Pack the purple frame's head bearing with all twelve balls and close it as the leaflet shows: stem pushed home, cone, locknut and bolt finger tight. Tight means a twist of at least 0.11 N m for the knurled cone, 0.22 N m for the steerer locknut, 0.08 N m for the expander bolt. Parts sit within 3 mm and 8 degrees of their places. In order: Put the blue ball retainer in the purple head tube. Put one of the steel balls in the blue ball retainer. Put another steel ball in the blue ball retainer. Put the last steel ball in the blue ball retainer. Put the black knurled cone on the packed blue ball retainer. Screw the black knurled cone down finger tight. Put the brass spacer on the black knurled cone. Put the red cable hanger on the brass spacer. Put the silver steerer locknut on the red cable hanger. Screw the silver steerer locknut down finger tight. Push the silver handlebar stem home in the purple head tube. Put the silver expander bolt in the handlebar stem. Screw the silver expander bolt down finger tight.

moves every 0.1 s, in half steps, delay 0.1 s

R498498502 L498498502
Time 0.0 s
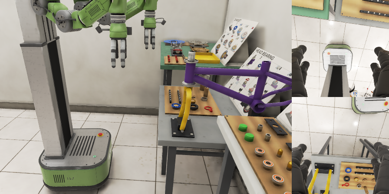C524 R475556465499600500495500600126t518426647i518574647m482574647r482426647e413522503 L506557557500600501505501400126t518574647i518426647m482426647r482574647e442522588

R498494502 L498494502
R498482502e502484500 L498482502e502484500
R498466502e500468500 L498466502e500468500
R498450502e500454500 L496452502e502454500
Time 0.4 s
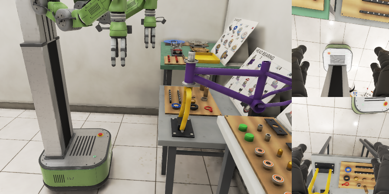C524 R475554465499600500495500600126t518426647i518574647m482574647r482426647e413520503 L506554557500600501505501400126t518574647i518426647m482426647r482574647e442520588

R496444502e502448500 L496444502e502448500
R496448502e502450500 L496448502e502450500
R498452502e502454500 L498452502e502452500
R500452502e502454500 L498452502e502454500
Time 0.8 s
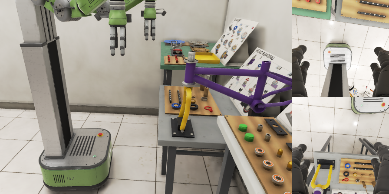C524 R474543465499600500495500600126t518426647i518574647m482574647r482426647e413510503 L506544557500600500505501400126t518574647i518426647m482426647r482574647e442510587

R498450502e502452500 L500450502e502452500
R498452502e500454500 L498452502e502454500
R498458502e500460500 L498460504e500460500
R498472502e500472500 L498472504e500470502
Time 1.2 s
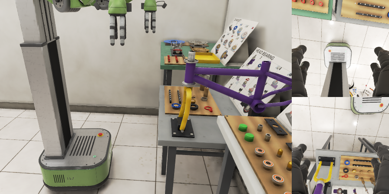C524 R475533465499600500495500600126t518426647i518574647m482574647r482426647e414498503 L506533557500600501505501400126t518574647i518426647m482426647r482574647e442498588

L498488502e500488500
Re500498500 Le500498500
R498498504
hold
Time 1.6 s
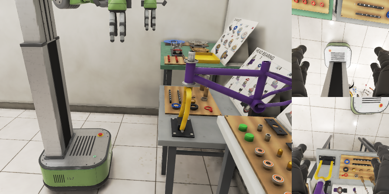C524 R475532465499600500495500600126t518426647i518574647m482574647r482426647e413497503 L506532557500600501505501400126t518574647i518426647m482426647r482574647e442497588

hold
B501501500
B506503498
R498498502 B515507496
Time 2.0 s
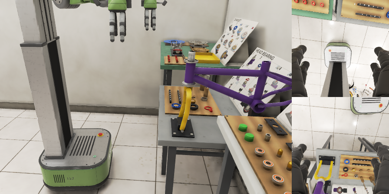C524 R475531466499600500495500600126t518426647i518574647m482574647r482426647e414497504 L507532557500600501505501400126t518574647i518426647m482426647r482574647e442496588

B525512494
B534517492
B542521490
B548523488
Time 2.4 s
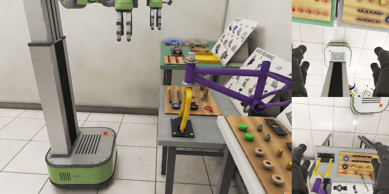C524 R483531469500600500497500600126t518426647i518574647m482574647r482426647e421497508 L516531560500600501503501400126t518574647i518426647m482426647r482574647e451497592

B552525487
B555527486
B556527486
B555526486
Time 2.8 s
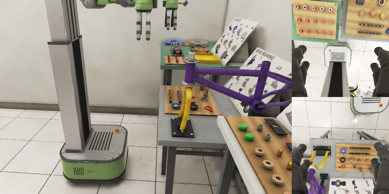C524 R502532478499600500500500600126t518426647i518574647m482574647r482426647e440497517 L539532567500600501500501400126t518574647i518426647m482426647r482574647e473496600

B552525487
B548524488
B542521489
L494496502 B534517491
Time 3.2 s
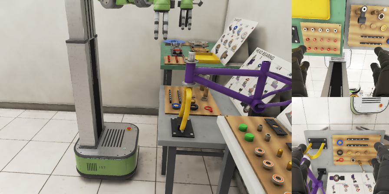C524 R520532484499600500504500600126t518426647i518574647m482574647r482426647e460497527 L560532573500600501496501400126t518574647i518426647m482426647r482574647e495496608

B525512494
B516508496
hold
hold
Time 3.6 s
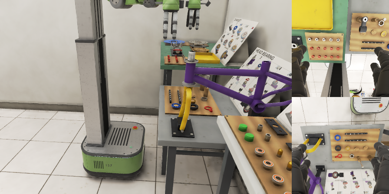C524 R528532487499600500506500600126t518426647i518574647m482574647r482426647e470497531 L569532575500600500494500400126t518574647i518426647m482426647r482574647e507496612

hold
hold
hold
hold
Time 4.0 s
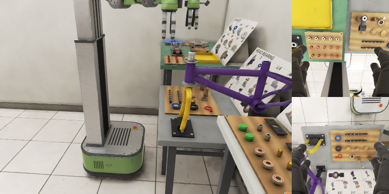C524 R526531487499600500506500600126t518426647i518574647m482574647r482426647e470497531 L568531574500600501494501400126t518574647i518426647m482426647r482574647e508496612

hold
hold
hold
hold
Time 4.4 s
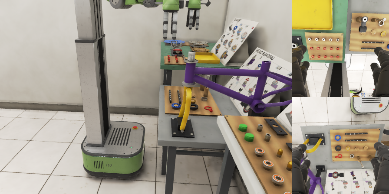C524 R527532487499600500506500600126t518426647i518574647m482574647r482426647e470497531 L569532575500600501494501400126t518574647i518426647m482426647r482574647e508496612

hold
hold
hold
hold
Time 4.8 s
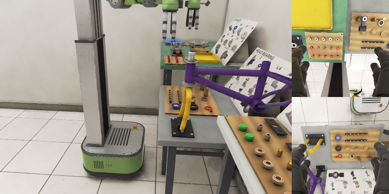C524 R527531487499600500506500600126t518426647i518574647m482574647r482426647e470497531 L569532574500600501494501400126t518574647i518426647m482426647r482574647e508496612

hold
hold
hold
hold
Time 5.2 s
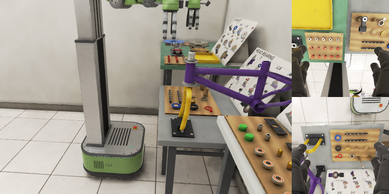C524 R527532487499600500506500600126t518426647i518574647m482574647r482426647e470497531 L569532575500600501494501400126t518574647i518426647m482426647r482574647e508496612

R500502504
R509526513
R517554525
R524576537e497556510 Le502498500
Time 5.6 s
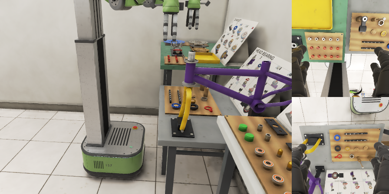C524 R528535488499600500506500600126t518426647i518574647m482574647r482426647e471498531 L569532575500600501494501400126t518574647i518426647m482426647r482574647e508496612

R529588544
R531592546
R531588544e497542510
R531586544
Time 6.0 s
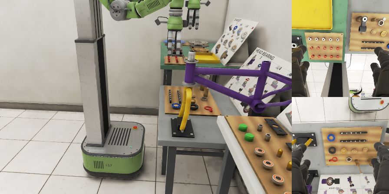C524 R535554497498600500506500600126t518426647i518574647m482574647r482426647e471511533 L569532575500600501494501400126t518574647i518426647m482426647r482574647e508496612

R532582542
R526568534498500496500
R517550523
R507528512
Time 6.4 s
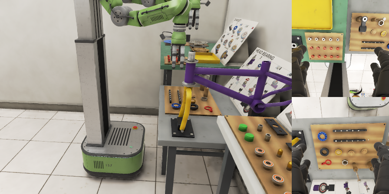C524 R541570504499600500506501600126t518426647i518574647m482574647r482426647e471518534 L569532575500600501494501400126t518574647i518426647m482426647r482574647e508496612

hold
hold
R498496502
hold
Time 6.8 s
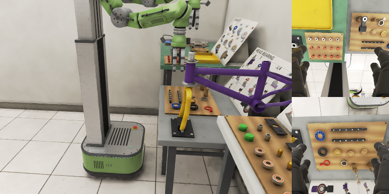C524 R542572505500600500506500600126t518426647i518574647m482574647r482426647e471519535 L569532575500600501494501400126t518574647i518426647m482426647r482574647e508496612

hold
R498498502
R498496502
hold
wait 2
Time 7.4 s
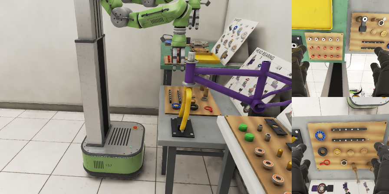C524 R542571505500600500506500600126t518426647i518574647m482574647r482426647e471519535 L569532575500600501494501400126t518574647i518426647m482426647r482574647e508496612

R498512492t500505500i500495500m500495500r500505500
R501528478t500511500i500489500m500489500r500511500
R504552462t500512500i500488500m500488500r500511500
R505572452500500500500t500510500i500489500m500489500r500511500
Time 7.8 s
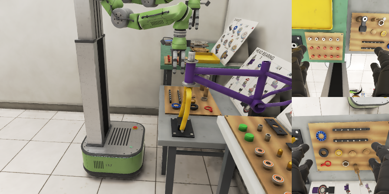C524 R542577500500600500506500600112t518436647i518564647m482564647r482436647e473520533 L569532575500600501494500400126t518574647i518426647m482426647r482574647e508496612

R505584446t500507500i500489500m500489500r500511500
R505586446t500505500i500489500m500489500r500511500
R503586448t500505500i500489500m500489500r500511500
R503584450t500506499i500489499m500489499r500511499
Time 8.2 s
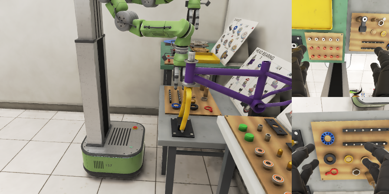C524 R544595489499600501506499600091t518444647i518551647m482551647r482448647e478523528 L569532574500600501494501400126t518574647i518426647m482426647r482574647e508496612

R503578456t500507500i500489495m500489495r500511496
R504568464t500508499i500489490m500489490r500511490
R501552480t500509499i500494493m500494493r500506493
R500538494t500509495i500496493m500496493r500504493
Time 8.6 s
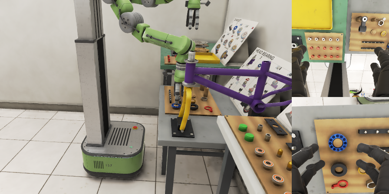C524 R545610481499600500506500600068t518453646i518538639m482538639r482462639e484524523 L569532574500600501494501400126t518574647i518426647m482426647r482574647e508496612

R498520502t500509492i500496494m500496494r500504494
Rt500505494
Rt500505494i500498497m500498497
Rt500504495
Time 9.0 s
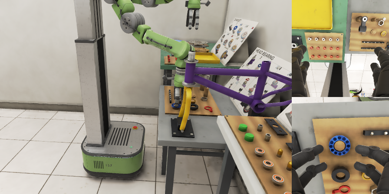C524 R545613481500600500506500600056t518462639i518534634m482534634r482466634e484524522 L569532575500600501494501400126t518574647i518426647m482426647r482574647e508496612

R500500502i500499500m500499500r500501500
R500512500t500502502i500495499m500495499r500505499
R502522500t500499502i500501500m500501500r500500499
R500524500t500501499i500500499m500500499r500500499
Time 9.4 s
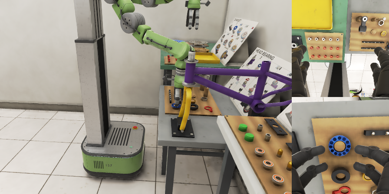C524 R545615481500600500506500600050t518465637i518532633m482532633r482468633e485524522 L569532575500600501494501400126t518574647i518426647m482426647r482574647e508496612

R500518500t500501496i500503500m500503500r500497500
R498510502
Rt500500498
hold
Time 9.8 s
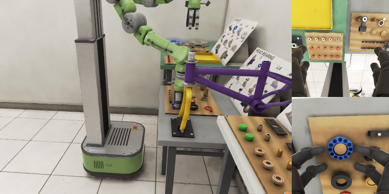C524 R545618481500600500506500600051t518466633i518534633m482534633r482466633e487524521 L569532574500600501494501400126t518574647i518426647m482426647r482574647e508496612

hold
Rt500503498i500497498m500497498r500503498
Rt500509498i500491498m500491498r500509498
Rt500501500i500498500m500498500r500502500
Rt500501499i500496499m500496499r500504499
Rt500497499i500499499m500496499r500504499
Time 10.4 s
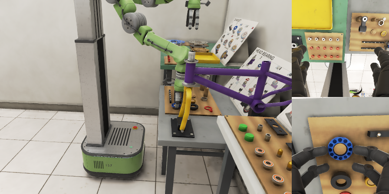C524 R545618481500600500506500600041t518472632i518529631m482529631r482471631e487524521 L569532574500600501494501400126t518574647i518426647m482426647r482574647e508496612

Rt500498500i500496498m500496498r500504498
Rt500501500i500494498m500494498r500506498
Rt500503500i500495500m500497500r500503500
Ri500500501
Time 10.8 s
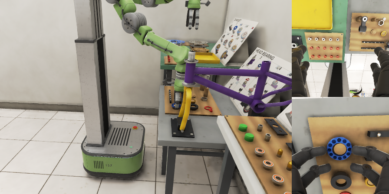C524 R545618481500600500506500600042t518469632i518526630m482525630r482475630e487524521 L569532575500600501494501400126t518574647i518426647m482426647r482574647e508496612

Rm500501501r500499501
Rt500503499i500496499m500498499r500502499
Rt500504498i500494497m500495498r500505498
hold
R498498502t500505499i500492498m500495499r500505499
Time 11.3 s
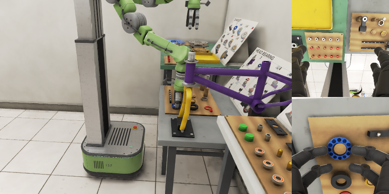C524 R545618481500600500506500600038t518472631i518526630m482521629r482479629e487524521 L569532574500600501494501400126t518574647i518426647m482426647r482574647e508496612

R498492502
R498474500t500506498i500491497r500503499
R500454498
R500426492
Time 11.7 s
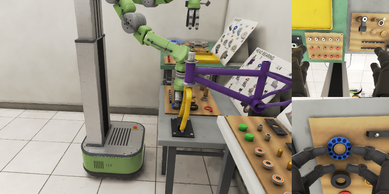C524 R545616481500600500506500600038t518472632i518526631m482517629r482483629e486524522 L569532574500600501494501400126t518574647i518426647m482426647r482574647e508496612

R499406486t500504498i500493497m500501500r500499500
R499394480t500503499i500495498m500502501r500497502
R501392480m500503501r500496502
R503392480t500502499i500496498m500503501
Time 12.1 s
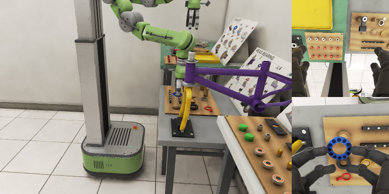C524 R545596478501600499506501600038t518472631i518526631m482518629r482482629e483522523 L569532575500600501494501400126t518574647i518426647m482426647r482574647e508496612

R501390478t500505498i500493497m500499499r500501499
R501388476i500492497m500497499r500503499
R501386476t500506498
R499390478r500502499
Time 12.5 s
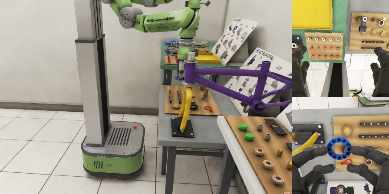C524 R546576473501600499506501600038t518471631i518525630m482519629r482482629e484518521 L569532574500600501494501400126t518574647i518426647m482426647r482574647e508496612

R499392478
R498394472
R498396466t500504499i500494498m500502501r500498501
R501402454t500503498i500495498m500503501r500497501
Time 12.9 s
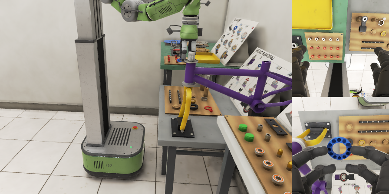C524 R546554468500600499506501600038t518472632i518525630m482517628r482483628e487509517 L569532575500600501494501400126t518574647i518426647m482426647r482574647e508496612

R504412440t500502499i500496499r500496502
R505436420t500505498i500493497m500500499r500501500
R505462406i500492497m500498499r500502499
R507484408e532456436
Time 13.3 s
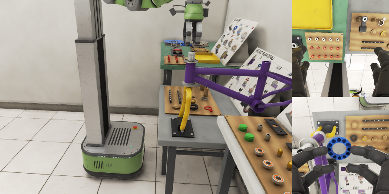C524 R547537453500600500506500600038t518472632i518525630m482519629r482481629e495495504 L569532575500600500494500400126t518574647i518426647m482426647r482574647e508496612

R507494418r500502499e525464445
R503508448e516488463 Le502498498
R499516476
R498512496
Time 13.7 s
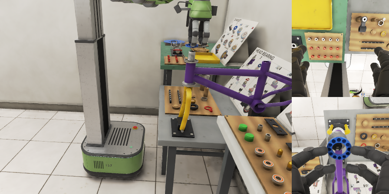C524 R548536439499600501506499600038t518471632i518525630m482517628r482483628e498490496 L569532574500600501494501400126t518574647i518426647m482426647r482574647e507496612

R498502502
hold
hold
R498502502499500490500
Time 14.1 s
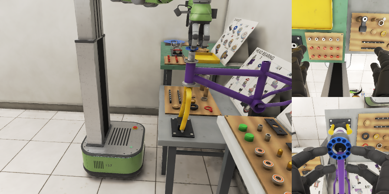C524 R548538438500600500506500600038t518471632i518525630m482517628r482484628e498491495 L569532575500600500494500400126t518574647i518426647m482426647r482574647e507496612

R496506504499500482500
R496508506499500486500
R496506504
R500504504
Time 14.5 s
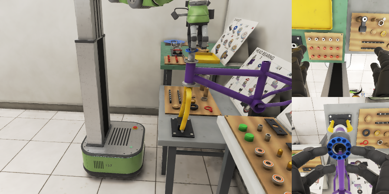C524 R548540438508600499506500600038t518471632i518525630m482517628r482484628e495496497 L569532574500600501494501400126t518574647i518426647m482426647r482574647e507496612

R502502502
R504500502
R502500502
R500500502502500506500
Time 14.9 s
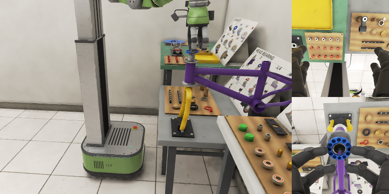C524 R549540438508600499506500600038t518471632i518525630m482517628r482484628e495496497 L569532575500600501494501400126t518574647i518426647m482426647r482574647e508496612

R498502502501500514500
hold
hold
hold
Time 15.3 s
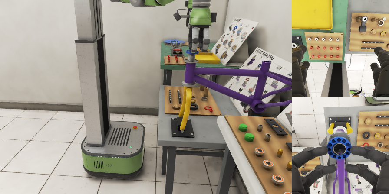C524 R549541438501600500506500600038t518471632i518525630m482517628r482484628e498494496 L569532574500600501494501400126t518574647i518426647m482426647r482574647e508496612

hold
hold
hold
R496498504
hold
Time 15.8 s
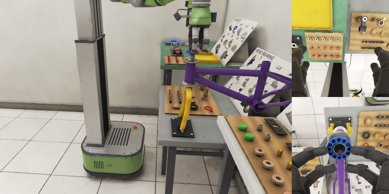C524 R549541438502600500506500600038t518471632i518525630m482517628r482484628e498494496 L569532574500600501494501400126t518574647i518426647m482426647r482574647e508496612

hold
hold
R498508504
R500518506
R500524506
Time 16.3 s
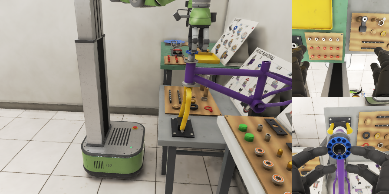C524 R549543439502600500506500600038t518471632i518525630m482517628r482484628e497495496 L569532575500600501494501400126t518574647i518426647m482426647r482574647e508496612

R498524504
R498524506
R498522506
R500512504500500500500
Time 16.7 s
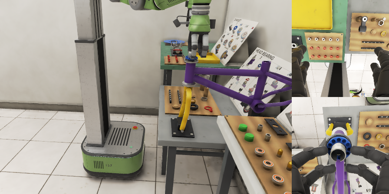C524 R549547439501600500506500600038t518471632i518525630m482517628r482484628e497497497 L569532574500600501494501400126t518574647i518426647m482426647r482574647e508496612

R498504500
R496502498
R496500498
R494500500
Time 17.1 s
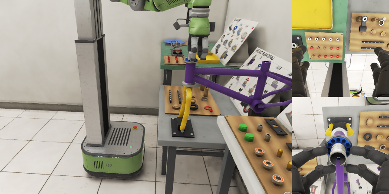C524 R549549439501600500506500600038t518471632i518525630m482517628r482484628e497498497 L569532575500600500494500400126t518574647i518426647m482426647r482574647e508496612

R492498502
R492498504
R492498506
L496498504
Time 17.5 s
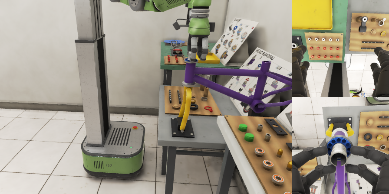C524 R549549439501600500506500600038t518471632i518525630m482517628r482484628e497498497 L569532574500600501494501400126t518574647i518426647m482426647r482574647e508496612

R492498504
hold
hold
Rt500505498i500494497
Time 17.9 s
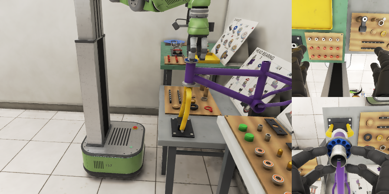C524 R548549439501600500506500600038t518471632i518525630m482517628r482484628e497498497 L569532575500600501494501400126t518574647i518426647m482426647r482574647e507496612

Rt500502499i500498499
Rt500499501i500501500m500501500r500499500
R496498502t500499502m500502500r500498500
Rt500498503i500503500m500503500r500497500
Rt500497505i500503500m500503500r500497500
Rt500496505i500503500m500503500r500497500
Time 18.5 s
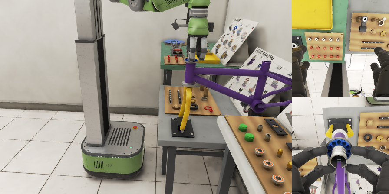C524 R548549439501600500506500600039t518471632i518526630m482519628r482482628e496498497 L569532575500600501494501400126t518574647i518426647m482426647r482574647e507496612

Ri500502500
Rt500495503
Rt500496502
Rt500497500
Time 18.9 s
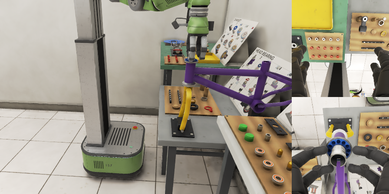C524 R548548439501600499506501600042t518470635i518529630m482521628r482479628e497498497 L569532575500600500494500400126t518574647i518426647m482426647r482574647e508496612

Rt500498499
Rt500497499
Rt500496500
Rt500495501
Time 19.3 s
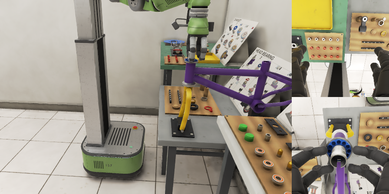C524 R548549439501600500506500600044t518469632i518529630m482522628r482479628e497498497 L569532574500600501494501400126t518574647i518426647m482426647r482574647e508496612

Rt500495501
Rt500495501
hold
Rt500501501i500503500m500506501r500494501
Rt500501501m500510502r500490502
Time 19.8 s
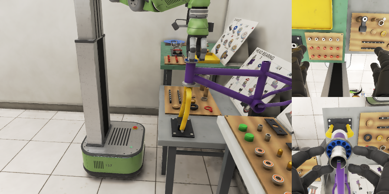C524 R548549439501600500506500600049t518464633i518529630m482522628r482479628e496498497 L569532574500600501494501400126t518574647i518426647m482426647r482574647e508496612

Rt500502500r500490502
Rt500502497
Rt500503496
Rt500502497
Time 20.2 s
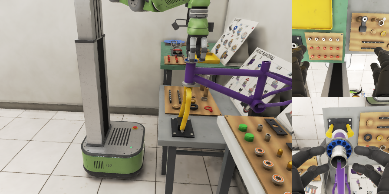C524 R548549439501600500506500600048t518467632i518532630m482531630r482469630e496498497 L569532575500600501494501400126t518574647i518426647m482426647r482574647e508496612

R498494502r500499500
R498476500
R498456500
R498446502
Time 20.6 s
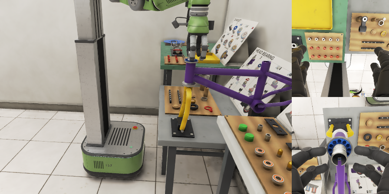C524 R548545438502600500506500600047t518468630i518532630m482531630r482468630e497496496 L569532574500600501494501400126t518574647i518426647m482426647r482574647e508496612

R496450504
R498468504
hold
R498498502
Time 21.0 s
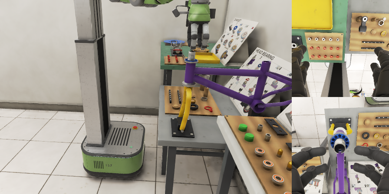C524 R548538439502600500506500600047t518468630i518532630m482531630r482468630e497493496 L569532575500600501494501400126t518574647i518426647m482426647r482574647e508496612

hold
R498496506t500502500i500497500m500498500r500502500
R503486520500494500500t500507500i500492500m500492500r500508500
R510478539500484500500t500511500i500488500m500488500r500512500
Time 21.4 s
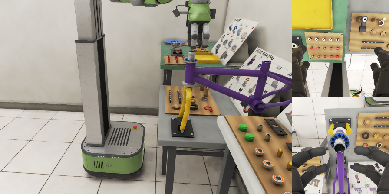C524 R548538439501600500505500600045t518469630i518531630m482531630r482469630e497493496 L569532574500600501494501400126t518574647i518426647m482426647r482574647e508496612

R518490567500470500500t500513500i500488500m500488500r500512500
R523516591500460502500i500488500m500488500r500512500
R516546595500454502500t500506500i500495500m500495500r500505500
R509566585500452500500t500505500i500495500m500495500r500505500
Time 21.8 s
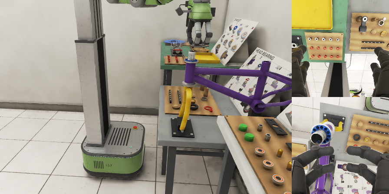C524 R552539453501600500483501599018t518483631i518517631m482517630r482483630e497494503 L569532575500600501494501400126t518574647i518426647m482426647r482574647e508496612

R499580578502450500500t500495499i500498499m500498499r500502499
R494582574502452500500t500497499i500493498m500493498r500507498
R492586572500452500500t500501500i500498500m500498500r500502500
R492588570500452500500t500502500i500499500m500499500r500501500
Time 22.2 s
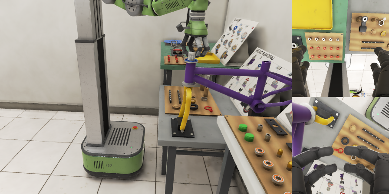C524 R552555469500600500450500587015t518481630i518513630m482512629r482487629e492504514 L569532574500600501494501400126t518574647i518426647m482426647r482574647e508496612

R490590568500452500500t500506498i500496498m500496498r500504498
R488590565500452500500t500503501i500501501m500501501r500500501
R488590565500452500500t500502500i500497499m500497499r500503499
R488590565500452498500t500501502i500502502m500503502r500498502
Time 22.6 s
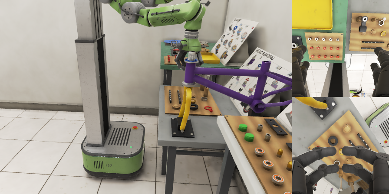C524 R551574482499600500423499564008t518487630i518511629m482511629r482489629e486513522 L569532575500600501494501400126t518574647i518426647m482426647r482574647e508496612

R488590565500454498500m500502501
R488592565500452498500i500502501
R490592564498452498500
R492590562498454498500
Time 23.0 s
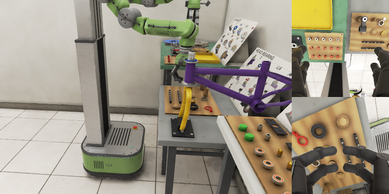C524 R549596497500600500405500530009t518487631i518512631m482512630r482488631e480520530 L569532575500600501494501400126t518574647i518426647m482426647r482574647e508496612

R495584554500458500500e499510512
R498576542500466500500
R496558526500480498500
R495542512
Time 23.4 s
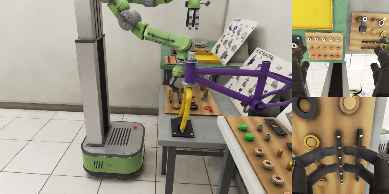C524 R548612506499600499400499506009t518487631i518512631m482513630r482488631e481522531 L569532575500600501494501400126t518574647i518426647m482426647r482574647e508496612

R498520502
R498506500
hold
hold
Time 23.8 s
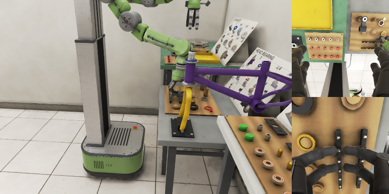C524 R548615506500600500400500506009t518487631i518512631m482513630r482488631e481523531 L569532575500600501494501400126t518574647i518426647m482426647r482574647e508496612

hold
hold
hold
R500498500
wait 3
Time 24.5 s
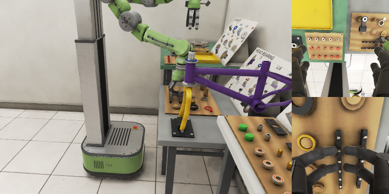C524 R548615506500600500400500506009t518487631i518512631m482513630r482488631e481523531 L569532575500600501494501400126t518574647i518426647m482426647r482574647e508496612

R500512502
R502522502
R502516502
hold
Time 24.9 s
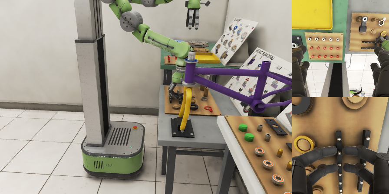C524 R548619506499600500400500506009t518487631i518512631m482513630r482488631e483523530 L569532575500600501494501400126t518574647i518426647m482426647r482574647e508496612

R500498502
hold
Rt500504500i500497500m500498500r500503500
Rt500506500i500495500m500495500r500505500
hold
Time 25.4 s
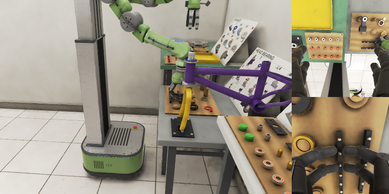C524 R548619506500600500400500506006t518489631i518511631m482512630r482489631e483523531 L569532575500600501494501400126t518574647i518426647m482426647r482574647e508496612

Rt500504500i500495500m500495500r500505500
Ri500498500m500499500r500501500
Rt500501498i500497498m500497498r500503498
R498492500i500497497m500496497r500504497
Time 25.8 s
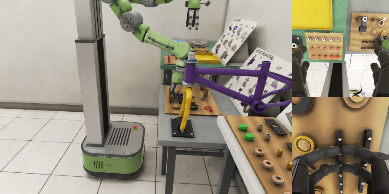C524 R549618506500600500400500506000t518493631i518507631m482509631r482492631e483523531 L569532575500600501494501400126t518574647i518426647m482426647r482574647e508496612

R498476498500498500500t500502498i500495497m500495497r500506497
R498456492500496500500m500495498
R502434472504486500500
R507416448506476500500i500497499
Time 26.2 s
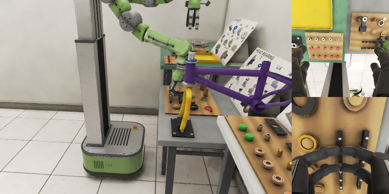C524 R549612504500600500400500504000t518493630i518506630m482509631r482492631e481522530 L569532575500600501494501400126t518574647i518426647m482426647r482574647e508496612

R512408439508472500500
R513410441508470502500
R515410441508470502500
R514412439506470502500
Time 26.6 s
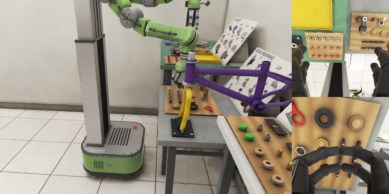C524 R551594492500600505401500483000t518493630i518506630m482509631r482492631e486516524 L569532575500600501494501400126t518574647i518426647m482426647r482574647e508496612

R510410436506470502500
R510408434508468502500
R512408437508470504500
R514410437506470504500
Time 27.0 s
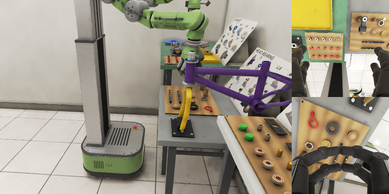C524 R553578480498600509406501465000t518493630i518506630m482509631r482492631e491509518 L569532575500600501494501400126t518574647i518426647m482426647r482574647e508496612

R512410437506470504500
R510410436506470504500
R508412434506470506500
R508412432506470506500
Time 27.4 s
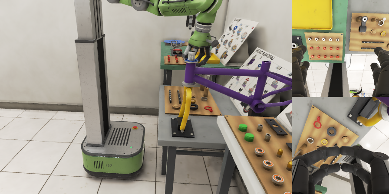C524 R556560467492599513416501446000t518493630i518506630m482509631r482492631e500496507 L569532574500600501494501400126t518574647i518426647m482426647r482574647e508496612

R506416428506470504500e546424437 Le502498498
R503424422506470504500
R495442414506470504500
R487462409504470506500
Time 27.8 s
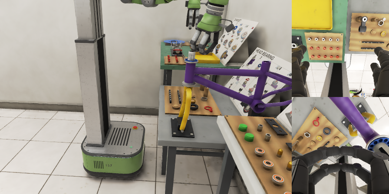C524 R557544451486598515429501429000t518493630i518506630m482509631r482492631e509480494 L569532575500600500494500400126t518574647i518426647m482426647r482574647e507496612

R483496421502476504500
R482522437500482502500
R484536465
R489534489
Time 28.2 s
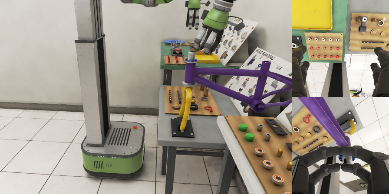C524 R554542435479596516443501418000t518493630i518506630m482509631r482492631e515468481 L569532574500600501494501400126t518574647i518426647m482426647r482574647e507496612

R494524504
hold
hold
hold
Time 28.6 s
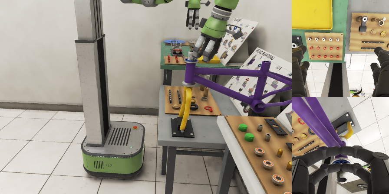C524 R553547433479597515444500417000t518493630i518506630m482509631r482492631e515470480 L569532575500600501494501400126t518574647i518426647m482426647r482574647e507496612

hold
hold
R490504505e496520506
R483512509e489530509
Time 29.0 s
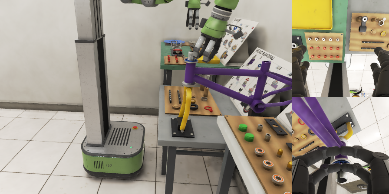C524 R553547433479597514444500417000t518493630i518506630m482509631r482492631e515471480 L569532574500600501494501400126t518574647i518426647m482426647r482574647e507496612

R483512511e492524506
hold
hold
hold
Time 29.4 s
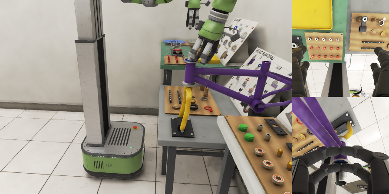C524 R552549433479597514444500417000t518493630i518506630m482509631r482492631e513475481 L569532575500600501494501400126t518574647i518426647m482426647r482574647e507496612

hold
Rt500500499i500499499m500497498r500503498
Rt500497500i500503500m500501499r500499499
Rt500494500i500506500m500504499r500496499
Rt500495501i500506501m500504500r500495500
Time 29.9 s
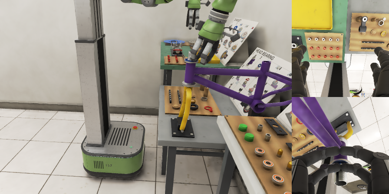C524 R552550433479597514444500417000t518492630i518507630m482509631r482492631e513475481 L569532574500600501494501400126t518574647i518426647m482426647r482574647e507496612

Rr500495500
hold
R496496504r500499500
hold
R498494502
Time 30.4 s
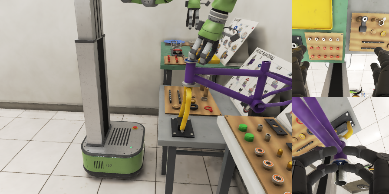C524 R551550433479597514444500417009t518488631i518512631m482513631r482487631e513475481 L569532575500600501494501400126t518574647i518426647m482426647r482574647e507496612

R500490504
R510474509
R519464519
R535458546496504496500
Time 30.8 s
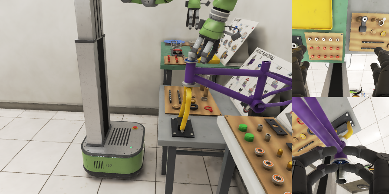C524 R553547434479597514444500417009t518487631i518512631m482513631r482487631e515472481 L569532574500600501494501400126t518574647i518426647m482426647r482574647e507496612

R544468577496506494500
R535500594496508494500
R520532597496508494500
R505562592496508494500
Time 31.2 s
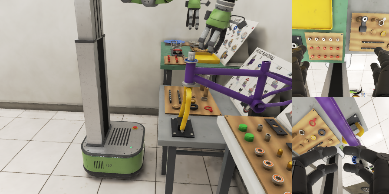C524 R561542445484598512441500419009t518487631i518512631m482513631r482487631e514478490 L569532575500600501494501400126t518574647i518426647m482426647r482574647e507496612

R495576580496508494500
R486586571496508494500
R480590565496508494500
R478590561494508494500
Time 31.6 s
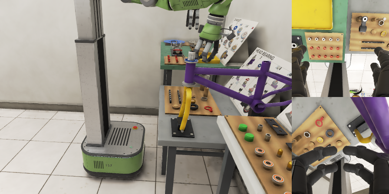C524 R561560464489599509436500423009t518487631i518512631m482513631r482487631e505499506 L569532574500600501494501400126t518574647i518426647m482426647r482574647e507496612

R478590561494508494500
R479590559494508494500
R479590555494508494500
R477594557494506494500
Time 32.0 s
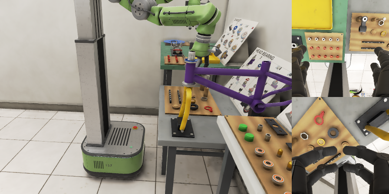C524 R558576474493600506432500427009t518487631i518512631m482513631r482487631e498509513 L569532575500600501494501400126t518574647i518426647m482426647r482574647e507496612

R477596557494506494500
R477596557494508494500
R477594553494508492500
R479586547494506492500
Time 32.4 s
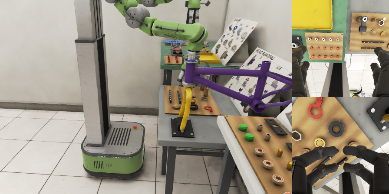C524 R553599487497600502428500431009t518487631i518512631m482513631r482487631e488521523 L569532575500600501494501400126t518574647i518426647m482426647r482574647e507496612

R484576539494506494500
R490558525
R495540512
R500520504
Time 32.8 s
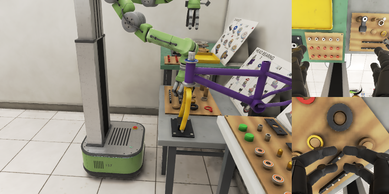C524 R551614493500600499425500433009t518487631i518512631m482513631r482487631e486524526 L569532575500600501494501400126t518574647i518426647m482426647r482574647e507496612

R500506500
hold
hold
R500508504
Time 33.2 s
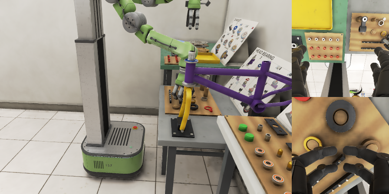C524 R551616493500600500425500433009t518487631i518512631m482513631r482487631e487524526 L569532574500600501494501400126t518574647i518426647m482426647r482574647e507496612

R502516504
R500514502
hold
R498498502
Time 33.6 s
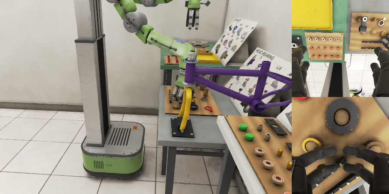C524 R551618493500600499426500433009t518487631i518512631m482513631r482487631e488524525 L569532575500600501494501400126t518574647i518426647m482426647r482574647e507496612

hold
hold
hold
Rt500506500i500495500m500495500r500505500
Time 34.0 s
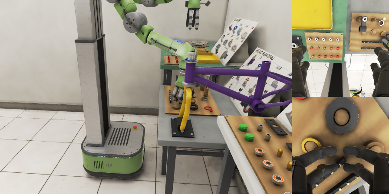C524 R551618493501600499426500433009t518487631i518512631m482513631r482487631e488524525 L569532575500600501494501400126t518574647i518426647m482426647r482574647e507496612

hold
Ri500495500m500495500r500505500
Rt500504500i500495500m500495500r500505500
Rt500499499i500499499m500499499r500501499
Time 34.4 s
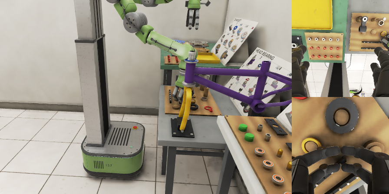C524 R551618493500600500426500433000t518493631i518508631m482508631r482491631e488524525 L569532575500600501494501400126t518574647i518426647m482426647r482574647e507496612

R498496502t500501498i500496497m500496497r500504497
R500486500
R500466496
R503444486502502502500
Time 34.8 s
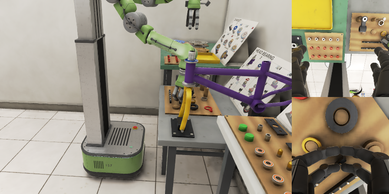C524 R551616493501600499426500433000t518493630i518506630m482508631r482491631e487524526 L569532575500600501494501400126t518574647i518426647m482426647r482574647e507496612

R508426468504506504500
R513414453506508504500
R513408445506508504500
R513406445506508506500
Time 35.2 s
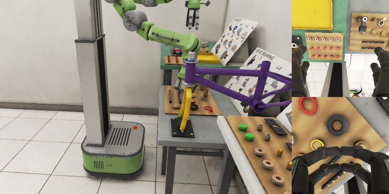C524 R553604487499600502423500436000t518493630i518506630m482508631r482491631e488521523 L569532575500600501494501400126t518574647i518426647m482426647r482574647e507496612

R515404445506508506500
R515402445506508506500
R515402445506508506500
R515402445508508506500
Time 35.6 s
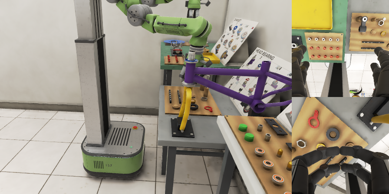C524 R556582474496600506419500441000t518493630i518506630m482508631r482492630e497511513 L569532574500600501494501400126t518574647i518426647m482426647r482574647e507496612

R515400445508508506500
R515400445506508506500
R513404445506508504500
R509406442506508504500m500496498
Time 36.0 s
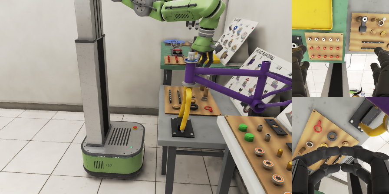C524 R560562463493599512416500445000t518493630i518506630m482508631r482492630e505498503 L569532574500600501494501400126t518574647i518426647m482426647r482574647e507496612

R504410438506508504500
R496414432506508504500
R486422423508508504500
R473438416508508504500
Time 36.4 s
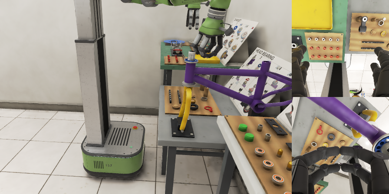C524 R560547451491598516414500450000t518493630i518506630m482508631r482492630e509486494 L569532575500600501494500400126t518574647i518426647m482426647r482574647e507496612

R457464413506506504500
R450494423504506502500
R453522439502506500500
R466536464500504500500
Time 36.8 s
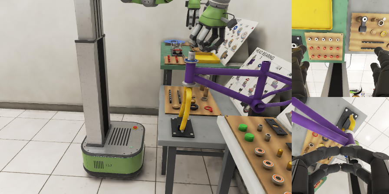C524 R553539434489597522411500454000t518493630i518506630m482508631r482491630e510472479 L569532574500600501494501400126t518574647i518426647m482426647r482574647e507496612

R483538489
R494526506
R497512510
R498500506
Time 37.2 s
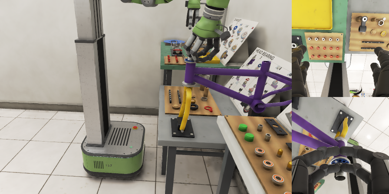C524 R549547429489597523410500456000t518493630i518506630m482508631r482492630e509473475 L569532574500600501494501400126t518574647i518426647m482426647r482574647e507496612

R496498504500500500500
hold
hold
hold
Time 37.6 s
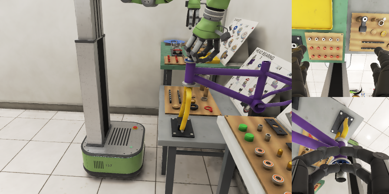C524 R549547429489597523410500456000t518493630i518506630m482508631r482492630e510472475 L569532575500600501494501400126t518574647i518426647m482426647r482574647e507496612

hold
R493504514
R491510521
R491510519
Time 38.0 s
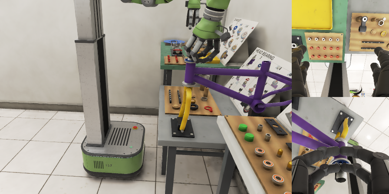C524 R549548430489597523410500456000t518493630i518506630m482508631r482492630e509475477 L569532575500600501494501400126t518574647i518426647m482426647r482574647e507496612

R493500510
hold
Rm500496498
hold
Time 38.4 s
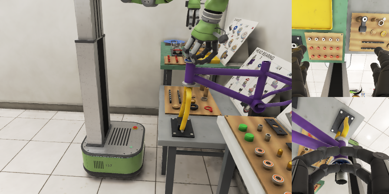C524 R548549431489597523410500456000t518493630i518506630m482508630r482491630e508476477 L569532574500600501494501400126t518574647i518426647m482426647r482574647e507496612

hold
hold
hold
hold
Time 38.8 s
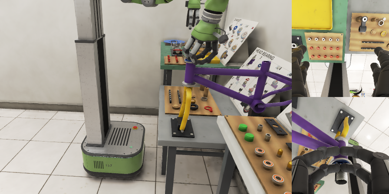C524 R548549431489597523410500456000t518493630i518506630m482508630r482491630e508476477 L569532574500600501494501400126t518574647i518426647m482426647r482574647e507496612

hold
hold
hold
hold
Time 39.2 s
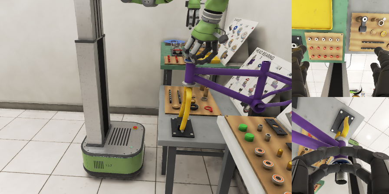C524 R548549431489597523410500456000t518493630i518506630m482508630r482491630e508476477 L569532574500600501494501400126t518574647i518426647m482426647r482574647e507496612

hold
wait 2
Ri500498499
Rt500499500i500501500m500499499r500502499
Rt500496501i500504501m500502500r500498500
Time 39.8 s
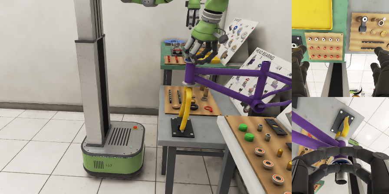C524 R548549431489597523410500456000t518493630i518506630m482508630r482491630e508476477 L569532574500600501494501400126t518574647i518426647m482426647r482574647e507496612

Rt500495501i500506501m500505500r500496500
hold
Rt500497500m500505501
Ri500502500
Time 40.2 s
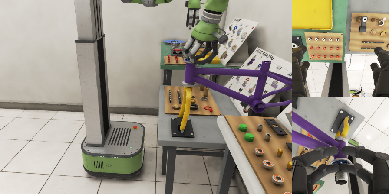C524 R548549431489597523410500456007t518488631i518511631m482512630r482488630e508476477 L569532574500600501494501400126t518574647i518426647m482426647r482574647e507496612

hold
Rm500500501
R496496504m500499500
R498486502
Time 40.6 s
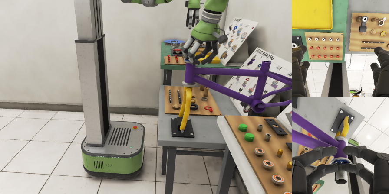C524 R548549431489597523410500456010t518487631i518513631m482513631r482487630e508476477 L569532574500600501494501400126t518574647i518426647m482426647r482574647e507496612

R500466500
R508452508
R524458539496496498500
R538474574494494498500
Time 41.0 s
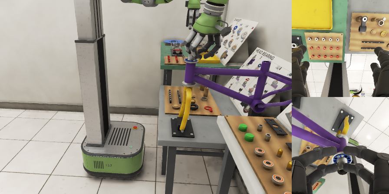C524 R550543431489597522410500456010t518487631i518513631m482513631r482487630e509474477 L569532574500600501494501400126t518574647i518426647m482426647r482574647e507496612

R540494597494492498500
R534514602494492498500
R516542597494492498500
R497564586496492496500
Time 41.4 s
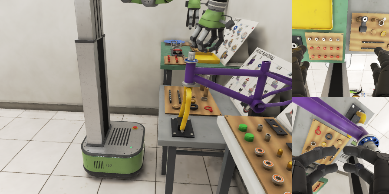C524 R558543450490598516413500451010t518487631i518513631m482513631r482487630e509482491 L569532575500600501494501400126t518574647i518426647m482426647r482574647e507496612

R484580573496492496500
R478586567496492496500
R474586561494492496500
R471586556494492496500
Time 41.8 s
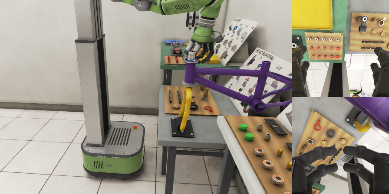C524 R556559464492599512416500446010t518487631i518513631m482513631r482487630e502498504 L569532574500600501494501400126t518574647i518426647m482426647r482574647e507496612

R467584556494492496500
R465582554494492496500
R463586554494492496500
R465588552494494496500
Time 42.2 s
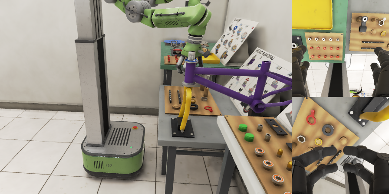C524 R549580476495600507420500440010t518487631i518513631m482513631r482487630e490513518 L569532575500600501494501400126t518574647i518426647m482426647r482574647e507496612

R467588554494494496500
R469584556492492494500
R467584556492492494500
R469582554494492494500
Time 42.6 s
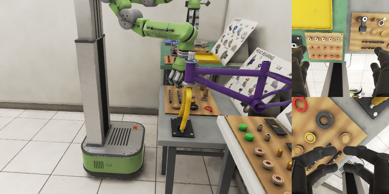C524 R542598487498600502423500436010t518487631i518513631m482513631r482487630e480522527 L569532574500600501494501400126t518574647i518426647m482426647r482574647e507496612

R473576545496494494500
R478566535496494496500
R487552519
R496536508
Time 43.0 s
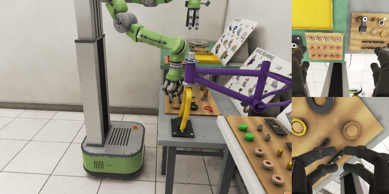C524 R538612494500600500426500433010t518487631i518513631m482513631r482487630e475525531 L569532575500600501494501400126t518574647i518426647m482426647r482574647e508496612

R500518502
hold
hold
hold
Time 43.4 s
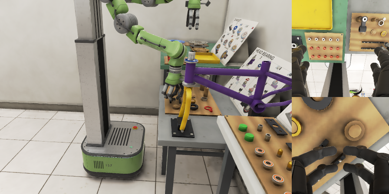C524 R538615494500600500426500433010t518487631i518513631m482513631r482487630e475526530 L569532574500600501494501400126t518574647i518426647m482426647r482574647e507496612

R500510500
R502522498
R502518498
hold
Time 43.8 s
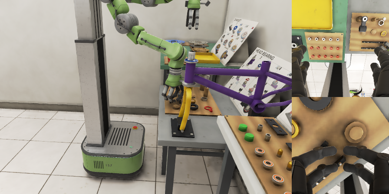C524 R539618494500600500426500433010t518487631i518513631m482513631r482487630e477526530 L569532575500600501494501400126t518574647i518426647m482426647r482574647e507496612

hold
hold
hold
hold
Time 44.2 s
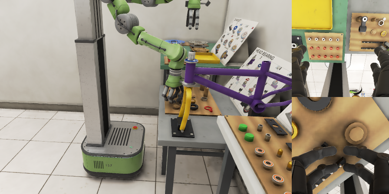C524 R539618494500600500426500433010t518487631i518513631m482513631r482487630e477526529 L569532575500600501494501400126t518574647i518426647m482426647r482574647e507496612

Rt500505500i500495500m500495500r500505500
R500498502
Rt500505500i500495500m500495500r500505500
Rt500504500i500495500m500495500r500505500
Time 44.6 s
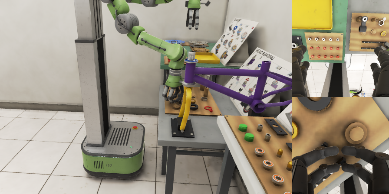C524 R539618494500600500426500433001t518492631i518509631m482508631r482491631e477526530 L569532575500600501494501400126t518574647i518426647m482426647r482574647e508496612

Rt500504500i500495500m500499500r500501500
Rt500499500i500499500m500498499r500501499
Rt500500499i500497498m500495497r500504497
R498496502t500501498i500497497m500495497r500505497
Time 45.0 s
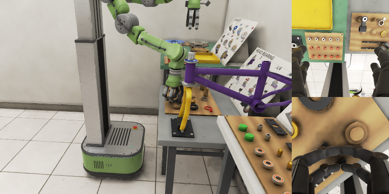C524 R539618494500600500426500433000t518493631i518507631m482508632r482491631e477526530 L569532575500600501494501400126t518574647i518426647m482426647r482574647e507496612

R498484500i500497497m500495497
R498466498500502500500
R499442488502508500500
R500418472504516502500
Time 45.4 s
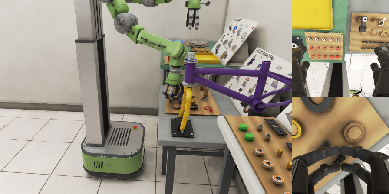C524 R539612493500600500424500435000t518493630i518506630m482508631r482491631e475525530 L569532575500600501494501400126t518574647i518426647m482426647r482574647e508496612

R502402460506520504500
R505398456506522506500
R505398456506524506500
R503396454508524506500
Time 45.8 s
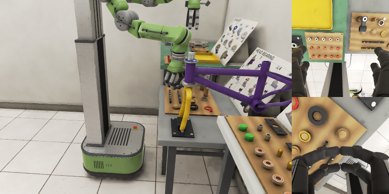C524 R539592484498600504415501447000t518493630i518506630m482508631r482491631e478521526 L569532575500600501494501400126t518574647i518426647m482426647r482574647e508496612

R503392454508524504500
R503390454508524504500
R503392454508524504500
R503392454508524504500
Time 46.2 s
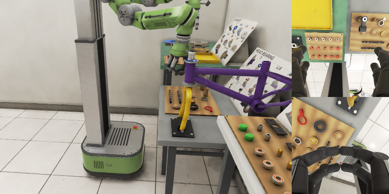C524 R540570474497599510407501463000t518493630i518506630m482508631r482491631e484513519 L569532575500600501494501400126t518574647i518426647m482426647r482574647e507496612

R503394450508524504500
R505396446508524504500
R506400438508524504500
R504406430508522502500
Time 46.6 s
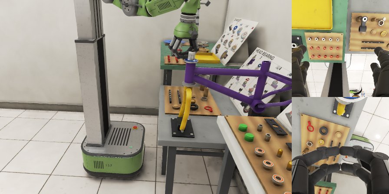C524 R541551465497599515403501477000t518493630i518506630m482508631r482492631e488504511 L569532575500600501494501400126t518574647i518426647m482426647r482574647e507496612

R503420418508522502500
R503440408508524500500
R504462398508524500500e531420412 Le502502498
R505482388506524500500
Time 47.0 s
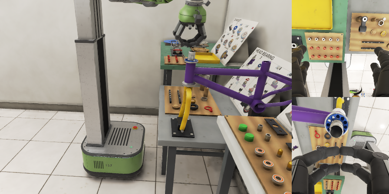C524 R542536444499597523400500496000t518493630i518506630m482508631r482492631e496484491 L569532575500600500494500400126t518574647i518426647m482426647r482574647e507496612

R504508400504520498500i500497499m500495497
R502540428502514498500t500502499m500496498r500504498
R502554462498508498500
R501550490496504498500e503530490
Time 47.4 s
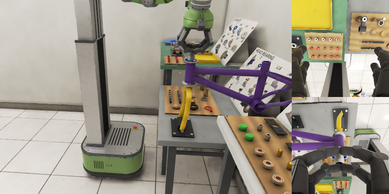C524 R543542428501596527400499506000t518493630i518506630m482506630r482494630e501478477 L569532574500600501494501400126t518574647i518426647m482426647r482574647e507496612

R500534504e500530504
R498518508e500518504
Re502504502
R498500502
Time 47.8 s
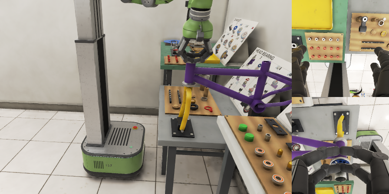C524 R544547428502597525400500507000t518493630i518506630m482506630r482494630e500482477 L569532575500600500494500400126t518574647i518426647m482426647r482574647e507496612

hold
hold
hold
hold
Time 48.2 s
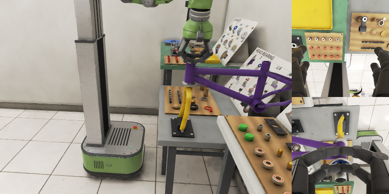C524 R544547428502597525400500507000t518493630i518506630m482506630r482494630e500482477 L569532574500600501494501400126t518574647i518426647m482426647r482574647e508496612

hold
hold
hold
hold
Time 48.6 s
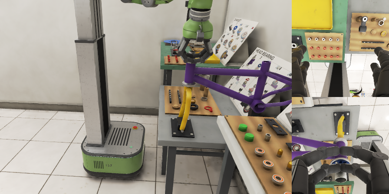C524 R544547428502597525400500507000t518493630i518506630m482506630r482494630e500482477 L569532575500600501494501400126t518574647i518426647m482426647r482574647e507496612

hold
hold
hold
R496470506
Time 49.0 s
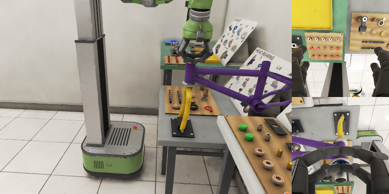C524 R544547428502597525400500507000t518493630i518506630m482506630r482494630e500482477 L569532574500600501494501400126t518574647i518426647m482426647r482574647e508496612

R493446512t500500499i500500499m500500499r500500499
R490438537498508500500t500496500i500504500m500504500r500496500
R484448571496514502500t500495501i500507501m500506501r500494501
R480468597494520502500t500495501i500506501m500506501
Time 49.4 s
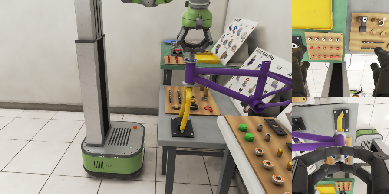C524 R543538432503597523401501511000t518491630i518507630m482508630r482492630e499481480 L569532574500600501494501400126t518574647i518426647m482426647r482574647e508496612

R478490605494522502500
R480526599496522504500m500502500e461538586 Le502502498
R485556587496522504500
R486580575496522504500
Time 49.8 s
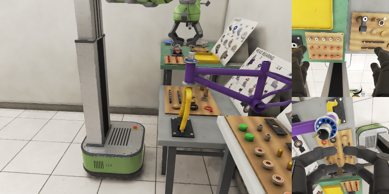C524 R539539452505598517403501526009t518487631i518512631m482513631r482488631e490490499 L569532575500600501494500400126t518574647i518426647m482426647r482574647e508496612

R484590567496522504500
R484590561496522504500
R486592561494522504500
R489594559494522502500
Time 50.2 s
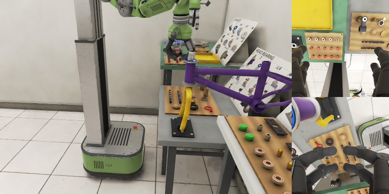C524 R536560467505599511410500543009t518487631i518513631m482513631r482488631e481508516 L569532574500600501494501400126t518574647i518426647m482426647r482574647e508496612

R489594557494522502500
R491592556494522504500
R491594556494522504500
R489596555494522504500
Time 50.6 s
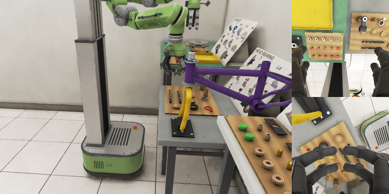C524 R535577477504600507416500555009t518487631i518513631m482513631r482488631e476516524 L569532575500600501494501400126t518574647i518426647m482426647r482574647e508496612

R489596557494522504500
R489596557492524504500
R489596555492522504500
R487590549494520504500
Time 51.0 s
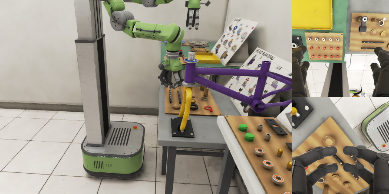C524 R533598488501600502427500568009t518487631i518513631m482513631r482488631e471523531 L569532574500600501494501400126t518574647i518426647m482426647r482574647e508496612

R490582539496516502500
R495562522498510500500
R495544510
R500522504
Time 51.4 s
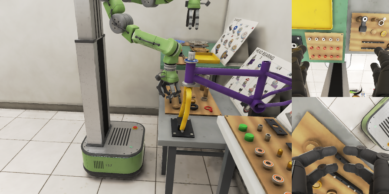C524 R532614494499600500433500575009t518487631i518513631m482513631r482488631e470526533 L569532575500600501494501400126t518574647i518426647m482426647r482574647e508496612

hold
R500498500
hold
R498496502t500498500i500502500m500502500r500498500 L498498504
R500478508500504500500t500493500i500508500m500507500r500492500 L495500512
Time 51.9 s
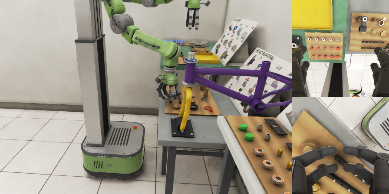C524 R531615495499600500433500575010t518487631i518513631m482513631r482487631e470527533 L569532575500600501494501400126t518574647i518426647m482426647r482574647e508496612

R501454516500508500500t500488500i500513500m500513500r500487500 L493504522
R508428533500518500500t500484501i500517500m500516500r500483500 L486510541
R513412551500528500500m500513500 L476514561
R514406563500532500500 L471518578
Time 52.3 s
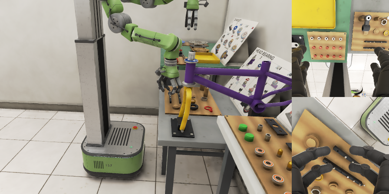C524 R533602500500600499443501582041t518471631i518528631m482528631r482472631e466525536 L566534582500600500494500400126t518574647i518426647m482426647r482574647e504498617

R514410567500534500500 L471524590
R516410565502534502500 L468528600
R516408561502534502500t500500499 L468532604
R515406559502536500500 L466532606
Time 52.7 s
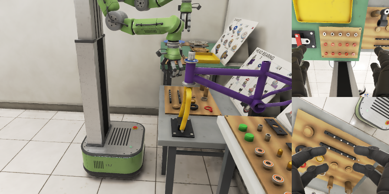C524 R536586512500600499461501592046t518469632i518531631m482531631r482469631e463523538 L561538599500600500494500400126t518574647i518426647m482426647r482574647e496502625

R512404561502536500500 L464532606
R514404563502534502500 L466528602
R516406563502534502500 L468530596
R515416557502532502500 L473526585
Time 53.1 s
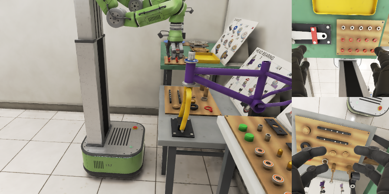C524 R540564526500600499488501599046t518469631i518531631m482531631r482469631e465518538 L554545623500600500494500400126t518574647i518426647m482426647r482574647e482508635

R513424549502528502500 L474522573
R512440539502522502500 L481514553
R508458527502516500500 L486510533
R503478512500508500500 L493504516
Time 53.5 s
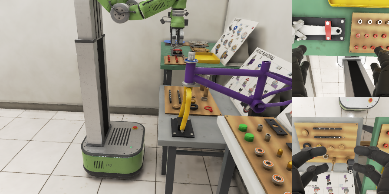C524 R542552534499600500504501600046t518469631i518531631m482531631r482469631e469514538 L550549634500600500494500400126t518574647i518426647m482426647r482574647e477509637

hold
R498498500
hold
hold
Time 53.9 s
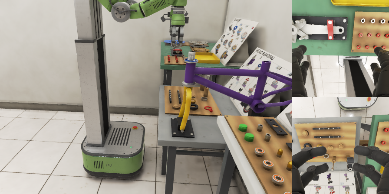C524 R543550535499600499506501600046t518469631i518531631m482531631r482469631e470513539 L550549635500600500494500400126t518574647i518426647m482426647r482574647e477509637

hold
L496498502
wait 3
B499501500
B495507500
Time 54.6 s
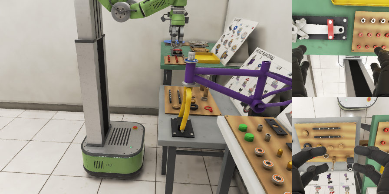C524 R543550535499600500506500600046t518469631i518531631m482531631r482469631e470513539 L550549635500600500494500400126t518574647i518426647m482426647r482574647e476509637

B489515500
R494498504 B482523500
B476531500
B471538500
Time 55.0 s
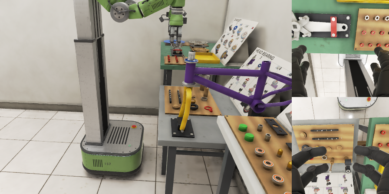C524 R538551541499600500506500600046t518469631i518531631m482531631r482469631e463513548 L545549641499600501494501400126t518574647i518426647m482426647r482574647e470509646

B466544499
B462549499
B459553500
B458555500
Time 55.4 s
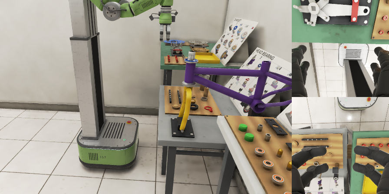C524 R524551561499600500506500600046t518469631i518531631m482531631r482469631e450513568 L531549662500600501494501400126t518574647i518426647m482426647r482574647e456509667

B457557500
B457557499
B458555500
B460552500
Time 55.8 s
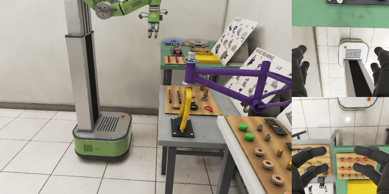C524 R510551582499600500506500600046t518469631i518531631m482531631r482469631e437513587 L517549683500600501494501400126t518574647i518426647m482426647r482574647e444509685

B463548500
R500500496 B466544499
B471537500
B477530500
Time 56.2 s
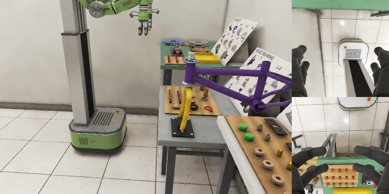C524 R494550606499600499506501600046t518469631i518531631m482531631r482469631e420513612 L501549707500600500494500400126t518574647i518426647m482426647r482574647e427509711

B483522500
B489515500
hold
hold
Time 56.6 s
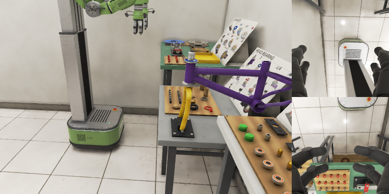C524 R488550615500600499506501600046t518469631i518531631m482531631r482469631e416513618 L495549716500600500494500400126t518574647i518426647m482426647r482574647e423509717

hold
hold
hold
hold
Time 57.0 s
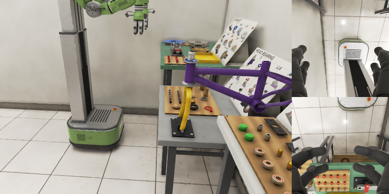C524 R489551614499600500506500600046t518469631i518531631m482531631r482469631e416513619 L496549715500600501494501400126t518574647i518426647m482426647r482574647e423509717

hold
hold
hold
hold
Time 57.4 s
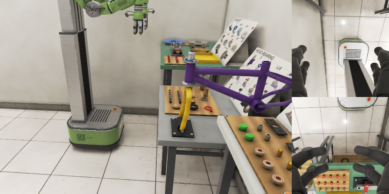C524 R488550615499600499506501600046t518469631i518531631m482531631r482469631e416513619 L496549716500600500494500400126t518574647i518426647m482426647r482574647e423509717

hold
R498500500 L498500500
R496504502 L496504502
R496510502e500514500 L496512502e500514500
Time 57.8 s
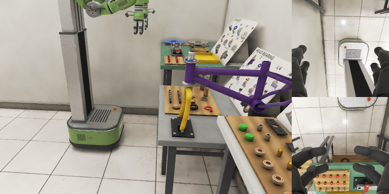C524 R489551614499600500506500600046t518469631i518531631m482531631r482469631e416513619 L496549715500600501494501400126t518574647i518426647m482426647r482574647e423509717

R498518500e502522500 L498518500e502522500
R498526500e502528500 L498526500e502528500
R500532500e500532500 L500532500e500532500
R498540500e500538500 L498538500e500538500
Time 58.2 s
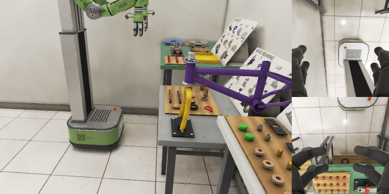C524 R489554615499600500506501600046t518469631i518531631m482531631r482469631e416517619 L496553715500600500494500400126t518574647i518426647m482426647r482574647e423513717

R498544500e498544500 L498544500e500542500
R496550500e498548500 L498550500e500548500
R498550500e500550500 L498550500e500550500
R498550500e500550500 L498548500e500550500
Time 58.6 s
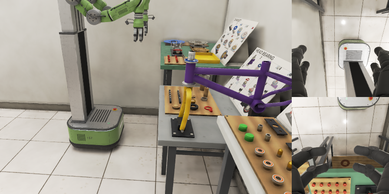C524 R489565615499600500506500600046t518469631i518531631m482531631r482469631e416528619 L496564715500600500494500400126t518574647i518426647m482426647r482574647e423525717

R498546500e500548500 L498546500e500548500
R498546500e500548500 L498548500e500548500
R498544500e500546500 L498546500e500546500
R498544500e500544500 L498544500e500544500
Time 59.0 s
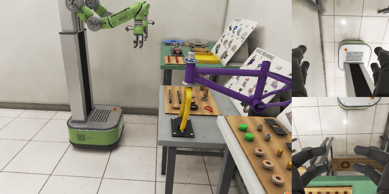C524 R489574615499600500506500600046t518469631i518531631m482531631r482469631e416536619 L496573715500600500494500400126t518574647i518426647m482426647r482574647e423532717

R498544500e500544500 L498542500e500544500
R498542500e502544500 L498540500e500544500
R498542500e502544500 L498542500e500544500
R498540500e500542500 L498542502e500544500
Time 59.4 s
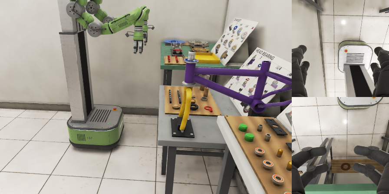C524 R489584615499600500506501600046t518469631i518531631m482531631r482469631e416547619 L496583715500600500494500400126t518574647i518426647m482426647r482574647e423544717

R498544500e500544500 L498544502e500544500
R498542500e502544500 L498542500e502544500
R498546500e500546500 L498544500e502546500
R500544500e502546500 L500544500e502546500
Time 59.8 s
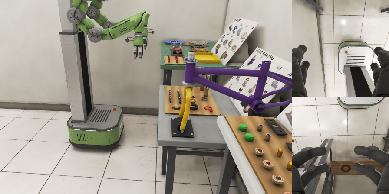C524 R489593614499600500506500600046t518469631i518531631m482531631r482469631e416554619 L496591715500600500494500400126t518574647i518426647m482426647r482574647e422550717

R498546502e500546500 L500544500e500546500
R498542502e500544500 L498542500e500544500
R498540500e500544500 L498542500e500544500
R498542500e502544500 L498544500e500544500
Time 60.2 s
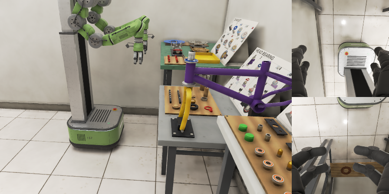C524 R489602615499600500506501600046t518469631i518531631m482531631r482469631e416564619 L496601715500600500494500400126t518574647i518426647m482426647r482574647e423560717

R498544500e500544500 L498544500e500544500
R498542500e500542500 L498542500e500542500
R500540500e502542500 L498540500e500542500
R500542500e502544500 L498542500e500542500
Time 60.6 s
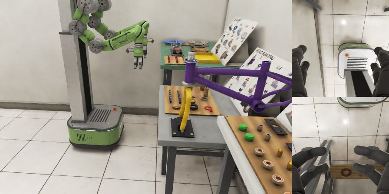C524 R489611615499600500506500600046t518469631i518531631m482531631r482469631e416573619 L496610715500600500494500400126t518574647i518426647m482426647r482574647e422569717

R498542500e500544500 L498542500e502544500
R498542500e500544500 L500542500e502544500
R498542500e500544500 L500542500e502544500
R498544500e500544500 L498542502e500544500
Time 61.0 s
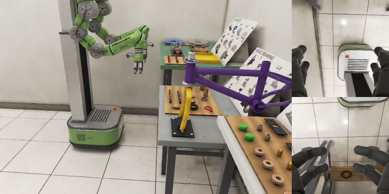C524 R489620615499600500506501600046t518469631i518531631m482531631r482469631e416582619 L496619715500600500494500400126t518574647i518426647m482426647r482574647e423578717

R498544500e500544500 L498542502e500544500
R498542500e500542500 L498540500e500542500
R500538500e502540500 L498540500e500542500
R500540500e500540500 L498540500e500542500
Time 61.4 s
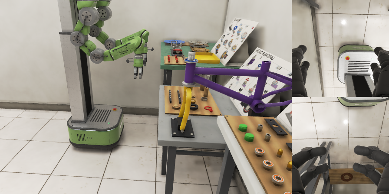C524 R489630615499600500506500600046t518469631i518531631m482531631r482469631e416593619 L496628715500600500494500400126t518574647i518426647m482426647r482574647e422589717

R498542500e500542500 L500542500e500542500
R498540500e500542500 L500540500e502540500
R498536500e500540500 L498538500e500540500
R498538500e500540500 L498538500e500540500
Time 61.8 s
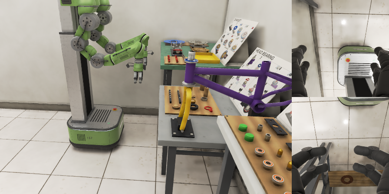C524 R489638615499600500506500600046t518469631i518531631m482531631r482469631e416599619 L496636715500600500494500400126t518574647i518426647m482426647r482574647e423596718

R498540500e500540500 L498540500e500540500
R500538500e502540500 L500538500e500538500
R500532500e502536500 L498532500e502536500
R498526500e502532498 L498526500e502532498
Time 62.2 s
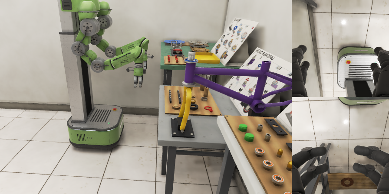C524 R489647614499600500506501600046t518469631i518531631m482531631r482469631e416609619 L496645715500600500494500400126t518574647i518426647m482426647r482574647e423605717

R498520502e502524500 L498520500e502526498
R498514500e502516500 L500514500e502516498
Re502508498 Le502508498
R500502500
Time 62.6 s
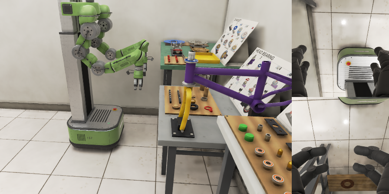C524 R488650614499600500506501600046t518469631i518531631m482531631r482469631e416613619 L496649715500600500494500400126t518574647i518426647m482426647r482574647e423609717

hold
L498500500
R498500500
hold
R498502500e500502500 L498502500e500502500
R498506500e500506500 L498508500e500508500
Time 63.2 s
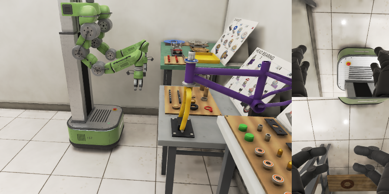C524 R489650615499600500506501600046t518469631i518531631m482531631r482469631e416613619 L496649715500600500494500400126t518574647i518426647m482426647r482574647e423609717

R498514500e500514500 L498514500e500516500
R498522500e500522500 L500520500e502522500
R500528500e500528500 L500528500e502526500
R500534500e500530500 L498534500e498530500
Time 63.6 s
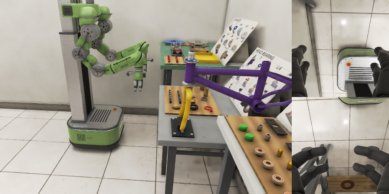C524 R488654615499600500506501600046t518469631i518531631m482531631r482469631e416617619 L496653715500600500494500400126t518574647i518426647m482426647r482574647e423614717

R500538500e498534500 L498538500e498534500
R498538500e498536500 L498538500e500536500
R498536500e500538500 L500536502e500538500
R498534500e500538500 L498534502e500538500
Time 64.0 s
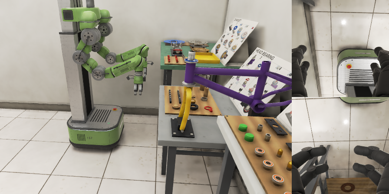C524 R489661615499600500506500600046t518469631i518531631m482531631r482469631e416623619 L496660715500600500494500400126t518574647i518426647m482426647r482574647e423619717

R498538500e500538500 L498536500e500538500
R500538500e500538500 L498538500e500538500
R500536500e500538500 L500538500e500538500
R500536500e500538500 L500538500e500538500
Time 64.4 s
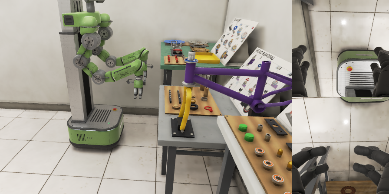C524 R489669614499600500506500600046t518469631i518531631m482531631r482469631e416630619 L496667715500600500494500400126t518574647i518426647m482426647r482574647e422627717

R498536500e500538500 L500536500e500538500
R498536500e500538500 L498536500e500538500
R498536500e500538500 L498534500e500536500
R500536500e500538500 L498536500e500536500
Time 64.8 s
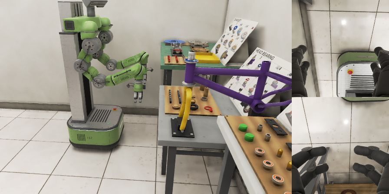C524 R489677614499600500506501600046t518469631i518531631m482531631r482469631e416638619 L496675715500600500494500400126t518574647i518426647m482426647r482574647e423635717

R500536500e500538500 L500536500e500538500
R498538502e500538500 L500538500e500538500
R498536502e500536500 L500534500e500536500
R498536500e500536500 L498536500e500536500
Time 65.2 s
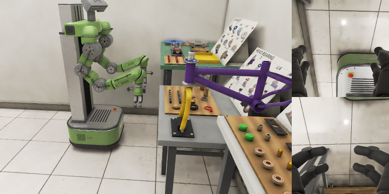C524 R488686615499600500506500600046t518469631i518531631m482531631r482469631e416648619 L496684715500600500494500400126t518574647i518426647m482426647r482574647e423644717

R500534500e500536500 L498534500e500536500
R500536500e500538500 L498538500e500538500
R500534500e500536500 L500534500e502536500
R498534500e500534500 L500534500e502536500
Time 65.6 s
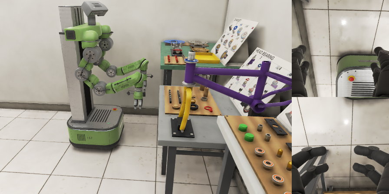C524 R489692615499600500506500600046t518469631i518531631m482531631r482469631e416654619 L496691715500600500494500400126t518574647i518426647m482426647r482574647e422650717

R498532500e500534500 L500532500e500534500
R498536500e500536500 L498536500e500536500
R500536500e500536500 L498536500e500536500
R500534500e500534500 L500534500e500536500
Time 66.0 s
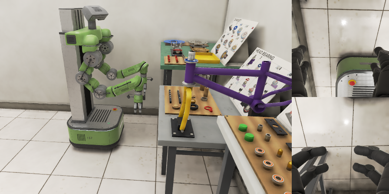C524 R488701615499600500506500600046t518469631i518531631m482531631r482469631e416663619 L496699715500600500494500400126t518574647i518426647m482426647r482574647e422659717

R500530500e502534500 L500530500e500534500
R498532500e500534500 L498532502e500534500
R500532500e500534500 L498532500e500534500
R500536500e500536500 L500536500e500534500
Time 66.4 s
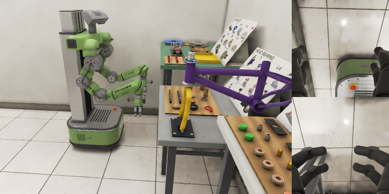C524 R488706615499600500506501600046t518469631i518531631m482531631r482469631e416668619 L496705715500600501494500400126t518574647i518426647m482426647r482574647e423665717

R500534500e500536500 L500534500e500534500
R498532500e500534500 L498534500e500534500
R498530500e500532500 L500530500e500534500
R498534500e500534500 L500534500e500536500
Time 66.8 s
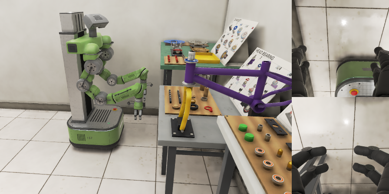C524 R489714615499600500506501600046t518469631i518531631m482531631r482469631e416675619 L496712715500600500494500400126t518574647i518426647m482426647r482574647e423672717

R500534500e500534500 L500532500e500534500
R500532500e500534500 L498532500e500532500
R500532500e500534500 L498532500e500534500
R500536500e500536500 L500536500e500536500
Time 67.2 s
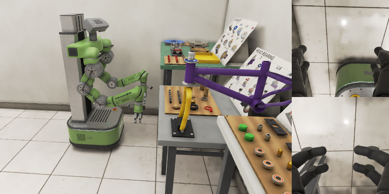C524 R488721615499600500506501600046t518469631i518531631m482531631r482469631e416684619 L496720715500600500494500400126t518574647i518426647m482426647r482574647e422680717

R500532500e500534500 L500532500e500534500
R498532500e500532500 L500532500e500532500
R498528500e500532500 L498530500e500532500
R500534500e500534500 L498534500e500534500
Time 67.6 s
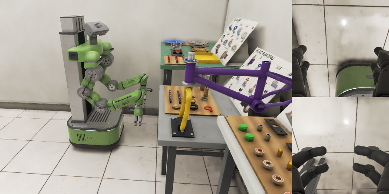C524 R489728615499600500506501600046t518469631i518531631m482531631r482469631e416689619 L496726715500600500494500400126t518574647i518426647m482426647r482574647e423686717

R500532500e500534500 L500532500e500534500
R500532500e500534500 L500532500e502534500
R500532500e500534500 L500530502e500534500
R500532500e500534500 L500532500e500534500
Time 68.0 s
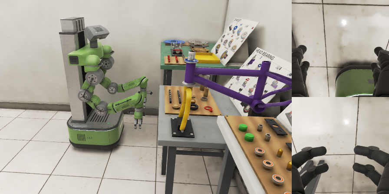C524 R488734615499600500506501600046t518469631i518531631m482531631r482469631e416696619 L496733715500600500494500400126t518574647i518426647m482426647r482574647e423693717

R498534500e500534500 L500534500e500534500
R498534500e500534500 L498534500e500534500
R500532500e500532500 L498532500e500534500
R500530500e500532500 L500530500e500532500
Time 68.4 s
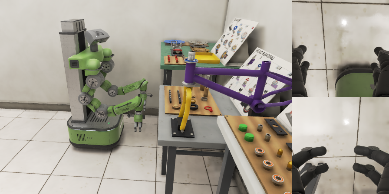C524 R488743615499600500506500600046t518469631i518531631m482531631r482469631e416705619 L496741715500600500494500400126t518574647i518426647m482426647r482574647e423701717

R500530500e500532500 L500530500e500530500
R500528500e502532500 L500530500e502530500
R500524500e502528498 L500524500e502528498
R500516500e502522498 L500516500e502524498
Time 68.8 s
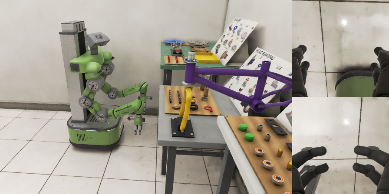C524 R489749615499600499506501600046t518469631i518531631m482531631r482469631e416711619 L496747715500600500494500400126t518574647i518426647m482426647r482574647e423708717

R498510500e500512500 L498508500e502514500
Le500504500
R500500500
L500500500
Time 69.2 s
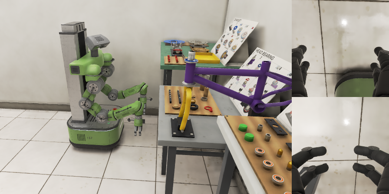C524 R488750615499600500506501600046t518469631i518531631m482531631r482469631e416713619 L496749715500600500494500400126t518574647i518426647m482426647r482574647e423709717

Re502502500 Le502502498
hold
R504506500t500503500i500495500m500495500r500505500
R518524497t500509500i500490500m500490500r500510500e514506499
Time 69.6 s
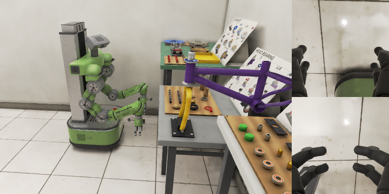C524 R489750615499600500506500600046t518469631i518531631m482531631r482469631e416713619 L496749715500600500494500400126t518574647i518426647m482426647r482574647e423709717

R536544496t500512500i500488500m500488500r500512500e528512498
R554562493t500511500i500488500m500488500r500512500
R567572492t500508500i500489500m500489500r500511500
R572578494t500505500i500494500m500495500r500505500
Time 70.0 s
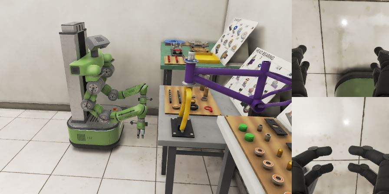C524 R495759614498600500506501600024t518480631i518520631m482520631r482480631e422716618 L496749715500600501494501400126t518574647i518426647m482426647r482574647e423710717

R570580496t500505500i500495500m500496500r500504500
R570580496t500497499i500496498m500496498r500504498
R570580494t500498500i500498500m500499500r500502500
R571578492t500502500m500499500r500501500
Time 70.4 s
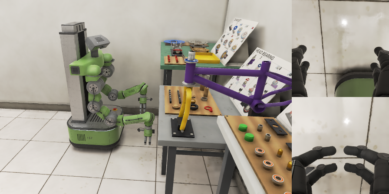C524 R510775612498600500506501600012t518485631i518513631m482514631r482486631e435719618 L496749715500600501494501400126t518574647i518426647m482426647r482574647e423710717

R563576492t500503499i500497499m500497499r500503499
R552574495t500502500i500501500m500500501r500499500
R538568498t500502500i500501500m500501500r500499500
R524552499
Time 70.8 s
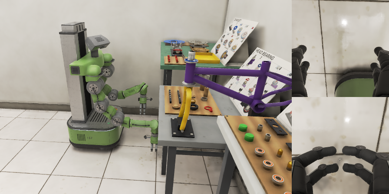C524 R524794611498600500506501600009t518486630i518511630m482512630r482488630e451716616 L496749715500600501494501400126t518574647i518426647m482426647r482574647e423710717

R514534499t500501500m500501500
R506516498
hold
hold
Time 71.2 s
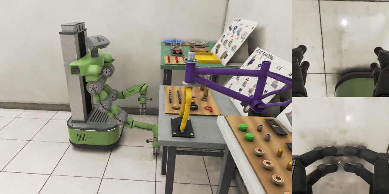C524 R527800611499600500506500600009t518487630i518513631m482513630r482487630e454715616 L496749715500600501494500400126t518574647i518426647m482426647r482574647e423710717

hold
hold
hold
R502498500
hold
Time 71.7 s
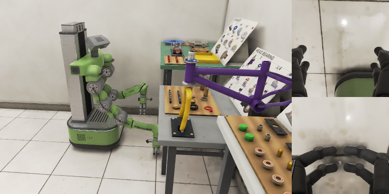C524 R527800611499600500506500600010t518487630i518513631m482513630r482487630e453715616 L496749715500600500494500400126t518574647i518426647m482426647r482574647e423710717

hold
hold
R500508500
R502518498
R504520498502500500500
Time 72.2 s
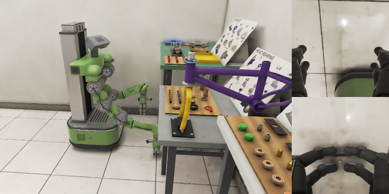C524 R527801611499600499506501600010t518487630i518513631m482513630r482487630e454715616 L496749715500600500494500400126t518574647i518426647m482426647r482574647e423710717

R504514496
hold
hold
hold
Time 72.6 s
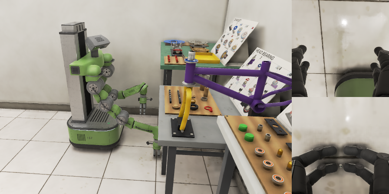C524 R528804610499600500506500600010t518487630i518513631m482513630r482487630e456714615 L496749715500600500494500400126t518574647i518426647m482426647r482574647e423710717

Rt500503500i500497500m500497500r500503500
Rt500505500i500495500m500495500r500505500
hold
Rt500504500i500495500m500495500r500505500
Rt500504500i500495500m500498500r500502500
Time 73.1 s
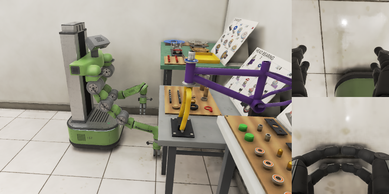C524 R528804610499600500506500600001t518492630i518509631m482509631r482491631e456714615 L496749715500600500494500400126t518574647i518426647m482426647r482574647e423710717

Rm500500499r500499500
Rt500499499i500498498m500497498r500502498
Rt500500498i500496497m500495497r500505497
R500494500t500501498
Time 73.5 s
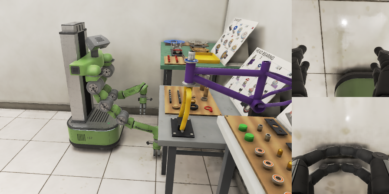C524 R528804610499600500506500600000t518493631i518506631m482509630r482491631e456714615 L496749715500600500494500400126t518574647i518426647m482426647r482574647e423710717

R498476500m500495498r500506498
R490454499
R468432502t500502499
R448418505
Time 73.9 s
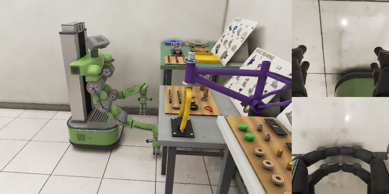C524 R526797610500600500506500600000t518493630i518505630m482508631r482492631e453715616 L496749715500600500494500400126t518574647i518426647m482426647r482574647e423710717

R434412506
R429410508
R425412510
R425412510
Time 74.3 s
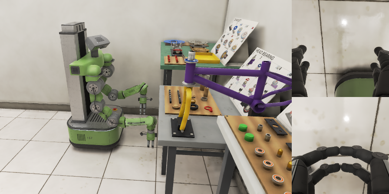C524 R513779611501600500506500600000t518493630i518505630m482508631r482492631e437720617 L496749715500600500494500400126t518574647i518426647m482426647r482574647e423710717

R425412510
R427412510
R433418508
R439426508
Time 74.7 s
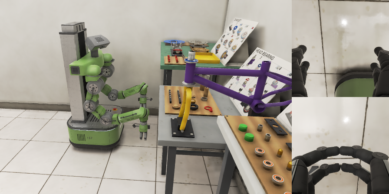C524 R496759614501600500506500600000t518493630i518505630m482508631r482492631e421717618 L496749715500600500494500400126t518574647i518426647m482426647r482574647e423710717

R454444505e468464502
R468462504
R484480501
hold
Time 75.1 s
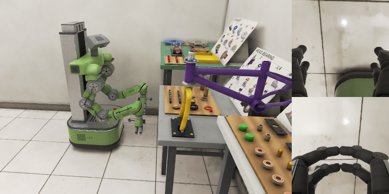C524 R489750614500600500506500600000t518493630i518505630m482508631r482492631e416712619 L496749715500600500494500400126t518574647i518426647m482426647r482574647e423709717

hold
hold
hold
R498498500 L500498500
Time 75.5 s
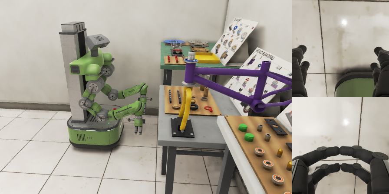C524 R489750614499600500506500600000t518493630i518505630m482508631r482492631e416712619 L496749715500600500494500400126t518574647i518426647m482426647r482574647e423709717

R498492500e496486500 L500492500
R500486500e496480500 L500486500
R500478500e498476500 L500478500
R500474500e500474500 L498474500
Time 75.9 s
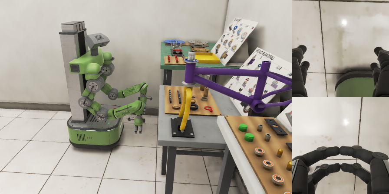C524 R489748614499600500506500600000t518493630i518505630m482508631r482492631e416708619 L496747715500600501494501400126t518574647i518426647m482426647r482574647e423706717

R500464500e500466500 L498464500
R498458500e500460500 L500458500e502464498
R498452500e498454500 L500454500e502458500
R500448500e498448500 L500448500e500450500
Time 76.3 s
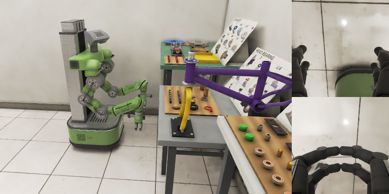C524 R489741614499600500506500600000t518493630i518505630m482509631r482492631e416703619 L496740715500600500494500400126t518574647i518426647m482426647r482574647e423701717

R500442500e500444500 L500442500e500444500
R500438500e502444500 L500436500e502442500
R500442500e502448500 L498442502e502446500
R500448500e500450500 L498446500e500450500
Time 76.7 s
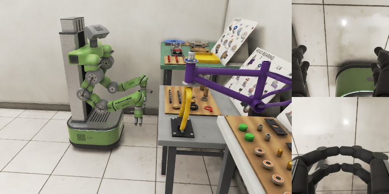C524 R489728614499600500506500600000t518493630i518505630m482509631r482492631e416691619 L496727715500600501494500400126t518574647i518426647m482426647r482574647e423690717

R498452500e500452500 L500452500e500452500
R498454500e498454500 L500454500e500454500
R500454500e500454500 L500454500e500454500
R500452500e500454500 L500452500e500454500
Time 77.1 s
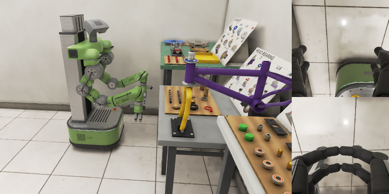C524 R489718614499600500506500600000t518493630i518505630m482509631r482492631e416679619 L496716715500600501494500400126t518574647i518426647m482426647r482574647e423677717

R500450500e500452500 L500452500e500452500
R500450500e500452500 L500452500e500452500
R500452500e500452500 L498450500e500452500
R500454500e500454500 L498452500e500454500
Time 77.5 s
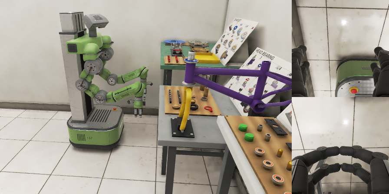C524 R489707614499600500506500600000t518493630i518505630m482509631r482492631e416669619 L496706715500600500494500400126t518574647i518426647m482426647r482574647e423667717

R498452500e498454500 L500452500e500454500
R498454500e498456500 L500456500e500456500
R500456500e500458500 L500456500e500458500
R500458500e500460500 L498458500e500458500
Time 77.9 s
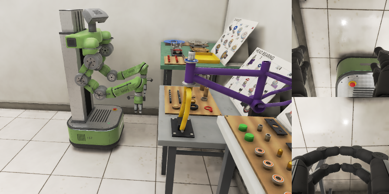C524 R489699614499600500506500600000t518493630i518505630m482509631r482492631e416662619 L496698715500600501494500400126t518574647i518426647m482426647r482574647e423660717

R500458500e500458500 L500456500e500458500
R498454502e498456500 L498454500e500456500
R498454502e498456500 L498454500e500456500
R500456500e500458500 L500458500e500458500
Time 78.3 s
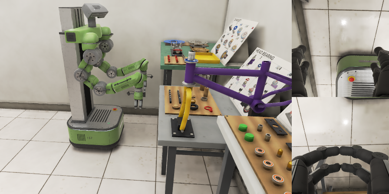C524 R489689615499600500506500600000t518493630i518505630m482509631r482492631e416651619 L496688715500600500494500400126t518574647i518426647m482426647r482574647e423649717

R500460500e500460500 L500460500e500460500
R500456500e500458500 L500456500e500458500
R498456500e498458500 L498456500e500458500
R498456500e500458500 L498456500e500458500
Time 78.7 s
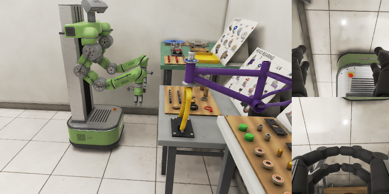C524 R489681614499600500506500600000t518493630i518505630m482509631r482492631e416644619 L496680715500600500494500400126t518574647i518426647m482426647r482574647e423643717

R498460500e500460500 L498460500e500460500
R500458500e500460500 L500458500e500458500
R500458500e500460500 L500458500e500458500
R500458500e500458500 L500458500e500460500
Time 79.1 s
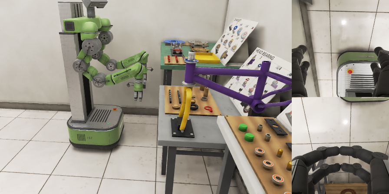C524 R489672614499600500506500600000t518493630i518505630m482509631r482492631e416633619 L496671715500600501494501400126t518574647i518426647m482426647r482574647e423632717

R498458500e500458500 L498456500e500460500
R498460500e498460500 L498458500e500460500
R498458500e500460500 L498460502e500460500
R498460500e500462500 L500462502e500462500
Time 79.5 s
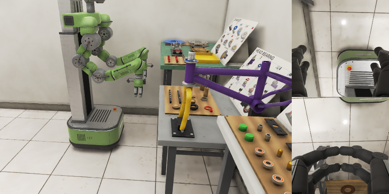C524 R489664614499600500506500600000t518493630i518505630m482509631r482492631e416625619 L496663715500600500494500400126t518574647i518426647m482426647r482574647e423624717

R500460500e500462500 L500460500e500462500
R500460500e500462500 L500458500e500460500
R500460500e500460500 L498460500e500460500
R498464500e498462500 L498464500e500462500
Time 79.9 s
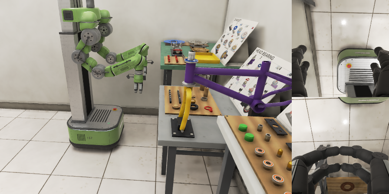C524 R489657614499600500506500600000t518493630i518505630m482509631r482492631e416619619 L496655715500600500494500400126t518574647i518426647m482426647r482574647e423617717

R498470500e498468500 L498470500e498466500
R498476500e498474502 L498476500e498472502
R500482500e498480502 L498482500e500482500
R500490500e500490500
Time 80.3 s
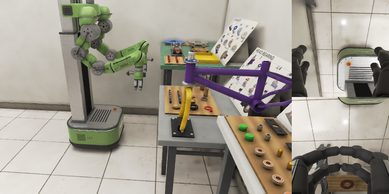C524 R489651614499600500506500600000t518493630i518505630m482509631r482492631e416611619 L496649715500600500494500400126t518574647i518426647m482426647r482574647e423610717

Re500498502 L500496500e500498500
hold
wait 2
R498496500 L498496500
R498492500 L498492500
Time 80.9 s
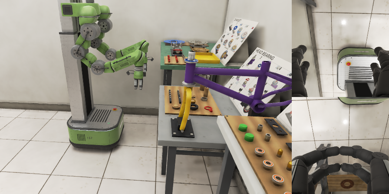C524 R489650614499600500506500600000t518493630i518505630m482509631r482492631e416611619 L496649715500600500494500400126t518574647i518426647m482426647r482574647e423609717

R498486500e500486500 L498486500e500486500
R498478500e500478500 L498478500e500478500
R500470500e500472500 L500472500e500472500
R500466500e500468500 L500466500e502468500
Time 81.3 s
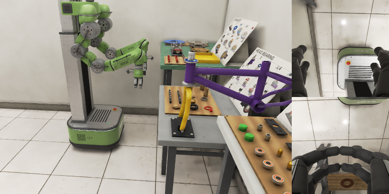C524 R489646614499600500506500600000t518493630i518505630m482509631r482492631e416607619 L496645715500600500494500400126t518574647i518426647m482426647r482574647e423605717

R500458500e500462500 L500458500e502462500
R498454502e500458500 L498454500e500456500
R498448500e500452500 L498448500e500452500
R498448500e500450500 L498448500e500450500
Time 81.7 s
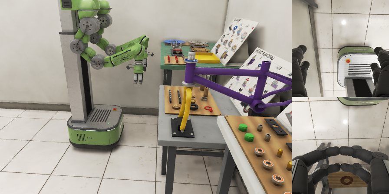C524 R489638614499600500506500600000t518493630i518505630m482509631r482492631e416601619 L496637715500600500494500400126t518574647i518426647m482426647r482574647e423599717

R498448500e500450500 L498448500e502450500
R498452500e500452500 L498452500e500452500
R500450500e500452500 L498450500e500452500
R498452500e500454500 L498452500e500452500
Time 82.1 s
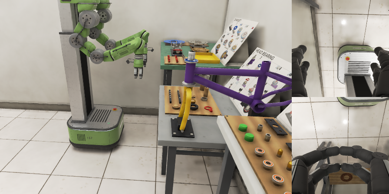C524 R489628614499600500506500600000t518493630i518505630m482509631r482492631e416590619 L496627715500600501494501400126t518574647i518426647m482426647r482574647e423589717

R498454500e500456500 L498454500e500454500
R498454500e500456500 L500454500e502456500
R500452500e500454500 L500452500e502456500
R498452500e500454500 L498452502e500454500
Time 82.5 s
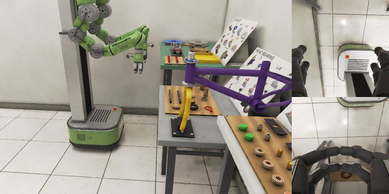C524 R489618614499600500506500600000t518493630i518505630m482509631r482492631e416581619 L496617715500600500494500400126t518574647i518426647m482426647r482574647e423579717

R498456500e500456500 L498454502e500454500
R498454500e500456500 L498454500e500454500
R500454502e500454500 L500454500e502456500
R500452502e500454500 L498452500e500454500
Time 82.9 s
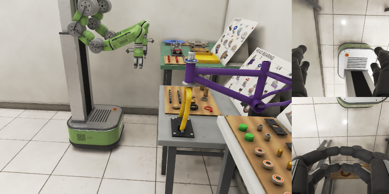C524 R489607614499600500506500600000t518493630i518505630m482509631r482492631e416569619 L496606715500600500494500400126t518574647i518426647m482426647r482574647e423567717

R498456500e500456500 L498454500e500456500
R498456500e500456500 L498456500e500456500
R498454500e500456500 L498454500e502456500
R498454500e500456500 L498454500e500456500
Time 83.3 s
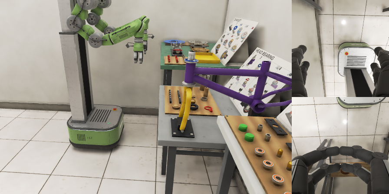C524 R489598614499600500506500600000t518493630i518505630m482509631r482492631e416560619 L496597715500600500494500400126t518574647i518426647m482426647r482574647e423558717

R498456500e500456500 L498456500e500456500
R498456500e500456500 L498456500e500456500
R498456500e500456500 L498456500e502456500
R498456500e500458500 L500456500e502458500
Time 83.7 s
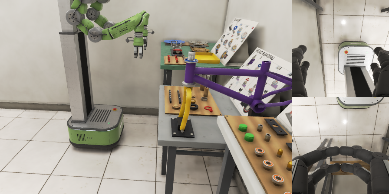C524 R489589614499600500506500600000t518493630i518505630m482509631r482492631e416550619 L496588715500600500494500400126t518574647i518426647m482426647r482574647e423549717

R498458500e500460500 L500458500e502458500
R498456500e500458500 L498456500e500458500
R498458500e500458500 L498458500e500458500
R498456500e500458500 L498456500e500458500
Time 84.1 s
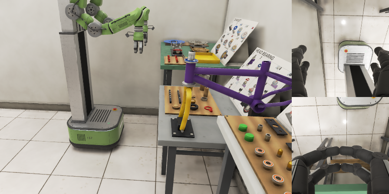C524 R489581614499600500506500600000t518493630i518505630m482509631r482492631e416542619 L496579715500600500494500400126t518574647i518426647m482426647r482574647e423540717

R498458500e500460500 L498460500e500460500
R500458500e500460500 L498458500e500460500
R498458500e500458500 L498458500e500458500
R498458500e500458500 L498456500e500458500
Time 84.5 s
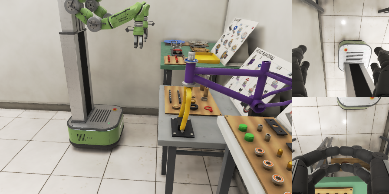C524 R489573614499600500506500600000t518493630i518505630m482509631r482492631e416536619 L496572715500600500494500400126t518574647i518426647m482426647r482574647e423534717

R498458500e500458500 L498458502e500458500
R498456502e500458500 L498456502e500458500
R498456502e500458500 L498458500e500458500
R498458500e500460500 L498458500e500460500
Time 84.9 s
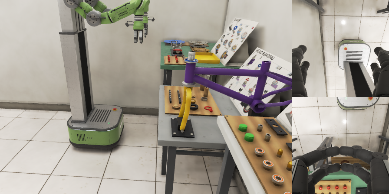C524 R489564614499600500506500600000t518493630i518505630m482509631r482492631e416527619 L496563715500600500494500400126t518574647i518426647m482426647r482574647e423525717

R498460500e500462500 L498460500e502462500
R498460500e500462500 L498460500e502462500
R498462500e500462500 L498460500e500462500
R498466500e500464500 L498464500e500464500
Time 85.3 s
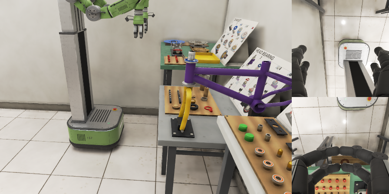C524 R489556614499600500506500600000t518493630i518505630m482509631r482492631e416519619 L496555715500600500494500400126t518574647i518426647m482426647r482574647e423517717

R498472500e500468500 L498470500e500468500
R498478500e498474502 L498478500e498474502
R498484500e498482502 L498486500e498482502
Re500494500 Le500494500
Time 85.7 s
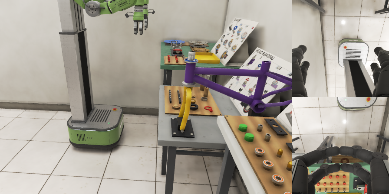C524 R489551614499600500506500600000t518493630i518505630m482509631r482492631e416512619 L496550715500600500494500400126t518574647i518426647m482426647r482574647e423510717

Re500500502 L498496500e500498500
Le502500500
hold
Re500498502 Le500500500
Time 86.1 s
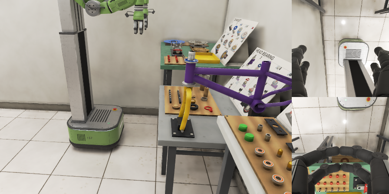C524 R489551614499600500506500600000t518493630i518505630m482509631r482492631e416511619 L496549715500600500494500400126t518574647i518426647m482426647r482574647e423510717

hold
hold
hold
B502497500
B507491500
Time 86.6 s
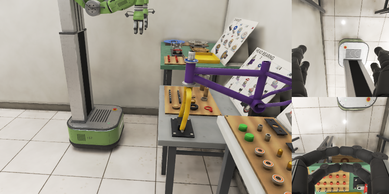C524 R489551614499600500506500600000t518493630i518505630m482509631r482492631e415511619 L496549715500600500494500400126t518574647i518426647m482426647r482574647e423510717

B514482500
B521474500
B527466501
B532460501
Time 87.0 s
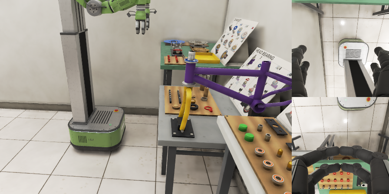C524 R494550607500600500506500600000t518493630i518505630m482509631r482492631e420511612 L501549708500600500494500400126t518574647i518426647m482426647r482574647e427510711

B536454501
B540450500
B542446500
R498498500 B544444500
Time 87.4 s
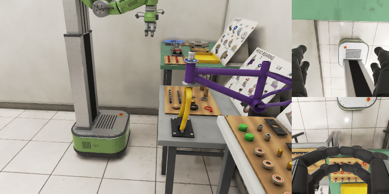C524 R509551586499600500506500600000t518493630i518505630m482509631r482492631e434511593 L516549687500600500494500400126t518574647i518426647m482426647r482574647e441510692

B544444501
B544444501
B542446501
B540449500
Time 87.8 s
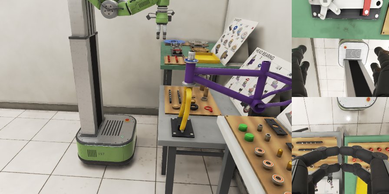C524 R528551558499600500506500600000t518493630i518505630m482509631r482492631e454511563 L534549659500600501494501400126t518574647i518426647m482426647r482574647e461509662

B537453500
B533458501
B527465501
B522472500
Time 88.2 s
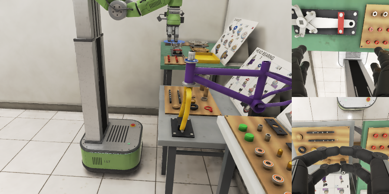C524 R540551542499600501505499600000t518493630i518505630m482509631r482492631e464511548 L546549642500600501495501400126t518574647i518426647m482426647r482574647e471509647

B516480500
B509489500
hold
hold
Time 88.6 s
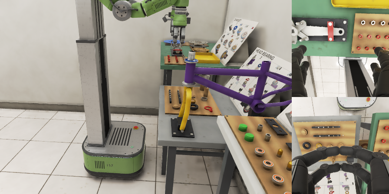C524 R545551534499600501505499600000t518493630i518505630m482509631r482492631e471511539 L551549635500600501494501400126t518574647i518426647m482426647r482574647e477509637

hold
hold
hold
hold
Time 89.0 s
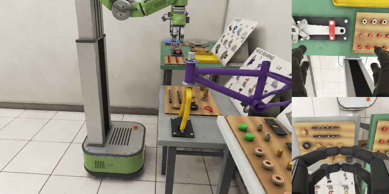C524 R544550535499600500505500600000t518493630i518505630m482509631r482492631e471511539 L551549636500600500495500400126t518574647i518426647m482426647r482574647e478509638

hold
hold
hold
hold
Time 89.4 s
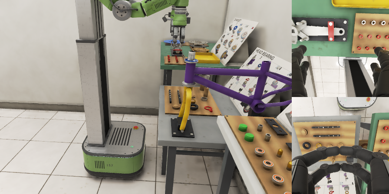C524 R545551535499600500505500600000t518493630i518505630m482509631r482492631e471511539 L551549635500600501494501400126t518574647i518426647m482426647r482574647e478509637

hold
hold
hold
R511488485500492498500 L500498500
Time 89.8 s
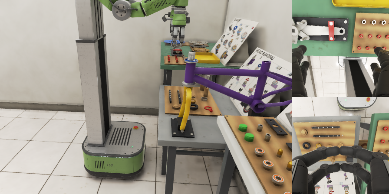C524 R544550535499600500505500600000t518493630i518505630m482509631r482492631e471511539 L551549636500600500495500400126t518574647i518426647m482426647r482574647e478509638

R524476467500484498500 L500496500
R541468446500472496500e520488495 L502494500e504488500
R554470427500462492500 L506492500
R547476409500456492500 L510490499
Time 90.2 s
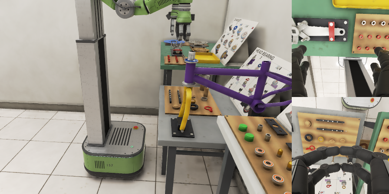C524 R551546527502600501491499600000t518493630i518505630m482509631r482492631e476508538 L552549636500600500494500400126t518574647i518426647m482426647r482574647e478509638

R532480398500456492500 L512488499
R512484393500456492500 L512486499
R498484392500456492500 L512484499
R488484393502456492500 L512482499
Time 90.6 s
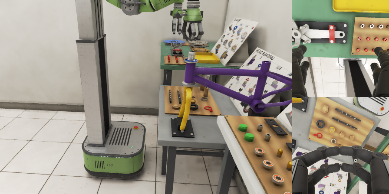C524 R557542503506600504456499590000t518493630i518505630m482509631r482492631e485503529 L555546635500600500495500400126t518574647i518426647m482426647r482574647e482506637

R484486393502456492500 L514480499
R482486391502456492500 L516482499
R478486389502456492500 L520482499
R476488390504456494500 L520482499
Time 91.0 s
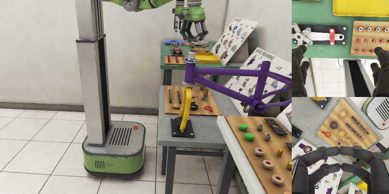C524 R554540483509599509433499574000t518493630i518505630m482509631r482492631e487499522 L558543635500600500495500400126t518574647i518426647m482426647r482574647e485504637

R476490394504456494500 L520482501
R476490396504456494500 L518482501
R476490396504456494500 L518480501
R476490394504454496500e515476455 L516482499e518476499
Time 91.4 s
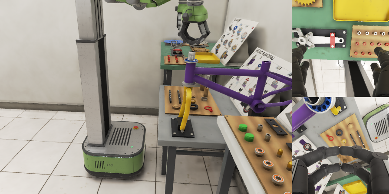C524 R549538461509598517413499550000t518493630i518505630m482509631r482492631e492491508 L563539635500600501495500400126t518574647i518426647m482426647r482574647e489501637

R478490393504454496500 L516484501
R480490391506456498500 L516486501
R482494395506458498500e532440404 L514486501
R485520421502468498500 L510490501
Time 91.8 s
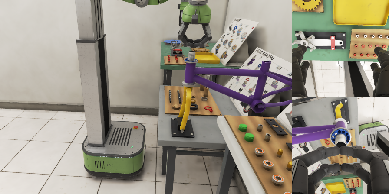C524 R545537439504597524402499520000t518493630i518505630m482509631r482492631e498481489 L566536634500600500495500400126t518574647i518426647m482426647r482574647e493497637

R489544451500480498500 L508490502
R493550482 L504492504
R496540500 L500496506
R500522506
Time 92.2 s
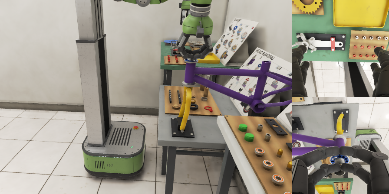C524 R543545429502596527400500507000t518493630i518505630m482509631r482492631e501477477 L568534634500600501494501400126t518574647i518426647m482426647r482574647e495496637

hold
R500500504
L500498500
hold
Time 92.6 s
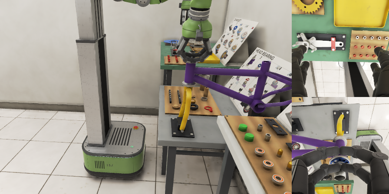C524 R543547429502597526400500507000t518493630i518505630m482508631r482492631e501479478 L568534635500600501494501400126t518574647i518426647m482426647r482574647e495496637

hold
R498504504
R500512504
R500512504
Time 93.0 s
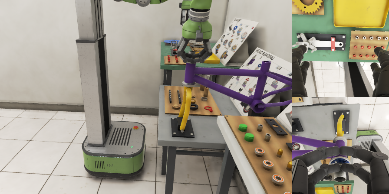C524 R543548429502597526400500507000t518493630i518505630m482508631r482492631e501480478 L568534634500600501494501400126t518574647i518426647m482426647r482574647e496496637

hold
hold
hold
hold
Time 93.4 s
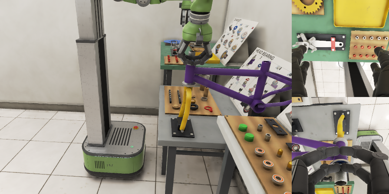C524 R544549429502597526400500507000t518493630i518505630m482508631r482492631e501481478 L569534634500600501494501400126t518574647i518426647m482426647r482574647e496496637

hold
R496496504
hold
hold
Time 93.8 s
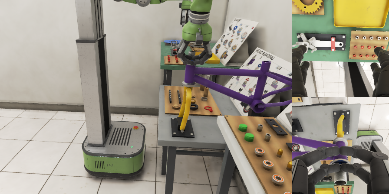C524 R544549429502597526400500507000t518493630i518505630m482508631r482492631e501481478 L568534634500600501494501400126t518574647i518426647m482426647r482574647e496496637

hold
hold
hold
hold
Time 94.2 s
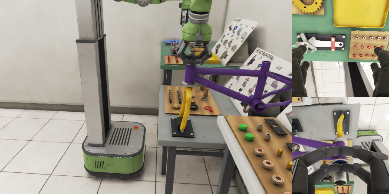C524 R543549429502597526400500507000t518493630i518505630m482508631r482492631e501481478 L568534634500600501494501400126t518574647i518426647m482426647r482574647e496496637

R498496502
hold
R500498502
hold
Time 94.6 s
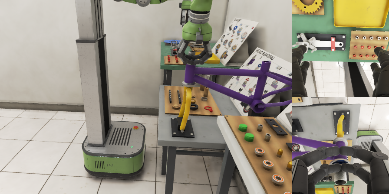C524 R544549429502597526400500507000t518493630i518505630m482509631r482493631e501480478 L568534634500600501494501400126t518574647i518426647m482426647r482574647e496496637

hold
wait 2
Rr500504498
Rt500499500i500500499m500498498r500501499
Rt500496501i500505500m500502499r500497500
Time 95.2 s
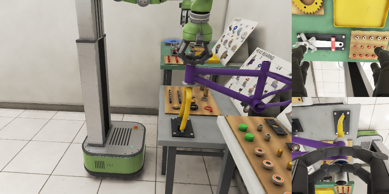C524 R544549429502597526400500507000t518493630i518505630m482509631r482493631e501480478 L568534634500600501494501400126t518574647i518426647m482426647r482574647e496496637

Rt500495501i500507501m500504500r500495500
Rm500505500r500495500
Rm500503500
hold
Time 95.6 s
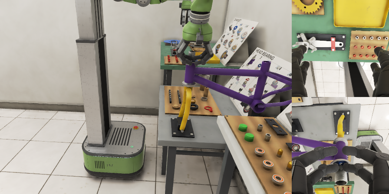C524 R544549429502597526400500507007t518488631i518511631m482512631r482488630e501480478 L568534634500600501494501400126t518574647i518426647m482426647r482574647e496496637

Ri500501500
R496496502
R496494502
R496486500
R498464500e500498498 Le502498500
R498444508
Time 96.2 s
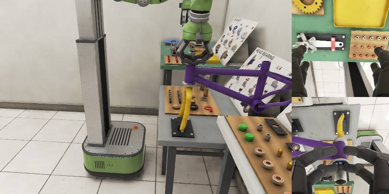C524 R544547429502597526400500507009t518487631i518513631m482513630r482487631e501480478 L568534634500600501494501400126t518574647i518426647m482426647r482574647e496496637

R498442542498508500500
R497456580496514500500
R496480606494518502500
R493504612494522502500
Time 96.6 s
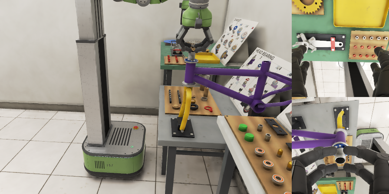C524 R544538436504597523401501512009t518487631i518513631m482513630r482487631e498483486 L569534634500600501495501400126t518574647i518426647m482426647r482574647e496496637

R490536608496522504500
R486560599496522504500
R485576589496522504500
R483584581496524504500
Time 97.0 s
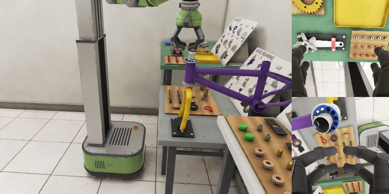C524 R542544457506598517404501527009t518487631i518513631m482513630r482487631e490496505 L568534635500600501495501400126t518574647i518426647m482426647r482574647e496496637

R484586573494524504500
R486586571494522504500
R486588567494522504500
R484590563494522504500
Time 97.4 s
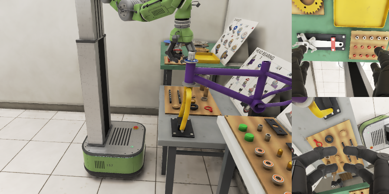C524 R540561472506599511410500543009t518487631i518513631m482513630r482487631e482511519 L568534634500600501494501400126t518574647i518426647m482426647r482574647e496496637

R483594559494522504500
R483596557494522502500
R483596557494524502500
R483596559494524504500
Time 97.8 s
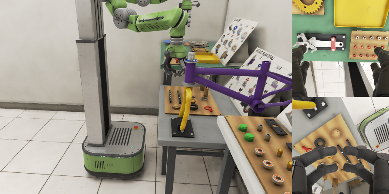C524 R537581485504600506418500557009t518487631i518513631m482513630r482487631e474521529 L568534635500600501495501400126t518574647i518426647m482426647r482574647e496496637

R483594559494522504500
R483594557494522504500
R485586547496520504500
R488574535496516502500
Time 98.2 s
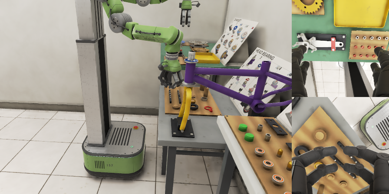C524 R533603498500600501430500571009t518487631i518513631m482513630r482487631e467527536 L568534635500600501495501400126t518574647i518426647m482426647r482574647e496496637

R493558520
R496542508
R498520502
hold
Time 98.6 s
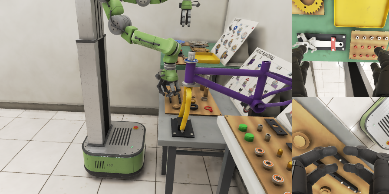C524 R532615501500600499433500575009t518487631i518513631m482513630r482487631e467529536 L569534635500600501494500400126t518574647i518426647m482426647r482574647e496496637

R498498500500500500500
hold
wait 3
R500500500
R500500498
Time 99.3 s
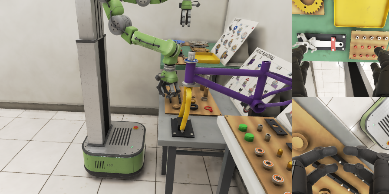C524 R532615501500600499433500575009t518487631i518513631m482513630r482487631e468529536 L568534635500600501494500400126t518574647i518426647m482426647r482574647e496496637

hold
R498500500
hold
hold
R500508502
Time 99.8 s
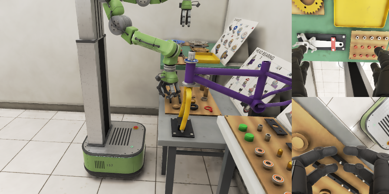C524 R532615501500600499433500575009t518487631i518513631m482513630r482487631e468529536 L568534635500600501494500400126t518574647i518426647m482426647r482574647e496496637

R500520502
R500520502
hold
hold
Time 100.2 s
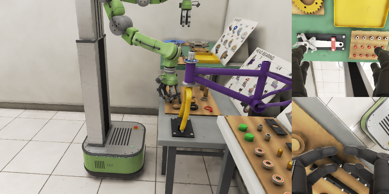C524 R532619501499600499433500575009t518487631i518513631m482513630r482487631e469529536 L568534635500600500494500400126t518574647i518426647m482426647r482574647e496496637

hold
Rt500504500i500496500m500496500r500504500
Rt500505500i500495500m500495500r500505500
Rt500505500i500495500
Rt500504500i500495500m500495500r500505500
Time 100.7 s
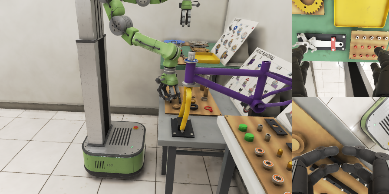C524 R532618501500600499433500575002t518491631i518509631m482509631r482490631e469529536 L568534635500600500494500400126t518574647i518426647m482426647r482574647e496496637

Rt500504500i500495500m500495500r500505500
R498498502t500500499i500498499m500498499r500502499
R498490502t500500498i500497497m500496497r500504497
R498472498
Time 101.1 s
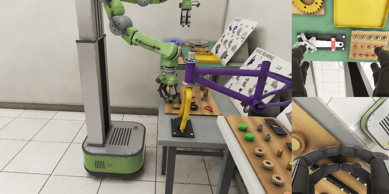C524 R532618501500600499433500575000t518493631i518507631m482508632r482491632e469529536 L568534635500600500494500400126t518574647i518426647m482426647r482574647e496496637

R501448488502498498500
R508424470502496496500t500501499
R513410457504494496500
R515400447506494496500
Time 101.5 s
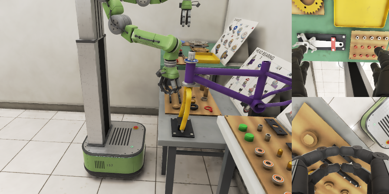C524 R533606498502600500432501573000t518493630i518506630m482508631r482491631e467528536 L568534635500600500494500400126t518574647i518426647m482426647r482574647e496496637

R513398445506494496500
R511396443504492494500
R509396442506492494500
R507394442506492496500
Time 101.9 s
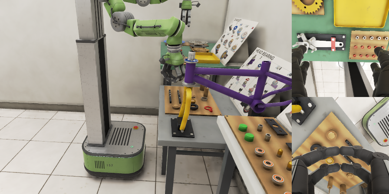C524 R536585486506600504428501570000t518493629i518506630m482508631r482491631e471524532 L569534635500600500495500400126t518574647i518426647m482426647r482574647e496496637

R507394444506492496500
R507396444506494496500
R509398440506494496500
R510400436506492496500
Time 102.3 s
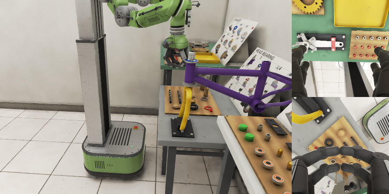C524 R538562473509599510425501566000t518493629i518506630m482508631r482491631e480514521 L568534635500600500495500400126t518574647i518426647m482426647r482574647e496496637

R508402432506492496500
R504406430506492496500
R500414424506494496500
R497428414504494496500
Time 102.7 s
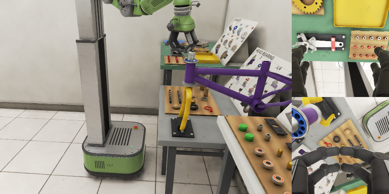C524 R540545460511598514421500562000t518493629i518506630m482508631r482491631e485505511 L569534634500600500495500400126t518574647i518426647m482426647r482574647e496496637

R494446401504494494500
R490468393504492494500
R488496395504494496500
R491530417502496496500
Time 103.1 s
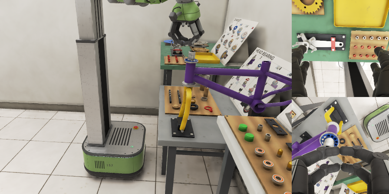C524 R538536437514597520418499557000t518493629i518506630m482508631r482491631e491490490 L568534634500600500495500400126t518574647i518426647m482426647r482574647e496496637

R495552448500498498500
R499556480
R502542498498500498500
R500524506
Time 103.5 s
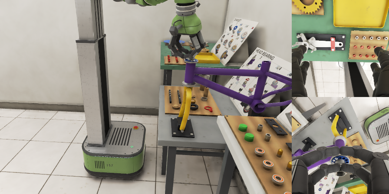C524 R538546430514597522417499556000t518493629i518506630m482508631r482491631e492492484 L569534634500600501494501400126t518574647i518426647m482426647r482574647e496496637

hold
hold
hold
R502508506
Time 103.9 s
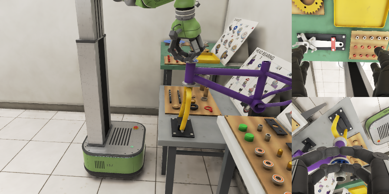C524 R538547430515597521417500556000t518493629i518506630m482508631r482491631e492493484 L568534634500600501495501400126t518574647i518426647m482426647r482574647e496496637

R505516510
hold
R500504506
hold
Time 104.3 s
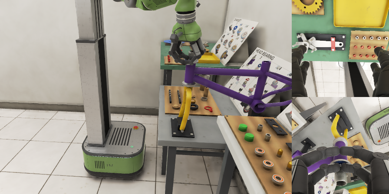C524 R539549431515597521417500556000t518493629i518506630m482508631r482491631e492494485 L569534634500600501494501400126t518574647i518426647m482426647r482574647e496496637

hold
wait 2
R498496502
hold
R498496504
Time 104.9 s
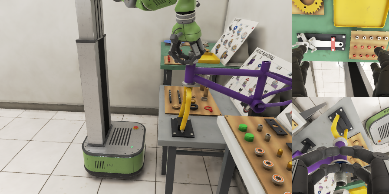C524 R539549431515597521417500556000t518493629i518506630m482508631r482491631e492494485 L568534634500600501494501400126t518574647i518426647m482426647r482574647e496496637

hold
hold
hold
Ri500499499m500497498r500504497
Rt500498500i500502500m500500499r500501498
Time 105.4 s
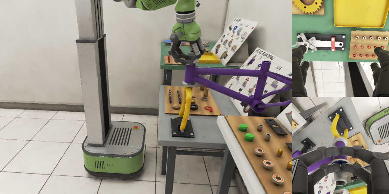C524 R539549431515597521417500556000t518493629i518506630m482508631r482491631e492494485 L568534634500600501495501400126t518574647i518426647m482426647r482574647e496496637

Rt500496501i500505501m500503500r500497499
Rt500495501i500506501m500504500r500496500
Rm500504500
hold
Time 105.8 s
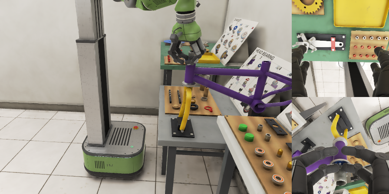C524 R539549431515597521417500556006t518489630i518511630m482511631r482489630e492494485 L568534634500600501494501400126t518574647i518426647m482426647r482574647e496496637

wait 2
R498496502
R496494502
R494480500
R492458498
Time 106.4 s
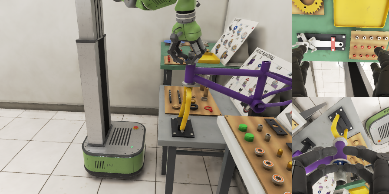C524 R539549431515597521417500556009t518488630i518512631m482513630r482488631e492494485 L568534634500600501494501400126t518574647i518426647m482426647r482574647e496496637

R495442516498500500500
R497440554496504502500
R503456590496506504500
R508480607496506506500
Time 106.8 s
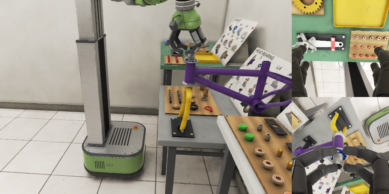C524 R538539435515597519418501557009t518488630i518512631m482513630r482488631e491492489 L568534634500600501495501400126t518574647i518426647m482426647r482574647e496496637

R510512609496506506500e485526581
R508546599496506506500e481536579 L498500502
R507570589496506506500
R507584579496506506500
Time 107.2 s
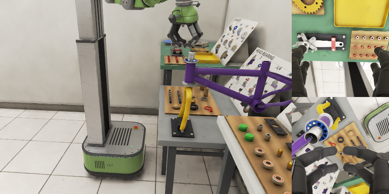C524 R541543458512598513421501562009t518488630i518512631m482513630r482488631e486501510 L568534635500600501495501400126t518574647i518426647m482426647r482574647e495496637

R506586570496508506500
R504590568496508506500
R502592564496506504500
R500592560496506504500
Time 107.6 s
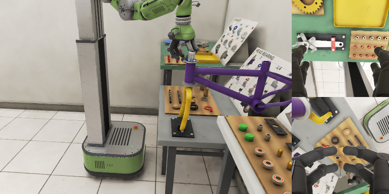C524 R542561472508599509425500566009t518488630i518512631m482513630r482488631e482513520 L568534634500600501495501400126t518574647i518426647m482426647r482574647e495496637

R501592556494508504500
R503592556494508504500
R503594558494508504500
R503592558494506504500
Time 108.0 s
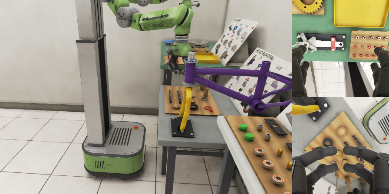C524 R543581484505600505428500570009t518488630i518512631m482513630r482488631e478520528 L568534635500600501495501400126t518574647i518426647m482426647r482574647e495496637

R503592558494506504500
R503592556494508504500
R503590554496508504500
R503586548496506504500
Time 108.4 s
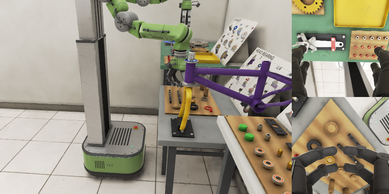C524 R544600495501600501432500573009t518488630i518512631m482513630r482488631e477525531 L568534635500600501495501400126t518574647i518426647m482426647r482574647e495496637

R502570532
R499552516
R498530506
R498512502
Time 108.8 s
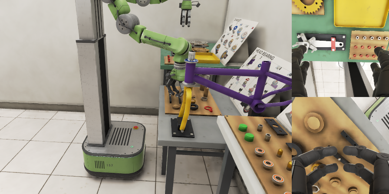C524 R544614501499600500433500574009t518488630i518512631m482513630r482488631e478527532 L569534635500600501494500400126t518574647i518426647m482426647r482574647e495496637

hold
hold
hold
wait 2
R500500498
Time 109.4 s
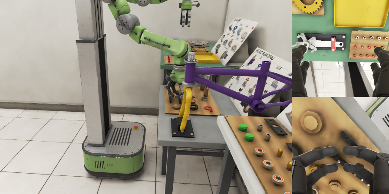C524 R544615501500600500433500574009t518488630i518512631m482513630r482488631e478527532 L568534635500600500495500400126t518574647i518426647m482426647r482574647e495496637

hold
hold
hold
R500508502
R502516502
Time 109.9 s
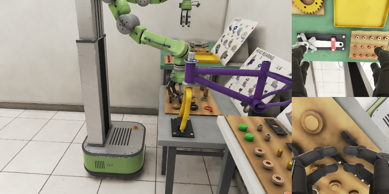C524 R544615501500600500433500574009t518488630i518512631m482513630r482488631e479527532 L568534635500600501495500400126t518574647i518426647m482426647r482574647e495496637

R502516500
R500512500
R500506500
hold
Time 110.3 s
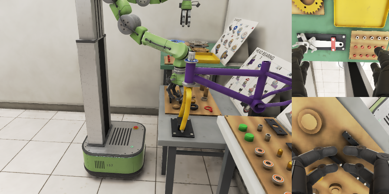C524 R545619501499600500433500574009t518488630i518512631m482513630r482488631e480527531 L568534635500600501495500400126t518574647i518426647m482426647r482574647e495496637

hold
hold
Rt500506500i500495500m500495500r500505500
hold
Ri500495500r500505500
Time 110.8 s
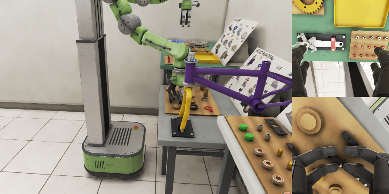C524 R545619501500600500433500574004t518490631i518511631m482511630r482489631e480527531 L568534635500600501495500400126t518574647i518426647m482426647r482574647e495496637

Rt500504500i500495500m500495500r500505500
Rt500499500i500499499m500499499r500502499
R498496502t500501498i500497497m500496497r500504497
R496486500i500497497m500496497
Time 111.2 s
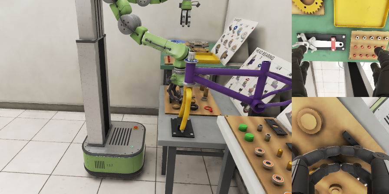C524 R545618501500600500433500574000t518494631i518507631m482509631r482492632e480527531 L568534635500600501495500400126t518574647i518426647m482426647r482574647e495496637

R496468496
R497446484500504498500
R494426468502506496500
R489412451504508496500
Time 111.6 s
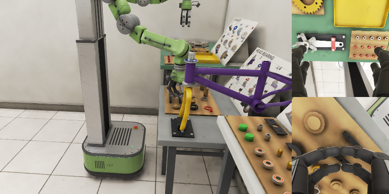C524 R545611499501600500434501575000t518493629i518507629m482509630r482492631e477526531 L568534635500600501495500400126t518574647i518426647m482426647r482574647e495496637

R487408445506508496500
R487408445506508494500
R487406447506508494500
R489404447504508496500
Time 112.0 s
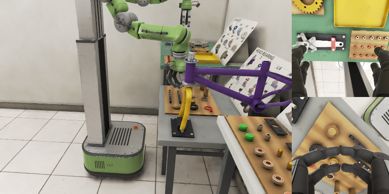C524 R542592488506600503439501579000t518493629i518506629m482509630r482492631e476523529 L568534635500600500495500400126t518574647i518426647m482426647r482574647e496496637

R491404447504508496500
R493406448504508494500
R491406443504508494500
R489406441504508496500
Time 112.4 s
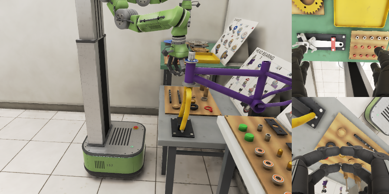C524 R541575478509599506443501582000t518493629i518506629m482509630r482492631e477519526 L568534635500600500495500400126t518574647i518426647m482426647r482574647e496496637

R489408441504508496500
R490412439504508494500
R490414437504508494500
R490418433504508494500
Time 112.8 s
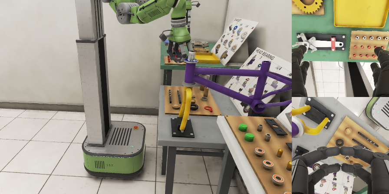C524 R539554464515599508449501586000t518493629i518506629m482509630r482492631e482510515 L568534635500600500495500400126t518574647i518426647m482426647r482574647e495496637

R488422425504508494500
R487440415504508494500
R486462405502510494500
R485490409502508494500
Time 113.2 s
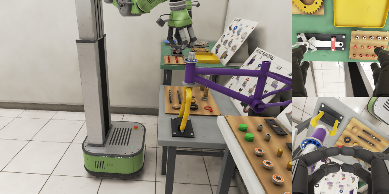C524 R537541450519598510453500588000t518493629i518506629m482509630r482492631e484503505 L568534635500600500495500400126t518574647i518426647m482426647r482574647e495496637

R490520425500506494500
R495536454500504496500
R499538484
R500528500
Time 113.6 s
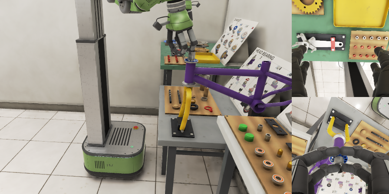C524 R535544434522597512457499590000t518493629i518506629m482509630r482492631e486501493 L568534634500600501494501400126t518574647i518426647m482426647r482574647e495496637

R500514506
hold
hold
hold
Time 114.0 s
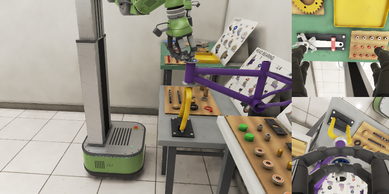C524 R536547434523597511457500590000t518493629i518506629m482509630r482492631e486502494 L568534635500600500495500400126t518574647i518426647m482426647r482574647e495496637

hold
hold
R498498504
hold
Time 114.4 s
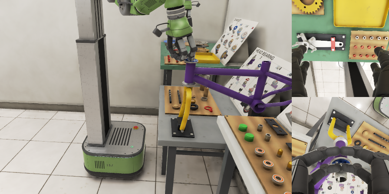C524 R536547434523597511457500590000t518493629i518506629m482509630r482492631e486502494 L568534634500600501494501400126t518574647i518426647m482426647r482574647e495496637

hold
hold
hold
R502504504
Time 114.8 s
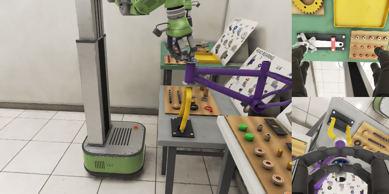C524 R536547434523597511457500590000t518493629i518506629m482509630r482492631e486502494 L568534634500600501495501400126t518574647i518426647m482426647r482574647e495496637

R504510504
hold
R500500502
hold
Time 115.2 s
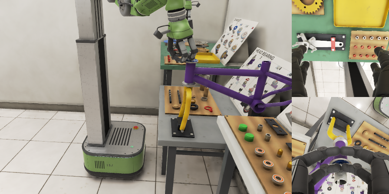C524 R536549435523597511457500590000t518493629i518506629m482509630r482492631e486503494 L568534634500600501495501400126t518574647i518426647m482426647r482574647e495496637

hold
Rm500496498
Rt500499500i500500499m500498498r500502498
Rt500496501i500503501m500501500r500498500
Rt500494501i500506501m500504500r500496500
Rr500495500
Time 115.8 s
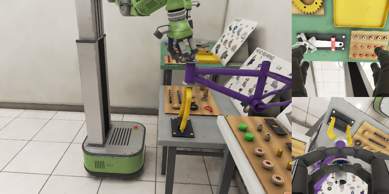C524 R536549435523597511457500590000t518492630i518507629m482509630r482492630e486503495 L568534634500600501495501400126t518574647i518426647m482426647r482574647e495496637

hold
Rr500498500
R496496502
R494490502
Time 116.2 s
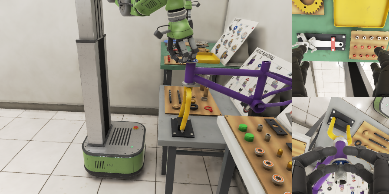C524 R536549435523597511457500590009t518487630i518512630m482513630r482487630e486503495 L568534634500600501495501400126t518574647i518426647m482426647r482574647e495496637

R492470502
R492450506
R490446531498498502500
R488460563498496504500
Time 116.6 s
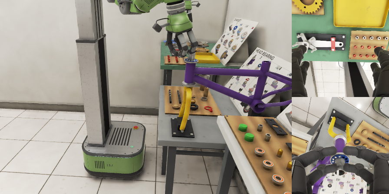C524 R535542435523597510457500590009t518487630i518512630m482513630r482487630e486501494 L568534634500600501495501400126t518574647i518426647m482426647r482574647e495496637

R491502584498494506500
R495544588498492506500
R497570584500490508500
R497576580498490508500
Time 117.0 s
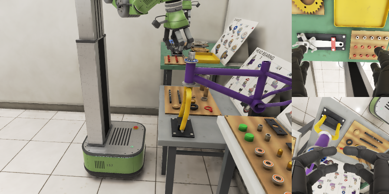C524 R534547453518598509452501588009t518487630i518512630m482513630r482487630e482508509 L568534635500600501495501400126t518574647i518426647m482426647r482574647e496496637

R497578578498490508500
R497582578498492506500
R496582574498492506500
R496582574496492506500
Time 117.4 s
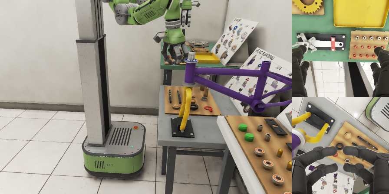C524 R534562467513599508448500585009t518487630i518512630m482513630r482487630e478515519 L568534634500600501494501400126t518574647i518426647m482426647r482574647e496496637

R498580572496490506500
R498580572496490506500
R498580572496492506500
R496580572496492506500
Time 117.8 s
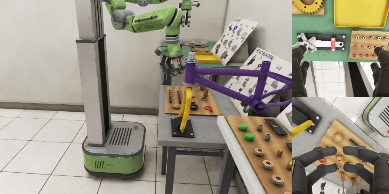C524 R533579481507600505442500582009t518487630i518512630m482513630r482487630e473521529 L568534635500600501495501400126t518574647i518426647m482426647r482574647e496496637

R494580572496492506500
R496580572496492504500
R496580572496492504500
R498578572496492504500
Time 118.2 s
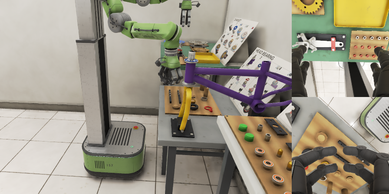C524 R533596496503600502437500578009t518487630i518512630m482513630r482487630e467525536 L568534635500600501494501400126t518574647i518426647m482426647r482574647e496496637

R498574562496492504500
R499570548496494502500
R498556526
R497540510
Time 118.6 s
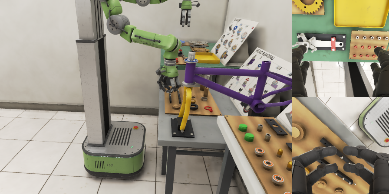C524 R533611508499600499434500575009t518487630i518512630m482513630r482487630e465528538 L568534635500600501495501400126t518574647i518426647m482426647r482574647e496496637

R498520502
hold
R498498500500500500500
hold
hold
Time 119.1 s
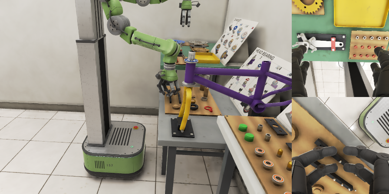C524 R533615508500600499434500575009t518487630i518512630m482513630r482487630e465529538 L568534635500600501495500400126t518574647i518426647m482426647r482574647e496496637

R500510498
R498520498
R498518498
R498506500
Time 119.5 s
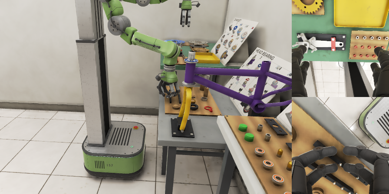C524 R533618508499600499434500575009t518487630i518512630m482513630r482487630e467529537 L568534635500600500495500400126t518574647i518426647m482426647r482574647e496496637

hold
hold
Rt500503500i500497500m500497500r500502500
Rt500505500i500495500m500495500r500505500
Rt500505500
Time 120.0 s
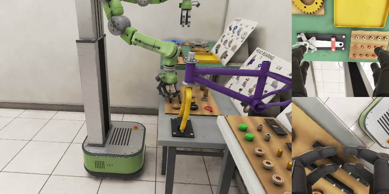C524 R533618508500600499434500575009t518487630i518512630m482512630r482487630e466529537 L568534635500600500495500400126t518574647i518426647m482426647r482574647e496496637

Rt500504500i500495500m500495500r500505500
Rt500504500i500495500m500495500r500505500
Rm500499500r500500501
Rt500500499i500498498m500497498r500503498
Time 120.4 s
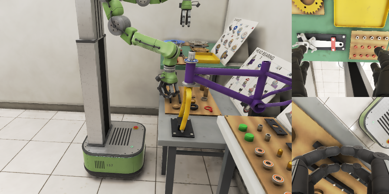C524 R533618508500600499434500575000t518493631i518507631m482508631r482491631e466529537 L568534635500600501495500400126t518574647i518426647m482426647r482574647e496496637

R498498500t500500498i500497497m500495497r500504497
R498494500
R498474496t500501499
R499454488500504498500
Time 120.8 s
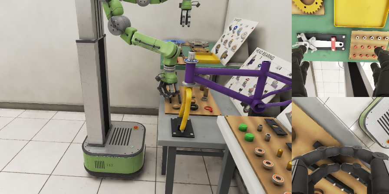C524 R532617508500600499434500575000t518492630i518506630m482508631r482491631e466529538 L568534635500600501495500400126t518574647i518426647m482426647r482574647e496496637

R498432466502512496500
R497420448504520496500
R498412434506524494500
R500412428504526494500
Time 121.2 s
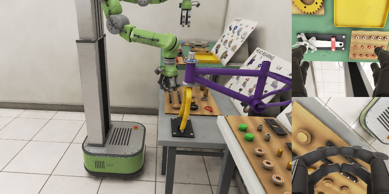C524 R532605502502600501440501580000t518492630i518506630m482508631r482491631e465528538 L568534635500600500495500400126t518574647i518426647m482426647r482574647e496496637

R500412426504526494500
R502412426504526494500
R500410428504526494500
R500408430502526494500
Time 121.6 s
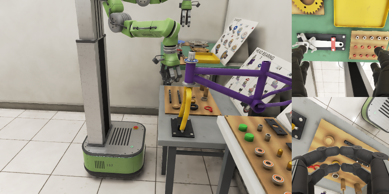C524 R533587487508600503455500590000t518492630i518506630m482508631r482491631e468525534 L568534635500600500495500400126t518574647i518426647m482426647r482574647e496496637

R500408432502526492500
R500410432502526492500
R498410430502526494500
R498408428502526494500
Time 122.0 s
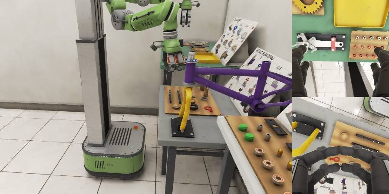C524 R533569473514599503473501596000t518492630i518506630m482508631r482491631e473521527 L568534635500600500495500400126t518574647i518426647m482426647r482574647e496496637

R498410428502526492500
R496412426500524492500
R495414422500526492500e521454443 Le502502500
R497424420500526492500
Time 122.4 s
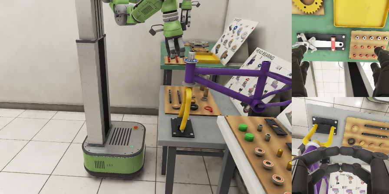C524 R533550457520598502491500600000t518492630i518506630m482508631r482491631e478514516 L568534634500600500495500400126t518574647i518426647m482426647r482574647e496496637

R501464422498522494500
R504508434498516496500
R506530460
R505534484
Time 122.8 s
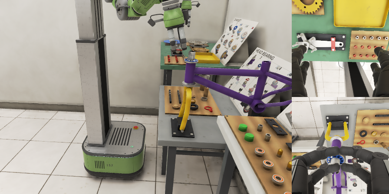C524 R533542441524597499507500600000t518492630i518506630m482508631r482491631e482508505 L568534634500600500494500400126t518574647i518426647m482426647r482574647e496496637

R500522500498500498500
hold
hold
R498498504
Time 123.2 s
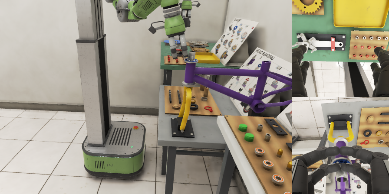C524 R534547439525597498508500600000t518492630i518506630m482508631r482491631e482510504 L568534634500600501494501400126t518574647i518426647m482426647r482574647e496496637

R500500502
R502506502
R506512504
R504510506
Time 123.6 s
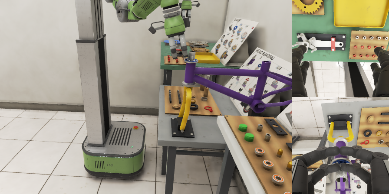C524 R534548439525597498508500600000t518492630i518506630m482508631r482491631e482510504 L568534634500600501495501400126t518574647i518426647m482426647r482574647e496496637

hold
hold
hold
hold
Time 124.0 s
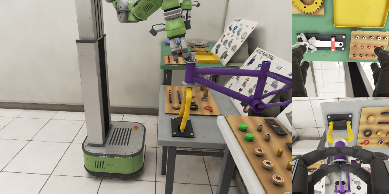C524 R535549440525597498508500600000t518492630i518506630m482508631r482491631e482511505 L568534634500600501494501400126t518574647i518426647m482426647r482574647e496496637

hold
Ri500498499m500496497
Rt500498500i500502500m500500498r500501498
Rt500496501i500506501m500503499r500497499
Rt500495501i500507501m500505500r500496500
R498498502
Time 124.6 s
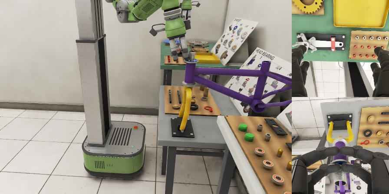C524 R535549439525597498508500600003t518490630i518509630m482509630r482490630e482511505 L568534634500600501494501400126t518574647i518426647m482426647r482574647e496496637

hold
Rm500501500
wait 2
R496494502
R494480504
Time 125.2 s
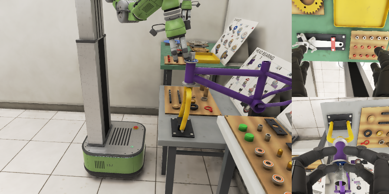C524 R535549439525597498508500600010t518487631i518513631m482513631r482487631e482511505 L568534634500600501494501400126t518574647i518426647m482426647r482574647e496496637

R490456507
R502448528500506502500
R527458558500514504500
R549478585502520506500
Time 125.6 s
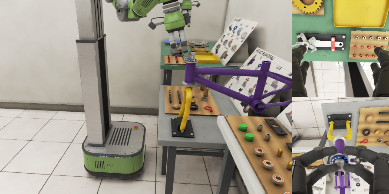C524 R535543441525597497509501600010t518487631i518513631m482513631r482487631e482509505 L568534634500600501494501400126t518574647i518426647m482426647r482574647e496496637

R561496594502522506500
R555516593502524506500
R541534591504524506500
R525548592504524504500
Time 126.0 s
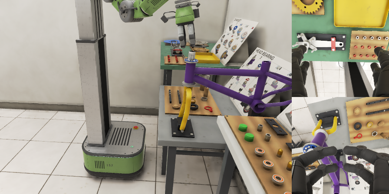C524 R547542461519598493527501596010t518487631i518513631m482513631r482487631e485513517 L569534635500600501495501400126t518574647i518426647m482426647r482574647e496496637

R515558593504524504500
R507562591504524504500
R505564588504524506500
R501568586504524506500
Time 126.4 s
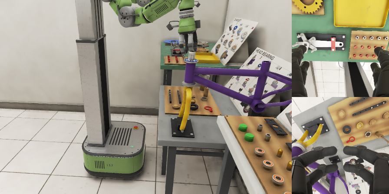C524 R550553478515599493542500591010t518487631i518513631m482513631r482487631e482518525 L568534634500600501494501400126t518574647i518426647m482426647r482574647e495496637

R501572584504524504500
R497578582504524504500
R497578580504524504500
R495576580506524502500
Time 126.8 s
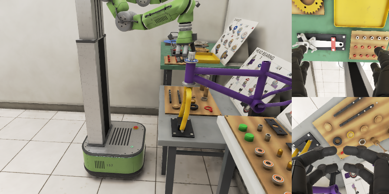C524 R550570497508599492559501581010t518487631i518513631m482513631r482487631e475525534 L568534635500600501494501400126t518574647i518426647m482426647r482574647e496496637

R495572578506524502500
R493572578504524504500
R493574578504526504500
R491574580506526502500
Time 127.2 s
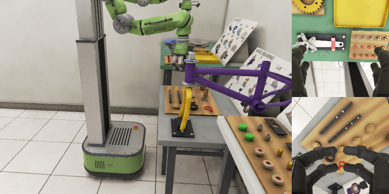C524 R550584511505600494570501571010t518487631i518513631m482513631r482487631e473527536 L568534635500600501494501400126t518574647i518426647m482426647r482574647e496496637

R493572580506524502500
R495572580506524502500
R495572582508524502500
R496570576508524500500
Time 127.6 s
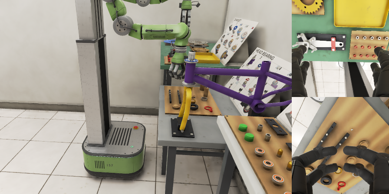C524 R549602530500600497583502556010t518487631i518513631m482513631r482487631e472530539 L568534635500600501494501400126t518574647i518426647m482426647r482574647e496496637

R494568566506520500500
R495560546504514500500
R497546524
R498528506
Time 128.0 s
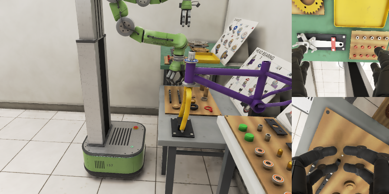C524 R548614542498600499589502545010t518487631i518513631m482513631r482487631e475530540 L568534635500600501494501400126t518574647i518426647m482426647r482574647e496496637

R498512500502500498500
R500502498
hold
hold
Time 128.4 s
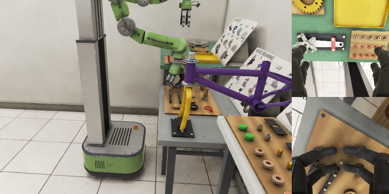C524 R548618543499600500589501545010t518487631i518513631m482513631r482487631e476530540 L568534635500600500494500400126t518574647i518426647m482426647r482574647e496496637

R498498500
R498500500
R500508500
R502514498
R502516498
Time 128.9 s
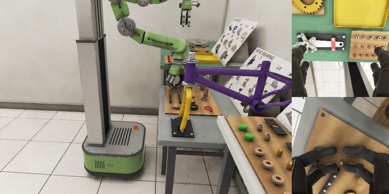C524 R548620542499600500589501545010t518487631i518513631m482513631r482487631e476530540 L568534635500600500495500400126t518574647i518426647m482426647r482574647e496496637

R502512500
R502506500
hold
hold
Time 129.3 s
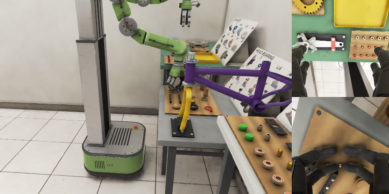C524 R549622542499600500589501545010t518487631i518513631m482513631r482487631e478530540 L568534635500600500494500400126t518574647i518426647m482426647r482574647e496496637

hold
hold
hold
R500500498
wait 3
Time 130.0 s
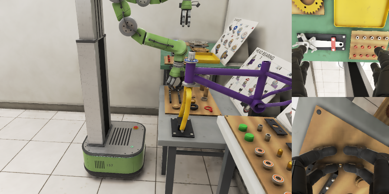C524 R549622542499600500589501545010t518487631i518513631m482513631r482487631e478530540 L568534635500600500494500400126t518574647i518426647m482426647r482574647e496496637

Rt500506500i500495500m500495500r500505500
hold
Ri500495500m500495500r500505500
Rt500504500i500495500m500495500r500505500
R498498500t500500499i500498499m500498499r500502499
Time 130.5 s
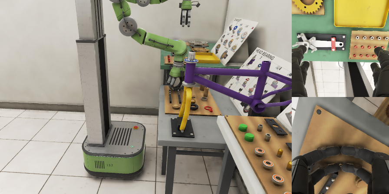C524 R549622542499600500589501545000t518493631i518508631m482509631r482491631e478530540 L568534635500600500494500400126t518574647i518426647m482426647r482574647e496496637

R498496500t500501498i500497497m500496497r500504497
R496486498i500497497
R496470494r500504497
R497456476498496498500
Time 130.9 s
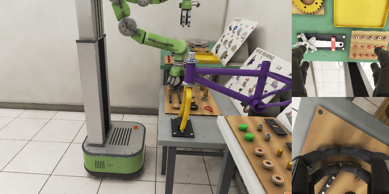C524 R549619541499600500589500545000t518493630i518506629m482509631r482492631e476530540 L569534635500600500494500400126t518574647i518426647m482426647r482574647e496496637

R499446448496492498500
R498440424494488498500
R497438412494488498500
R497440410494488498500
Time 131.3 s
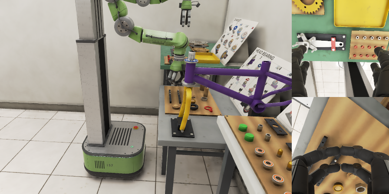C524 R549608530501600498586500550000t518493630i518506629m482509631r482492631e473530539 L568534635500600500494500400126t518574647i518426647m482426647r482574647e496496637

R501440412492488498500
R503438414492486498500
R499434412492486498500
R497434412494488496500
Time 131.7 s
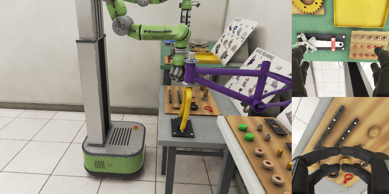C524 R549594510505600494581500559000t518493630i518506629m482509631r482492630e472529536 L568534635500600500495500400126t518574647i518426647m482426647r482574647e496496637

R493434411494488496500
R491436411492488498500
R489434413492488498500
R487432415494488496500
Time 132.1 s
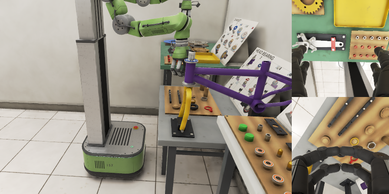C524 R548583494508599491576500565000t518493630i518506629m482509631r482492630e473528534 L568534635500600500495500400126t518574647i518426647m482426647r482574647e496496637

R483432415494486496500
R479432415494486498500
R477430417494488498500
R473430418494488496500
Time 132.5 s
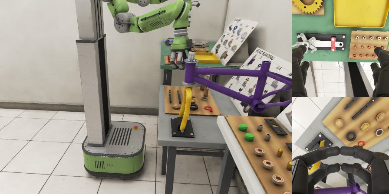C524 R544567474513599488569500573000t518493630i518506629m482509631r482492630e477524528 L568534635500600500495500400126t518574647i518426647m482426647r482574647e496496637

R471432418494488496500
R469432418494488496500
R471432418494488496500
R472436422496488496500
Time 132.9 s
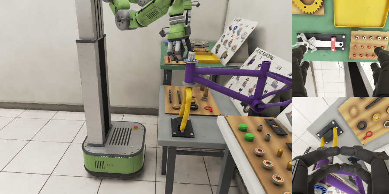C524 R538555459517598487563500578000t518493630i518506629m482509631r482492630e478521522 L568534635500600500495500400126t518574647i518426647m482426647r482574647e496496637

R476442426496488496500
R485464443496492498500
R498492464
R505508482
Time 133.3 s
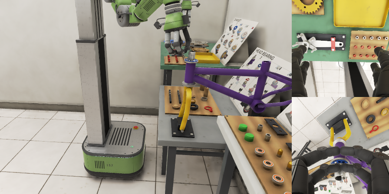C524 R535546444520597486557500582000t518493630i518506629m482509631r482492630e481516511 L568534634500600501495501400126t518574647i518426647m482426647r482574647e496496637

hold
R500500502
hold
hold
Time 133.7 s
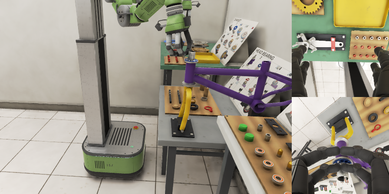C524 R536547443520597486557500582000t518493630i518506629m482509631r482492630e482516511 L568534634500600501494501400126t518574647i518426647m482426647r482574647e496496637

hold
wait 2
R498498504
hold
hold
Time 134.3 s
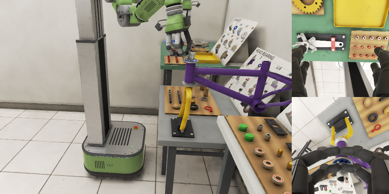C524 R536547444520597486557500582000t518493630i518506629m482509631r482492630e482516511 L568534634500600501494501400126t518574647i518426647m482426647r482574647e496496637

hold
R504508500
R508516500
R506512502
hold
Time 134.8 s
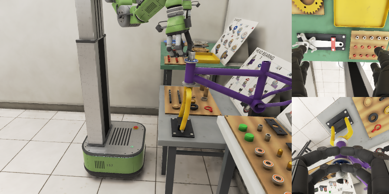C524 R537549444520597486557500582000t518493630i518506629m482509631r482492630e482516511 L568534634500600501495501400126t518574647i518426647m482426647r482574647e496496637

R498498504500500498500
hold
R498498502
hold
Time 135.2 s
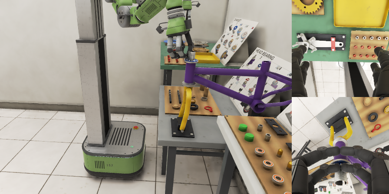C524 R537549444521597486557500582000t518493630i518506629m482509631r482492630e482517511 L568534634500600501494501400126t518574647i518426647m482426647r482574647e496496637

hold
Rt500499500i500500499m500498498r500502498
Rt500497500i500503500m500501499r500499499
Rt500495501i500506501m500504500r500496500
Rt500495501r500495501
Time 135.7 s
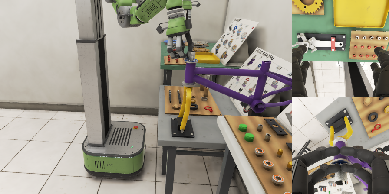C524 R537549444521597486557500582002t518491630i518509629m482510630r482491630e482517511 L568534634500600501494501400126t518574647i518426647m482426647r482574647e496496637

Rr500496501
hold
hold
R496494504
R491492516
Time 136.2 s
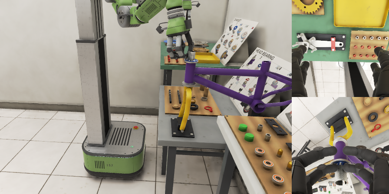C524 R537549444521597486557500582009t518487631i518512630m482513631r482487631e482516511 L568534634500600501494501400126t518574647i518426647m482426647r482574647e496496637

R486496529500502502500
R489524547502504504500
R494556564504506506500
R496578572506506506500
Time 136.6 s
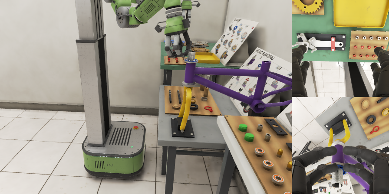C524 R535552451519597486559500581009t518487631i518512630m482513631r482487631e479520518 L568534634500600501495501400126t518574647i518426647m482426647r482574647e496496637

R498580570506506506500
R496580572506506506500
R494578576506508506500
R493572580506508504500
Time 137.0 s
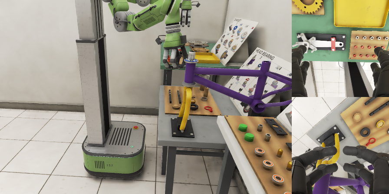C524 R535567463514598489562500579009t518487631i518512630m482513631r482487631e475524525 L568534635500600501495501400126t518574647i518426647m482426647r482574647e496496637

R495568586506508504500
R497564588506506504500
R499566588506506506500
R499564588506508506500
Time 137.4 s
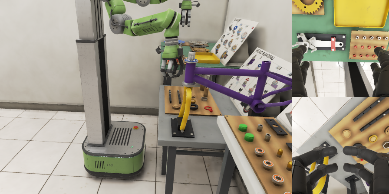C524 R534581481509599492566500575009t518487631i518512630m482513631r482487631e469527534 L568534635500600501494501400126t518574647i518426647m482426647r482574647e496496637

R497560588506508504500
R495560588506506504500
R495560590506506504500
R495560588506508504500
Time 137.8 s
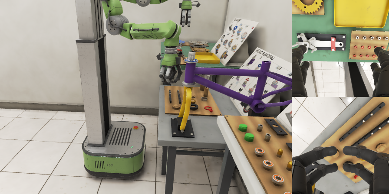C524 R534595499504600495570501571009t518487631i518512630m482513631r482487631e463529539 L568534635500600501494501400126t518574647i518426647m482426647r482574647e496496637

R495558584508508504500
R498556574508506502500
R498552562506504502500
R498546540
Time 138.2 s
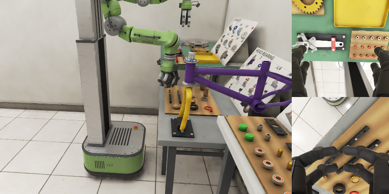C524 R534609518500600499574501567009t518487631i518512630m482513631r482487631e461530540 L568534635500600501494501400126t518574647i518426647m482426647r482574647e496496637

R501536518
R502520504
R498508500
hold
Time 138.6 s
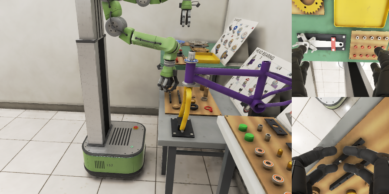C524 R534615522499600500574501567009t518487631i518512630m482513631r482487631e462531539 L568534635500600500494500400126t518574647i518426647m482426647r482574647e496496637

hold
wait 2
R500498500
R500498498
hold
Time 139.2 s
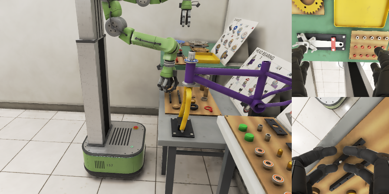C524 R534615522500600500574500567009t518487631i518512630m482513631r482487631e462531539 L568534635500600500495500400126t518574647i518426647m482426647r482574647e496496637

hold
hold
R500512502
R500522502
R498518502
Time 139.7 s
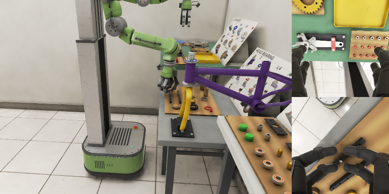C524 R534616521500600500574500567009t518487631i518512630m482513631r482487631e462531539 L568534635500600500494500400126t518574647i518426647m482426647r482574647e496496637

hold
hold
hold
Rt500506500i500495500m500495500r500505500
hold
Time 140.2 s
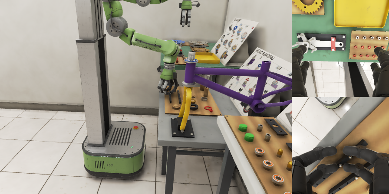C524 R534618522500600500574500567009t518487631i518512630m482513631r482487631e463531539 L568534635500600500494500400126t518574647i518426647m482426647r482574647e496496637

Rm500495500r500505500
Rt500504500i500495500m500495500r500505500
Rt500499499i500499499m500499499r500501499
R498498502t500501498i500497498m500496497r500504497
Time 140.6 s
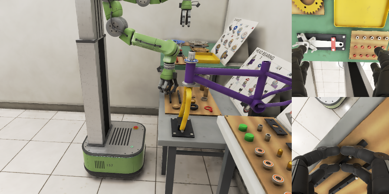C524 R534618522500600500574500567000t518493631i518507631m482508631r482491631e463531539 L568534635500600500494500400126t518574647i518426647m482426647r482574647e496496637

R498488498500502500500
R498468494
R499450476498502498500
R503440450496504496500i500498499
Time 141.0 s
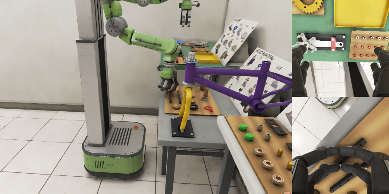C524 R534615521500600500575500566000t518493629i518506630m482508630r482491631e462531539 L568534635500600500495500400126t518574647i518426647m482426647r482574647e496496637

R504436430494508496500
R505434420494510496500
R505432418494510496500
R507430416492508496500
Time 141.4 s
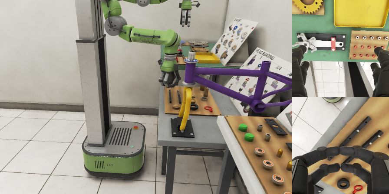C524 R535603508503600497578499563000t518493629i518506630m482508630r482491631e462530539 L568534635500600500495500400126t518574647i518426647m482426647r482574647e496496637

R509428414492508496500
R507428416492508498500
R505426418492510498500
R503426420492510496500
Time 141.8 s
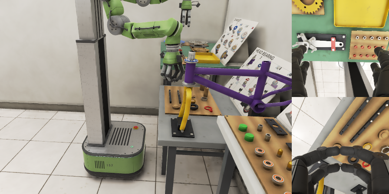C524 R536586489506599492582500557000t518493629i518506629m482508630r482491631e468528535 L568534635500600500495500400126t518574647i518426647m482426647r482574647e496496637

R505424418492510496500
R507424420492508498500
R509424422492508498500
R506422424492510498500
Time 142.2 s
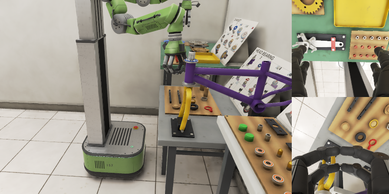C524 R538573474509599487585499553000t518493629i518506629m482508630r482491631e473526530 L568534635500600500495500400126t518574647i518426647m482426647r482574647e496496637

R504420426492510496500
R504416428492508496500
R502418436492508498500
R501422446492508498500
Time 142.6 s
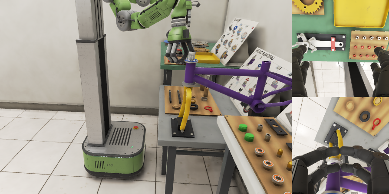C524 R539557458511598481588499547000t518493629i518506629m482508630r482491631e480521521 L568534635500600501494500400126t518574647i518426647m482426647r482574647e496496637

R500446460494506498500
R504482470
R503506480
hold
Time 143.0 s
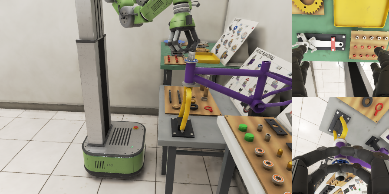C524 R540546448511597477590500544000t518493629i518506629m482508630r482491631e485517514 L568534635500600501494501400126t518574647i518426647m482426647r482574647e496496637

hold
hold
hold
hold
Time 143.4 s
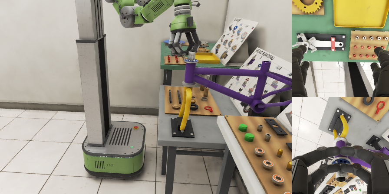C524 R540547447511597477590500544000t518493629i518506629m482508630r482491631e485517514 L568534634500600501494501400126t518574647i518426647m482426647r482574647e496496637

R498498504
R498498504
hold
hold
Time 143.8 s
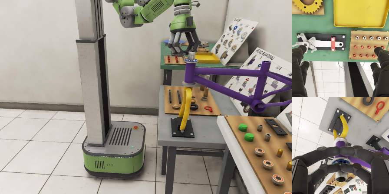C524 R540547448511597477590500544000t518493629i518506629m482508630r482491631e485517514 L568534634500600501494501400126t518574647i518426647m482426647r482574647e496496637

R500506500
R504514496
hold
R500504500
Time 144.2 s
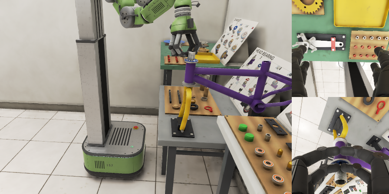C524 R541549447511597477590500544000t518493629i518506629m482508630r482491631e485517514 L568534635500600501494501400126t518574647i518426647m482426647r482574647e496496637

hold
hold
hold
hold
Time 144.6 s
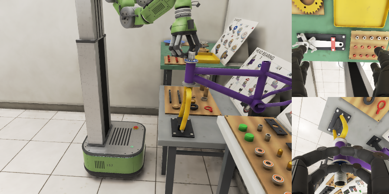C524 R541549447511597477590500544000t518493629i518506629m482508630r482491631e485518514 L568534634500600501494501400126t518574647i518426647m482426647r482574647e496496637

Rt500500499i500499499m500497498r500503498
Rt500497500i500503500m500501499r500500499
Rt500495501i500506501m500504500r500497500
Rm500505500r500496500
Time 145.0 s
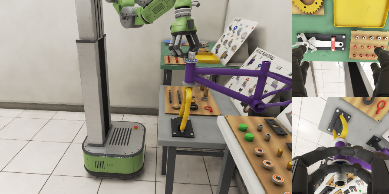C524 R541549447511597477590500544000t518491629i518507629m482508630r482491630e485518514 L568534634500600501494501400126t518574647i518426647m482426647r482574647e496496637

Rt500497501m500504501
hold
R498496502i500501500
R496494504
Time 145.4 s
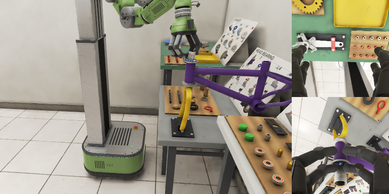C524 R541549447511597477590500544008t518488630i518512630m482513630r482487631e485517514 L568534634500600501495501400126t518574647i518426647m482426647r482574647e496496637

R493492516
R490494531
R491518550504496502500
R492550562506492504500
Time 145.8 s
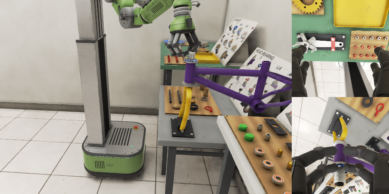C524 R540550452511597478590500544009t518487630i518512630m482513630r482487631e483519518 L568534634500600501494501400126t518574647i518426647m482426647r482574647e496496637

R494574570508492504500
R494580572508492502500
R494578574508492502500
R491578580508492504500
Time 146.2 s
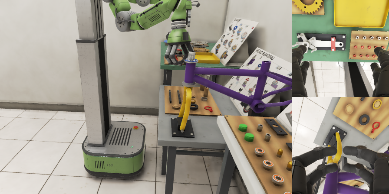C524 R539566467509598484587500550009t518487630i518513630m482513630r482487631e477524526 L568534635500600501495501400126t518574647i518426647m482426647r482574647e496496637

R493572584506490504500
R493570586506490502500
R491568588508492502500
R489566589508492504500
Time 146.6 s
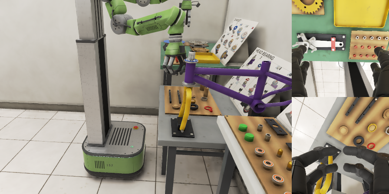C524 R538581485507599489584500555009t518487630i518513630m482513630r482487631e469528534 L568534635500600501494501400126t518574647i518426647m482426647r482574647e496496637

R491562590508490504500
R493560590508490504500
R495558592508492502500
R491558592508492502500
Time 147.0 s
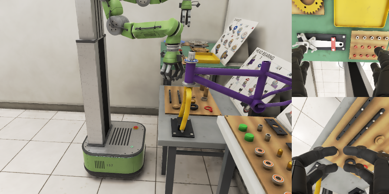C524 R536594503504600494580501560009t518487630i518513630m482513630r482487631e463529539 L568534635500600501494501400126t518574647i518426647m482426647r482574647e496496637

R489558591508492504500
R491556590508492504500
R493556584506492502500
R494554572506492502500
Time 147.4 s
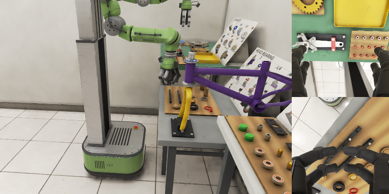C524 R535606522500600498576501565009t518487630i518513630m482513630r482487631e460530540 L568534635500600501494501400126t518574647i518426647m482426647r482574647e496496637

R495548548
R499540524504498500500
R500526506
R498512500
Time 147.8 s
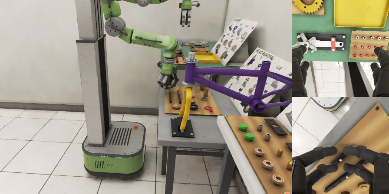C524 R534614529499600500575501566009t518487630i518513630m482513630r482487631e461531539 L568534635500600500494500400126t518574647i518426647m482426647r482574647e496496637

hold
hold
hold
hold
hold
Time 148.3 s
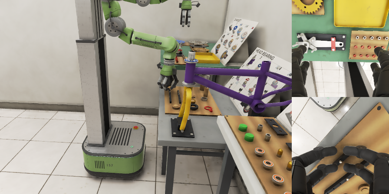C524 R534615529499600500575500566009t518487630i518513630m482513630r482487631e461531539 L568534635500600500494500400126t518574647i518426647m482426647r482574647e496496637

R500500498
hold
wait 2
R498512502
R498522502
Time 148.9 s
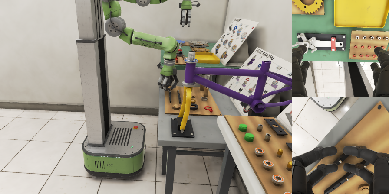C524 R534615528500600500575500566009t518487630i518513630m482513630r482487631e461531539 L568534635500600500494500400126t518574647i518426647m482426647r482574647e496496637

R498518502
hold
R498500500
hold
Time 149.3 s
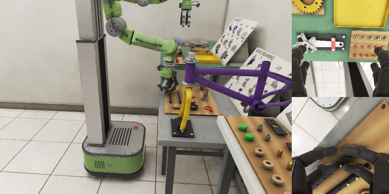C524 R534618529499600500575500566009t518487630i518513630m482513630r482487631e462531539 L568534635500600500494500400126t518574647i518426647m482426647r482574647e496496637

Rt500503500i500497500m500497500r500503500
Rt500505500i500495500m500495500r500505500
Rt500505500r500505500
Rt500504500i500495500m500495500r500505500
Rt500504500i500495500m500495500r500505500
Rt500499500i500499500m500499500r500501500
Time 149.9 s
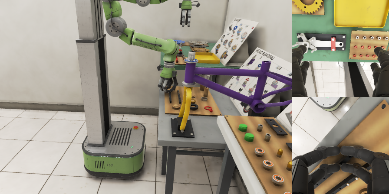C524 R534618528500600500575500566000t518493630i518507631m482508631r482491631e462531539 L568534635500600500494500400126t518574647i518426647m482426647r482574647e496496637

Rt500500499i500497498m500496497r500504497
Rt500501498i500497497r500505496
R498496500
R498478494500502500500
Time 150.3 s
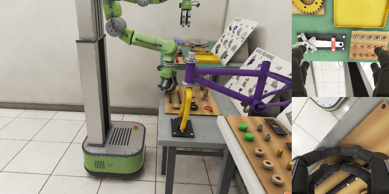C524 R534618528499600500575500566000t518493630i518506630m482508631r482491631e462531539 L568534635500600500494500400126t518574647i518426647m482426647r482574647e496496637

R501458484498504498500t500501499
R506440460496512496500
R510430436494520496500
R511424422494524496500
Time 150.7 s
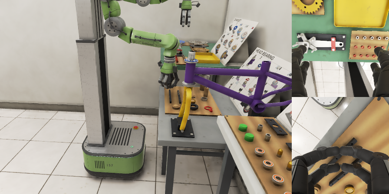C524 R535609523502600499579499562000t518493630i518506630m482509631r482492631e460531540 L568534635500600500494500400126t518574647i518426647m482426647r482574647e496496637

R511424418494524498500
R511424416492524498500
R511424416492524498500
R509422416492526498500
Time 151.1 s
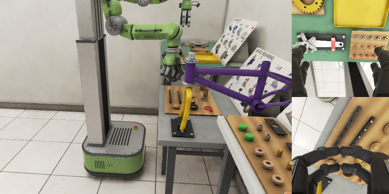C524 R538592504504600494589499546000t518493630i518506629m482509631r482492631e464529538 L568534635500600500495500400126t518574647i518426647m482426647r482574647e496496637

R507420416492526498500
R509422418490524497500
R511422418490524499500
R513422419490526499500
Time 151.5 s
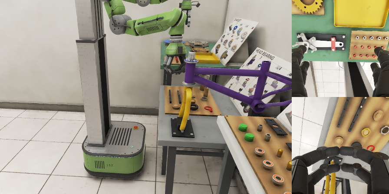C524 R540576487504599487596499529000t518493630i518506629m482509631r482492631e471527534 L568534635500600500495500400126t518574647i518426647m482426647r482574647e496496637

R515424419492526500500
R513424417492524500500
R513424417492524500500
R513424419490526499500
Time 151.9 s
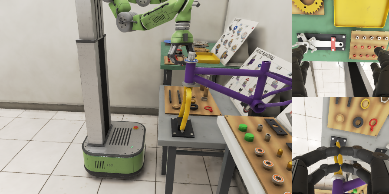C524 R543560469503598481599500512000t518493630i518506629m482509631r482492631e482522525 L568534635500600500494500400126t518574647i518426647m482426647r482574647e496496637

R511426420490524499500
R510430424492522500500
R508442432492520502500
R505474450494512502500
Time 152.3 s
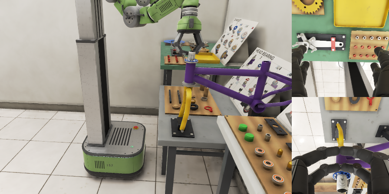C524 R545548455500597476600500497000t518493630i518506629m482509631r482492631e489517517 L568534635500600500494500400126t518574647i518426647m482426647r482574647e496496637

R500502468498506500500
R497512486
hold
R498498502
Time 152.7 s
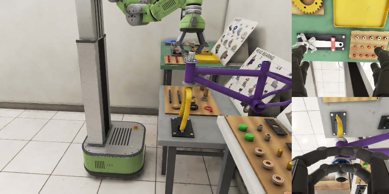C524 R545547448498597475600500493000t518493630i518506629m482509631r482492631e492514512 L568534634500600501494501400126t518574647i518426647m482426647r482574647e495496637

R498496502
hold
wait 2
R496498504
hold
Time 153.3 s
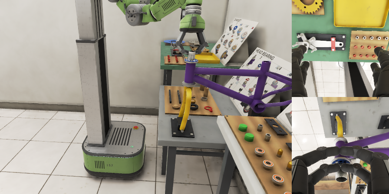C524 R545547448498597475600500493000t518493630i518506629m482509631r482492631e492514512 L568534634500600501494501400126t518574647i518426647m482426647r482574647e496496637

hold
hold
R500506496
R502514494
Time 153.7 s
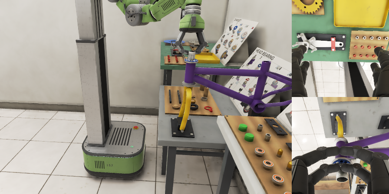C524 R545547449498597475600500493000t518493630i518506629m482509631r482492631e492515512 L568534635500600501494501400126t518574647i518426647m482426647r482574647e495496637

R500512496
hold
hold
R498496502
hold
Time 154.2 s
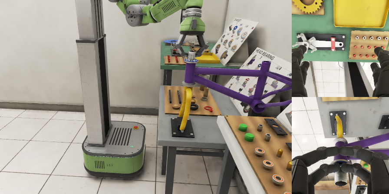C524 R545549447498597475600500493000t518493630i518506629m482509631r482492631e492515512 L568534634500600501494501400126t518574647i518426647m482426647r482574647e496496637

Rt500499500i500500499m500498498r500502498
Rt500497500i500504500m500501499r500499499
Rt500495501i500507501m500504500r500496500
Rr500496500
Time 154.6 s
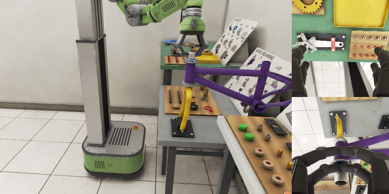C524 R545549447498597475600500493003t518490630i518509629m482509630r482491630e492515512 L568534634500600501495501400126t518574647i518426647m482426647r482574647e496496637

hold
hold
hold
R498494506
R499490524500498500500
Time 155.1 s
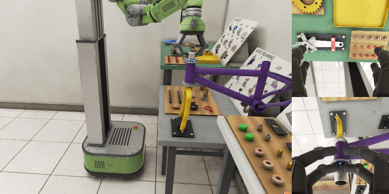C524 R545549447498597475600500493009t518488631i518513630m482512631r482488630e492515512 L568534634500600501494501400126t518574647i518426647m482426647r482574647e495496637

R497492544502496500500
R498520568504490500500
R497548582506486500500
R499566590508484500500
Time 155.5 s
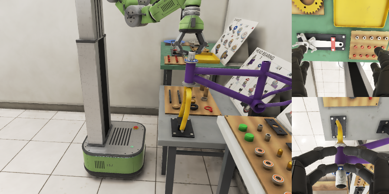C524 R546551458499597477600500498009t518488631i518513630m482512631r482488630e488519519 L568534634500600501495501400126t518574647i518426647m482426647r482574647e496496637

R501566590508484500500
R501566592508484500500
R501564592510482499500
R501566592510482499500
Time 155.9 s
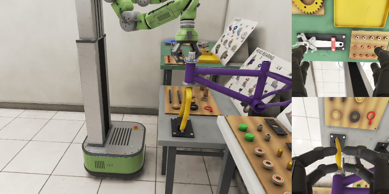C524 R546563474501598481600501508009t518488631i518513630m482513631r482487630e483523526 L568534635500600501495501400126t518574647i518426647m482426647r482574647e496496637

R503566590510484501500
R503568592508484500500
R503568592508484500500
R501568592508484500500
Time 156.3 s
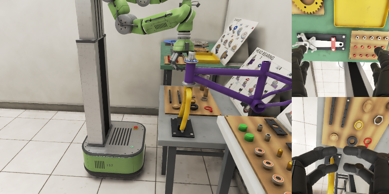C524 R547577493502599487598500520009t518488631i518513630m482513631r482487630e476527533 L568534635500600501494501400126t518574647i518426647m482426647r482574647e496496637

R499566588510484501500
R499570588510482503500
R501570588510482503500
R501568588508484500500
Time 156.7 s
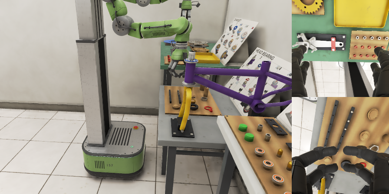C524 R547592512501600493595501531009t518488631i518513630m482513631r482487630e472529537 L568534635500600501494501400126t518574647i518426647m482426647r482574647e496496637

R501566586508484500500
R501566578508484500500
R502564564508488500500
R502554540
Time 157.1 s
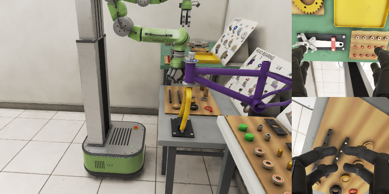C524 R548606530500600498591501542009t518488631i518513630m482513631r482487630e472530538 L568534635500600501494501400126t518574647i518426647m482426647r482574647e496496637

R499540516
R498522502502498498500
hold
hold
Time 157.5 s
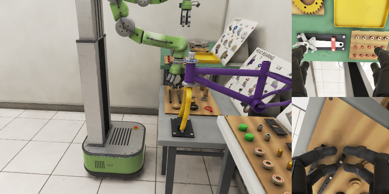C524 R548615535500600500589500545009t518488631i518513630m482513631r482487630e474531539 L569534635500600500494500400126t518574647i518426647m482426647r482574647e496496637

hold
hold
R500498500
hold
R502498498
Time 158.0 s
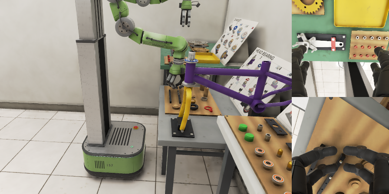C524 R548615535500600501589500545009t518488631i518513630m482513631r482487630e474531539 L568534635500600500495500400126t518574647i518426647m482426647r482574647e496496637

hold
hold
hold
R496512502
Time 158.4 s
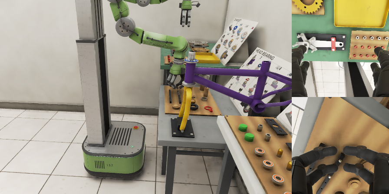C524 R549615535500600501589500545009t518488631i518513630m482513631r482487630e474531539 L568534635500600500494500400126t518574647i518426647m482426647r482574647e496496637

R494522504
R494518504
hold
R500500500
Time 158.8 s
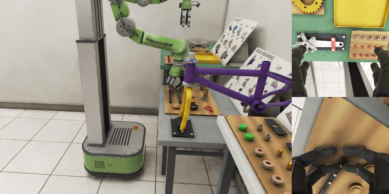C524 R548619535500600501589500545009t518488631i518513630m482513631r482487630e475531539 L568534635500600500494500400126t518574647i518426647m482426647r482574647e496496637

hold
Rt500504500i500497500m500497500r500503500
R498498500t500506500i500495500m500495500r500505500
Rm500495500
Rt500504500i500495500m500495500r500505500
Rt500503500i500495500m500499500r500501500
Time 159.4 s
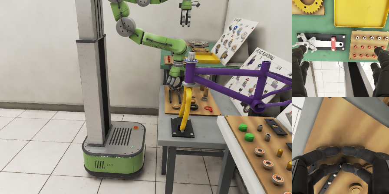C524 R548619535500600501589500545000t518493631i518509631m482509631r482491631e475531539 L568534635500600500494500400126t518574647i518426647m482426647r482574647e496496637

R498498500t500500499i500498499m500497498r500502499
R498494500t500500498i500497497m500495496r500504497
R498478496500502500500m500495497
R499460486498504500500t500503499i500496498m500494497r500506497
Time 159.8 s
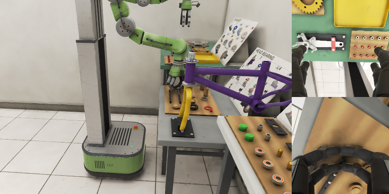C524 R548618535500600501589500545000t518493630i518507630m482508631r482491631e475531539 L568534635500600500495500400126t518574647i518426647m482426647r482574647e496496637

R500444462496514500500
R504434436494522498500
R503432422494528498500t500502499
R501430416492530500500
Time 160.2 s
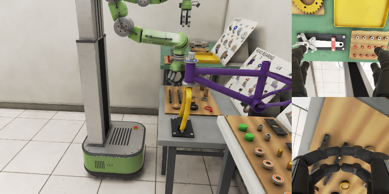C524 R548608528501600498593499537000t518494630i518506630m482508631r482492631e472530538 L568534635500600500494500400126t518574647i518426647m482426647r482574647e496496637

R499430414492530500500
R499430412492530500500
R501430412492530500500
R505430414492530502500
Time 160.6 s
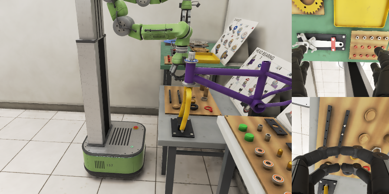C524 R549593510502600494599499517000t518494630i518506630m482508631r482492631e473529536 L568534635500600500495500400126t518574647i518426647m482426647r482574647e496496637

R507432416490530501500
R507434416490530501500
R505432416492530502500
R503430418492530502500
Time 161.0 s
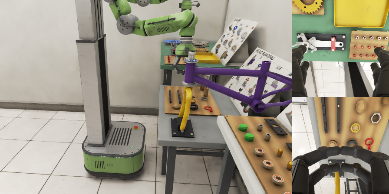C524 R550580492500599488600499495000t518494630i518506630m482508631r482492631e480527531 L568534635500600500495500400126t518574647i518426647m482426647r482574647e496496637

R501428418492530504500
R501430420492530504500
R501432418492530504500
R503432418492530504500
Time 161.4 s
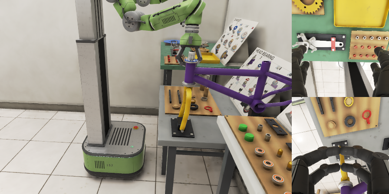C524 R550564473495598483596500472000t518494630i518506630m482508631r482492631e490520522 L568534635500600500494500400126t518574647i518426647m482426647r482574647e496496637

R505430418492530504500
R505430420492528504500
R500436426494526504500
R498446436494524502500
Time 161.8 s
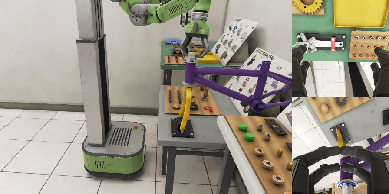C524 R551552458489597480589501454000t518494630i518506630m482508631r482492631e498514514 L568534635500600500495500400126t518574647i518426647m482426647r482574647e495496637

R493476453
R490504473498506500500
R491512489
hold
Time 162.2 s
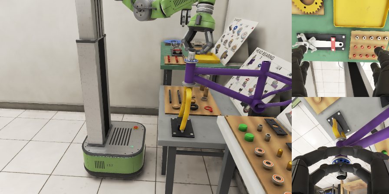C524 R550546447486597479583500445000t518494630i518506630m482508631r482492631e502509507 L568534634500600501494501400126t518574647i518426647m482426647r482574647e495496637

hold
hold
hold
hold
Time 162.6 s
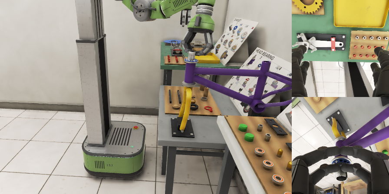C524 R550547447486597479583500444000t518494630i518506630m482508631r482492631e501509507 L568534634500600501494501400126t518574647i518426647m482426647r482574647e495496637

R496498504
hold
hold
hold
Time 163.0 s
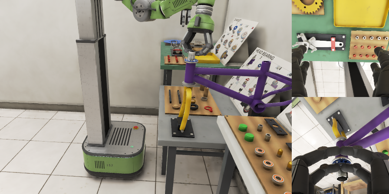C524 R550547447486597479583500444000t518494630i518506630m482508631r482492631e501509507 L568534634500600501494501400126t518574647i518426647m482426647r482574647e495496637

R498506500
R500514496
R500512498
R498504500
hold
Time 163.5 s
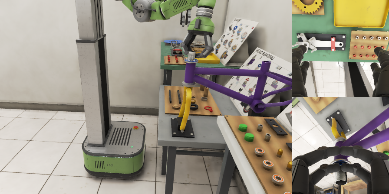C524 R550549446486597479583500444000t518494630i518506630m482508631r482492631e501510507 L568534634500600501495501400126t518574647i518426647m482426647r482574647e495496637

hold
hold
Rt500500499i500499499m500496498r500503498
Rt500496500i500503500m500501499r500499499
Rt500494500i500506500m500504499r500496499
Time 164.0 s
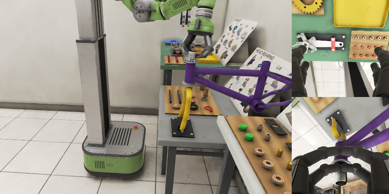C524 R550549446486597479583500444000t518493630i518507630m482508631r482491631e501510507 L568534634500600501494501400126t518574647i518426647m482426647r482574647e495496637

Rm500505500r500495500
Rm500504500
hold
hold
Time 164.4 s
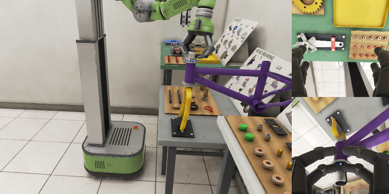C524 R550549446486597479583500444008t518488630i518512630m482513631r482487630e501510507 L568534634500600501494501400126t518574647i518426647m482426647r482574647e495496637

Rr500501500
R500496504r500501500
R500494508
R503490522500496500500
R504494538502492500500
R500522560504482498500
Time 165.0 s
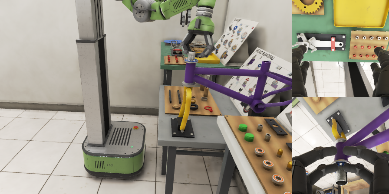C524 R550548448486597479584500445009t518488630i518512630m482513630r482488630e501510508 L568534634500600501494501400126t518574647i518426647m482426647r482574647e495496637

R495552578506474496500
R491570588506468496500
R491568586506468496500
R491566586508468496500
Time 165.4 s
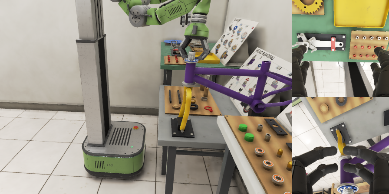C524 R551557462491598480592500460009t518488630i518512630m482513630r482488630e495517517 L568534635500600501495501400126t518574647i518426647m482426647r482574647e495496637

R493564586510468499500
R495566586508466498500
R495566584508466498500
R495568584508468498500
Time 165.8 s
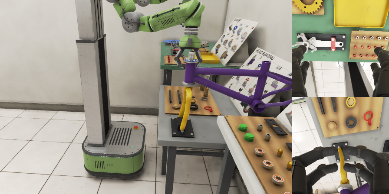C524 R550571480497599484599500483009t518488630i518512630m482513630r482488630e485524527 L568534635500600501495501400126t518574647i518426647m482426647r482574647e496496637

R493566584510468499500
R491566586510468499500
R491566588510468499500
R493568588508468500500
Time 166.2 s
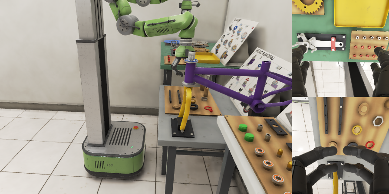C524 R549587500500600491600501509009t518488630i518512630m482513630r482488630e476529534 L568534635500600501494501400126t518574647i518426647m482426647r482574647e496496637

R495568586508468500500
R495566586510466501500
R493564584510468501500
R494564574508472500500
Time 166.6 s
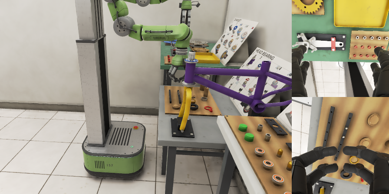C524 R548601518500600497595501532009t518488630i518512630m482513630r482488630e472530537 L568534635500600501494501400126t518574647i518426647m482426647r482574647e496496637

R494562560506476500500
R498552536504486500500
R499540514
R498522502
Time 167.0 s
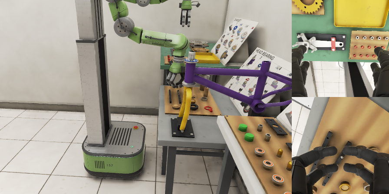C524 R547613528499600500589501545009t518488630i518512630m482513630r482488630e474531538 L568534635500600500494500400126t518574647i518426647m482426647r482574647e496496637

hold
hold
hold
hold
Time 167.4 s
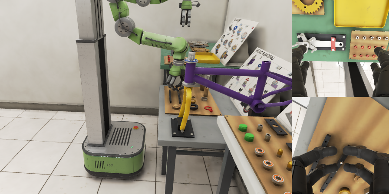C524 R547615529500600500590500545009t518488630i518512630m482513630r482488630e474531538 L568534635500600500494500400126t518574647i518426647m482426647r482574647e496496637

R500498498
hold
hold
hold
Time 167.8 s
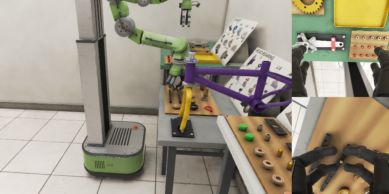C524 R547615528500600500590500545009t518488630i518512630m482513630r482488630e474531538 L568534635500600500495500400126t518574647i518426647m482426647r482574647e496496637

R500508500
R502516500
R502518500
R500512498
hold
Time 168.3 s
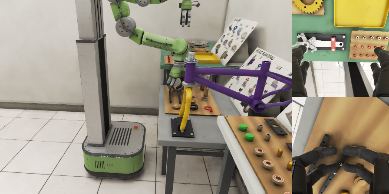C524 R548618528500600500589500545009t518488630i518512630m482513630r482488630e476531538 L568534635500600500494500400126t518574647i518426647m482426647r482574647e496496637

R498502500
hold
hold
R498498500t500502500i500498500m500497500r500503500
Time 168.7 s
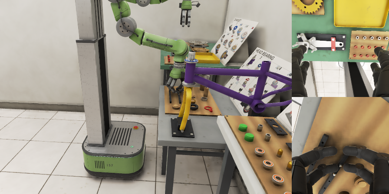C524 R548619528500600500590500545009t518488630i518512630m482513630r482488630e476531538 L568534635500600500494500400126t518574647i518426647m482426647r482574647e496496637

Rt500505500i500496500m500495500r500505500
Ri500496500
Rt500504500i500495500m500495500r500505500
Rt500504500i500495500m500499500r500501500
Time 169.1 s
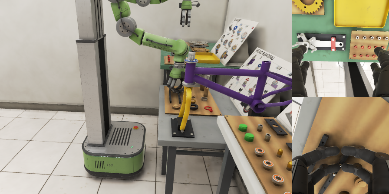C524 R548619528500600500590500545000t518492630i518508630m482509631r482492631e476531538 L568534635500600500494500400126t518574647i518426647m482426647r482574647e496496637

Rm500501500r500499500
Rt500500499i500498499m500497498r500503498
R498498500t500500498i500497497m500495497r500505497
R498494500t500502498i500496497m500494497r500507497
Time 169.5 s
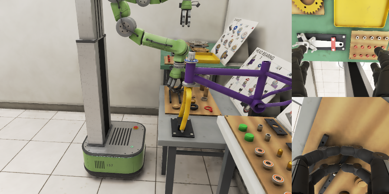C524 R548619528500600500590500545000t518493630i518506630m482509630r482492631e476531538 L568534635500600500494500400126t518574647i518426647m482426647r482574647e496496637

R500478498m500494498
R501460490500506500500
R504444466496520498500
R504438440494534498500m500494497r500506497
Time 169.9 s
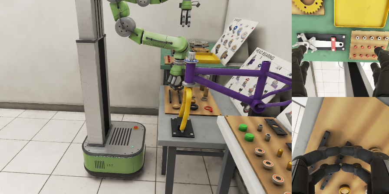C524 R548612525500600499592500539000t518494630i518506630m482508631r482492631e474531537 L568534635500600500494500400126t518574647i518426647m482426647r482574647e496496637

R506432424494542498500
R505432420494544500500
R507432418492544502500
R507432418492544502500
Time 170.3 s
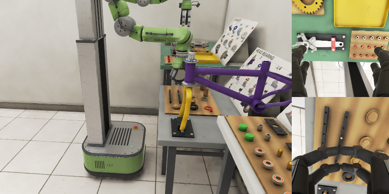C524 R549599511501600496599499514000t518494630i518506630m482508631r482492631e474530536 L568534635500600500495500400126t518574647i518426647m482426647r482574647e496496637

R507428418492546502500
R505428418492546502500
R507428418490546501500
R509428420492544504500
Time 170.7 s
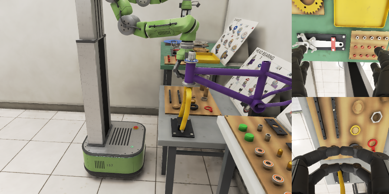C524 R551583492498599490598500478000t518494630i518506630m482508631r482492631e482527530 L568534635500600500495500400126t518574647i518426647m482426647r482574647e496496637

R511430420492544504500
R511430418492544504500
R511430418492546506500
R509432418494544506500
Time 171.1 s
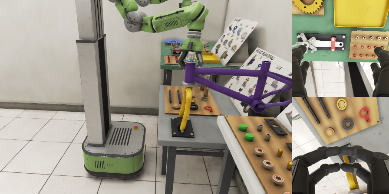C524 R553569475492599486586500448000t518494630i518506630m482508631r482492631e492521522 L568534635500600500494500400126t518574647i518426647m482426647r482574647e496496637

R507430418494544506500
R505430420494544506500
R507428420494544506500
R507432420494542506500
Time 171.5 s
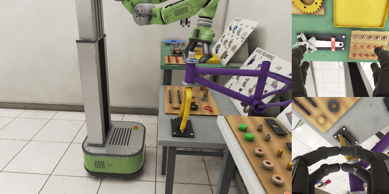C524 R554557460484598486568501427000t518494630i518506630m482508631r482492631e501514513 L568534635500600501494500400126t518574647i518426647m482426647r482574647e495496637

R506438426496540506500
R502450436496534504500
R492476457498520502500
R485502477498508500500
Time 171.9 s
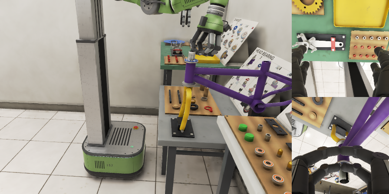C524 R555546445477597489546501411000t518494630i518506630m482509631r482492631e510501501 L569534634500600501494501400126t518574647i518426647m482426647r482574647e495496637

R488510493
R494502500
hold
hold
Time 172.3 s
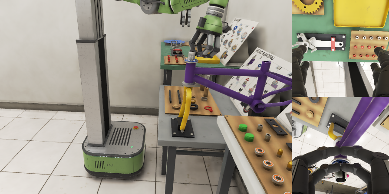C524 R554547443477597489545500411000t518494630i518506630m482509631r482492631e510501499 L568534635500600501494501400126t518574647i518426647m482426647r482574647e495496637

hold
hold
R498498504
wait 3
R490504499
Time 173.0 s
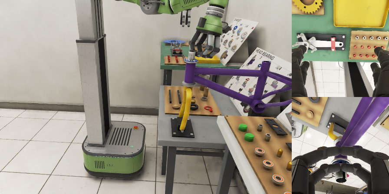C524 R554547443477597489545500411000t518494630i518506630m482509631r482492631e510501499 L568534634500600501494501400126t518574647i518426647m482426647r482574647e495496637

R486508497
R488506499
R494500502
hold
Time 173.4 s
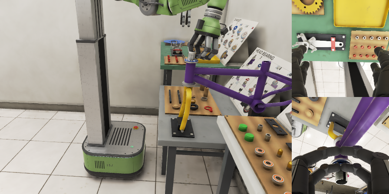C524 R552549442477597489545500411000t518494630i518506630m482509631r482492631e509502499 L568534634500600501495501400126t518574647i518426647m482426647r482574647e495496637

hold
Rt500501499i500498499m500495497r500505497
Rt500498500i500501500m500499498r500501498
Rt500495501i500505501m500503499r500497499
Rt500494501i500506501m500504500r500495500
Rm500504500r500495500
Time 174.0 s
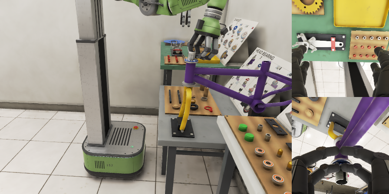C524 R552549442477597489545500411002t518491630i518508630m482509630r482491630e509502499 L568534634500600501495501400126t518574647i518426647m482426647r482574647e495496637

Ri500503500m500504500
Rm500502500r500499500
hold
R498496502
R498494502m500499500
R501492510500498500500
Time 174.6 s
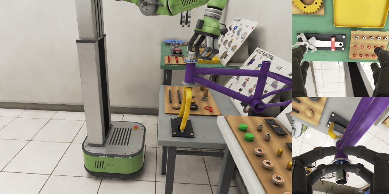C524 R552549442477597489545500411009t518487631i518512631m482513630r482487631e508502499 L568534634500600501494501400126t518574647i518426647m482426647r482574647e495496637

R506490526500492500500
R507504547502480498500
R500534566502466494500
R491558578504456494500
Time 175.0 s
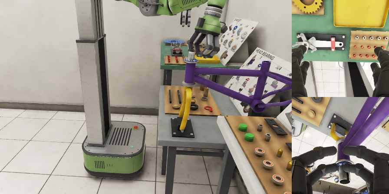C524 R554549448480597488553500415009t518487631i518513631m482512630r482487631e506507505 L568534634500600501494501400126t518574647i518426647m482426647r482574647e495496637

R487566585506452494500
R487564585506452494500
R487568585506452494500
R487568585508452494500
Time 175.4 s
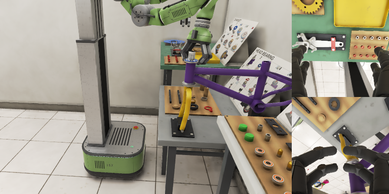C524 R552561463487598486576500435009t518487631i518513631m482512630r482487631e498517515 L568534635500600501495501400126t518574647i518426647m482426647r482574647e495496637

R489568584508452496500
R493568582508450496500
R493572584508450496500
R491570586508452496500
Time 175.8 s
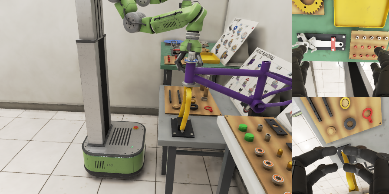C524 R551576481495599488594501465009t518487631i518513631m482512630r482487631e487525526 L568534635500600501495501400126t518574647i518426647m482426647r482574647e496496637

R489568586508452498500
R489566586508452498500
R489566584510452499500
R487568585510452501500
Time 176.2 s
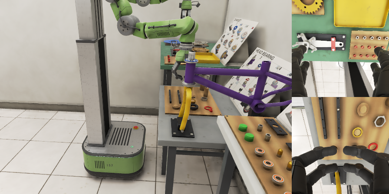C524 R549592501500600493600501504009t518487631i518513631m482512630r482487631e477529534 L568534635500600501494501400126t518574647i518426647m482426647r482574647e496496637

R487568585508452500500
R489568580508454500500
R490562566508460500500
R493554544506472500500
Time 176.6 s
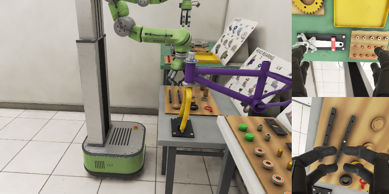C524 R547605516500600498594501533009t518487631i518513631m482512630r482487631e473530536 L568534635500600501494501400126t518574647i518426647m482426647r482574647e496496637

R495546522
R498532506
hold
hold
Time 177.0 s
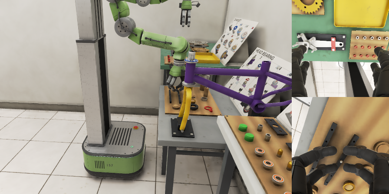C524 R547615522499600500589501545009t518487631i518513631m482512630r482487631e474531537 L568534635500600500494500400126t518574647i518426647m482426647r482574647e496496637

hold
hold
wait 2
R500500498
hold
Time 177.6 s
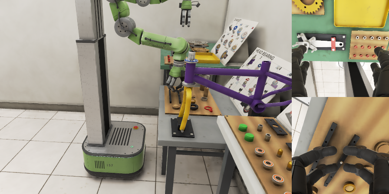C524 R547615522500600500589500545009t518487631i518513631m482512630r482487631e474531537 L568534635500600500495500400126t518574647i518426647m482426647r482574647e496496637

hold
hold
R500512500
R502522500
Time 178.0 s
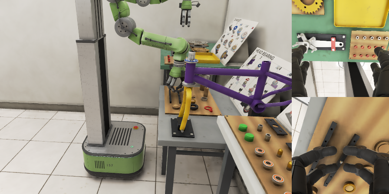C524 R547615522500600500589500545009t518487631i518513631m482512630r482487631e474531537 L568534635500600500494500400126t518574647i518426647m482426647r482574647e496496637

R502518500
hold
hold
hold
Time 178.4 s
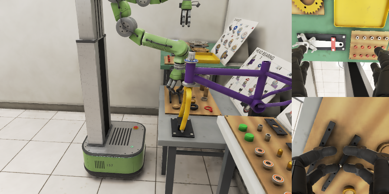C524 R547618522500600500589500545009t518487631i518513631m482512630r482487631e476531536 L568534635500600500494500400126t518574647i518426647m482426647r482574647e496496637

Rt500503500i500497500m500497500r500503500
Rt500505500i500495500m500495500r500505500
Rt500505500r500505500
Rt500505500i500495500m500495500r500505500
Rt500504500i500495500m500495500r500505500
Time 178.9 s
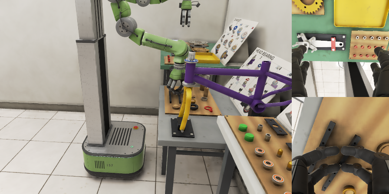C524 R547618522500600500589500545000t518492631i518508631m482508631r482491631e476531536 L568534635500600500494500400126t518574647i518426647m482426647r482574647e496496637

R498498500t500499499i500499499m500499499r500502499
R498494500t500500498i500497497m500496497r500505497
R500480496500502500500t500501498i500497497r500505496
R503460488500508500500
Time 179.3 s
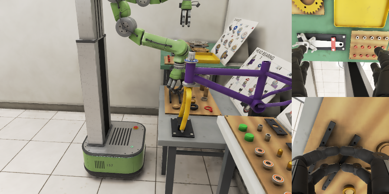C524 R547617522500600500590500545000t518492630i518506630m482509631r482492631e476531536 L568534635500600500495500400126t518574647i518426647m482426647r482574647e496496637

R506442466498526498500
R511430445494544498500t500501499
R514422433492556500500
R518418431492560500500
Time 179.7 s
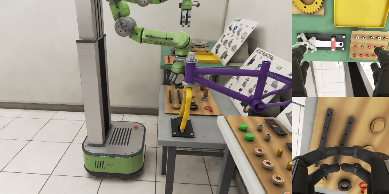C524 R549605513501600498597500524000t518493630i518506629m482509631r482492631e475530536 L568534635500600500494500400126t518574647i518426647m482426647r482574647e496496637

R518418429492560502500
R518420429492560502500
R518418429492560502500
R520418431492560504500
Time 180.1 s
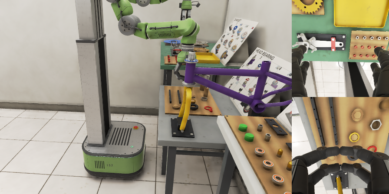C524 R553587497499600492597499476000t518493630i518506629m482509631r482492631e483527531 L568534635500600500495500400126t518574647i518426647m482426647r482574647e496496637

R516418429494560504500
R514420425494558504500
R513424423494558506500
R513426421494560508500
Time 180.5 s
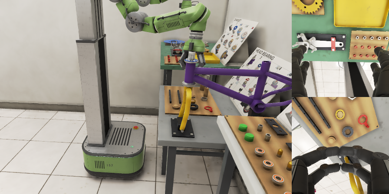C524 R556572483493599490582500443000t518493630i518506629m482509631r482492631e491523525 L568534635500600500494500400126t518574647i518426647m482426647r482574647e496496637

R511428418494560508500
R507428414494558506500
R501434410496558506500
R498442406496558506500
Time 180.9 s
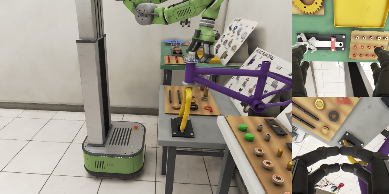C524 R558558466485598491551500414000t518493630i518506629m482509631r482492631e503513514 L569534635500600500494500400126t518574647i518426647m482426647r482574647e495496637

R494448403496558508500
R492450403498558508500
R491454409498552506500
R490464423498544504500
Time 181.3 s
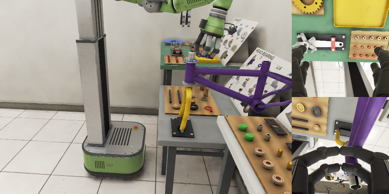C524 R557548445476597498511501401000t518493630i518506629m482509631r482492631e512499498 L568534634500600500494500400126t518574647i518426647m482426647r482574647e495496637

R485488455498528502500
R483508483498512500500
R486514501
hold
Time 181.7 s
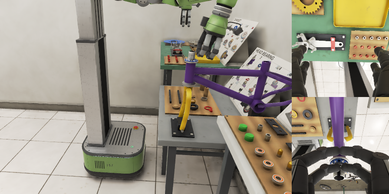C524 R554547437475597502494500400000t518493630i518506629m482509631r482492631e514490489 L568534634500600501494501400126t518574647i518426647m482426647r482574647e495496637

hold
hold
hold
hold
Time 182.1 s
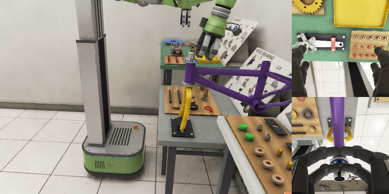C524 R554547437475597502494500400000t518493630i518506629m482509631r482492631e514491489 L568534634500600501495501400126t518574647i518426647m482426647r482574647e495496637

hold
R496496504
hold
hold
hold
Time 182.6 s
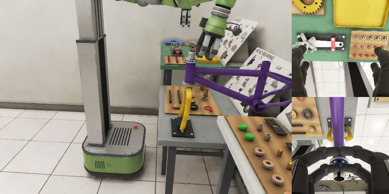C524 R554547437475597501494500400000t518493630i518506629m482509631r482492631e514491489 L568534634500600501494501400126t518574647i518426647m482426647r482574647e495496637

R494506508
R491512512
R493510512
hold
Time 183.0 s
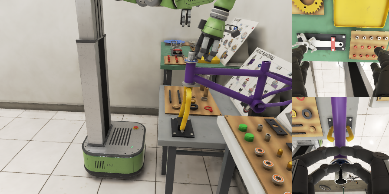C524 R553549438475597502494500400000t518493630i518506629m482509631r482492631e513493490 L568534634500600501495501400126t518574647i518426647m482426647r482574647e495496637

R498498504
hold
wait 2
R498498500
hold
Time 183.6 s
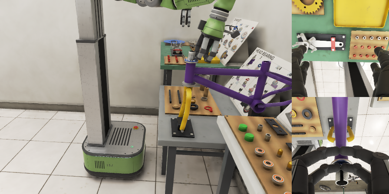C524 R554549438475597502494500400000t518493630i518506629m482509631r482492631e513493490 L568534634500600501494501400126t518574647i518426647m482426647r482574647e495496637

hold
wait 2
Rt500499500i500500499m500497498r500502498
Rt500497501i500504501m500501499r500498499
Rt500495501i500506501m500504499r500496500
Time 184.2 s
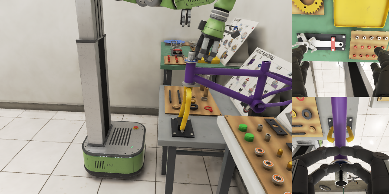C524 R554549438475597502494500400000t518492630i518506629m482509631r482492631e513493490 L568534634500600501494501400126t518574647i518426647m482426647r482574647e495496637

Ri500506501r500496500
hold
hold
hold
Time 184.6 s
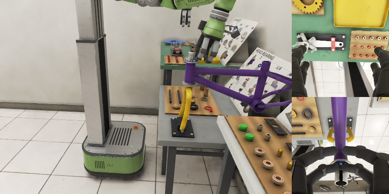C524 R554549438475597502494500400008t518488631i518512630m482512630r482488630e513493490 L568534634500600501494501400126t518574647i518426647m482426647r482574647e495496637

hold
R498496504
R500490504
R504478502
R508466502
R506472502
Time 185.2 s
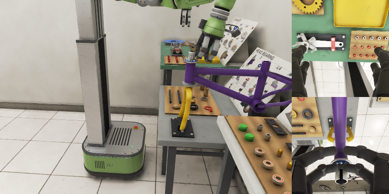C524 R555547438475597501494500400009t518488631i518513630m482513630r482488630e514491490 L568534634500600501494501400126t518574647i518426647m482426647r482574647e495496637

hold
hold
R505494518500484500500t500497500i500502500m500502500r500497500
R512490535500462498500t500492500i500508500m500508500r500492500
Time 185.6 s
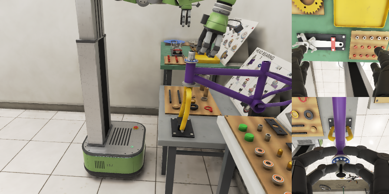C524 R555545438475597501494500400009t518488631i518513630m482513630r482488630e515490490 L568534634500600501494501400126t518574647i518426647m482426647r482574647e495496637

R511494549500442496500t500487500i500513500m500513500r500487500
R505502556500428496500t500484501i500517500m500517500r500483500
R503518558502420496500t500487501r500487500
R501532552504418496500
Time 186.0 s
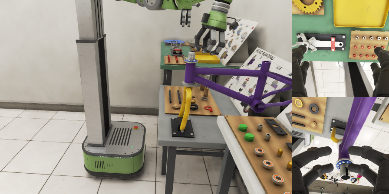C524 R558545447479597491538499408037t518473631i518526631m482526630r482474631e511501502 L569534635500600501494501400126t518574647i518426647m482426647r482574647e495496637

R500546542504418496500t500497501m500503500
R498552536504418496500
R498550532504420496500t500501499
R500548530504420498500
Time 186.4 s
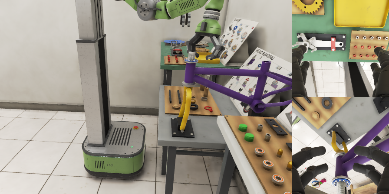C524 R559553455488598485579500439048t518468632i518531630m482531630r482469631e505509508 L568534635500600501495501400126t518574647i518426647m482426647r482574647e495496637

R500548530506420498500
R500550530506420498500
R498552528506420498500
R498554526506420500500
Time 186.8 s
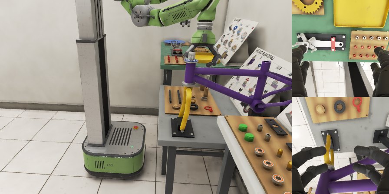C524 R559563461498599485600500492047t518469631i518531630m482531630r482468631e498516514 L568534635500600501494501400126t518574647i518426647m482426647r482574647e495496637

R499554522506418500500
R499556522504418500500
R499556522504418502500
R499554524504420502500
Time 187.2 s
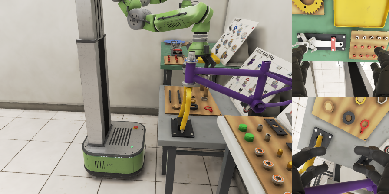C524 R560575466505599490587500549047t518469631i518531630m482531630r482468631e494520517 L568534635500600501494501400126t518574647i518426647m482426647r482574647e495496637

R497554524504420502500
R497554524504420504500
R501554524502418504500
R503552524502418504500
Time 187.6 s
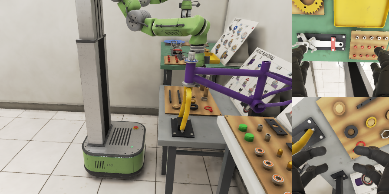C524 R560588471506600498540500592047t518469631i518531630m482531630r482468631e493521517 L568534635500600501495501400126t518574647i518426647m482426647r482574647e495496637

R501552524500418504500
R499552522500420504500
R501552522500420504500
R499552524498420504500
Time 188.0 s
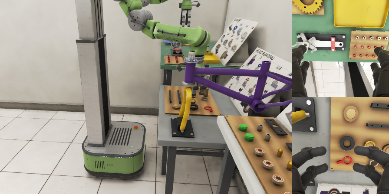C524 R560600476503600501482500598047t518469631i518531630m482531630r482468631e496520517 L568534635500600501494501400126t518574647i518426647m482426647r482574647e495496637

R499552524498422504500
R499552522496432502500
R499546514498458500500
R498538506
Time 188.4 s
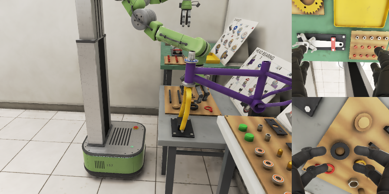C524 R560611480499600500436500577047t518469631i518531630m482531630r482468631e500519517 L568534635500600501494501400126t518574647i518426647m482426647r482574647e495496637

R500520500
hold
R498498502
hold
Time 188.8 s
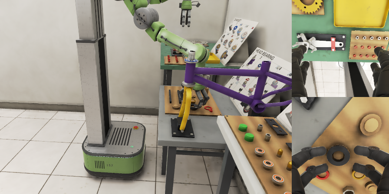C524 R560615480500600500434500575047t518469631i518531630m482531630r482468631e501518516 L568534634500600501494501400126t518574647i518426647m482426647r482574647e495496637

R498500502
R502510500
R508520498
R508520500
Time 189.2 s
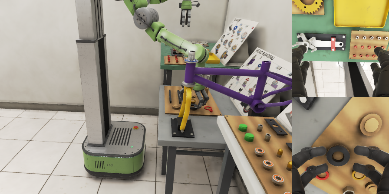C524 R561617480500600500434500575047t518469631i518531630m482531630r482468631e504516514 L568534635500600501495500400126t518574647i518426647m482426647r482574647e495496637

R502516502
hold
R496500502
hold
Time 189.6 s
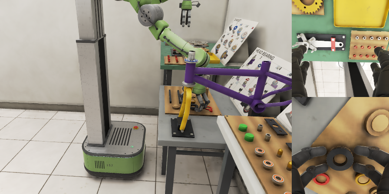C524 R562620480500600500434500575047t518469631i518531630m482531630r482468631e507515513 L569534634500600501494501400126t518574647i518426647m482426647r482574647e495496637

hold
Rt500502500i500497500m500497500r500503500
Rt500507500i500495500m500495500r500505500
Rt500509500
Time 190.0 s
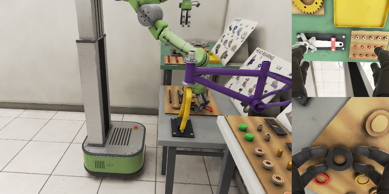C524 R562620480500600500434500575045t518469631i518530630m482530630r482469631e506515513 L568534635500600501494501400126t518574647i518426647m482426647r482574647e495496637

Rt500505500i500495500m500495500r500505500
Rt500498500i500495500m500495500r500505500
Ri500495500r500505500
Rt500500499i500497499m500497499r500503499
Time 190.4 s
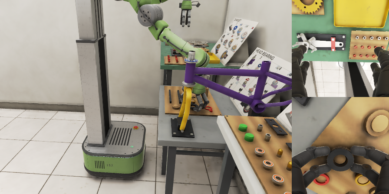C524 R562620480500600500434500575035t518473631i518524631m482525631r482475631e506515513 L568534635500600501494501400126t518574647i518426647m482426647r482574647e495496637

Rt500504498i500495497m500494497r500506497
Rt500507497i500491496m500491496r500510495
Rt500504498i500494497m500493497r500508496
Rt500502499i500496498m500495498r500506497
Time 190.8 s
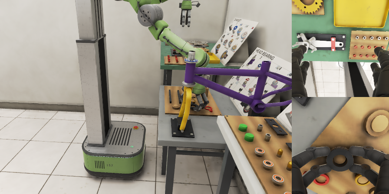C524 R562620480500600500434500575030t518476629i518522629m482523629r482476630e506515513 L568534634500600501494501400126t518574647i518426647m482426647r482574647e495496637

R500494502r500506498
R500490500500498500500
R498474498500496500500
R496456496500492500500
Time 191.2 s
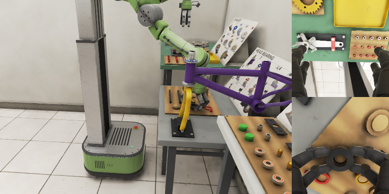C524 R562618479500600500433500574031t518476629i518523629m482523629r482476630e505516513 L568534634500600501494501400126t518574647i518426647m482426647r482574647e495496637

R497428488500476500500
R497406478500458500500t500503499i500494498m500494498r500507497
R498392474500450500500t500504498i500493497m500493497r500508497
R500390474500448502500i500492497
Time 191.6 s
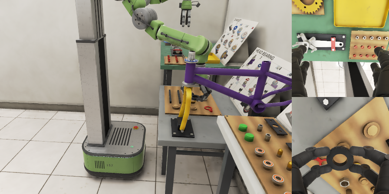C524 R562604476500600500419501559031t518475630i518523629m482523629r482477630e500518516 L568534635500600501494501400126t518574647i518426647m482426647r482574647e495496637

R502390474500448502500
R502390474500446502500
R500392474500446502500
R500392472500446502500
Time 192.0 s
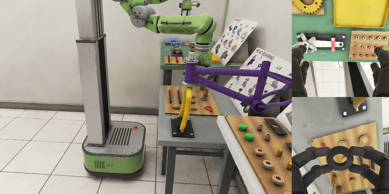C524 R562578470501600499402501521031t518476629i518523629m482522629r482477629e498515514 L569534634500600501495501400126t518574647i518426647m482426647r482574647e496496637

R498392474502448502500
R496390472502448502500
R492390467500446502500
R488392461500446502500
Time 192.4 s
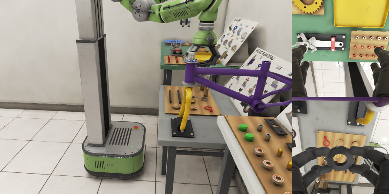C524 R562559465501600499401501488031t518476629i518523629m482522629r482477629e500509511 L568534634500600501494501400126t518574647i518426647m482426647r482574647e495496637

R481398453500448502500
R471408444502448502500
R456432433502446500500
R442458426500448500500
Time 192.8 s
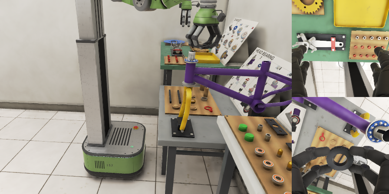C524 R556539452501600500415501448031t518476629i518523629m482522629r482477629e501495503 L569534635500600501494500400126t518574647i518426647m482426647r482574647e495496637

R438482428500452502500
R444494435500458502500
R463508454500472500500
R479518477498486500500
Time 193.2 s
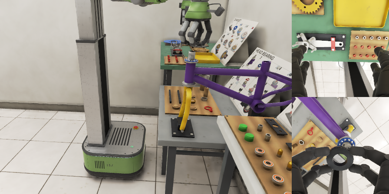C524 R546537440500600500432501427031t518476629i518523629m482522629r482477629e498491498 L568534634500600501494501400126t518574647i518426647m482426647r482574647e495496637

R492514494
R496504502
hold
hold
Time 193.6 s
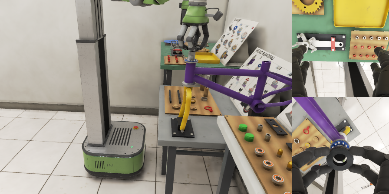C524 R545540438500600500435500424031t518476629i518523629m482522629r482477629e497492497 L569534634500600501494501400126t518574647i518426647m482426647r482574647e496496637

R498500502506500506500
R496504502511500513500
R498506502509500511500e517466483 Le502502500
R498508504
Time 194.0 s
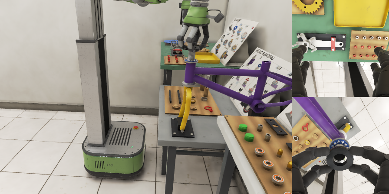C524 R544541438494600505435500424031t518476629i518523629m482522629r482477629e499488494 L568534634500600501494501400126t518574647i518426647m482426647r482574647e496496637

R498502506
R496500508
R494496508
R494500506
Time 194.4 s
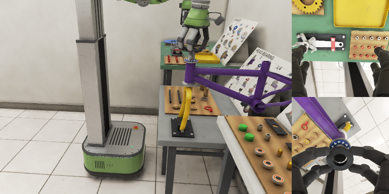C524 R544542438494600505435500424031t518476629i518523629m482522629r482477629e499488494 L568534634500600501494501400126t518574647i518426647m482426647r482574647e495496637

R496502502496500494500
R498502500491500489500
hold
hold
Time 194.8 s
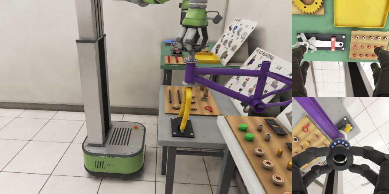C524 R544542438499600501435500424031t518476629i518523629m482522629r482477629e497490496 L568534635500600501495501400126t518574647i518426647m482426647r482574647e496496637

hold
R498502502
R498504502498500498500
R498506502
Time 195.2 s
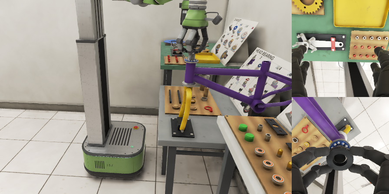C524 R544543438499600501435500424031t518475629i518523629m482522629r482477629e496492497 L569534634500600501494501400126t518574647i518426647m482426647r482574647e496496637

R496506504
R498506504
R498508504
R498508502
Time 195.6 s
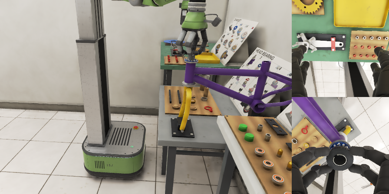C524 R544545438499600500434500424031t518475629i518523629m482522629r482477629e496493497 L568534634500600501495501400126t518574647i518426647m482426647r482574647e496496637

R498508502
R498506502498500498500
R498506504
R498504504
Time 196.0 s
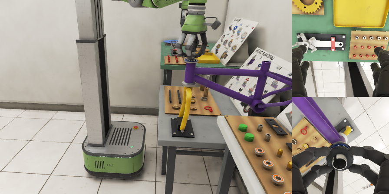C524 R544547438500600500435500424031t518475629i518523629m482522629r482477629e496495498 L568534634500600501494501400126t518574647i518426647m482426647r482574647e496496637

R498502502
hold
hold
R498498502500524500500
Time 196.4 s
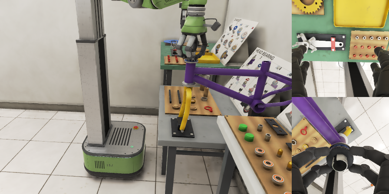C524 R544548438500600500435500424031t518475629i518523629m482522629r482477629e496495498 L568534634500600501495501400126t518574647i518426647m482426647r482574647e496496637

R498498502500550500500
R498498504500582500500
R498498504498608500500
R498498504500622500500
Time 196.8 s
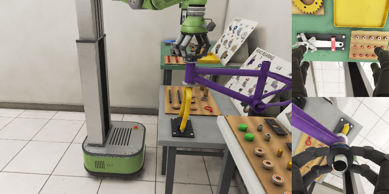C524 R544548438500600500405500469031t518475629i518523629m482522629r482477629e496497498 L568534634500600501495501400126t518574647i518426647m482426647r482574647e496496637

R498498504500622500500
R498498502500622500500
R498498502500622500500
R498498502500624500500
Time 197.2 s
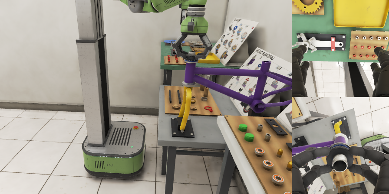C524 R544548439500600500415500553031t518475629i518523629m482522629r482477629e496500497 L568534634500600501495501400126t518574647i518426647m482426647r482574647e496496637

R500498502500624500500
R500498502500624500500
R500498502500622500500
R498498502500622500500
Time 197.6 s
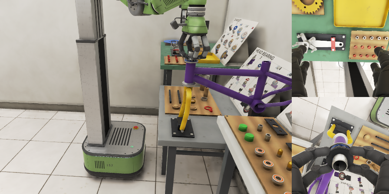C524 R545548439500600500487500599031t518475629i518523629m482522629r482477629e497503497 L568534634500600501494501400126t518574647i518426647m482426647r482574647e496496637

R498498502500622500500
R498498500500624500500
R498498500500624500500
R496498500500622500500
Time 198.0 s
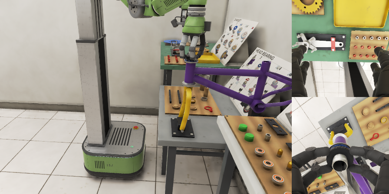C524 R545548438500600500568500573031t518475629i518523629m482522629r482477629e497505496 L568534635500600501494501400126t518574647i518426647m482426647r482574647e496496637

R496498500500622500500
R496498500500624500500
R496498502500624500500t500505498r500506498
R496498502500624498500
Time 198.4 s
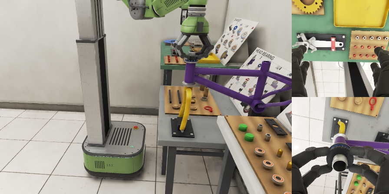C524 R545548438499600500600500505031t518475629i518523629m482522629r482477629e498506496 L568534635500600501495501400126t518574647i518426647m482426647r482574647e496496637

R496498502500622498500
R496498502500622500500
R496496502500622500500
R496496502500622500500
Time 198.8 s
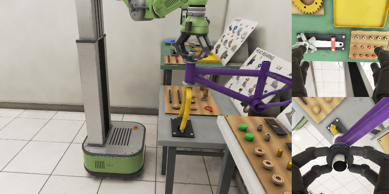C524 R545548438500600500567500426031t518476629i518523629m482522629r482477629e498508495 L568534634500600501495501400126t518574647i518426647m482426647r482574647e495496637

R496496502500618498500
R496496502500588500500
R496496502500556500500
R496496502498536500500
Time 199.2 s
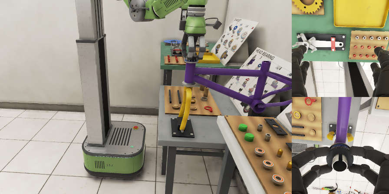C524 R545548438500600501502501400031t518476629i518523629m482522629r482477629e498508495 L568534634500600501495501400126t518574647i518426647m482426647r482574647e495496637

R496496502498532500500
R496496502500532500500
R496496502500534500500
R496496502500532500500e502510500
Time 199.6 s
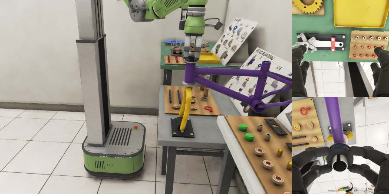C524 R544548438500600500477500403031t518476629i518523629m482522629r482477629e498509495 L569534634500600501495501400126t518574647i518426647m482426647r482574647e495496637

R496496504500522500500
R496496504500510500500
hold
hold
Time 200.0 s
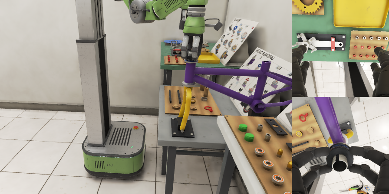C524 R544548438500600500464500407031t518476629i518523629m482522629r482477630e498510495 L569534634500600501495501400126t518574647i518426647m482426647r482574647e496496637

Ri500493498m500494498r500506499
Rt500502499i500497499m500497499r500503499
Rt500499500i500500501m500501500r500500501
Ri500501500r500499500
Rt500498500i500502500m500502500r500498500
Rt500498500m500502500r500498500
Rt500496500i500504500m500504500r500496500
Rt500495501i500506500m500505500r500495500
Rm500505501
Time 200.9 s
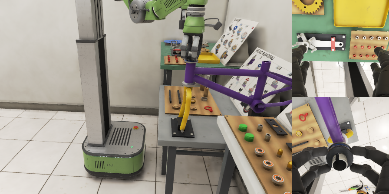C524 R544548438500600500465500406039t519471630i518527630m482526630r482473630e498510495 L568534634500600501494501400126t518574647i518426647m482426647r482574647e496496637

Rt500499501i500503501
hold
R500498502500466498500
R500496500500416498500m500501500
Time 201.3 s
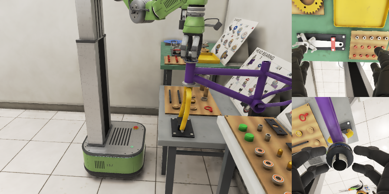C524 R544548438500600500466500406046t519469631i518531631m482530630r482470630e498510495 L568534634500600501494501400126t518574647i518426647m482426647r482574647e496496637

R498496502500384500500
R498496502500376500500
R500496504500374500500
R500496504500374498500
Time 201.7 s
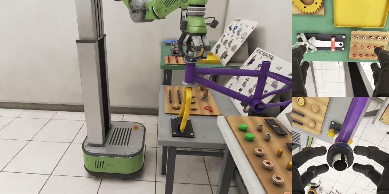C524 R545547438500600501555500416045t519469631i518531631m482530630r482470630e498509495 L568534634500600501495501400126t518574647i518426647m482426647r482574647e496496637

R498498504500374500500
R498498502500374500500
R498498502500376500500
R498498504500376500500
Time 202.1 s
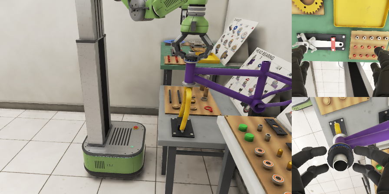C524 R545548438500600501598500480045t519469631i518531631m482531630r482470630e498508495 L568534634500600501495501400126t518574647i518426647m482426647r482574647e496496637

R498498504500376500500e500498502
R498498502500374500500
R498498502500374500500
R498498502500374500500
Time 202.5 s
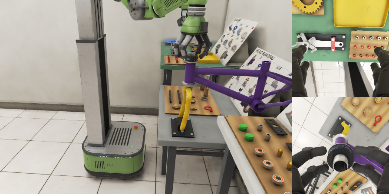C524 R544548438499600501570500572045t519469631i518531631m482531630r482470630e498506496 L568534634500600501494501400126t518574647i518426647m482426647r482574647e496496637

R498498504500374500500
R498498504500376500500
R498496504500376498500
R498496502500374500500
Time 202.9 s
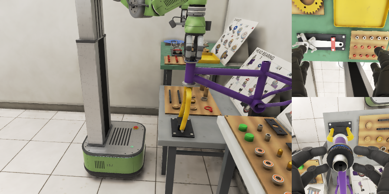C524 R544548439499600500487500599045t519469631i518531631m482531630r482470630e497504496 L568534634500600501495501400126t518574647i518426647m482426647r482574647e496497637

R498496502500374500500
R498498502500376500500
R498498502500376498500
R498498502500374498500
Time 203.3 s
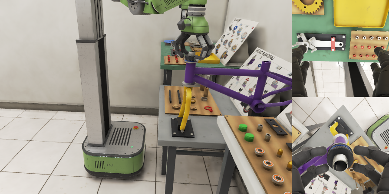C524 R544548438499600500421500561045t519469631i518531631m482531630r482470630e497502497 L568534634500600501495501400126t518574647i518426647m482426647r482574647e496497637

R498498502500374500500
R496498502498376500500
R498498504500376498500
R498498502500376498500
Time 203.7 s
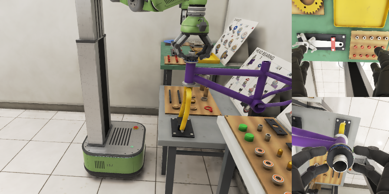C524 R544548438500600500403500476045t519469631i518531631m482531630r482470630e496498497 L568534634500600501495501400126t518574647i518426647m482426647r482574647e496496637

R498496502500374500500
R498498502498376500500
R498498502500410500500
R498498502500460500500
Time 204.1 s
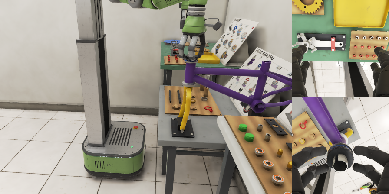C524 R545548438501600500456500410045t519469631i518531631m482531630r482470630e496495498 L568534634500600501495501400126t518574647i518426647m482426647r482574647e496496637

hold
hold
Rt500505500i500496500m500496500r500503500
Rt500506500i500495500m500495500r500505500
Ri500495500
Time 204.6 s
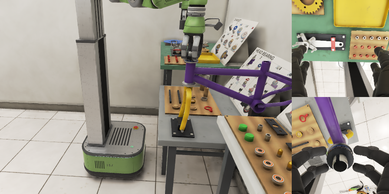C524 R545548438500600500464500407044t519470631i518530631m482530630r482470630e496494498 L568534634500600501495501400126t518574647i518426647m482426647r482574647e496497637

Rt500503500i500495500m500495500r500505500
Rt500500499i500495500m500495500r500504500
Rt500499499i500498499m500498499r500502499
Rt500501498i500495497m500495498r500504498
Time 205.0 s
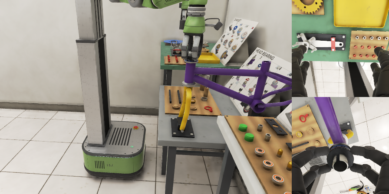C524 R545548438500600500464500407034t519475631i518524631m482524631r482475630e496494498 L568534634500600501495501400126t518574647i518426647m482426647r482574647e496497637

Rt500503498i500494497m500495497r500506497
R498496504500514500500t500505498i500492497m500492497r500508497
R498496504500558500500t500504499m500493498r500508498
R500496502500602500500
R500496502498622500500m500492498r500508498
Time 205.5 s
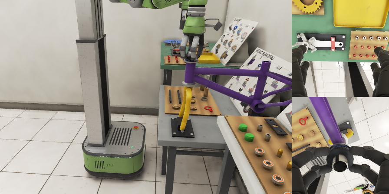C524 R545548438500600500441500419031t519476629i518523630m482523630r482476630e496496497 L568534634500600501494501400126t518574647i518426647m482426647r482574647e496497637

R500496502498624500500t500505499i500491497m500491497r500509497
R500496502500624500500t500506498i500490496m500490496r500510496
R502496502500626500500
R500496502498626500500
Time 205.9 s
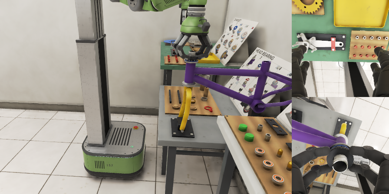C524 R544548438500600500401500485030t519476630i518523630m482523630r482477630e496498497 L568534635500600501495501400126t518574647i518426647m482426647r482574647e496497637

R500496502498626500500
R500496502500626500500
R500496502500624500500
R500496502500624500500
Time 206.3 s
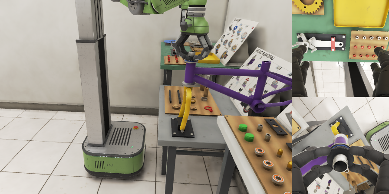C524 R544548438500600499427500568030t519477630i518523630m482523630r482477630e497502497 L568534634500600501494501400126t518574647i518426647m482426647r482574647e496497637

R500496502500626500500
R498496502500626500500
R498496502500624500500
R498496502500624500500
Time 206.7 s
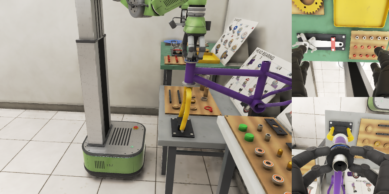C524 R545548438499600500518500598030t519476630i518523630m482523630r482477630e497505496 L568534634500600501495501400126t518574647i518426647m482426647r482574647e496497637

R498496502500626500500
R498496502500626500500
R498496502500626500500
R498496502500624500500
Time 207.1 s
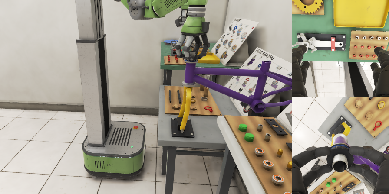C524 R545548438500600500588500547030t519476630i518523630m482523630r482477630e498508496 L568534634500600501495501400126t518574647i518426647m482426647r482574647e496497637

R498496502500624500500
R498496502500626500500
R498496504500626500500
R498496504500624500500
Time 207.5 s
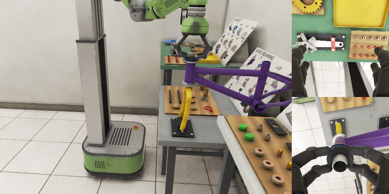C524 R545548438500600501596500471030t519476630i518523630m482523630r482477630e498509495 L568534634500600501495501400126t518574647i518426647m482426647r482574647e496497637

R498496504500624498500
R498496504500626500500
R498496504500616500500
R498496504498586500500
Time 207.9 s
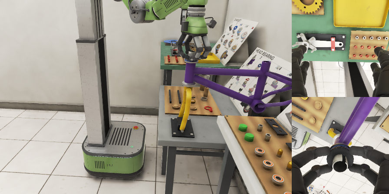C524 R545548438501600501537501407030t519476630i518523630m482523630r482477630e498510495 L568534634500600501494501400126t518574647i518426647m482426647r482574647e496497637

R498496504498562500500
R498496502500548500500
R498496502500544500500
R498496502500544500500
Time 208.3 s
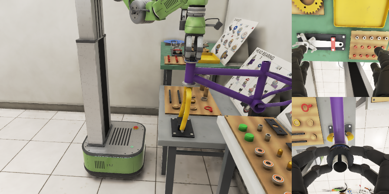C524 R545548438500600500486500401030t519476630i518523630m482523630r482477630e498510495 L568534634500600501494501400126t518574647i518426647m482426647r482574647e496497637

R498496504500532500500
hold
hold
hold
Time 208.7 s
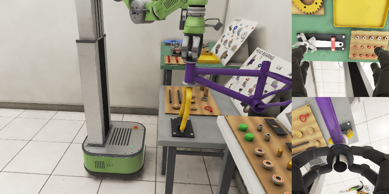C524 R545548438500600500464500407030t519476630i518523630m482523630r482477630e498510495 L568534634500600501495501400126t518574647i518426647m482426647r482574647e496497637

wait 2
Rt500503499i500494498m500493498r500507498
Rt500501500i500498500m500498500r500502500
Rt500499500i500501500m500501500r500499500
Rt500498500i500501500m500501500r500499500
Rt500498499i500502499m500502499r500498499
Rt500497499i500502499m500502499r500498499
Rt500495500i500506500m500506500r500494500
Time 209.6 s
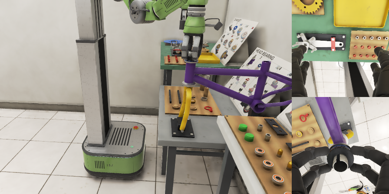C524 R545548438500600500465500406035t519474630i518525630m482525631r482475630e498510495 L568534634500600501495501400126t518574647i518426647m482426647r482574647e496497637

Ri500506500m500506500
Ri500504501m500504501
hold
R498498502500486500500
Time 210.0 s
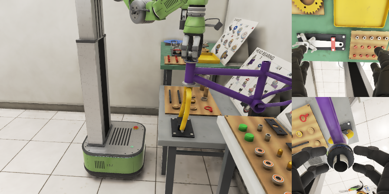C524 R545548438500600500465500406045t519469630i518531631m482531631r482470630e498510495 L568534634500600501495501400126t518574647i518426647m482426647r482574647e496497637

R498498502500442500500
R498498502500398498500
R498496502500378498500
R498496502500374500500
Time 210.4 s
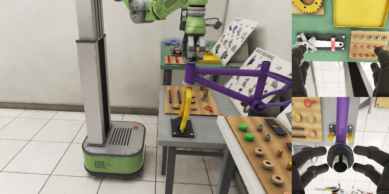C524 R545548438501600501524501403045t519469630i518531631m482531631r482470630e498510495 L568534634500600501495501400126t518574647i518426647m482426647r482574647e496497637

R498498502498374500500
R498498502500374500500
R498498504500374500500
R498496504500374500500e502498500
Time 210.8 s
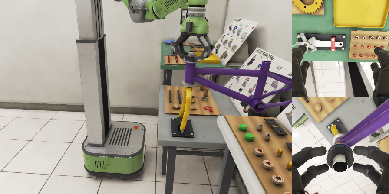C524 R545548438500600501586500449045t519469630i518531631m482531631r482470630e498509495 L568534634500600501495501400126t518574647i518426647m482426647r482574647e496497637

R498498504500376500500
R498498502500376500500
R498498502500374500500
R498498502500376500500
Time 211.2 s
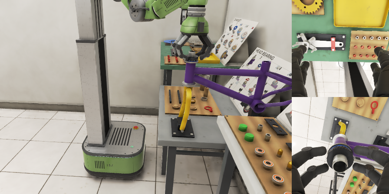C524 R545548439499600501589500545045t519469630i518531631m482531631r482470630e498508496 L568534634500600501494501400126t518574647i518426647m482426647r482574647e496497637

R498496502500374500500
R498496502500374500500
R498498504500374500500
R498498504500376500500
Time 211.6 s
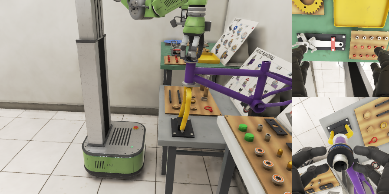C524 R545548438499600500531500595045t519469630i518531631m482531631r482470630e498506496 L568534634500600501494501400126t518574647i518426647m482426647r482574647e496497637

R498498504500376500500e500494504
R498496502500374500500
R498496502500374500500
R498498502500376500500
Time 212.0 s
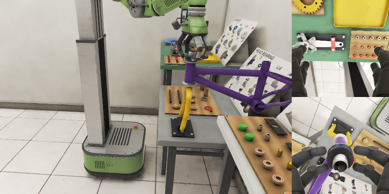C524 R544548438499600500445500583045t519469630i518531631m482531631r482470630e497505496 L568534634500600501495501400126t518574647i518426647m482426647r482574647e496497637

R498498504500376498500
R498498504500374498500
R498496502498376498500
R496498502498376500500
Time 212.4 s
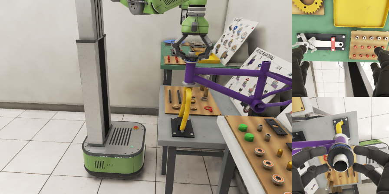C524 R545548438500600500400500509045t519469630i518531631m482531631r482470630e497502497 L568534634500600501494501400126t518574647i518426647m482426647r482574647e496497637

R496496502500374500500
R498498502500374500500
R498498502500374500500e500488500
R498498502500390500500
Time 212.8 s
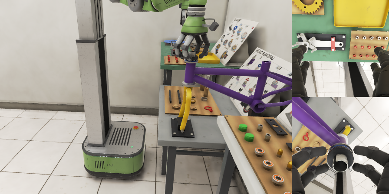C524 R545548438501600499431500428045t519469630i518531631m482531631r482470630e496498497 L568534634500600501495501400126t518574647i518426647m482426647r482574647e496497637

R498498502500434500500
hold
hold
Rt500503500i500499499m500498499r500501500
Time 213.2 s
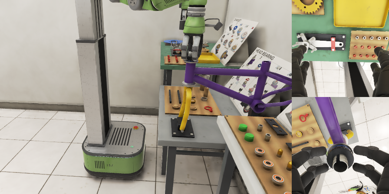C524 R545548438501600500465500406045t519469630i518531631m482531631r482470630e496497498 L568534634500600501495501400126t518574647i518426647m482426647r482574647e496497637

Rt500507500i500495499m500495499r500505500
Ri500495500m500495500
Ri500495500m500495500r500505500
Rt500497500i500495500m500495500r500505500
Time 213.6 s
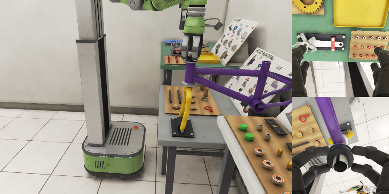C524 R545548438501600500464500407036t519475630i518527630m482527631r482473630e496497498 L568534634500600501495501400126t518574647i518426647m482426647r482574647e496497637

Rt500498500i500499500m500499500r500501500
Rt500500499i500496498m500496498r500503498
Rt500504499i500494497m500493497r500506497
Rt500505498i500492496m500492496r500508496
Rt500503499i500494498m500494498r500506498
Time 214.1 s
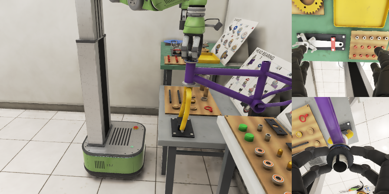C524 R545548438501600500464500407031t519475629i518523629m482523629r482476629e496497497 L568534634500600501494501400126t518574647i518426647m482426647r482574647e496497637

Ri500495498
R498496504500536500500
R498496504500584500500m500496498
R500496504500616500500m500495498
R500496502498624500500t500503499m500494498r500507498
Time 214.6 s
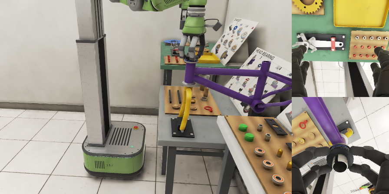C524 R544548438500600500440500420032t519475629i518523629m482523630r482476629e496498497 L568534634500600501494501400126t518574647i518426647m482426647r482574647e496497637

R500496502498624500500i500493498m500492497r500508497
R500498502500624500500t500504499
R500498502500626500500i500492497
R500498500500626500500
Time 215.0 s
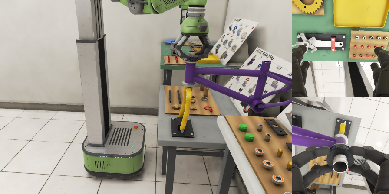C524 R544548438500600500400500507031t519476629i518523630m482523630r482477629e497502497 L568534635500600501495501400126t518574647i518426647m482426647r482574647e496497637

R500498502500626500500
R498496500500626500500
R498496500500626500500
R498496502500626500500
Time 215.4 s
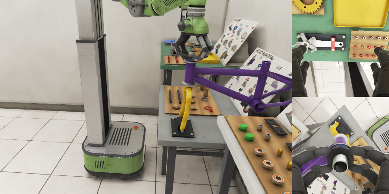C524 R544548438500600500435500576031t519476630i518523630m482523630r482477629e497504496 L568534634500600501495501400126t518574647i518426647m482426647r482574647e496497637

R498496502500626500500
R498496502500624500500
R498496500500624500500t500503498
R498496500500624500500
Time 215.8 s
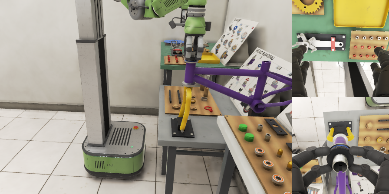C524 R545548438500600500518500598031t519476630i518523630m482523630r482477629e497507496 L568534634500600501495501400126t518574647i518426647m482426647r482574647e496497637

R498496502500626500500
R498498500500626500500
R498496500500626500500
R498496502500626500500
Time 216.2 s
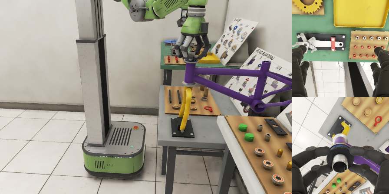C524 R545548438500600500588500547031t519476629i518523629m482523630r482477629e498509495 L568534634500600501495501400126t518574647i518426647m482426647r482574647e496497637

R498496502500626500500
R496496502500626500500
R496496502500624500500
R496496502500626500500
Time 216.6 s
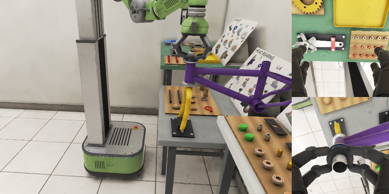C524 R545548438500600501587500450031t519476629i518523629m482523630r482477629e498510495 L568534634500600501494501400126t518574647i518426647m482426647r482574647e496497637

R498496502500626498500
R498496502500624498500
R498496504500608500500
R498496504500586500500
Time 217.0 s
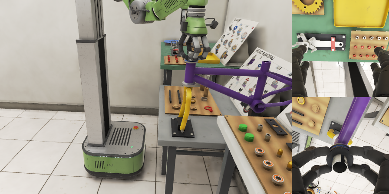C524 R545548438501600501526500404031t519476629i518522629m482523630r482477629e498511495 L568534634500600501494501400126t518574647i518426647m482426647r482574647e496497637

R498496504500572500500
R498496504500564500500
R498496504500540500500
R498496504500516500500
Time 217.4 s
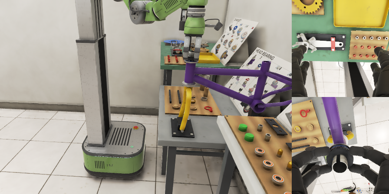C524 R545548438501600500467500406031t519476629i518522629m482523630r482477629e498511495 L568534634500600501494501400126t518574647i518426647m482426647r482574647e496497637

Rt500503499i500495498m500494498r500507498
Rt500502499i500497498m500496498r500505498
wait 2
Ri500496499
R500496504
hold
Ri500495498m500494498
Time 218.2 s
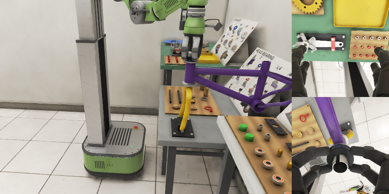C524 R545548438500600500464500407032t519476629i518524629m482524630r482477629e498511495 L568534634500600501494501400126t518574647i518426647m482426647r482574647e496497637

Ri500494498r500506498
Rt500503499i500492497m500492497r500507497
Rt500502500i500496499m500496499r500504499
Rt500499500i500501500m500500501r500500501
Rm500501500r500499500
Rt500498500i500502500m500502500r500498500
Rt500497500i500502500m500502499r500497499
Rt500497500i500503500m500503500r500497500
Rt500496500i500505500m500505500r500495500
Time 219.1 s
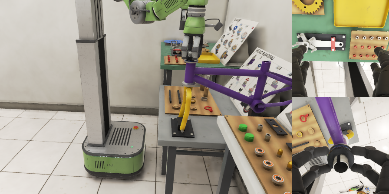C524 R545548438501600500465501407037t519473630i518526630m482526630r482474630e498511495 L568534634500600501495501400126t518574647i518426647m482426647r482574647e496497637

Rm500505500
Rt500498501r500497501
Ri500501501m500501501
R498496502498474500500
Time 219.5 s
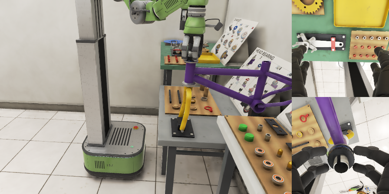C524 R545548438501600500465501407045t519470630i518530630m482531630r482470630e498511495 L568534634500600501495501400126t518574647i518426647m482426647r482574647e496497637

R498496502498428500500
R498498502500392500500
R498498502502380500500
R496498504500380500500
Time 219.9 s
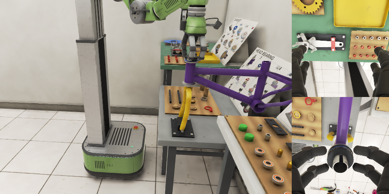C524 R545548438500600500518500402045t519470631i518531631m482531631r482470631e498511495 L568534634500600501495501400126t518574647i518426647m482426647r482574647e496497637

R498498504500378498500
R498498504500378500500
R498496502500378500500
R498498502500378500500e502498500
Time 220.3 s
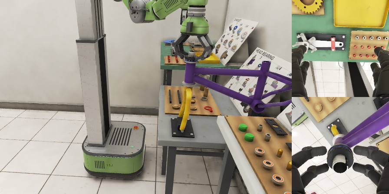C524 R545548439500600501587500450045t519470631i518531631m482531631r482470631e498510495 L568534634500600501494501400126t518574647i518426647m482426647r482574647e496497637

R498498502500378500500
R498496502500378500500
R498496504500378500500
R498500504500378500500
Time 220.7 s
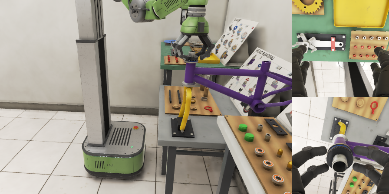C524 R545548439500600501594500535045t519470631i518531631m482531631r482470631e498509495 L568534634500600501494501400126t518574647i518426647m482426647r482574647e496497637

R498498502500378500500
R498498502500378500500e502498500 Le502498500
R498496502500378500500
R498498504500378500500
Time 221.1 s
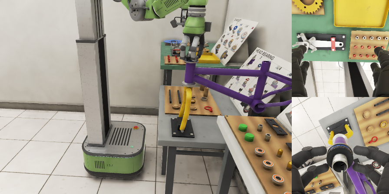C524 R545548439499600500523500597045t519470631i518531631m482531631r482470631e498508495 L568534634500600501495501400126t518574647i518426647m482426647r482574647e496496637

R498498504500378500500
R498498502500380500500
R498496502500378500500
R498496502498378498500
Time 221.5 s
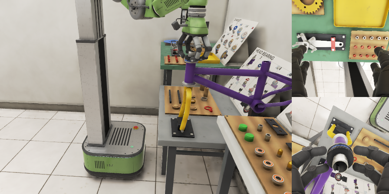C524 R545548438499600500450499586045t519470631i518531631m482531631r482470631e498506496 L568534634500600501495501400126t518574647i518426647m482426647r482574647e496496637

R498498504500378498500
R498498504500380500500
R498498502500380500500
R498498502500378500500
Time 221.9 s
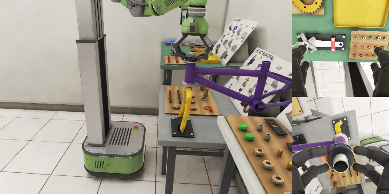C524 R545548438500600499401500517045t519470631i518531631m482531631r482470631e497504497 L568534634500600501495501400126t518574647i518426647m482426647r482574647e496496637

R496498502500378498500e498494502 Le502498500
R498498502500378498500
R498496502500378500500
R498496502498406500500
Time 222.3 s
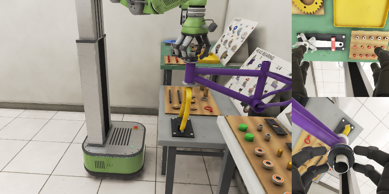C524 R545548438500600500432500427045t519470631i518531631m482531631r482470631e497501497 L568534634500600501494501400126t518574647i518426647m482426647r482574647e496496637

R498498504500452500500
R498498502500486500500
hold
hold
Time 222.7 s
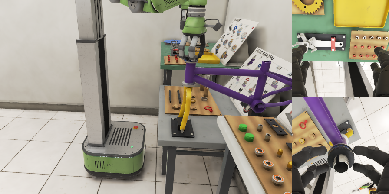C524 R545548438500600500449500414045t519470631i518531631m482531631r482470631e496500497 L568534634500600501494501400126t518574647i518426647m482426647r482574647e496496637

hold
R498498502t500504500i500497500m500497500r500503500
Rt500506500i500495500m500495500r500505500
R496498500i500495500m500495500r500505500
Ri500495500m500495500r500505500
R498498502t500502500i500495500m500495500r500505500
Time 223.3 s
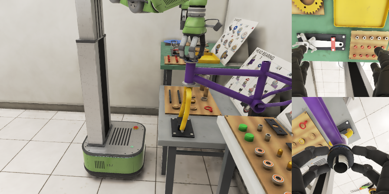C524 R545548438500600500449500414036t519475631i518527631m482527631r482474631e496500497 L568534634500600501495501400126t518574647i518426647m482426647r482574647e496496637

Rt500499500i500498499m500497499r500503499
Rt500501498i500495497m500494497r500506497
Rt500503498i500492496m500491496r500509496
Rm500491496r500509496
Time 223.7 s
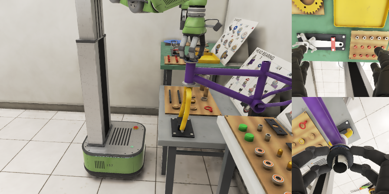C524 R545548438500600500449500414032t519475630i518523630m482524631r482475630e496500497 L568534634500600501494501400126t518574647i518426647m482426647r482574647e496496637

hold
Rt499501499i500496498m500494497r500507497
R498496502500508500500i500497499m500495498
R498496502500548500500
R498496502500592500500r500506498
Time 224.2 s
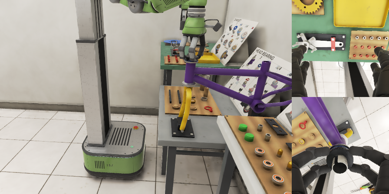C524 R545549438500600500444500417031t518475629i518522629m482523630r482476630e496500497 L568534634500600501494501400126t518574647i518426647m482426647r482574647e496496637

R500496502498616500500i500496498r500507497
R500496502498622500500t500503499i500495498m500493497r500508497
R500496504500622500500i500493497m500492496r500509496
R500496504500622500500t500504499m500491496
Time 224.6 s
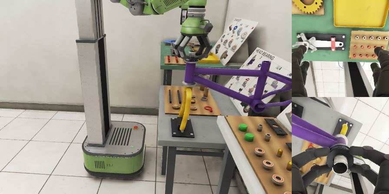C524 R544549438500600499401500484030t518476629i518522630m482524630r482476630e497503497 L568534634500600501494501400126t518574647i518426647m482426647r482574647e496496637

R500496502500622500500
R500496502498622500500
R500496504498622500500
R500496504500622500500
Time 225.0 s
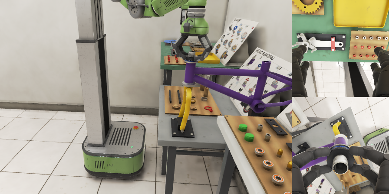C524 R544549438499600499424500566030t518476629i518522629m482523630r482477630e497506496 L568534634500600501494501400126t518574647i518426647m482426647r482574647e496496637

R500496502500620500500
R500496502500620500500
R500496502500622500500
R500496502500622500500
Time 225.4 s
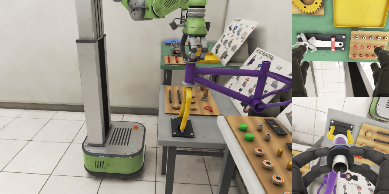C524 R544549438499600500501500600030t518476629i518522629m482523630r482477629e498508496 L568534634500600501494501400126t518574647i518426647m482426647r482574647e496496637

R500496502500622500500
R500496502500622500500
R500496502500620500500
R500496502500620500500
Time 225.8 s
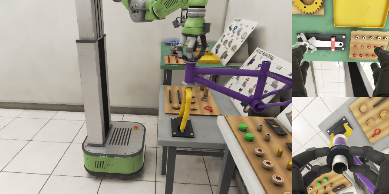C524 R545549439499600501578500563030t518476629i518522629m482523630r482477630e498510495 L568534634500600501495501400126t518574647i518426647m482426647r482574647e496496637

R498496502500622500500
R498496502500622500500
R498496502500622500500
R498496502500622500500i499493497m499493497r499509497
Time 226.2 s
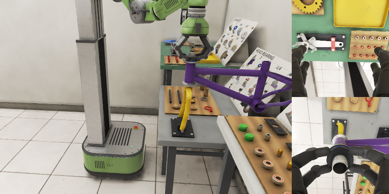C524 R545549439500600501600500492030t518476630i518522629m482523629r482476630e498511495 L568534634500600501495501400126t518574647i518426647m482426647r482574647e496496637

R496496502500622500500
R496496504498622500500
R498496502498622500500
R498496502500620500500
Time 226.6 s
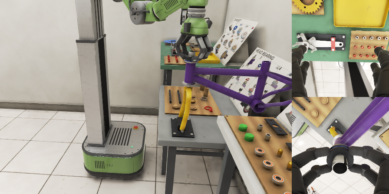C524 R545549438500600501558500419030t518476630i518522629m482523630r482477630e498511495 L568534634500600501495501400126t518574647i518426647m482426647r482574647e496496637

R498496504500614500500
R498496504500606500500
R498494504498576500500
R498494504498538500500
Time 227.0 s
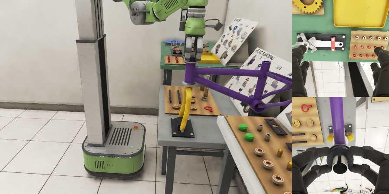C524 R545549438501600500480500402030t518476630i518522629m482523630r482477630e498512495 L568534634500600501494501400126t518574647i518426647m482426647r482574647e496496637

hold
Rt501501499i499496498m499496499r499505498
Rt500501499i499496498m499496499r499505498
Ri499498499m499498499r499503499
Rt499500500i500499500m500499500r500501500
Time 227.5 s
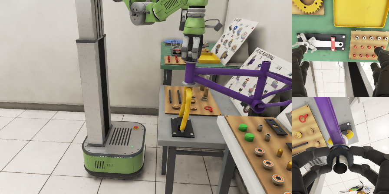C524 R545549438500600499464500407032t518475630i518523630m482524630r482476630e498512495 L568534634500600501495501400126t518574647i518426647m482426647r482574647e496496637

Rt500499500i500501500m500500499r500499500
Rt500498500i500501500m500501500r500498500
Rt500497500i500502500m500502500r500498500
Rt500496500i500503499m500503499r500497499
Rt500495501i500506500m500506500r500495500
Rt500497501i500507500m500506500
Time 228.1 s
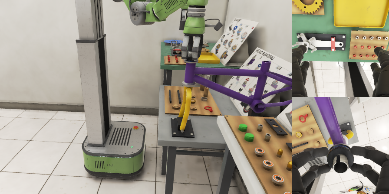C524 R545548438501600499464500407038t518472630i518526630m482527630r482473630e498512495 L568534634500600501495501400126t518574647i518426647m482426647r482574647e496496637

Ri500504501m500503501
hold
R496498502500472500500
R496498502500426500500
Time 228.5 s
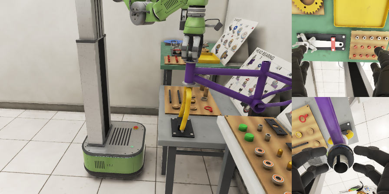C524 R545548438501600499471500404045t518470631i518531630m482531631r482470630e498512495 L568534634500600501495501400126t518574647i518426647m482426647r482574647e496496637

R498498504500396500500
R498498504500386500500
R498498504502384500500
R498498502502386500500
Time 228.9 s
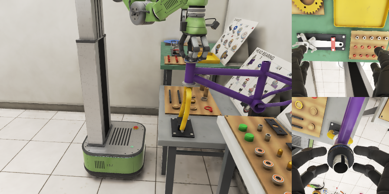C524 R545549438500600501546500411045t518470631i518531630m482531631r482470630e498512495 L568534634500600501495501400126t518574647i518426647m482426647r482574647e496496637

R498496502500386500500
R498496502500386500500
R498498504500384500500
R498498502500386500500
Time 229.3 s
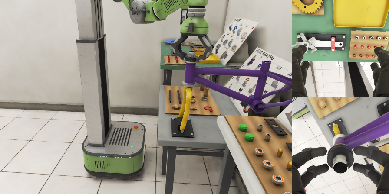C524 R545549439500600501593501464045t518470631i518531630m482531631r482470630e498511495 L568534634500600501494501400126t518574647i518426647m482426647r482574647e496496637

R498498502500414500500
R498496502500458500500
hold
hold
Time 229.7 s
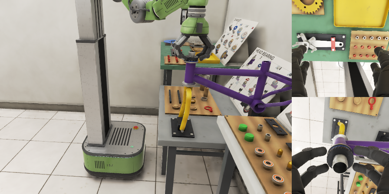C524 R545549439499600501599501513045t518470631i518531630m482531631r482470630e498510495 L568534634500600501495501400126t518574647i518426647m482426647r482574647e496496637

Rt501502500m500499500
Rt501507500i500495500m500495500r500505500
hold
Ri500495500m500495500
Rt500499500i500495500m500495500r500505500
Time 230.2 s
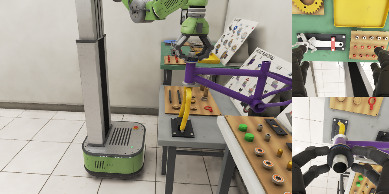C524 R545549439499600501599501512035t519475631i518527630m482527631r482473630e498510495 L568534634500600501494501400126t518574647i518426647m482426647r482574647e496496637

Rt500497500i500499500m500499500r500501500
Rt500500499i500497499m500496498r500504499
Rt500503498i500494497m500493496r500507497
Ri500493497
Ri500495498m500494498
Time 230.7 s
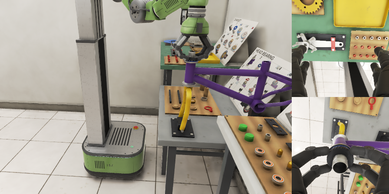C524 R545549439499600501599501512032t519475630i518524630m482524630r482476630e498510495 L568534634500600501495501400126t518574647i518426647m482426647r482574647e496496637

hold
R496496502500518498500
R496496502500546498500i500495498
R498496502500566500500
R498496502500572500500t500502499i500494498m500494498r500506498
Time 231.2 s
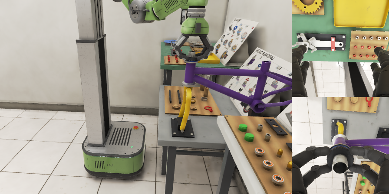C524 R545549438500600501600500498031t519476629i518523630m482523630r482476630e498510495 L568534634500600501495501400126t518574647i518426647m482426647r482574647e496496637

R498496502500572500500t500503499m500493497r500507497
R498498502500570500500i500493497r500508497
R498498504498568500500m500493497
R498496504498568500500
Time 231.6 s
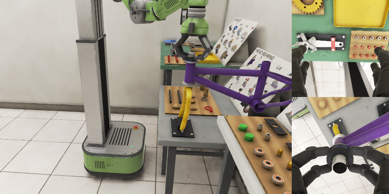C524 R545549438500600501583501444031t519476630i518523629m482522629r482476629e498511495 L568534634500600501495501400126t518574647i518426647m482426647r482574647e496496637

R500498504500552500500t500504498
R500498504500528500500
hold
hold
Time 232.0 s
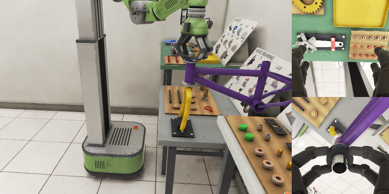C524 R545549438500600501564500423030t519475629i518522629m482522629r482477629e498511495 L568534634500600501494501400126t518574647i518426647m482426647r482574647e496496637

Rt500503499i500496499m500495498r500505498
R498496504t500501500i500499500m500498500r500502500
Rt500499500i500501500m500501500r500499500
Rt500498500i500501500m500501500
Rt500498500i500502500m500502500r500498500
Rt500497500i500502500m500502500r500498500
Rt500497500i500503500m500503500r500497500
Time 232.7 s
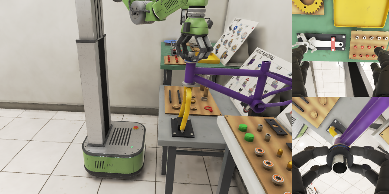C524 R545549438500600501563500422035t519473630i518524629m482525630r482475630e498511495 L568534634500600501495501400126t518574647i518426647m482426647r482574647e496496637

Ri500503500
Rm500502499r500498499
Rm500501500r500499500
Ri500501500
Ri500502501m500501501r500499501
R496494502t499501501m500501501
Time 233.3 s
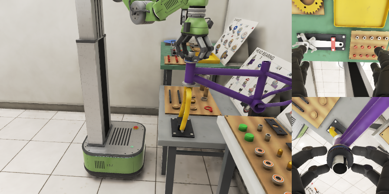C524 R545549438500600501563500422041t519470630i518527630m482528629r482472630e498511495 L568534634500600501495501400126t518574647i518426647m482426647r482574647e496496637

hold
R498492504
R498476504
R500458504
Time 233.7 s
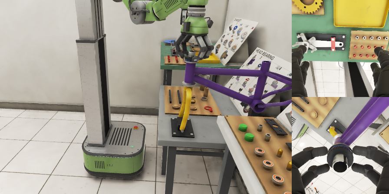C524 R545548438500600501563500422041t518471631i518529630m482528630r482471630e499511495 L568534634500600501495501400126t518574647i518426647m482426647r482574647e496496637

R511470523500484500500
R527504550500458500500
R538538568500436500500
R542556569500426500500
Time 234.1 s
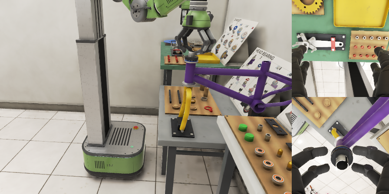C524 R548544443500600501573500431041t518471631i518529630m482528630r482471630e500509497 L568534634500600501495501400126t518574647i518426647m482426647r482574647e496496637

R542566569502424500500
R544566569500422498500
R542570571500422498500
R538572570500422498500
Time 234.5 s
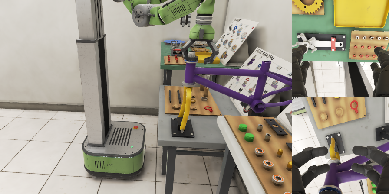C524 R557557457500600501598501479041t518471631i518529630m482528630r482471630e501515505 L569534634500600501495501400126t518574647i518426647m482426647r482574647e496496637

R532574570500422498500
R528574570500422498500
R522576567500422500500
R516576567500422498500
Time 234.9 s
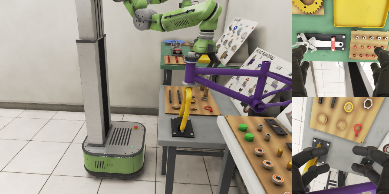C524 R565575473499600501591500541041t518471631i518529630m482528630r482471630e501520515 L568534635500600501494501400126t518574647i518426647m482426647r482574647e496496637

R508580569500422498500
R504580568500424498500
R500582568500424498500
R500582566500422498500
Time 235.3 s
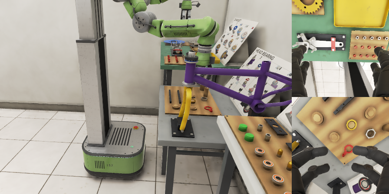C524 R567590485498600501561500579041t518471631i518529630m482528630r482471630e499523520 L568534635500600501494501400126t518574647i518426647m482426647r482574647e496496637

R498582560500428498500e499502522
R497578550500438498500e505498516
R498564532500458498500
R499550514
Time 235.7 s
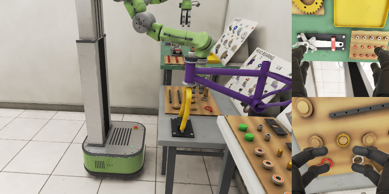C524 R568609498498600501510500599041t518471631i518529630m482528630r482471630e500524525 L568534635500600501494501400126t518574647i518426647m482426647r482574647e496496637

R500528502
hold
hold
hold
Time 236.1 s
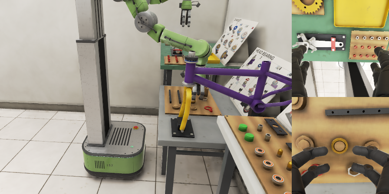C524 R568614499499600501506500600041t518471631i518529630m482528630r482471630e501523524 L569534635500600501494501400126t518574647i518426647m482426647r482574647e495496637

R498498502
hold
R500502502
R502514500
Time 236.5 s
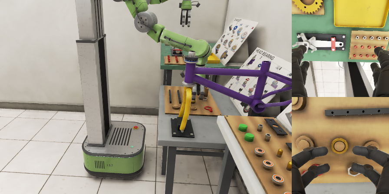C524 R568614499499600500506500600041t518471631i518529630m482528630r482471630e501523524 L568534635500600501494500400126t518574647i518426647m482426647r482574647e495496637

R504524500
R502522500
R500516500
R498508500
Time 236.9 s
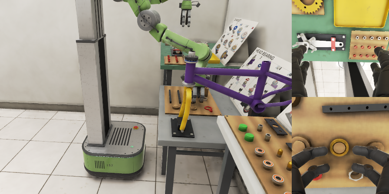C524 R569619499499600501506500600041t518471631i518529630m482528630r482471630e505520523 L569534635500600501494501400126t518574647i518426647m482426647r482574647e495496637

hold
hold
hold
hold
R498500500
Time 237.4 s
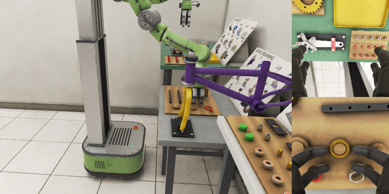C524 R569619498499600500507500600041t518471631i518529630m482528630r482471630e506520523 L568534635500600501494501400126t518574647i518426647m482426647r482574647e495496637

R498500498
hold
R498498500
hold
Rt500501500
Rt500507500i500494500m500494500r500506500
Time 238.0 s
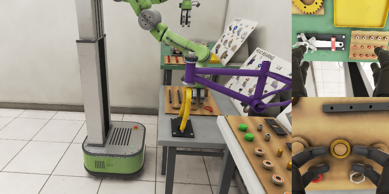C524 R569620498499600500507500600041t518472631i518529630m482528630r482471630e506520522 L568534635500600501494501400126t518574647i518426647m482426647r482574647e495496637

Rt500510500i500489500m500490500r500511500
Rt500501499i500497499m500497499r500503499
Rt500496500i500501500m500499500r500501500
Ri500501499m500496500r500503500
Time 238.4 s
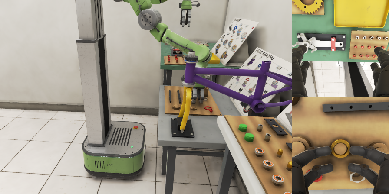C524 R569620498499600500507500600033t518475630i518524630m482523630r482477630e506520522 L568534635500600501494500400126t518574647i518426647m482426647r482574647e495496637

Rt500499500i500496500m500496500r500504500
Rt500504499i500492498m500493498r500507498
Rt500505500i500498500m500498500r500501500
Rt500506501i500501501r500501501
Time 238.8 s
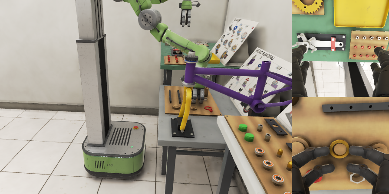C524 R569620498499600500507500600030t518476630i518522630m482517629r482482629e506520522 L568534635500600501494501400126t518574647i518426647m482426647r482574647e495496637

Rt500502500i500498500m500500501r500500501
Rt500502499i500493498m500496499r500504499
Ri500492497m500496498r500504498
Rt500504499i500491497m500495498r500505498
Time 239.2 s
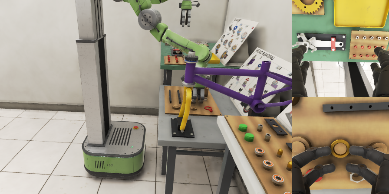C524 R569619498499600500507500600030t518477630i518523630m482516630r482483630e506520522 L568534635500600501494500400126t518574647i518426647m482426647r482574647e496496637

R498496500
R498484498i500493498
R498464492t500505498i500492497
R497440478
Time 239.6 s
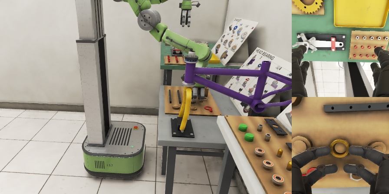C524 R569616497499600500507500600029t518477632i518522631m482513628r482487628e504521523 L569534635500600501494501400126t518574647i518426647m482426647r482574647e496496637

R494418460
R493404448
R493396444
R493396446
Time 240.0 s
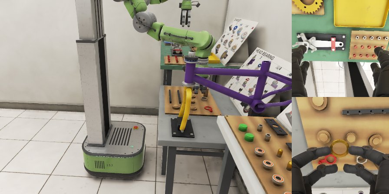C524 R568598488500600500507500600029t518477631i518522631m482513628r482487628e499523521 L568534635500600500495500400126t518574647i518426647m482426647r482574647e495496637

R495398448
R493400448
R491398445
R485400443
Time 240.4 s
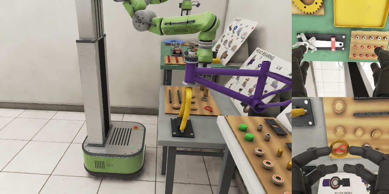C524 R567577477500600500507500600029t518477631i518522631m482513628r482487628e500520516 L569534635500600501494500400126t518574647i518426647m482426647r482574647e496496637

R485400441
R484402437
R484406433
R478410431i500494498
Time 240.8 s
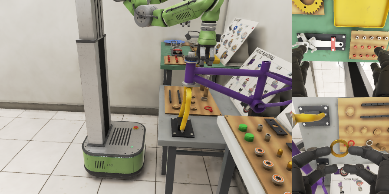C524 R564560466500600500507500600028t518477631i518521631m482513628r482487628e502516511 L568534635500600501495500400126t518574647i518426647m482426647r482574647e496496637

R470412430
R460416428
R452424425
R450436427
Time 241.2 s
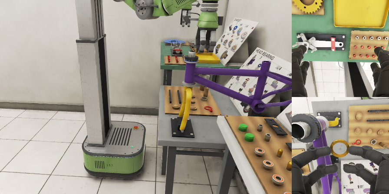C524 R558543451500600501507499600028t518477631i518522631m482513628r482487628e504506501 L569534634500600501494501400126t518574647i518426647m482426647r482574647e496496637

R452450431t500504498m500501500
R465478452r500499500
R483512477t500503498
R494524496
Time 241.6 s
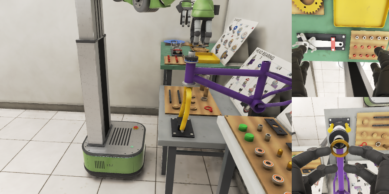C524 R549536438499600501506499600029t518477631i518522631m482513628r482487628e502499493 L568534634500600501494501400126t518574647i518426647m482426647r482574647e496496637

Rt500504498
R498500504i500493497m500499500r500501500
Rt500505498i500492497m500498500r500502500
hold
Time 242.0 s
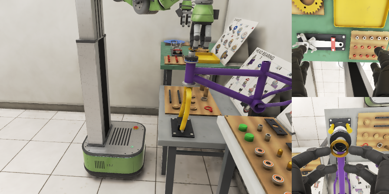C524 R549539438499600501507499600029t518477631i518522631m482513628r482487628e502501493 L569534634500600501494501400126t518574647i518426647m482426647r482574647e496496637

hold
Ri500493497
Rt501504498i500494497m500501500r500499500e493470510
Ri500495498m500502501r500498501e493470510
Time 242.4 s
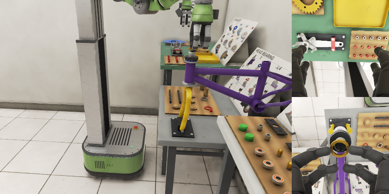C524 R549539438499600501507500600029t518477631i518522631m482512628r482488628e502501493 L568534634500600501494501400126t518574647i518426647m482426647r482574647e496496637

Rt500503498m500503501r500497501e493470510
Rt500503499i500496498e493470510
Re493470510
Ri500494497
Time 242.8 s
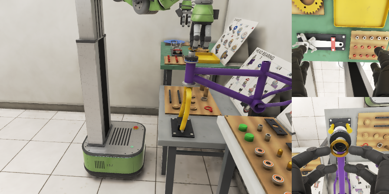C524 R549539438499600500507500600029t518477631i518522631m482514629r482486629e502501493 L568534634500600501494501400126t518574647i518426647m482426647r482574647e496496637

Rt500504498
R496498504498498496500m500499499r500501499
R492500506499498482500t500505497i500493497m500497499r500503499
R490502505500500472500i500492497
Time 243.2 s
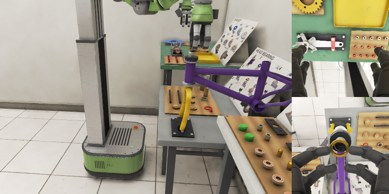C524 R549539438501600500506500600029t519476631i518522631m482514629r482486629e501501493 L568534634500600501494501400126t518574647i518426647m482426647r482574647e496496637

R490504503e473524508
R494506502500500492500e490508503
R500504502i500493497e498500500
R504504502t500505498m500501500r500499500e502502498
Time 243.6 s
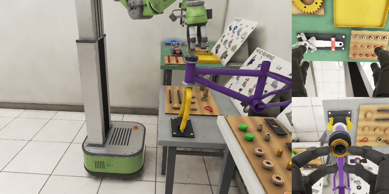C524 R548540438513599500506499600029t519477631i518522631m482512628r482488628e496506495 L568534634500600501495501400126t518574647i518426647m482426647r482574647e495496637

Rt500504498i500494497e504498498
R502500502500500502500m500502501r500498501
R498498502500500508500i500495498
R496500502499500512500t500503499
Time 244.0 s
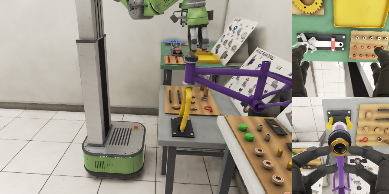C524 R549541438512599500506499600029t519477631i518522631m482513628r482487628e497506495 L569534634500600501494501400126t518574647i518426647m482426647r482574647e496496637

R498500502499500510500
R498498502
hold
hold
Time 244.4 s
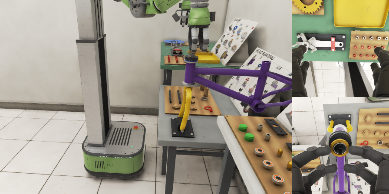C524 R549541438506600500506499600029t519477631i518522631m482513629r482486629e499504494 L569534634500600501494501400126t518574647i518426647m482426647r482574647e496496637

R496506502i501494497
R498514502
R498518502
R498516502t500504498i501494497
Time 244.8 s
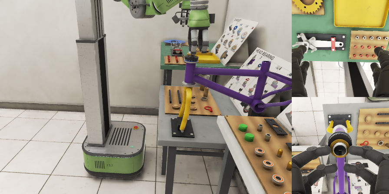C524 R549543438506600500506499600029t519477631i518522631m482513629r482486629e498505495 L568534635500600501495501400126t518574647i518426647m482426647r482574647e495496637

Ri501493497
Ri501493497m500499499r500501499
Ri501492497
Rt500505498i501492496
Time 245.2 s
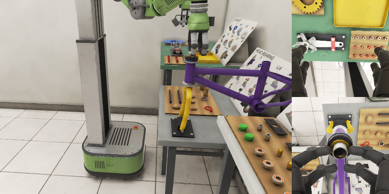C524 R549545438506600500506499600029t519477631i518522631m482513628r482487629e498506495 L568534634500600501494501400126t518574647i518426647m482426647r482574647e496496637

Rt500504499i501494498
Rt500501499i500498499
Rt500499500i500501500m500501500r500499500
Rt500498500m500502501r500498501
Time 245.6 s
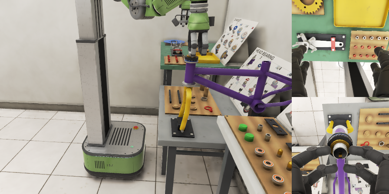C524 R549545438506600500506499600029t519477631i518522631m482513628r482487628e498506495 L568534634500600501494501400126t518574647i518426647m482426647r482574647e496496637

Rt500497500i500503500m500503501r500497501
Rt500496500i500505500m500508501r500492501
Rt500494500i500509500m500514502r500486502
Rt500496500i500506499
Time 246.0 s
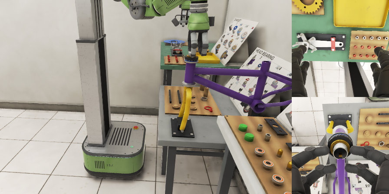C524 R549545438506600500506499600036t519473631i518525631m482517629r482482629e498506495 L568534634500600501494501400126t518574647i518426647m482426647r482574647e496496637

Ri500502500m500509501
hold
Rt500501500i500499500r500498500
hold
R498494502
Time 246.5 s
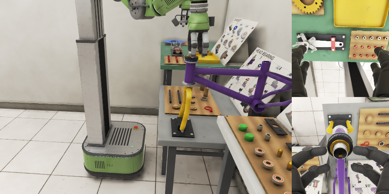C524 R549545438506600500506499600043t519470631i518529631m482528630r482472631e498506495 L568534634500600501494501400126t518574647i518426647m482426647r482574647e496496637

R498484504
R498474504
R498468502
R498470502
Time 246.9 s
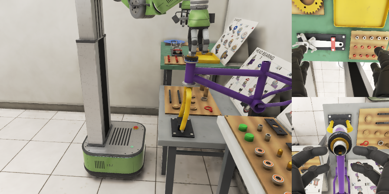C524 R549541438506600500506500600042t519471631i518529631m482528630r482471631e498504495 L568534634500600501494501400126t518574647i518426647m482426647r482574647e496496637

R498480502
hold
hold
R511494519500488500500t499499500m500501500r500499500
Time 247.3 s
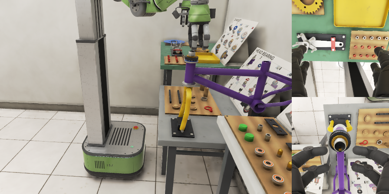C524 R549539438506600500506499600042t519471631i518529631m482528630r482471631e499503494 L568534634500600501495501400126t518574647i518426647m482426647r482574647e496496637

R526494538500472502500
R543506559500454502500
R550522569500444502500
R550546571500438502500
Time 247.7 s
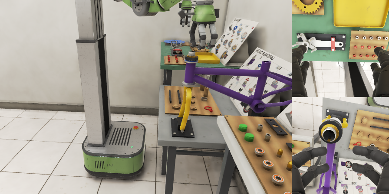C524 R557541448505600502477499597043t518470631i518529631m482529630r482470631e502503499 L568534634500600501494501400126t518574647i518426647m482426647r482574647e496496637

R544564563498436502500
R539578554498436502500
R535582550498436500500
R533584548498436500500
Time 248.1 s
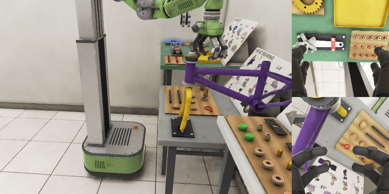C524 R565554458501600502441499580043t518470631i518529631m482529630r482470631e505507504 L568534635500600501494501400126t518574647i518426647m482426647r482574647e495496637

R531584546498436500500
R531586546498436500500
R533588544496436498500
R533588544496438498500
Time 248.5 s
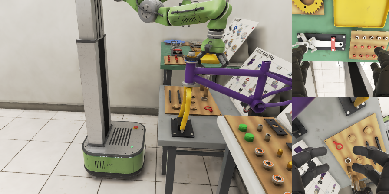C524 R573574469499600502408499540043t518470631i518529631m482529630r482470631e508511509 L568534634500600501494501400126t518574647i518426647m482426647r482574647e495496637

R532586542496438498500
R528580538498446498500
R522570529498456496500
R513552517498474496500
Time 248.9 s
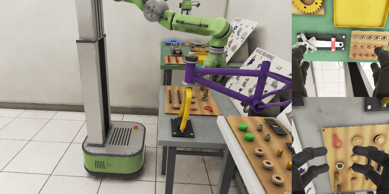C524 R579590476499600500400498505043t518470631i518529631m482529630r482470631e513509511 L568534635500600501494501400126t518574647i518426647m482426647r482574647e495496637

R504538506
R498518500
hold
hold
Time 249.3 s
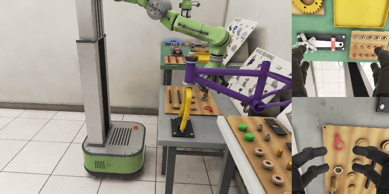C524 R580597477500600500400500498043t518470631i518529631m482529630r482470631e516507511 L568534634500600501494501400126t518574647i518426647m482426647r482574647e495496637

hold
R498498502
L498500502
R498506502e504508500 L498508502e504510500
R498522502e502524500 L498524502e504526500
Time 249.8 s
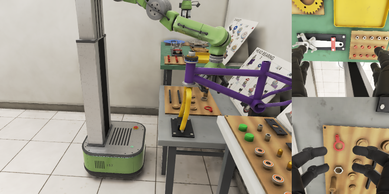C524 R580597477500600500400500498043t518470631i518529631m482529630r482470631e516508511 L568535635500600501494501400126t518574647i518426647m482426647r482574647e495497637

R498540502e506534498 L498540502e504540500
R498550502e510534497 L498550502e502548500
R498546500e508534496 L498550502e502548500
R498542502e504536498 L498544502e502544500
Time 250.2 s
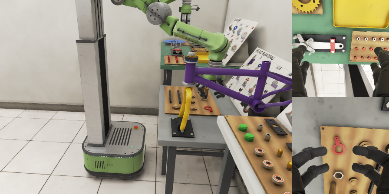C524 R580605477500600500400500498043t518470631i518529631m482529630r482470631e517513510 L568542635500600500495500400126t518574647i518426647m482426647r482574647e495503637

R498536500e502540500 L498538502e504540500
R496538502e502542500 L496538502e504542500
R496534502e500542500 L496536502e504540500
R498524502e498542502 L498526500e504530500
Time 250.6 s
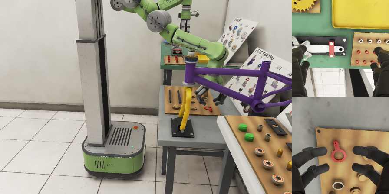C524 R580614477500600500400500498043t518470631i518529631m482529630r482470631e517522510 L568551635500600501495500400126t518574647i518426647m482426647r482574647e495512637

hold
hold
hold
hold
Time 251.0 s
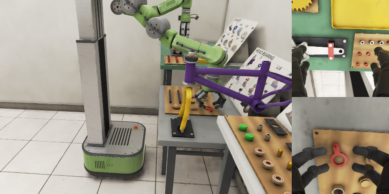C524 R580617477500600500400500498043t518470631i518529631m482529630r482470631e516528511 L568554634500600501494501400126t518574647i518426647m482426647r482574647e495516637

hold
R502510500500498500500
R506522500500496500500
R506522500
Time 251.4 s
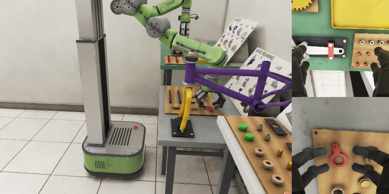C524 R580618477500600500400500498043t518470631i518529631m482529630r482470631e517527510 L568554634500600501494501400126t518574647i518426647m482426647r482574647e495516637

R502516500
R498506502
hold
Ri500501500
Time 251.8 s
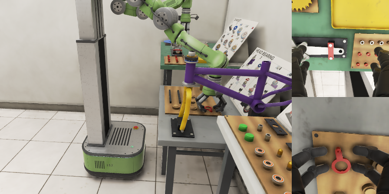C524 R582622476500600500400500496043t518470631i518529630m482529630r482470630e524517507 L569554634500600501494501400126t518574647i518426647m482426647r482574647e495516637

hold
Rt501504500i500498500m500497500r500503500
R496498502t500506500i500495500m500495500r500505500
Re498506502
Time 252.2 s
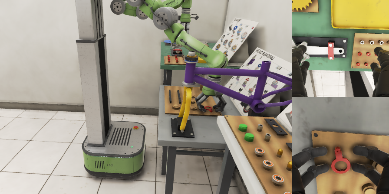C524 R582622477500600500400500496041t518472631i518529630m482528630r482471630e524517507 L568554634500600501494501400126t518574647i518426647m482426647r482574647e495516637

Ri500495500m500495500r500505500
Rt500502500i500495500m500495500r500505500 L498498502
Rm500501500r500500501
Rt500502500i500496500m500501500r500499500
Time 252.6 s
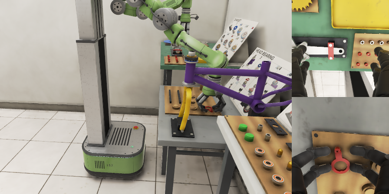C524 R582622476500600500400500496031t518476631i518523630m482524630r482475630e524518507 L568554634500600501494501400126t518574647i518426647m482426647r482574647e495516637

Rt500503500i500496501
Rt500503500i500496500
Rt500503500i500495500
Rt500503500i500495500
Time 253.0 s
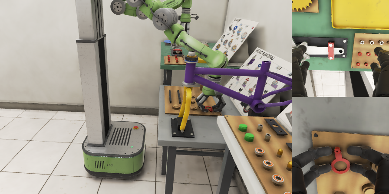C524 R582622476500600500400500496024t518479631i518519631m482525630r482475630e524518507 L568554635500600501495501400126t518574647i518426647m482426647r482574647e495516637

Ri500495500
Rt500502500i500495500
Rt500502500i500495500
Rt500502500i500495500
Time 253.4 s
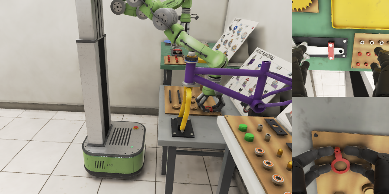C524 R582622476500600500400500496014t518482631i518512630m482525630r482475630e524518507 L568554634500600501494501400126t518574647i518426647m482426647r482574647e495516637

Rt500502500i500495500
Rt500503500i500495500
Ri500495500
Rt500499499i500499499m500498499r500502499
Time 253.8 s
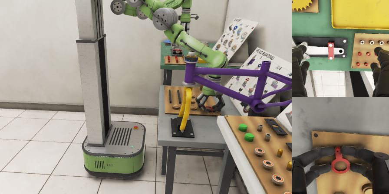C524 R582622476500600500400500496008t518484631i518508631m482525630r482474630e524518507 L568554635500600501494501400126t518574647i518426647m482426647r482574647e495516637

Rt500500498i500496497m500495498r500505498
Rt500503497i500494495m500492497r500508497
Ri500494496m500493498r500507498
Ri500495497
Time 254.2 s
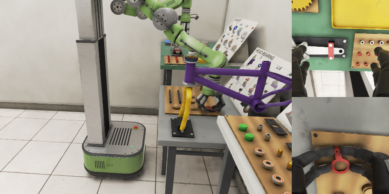C524 R582622476500600500400500496007t518483630i518507630m482524629r482476629e524518507 L568554634500600501494501400126t518574647i518426647m482426647r482574647e496516637

hold
hold
R496496502
R496492502
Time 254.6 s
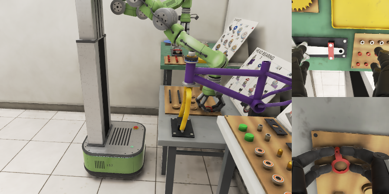C524 R582622477500600500400500496007t518484630i518507630m482524630r482476629e524518507 L568554635500600501495501400126t518574647i518426647m482426647r482574647e495516637

R496472500498504500500
R492448498498510500500e459548520
R482420491500526500500
R471400482500544500500
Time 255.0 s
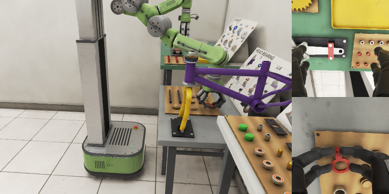C524 R581615476500600499400500501007t518484629i518507630m482524630r482476630e517526510 L569554634500600501494501400126t518574647i518426647m482426647r482574647e495516637

R467390478500554500500
R469388476500556500500
R473388474502556502500
R475390475502556502500
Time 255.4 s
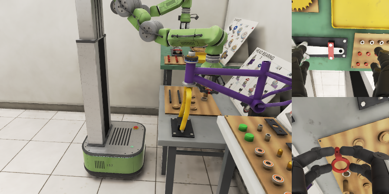C524 R574593471501600499407501538007t518484630i518507630m482524630r482476630e508532512 L568554634500600501495500400126t518574647i518426647m482426647r482574647e495516637

R477390475502556502500
R475392477502556502500
R472388472502558502500
R468388470500558502500
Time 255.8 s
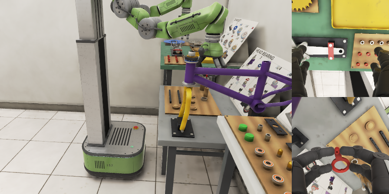C524 R569568465501600499433501574007t518484630i518507630m482524630r482476630e507527508 L569554634500600501495501400126t518574647i518426647m482426647r482574647e495516637

R464388468500556502500
R460390466502556502500
R454396461502556502500t500502499m500493497
R444404457502556502500
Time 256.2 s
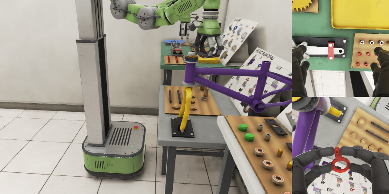C524 R562549459501600500463501593007t518484630i518507630m482524630r482476630e506518505 L568554634500600501495501400126t518574647i518426647m482426647r482574647e495516637

R431426446500556502500
R424450435500556502500
R420476433502552502500
R425492440500544502500
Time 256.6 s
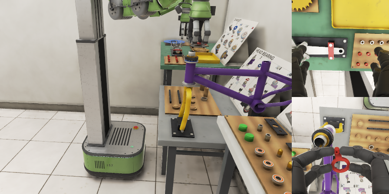C524 R548536447500600500502500600007t518483630i518507630m482524630r482476630e500502501 L568554635500600500495500400126t518574647i518426647m482426647r482574647e496516637

R448510459500530502500
R473520480500516500500
R488514493
hold
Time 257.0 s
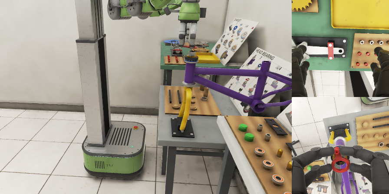C524 R539538440500600501521499598007t518483630i518507630m482524630r482476630e495503496 L568554634500600501495501400126t518574647i518426647m482426647r482574647e496516637

R498498502498500502500
hold
hold
R498502504501500490500
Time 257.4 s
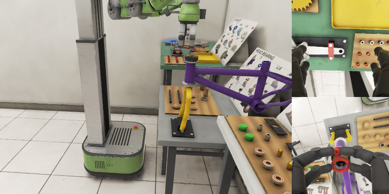C524 R539538439499600500521500598007t518483630i518507630m482524630r482476630e495504496 L568554634500600501495501400126t518574647i518426647m482426647r482574647e496516637

R498508504501500482500e482526503
R498510502501502478500e478526507
R500510502501502478500e478526503 Le502498500
R500508502e486518503
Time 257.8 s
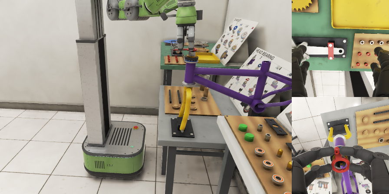C524 R540541440513599501522496598007t518483630i518507630m482524630r482476630e491509497 L568554634500600501495501400126t518574647i518426647m482426647r482574647e496516637

R498508502500500494500e494506504
R500504502e498498502
R502502502
R502500502
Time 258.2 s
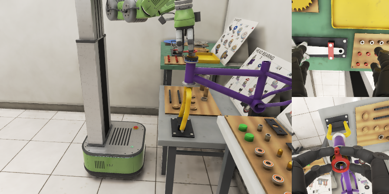C524 R540542440515599501522495598007t518483630i518506630m482524630r482476630e490510498 L568554634500600501495501400126t518574647i518426647m482426647r482574647e496515637

R502498500
R502498500502500506500e510480497 Le502502500
R500498500501500514500
R500498502
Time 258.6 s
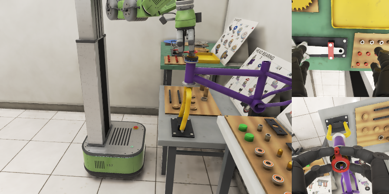C524 R540542439511599502522496597007t518483630i518506630m482524630r482476630e492506497 L568554634500600501494501400126t518574647i518426647m482426647r482574647e496515637

Rt500502500i500496498m500492496
hold
hold
R498508500500496500500
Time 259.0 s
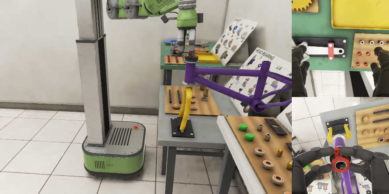C524 R540542439509600502522496597007t518483630i518506630m482524630r482476630e492506497 L568554634500600501494501400126t518574647i518426647m482426647r482574647e496516637

R500516500500492500500
R500514500
hold
hold
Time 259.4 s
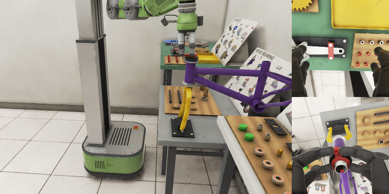C524 R540545439509600502518496598007t518483630i518506630m482524630r482476630e492507497 L568554635500600501495501400126t518574647i518426647m482426647r482574647e496516637

hold
Rt500502499i500498499m500496498r500503499
Rt500501500i500499500m500499500r500501500
Rt500499500i500501500m500501500r500499500
Rt500498500i500502500m500502500r500498500
Rt500497500i500503500m500503500r500497500
Rt500497500i500504500m500504500r500496500
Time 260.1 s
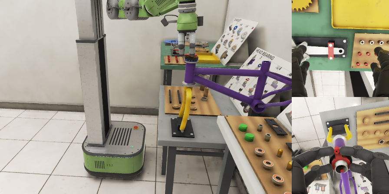C524 R540545439509600502519496598009t518482631i518507630m482525630r482476630e492507497 L568554634500600501495501400126t518574647i518426647m482426647r482574647e496516637

Rt500491500i500513500m500508504r500491503
Rt500491500i500519500m500508504
Ri500518500m500505501r500495501
Rm500500497r500500498
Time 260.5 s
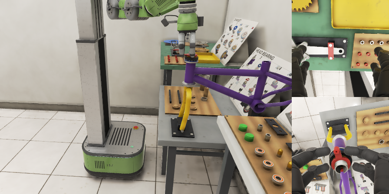C524 R540545439509600502519496598027t518474631i518517630m482532633r482469632e492507497 L568554634500600501495501400126t518574647i518426647m482426647r482574647e496516637

Rm500497497r500503498
Rm500496498
Ri500501501
hold
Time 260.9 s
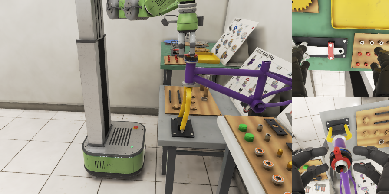C524 R540545439509600502519496598042t518471631i518529630m482531630r482470631e492507497 L568554634500600501495501400126t518574647i518426647m482426647r482574647e496516637

hold
R498496504
R498490504
R498480504
R498470504
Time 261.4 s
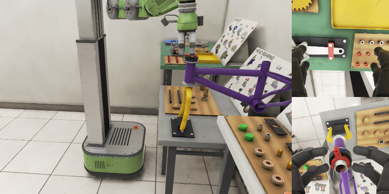C524 R540544439509600502519496598043t518471631i518530631m482529630r482470631e492507497 L568554634500600501495501400126t518574647i518426647m482426647r482574647e496516637

R498466502
R498474502
R496486502
hold
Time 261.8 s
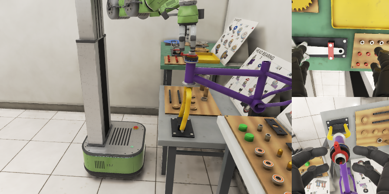C524 R540539439509600502519496598043t518471631i518530631m482529630r482470631e492503497 L568554634500600501495501400126t518574647i518426647m482426647r482574647e496516637

hold
hold
R511494521500490502500t500505500i500495500m500495500r500505500
R523492543500476502500
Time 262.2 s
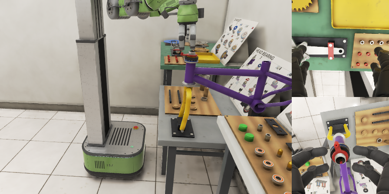C524 R541538440508600503516496599041t518472631i518529631m482529630r482471631e493502497 L568554634500600501494501400126t518574647i518426647m482426647r482574647e496516637

R538496568498464502500i500495500r500505500
R545506583498454502500t500502500i500496500m500496501r500505500 L498500504
R549522589500450502500t500502500r500503500
R547538587500448502500t500499500i500499500m500500501r500501500
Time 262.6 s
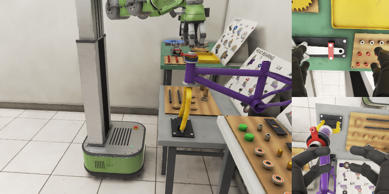C524 R549539453506600503490498599032t518476631i518524631m482524631r482476631e494502503 L568554635500600501495501400126t518574647i518426647m482426647r482574647e496516637

R544552577500448502500t500500499i500496498m500496498r500504498
R542564571500448502500t500501500i500499500m500499500r500501500
R538572564498448500500t500502499i500497499m500496498r500503499
R536578562498448500500t500501501i500501501m500501501r500499501
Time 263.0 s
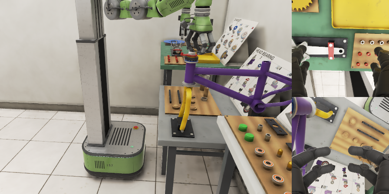C524 R559553470502600504450498587028t518477630i518521630m482521630r482479630e498510513 L568554634500600501494501400126t518574647i518426647m482426647r482574647e495516637

R533580560498448500500m500501500
R531582558498450500500
R529584558498450500500i500501500
R527584556498448498500
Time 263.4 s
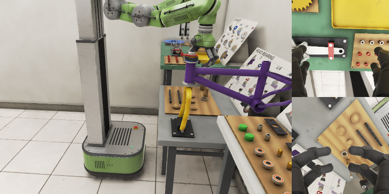C524 R566568481500600504425498566029t518477631i518522631m482522630r482478630e499516517 L568554635500600501494501400126t518574647i518426647m482426647r482574647e495516637

R527584554498448498500
R529586554496448498500
R533588554496448498500
R531590556498450498500
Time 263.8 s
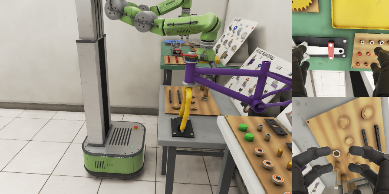C524 R573589493499600501404498530029t518477631i518522631m482522630r482478630e503524522 L568554635500600501495501400126t518574647i518426647m482426647r482574647e495516637

R531588554498450498500
R531586552498450496500
R527580546498454496500
R520572535498462496500
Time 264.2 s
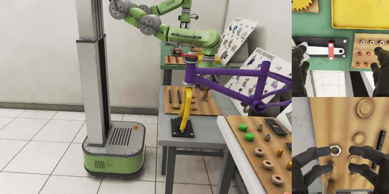C524 R579607504498600500400498495029t518477631i518522631m482522630r482478631e508527525 L568554635500600501494501400126t518574647i518426647m482426647r482574647e495516637

R509554519498478496500
R502538508
R498518500
hold
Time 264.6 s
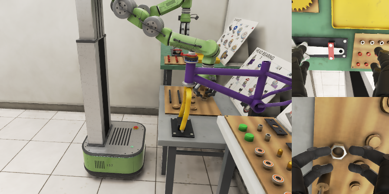C524 R581616507500600499401500485029t518477631i518522631m482522630r482478631e511528526 L568554635500600501494501400126t518574647i518426647m482426647r482574647e495516637

hold
hold
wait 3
R498498498
hold
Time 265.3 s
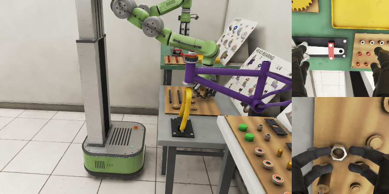C524 R581616506500600499401500485029t518477631i518522631m482522630r482478631e510529526 L568554635500600501495500400126t518574647i518426647m482426647r482574647e495516637

hold
hold
R502508502
R506518502
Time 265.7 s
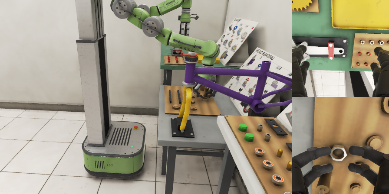C524 R581616506500600499401500485029t518477631i518522631m482522630r482478631e510529526 L568554635500600501495500400126t518574647i518426647m482426647r482574647e495516637

R506522500
R502518500
hold
hold
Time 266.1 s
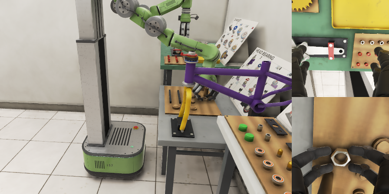C524 R582621506500600499401500485029t518477631i518522631m482522630r482478631e514528525 L569554635500600501494501400126t518574647i518426647m482426647r482574647e495516637

hold
hold
Rt500504500i500497500m500497500r500503500
Rt500509500i500492500m500492500r500508500
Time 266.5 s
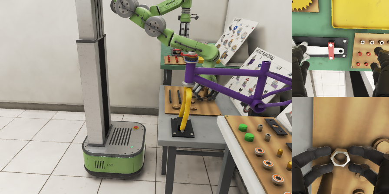C524 R582620506500600499401500485028t518478631i518522631m482522630r482478631e513528525 L568554635500600500495500400126t518574647i518426647m482426647r482574647e495516637

Rt500501499i500498499m500499499r500502499
Rt500502498i500495498m500496498r500505498
Rt500501500i500497500m500497500r500503500
Ri500496501r500504501
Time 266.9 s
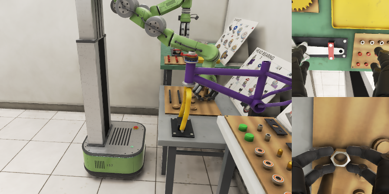C524 R582620506500600499401500485020t518481630i518517630m482518629r482483629e513528525 L568554635500600501495500400126t518574647i518426647m482426647r482574647e495516637

Rt500503501i500501501m500497501r500499501
Rt500504500m500496500
Rt500499500i500499500m500499500r500501500
Rt500501498i500494498m500496498r500506498
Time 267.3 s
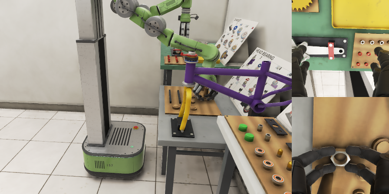C524 R582620506500600499401500485016t518485631i518517631m482515631r482483631e513528525 L568554635500600500495500400126t518574647i518426647m482426647r482574647e495516637

Rt500504497i500490496m500492496r500510496
Rt500506496i500489494m500490494r500512494
hold
Rt500504498i500492496m500493496r500508496
R498492500
R496474496
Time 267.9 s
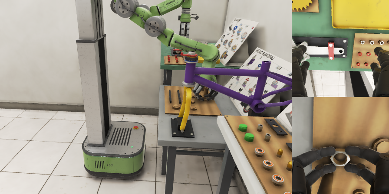C524 R582620506500600499401500485016t518484630i518516631m482515630r482484631e513528525 L568554635500600501495500400126t518574647i518426647m482426647r482574647e495516637

R493452490500498500500
R481430475500490500500
R472414458500484500500t500505497i500490495m500492495r500510495
R471406448500480500500i500489495m500491495r500511495
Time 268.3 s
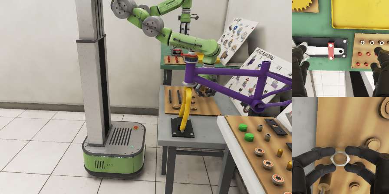C524 R581612503501600499402500482016t518484630i518516631m482515630r482484631e509528525 L569554635500600500494500400126t518574647i518426647m482426647r482574647e495516637

R473404446500480502500t500506497m500490495r500512494
R473404448500480502500
R473402448500480502500i500489494
R469402450500480502500
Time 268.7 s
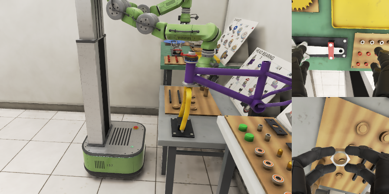C524 R575592493501600499405501469016t518484630i518516631m482515630r482484631e503524522 L568554635500600500495500400126t518574647i518426647m482426647r482574647e495516637

R467402450500480502500
R465402446500480502500
R465402442500480502500
R465406440500480502500
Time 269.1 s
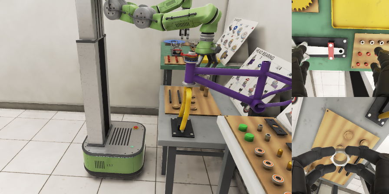C524 R569573482502600499410501456016t518484630i518516631m482515630r482484631e500517519 L568554635500600500495500400126t518574647i518426647m482426647r482574647e495516637

R464410436500478502500
R464416432500478502500
R462422428500480502500
R458426423500480502500
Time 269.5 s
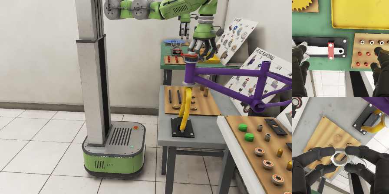C524 R561553467502600499419501441016t518484630i518516631m482515630r482484631e499503511 L568554635500600500495500400126t518574647i518426647m482426647r482574647e495516637

R453432419500480502500t500505497i500490495m500492496r500510495
R451438417500480502500t500504498i500491496m500493497r500509496e499456454
R449444417500480502500t500505497i500490495m500492496r500510495e499466450
R455456421500482500500t500504498i500491496m500493497r500509496
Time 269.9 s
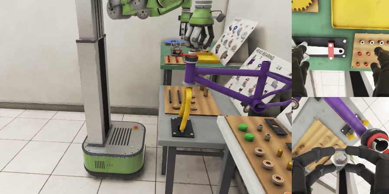C524 R552539450501600500428500430016t518484630i518516631m482515630r482484631e498494502 L568554634500600500495500400126t518574647i518426647m482426647r482574647e495516637

R460470432500486500500i500492496r500508496
R476498461498492500500i500491495m500492496r500509495
R491520487m500493497r500509496
R498520502
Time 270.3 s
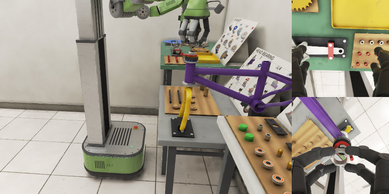C524 R545536438501600500434501425016t518484631i518516631m482515630r482484631e497492496 L568554634500600501495501400126t518574647i518426647m482426647r482574647e495516637

Ri500492496r500508496
hold
hold
hold
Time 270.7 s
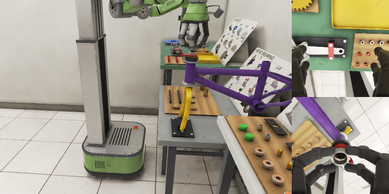C524 R545538438501600500434500425016t518484631i518516631m482515631r482484631e497493497 L568554635500600501495501400126t518574647i518426647m482426647r482574647e495516637

hold
R498498504
R498498506
hold
hold
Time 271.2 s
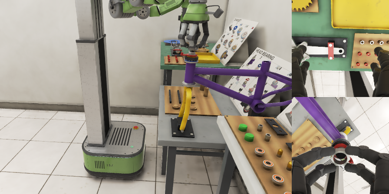C524 R545538438501600499434500425016t518484631i518516631m482515631r482484631e497493497 L568554634500600501494501400126t518574647i518426647m482426647r482574647e495516637

hold
R496502500508500508500
R494506498511500515500e524486473
R496506498509500511500
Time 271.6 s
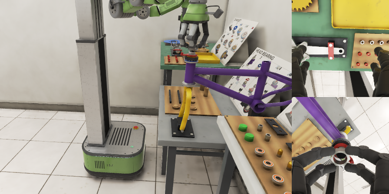C524 R545539438497600503434500425016t518484631i518516631m482515631r482484631e499491494 L568554635500600501495500400126t518574647i518426647m482426647r482574647e495516637

R496508502
hold
R494500506
R494498506
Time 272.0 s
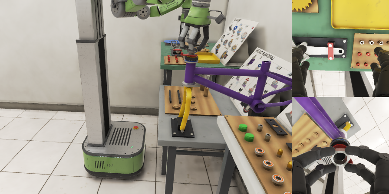C524 R544540438494600506434500425016t518484631i518516631m482515631r482484631e500492493 L568554634500600501494501400126t518574647i518426647m482426647r482574647e495516637

R494500506498500498500
R494502506494500494500i500490495m500492496r500510495
R496502504491500489500t500506497i500489494m500491495r500511494
hold
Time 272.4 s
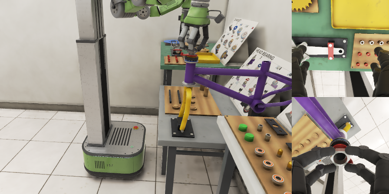C524 R544541438496600504434500425016t518484630i518516631m482515631r482484631e499493495 L569554634500600501494501400126t518574647i518426647m482426647r482574647e495516637

hold
Rm500492496r500510495
Rm500491495r500511494
R496498504
R496500504498500498500
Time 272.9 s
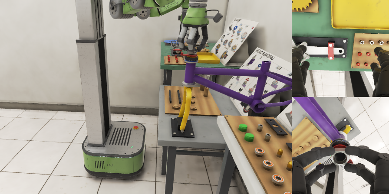C524 R544541438499600501434500425016t518484631i518516631m482515631r482484631e497496496 L568554634500600501495501400126t518574647i518426647m482426647r482574647e495516637

R496504504496500496500
hold
hold
R498498502502500502500
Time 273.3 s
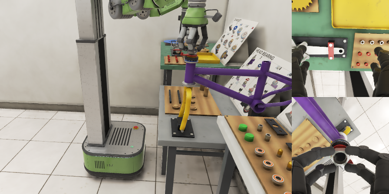C524 R544541438501600499434500425016t518484631i518516631m482515630r482484630e497497497 L568554635500600501495501400126t518574647i518426647m482426647r482574647e495516637

hold
hold
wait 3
R496488502t500504497i500492495m500494497r500508496
R496478502
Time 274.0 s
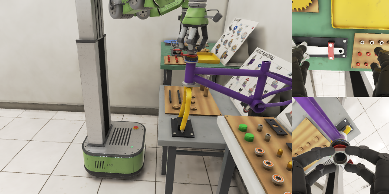C524 R544541438500600500434500425016t518484631i518516631m482515630r482484630e497496496 L568554634500600501494501400126t518574647i518426647m482426647r482574647e495516637

R496476502500500500500t500505497i500491495
Ri500491495m500493497r500510495
Rt500506498i500492497m500492497r500509496
Rt500504499i500495499m500493497r500506498
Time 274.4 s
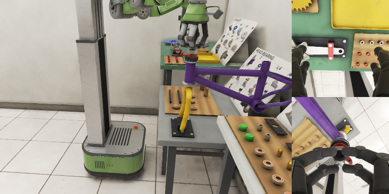C524 R544538438499600501434500425005t518488628i518509627m482510628r482491627e497494496 L568554634500600501494501400126t518574647i518426647m482426647r482574647e495516637

Rt500497502i500504504m500503503r500496504
Rt500499502i500502503m500501502r500499503
Rt500502500i500498500m500497499r500503500
Rt500506497i500493496m500493496r500507496
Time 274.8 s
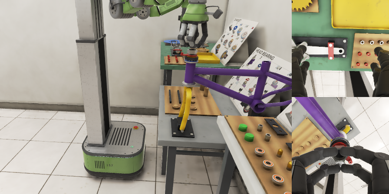C524 R544538438499600501434500425004t518488629i518508629m482509629r482492629e497494496 L568554634500600501494501400126t518574647i518426647m482426647r482574647e496516637

Rt500506497
Rt500495502i500509503m500508502r500492502
Rt500488503i500515504m500513503r500486503
Rt500485503i500518504m500516503r500484503
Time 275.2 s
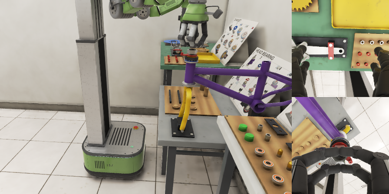C524 R544538438499600501434500425001t518490629i518508628m482509628r482492629e497494496 L568554635500600501494501400126t518574647i518426647m482426647r482574647e495516637

hold
hold
Rr500497500
hold
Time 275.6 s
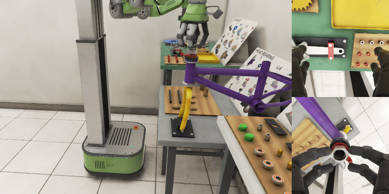C524 R544538438499600501434500425030t518477631i518523631m482522631r482478631e497494496 L568554634500600501494501400126t518574647i518426647m482426647r482574647e495516637

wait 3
R498500502
R500506502
R500512504498500498500
R500514504
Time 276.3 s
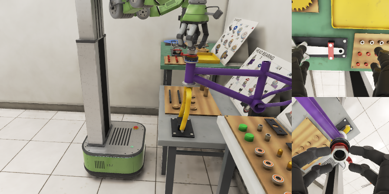C524 R544539438499600501434500425030t518477631i518523631m482523631r482477631e497495496 L568554634500600501494501400126t518574647i518426647m482426647r482574647e495516637

R500510504498500498500
R498506502
hold
R498498502
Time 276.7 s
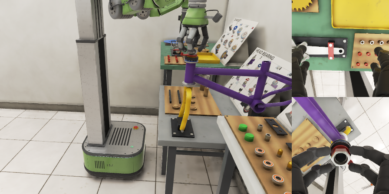C524 R545542438501600500434500425030t518477631i518523631m482523631r482477631e497497497 L568554634500600501494501400126t518574647i518426647m482426647r482574647e495516637

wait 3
R498496504
hold
hold
Rt500503500i500498500m500499500r500502500
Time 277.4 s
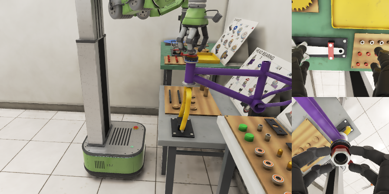C524 R545541438501600500434500425030t518477631i518523631m482523631r482477631e497497497 L568554634500600501494501400126t518574647i518426647m482426647r482574647e495516637

Rt500507500i500494500m500495500r500505500
hold
Ri500494500m500495500r500505500
Ri500494500m500495500r500505500
Rt501501500i500494500m500495500r500505500
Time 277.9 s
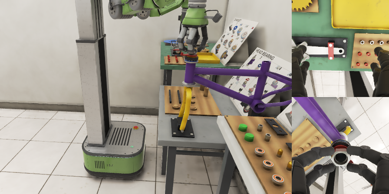C524 R545541438501600500434500425018t518483631i518517631m482518631r482482631e497497497 L568554634500600501494501400126t518574647i518426647m482426647r482574647e495516637

R498498504500502500500t501502500i500500499m500495500r500505500
R498498504500534500500t500498500m500500499r500503500
R498500504500578500500t500502498i500493496m500495497r500505497
R498500502500608500500t500506496i500487494m500488493r500510494
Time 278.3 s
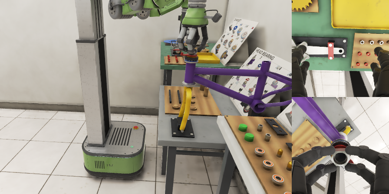C524 R545541438501600500428500430017t519484631i518517631m482516632r482485631e497498497 L568554634500600501494501400126t518574647i518426647m482426647r482574647e495516637

R498498500500618500500t500511493i500483491m500483490r500513491
R498498500500620500500t500512493i500482491m500487493r500513492e502506496
R498498500500618500500i500482490m500489494e502500498
R498498500500618502500e502498498
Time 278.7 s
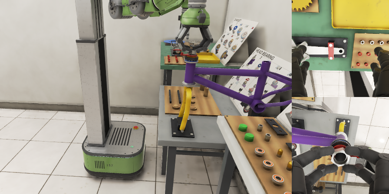C524 R545542438500600500400500504017t519483631i518515630m482512629r482487630e497501496 L568554635500600501495501400126t518574647i518426647m482426647r482574647e495516637

R496498500500618500500e502500496
R496498500500620500500e500498498
R496498500500620500500e500498498
R496498502500618500500e502498496
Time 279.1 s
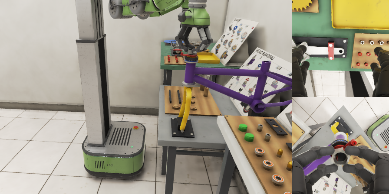C524 R545542438499600499436500577017t519483631i518515631m482511629r482487630e498501496 L568554635500600501495501400126t518574647i518426647m482426647r482574647e495516637

R496498502500618500500e502502496
R496498502500618500500t500512492m500490495e502502496
R496498502500618500500e500500498
R496498504500620500500e500498498
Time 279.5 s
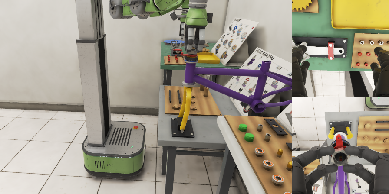C524 R545542438499600500526500597016t519483631i518516631m482511629r482487630e498501495 L568554634500600501494501400126t518574647i518426647m482426647r482574647e495516637

R496498504500620498500e498498500
R496498504500618498500e500502500
R496498506500618500500t499509495m500488493r500514491e500504498
R496498506500618500500e500502498
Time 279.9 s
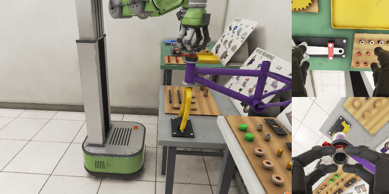C524 R545542438500600501590500544014t519485630i518515631m482511629r482487630e498501495 L568554634500600501494501400126t518574647i518426647m482426647r482574647e495516637

R496498506500620500500e500498500
R498498506500618500500e500500500
R498498504500618500500e502502500
R498498504498618500500e502504500
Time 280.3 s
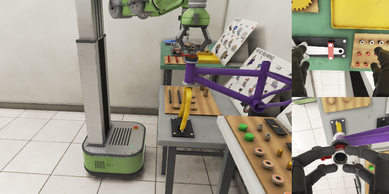C524 R545542438500600501596500472014t519485630i518515631m482511629r482487630e498501495 L568554634500600501494501400126t518574647i518426647m482426647r482574647e495516637

R498498504498618500500e500504500
R500498504500618500500
R500498504500618500500
R500498504498620500500e506518498
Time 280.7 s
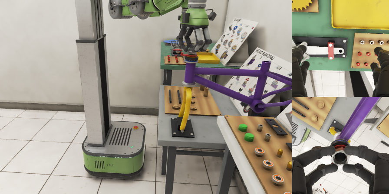C524 R545542438501600501543500410014t519485630i518515631m482511629r482487630e498502495 L568554634500600501494501400126t518574647i518426647m482426647r482574647e495516637

R500498504498618500500
R500498504500584500500
R502498504500540500500
hold
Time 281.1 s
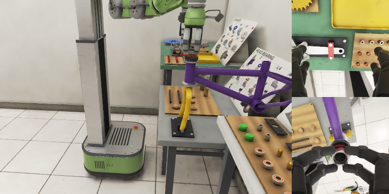C524 R544542438501600500468500405014t519485630i518515631m482511629r482487630e498506495 L568554634500600501494501400126t518574647i518426647m482426647r482574647e496516637

hold
R500498502500500500500
hold
hold
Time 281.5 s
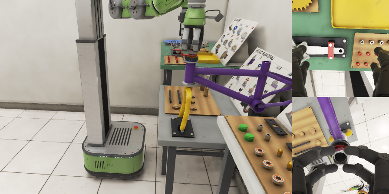C524 R544542438501600500463500407014t519485630i518515631m482511629r482487630e498506495 L568554634500600501494501400126t518574647i518426647m482426647r482574647e496516637

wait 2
Rt500508495i500485491m500490494r500512492
Rt500502497i500494495m500498498r500504496
Rt500495500i500504499m500508501r500494500
Rt499492501i500508500m500512502r500490501
Rt499491501i500510500m500514502r500489501
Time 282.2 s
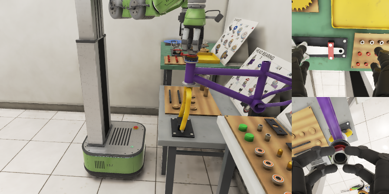C524 R545542438501600500463500407020t519481630i518517630m482516629r482484630e498506495 L568554634500600501495501400126t518574647i518426647m482426647r482574647e496516637

Rt499495501i500507501m500512502r500493501
Rt500499500i500503500m500505501
Rm500500501
R496498504500472500500m500498500
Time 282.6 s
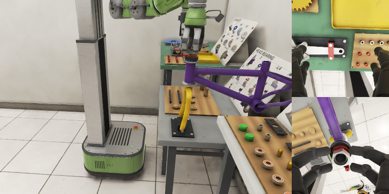C524 R545542438501600500463500407031t518477631i518523631m482525631r482477631e498506495 L568554634500600501495501400126t518574647i518426647m482426647r482574647e495516637

R498498504500424500500m500498500
R498498502500388500500
R498498502500376500500
R498498502500374500500
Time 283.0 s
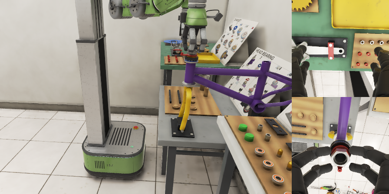C524 R545542438501600500519500402030t518477631i518523631m482524631r482477631e498504495 L568554634500600501495501400126t518574647i518426647m482426647r482574647e495516637

R498498502500374500500
R498498502500376500500
R498498502500376500500
R498498502500374500500
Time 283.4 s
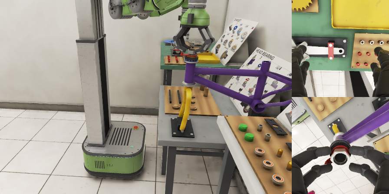C524 R545542438500600501593500464030t518477631i518523631m482524631r482477631e497499496 L568554634500600501494501400126t518574647i518426647m482426647r482574647e495516637

R498498502500376500500
R498496502500374500500
R498496504500374500500e502494500
R498496504500374500500e502502498
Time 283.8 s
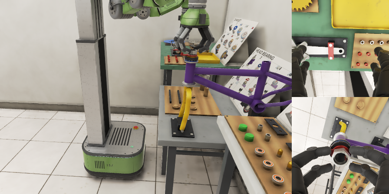C524 R545542438499600501591500541030t518477631i518523631m482524631r482477631e497495497 L568554634500600501494501400126t518574647i518426647m482426647r482574647e495516637

R498498504500376500500e502504498
R500496502500374500500e502496498
R498498502500374500500e502500498
R498498502500374500500e502502500
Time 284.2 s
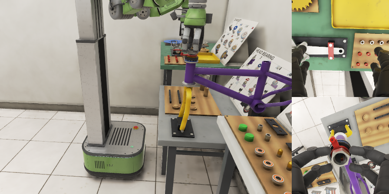C524 R545542438499600500525500597030t518477631i518523631m482524631r482477631e497495497 L568554634500600501494501400126t518574647i518426647m482426647r482574647e496516637

R498498504500376500500e502502500
R498496504500376500500e500498502
R498496504500374500500e500498502
R498498502500374500500e500502500
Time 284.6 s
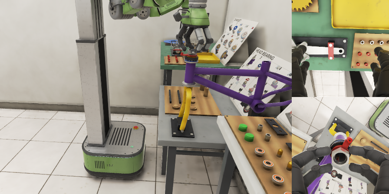C524 R544541438499600500431500573030t518477631i518523631m482524631r482477631e497495497 L568554634500600501494501400126t518574647i518426647m482426647r482574647e496516637

R498498502500376500500e500502500
R498498502500376498500e500502500
R498498502500374498500e500500500
R496498502500374500500e500502500
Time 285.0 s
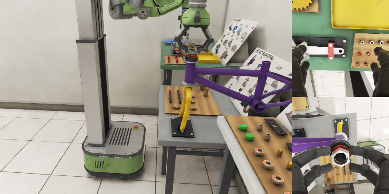C524 R545542438500600499400500503030t518477631i518523631m482524631r482477631e497495497 L568554634500600501494501400126t518574647i518426647m482426647r482574647e496516637

R496498504500376500500e500500500
R498498504500376500500e500498500
R498498502500374498500
R498498502500400498500e500494500
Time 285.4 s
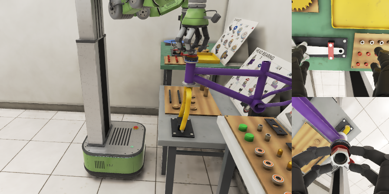C524 R545542438500600500435500424030t518477631i518523631m482524631r482477631e497495497 L568554634500600501494501400126t518574647i518426647m482426647r482574647e496516637

R498498502500448500500
hold
hold
hold
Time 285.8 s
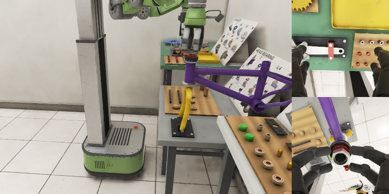C524 R545542438501600500465500406030t518477631i518523631m482524631r482477631e496494497 L568554634500600501494501400126t518574647i518426647m482426647r482574647e496516637

Rt500504500i500495500m500495500r500505500
hold
Rt500504500i500495500m500495500r500505500
Rt500503500i500495500m500495500r500505500
Ri500495500m500495500r500505500
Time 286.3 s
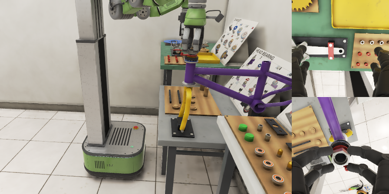C524 R545542438501600500464500407022t518481631i518519630m482519631r482481631e496494497 L568554634500600501494501400126t518574647i518426647m482426647r482574647e496516637

Rt500502500i500495500m500494500r500505500
Rt500503500i500495500m500500499r500505500
Rt500499500i500495500r500505500
R498498502500528500500t500500499i500499499m500498498r500501499
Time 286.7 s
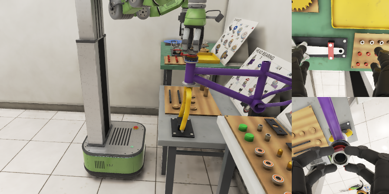C524 R545542438501600500464500407015t518483631i518514631m482516631r482486631e496494497 L568554634500600501494501400126t518574647i518426647m482426647r482574647e496516637

R498498502500574500500t500503497i500493496m500491496r500507496
R496498502498610500500t500508496i500487492m500485493r500512492
R498498502498624500500t500510495i500484490m500483491r500516490
R498498502500626500500
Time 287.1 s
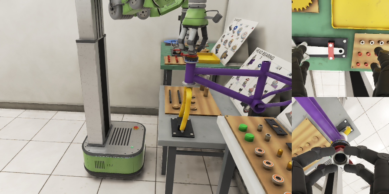C524 R545542438500600500428500431011t518486629i518513631m482513629r482487631e497497497 L568554634500600501495501400126t518574647i518426647m482426647r482574647e496516637

R498498502500626500500
R498498502500626500500e504512498
R498498502498626500500
R498498502500626500500e502502498
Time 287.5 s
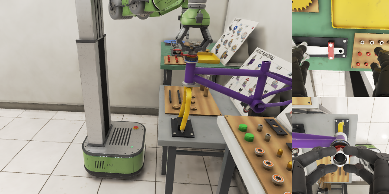C524 R544542438500600500403500525010t519486629i518513631m482513629r482486631e497502496 L568554635500600501495501400126t518574647i518426647m482426647r482574647e496516637

R498498502500624500500e502496496
R498498500500626500500e502494498
R498498502500626502500e502498498
R498498502500626502500e502496498
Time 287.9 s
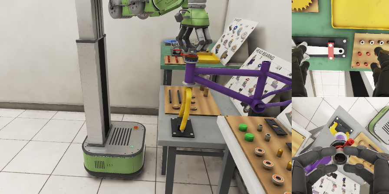C524 R544542438500600500460500591010t519486629i518513631m482513629r482486631e498501496 L568554635500600501495500400126t518574647i518426647m482426647r482574647e495516637

R498498502500624500500e502498498
R496498502500624500500e500500498
R496498502500626500500e502500496
R496498502500626500500e502498496
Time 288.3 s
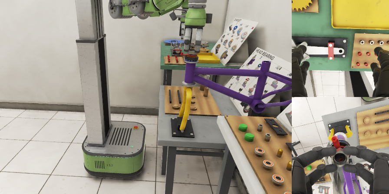C524 R545542439499600501546500589010t519486629i518513631m482513629r482486631e498501496 L568554634500600501495501400126t518574647i518426647m482426647r482574647e495516637

R496498502500626500500e502498498
R496498502500626500500e502498498
R496498504500626500500e500500498
R496496504500626500500e500500498
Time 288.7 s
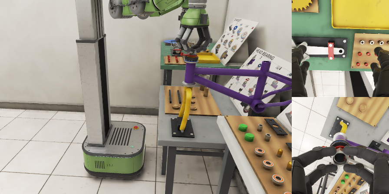C524 R545542438500600501598500520010t519486629i518513631m482513629r482486631e498501496 L568554634500600501495501400126t518574647i518426647m482426647r482574647e495516637

R496496504500626500500e500502496
R496496504500626500500e500502498
R496496504500626498500e500502498
R496496504500626498500e500500498
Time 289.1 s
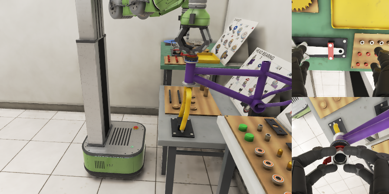C524 R545542438500600501576500435010t519486629i518513631m482513629r482487631e498501496 L568554634500600501494501400126t518574647i518426647m482426647r482574647e495516637

R496496504500624500500
R498496504500624500500e504512498
R498496506500626500500
R498496506500600500500
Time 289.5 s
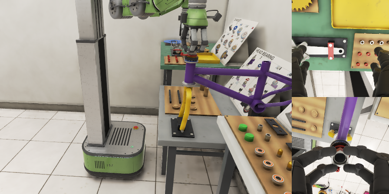C524 R545542438501600500509500400010t519486629i518513631m482513630r482486631e498503495 L568554634500600501494501400126t518574647i518426647m482426647r482574647e495516637

R498496504498552500500
hold
hold
hold
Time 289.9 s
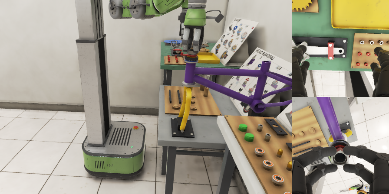C524 R545542438500600499464500407010t519486629i518513631m482513630r482487631e498505495 L568554634500600501494501400126t518574647i518426647m482426647r482574647e495516637

Rt500505497i500487491m500487493r500514491
Rt500499500i500496496m500496497r500505496
Rt500493501i500506499m500507500r500495499
Rt500491502i500510500m500510501r500491500
Rt500490502i500511500m500512501r500489500
Rt500495501m500508501r500492501
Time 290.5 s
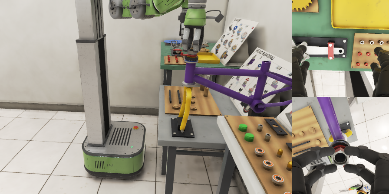C524 R545542438501600499464500407023t519480630i518519630m482518630r482482630e498505495 L568554634500600501494501400126t518574647i518426647m482426647r482574647e495516637

R498498502t500499500i500503500m500503500r500497500
hold
Rm500499500
hold
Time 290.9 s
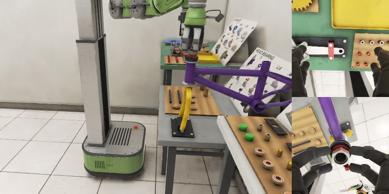C524 R545542438500600499464500407030t519477630i518524630m482524630r482476631e498505495 L568554634500600501495501400126t518574647i518426647m482426647r482574647e495516637

R498498504500474500500
R498498504500426500500
R498498504500388500500
R496498502500376500500
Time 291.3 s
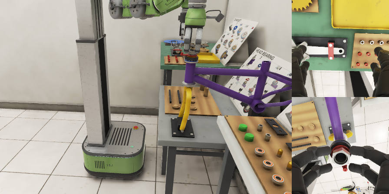C524 R545542438501600500497500400030t519477630i518523630m482523630r482476631e498503496 L568554634500600501494501400126t518574647i518426647m482426647r482574647e495516637

R496498502500376500500
R498498500500376500500
R498496502500374500500
R498496502500374500500
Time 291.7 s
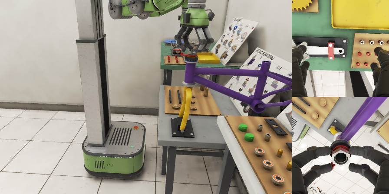C524 R545542438500600500576500435030t519477630i518523630m482523630r482477631e497499496 L568554634500600501495501400126t518574647i518426647m482426647r482574647e495516637

R498496504500376500500
R498498502500376500500
R498498502500374500500e502490498
R498498502500374500500e502498498
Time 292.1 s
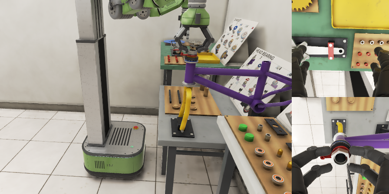C524 R545542439500600501600500508030t519477630i518523630m482523630r482477631e496496497 L568554634500600501494501400126t518574647i518426647m482426647r482574647e495516637

R498498502500374500500e504500498
R498498502500374500500e504498498
R498498502500376500500e502500498
R498498504500374500500e502500500
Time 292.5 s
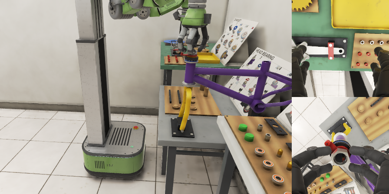C524 R544542438499600501546500589030t519477630i518523630m482523630r482477631e497495497 L568554634500600501494501400126t518574647i518426647m482426647r482574647e496516637

R498498504500376500500e502500500
R498498502500376500500e502500500
R498496502500374500500e502504500
R498498502498374500500
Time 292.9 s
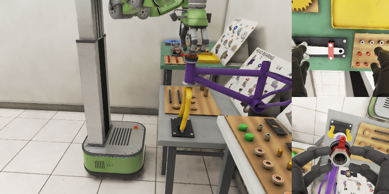C524 R544542438499600500470499595030t519477630i518523630m482523630r482477631e497495497 L568554634500600501494501400126t518574647i518426647m482426647r482574647e495516637

R498498502500374500500e500498502
R498496504500374500500e500500500
R498496504500376498500e500508500 Le502498500
R498498504500376498500e500502500
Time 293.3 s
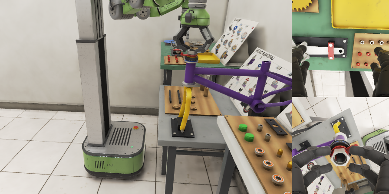C524 R544542438499600499407499536030t519477630i518523630m482523630r482477631e497495497 L568554634500600501495501400126t518574647i518426647m482426647r482574647e496516637

R496498502500374500500e500498500
R498498502500374500500e502498500
R498500502500376500500
R498498502500374500500e500494500
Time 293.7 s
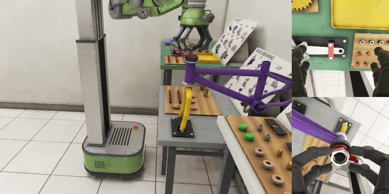C524 R544542438500600500420500440030t519477630i518523630m482523630r482477631e496495497 L568554634500600501495501400126t518574647i518426647m482426647r482574647e495516637

R498496502500400500500
R498496502500450498500
hold
R498500502500500500500
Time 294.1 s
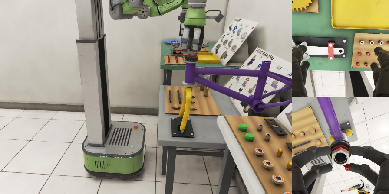C524 R545542438501600500464500407030t519477630i518523630m482523630r482477631e496494497 L568554634500600501494501400126t518574647i518426647m482426647r482574647e495516637

R498498502
hold
Rt500504500i500495500m500495500r500505500
hold
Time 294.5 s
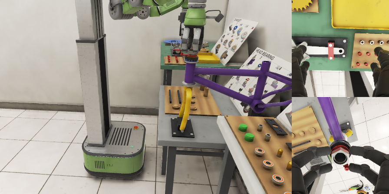C524 R545542438501600500464500407029t519478630i518523630m482522630r482477631e496494497 L568554634500600501494501400126t518574647i518426647m482426647r482574647e495516637

Rt500504500r500505500
Rt500503500i500495500m500495500r500505500
Ri500495500m500495500r500505500
Rt500502500r500505500
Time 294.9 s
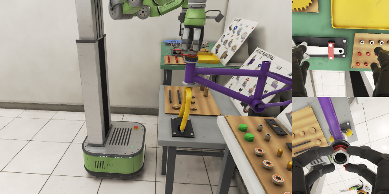C524 R545542438501600500464500407019t519482630i518518630m482517630r482483631e496494497 L568554634500600501494501400126t518574647i518426647m482426647r482574647e495516637

Rt500503500i500495500m500495500r500505500
Rt500504500i500495500m500495500r500505500
Rt500504500i500500501r500505500
Rt500504500i500501500m500495500r500500499
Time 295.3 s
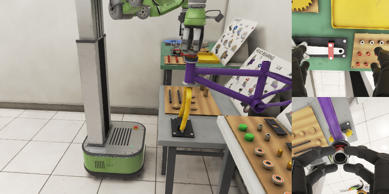C524 R545542438501600500464500407012t519485631i518514631m482512631r482487631e496494497 L568554634500600501494501400126t518574647i518426647m482426647r482574647e495516637

R498500504500526500500t500504500m500494500r500500499
R498500502500574500500t500505499
R498500502500610500500t500505499m500493499
R498500502500624500500t500506499m500492498
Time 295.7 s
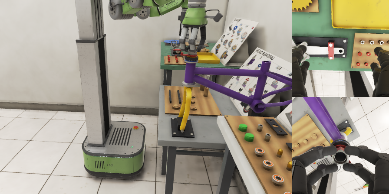C524 R544541438501600500436500424012t519487632i518515631m482512633r482487630e496495497 L568554635500600501495501400126t518574647i518426647m482426647r482574647e495516637

R498500502500626500500
R498502500500628500500t499506498
R498502500500628500500t499506498e506516498
R498502500500626502500t499507498
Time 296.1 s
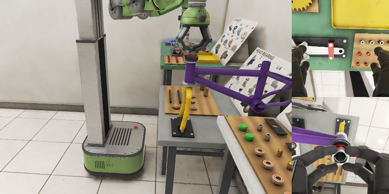C524 R545541438500600499400500502011t519488633i518515631m482511634r482487630e497500496 L568554635500600501495500400126t518574647i518426647m482426647r482574647e495516637

R498502502500626502500e504502500
R498504502500626500500e500498500
R496504502500628500500t500508497e500498500
R496504502500628500500e500504498
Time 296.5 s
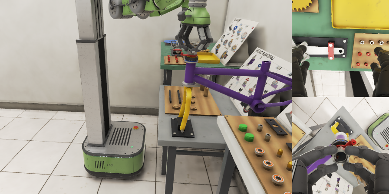C524 R545541438500600499439500579011t519488634i518515631m482512634r482487630e498500496 L568554634500600501495501400126t518574647i518426647m482426647r482574647e495515637

R496504502500628500500m500494496e502506498
R496504504500626500500t499505495i500496498m500491494r500503498e500506498
R496504504502626500500t499509493i500489495m500485490r500510495e500504500
R496504504502628500500t499513490i500484491m500479486r500515492e500502500
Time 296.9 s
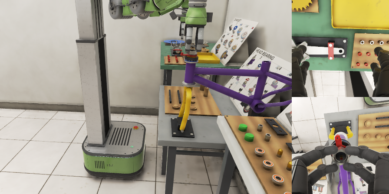C524 R545541438499600500535500594011t519488633i518515630m482512634r482488630e498501496 L568554634500600501494501400126t518574647i518426647m482426647r482574647e495516637

R496502504500628500500t500515489i500483490m500478485r500516491e500500500
R496502502500626500500e500500500
R498502502500626500500e500502500
R498502502500626500500t499514490e502502498
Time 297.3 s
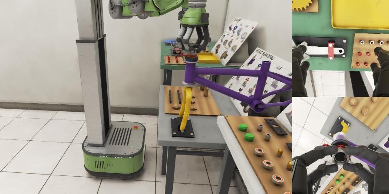C524 R545541438500600501591500542010t519489633i518515630m482512633r482488630e498501496 L568554634500600501495501400126t518574647i518426647m482426647r482574647e495515637

R498502504500626500500e502504500
R498502502500626500500e500502502
R498502502500626500500e500502500
R498502502500628500500e500502500
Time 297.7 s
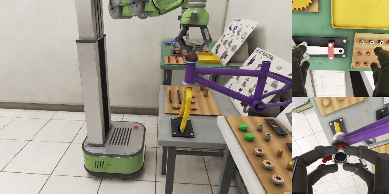C524 R545541438500600501589500455010t519489633i518515630m482512633r482488630e498501496 L568554634500600501494501400126t518574647i518426647m482426647r482574647e495516637

R498502502500628500500
R498502502500626500500
R498502502500626500500
R498502502500626500500
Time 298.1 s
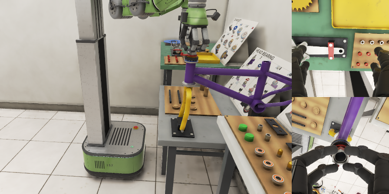C524 R545541438501600500520500402010t519489633i518515630m482512633r482488630e498503495 L568554635500600501495501400126t518574647i518426647m482426647r482574647e495516637

R498502502500600500500
R498500502500552500500
hold
hold
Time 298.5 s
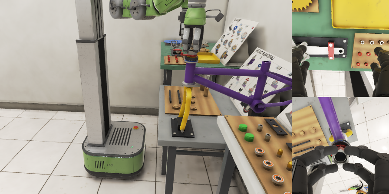C524 R545541438501600500464500407010t519489633i518514630m482512633r482488630e499507494 L568554635500600501495501400126t518574647i518426647m482426647r482574647e495516637

Rr500515491
Rt499508493i500489494m500486490r500509494
Rt499497498i500500498m500500495r500498499
Rt499490498i500508500m500510497r500490500
R500500502t499488500i500509501m500512498r500489502
Rt500488501i500509502m500513500r500489502
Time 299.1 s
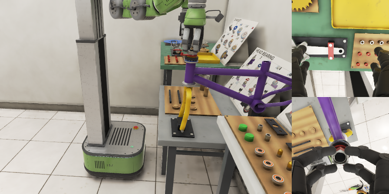C524 R545542438501600500464500407018t518483631i518517629m482515630r482484629e499507494 L568554634500600501495501400126t518574647i518426647m482426647r482574647e495516637

Rt500495499i500504501m500506500r500495501
Rt500500499r500499500
Rm500499500
hold
R498498502498492500500
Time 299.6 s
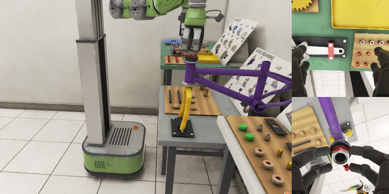C524 R545542438501600500465500407030t518477631i518523631m482523630r482477631e499507494 L568554634500600501495501400126t518574647i518426647m482426647r482574647e495516637

R498498502498452500500
R498498502500406500500
R496498502500380500500
R496498502500376500500
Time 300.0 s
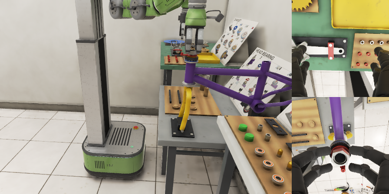C524 R545542438501600500508500400030t518477631i518523631m482523630r482477631e498505495 L568554634500600501495501400126t518574647i518426647m482426647r482574647e495516637

R498498502500376500500
R498498502500374500500
R498498504500374500500
R498498504500374500500
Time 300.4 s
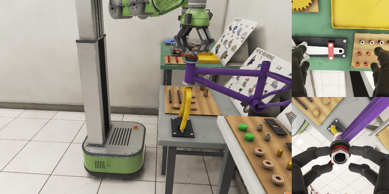C524 R545542438500600500576500435030t518477631i518523631m482523630r482477631e498502495 L568554634500600501495501400126t518574647i518426647m482426647r482574647e495516637

R498496502500376500500
R498496502500376500500
R498496502500376500500
R498498502500374500500e500488502
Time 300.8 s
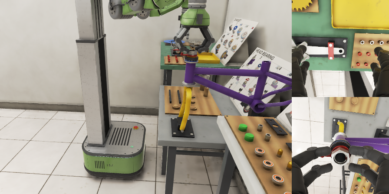C524 R545542438500600501595500530030t518477631i518523631m482523630r482477631e497496497 L568554634500600501495501400126t518574647i518426647m482426647r482574647e495516637

R498498502500374500500e502496500
R498498504500376500500e502500500
R498496504500376500500e502500500
R498498504500374500500e502502500
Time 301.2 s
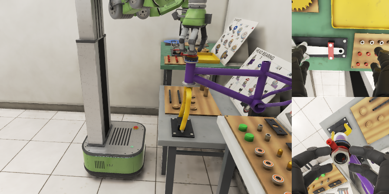C524 R544542438499600501546500589030t518477631i518523631m482523630r482477631e497495497 L568554634500600501495501400126t518574647i518426647m482426647r482574647e495515637

R498498502500374500500e502502500
R498498502500374500500e502502500
R498498502500374500500
R498498502500376500500e500500500 Le502498500
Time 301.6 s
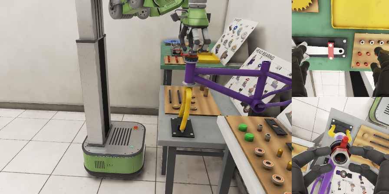C524 R544542438499600500449499586030t518477631i518523631m482523630r482477631e497495497 L568554634500600501494501400126t518574647i518426647m482426647r482574647e495516637

R498498502500376498500e500506500
R498498504500376498500e500506500
R496496502500374500500e500498502
R498498502500374500500e500498500
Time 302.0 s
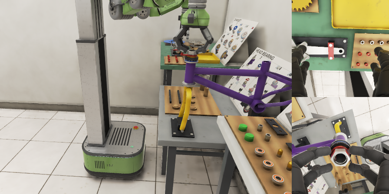C524 R544542438500600500403500526030t518477631i518523631m482523630r482477631e497496497 L568554634500600501494501400126t518574647i518426647m482426647r482574647e495515637

R498498502500374500500e500502500
R498498502500374498500
R498498502500374498500e500498500 Le502498500
R498498502500382500500
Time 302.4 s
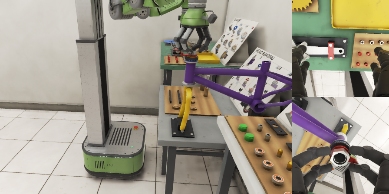C524 R544542438500600500420500440030t518477631i518523631m482523630r482477631e497495497 L568554634500600501495501400126t518574647i518426647m482426647r482574647e495515637

R498498504500424500500
hold
hold
R498498502500500500500
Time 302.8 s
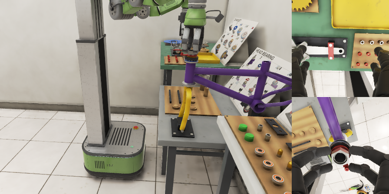C524 R545542438501600500464500407030t518477631i518523631m482523630r482477631e496494497 L568554634500600501494501400126t518574647i518426647m482426647r482574647e495515637

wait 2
Rt500502500i500497500m500497500r500503500
Rt500505500i500495500m500495500r500505500
Ri500495500r500505500
Rt500504500i500495500m500495500r500505500
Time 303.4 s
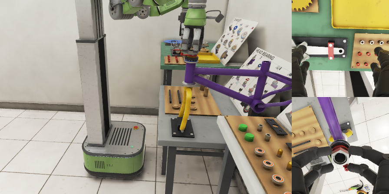C524 R545542438501600500464500407024t518480631i518520631m482520630r482480631e496493497 L568554634500600501494501400126t518574647i518426647m482426647r482574647e495515637

Rt500503500i500495500m500495500r500505500
Ri500495500m500495500r500505500
Rt500503500i500495500m500495500r500505500
Rt500503500i500495500m500495500r500505500
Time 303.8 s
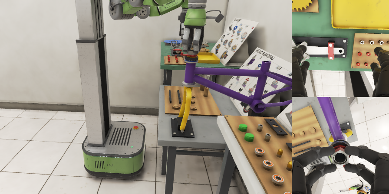C524 R545542438501600500464500407015t518484631i518515631m482514630r482485631e496493497 L568554634500600501494501400126t518574647i518426647m482426647r482574647e495515637

Rt500504500i500495500m500495500r500505500
Rt500504500i500499500m500495500r500501500
R498500502500508500500t500505500m500494500
R498500502500550500500t500505499m500493499
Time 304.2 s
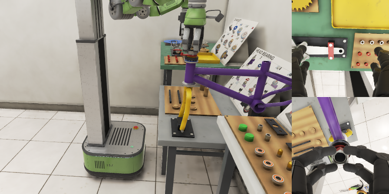C524 R545541438501600500464500407011t518486632i518513632m482512632r482487632e496493497 L568554634500600501494501400126t518574647i518426647m482426647r482574647e495515637

R498500502500596500500t500506499r500501499
R498502502500622500500t500506498i500499499m500492498
R498502502500626500500t500507498
R498502500500626500500
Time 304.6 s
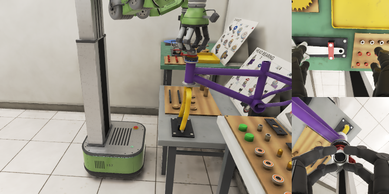C524 R544541438501600500409500458010t519487633i518513632m482512633r482487632e497498496 L568554635500600501494500400126t518574647i518426647m482426647r482574647e495515637

R498502500500628500500
R498502500500628502500t500507497r500500499e504510500
R498502500500626502500t500508497e502496500 Le504506500
R498502500500626500500
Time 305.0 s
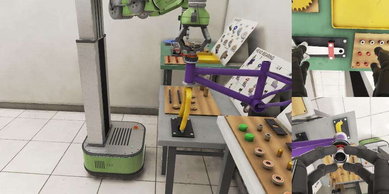C524 R544541438500600500406500535010t519488633i518514632m482512634r482487631e498501496 L568554635500600500495500400126t518574647i518426647m482426647r482574647e495515637

R496502502500626500500e502508500
R496502502500628500500t499505496i500494497m500492495r500504499e500502500
R496504502500628500500t499509493i500488493m500485490r500510495e502500500
R496502502500626500500t499513490i500483489m500480486r500515491e502502500
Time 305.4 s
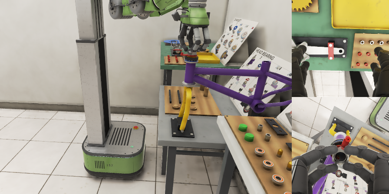C524 R545541438500600500469500595010t519488634i518514632m482512634r482488630e498501496 L568554634500600501495501400126t518574647i518426647m482426647r482574647e495516637

R496502502500626500500t499514489i500482488m500478485r500516490e502502498
R496502502500628500500e502500500
R496502502500628500500
R498502502502626500500e502504496
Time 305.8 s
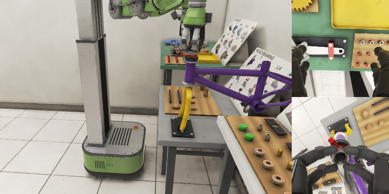C524 R545541438500600500564500577009t519488633i518514631m482512633r482487630e498501496 L568554635500600501495501400126t518574647i518426647m482426647r482574647e495516637

R498502502502626500500e502500496
R498502502500628500500e500498500
R498502502500626500500e500502500
R498502502500626500500e500504498
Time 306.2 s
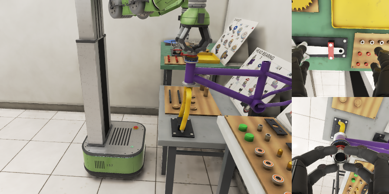C524 R545541438500600501600500508010t519488633i518514631m482512633r482487630e498501495 L568554635500600501495501400126t518574647i518426647m482426647r482574647e495516637

R498502502500626500500e500506498
R498500502500626500500e500504498
R498500502500626500500e500502498
R498500502500626500500
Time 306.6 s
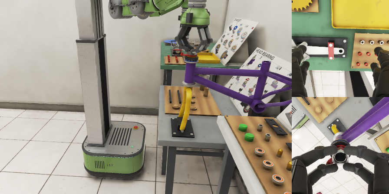C524 R545541438500600500569500428009t519488633i518514631m482512633r482487630e498502495 L568554635500600501494501400126t518574647i518426647m482426647r482574647e495516637

R498500502500626500500e502514496
R498500502500626500500
R498500502500618500500
R498500502500576500500
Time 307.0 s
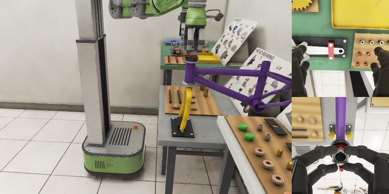C524 R545541438500600500487500401010t519488633i518514631m482512633r482487630e498504495 L568554635500600501494501400126t518574647i518426647m482426647r482574647e495516637

R498500502500530500500
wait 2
Rt500514490i500482489
R498500502500500500500t500508493i500488493m500486490r500510494
Rt500497497i500500497m500500495r500499498
Rt499489498i500508499m500510497r500491500
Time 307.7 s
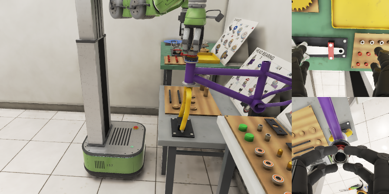C524 R545541438500600500464500407009t519489632i518514631m482512633r482487630e499506494 L568554635500600501495501400126t518574647i518426647m482426647r482574647e495516637

R498498502t499487500i500510500m500512498r500489501
Rt499489500i500510501m500513500r500489502
Rt500496500i500505501m500506500r500495501
Rt500500499m500501500
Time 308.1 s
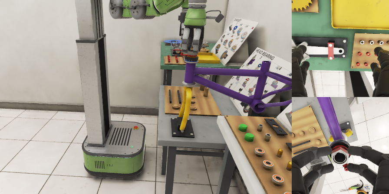C524 R545542438500600500464500407029t518477631i518522630m482522630r482478630e499506494 L568554634500600501494501400126t518574647i518426647m482426647r482574647e495516637

Rr500501500
Rt500501500
R498498502500492498500
R498498502500450498500
R498498502498404500500
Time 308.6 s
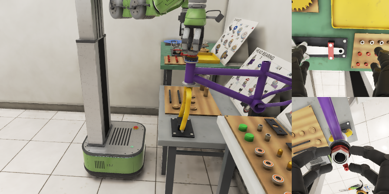C524 R545542438501600500466500406031t518477630i518524631m482523630r482477630e499506494 L568554634500600501495501400126t518574647i518426647m482426647r482574647e495516637

R498498502498380500500
R498498504500376500500
R498498504500376500500
R498498502500374500500
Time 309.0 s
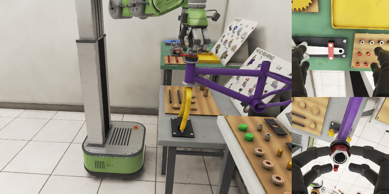C524 R545542438501600500540500409031t518477631i518524631m482523630r482477630e498503495 L568554634500600501495501400126t518574647i518426647m482426647r482574647e495516637

R498498502500374500500
R498498502500376500500
R498498504500376500500
R498496504500374500500
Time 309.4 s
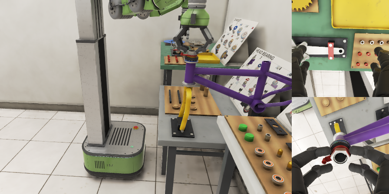C524 R545542438500600501599500486031t518477631i518524631m482523630r482477630e497497496 L568554634500600501495501400126t518574647i518426647m482426647r482574647e495516637

R498496502500374500500
R498498502500374500500e502492498
R498498502500376500500e504504498
R498498502500376500500e502504498
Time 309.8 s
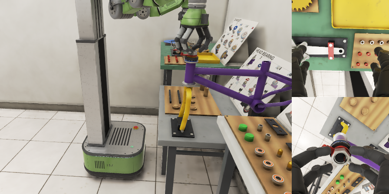C524 R545542438500600501580500560031t518477631i518524631m482523630r482477630e497495497 L568554634500600501494501400126t518574647i518426647m482426647r482574647e495516637

R498496502500376500500e502500498
R498498502500374500500e502498500
R498498504500374500500e502500500
R498496504500376500500e502502500
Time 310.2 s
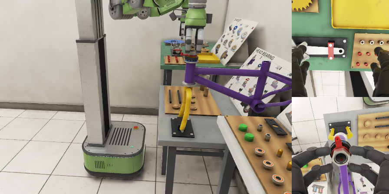C524 R544542438499600500492500600031t518477631i518524631m482523630r482477630e497495497 L568554634500600501494501400126t518574647i518426647m482426647r482574647e495516637

R498498504500374500500e502502500
R498498502500374498500e502500500
R498498502500374498500e500500500
R498498502500376500500e500502500
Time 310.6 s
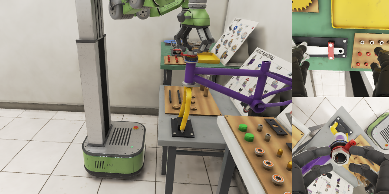C524 R544542438499600500417500556031t518477631i518524631m482523630r482477630e497495497 L568554634500600501494501400126t518574647i518426647m482426647r482574647e495516637

R498498502498374500500e502500500
R498498502500374500500e502500500
R498498502500374500500e500500500
R498498502500374498500e500500500
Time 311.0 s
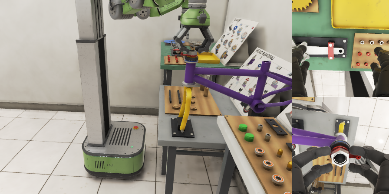C524 R544542438500600499405499470031t518477631i518524631m482523630r482477630e497495497 L568554634500600501495501400126t518574647i518426647m482426647r482574647e495516637

R498498504500374498500e500496502
R498496504500384500500
R498496502500426500500e502494500
R498498502500470500500
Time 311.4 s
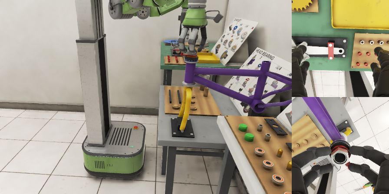C524 R545542438500600500459500409031t518477631i518524631m482523630r482477630e496494497 L568554634500600501495501400126t518574647i518426647m482426647r482574647e495516637

hold
hold
Rt500502500i500497500m500497500r500503500
Rt500505500i500495500m500495500r500505500
Ri500495500
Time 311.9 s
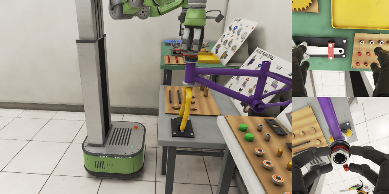C524 R545542438501600500464500407030t518477631i518523631m482522630r482478630e496494497 L568554634500600501494501400126t518574647i518426647m482426647r482574647e495516637

Ri500495500m500495500r500505500
Rt500503500i500495500m500495500r500505500
Ri500495500m500495500r500505500
Rt500503500i500495500m500495500r500505500
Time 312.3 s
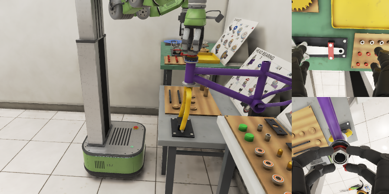C524 R545542438501600500464500407018t518482631i518516631m482516630r482484630e496494497 L568554634500600501494501400126t518574647i518426647m482426647r482574647e495516637

Rt500503500i500495500m500495500r500505500
Rt500504500i500495500m500495500r500499500
Rt500504500i500499500m500495500r500499500
R498498502500508500500t500505499m500494499
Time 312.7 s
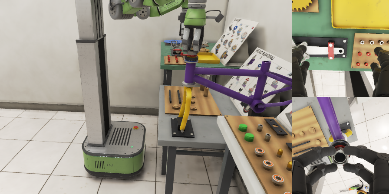C524 R545542438501600500464500407012t518485631i518513632m482512631r482486631e496494497 L568554635500600501494501400126t518574647i518426647m482426647r482574647e495516637

R498498504500550500500t500505499i500500499m500494499
R498500504500594500500t500506499m500493499
R498500502500618500500
R498500502500626500500t500506498m500492498
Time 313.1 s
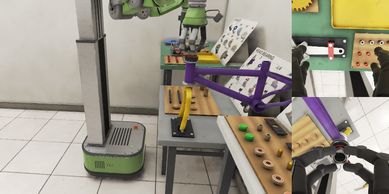C524 R545541438500600500435500424011t519486632i518513631m482512633r482485631e497496497 L568554634500600501494501400126t518574647i518426647m482426647r482574647e496516637

R500502502500626500500t500507498
R500502502500626500500
R500504500500626500500e504510498
R498504500500626500500t500507497e502500500
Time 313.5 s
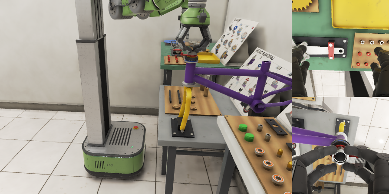C524 R544541438500600500400500502010t519488633i518514631m482512634r482485631e498501496 L568554635500600500495500400126t518574647i518426647m482426647r482574647e496516637

R498504500500626502500e502498500
R498504502500626502500t499507497e502502500
R498504502500626500500e502504500
R498504502500626500500t499507497m500495497e500506500
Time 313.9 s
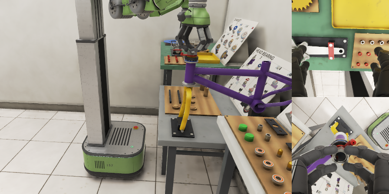C524 R545541438499600500449500586010t519488633i518514632m482512634r482485631e498500496 L568554635500600500495500400126t518574647i518426647m482426647r482574647e496516637

R498504502500628500500m500495497e502504498
R498504502500626500500e502502500
R498504504500626500500t500505495i500495497m500491494r500504497e500502500
R498504504502626500500t500509492i500488493m500484490r500511494e500502498
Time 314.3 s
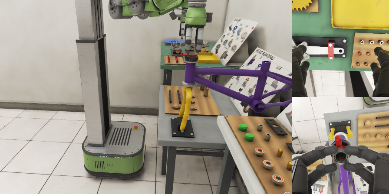C524 R544541438500600500535500594010t519489634i518515632m482513634r482486631e498501496 L568554634500600501494501400126t518574647i518426647m482426647r482574647e496516637

R498504502502626500500t500513490i500483490m500479486r500516491e502502500
R498502502500626500500i500483490m500479486r500516491e500502498
R498502502500626500500e500502500
R498502502500626500500e500502500
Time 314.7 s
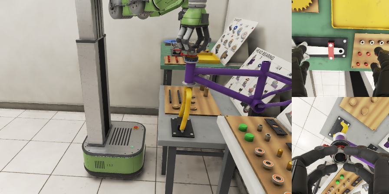C524 R545542438500600501595500530009t519489632i518513630m482512633r482487630e498501496 L568554635500600501495501400126t518574647i518426647m482426647r482574647e495516637

R498502502500626500500e500502500
R498502502500626500500
R498502502500626500500e500508498
R498502502500626500500e500504498
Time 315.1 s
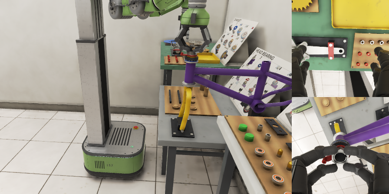C524 R545542438500600501589500454009t519489632i518513630m482512632r482487630e498502495 L568554635500600501495501400126t518574647i518426647m482426647r482574647e495516637

R498502502500626500500
R498502502500624500500
R498502502500624500500e504520498
R498502502500618500500
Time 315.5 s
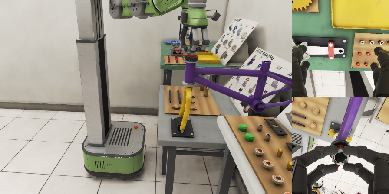C524 R545542438501600500519500402009t519489632i518513630m482512632r482487630e498504495 L568554635500600501495501400126t518574647i518426647m482426647r482574647e495516637

R498500502500578500500
hold
hold
hold
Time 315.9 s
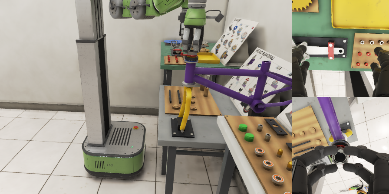C524 R545542438501600500464500407008t519489632i518513630m482512632r482487630e499506494 L568554634500600501494501400126t518574647i518426647m482426647r482574647e495516637

Rt499511492i500485491m500482488r500514492
Rt499502496i500495496m500493494r500505497
Rt499492498i500506499m500506497r500494500
Rt499488499i500510500m500511498r500490501
Rt500488500i500511501m500513499r500489502
Rt500493500i500507501m500509500r500493501
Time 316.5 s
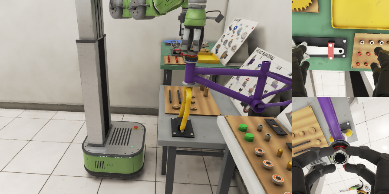C524 R545542438501600500464500407023t518480631i518519630m482518630r482481630e499506494 L568554634500600501495501400126t518574647i518426647m482426647r482574647e495516637

R498498504t500498500m500503501
Rt500501500
Rm500499500r500501500
hold
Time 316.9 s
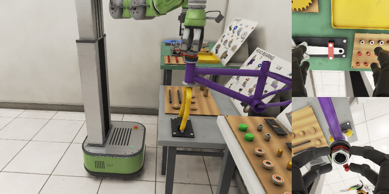C524 R545542438501600500464500407030t518477631i518523630m482523631r482476630e499506494 L568554634500600501495501400126t518574647i518426647m482426647r482574647e495516637

R498496502500476500500
R498496502500432500500
R498496502498396500500
R498496502500384498500
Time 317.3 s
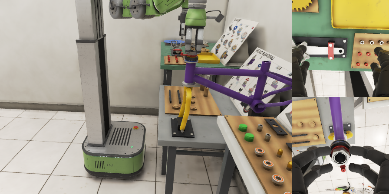C524 R545542438501600500506500400030t519477631i518523630m482523630r482477630e498505495 L568554634500600501494501400126t518574647i518426647m482426647r482574647e495516637

R496496502500384500500
R496498502500384500500
R498500504500384500500
R498498504500384500500
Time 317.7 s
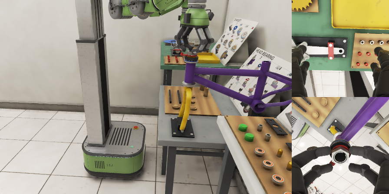C524 R545542438501600501578500437030t519477631i518523630m482523630r482477630e497501496 L568554634500600501495501400126t518574647i518426647m482426647r482574647e495516637

R498496502500384500500
R498496502500382500500
R498498502500382500500
R498498504500384500500
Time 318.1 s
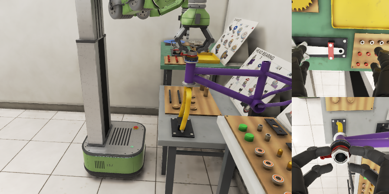C524 R544542438500600501599500516030t519477631i518523630m482523630r482477630e497496497 L568554634500600501495501400126t518574647i518426647m482426647r482574647e495516637

R500498504500384500500e502494500
R500498504500384500500
R498498502500384500500e502502498 Le502498500
R498496502500382500500e502502498
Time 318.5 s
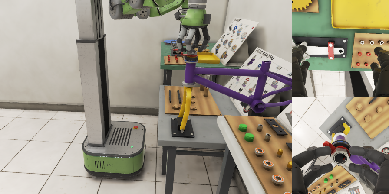C524 R545542439499600501554500584030t519477631i518523630m482523630r482477630e497495497 L568554634500600501495501400126t518574647i518426647m482426647r482574647e495516637

R496498504500384500500e502502498
R498496502500384500500e502498500
R498498502500382500500e502500498
R498498502500382500500e502506498 Le502498500
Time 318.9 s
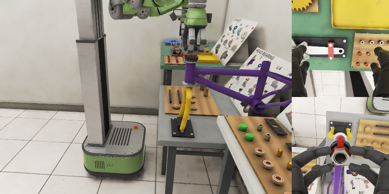C524 R544542438499600500484500599030t519477631i518523630m482523630r482477630e497495497 L568554634500600501495501400126t518574647i518426647m482426647r482574647e495515637

R498498502500408500500
R498498502500454500500
hold
hold
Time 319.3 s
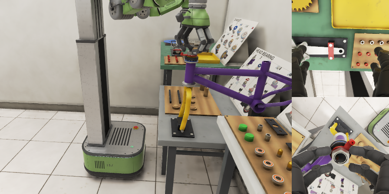C524 R544542438499600500437499578030t519477631i518523630m482523630r482477630e497495497 L568554634500600501494501400126t518574647i518426647m482426647r482574647e495515637

hold
Rt500505500i500495500m500495500r500505500
hold
Rr500505500
Rt500503500i500495500m500495500r500505500
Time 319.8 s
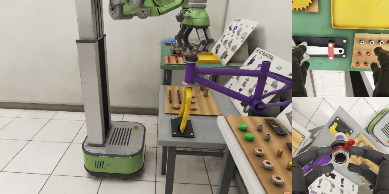C524 R544542438499600500437499578022t519481631i518520630m482519630r482481630e497495497 L568554634500600501494501400126t518574647i518426647m482426647r482574647e495515637

Ri500495500m500495500r500505500
Rt500502500r500505500
Rt500503500i500495500m500495500r500505500
Rt500504500i500495500m500495500r500505500
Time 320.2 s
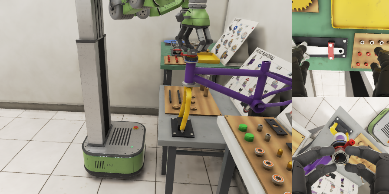C524 R544542438499600500437499578015t519484631i518515630m482514630r482486631e497495497 L568554634500600501494501400126t518574647i518426647m482426647r482574647e495515637

Rt500504500m500495500r500500499
Rt500504500i500501500m500495500r500499500
Rt500504499i500501499m500494499r500500499
Rt500505499m500494499
R498500502500516500500t500506499m500493499
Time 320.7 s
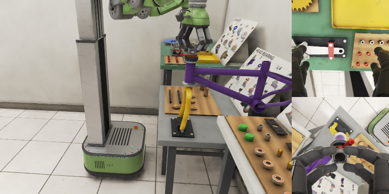C524 R544541438499600500437500578011t519487632i518514631m482513632r482486631e497495497 L568554635500600501495501400126t518574647i518426647m482426647r482574647e495515637

R498502502500546500500
R498502502500570500500t500506498m500492498
R498504502500578500500t500506498
R498504502500576500500
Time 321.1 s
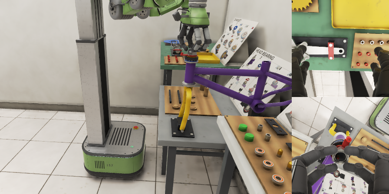C524 R544541438499600500461500592010t519488633i518514630m482512633r482487631e497497496 L568554635500600501494501400126t518574647i518426647m482426647r482574647e495515637

R498504502500570500500t499507498
R498504504500566500500
R498504504500566500500t499505497m500494496
R498506504502566500500t500507494i500494497m500488492r500507496e502506498
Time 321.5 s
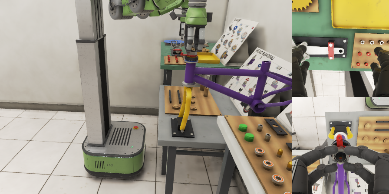C524 R544541438499600500516500599010t519489634i518514630m482513634r482487631e498501496 L568554635500600501494501400126t518574647i518426647m482426647r482574647e495515637

R498506504502564500500t500511491i500488494m500482488r500513493
R498504504500564500500t500514489i500484491m500478485r500516490e500502500
R498502504500564500500i500489494r500511494
R498502502500566500500i500494497m500478486
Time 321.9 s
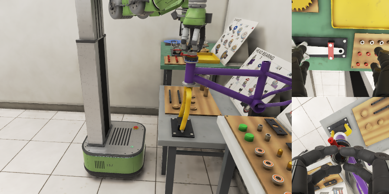C524 R545541438499600500553500585000t519489632i518505625m482512633r482497625e498501496 L568554634500600501494501400126t518574647i518426647m482426647r482574647e495515637

R498502502500566500500t499514491r500504500e502500498 Le502502500
R498502502500564500500
R498502504500564500500
R498502502500564500500t499515490i500495498m500477485r500505498
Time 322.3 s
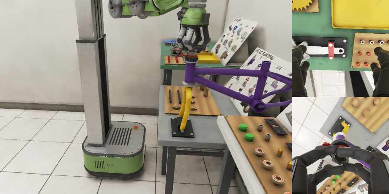C524 R545541438500600500587500549000t519489633i518502624m482512633r482500624e498502495 L568554635500600501495501400126t518574647i518426647m482426647r482574647e495515637

R498502502502566500500
R498502502502566500500
R500504502500566500500
R500504502500566500500
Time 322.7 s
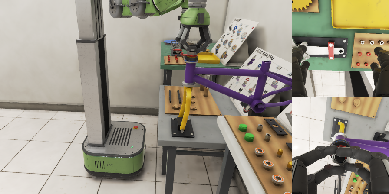C524 R545541438500600501599500511000t519489633i518502625m482512633r482500624e498503495 L568554635500600501494501400126t518574647i518426647m482426647r482574647e495515637

R498502502500566500500
R498502502500566500500
R498502502500566500500
R498502502500558500500
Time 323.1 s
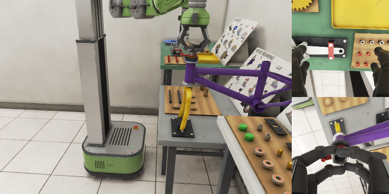C524 R545541438500600501594500467000t519488634i518501625m482513634r482501624e499506494 L568554635500600501494501400126t518574647i518426647m482426647r482574647e495515637

R498502502500540500500
R498504502500528500500
R498502502500524500500
R498502502500524500500
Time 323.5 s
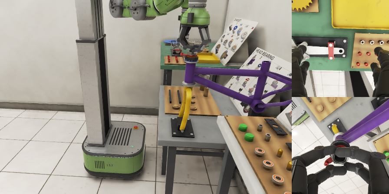C524 R545541438501600500579500439000t519487634i518500624m482514634r482504622e499507494 L568554635500600501495501400126t518574647i518426647m482426647r482574647e495515637

R498502502500524500500t499518488m500474483r500500501
R496502502500526500500
R496504502500526500500
R496504502500524500500
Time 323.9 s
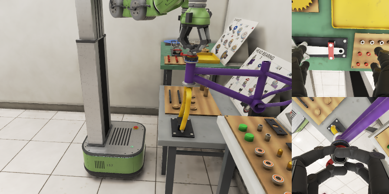C524 R545541438501600500570500429000t519487635i518498623m482514635r482504623e499507494 L568554635500600501495501400126t518574647i518426647m482426647r482574647e495515637

R496504502500524500500
R496504502500524500500
R496504502502526500500
R496504502502534500500
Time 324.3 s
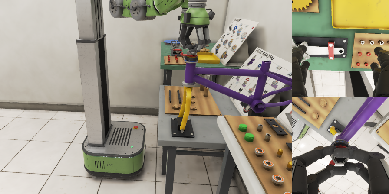C524 R545541438501600500559499419000t518486635i518498623m482515635r482504623e499507494 L568554635500600501495501400126t518574647i518426647m482426647r482574647e495515637

R496504502500550500500
R496504502500562500500
R496504502500568500500
R496504502500568500500
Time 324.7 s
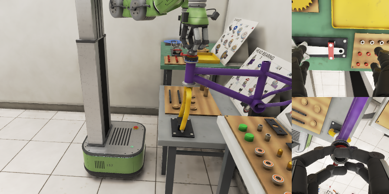C524 R545541438501600500527500404000t518486635i518498623m482516636r482504623e499507494 L568554635500600501494500400126t518574647i518426647m482426647r482574647e495515637

R496504502500568500500
R498504502500568500500t500520486i500500501m499471481
R498504502502568500500
R498506502502554500500m499470479
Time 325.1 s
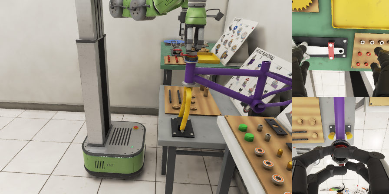C524 R545541438501600499482499402000t518485636i518497623m482517636r482504623e499507494 L568554635500600500494500400126t518574647i518426647m482426647r482574647e495515637

R498504502500530500500m499470480
Rt501521485i500499499m499470479
R500496498500496500500t500520486m500475483
hold
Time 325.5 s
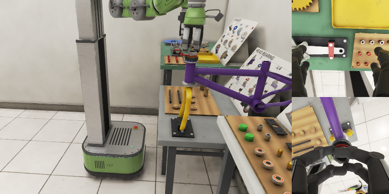C524 R545541439501600499465500406000t519487635i518498623m482511633r482503622e499508494 L568554635500600500494500400126t518574647i518426647m482426647r482574647e495515637

hold
hold
hold
R500500498500500500500
hold
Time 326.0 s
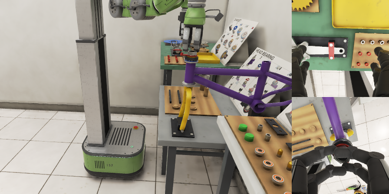C524 R544541439501600500468500405000t518488635i518497623m482510633r482503622e499507495 L568554635500600500494500400126t518574647i518426647m482426647r482574647e495515637

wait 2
Rt500517488i500501501m500479486r500500502
Rt500509492i500508504m500489491r500492505
Rt500497496i500519507m500504496r500481508
Rt500490497i500524507m500513497r500475509
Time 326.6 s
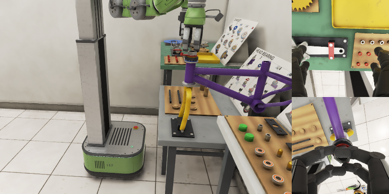C524 R544541439500600500469500405000t519487634i518504626m482510632r482499622e499507495 L568554635500600500494500400126t518574647i518426647m482426647r482574647e495515637

Rt500488498m500515498
Rm500515500
Rt500497499i500506501m500508500
Rm500501500
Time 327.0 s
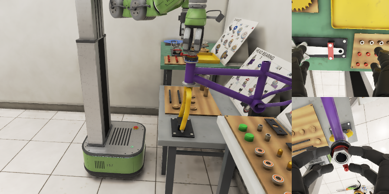C524 R545542439500600500468500405029t519476632i518521630m482524630r482478630e499507494 L569554634500600501494501400126t518574647i518426647m482426647r482574647e495515637

Ri500501500
hold
R498498502500484500500m500498500
R500500496498440498500
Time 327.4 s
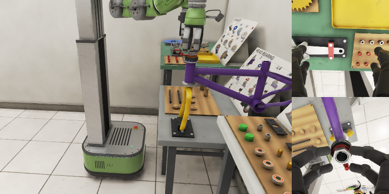C524 R545541439501600500469500405030t519477631i518523630m482524630r482478630e499507494 L568554635500600501495501400126t518574647i518426647m482426647r482574647e495515637

R500500492498398498500
R498500494500378500500
R498498496500376500500
R498498498500376500500
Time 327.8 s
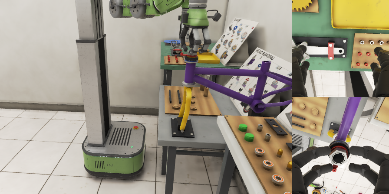C524 R545542437501600501539500408030t519477631i518523630m482523630r482477630e499505494 L568554634500600501494501400126t518574647i518426647m482426647r482574647e495515637

R498496498500376500500
R498496500500374500500
R498498500500374500500
R498498502500374500500
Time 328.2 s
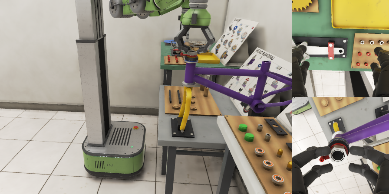C524 R545542437500600502599500484031t519476631i518523630m482523630r482477630e498499495 L568554634500600501495501400126t518574647i518426647m482426647r482574647e495515637

R498498502500376498500
R498498502500374498500
R496498502500374500500
R498498502498376500500e502496502
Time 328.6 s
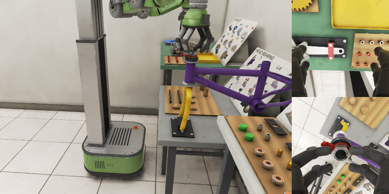C524 R545542437500600501581499559031t519477631i518523630m482523630r482477630e498495495 L568554634500600501494501400126t518574647i518426647m482426647r482574647e495515637

R498500504498392500500
R498502504500434500500
R498498502i500499500
hold
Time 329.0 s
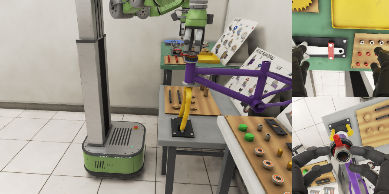C524 R545542437499600501531500595031t519477631i518523630m482523630r482477630e497494495 L568554635500600501495501400126t518574647i518426647m482426647r482574647e495515637

hold
R498498508t500504500i500496500m500497501r500504500
R495498512t500505500i500495500m500496501r500505500
Ri500495500m500495500
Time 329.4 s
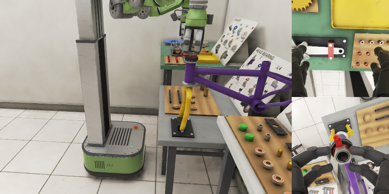C524 R545542438499600501532500595025t519480631i518521630m482521631r482480630e497494496 L568554634500600501494501400126t518574647i518426647m482426647r482574647e495515637

R498498506t500503500i500495500m500495500r500505500
Rt500503500i500495500m500495500r500505500
Ri500495500m500495500r500505500
Rt500498500i500495500m500495500r500505500
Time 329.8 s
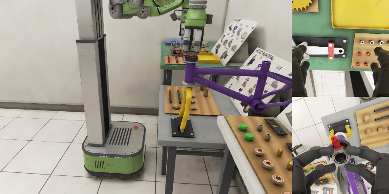C524 R545542438499600501532500595018t519482631i518516631m482516631r482485630e497495496 L568554634500600501495501400126t518574647i518426647m482426647r482574647e495515637

Ri500500499m500495500r500505500
R498498502i500500499m500495499r500505500
Rm500495500r500500499
Rm500495500r500500499
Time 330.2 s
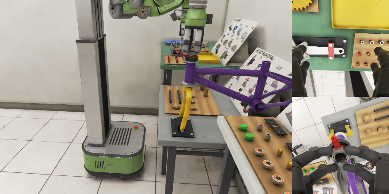C524 R545542438499600501532500595020t519480631i518516631m482512631r482488631e497494496 L568554635500600501495501400126t518574647i518426647m482426647r482574647e495515637

R496498502500504500500m500495500
R496498502500524500500m500495500
R496500500498548500500t500504499i500497499m500497498r500503499
R496500500498560500500t500509497i500491496m500491494r500509495
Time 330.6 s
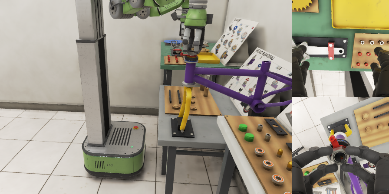C524 R545542438499600501542500591020t519480631i518516630m482508631r482488630e497495496 L568554635500600501495501400126t518574647i518426647m482426647r482574647e495515637

R496500500500564500500t500513494i500485492m500486490r500515491
R496498500500564500500t500512494i500484491m500483489r500515491
R496498498500564500500m500483488
R496500500500566500500
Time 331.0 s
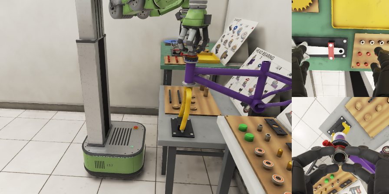C524 R545542438499600501579500561015t519484631i518515630m482509631r482489630e498498496 L568554635500600501495501400126t518574647i518426647m482426647r482574647e495515637

R498498502500492500500
R498498502500468500500
hold
hold
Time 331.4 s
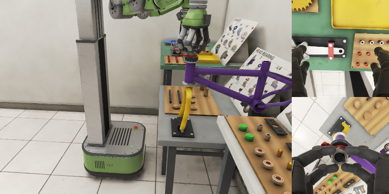C524 R545542438499600501577500564014t520486631i518516630m482509631r482489630e498498496 L568554634500600501494501400126t518574647i518426647m482426647r482574647e495515637

hold
R496498502500508498500
R496498504500514498500
R494498504500518500500
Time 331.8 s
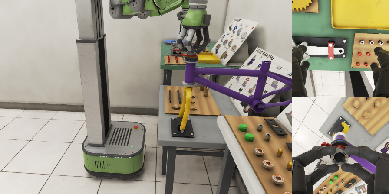C524 R545542438500600501580500560014t519485631i518515630m482509631r482489630e497499496 L568554634500600501495501400126t518574647i518426647m482426647r482574647e495515637

R494498504500518500500
R494498504498514500500
hold
hold
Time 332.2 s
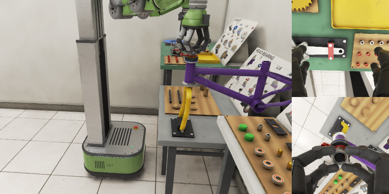C524 R545542438499600501584500554014t519485631i518515630m482509631r482489630e497499496 L569554634500600501495501400126t518574647i518426647m482426647r482574647e495515637

hold
R496496504500500500500
hold
hold
hold
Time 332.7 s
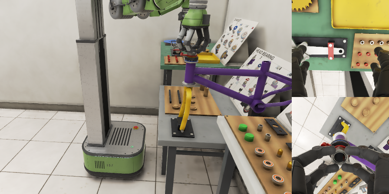C524 R545542438499600501583500555014t519485631i518515630m482509631r482489630e498499496 L568554634500600501495501400126t518574647i518426647m482426647r482574647e495515637

Rt499506497i500490495m500489494r500510495
R496498504500506498500t500501499i500498499m500498499r500502499
R496498504500508498500t500499500i500501500m500501500r500499500
Rt500498500i500502500m500502500r500498500
R496498504t500497500i500503500m500502500r500497500
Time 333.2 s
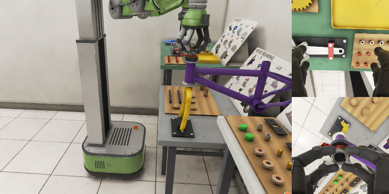C524 R545542438500600501585500553015t519485631i518516631m482510632r482489630e497499496 L568554634500600501494501400126t518574647i518426647m482426647r482574647e495515637

R496498504t500497500i500503500m500503500r500497500
Rt500493500i500507500m500511499r500491500
Rt499489500i500512500m500519498r500486500
Rt499488501i500513500m500520498r500485500
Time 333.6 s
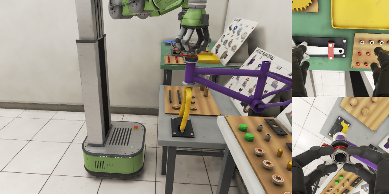C524 R545542438500600501585500552022t519481631i518519631m482513632r482485630e497500496 L568554634500600501494501400126t518574647i518426647m482426647r482574647e495515637

Ri500508500m500512500
Ri500503500m500504500
Rt500499500
Rt500501499r500499500
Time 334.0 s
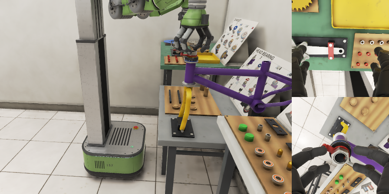C524 R545542438500600501585500552045t518469632i518530631m482531630r482471631e497500496 L568554634500600501494501400126t518574647i518426647m482426647r482574647e495515637

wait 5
R500490508500494500500
R505474520500482500500
R512464543500460500500
R524470574500426500500
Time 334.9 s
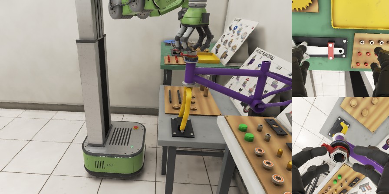C524 R545540440500600501582500557044t518470631i518530631m482530630r482470631e497498497 L568554634500600501495501400126t518574647i518426647m482426647r482574647e495515637

R530490598500400500500
R534514608500390500500e496510562
R534532610500388500500
R532540606502388500500
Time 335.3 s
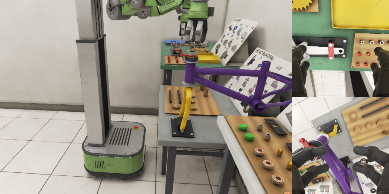C524 R552539460500600500523500597044t518470631i518530631m482530630r482470631e496498511 L568554635500600501495501400126t518574647i518426647m482426647r482574647e495515637

R530542602502388500500
R528546600500388500500
R528546598500390500500
R530548598502390500500
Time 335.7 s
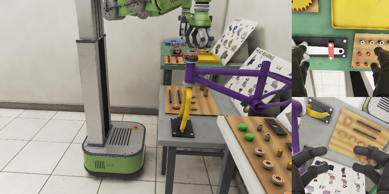C524 R559548481500600499446500584044t518470631i518530631m482530630r482470631e494502521 L568554634500600501494501400126t518574647i518426647m482426647r482574647e495515637

R530550596502390500500
R530554596502388500500
R530556596502388498500
R530556596502390498500
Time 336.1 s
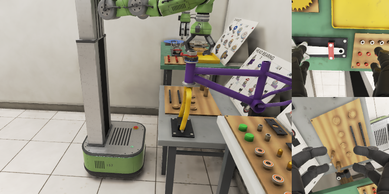C524 R565558498499600499404499529044t518470631i518530631m482530630r482470631e494504526 L568554635500600501494501400126t518574647i518426647m482426647r482574647e495515637

R530554598500390498500
R530552596500390498500
R528552596502388498500
R530554596502390498500
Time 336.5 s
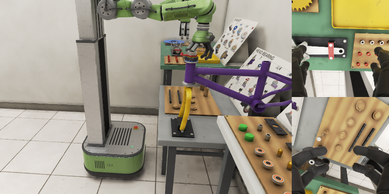C524 R572569518499600499412499452044t518470631i518530631m482530630r482470631e497508533 L568554635500600501494501400126t518574647i518426647m482426647r482574647e495515637

R530556596502392498500
R527550588502400498500
R522542571500418498500
R516536543500450498500
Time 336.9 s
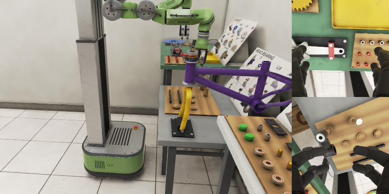C524 R578581537499600500470499405044t518470631i518530631m482530630r482470631e502510539 L568554635500600501494501400126t518574647i518426647m482426647r482574647e495515637

R507528518502476498500
R502516504
R498504500
hold
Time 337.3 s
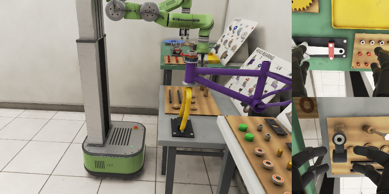C524 R581587543500600500495500400044t518470631i518530631m482530630r482470631e505512541 L568554635500600500494500400126t518574647i518426647m482426647r482574647e495515637

hold
hold
hold
R500500498
hold
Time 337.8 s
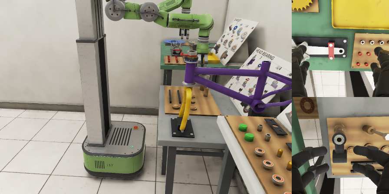C524 R581587543500600500494500400044t518470631i518530631m482530630r482470631e505512541 L568554635500600500495500400126t518574647i518426647m482426647r482574647e495515637

R498498498
hold
hold
R498522502
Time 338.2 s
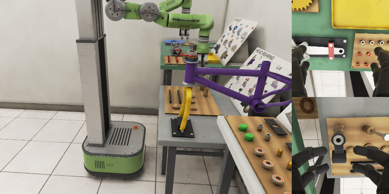C524 R581587543500600500494500400044t518470631i518530631m482530630r482470631e505512541 L568554635500600500495500400126t518574647i518426647m482426647r482574647e495515637

R498544504
R498550502
R500536502
R500520500
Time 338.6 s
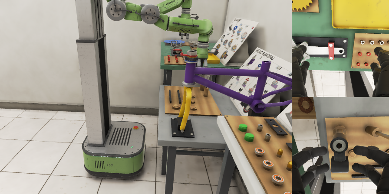C524 R581595543499600500494500400044t518470631i518530631m482530630r482470631e506515541 L568554635500600500495500400126t518574647i518426647m482426647r482574647e495515637

R498506500
hold
hold
Rt500503500i500497500m500497500r500503500
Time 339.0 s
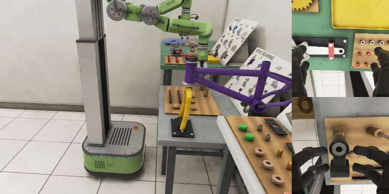C524 R581597543500600500494500400044t518470631i518530631m482530630r482470631e506516541 L568554635500600500495500400126t518574647i518426647m482426647r482574647e495515637

Rt500506500i500495500m500495500r500505500
Ri500495500
Ri500495500m500495500r500505500
Rt500502500i500495500m500495500r500505500
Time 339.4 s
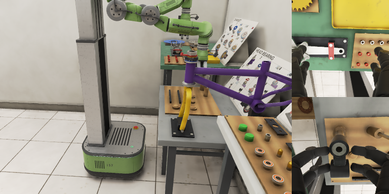C524 R581597543500600500494500400034t518476631i518525631m482526630r482475631e506516541 L568554635500600500495500400126t518574647i518426647m482426647r482574647e495515637

Ri500495500m500495500r500505500
Rt500502500i500495500m500495500r500505500
Rt500503500i500495500m500495500r500505500
R498500500t500503500i500495500m500495500r500505500
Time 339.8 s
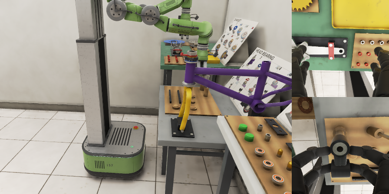C524 R581597543500600500494500400027t518477631i518520631m482521630r482479631e506516541 L568554635500600500495500400126t518574647i518426647m482426647r482574647e495515637

Rt500504500i500495500m500501500r500500499
Rt500504500i500495500m500500499
Rt500504500i500499500m500500499r500500499
Rt500504500i500501500
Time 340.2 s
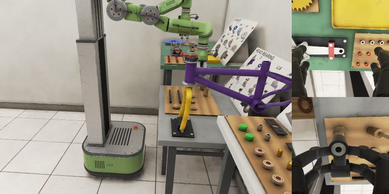C524 R581597543500600500494500400018t518482631i518516631m482521631r482479630e506516541 L568554635500600500495500400126t518574647i518426647m482426647r482574647e495515637

Rt500502498i500494497m500494498r500506498
Rt500505496i500487493m500487495r500512495
Rt500508494i500481489m500482491r500517491
Ri500483490
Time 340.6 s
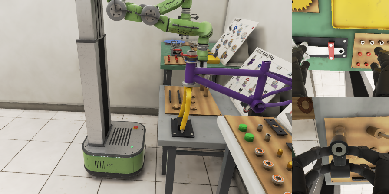C524 R581597544500600500494500400016t518483630i518515630m482521630r482479631e506516541 L568554635500600500495500400126t518574647i518426647m482426647r482574647e495515637

Ri500484491
Rt500506496i500489494m500488494r500514493
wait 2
R498496500
R498492500
Ri500488494m500487494e498504500
Rt500507496i500487493m500485493r500516492
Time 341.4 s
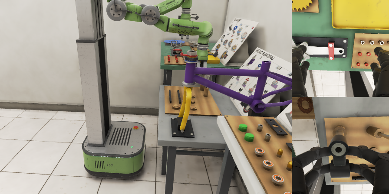C524 R581597543500600500494500400016t518483630i518515630m482520630r482479631e506516541 L569554635500600500495500400126t518574647i518426647m482426647r482574647e495515637

Rt500508495i500485492m500484492r500518491
Rt500507496i500487493m500485493r500516492
R498496500t500509495i500484491m500483491r500518490
R498488500e502494500 L498490500e502490500
R498472500e500480500 L498474500e502476500
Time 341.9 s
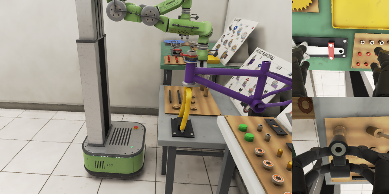C524 R581596543500600500494500400016t518483630i518515630m482520631r482479631e506516541 L568554635500600500494500400126t518574647i518426647m482426647r482574647e495516637

R498456500e500466500 L496458500e504462500
R498450500e500458500 L496452500e504456500
R498450500e502456500 L496452500e504456500
R498452500e502456500 L498454500e504456500
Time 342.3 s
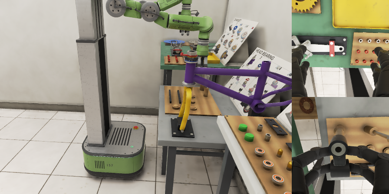C524 R581589543500600500494500400016t518483630i518514631m482520631r482479631e505511541 L568547635500600501494500400126t518574647i518426647m482426647r482574647e495509637

R498454500e502456500 L498458500e504458500
R498456500e502456500 L498458500e502458500
R498456502e502456500 L498458500e502458500
R498462502e504460500 L498464500e502464500
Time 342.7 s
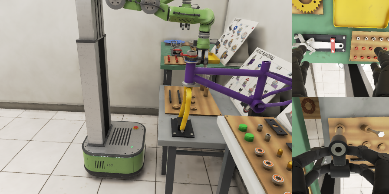C524 R581580543500600500494500400016t518483631i518514631m482520631r482479631e505501541 L568538635500600500494500400126t518574647i518426647m482426647r482574647e495500637

R498476500e504472500 L496478500e500476500
Re504486500 Le502490500
hold
hold
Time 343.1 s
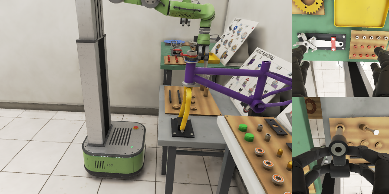C524 R581575543500600500494500400016t518483631i518514631m482520631r482479631e506496541 L568533635500600501494501400126t518574647i518426647m482426647r482574647e495494637

R498496500
R496496500500502498500
R492484492500518498500e492508498
R487466477500540500500
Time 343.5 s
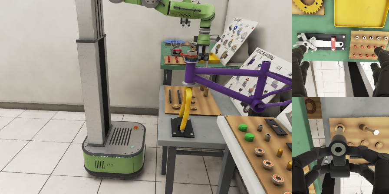C524 R581575543500600500493500400016t518483631i518514631m482520631r482479631e505496541 L568533635500600500495500400126t518574647i518426647m482426647r482574647e495494637

R480456457500570500500
R473456440500598500500
R468458432500614502500 L498498500
R466458430500620502500
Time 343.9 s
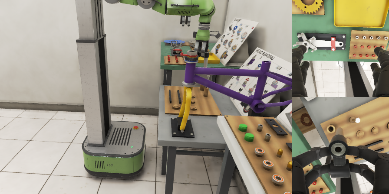C524 R577568536500600500450500413016t518483631i518514631m482520631r482479631e500497538 L568534635500600500495500400126t518574647i518426647m482426647r482574647e495494637

R468458432502620502500
R468458432502620500500
R468456432500620500500
R466456432500620502500
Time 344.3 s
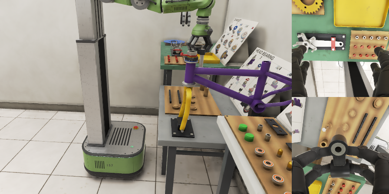C524 R571560521501600502402501481016t518483631i518514630m482520631r482479631e494498534 L568533635500600500495500400126t518574647i518426647m482426647r482574647e495494637

R466458432500620502500
R466458432500620500500t500508495i500485491r500519489
R468460432500620500500
R470458430500620500500
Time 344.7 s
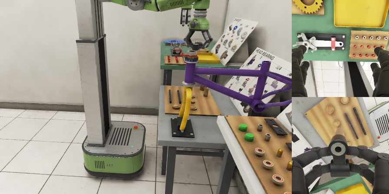C524 R564552507502600501421501562015t518483630i518514630m482520631r482479631e490499530 L568533635500600500495500400126t518574647i518426647m482426647r482574647e495494637

R472458430500620502500e501488478
R472456430500620502500
R470456430500620500500
R468458432500620500500
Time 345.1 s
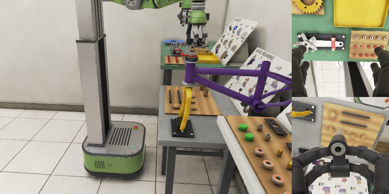C524 R559543493502600500495500600015t518483630i518514630m482520631r482479631e489497526 L568533635500600501494501400126t518574647i518426647m482426647r482574647e495494637

R466458434500618500500
R468456432498618500500
R468458432498620502500e512478471
R470460432500620502500
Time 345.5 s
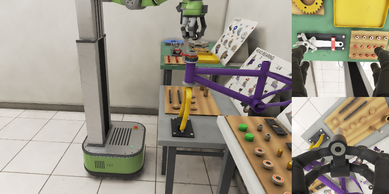C524 R552535479502600498572500569015t518483630i518514630m482520631r482479631e489497521 L568533634500600501494500400126t518574647i518426647m482426647r482574647e495494637

R470460434500618500500
R470460436498618500500t501508496i499486492m499483490
R470456436498618502500
R468456436500618502500
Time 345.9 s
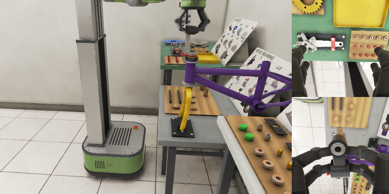C524 R546527465500600497600500490015t518483630i518514630m482520631r482479631e492493514 L568533634500600500494500400126t518574647i518426647m482426647r482574647e495494637

R468456434500618500500
R468454434498618500500
R468454436498618502500
R468456438498616502500
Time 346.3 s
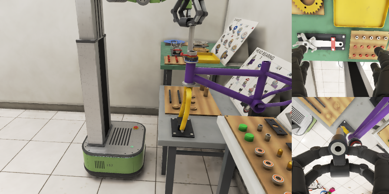C524 R540519451496600499558501419016t519482631i518514630m482520630r482479631e493484505 L568533634500600501494500400126t518574647i518426647m482426647r482574647e495494637

R475470450498592500500
R482488467498558500500
R491498485500530500500
hold
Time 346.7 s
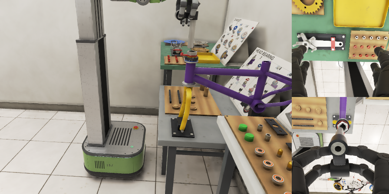C524 R535514439495600501496501400016t519482631i518514630m482520630r482479631e494476497 L568533634500600501494501400126t518574647i518426647m482426647r482574647e495494637

R498496504
R498496504498498498500
hold
R496496502
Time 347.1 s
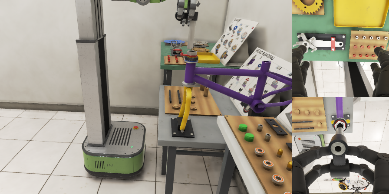C524 R535514439496600502492501400016t519482631i518514630m482520630r482479631e494477497 L568533634500600501495501400126t518574647i518426647m482426647r482574647e495494637

hold
R500496502
R506496502
R508498500
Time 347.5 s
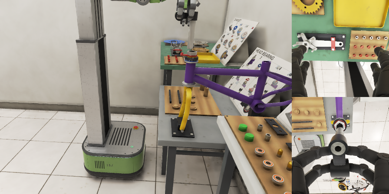C524 R535514439496600502492501400016t519482631i518514630m482520630r482479631e494477496 L568533634500600501494501400126t518574647i518426647m482426647r482574647e495494637

R508500498500502498500
R506502500
R500506502
R496508502
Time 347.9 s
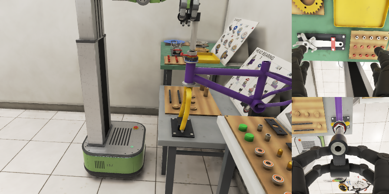C524 R537515438496600502491502400016t519482631i518514630m482520630r482479631e495477495 L568533634500600501494501400126t518574647i518426647m482426647r482574647e495494637

R496508502
R498508504
R498510504
R498514502
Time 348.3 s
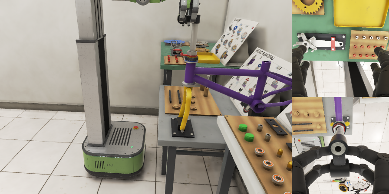C524 R537516438497600501491501400016t519482631i518514630m482520630r482479631e495479495 L568533635500600501495500400126t518574647i518426647m482426647r482574647e495494637

R500518502
R500522502
R500498498i500487494m500483491r500520488
R500498498t500510494i500485491m500484492r500518491
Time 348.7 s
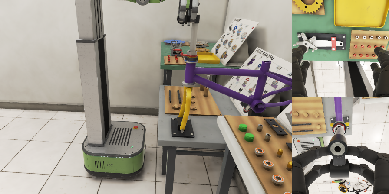C524 R537517438497600501491501400016t519482630i518514630m482520630r482478630e495480495 L568533635500600500494500400126t518574647i518426647m482426647r482574647e495494637

hold
hold
hold
hold
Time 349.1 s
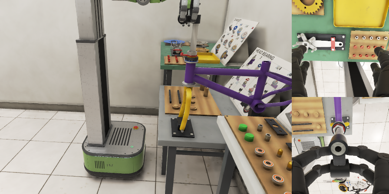C524 R537516437496600502491501400016t519482630i518514630m482520630r482479630e495479495 L569533634500600501494501400126t518574647i518426647m482426647r482574647e495494637

R498490506
R496482506
R492480508
R485488509
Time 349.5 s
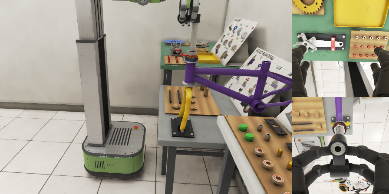C524 R537515438496600502491501400016t519482630i518514630m482520630r482479630e495477496 L569533634500600501495501400126t518574647i518426647m482426647r482574647e495494637

R487492509
R492494506
hold
R498496502502500500500
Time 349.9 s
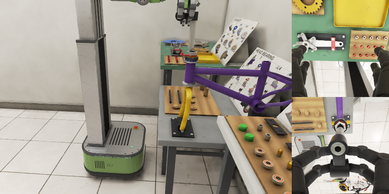C524 R535514439496600502491501400016t519482630i518514630m482520630r482479630e494477497 L568533634500600501494501400126t518574647i518426647m482426647r482574647e495494637

hold
R498496502
hold
hold
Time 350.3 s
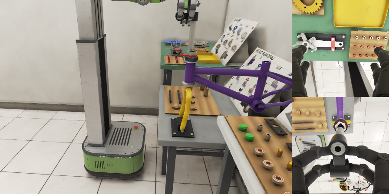C524 R535514439496600503491502400016t519482630i518514630m482520630r482479630e494476496 L569533634500600501494501400126t518574647i518426647m482426647r482574647e495494637

hold
R496496506
R496496506
hold
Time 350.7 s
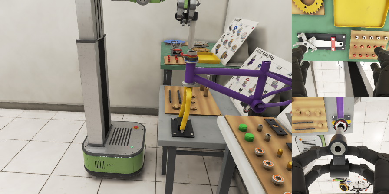C524 R535514439496600503491502400016t519482630i518514630m482520630r482479630e494476497 L568533634500600501495501400126t518574647i518426647m482426647r482574647e495494637

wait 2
R502496502
R506498498500498500500
R508500498e508496492
R506502498e506496494
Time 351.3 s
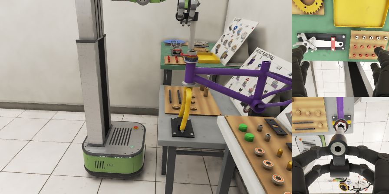C524 R536514439496600503491502400016t519482630i518514630m482520630r482479630e494476496 L568533634500600501494501400126t518574647i518426647m482426647r482574647e495494637

R504504500500500500500e506500496
R500506502e504504496
R498506504e502506500
R498508504
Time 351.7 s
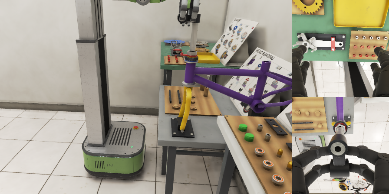C524 R537516438495600503492503400016t519482630i518514630m482520630r482479630e495476495 L568533634500600501494501400126t518574647i518426647m482426647r482574647e495494637

R498508504
R498508504
R498508502
R498508502
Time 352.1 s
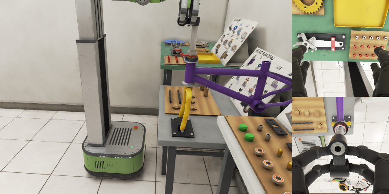C524 R537519438495600503492503400016t519482630i518514630m482520630r482479630e495479496 L568533634500600501494501400126t518574647i518426647m482426647r482574647e495494637

R498508504
R498508504
R500506502
R500506502
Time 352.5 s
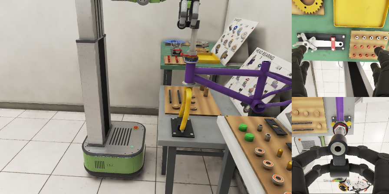C524 R537521438495600503492502400016t519482630i518514630m482520630r482479630e495480496 L568533634500600501494501400126t518574647i518426647m482426647r482574647e495494637

R500508502
R498508504
R498508504
R498508504
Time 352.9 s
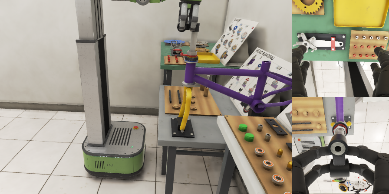C524 R537524438495600503492503400016t519482630i518514630m482520630r482479630e495483496 L568533634500600501494501400126t518574647i518426647m482426647r482574647e495494637

R498508504
R498508504
R498508502
R498508502
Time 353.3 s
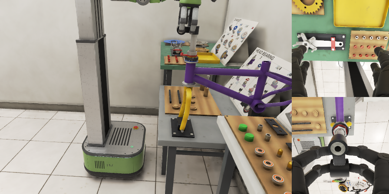C524 R537526438495600503492502400016t519482630i518514630m482520630r482479631e495484496 L568533634500600501494501400126t518574647i518426647m482426647r482574647e495494637

R498506502
R498508502
R498508502
R498508504
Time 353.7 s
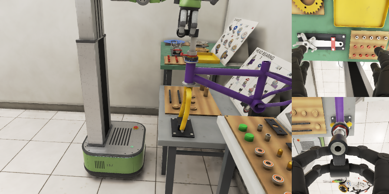C524 R537528438495600503492503400016t519482630i518514630m482520630r482479630e495486496 L568533634500600501495501400126t518574647i518426647m482426647r482574647e495494637

R498508504
R498508504
R500508504
R500506504
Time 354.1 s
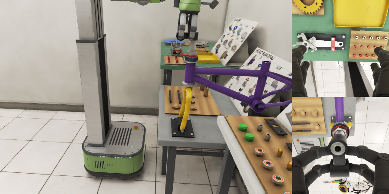C524 R537531438495600503492503400016t519482630i518514630m482520630r482479631e495488496 L568533634500600501494501400126t518574647i518426647m482426647r482574647e495494637

R498510504
R498514502
R500516502
Rt499509496m500483492
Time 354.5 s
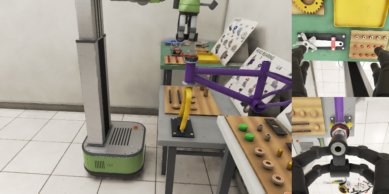C524 R537531438496600502492502400016t519482630i518514630m482520630r482479630e495489496 L568533635500600500495500400126t518574647i518426647m482426647r482574647e495494637

R500498500500500500500
R500498502
hold
hold
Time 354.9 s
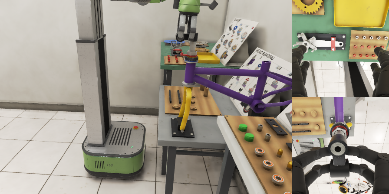C524 R537531438496600502491502400015t518483630i518514630m482520630r482478630e495489496 L568533634500600501494501400126t518574647i518426647m482426647r482574647e495494637

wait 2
R502498502
hold
R504494500
R504492500
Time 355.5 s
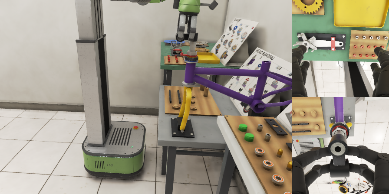C524 R537531438496600502491502400015t518483630i518514630m482520630r482479630e495489496 L568533634500600501494501400126t518574647i518426647m482426647r482574647e495494637

R504492500500498500500
hold
hold
R500496502
hold
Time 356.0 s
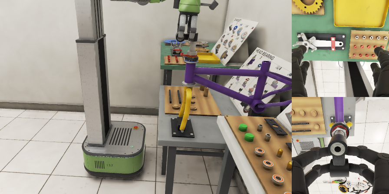C524 R537531438495600503492502400015t518483630i518514630m482520630r482478631e495489496 L568533634500600501494501400126t518574647i518426647m482426647r482574647e495494637

R500496502500500500500m500483490
hold
R498496502
hold
hold
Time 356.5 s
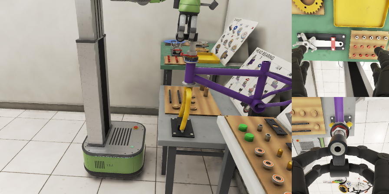C524 R537531438495600503491502400015t518483630i518514630m482520630r482478631e495489496 L568533634500600501495501400126t518574647i518426647m482426647r482574647e495494637

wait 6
R498498502t500505498i500491496m500490495r500511496
Rt500501500i500499500m500499500r500501500
Rt500499500i500501500m500501500r500499500
Rt500498500i500502500m500502500r500498500
Rt500498500i500502500m500503500r500497500
Rt500497500i500503500m500504500r500496500
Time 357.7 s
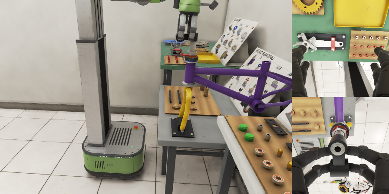C524 R537531438495600503492502400019t518480631i518515630m482521631r482477631e495489496 L568533634500600501495501400126t518574647i518426647m482426647r482574647e495494637

Rt500492500i500512500m500508500r500492500
Rt500490500i500514500m500508500r500492500
Rm500506500r500495500
Rr500499499
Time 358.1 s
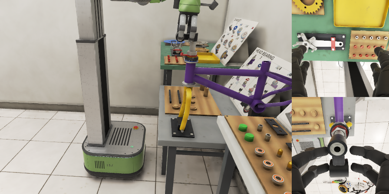C524 R537531438495600503492502400041t518471631i518528630m482529631r482469631e495489496 L568533634500600501494501400126t518574647i518426647m482426647r482574647e495494637

hold
hold
R498488502
R500468502
R502454502
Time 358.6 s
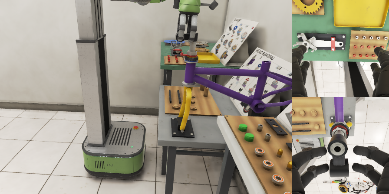C524 R537530438495600503492502400044t518469631i518530630m482530631r482470630e495487496 L568533634500600501494501400126t518574647i518426647m482426647r482574647e495494637

R502450502
R500460504
R498476504
hold
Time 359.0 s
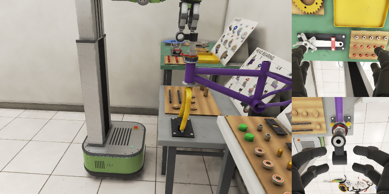C524 R537522438495600503492502400044t518469631i518530630m482530631r482470630e495481496 L568533634500600501494501400126t518574647i518426647m482426647r482574647e495494637

R498498502
hold
R503496510500492500500t500503500i500495500m500495500r500505500
R516494531500478502500t500508500
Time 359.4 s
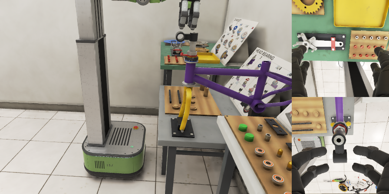C524 R537521438495600503492502400044t518469631i518530630m482530631r482470630e495481495 L568533634500600501495501400126t518574647i518426647m482426647r482574647e495494637

R533494556500462502500i500495500m500495500
R550496577500444502500t500504500i500495500m500495500r500505500e515488545 Le502502500
R557504589498434504500t500502500i500495500m500495500r500505500
R559514594498430504500
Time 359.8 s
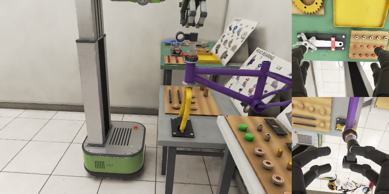C524 R546521450493600500523502403031t518477631i518524630m482524631r482476630e498480505 L568533634500600501495501400126t518574647i518426647m482426647r482574647e495494637

R555530591498430504500t500502500m500498500
R553542585498430502500t500499499i500498499m500498499r500502499
R549552581498430502500t500502498i500494498m500494498r500505498
R548558575498430502500t500499500i500499500m500499500r500501500
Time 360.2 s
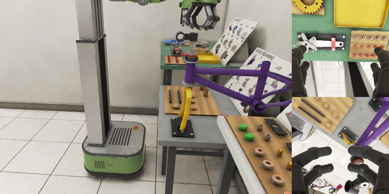C524 R556526466492599495563501422027t518478631i518521630m482521631r482479630e500484512 L568533635500600501494501400126t518574647i518426647m482426647r482574647e495494637

R548562571498428502500t500501501i500501501m500501501r500499501
R548568569498430500500m500503501
R546572569496430500500
R542572569496430500500
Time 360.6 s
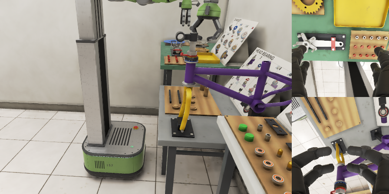C524 R567540481494599489593502463025t518478631i518520630m482520631r482480630e502492520 L568533634500600501494501400126t518574647i518426647m482426647r482574647e495494637

R540572568496430498500
R540574566496430496500
R540576564496430496500
R540576564496430496500
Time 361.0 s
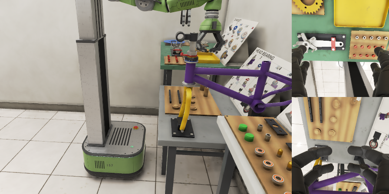C524 R576555495500599484599502513026t518479631i518520631m482521631r482479630e502500527 L568533635500600501494501400126t518574647i518426647m482426647r482574647e495494637

R540576566498430496500
R538578566498428496500
R536576562498432494500
R535570556498438494500
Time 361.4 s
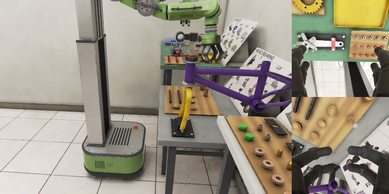C524 R586574510510598485576502565026t518479631i518521631m482521631r482479630e503506533 L568533635500600501494501400126t518574647i518426647m482426647r482574647e495494637

R526560542500452494500
R511546523500472496500
R500532508
hold
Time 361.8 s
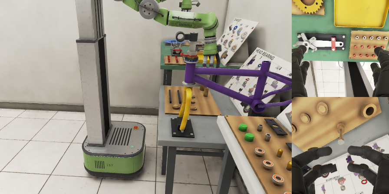C524 R591585517516598488555501583026t518479631i518521631m482521631r482479630e505508534 L569533635500600501494500400126t518574647i518426647m482426647r482574647e495494637

hold
hold
hold
hold
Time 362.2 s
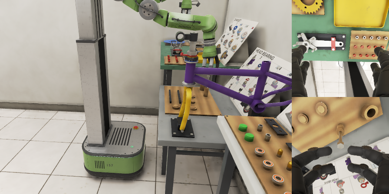C524 R591587517517598489555500584026t518479631i518521631m482521631r482479630e505509534 L568533635500600500494500400126t518574647i518426647m482426647r482574647e495494637

hold
R500500498
R500500496
hold
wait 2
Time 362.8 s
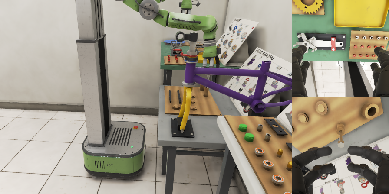C524 R591587517517598489555500584026t518479631i518521631m482521631r482479630e505509534 L568533635500600500494500400126t518574647i518426647m482426647r482574647e495494637

R500512502500498500500
R502526504500496500500
R502528504500496500500
R502520502
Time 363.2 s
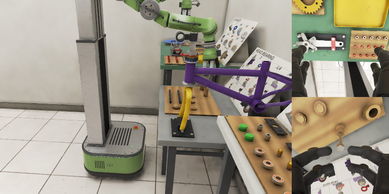C524 R592591517517598489553500585026t518479631i518521631m482521631r482479630e507509534 L568533635500600500494500400126t518574647i518426647m482426647r482574647e495494637

R500510500500498498500
hold
hold
hold
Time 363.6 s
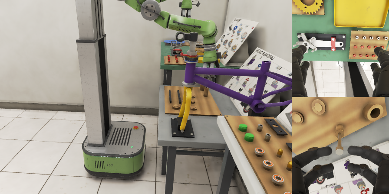C524 R592593517517598489553500585026t518479631i518521631m482521631r482479630e507510534 L568533635500600500494500400126t518574647i518426647m482426647r482574647e495494637

Rt500504499i500497500m500497500r500503500
Rt500507499i500495500m500495500r500505500
hold
Ri500495500m500495500r500505500
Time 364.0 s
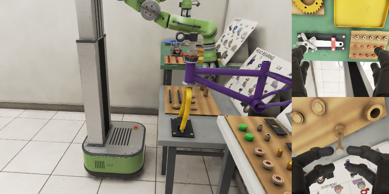C524 R592593517517598489553500585016t518484630i518517631m482517631r482483630e507510534 L568533635500600500494500400126t518574647i518426647m482426647r482574647e495494637

Rt500502500i500495500m500495500r500505500
Ri500495500m500495500r500505500
Rt500502500i500495500m500495500r500505500
Rt500498500i500500499m500495500r500505500
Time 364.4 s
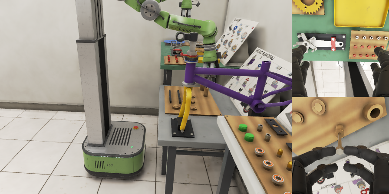C524 R592592517517598489553500585011t518486630i518512631m482512631r482488630e507510534 L568533635500600500494500400126t518574647i518426647m482426647r482574647e495494637

Ri500501500m500495500r500505500
Rm500495500r500505500
Rm500495500r500505500
Rt500504499i500495498m500496498r500503498
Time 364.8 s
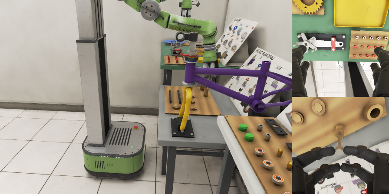C524 R592593517517598489553500585013t518484630i518513631m482507631r482493631e507510534 L568533635500600500494500400126t518574647i518426647m482426647r482574647e495494637

Rt500504501i500497500m500497500r500502500
Rt500506500i500495500r500503499
Rt500502499i500497498m500496498r500504498
Rt501504497i500492495m500492494r500509495
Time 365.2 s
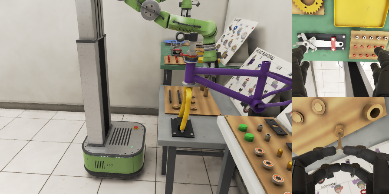C524 R592592517518598489553500585009t518487631i518512632m482506632r482493631e507510534 L568533635500600500494500400126t518574647i518426647m482426647r482574647e495494637

Rt501507495i500488492m500488491r500512492
hold
Rt500508496i500488494m500487493r500512493
hold
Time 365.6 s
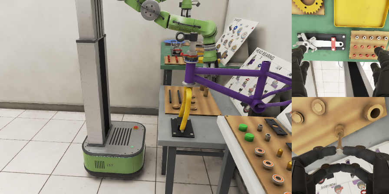C524 R592593517517598489553500585008t519487630i518511630m482506630r482494630e507510534 L568533635500600501494500400126t518574647i518426647m482426647r482574647e495494637

hold
R498496502
R498492500
R498482500
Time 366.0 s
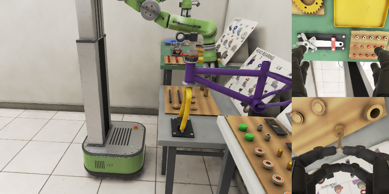C524 R592592517518598489553500585007t519487630i518511630m482505631r482494631e507510534 L568533635500600500494500400126t518574647i518426647m482426647r482574647e495494637

R498472500
R498462500
R496452500
R498442500
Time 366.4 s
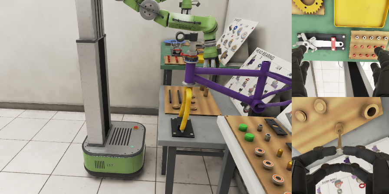C524 R592585517518598489553500585007t519487630i518511630m482505631r482494631e505509534 L568533635500600501494500400126t518574647i518426647m482426647r482574647e495494637

R496434498
R491426481500498502500
R482422465500494502500
R471420444500490500500
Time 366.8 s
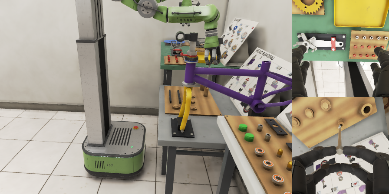C524 R591572515518598489552500586007t519487630i518511630m482505631r482494631e503507533 L568533635500600500494500400126t518574647i518426647m482426647r482574647e495494637

R462422434500488502500
R460422428500488502500
R462422430500486502500
R460422428500486502500
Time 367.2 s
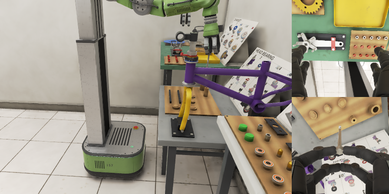C524 R584556502519598491544500590007t519487630i518511630m482505631r482494631e498504530 L568533635500600500495500400126t518574647i518426647m482426647r482574647e495494637

R460420426500488502500
R458422425500488502500
R460424426500486502500i501488494m500488492r500513492
R460424426500486502500i501488494
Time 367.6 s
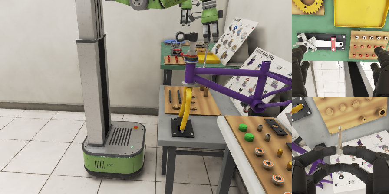C524 R576540487520598493535499594007t519487630i518511630m482505631r482494631e496498524 L568533635500600500495500400126t518574647i518426647m482426647r482574647e495494637

R460422424498488502500i501488494
R460422426498488500500i501488493
R460422430500486500500i502488493
R458422429500486502500i502488493
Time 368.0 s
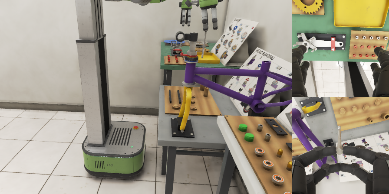C524 R568525472520598495526500596007t519487630i518511631m482505631r482494631e495490517 L568533634500600500494500400126t518574647i518426647m482426647r482574647e495494637

R458422427500488502500i502488493
R458422429500488502500i502489494
R458422429500486500500i502489494
R460422430500486500500i502489493
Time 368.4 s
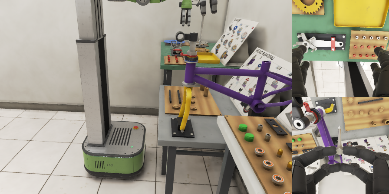C524 R559507455520598497516499599007t519487630i518511631m482505631r482494631e495476507 L568533634500600500495500400126t518574647i518426647m482426647r482574647e495494637

R460424428498488500500i502488493
R464430434498490502500i502488493
R467440444498490502500i502489494e503456454
R476470463i502489494e502482468
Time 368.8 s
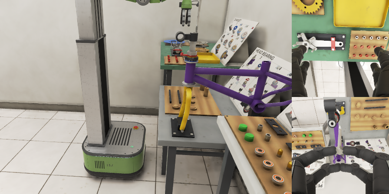C524 R552494442520598499508500600007t519487630i518511630m482505631r482494631e495466499 L568533634500600501495501400126t518574647i518426647m482426647r482574647e495494637

R485500481498496500500i502489494e499504484
R492510496i502489494e498508494
Ri502489494e500506496
Ri502489494
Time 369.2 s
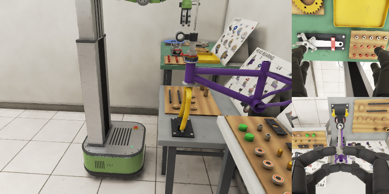C524 R550494438520598499505500600007t519487630i518511630m482505631r482494631e495464495 L568533634500600501495501400126t518574647i518426647m482426647r482574647e495494637

Ri502489494
R498498502i502489494
Ri503489494
R498500504i503489494
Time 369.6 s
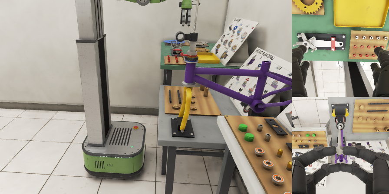C524 R550494438520598498505500600007t519487630i518511630m482505631r482494631e495465495 L568533634500600501495501400126t518574647i518426647m482426647r482574647e495494637

R500502506i503489494
R500506506i503489494
R498506504i503489494
R498508504i503489494
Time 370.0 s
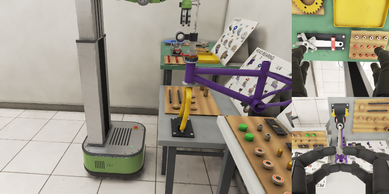C524 R550495438520598498505500600007t519487630i518511630m482505631r482494631e495465495 L568533634500600501494501400126t518574647i518426647m482426647r482574647e495494637

R498508502i503489494
R498508504i503489494
R496506502i503489494
R496506504i503489494
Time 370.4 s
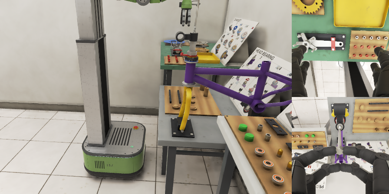C524 R550497438520598498506500600007t519487630i518511630m482505631r482494631e495467496 L568533634500600501495501400126t518574647i518426647m482426647r482574647e495494637

R498506504i503489494
R498506504i503489494
Ri503489494
Ri503489494
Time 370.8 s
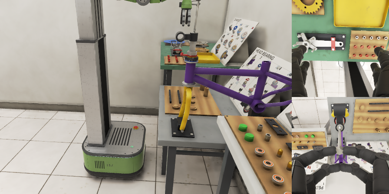C524 R550499438520598498505501600007t519487630i518511630m482505631r482494631e495469496 L568533634500600501495501400126t518574647i518426647m482426647r482574647e495494637

Ri503489494
Ri503489494
Ri503489494
Ri504489494
R498496506i504489494
Ri504489494
Ri504489494
Ri504489494
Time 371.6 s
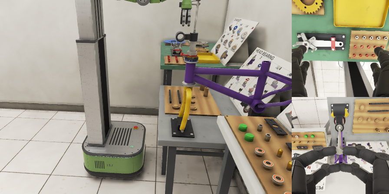C524 R550499439520598498506500600007t519487630i518511630m482505631r482494631e495469496 L568533634500600501495501400126t518574647i518426647m482426647r482574647e495494637

Ri504489494
R496500502i504489494
R494520500t499508495i504489494
R494540498i504489494
R494556498i504489494
R494558500500500498500i504489494
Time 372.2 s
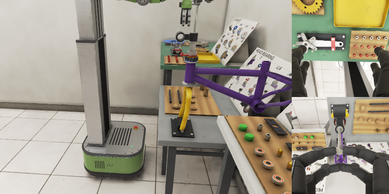C524 R550504438520598499506500600007t518487630i518511630m482505631r482494631e494474496 L568533634500600501495501400126t518574647i518426647m482426647r482574647e495494637

R496562502i504489494e494538506
R496560504i504489494e493532510
R498556504t501507496i504489494e495530510
R498548504i504489494e498530506 Le502500500
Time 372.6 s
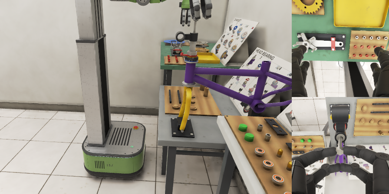C524 R549516438520598499505500600007t517488630i518511630m482505631r482494631e493479497 L568533634500600501495501400126t518574647i518426647m482426647r482574647e495494637

R498532502i504489494
R496518502i504489494
Ri504489494
R496502502i504488494
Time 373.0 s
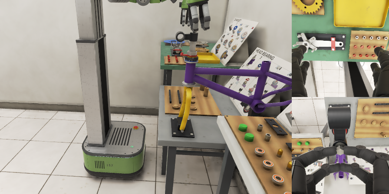C524 R549523438521598499505500600007t518488630i518511630m482505631r482494631e492484499 L568533634500600501495501400126t518574647i518426647m482426647r482574647e495494637

Ri504489494
Ri504489494
R498502500500504500500i504489494
R498502498500524500500i504489494
R496502494500548500500i504489495r500512492
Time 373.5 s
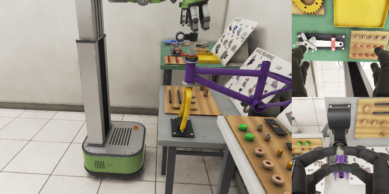C524 R549523438520598498506500600007t518488630i518511630m482505631r482494631e492484499 L568533635500600501495501400126t518574647i518426647m482426647r482574647e495494637

R495502490500578500500i504489495
R491502487500602500500i504490496r500512493
R487502487500614500500i504490496m500489493
R485502489500616500500i504490496
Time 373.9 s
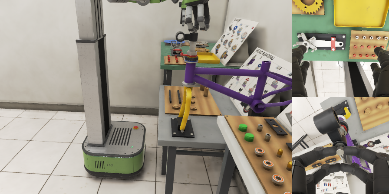C524 R548523436516598487562500578007t518488630i518512630m482505631r482494631e493489500 L568533635500600501494501400126t518574647i518426647m482426647r482574647e495494637

R482502493500616498500i504489495
R482502497500616498500i505489495
R480502501500616500500i505489495
R482502503500616500500i505489495
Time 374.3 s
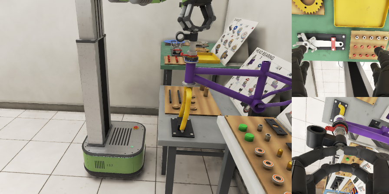C524 R545524434502598480600499508007t518488629i518512630m482505631r482494631e497491500 L568533634500600501494501400126t518574647i518426647m482426647r482574647e495494637

R484502507500616500500i505489495e523482489
R483500509500616500500i505490495
R485500513500616502500i505490495e521468485 Le502500500
R487500515500616502500i505490495
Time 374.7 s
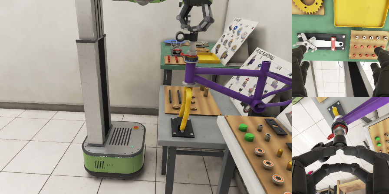C524 R542524434489598484580500440007t518488630i518511630m482505631r482494631e500488498 L568533634500600501494501400126t518574647i518426647m482426647r482574647e495494637

R491500518500614500500i505490496
R493500518500614500500i505490495
R497500520500616500500i505490495
R501498518500608500500i505490495
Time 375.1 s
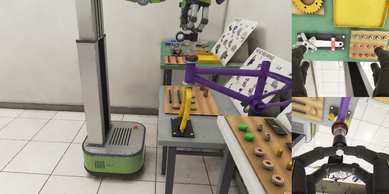C524 R540524438480598498511500401007t518488630i518511630m482505631r482494631e502482495 L568533634500600501494501400126t518574647i518426647m482426647r482574647e495494637

R501498512500570500500i505490495
Ri505490495
Ri505490495
Ri505490495
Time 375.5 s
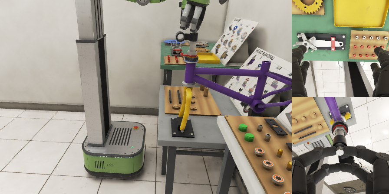C524 R540524440481598508460500408007t518488630i518511630m482505631r482494631e502477493 L568533634500600501495501400126t518574647i518426647m482426647r482574647e495494637

R500500502t500505498i503492497m500491495r500509495
Rt500502499i501497499m500497498r500503498
Rt500499500i500501500m500501500r500499500
Rt500499500
Rt500498500i500502500m500502500r500498500
Rt500497500i500502500m500502500r500498500
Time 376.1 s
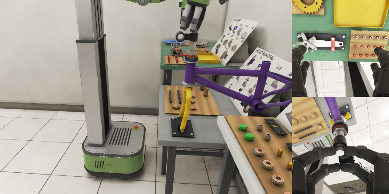C524 R541524440481598508461500408011t518486630i518513630m482507632r482492631e503477492 L568533634500600501495501400126t518574647i518426647m482426647r482574647e495494637

Rt500494500i500506500m500507499r500493499
Rt500490500i500510500m500513499r500488499
Rt500493500i500511500
Rt500497501i500507501m500508500
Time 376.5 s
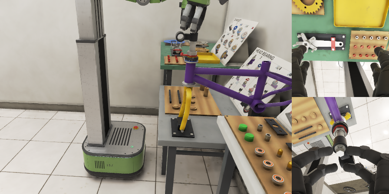C524 R541524440481598508461500408028t518477630i518521630m482517631r482483630e503477492 L568533634500600501495501400126t518574647i518426647m482426647r482574647e495494637

Rt500502500i500500501
Rt500503500i500496500
R498496502500492500500i500496500
R496496496500452500500
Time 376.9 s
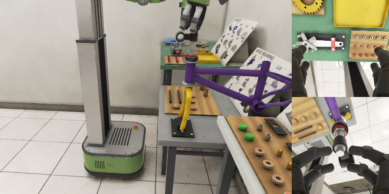C524 R541524440481598508461500408026t518479630i518522631m482520631r482480630e503477492 L568533634500600501495501400126t518574647i518426647m482426647r482574647e495494637

R497496490500408500500
R499496488500384500500
R503494488500378500500
R505494488500378500500
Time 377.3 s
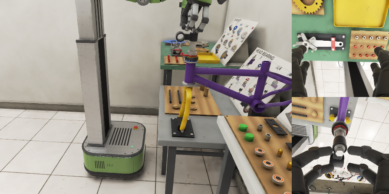C524 R541523437481598493535500406024t518480630i518520631m482520631r482480630e501479497 L568533634500600501494501400126t518574647i518426647m482426647r482574647e495494637

R507494488500378500500
R509496490500380500500
R510498493498378500500
R512498499500380498500
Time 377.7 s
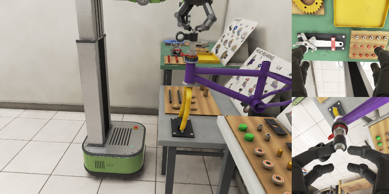C524 R543523434493598481594500467024t518480630i518520631m482520631r482480630e497482501 L568533634500600501495501400126t518574647i518426647m482426647r482574647e495494637

R514498503500380500500
R514498505500378500500
R514500509500378500500
R511500511500380498500
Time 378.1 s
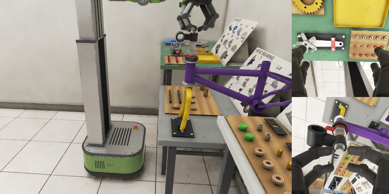C524 R547523435510598483586500551024t518480630i518520631m482520631r482480630e493483502 L568533634500600501494501400126t518574647i518426647m482426647r482574647e495494637

R509498515500380498500
R505498516500378500500
R503498516500378500500
R501498518500378500500
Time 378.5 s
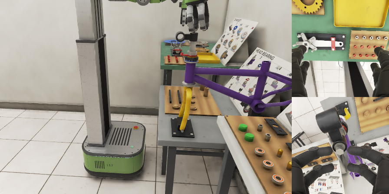C524 R549523437519598495527500596024t518480630i518520631m482520631r482480630e491481501 L568533634500600501495501400126t518574647i518426647m482426647r482574647e495494637

R497498518500378500500e512484473
R491496518500378498500e516494471
R487498515500378498500e518492471
R485494513500378500500e521482475
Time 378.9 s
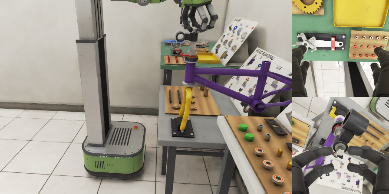C524 R548523441515598513435500576024t518480630i518520631m482520631r482480630e494476494 L568533634500600500495500400126t518574647i518426647m482426647r482574647e495495637

R485496513500378500500e525480479
R483496511500378500500e525482483
R482498507500378500500e525482489
R482498501500376500500e524484493
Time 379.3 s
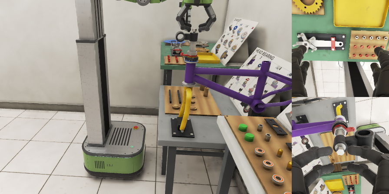C524 R545523443502598520401499510024t518480630i518520631m482520631r482480630e497473491 L568533634500600501495501400126t518574647i518426647m482426647r482574647e495494637

R484498497500378500500e520484499 Le502502500
R486498495500378500500e518484505 Le502504500
R486498493500386500500
R490498495500426500500
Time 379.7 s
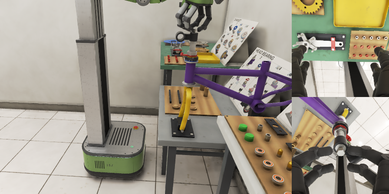C524 R542523441484598513435500424024t518480630i518520631m482520631r482480630e502469492 L568533634500600501494501400126t518574647i518426647m482426647r482574647e495495637

R494498502500470500500e504504504
Re502512500 Le500494500
hold
hold
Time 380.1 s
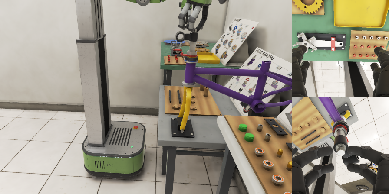C524 R541523441483598511445500416024t518480630i518520631m482520631r482480630e502470492 L568533634500600501494501400126t518574647i518426647m482426647r482574647e495495637

R496496502t500502501i500497500m500497500r500503500
R496492502t500504501i500495500m500495500r500505500
Ri500495500m500495500
Rt500504500i500495500m500495500r500505500
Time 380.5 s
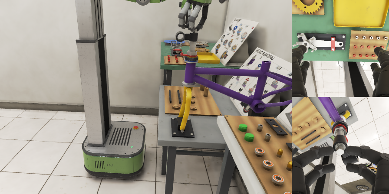C524 R541523441483598511445500416017t518483631i518516631m482516631r482483630e502469492 L568533634500600501494501400126t518574647i518426647m482426647r482574647e495494637

R496498504t500503500i500495500m500495500r500505500
Rt500503500i500495500m500495500r500505500
Rt500503500i500498500m500496500r500505500
Rt500499499m500499499r500500499
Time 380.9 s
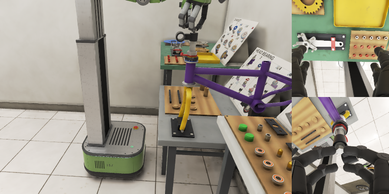C524 R541523441483598511445500416011t518486631i518513631m482512631r482488630e502469492 L568533634500600501494501400126t518574647i518426647m482426647r482574647e495494637

Rt500502498i500495497m500497498r500503498
Rt500504497i500491495m500493496r500506496
Rt500506496i500489494m500491495r500509495
R498498504500504500500r500507496
R502498506500522500500t500507497i500488494m500494497r500506498
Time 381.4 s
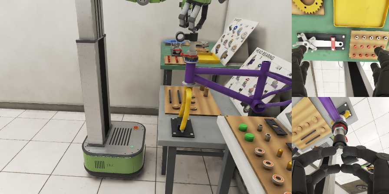C524 R541523441482598511445500417009t518486630i518512630m482506628r482493628e502469492 L568533634500600501494501400126t518574647i518426647m482426647r482574647e495494637

R504496508500548500500
R507496510498578498500t500506498i500489495m500495498r500505499
R511498511498602498500t500506497i500488494m500494497r500506497e490524491
R514498509500614500500e486522493
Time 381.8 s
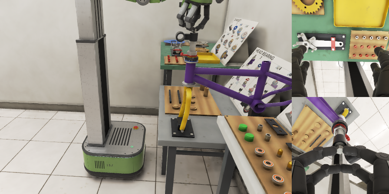C524 R542523442487598516421499438009t519487630i518512631m482506628r482494628e501471491 L568533634500600501494501400126t518574647i518426647m482426647r482574647e495494637

R514498505500618500500r500505497e484518497
R514498501500618500500e482520503
R514498499500618498500e479524509 Le502498500
R514498495500618498500
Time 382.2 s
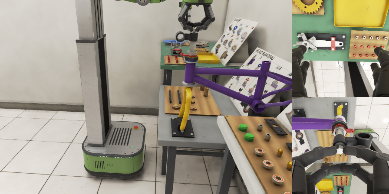C524 R545523443503598520401499516008t519487630i518512631m482506628r482494628e498475491 L568533634500600501495501400126t518574647i518426647m482426647r482574647e495494637

R513498491500618500500
R509498488500618500500
R507498486500618500500t500505497i500489493m500495497r500504497
R503498486500618500500r500504498
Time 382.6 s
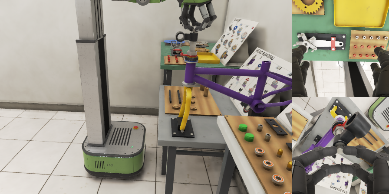C524 R548523441517598511446500584008t519487630i518512631m482506628r482494628e495486493 L568533634500600501494501400126t518574647i518426647m482426647r482574647e495494637

R499498486500618500500t500505498e497534518
R495498484498618500500
R493498486498618500500
R491498487500618500500
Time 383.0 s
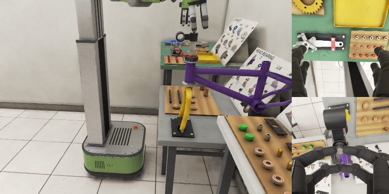C524 R549523437520598495528500596008t519487631i518512631m482506628r482494628e494494496 L568533634500600501495501400126t518574647i518426647m482426647r482574647e495494637

R489498489500618500500
R484498491500618500500
R484498495500618500500
R482498499500618500500e518486499
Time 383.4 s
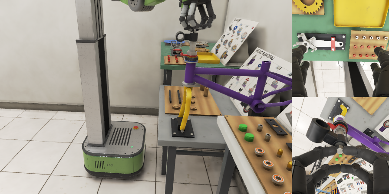C524 R547523434509598482590500544008t519487631i518512631m482506628r482494628e497498498 L568533634500600501494501400126t518574647i518426647m482426647r482574647e495494637

R482498503500618500500
R484498507500618500500
R483500509500618500500
R485498511500616500500
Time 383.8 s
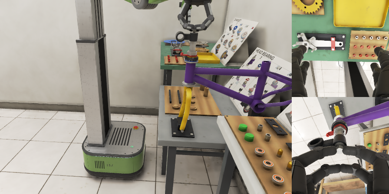C524 R543523434490598482588500452008t519487631i518511631m482506628r482494628e501494497 L568533634500600501495501400126t518574647i518426647m482426647r482574647e495494637

R489498515500616500500
R491498518500616500500
R495498520500618500500
R499496520500618500500
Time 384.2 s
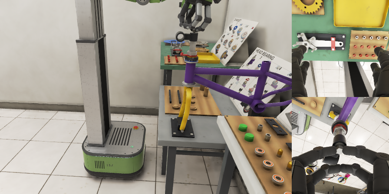C524 R541523437481598493533500406008t519487631i518511630m482506628r482494628e503485495 L568533634500600501494501400126t518574647i518426647m482426647r482574647e495494637

R501496518500612500500
R501496512500572498500
R500496506500528498500
R500496504
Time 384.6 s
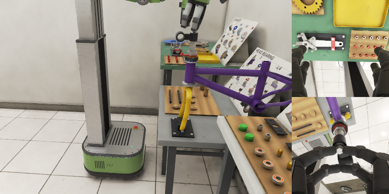C524 R540523440481598508461500408008t519487631i518511631m482506628r482494628e503476492 L568533634500600501494501400126t518574647i518426647m482426647r482574647e495494637

hold
Rt500504498i500493497m500497499r500502499
Rt500501500i500497499m500499500r500501500
Rt500499500i500501500m500501500r500499500
Rt500498500m500501500r500499500
Rt500498499i500502499m500502499r500498499
Rt500497499i500502499m500503499r500497499
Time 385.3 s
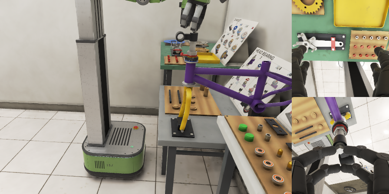C524 R541523440481598508460500408011t519486631i518513632m482507629r482493629e503476492 L568533634500600501495501400126t518574647i518426647m482426647r482574647e495494637

Rt500495499i500505499m500508500r500492500
Rt500495500i500507500m500511502r500490502
Ri500505500r500491502
Rt500499500r500494502
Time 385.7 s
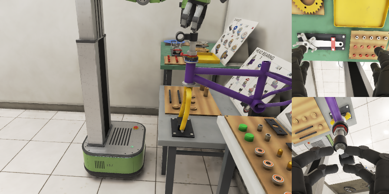C524 R541523440481598508461500408022t519480630i518519631m482515629r482485629e503476492 L568533634500600501495501400126t518574647i518426647m482426647r482574647e495494637

Rm500503501
Rr500498501
R498498502500492500500
R496498498500452500500
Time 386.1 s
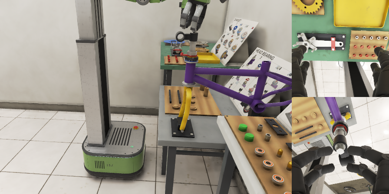C524 R541523440481598508461500408024t519480630i518520631m482519630r482481630e503476492 L568533634500600501495501400126t518574647i518426647m482426647r482574647e495494637

R494498492500408500500
R497498488498386500500
R501496488498380500500
R505496488500380500500
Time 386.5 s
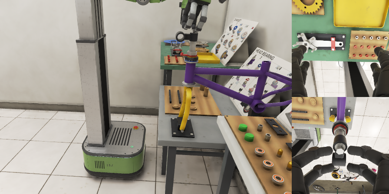C524 R541523437480598495524500403024t519480630i518520631m482520630r482480631e501478497 L568533634500600501494501400126t518574647i518426647m482426647r482574647e495494637

R507498488500380500500
R511500491500380500500
R512500493500380500500
R512498497500382500500
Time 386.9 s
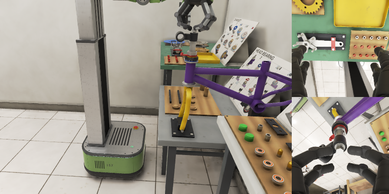C524 R543523434491598482590500455024t519480630i518520631m482520630r482480631e497482501 L568533634500600501495501400126t518574647i518426647m482426647r482574647e495494637

R512500501500382500500
R512498505500380500500
R512498509500380500500
R509498511500380498500
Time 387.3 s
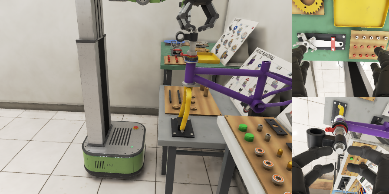C524 R547523434507598482592500538024t519480630i518520631m482520630r482480631e493483503 L568533634500600501495501400126t518574647i518426647m482426647r482574647e495494637

R507498512500380498500
R507498514500380500500
R505498516500378500500
R501496518500378500500e505484476
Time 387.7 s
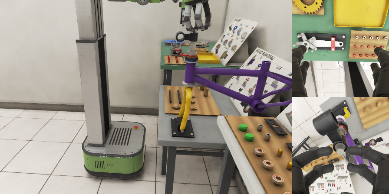C524 R549523437519598494531500595024t519480630i518520631m482520630r482480631e491479500 L568533634500600501495501400126t518574647i518426647m482426647r482574647e495494637

R497496518500380500500e510490475
R493498518500380500500e514490473
R491498518500380498500e518486473
R487498515500380498500e519484475
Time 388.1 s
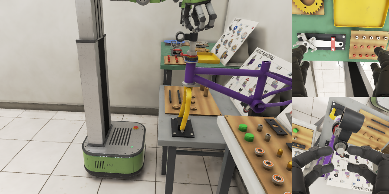C524 R549523440518598508458500591024t519480630i518520631m482520630r482480631e493477496 L568533634500600501494501400126t518574647i518426647m482426647r482574647e495494637

R485498513500380500500e523482477
R483498509500378500500e525480481
R484496507500378500500e525480485
R482496503500378500500e525480491 Le502502500
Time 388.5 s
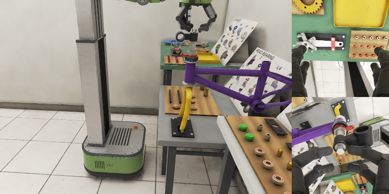C524 R546523442505598520404500527024t519480630i518520631m482520630r482480631e497474492 L568533634500600501495501400126t518574647i518426647m482426647r482574647e495494637

R484496499500386500500e520488497
R488498499500426500500
hold
hold
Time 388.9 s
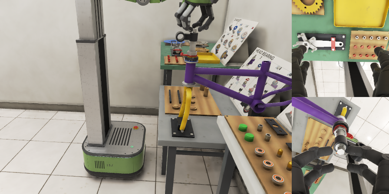C524 R543523442490598518411500454024t519480630i518520631m482520630r482480631e501471491 L569533634500600501494501400126t518574647i518426647m482426647r482574647e495494637

hold
R496496502t500503500i500497500m500497500r500503500
R496494502t500505500i500495500m500495500r500505500
Rt500505500i500495500
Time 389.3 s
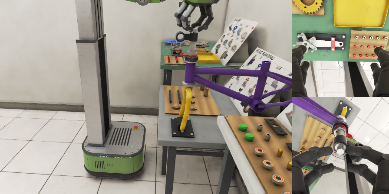C524 R543523442490598518411500454022t519481630i518519631m482519631r482481631e501470491 L568533634500600501494501400126t518574647i518426647m482426647r482574647e495494637

Rt500504500i500495500m500495500r500505500
Rt500503500i500495500m500495500r500505500
Ri500495500m500495500r500505500
Rt500503500i500500499m500496500r500504500
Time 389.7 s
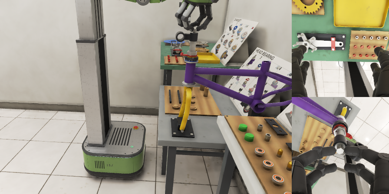C524 R543522442490598518411500454012t519486630i518514631m482514631r482486631e501470491 L568533634500600501494501400126t518574647i518426647m482426647r482574647e495494637

Rt500499500i500499499m500499500r500501500
Rt500502498i500495497m500497498r500503498
Rt500504497i500490496m500493496r500507496
Rt500506496i500489494m500491494r500509494
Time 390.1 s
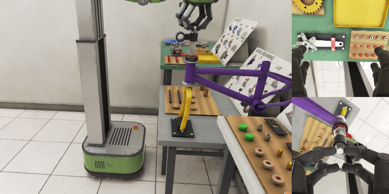C524 R543522442490598518411500454010t519487630i518513630m482509630r482490630e501470491 L568533634500600501494501400126t518574647i518426647m482426647r482574647e495494637

R498498502500502500500t500505497m500494496r500507496
R502498504500522500500t500507497i500488494m500494497r500506497
R504498504498548500500
R510498505498582500500e490526499
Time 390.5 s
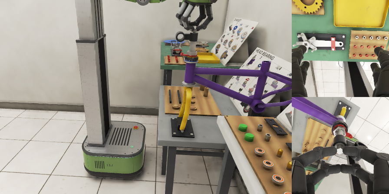C524 R543522442492598519407500464008t519487630i518512630m482506628r482494628e501471490 L568533634500600501494501400126t518574647i518426647m482426647r482574647e495494637

R514498505500608500500e484522503
R516500503500622498500e480524507
R516500499500626498500
R514500497500626500500
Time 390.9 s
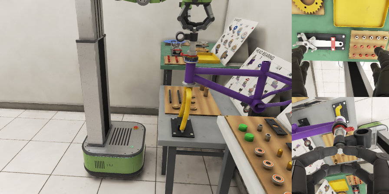C524 R546522442508598518408500538007t519488630i518512631m482506628r482494628e497476491 L568533634500600501495501400126t518574647i518426647m482426647r482574647e495494637

R512500493502626500500
R511500491500626500500
R509500488500626500500i500489495m500495498r500505498
R505500486500624498500t500505498
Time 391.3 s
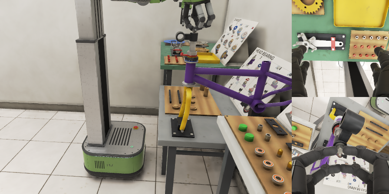C524 R548522440519598505473500596007t519488630i518512631m482506628r482494628e495489494 L568533634500600501495501400126t518574647i518426647m482426647r482574647e496494637

R499500486500624498500i500490495e503534516
R495502486500624500500m500496498
R491502487500626500500t500504497i500491495r500504498
R489502489500626500500m500497498r500503498
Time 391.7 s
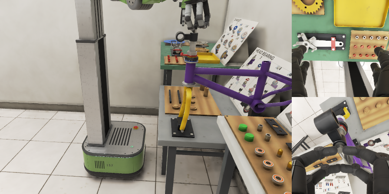C524 R548522436517598489558500582007t519488630i518511631m482506629r482494629e495497496 L568533635500600501495501400126t518574647i518426647m482426647r482574647e496494637

R484504491500626500500t500504498i500492496
R482502495500626502500i500492496r500504498e518492503
R482502499500626502500t500506497i500491495m500495497r500505497
R482502503500626502500i500490495
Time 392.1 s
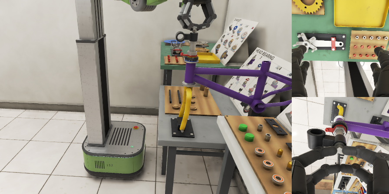C524 R545522434499598480600500495007t519487630i518511630m482506628r482494628e499497498 L568533634500600501494500400126t518574647i518426647m482426647r482574647e495494637

R482502507500626500500
R483502509500624500500
R485500513500624500500
R489500515500626502500
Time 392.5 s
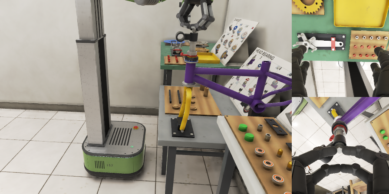C524 R542522435486598487567500426007t519487630i518511630m482506628r482494628e502492496 L568533634500600501494501400126t518574647i518426647m482426647r482574647e495494637

R493500518500626502500
R495500520500626502500
R499500518500616500500
R499500514500576500500
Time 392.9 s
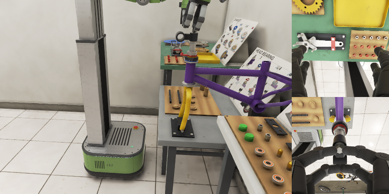C524 R540522439480598504484500401007t519487630i518511630m482506628r482494628e503479493 L568533634500600501494501400126t518574647i518426647m482426647r482574647e495494637

R500500508
hold
hold
R498498502500500500500
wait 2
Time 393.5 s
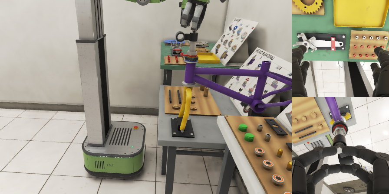C524 R541522440481598508462500408007t519487630i518511631m482506628r482494628e503475492 L568533634500600501495501400126t518574647i518426647m482426647r482574647e495494637

hold
Rt500503498i500494497m500497498r500503498
Rt500501500i500499500m500499500r500501500
Rt500499500i500501500m500501500r500499500
Rt500498500i500502500m500502500r500498500
Rt500497500i500503500m500502500r500498500
Rt500497500i500503500m500503500r500497500
Rt500493500i500508500m500510501r500490501
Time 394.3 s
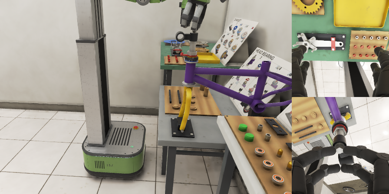C524 R541522439481598508462500408013t519485630i518514631m482508629r482491629e503476492 L568533634500600501495501400126t518574647i518426647m482426647r482574647e495494637

Rt500495500m500511501r500490501
Ri500505500m500509501r500491501
Rm500505501r500495501
hold
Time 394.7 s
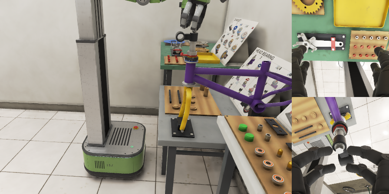C524 R541522439481598508462500408024t519480630i518520631m482518630r482482630e503475492 L568533634500600501494501400126t518574647i518426647m482426647r482574647e495494637

hold
R498498502500482500500
R496498496500436500500
R494500492498398500500
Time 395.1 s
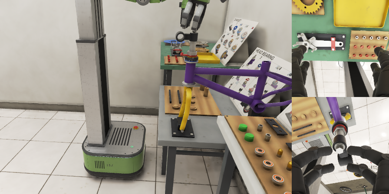C524 R541522439481598506471501404024t519479630i518520631m482519630r482481630e503476492 L568533634500600501494501400126t518574647i518426647m482426647r482574647e495494637

R497498490498380500500
R501498488500378500500e486512527
R505498488500378500500e485506523 Le502500500
R509498488500378500500e481508523
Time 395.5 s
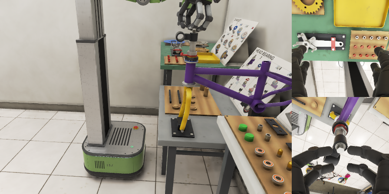C524 R541523436483598490553500415024t519479630i518520631m482520630r482480630e501478497 L568533634500600501495501400126t518574647i518426647m482426647r482574647e495494637

R511498491500380500500e479510519 Le502504500
R512498493500380500500
R514498499500378500500
R514498503500380500500
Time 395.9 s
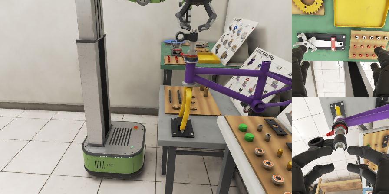C524 R545523434499598480600500497024t519479630i518520631m482520630r482480630e495480502 L568533634500600501495501400126t518574647i518426647m482426647r482574647e495494637

R512498507500380500500
R511498511500378500500
R511498513500378498500
R509500517500378498500
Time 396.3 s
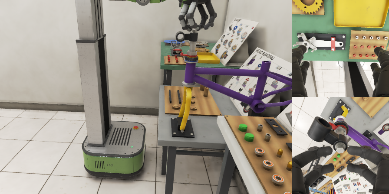C524 R547523435513598485575501566024t519479630i518520631m482520630r482480630e492480503 L568533634500600501495501400126t518574647i518426647m482426647r482574647e495494637

R507500516500378500500e499492482
R503498518500378500500e505492476
R499496518500378500500e510492475
R495496518500378500500e512488473
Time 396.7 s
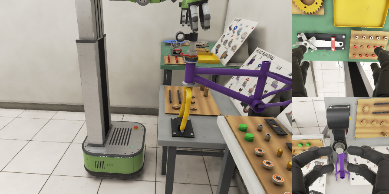C524 R549523439520598500497500600024t519479630i518520631m482520630r482480630e492478500 L568533634500600501495501400126t518574647i518426647m482426647r482574647e495494637

R491498519500378500500e516488473
R487496517500378500500e517484475
R483498513500378500500e521484477
R483498511500378500500e523482479
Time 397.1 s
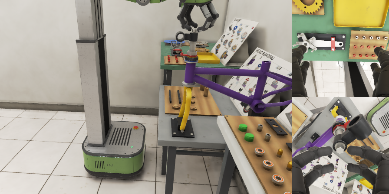C524 R547523442510598516416500554024t519479630i518520631m482520630r482480630e495475493 L568533634500600501495501400126t518574647i518426647m482426647r482574647e495494637

R484498507500378500500e523478483 Le502502500
R484494505500376500500e525482489
R482496501500376500500e522484493 Le502504500
R482498497500378500500
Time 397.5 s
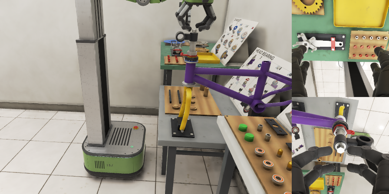C524 R544523443496598519402500480024t519479630i518520631m482520630r482480630e499472491 L568533634500600501495501400126t518574647i518426647m482426647r482574647e495495637

R484496493500378500500e516486505
R486498493500396500500e512500509
R490498495500440500500
Re502500500 Le500492500
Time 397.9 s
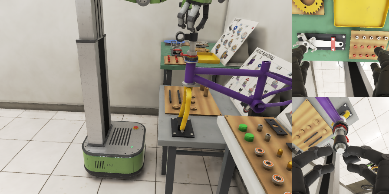C524 R541523441483598511446500416024t519479630i518520631m482520630r482480630e502469493 L568533634500600501494501400126t518574647i518426647m482426647r482574647e495495637

R498498502
hold
R498500504500500500500
Rt500505500i500495500m500496500r500504500
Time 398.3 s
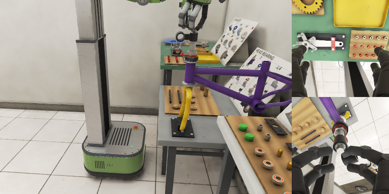C524 R541523440483598511447500415024t519479630i518520631m482520630r482480630e502470493 L568533634500600501494501400126t518574647i518426647m482426647r482574647e495494637

Rt500506500r500505500
R496500502i500495500m500495500
Rt500503500i500495500m500495500r500505500
Rt500502500i500495500m500495500r500505500
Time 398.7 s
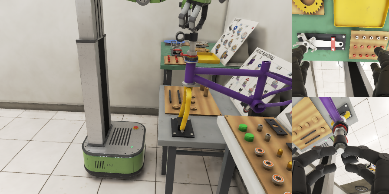C524 R541523441483598511447500415014t519485630i518515631m482515630r482485630e502470493 L568533634500600501494501400126t518574647i518426647m482426647r482574647e495494637

Rt500503500i500495500m500495500r500505500
Rt500499500i500498499m500499500r500501500
Rt500501498i500495496m500497497r500503497
Rt500504496i500491494m500494495r500506495
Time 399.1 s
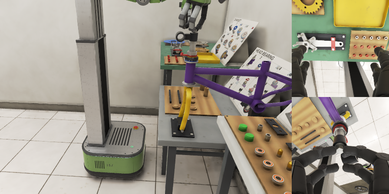C524 R541523440483598511447500415011t519485631i518512631m482511630r482489630e502470492 L568533634500600501494501400126t518574647i518426647m482426647r482574647e495494637

Rt500506496m500493495r500508495
Rt500507497i500490495m500493497r500507497
Ri500490495m500495499
R500496506500508500500i500489495m500495499r500505499
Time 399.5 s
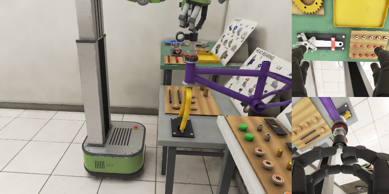C524 R541523440483598511447500415009t519487629i518512630m482506627r482494627e502470492 L568533634500600501494501400126t518574647i518426647m482426647r482574647e495494637

R502496506500530500500
R504498508500558500500i500488494
R507498510500588500500
R511498511500608500500e490524491
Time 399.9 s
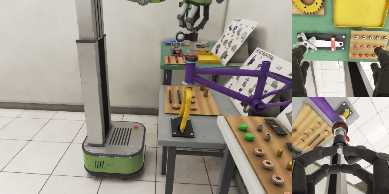C524 R542523441487598515425500434008t519487630i518512631m482506628r482494628e501471492 L568533634500600501494501400126t518574647i518426647m482426647r482574647e495494637

R514498509500616500500e484520497
R514498505500618500500e482516503
R514498501500618500500e482518507
R514498499498618500500e481528511 Le502498500
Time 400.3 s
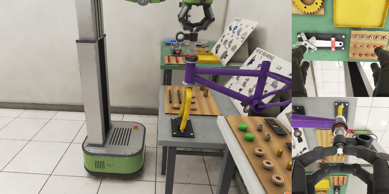C524 R545523443502598520401500511008t519487630i518512631m482506628r482494628e499475491 L568533634500600501495501400126t518574647i518426647m482426647r482574647e495494637

R512498495498618500500
R511498491500618500500
R509498488500618498500
R507498488500618498500
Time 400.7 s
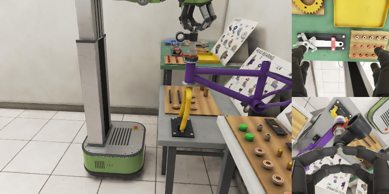C524 R548523441516598512442500581008t519488629i518512631m482506628r482494628e495483493 L568533635500600501495501400126t518574647i518426647m482426647r482574647e495494637

R503498486500618500500e497542514 Le502498500
R499498486500618500500
R497498486500618500500
R493496488500618500500
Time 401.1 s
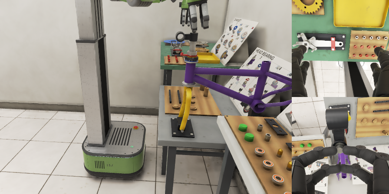C524 R549523438520598495522500598008t519488629i518512631m482506628r482494628e494493496 L568533634500600501495501400126t518574647i518426647m482426647r482574647e495494637

R491496489500618500500
R486496491500618500500
R484498493500618500500
R482498497500618500500
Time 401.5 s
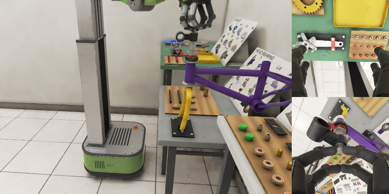C524 R547523434508598482592500539008t519487630i518511631m482506628r482494628e497498498 L568533634500600501494501400126t518574647i518426647m482426647r482574647e495494637

R482498501500618500500
R482498503500618500500
R482498507500616500500
R483498509500616500500
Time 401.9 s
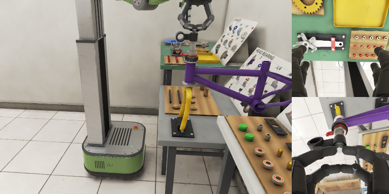C524 R543523434493598481594500467008t519487630i518511631m482506628r482494628e500497497 L568533634500600501494501400126t518574647i518426647m482426647r482574647e495494637

R485498513500618500500t500505498i500488492
R487498517500618500500
R491498519500618500500
R493498520500618500500
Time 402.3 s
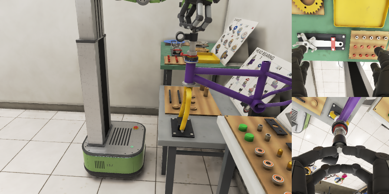C524 R541523436481598493538500408008t519487630i518511631m482506628r482494628e502486496 L568533634500600501494501400126t518574647i518426647m482426647r482574647e495494637

R497500520500618500500
R499500518500600500500
R501500512498556500500
R500500506
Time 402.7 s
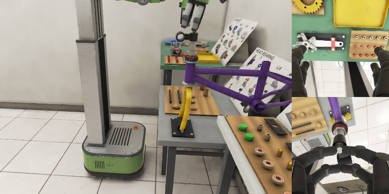C524 R540523440481598508463500407007t519487630i518511631m482506628r482494628e503476492 L568533634500600501494501400126t518574647i518426647m482426647r482574647e495494637

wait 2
Rt500503499i500493496m500497499r500503499
Rt500501500i500499500m500499500r500501500
Rt500499500i500501500m500501500r500499500
Rt500498500i500502500m500502500r500498500
Rt500497500i500502500m500502500r500498500
Rt500497500i500502500m500503500r500497500
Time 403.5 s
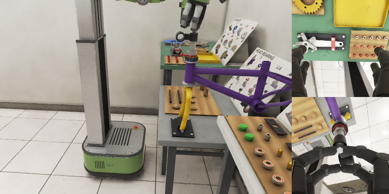C524 R541523440481598507462500408010t519487630i518513631m482508628r482493629e503476493 L568533634500600501495501400126t518574647i518426647m482426647r482574647e495494637

Rt500493501i500507500m500509501r500490501
Rt500495500i500508499m500510501r500489501
Ri500505499
Ri500502500m500505501r500495501
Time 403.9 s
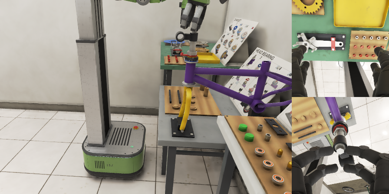C524 R541523440481598507462500407022t519480630i518518631m482515629r482485629e503477493 L568533634500600501495501400126t518574647i518426647m482426647r482574647e495494637

hold
Rt500500501
R498496500500484498500m500501501
R496498494500442498500
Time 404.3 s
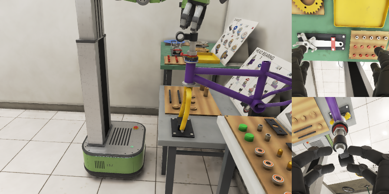C524 R541523440481598507466500406025t519480631i518520631m482519630r482481630e502477493 L568533634500600501495501400126t518574647i518426647m482426647r482574647e495494637

R497498490500402500500e497500518
R497498488500386500500
R501496488500384500500
R503498490500386500500
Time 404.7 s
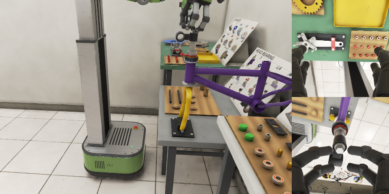C524 R541523436482598493539500408025t519480631i518520631m482520631r482481630e501478497 L568533634500600501495501400126t518574647i518426647m482426647r482574647e495494637

R509496490498384500500
R510498493498384500500e481508523 Le502502500
R510498495500384500500
R512498497500386500500
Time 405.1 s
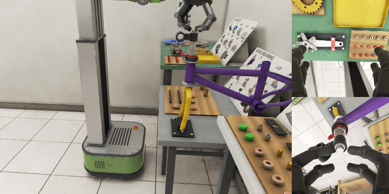C524 R543523434493598481594500467025t519480631i518520631m482520631r482481630e497480502 L568533634500600501494501400126t518574647i518426647m482426647r482574647e495494637

R512500501500386500500
R514498505500386500500
R512498507500384500500
R512498509500384500500
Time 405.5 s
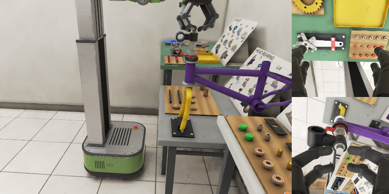C524 R547523434507598482593500537025t519480631i518520631m482520631r482481630e493481503 L568533634500600501494501400126t518574647i518426647m482426647r482574647e495494637

R509498513500384498500
R507498516500384498500
R503498516500384500500e499492482
R501496518500386500500e507496476
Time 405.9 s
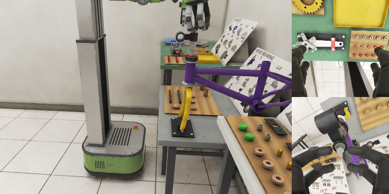C524 R549523437519598495525500597025t519480631i518520631m482520631r482481630e491478501 L568533634500600501494501400126t518574647i518426647m482426647r482574647e495494637

R499496518500386500500e510494473
R495496516500384500500e514488473
R491498516500382500500e516486473
R487498515500384500500e517486475
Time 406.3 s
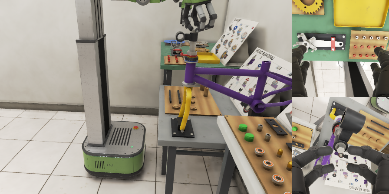C524 R548523440516598511446500584025t519480631i518520631m482520631r482481630e494476495 L568533634500600501494501400126t518574647i518426647m482426647r482574647e495494637

R485498513500384500500e521484477
R485498513500384500500e523484481
R483496511500382498500e523482485
R482496507500382500500e521482491
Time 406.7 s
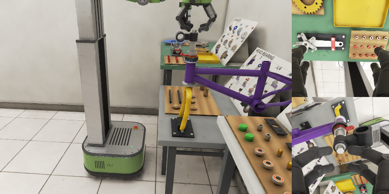C524 R545523443503598520401500517025t519480631i518520631m482520631r482481630e497473492 L568533634500600501495501400126t518574647i518426647m482426647r482574647e495494637

R484496503500402500500e518488495
R490498501500444500500
R494498502500480500500
hold
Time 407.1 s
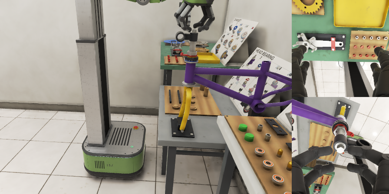C524 R543523443494598519404500471025t519480631i518520631m482520631r482481630e500471491 L568533634500600501495501400126t518574647i518426647m482426647r482574647e495494637

hold
R500498502500518500500
R502500502500532500500
R502500502500524500500
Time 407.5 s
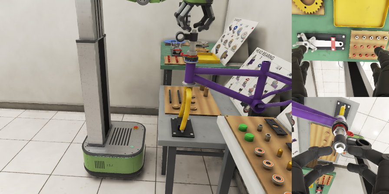C524 R544523443496598520402500482025t519480631i518520631m482520631r482481630e499472491 L568533634500600501494501400126t518574647i518426647m482426647r482574647e495494637

hold
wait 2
Rt500506500i500495500m500495500r500504501
hold
Ri500495500m500495500r500505500
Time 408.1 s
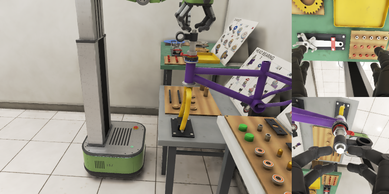C524 R544523442497598520401500486023t519481631i518520631m482519631r482481630e499473491 L568533634500600501494501400126t518574647i518426647m482426647r482574647e495494637

Rt500503500i500495500m500495500r500505500
Rt500502500i500495500m500495500r500505500
Rt500503500i500495500m500495500r500505500
Rt500503500i500499500m500495500r500505500
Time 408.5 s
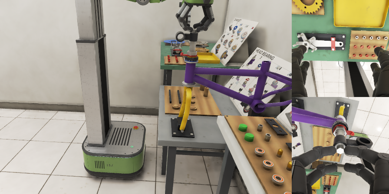C524 R544523442497598520401500486011t519486631i518513631m482512631r482488631e499473491 L568533634500600501494501400126t518574647i518426647m482426647r482574647e495494637

Rt500499500m500495500r500505500
Ri500500499m500495500r500505500
Rt500501498i500497498m500499499r500501499
Rt500510495i500486492m500489492r500511492
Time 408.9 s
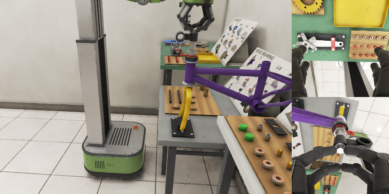C524 R544523442497598520401500486011t519486631i518514631m482507631r482492631e499473491 L568533634500600501495501400126t518574647i518426647m482426647r482574647e495494637

Rt500517489i500475483m500479483r500521483
R500496502500514500500t500521485i500470475m500473476r500527476
R504496502500536500500r500526477
R508496500498566500500t499521485i500469475m500474478r500526478e490522501
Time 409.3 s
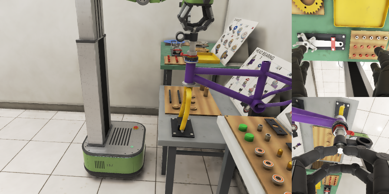C524 R544523443497598520401500489007t519489630i518512630m482505628r482495628e499473491 L568533634500600501494501400126t518574647i518426647m482426647r482574647e495494637

R510496499498596500500e484522507
R512496497500616498500i500468474e481524513
R512498493500622498500
R509498490500622500500
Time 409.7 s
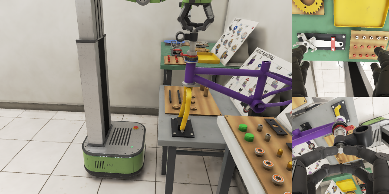C524 R547523442510598517413500549007t518490631i518513631m482505628r482495629e496478492 L568533634500600501494501400126t518574647i518426647m482426647r482574647e495494637

R507498488500622500500
R505498486500624500500
R501498488500624500500
R497498488500622500500
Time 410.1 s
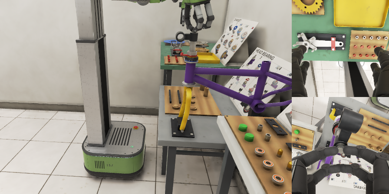C524 R549523439519598504482500598007t518490631i518513632m482505628r482495629e494490495 L568533634500600501494501400126t518574647i518426647m482426647r482574647e495494637

R495500488500622500500
R493500490500624500500
R488498491500624500500
R486498493500622500500
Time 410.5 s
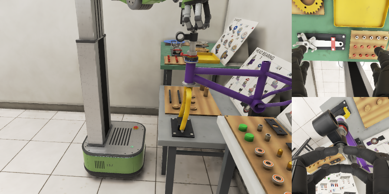C524 R547523435514598486572500569007t518489631i518512632m482505628r482495629e496498498 L568533634500600501494501400126t518574647i518426647m482426647r482574647e495494637

R486498497500622500500
R484498499500624500500
R484498503500624500500
R486498503500604500500
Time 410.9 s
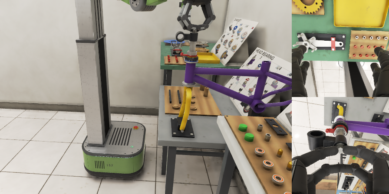C524 R545523434500598480600500500007t518489631i518512632m482505628r482495629e499498498 L568533634500600501494501400126t518574647i518426647m482426647r482574647e495494637

R492498504500570500500
R494498504500546500500
R494498504500536500500
R494498504500536500500
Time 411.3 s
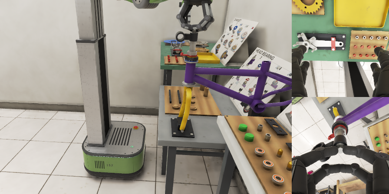C524 R542523435490598483585500447007t518489631i518512632m482505628r482495629e501495497 L568533635500600501495500400126t518574647i518426647m482426647r482574647e495494637

R494498504500536500500
R494498504500534500500
R494498504500534500500
R496500504500528500500t501521482i499468472
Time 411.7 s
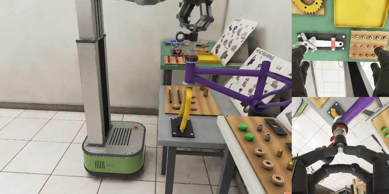C524 R542523435486598486568500426008t518489632i518512632m482505628r482495629e502490496 L568533634500600501495501400126t518574647i518426647m482426647r482574647e495494637

R496500504500516500500
Re496456508
R498500502
Re496460508
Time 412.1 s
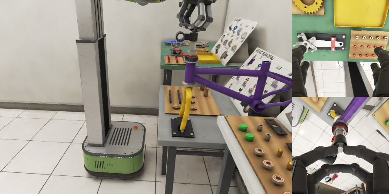C524 R541523436484598488560500420008t519488632i518512632m482505629r482495629e502489496 L568533634500600501494501400126t518574647i518426647m482426647r482574647e495494637

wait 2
Rt500512491i499481488m500485490r500515490
Rt500501500i500499500m500499500r500501500
Rt500499500i500501500m500501500r500499500
Rt500498500i500502500r500499500
Rt500497500i500503500m500501499r500499499
Rt500497500i500503500m500502499r500498499
Rt500492499i500508499m500510500r500490500
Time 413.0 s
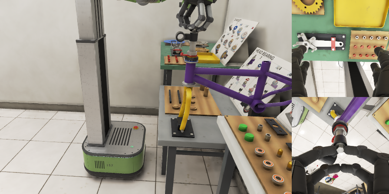C524 R541523436484598488560500420013t519485632i518515632m482507629r482492629e502489496 L568533634500600501494501400126t518574647i518426647m482426647r482574647e495494637

Rt500490500i500510499m500515501r500486501
Rt500493500i500507499m500514502r500487502
Rt499497499
hold
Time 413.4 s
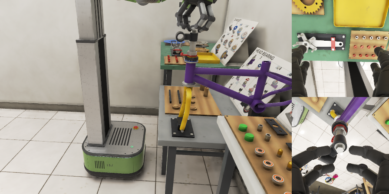C524 R541523436484598488560500420031t519476632i518523631m482521630r482479630e502489496 L568533634500600501494501400126t518574647i518426647m482426647r482574647e495494637

Rr500498500
hold
Rt500501500
R498496502
R498492504
R500480506
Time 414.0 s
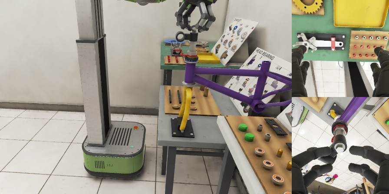C524 R541522436484598488560500420030t518477631i518523631m482523630r482477630e502489496 L568533634500600501494501400126t518574647i518426647m482426647r482574647e495494637

R503462514502500500500
R520460529504500496500
R547472553507500490500
R566484570509500488500
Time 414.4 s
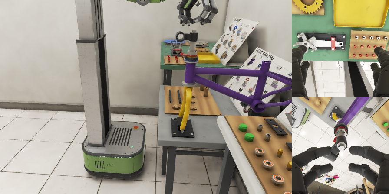C524 R546516441487599490560500420030t518477631i518523631m482523630r482477630e503482499 L568533634500600501495501400126t518574647i518426647m482426647r482574647e495494637

R572486576511500487500
R570488576511500487500
R564490572509500486500
R554490563509500488500
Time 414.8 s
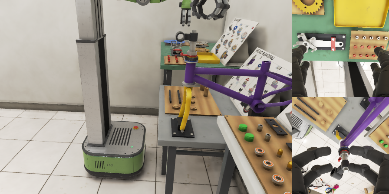C524 R562514456496600497560500420030t518477631i518523631m482523630r482477630e507479503 L569533634500600501495501400126t518574647i518426647m482426647r482574647e495494637

R539492548509500490500
R524494531
R509496515502500496500
hold
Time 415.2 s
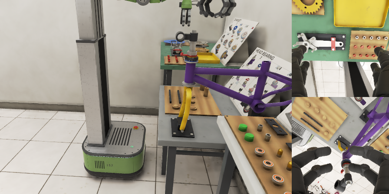C524 R568513463500600500560500420030t518477631i518523631m482523630r482477630e509479505 L568533634500600501494501400126t518574647i518426647m482426647r482574647e495494637

hold
hold
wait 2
R496498500
hold
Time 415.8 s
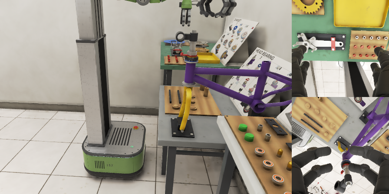C524 R568513463500600501560500420030t518477631i518523631m482523630r482477630e509479505 L568533634500600501495501400126t518574647i518426647m482426647r482574647e495494637

hold
hold
hold
R498498504
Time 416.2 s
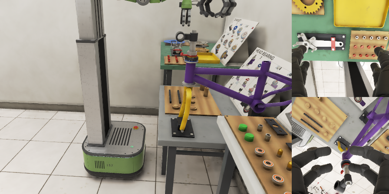C524 R568513463500600501560500420030t518477631i518523631m482523630r482477630e509479505 L568533634500600501494501400126t518574647i518426647m482426647r482574647e495494637

hold
hold
hold
hold
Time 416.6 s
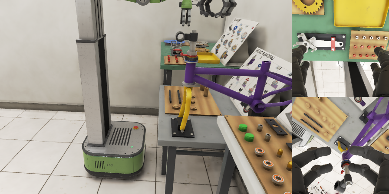C524 R568513463500600501560500420030t518477631i518523631m482523630r482477630e509479505 L568533634500600501494501400126t518574647i518426647m482426647r482574647e495494637

done
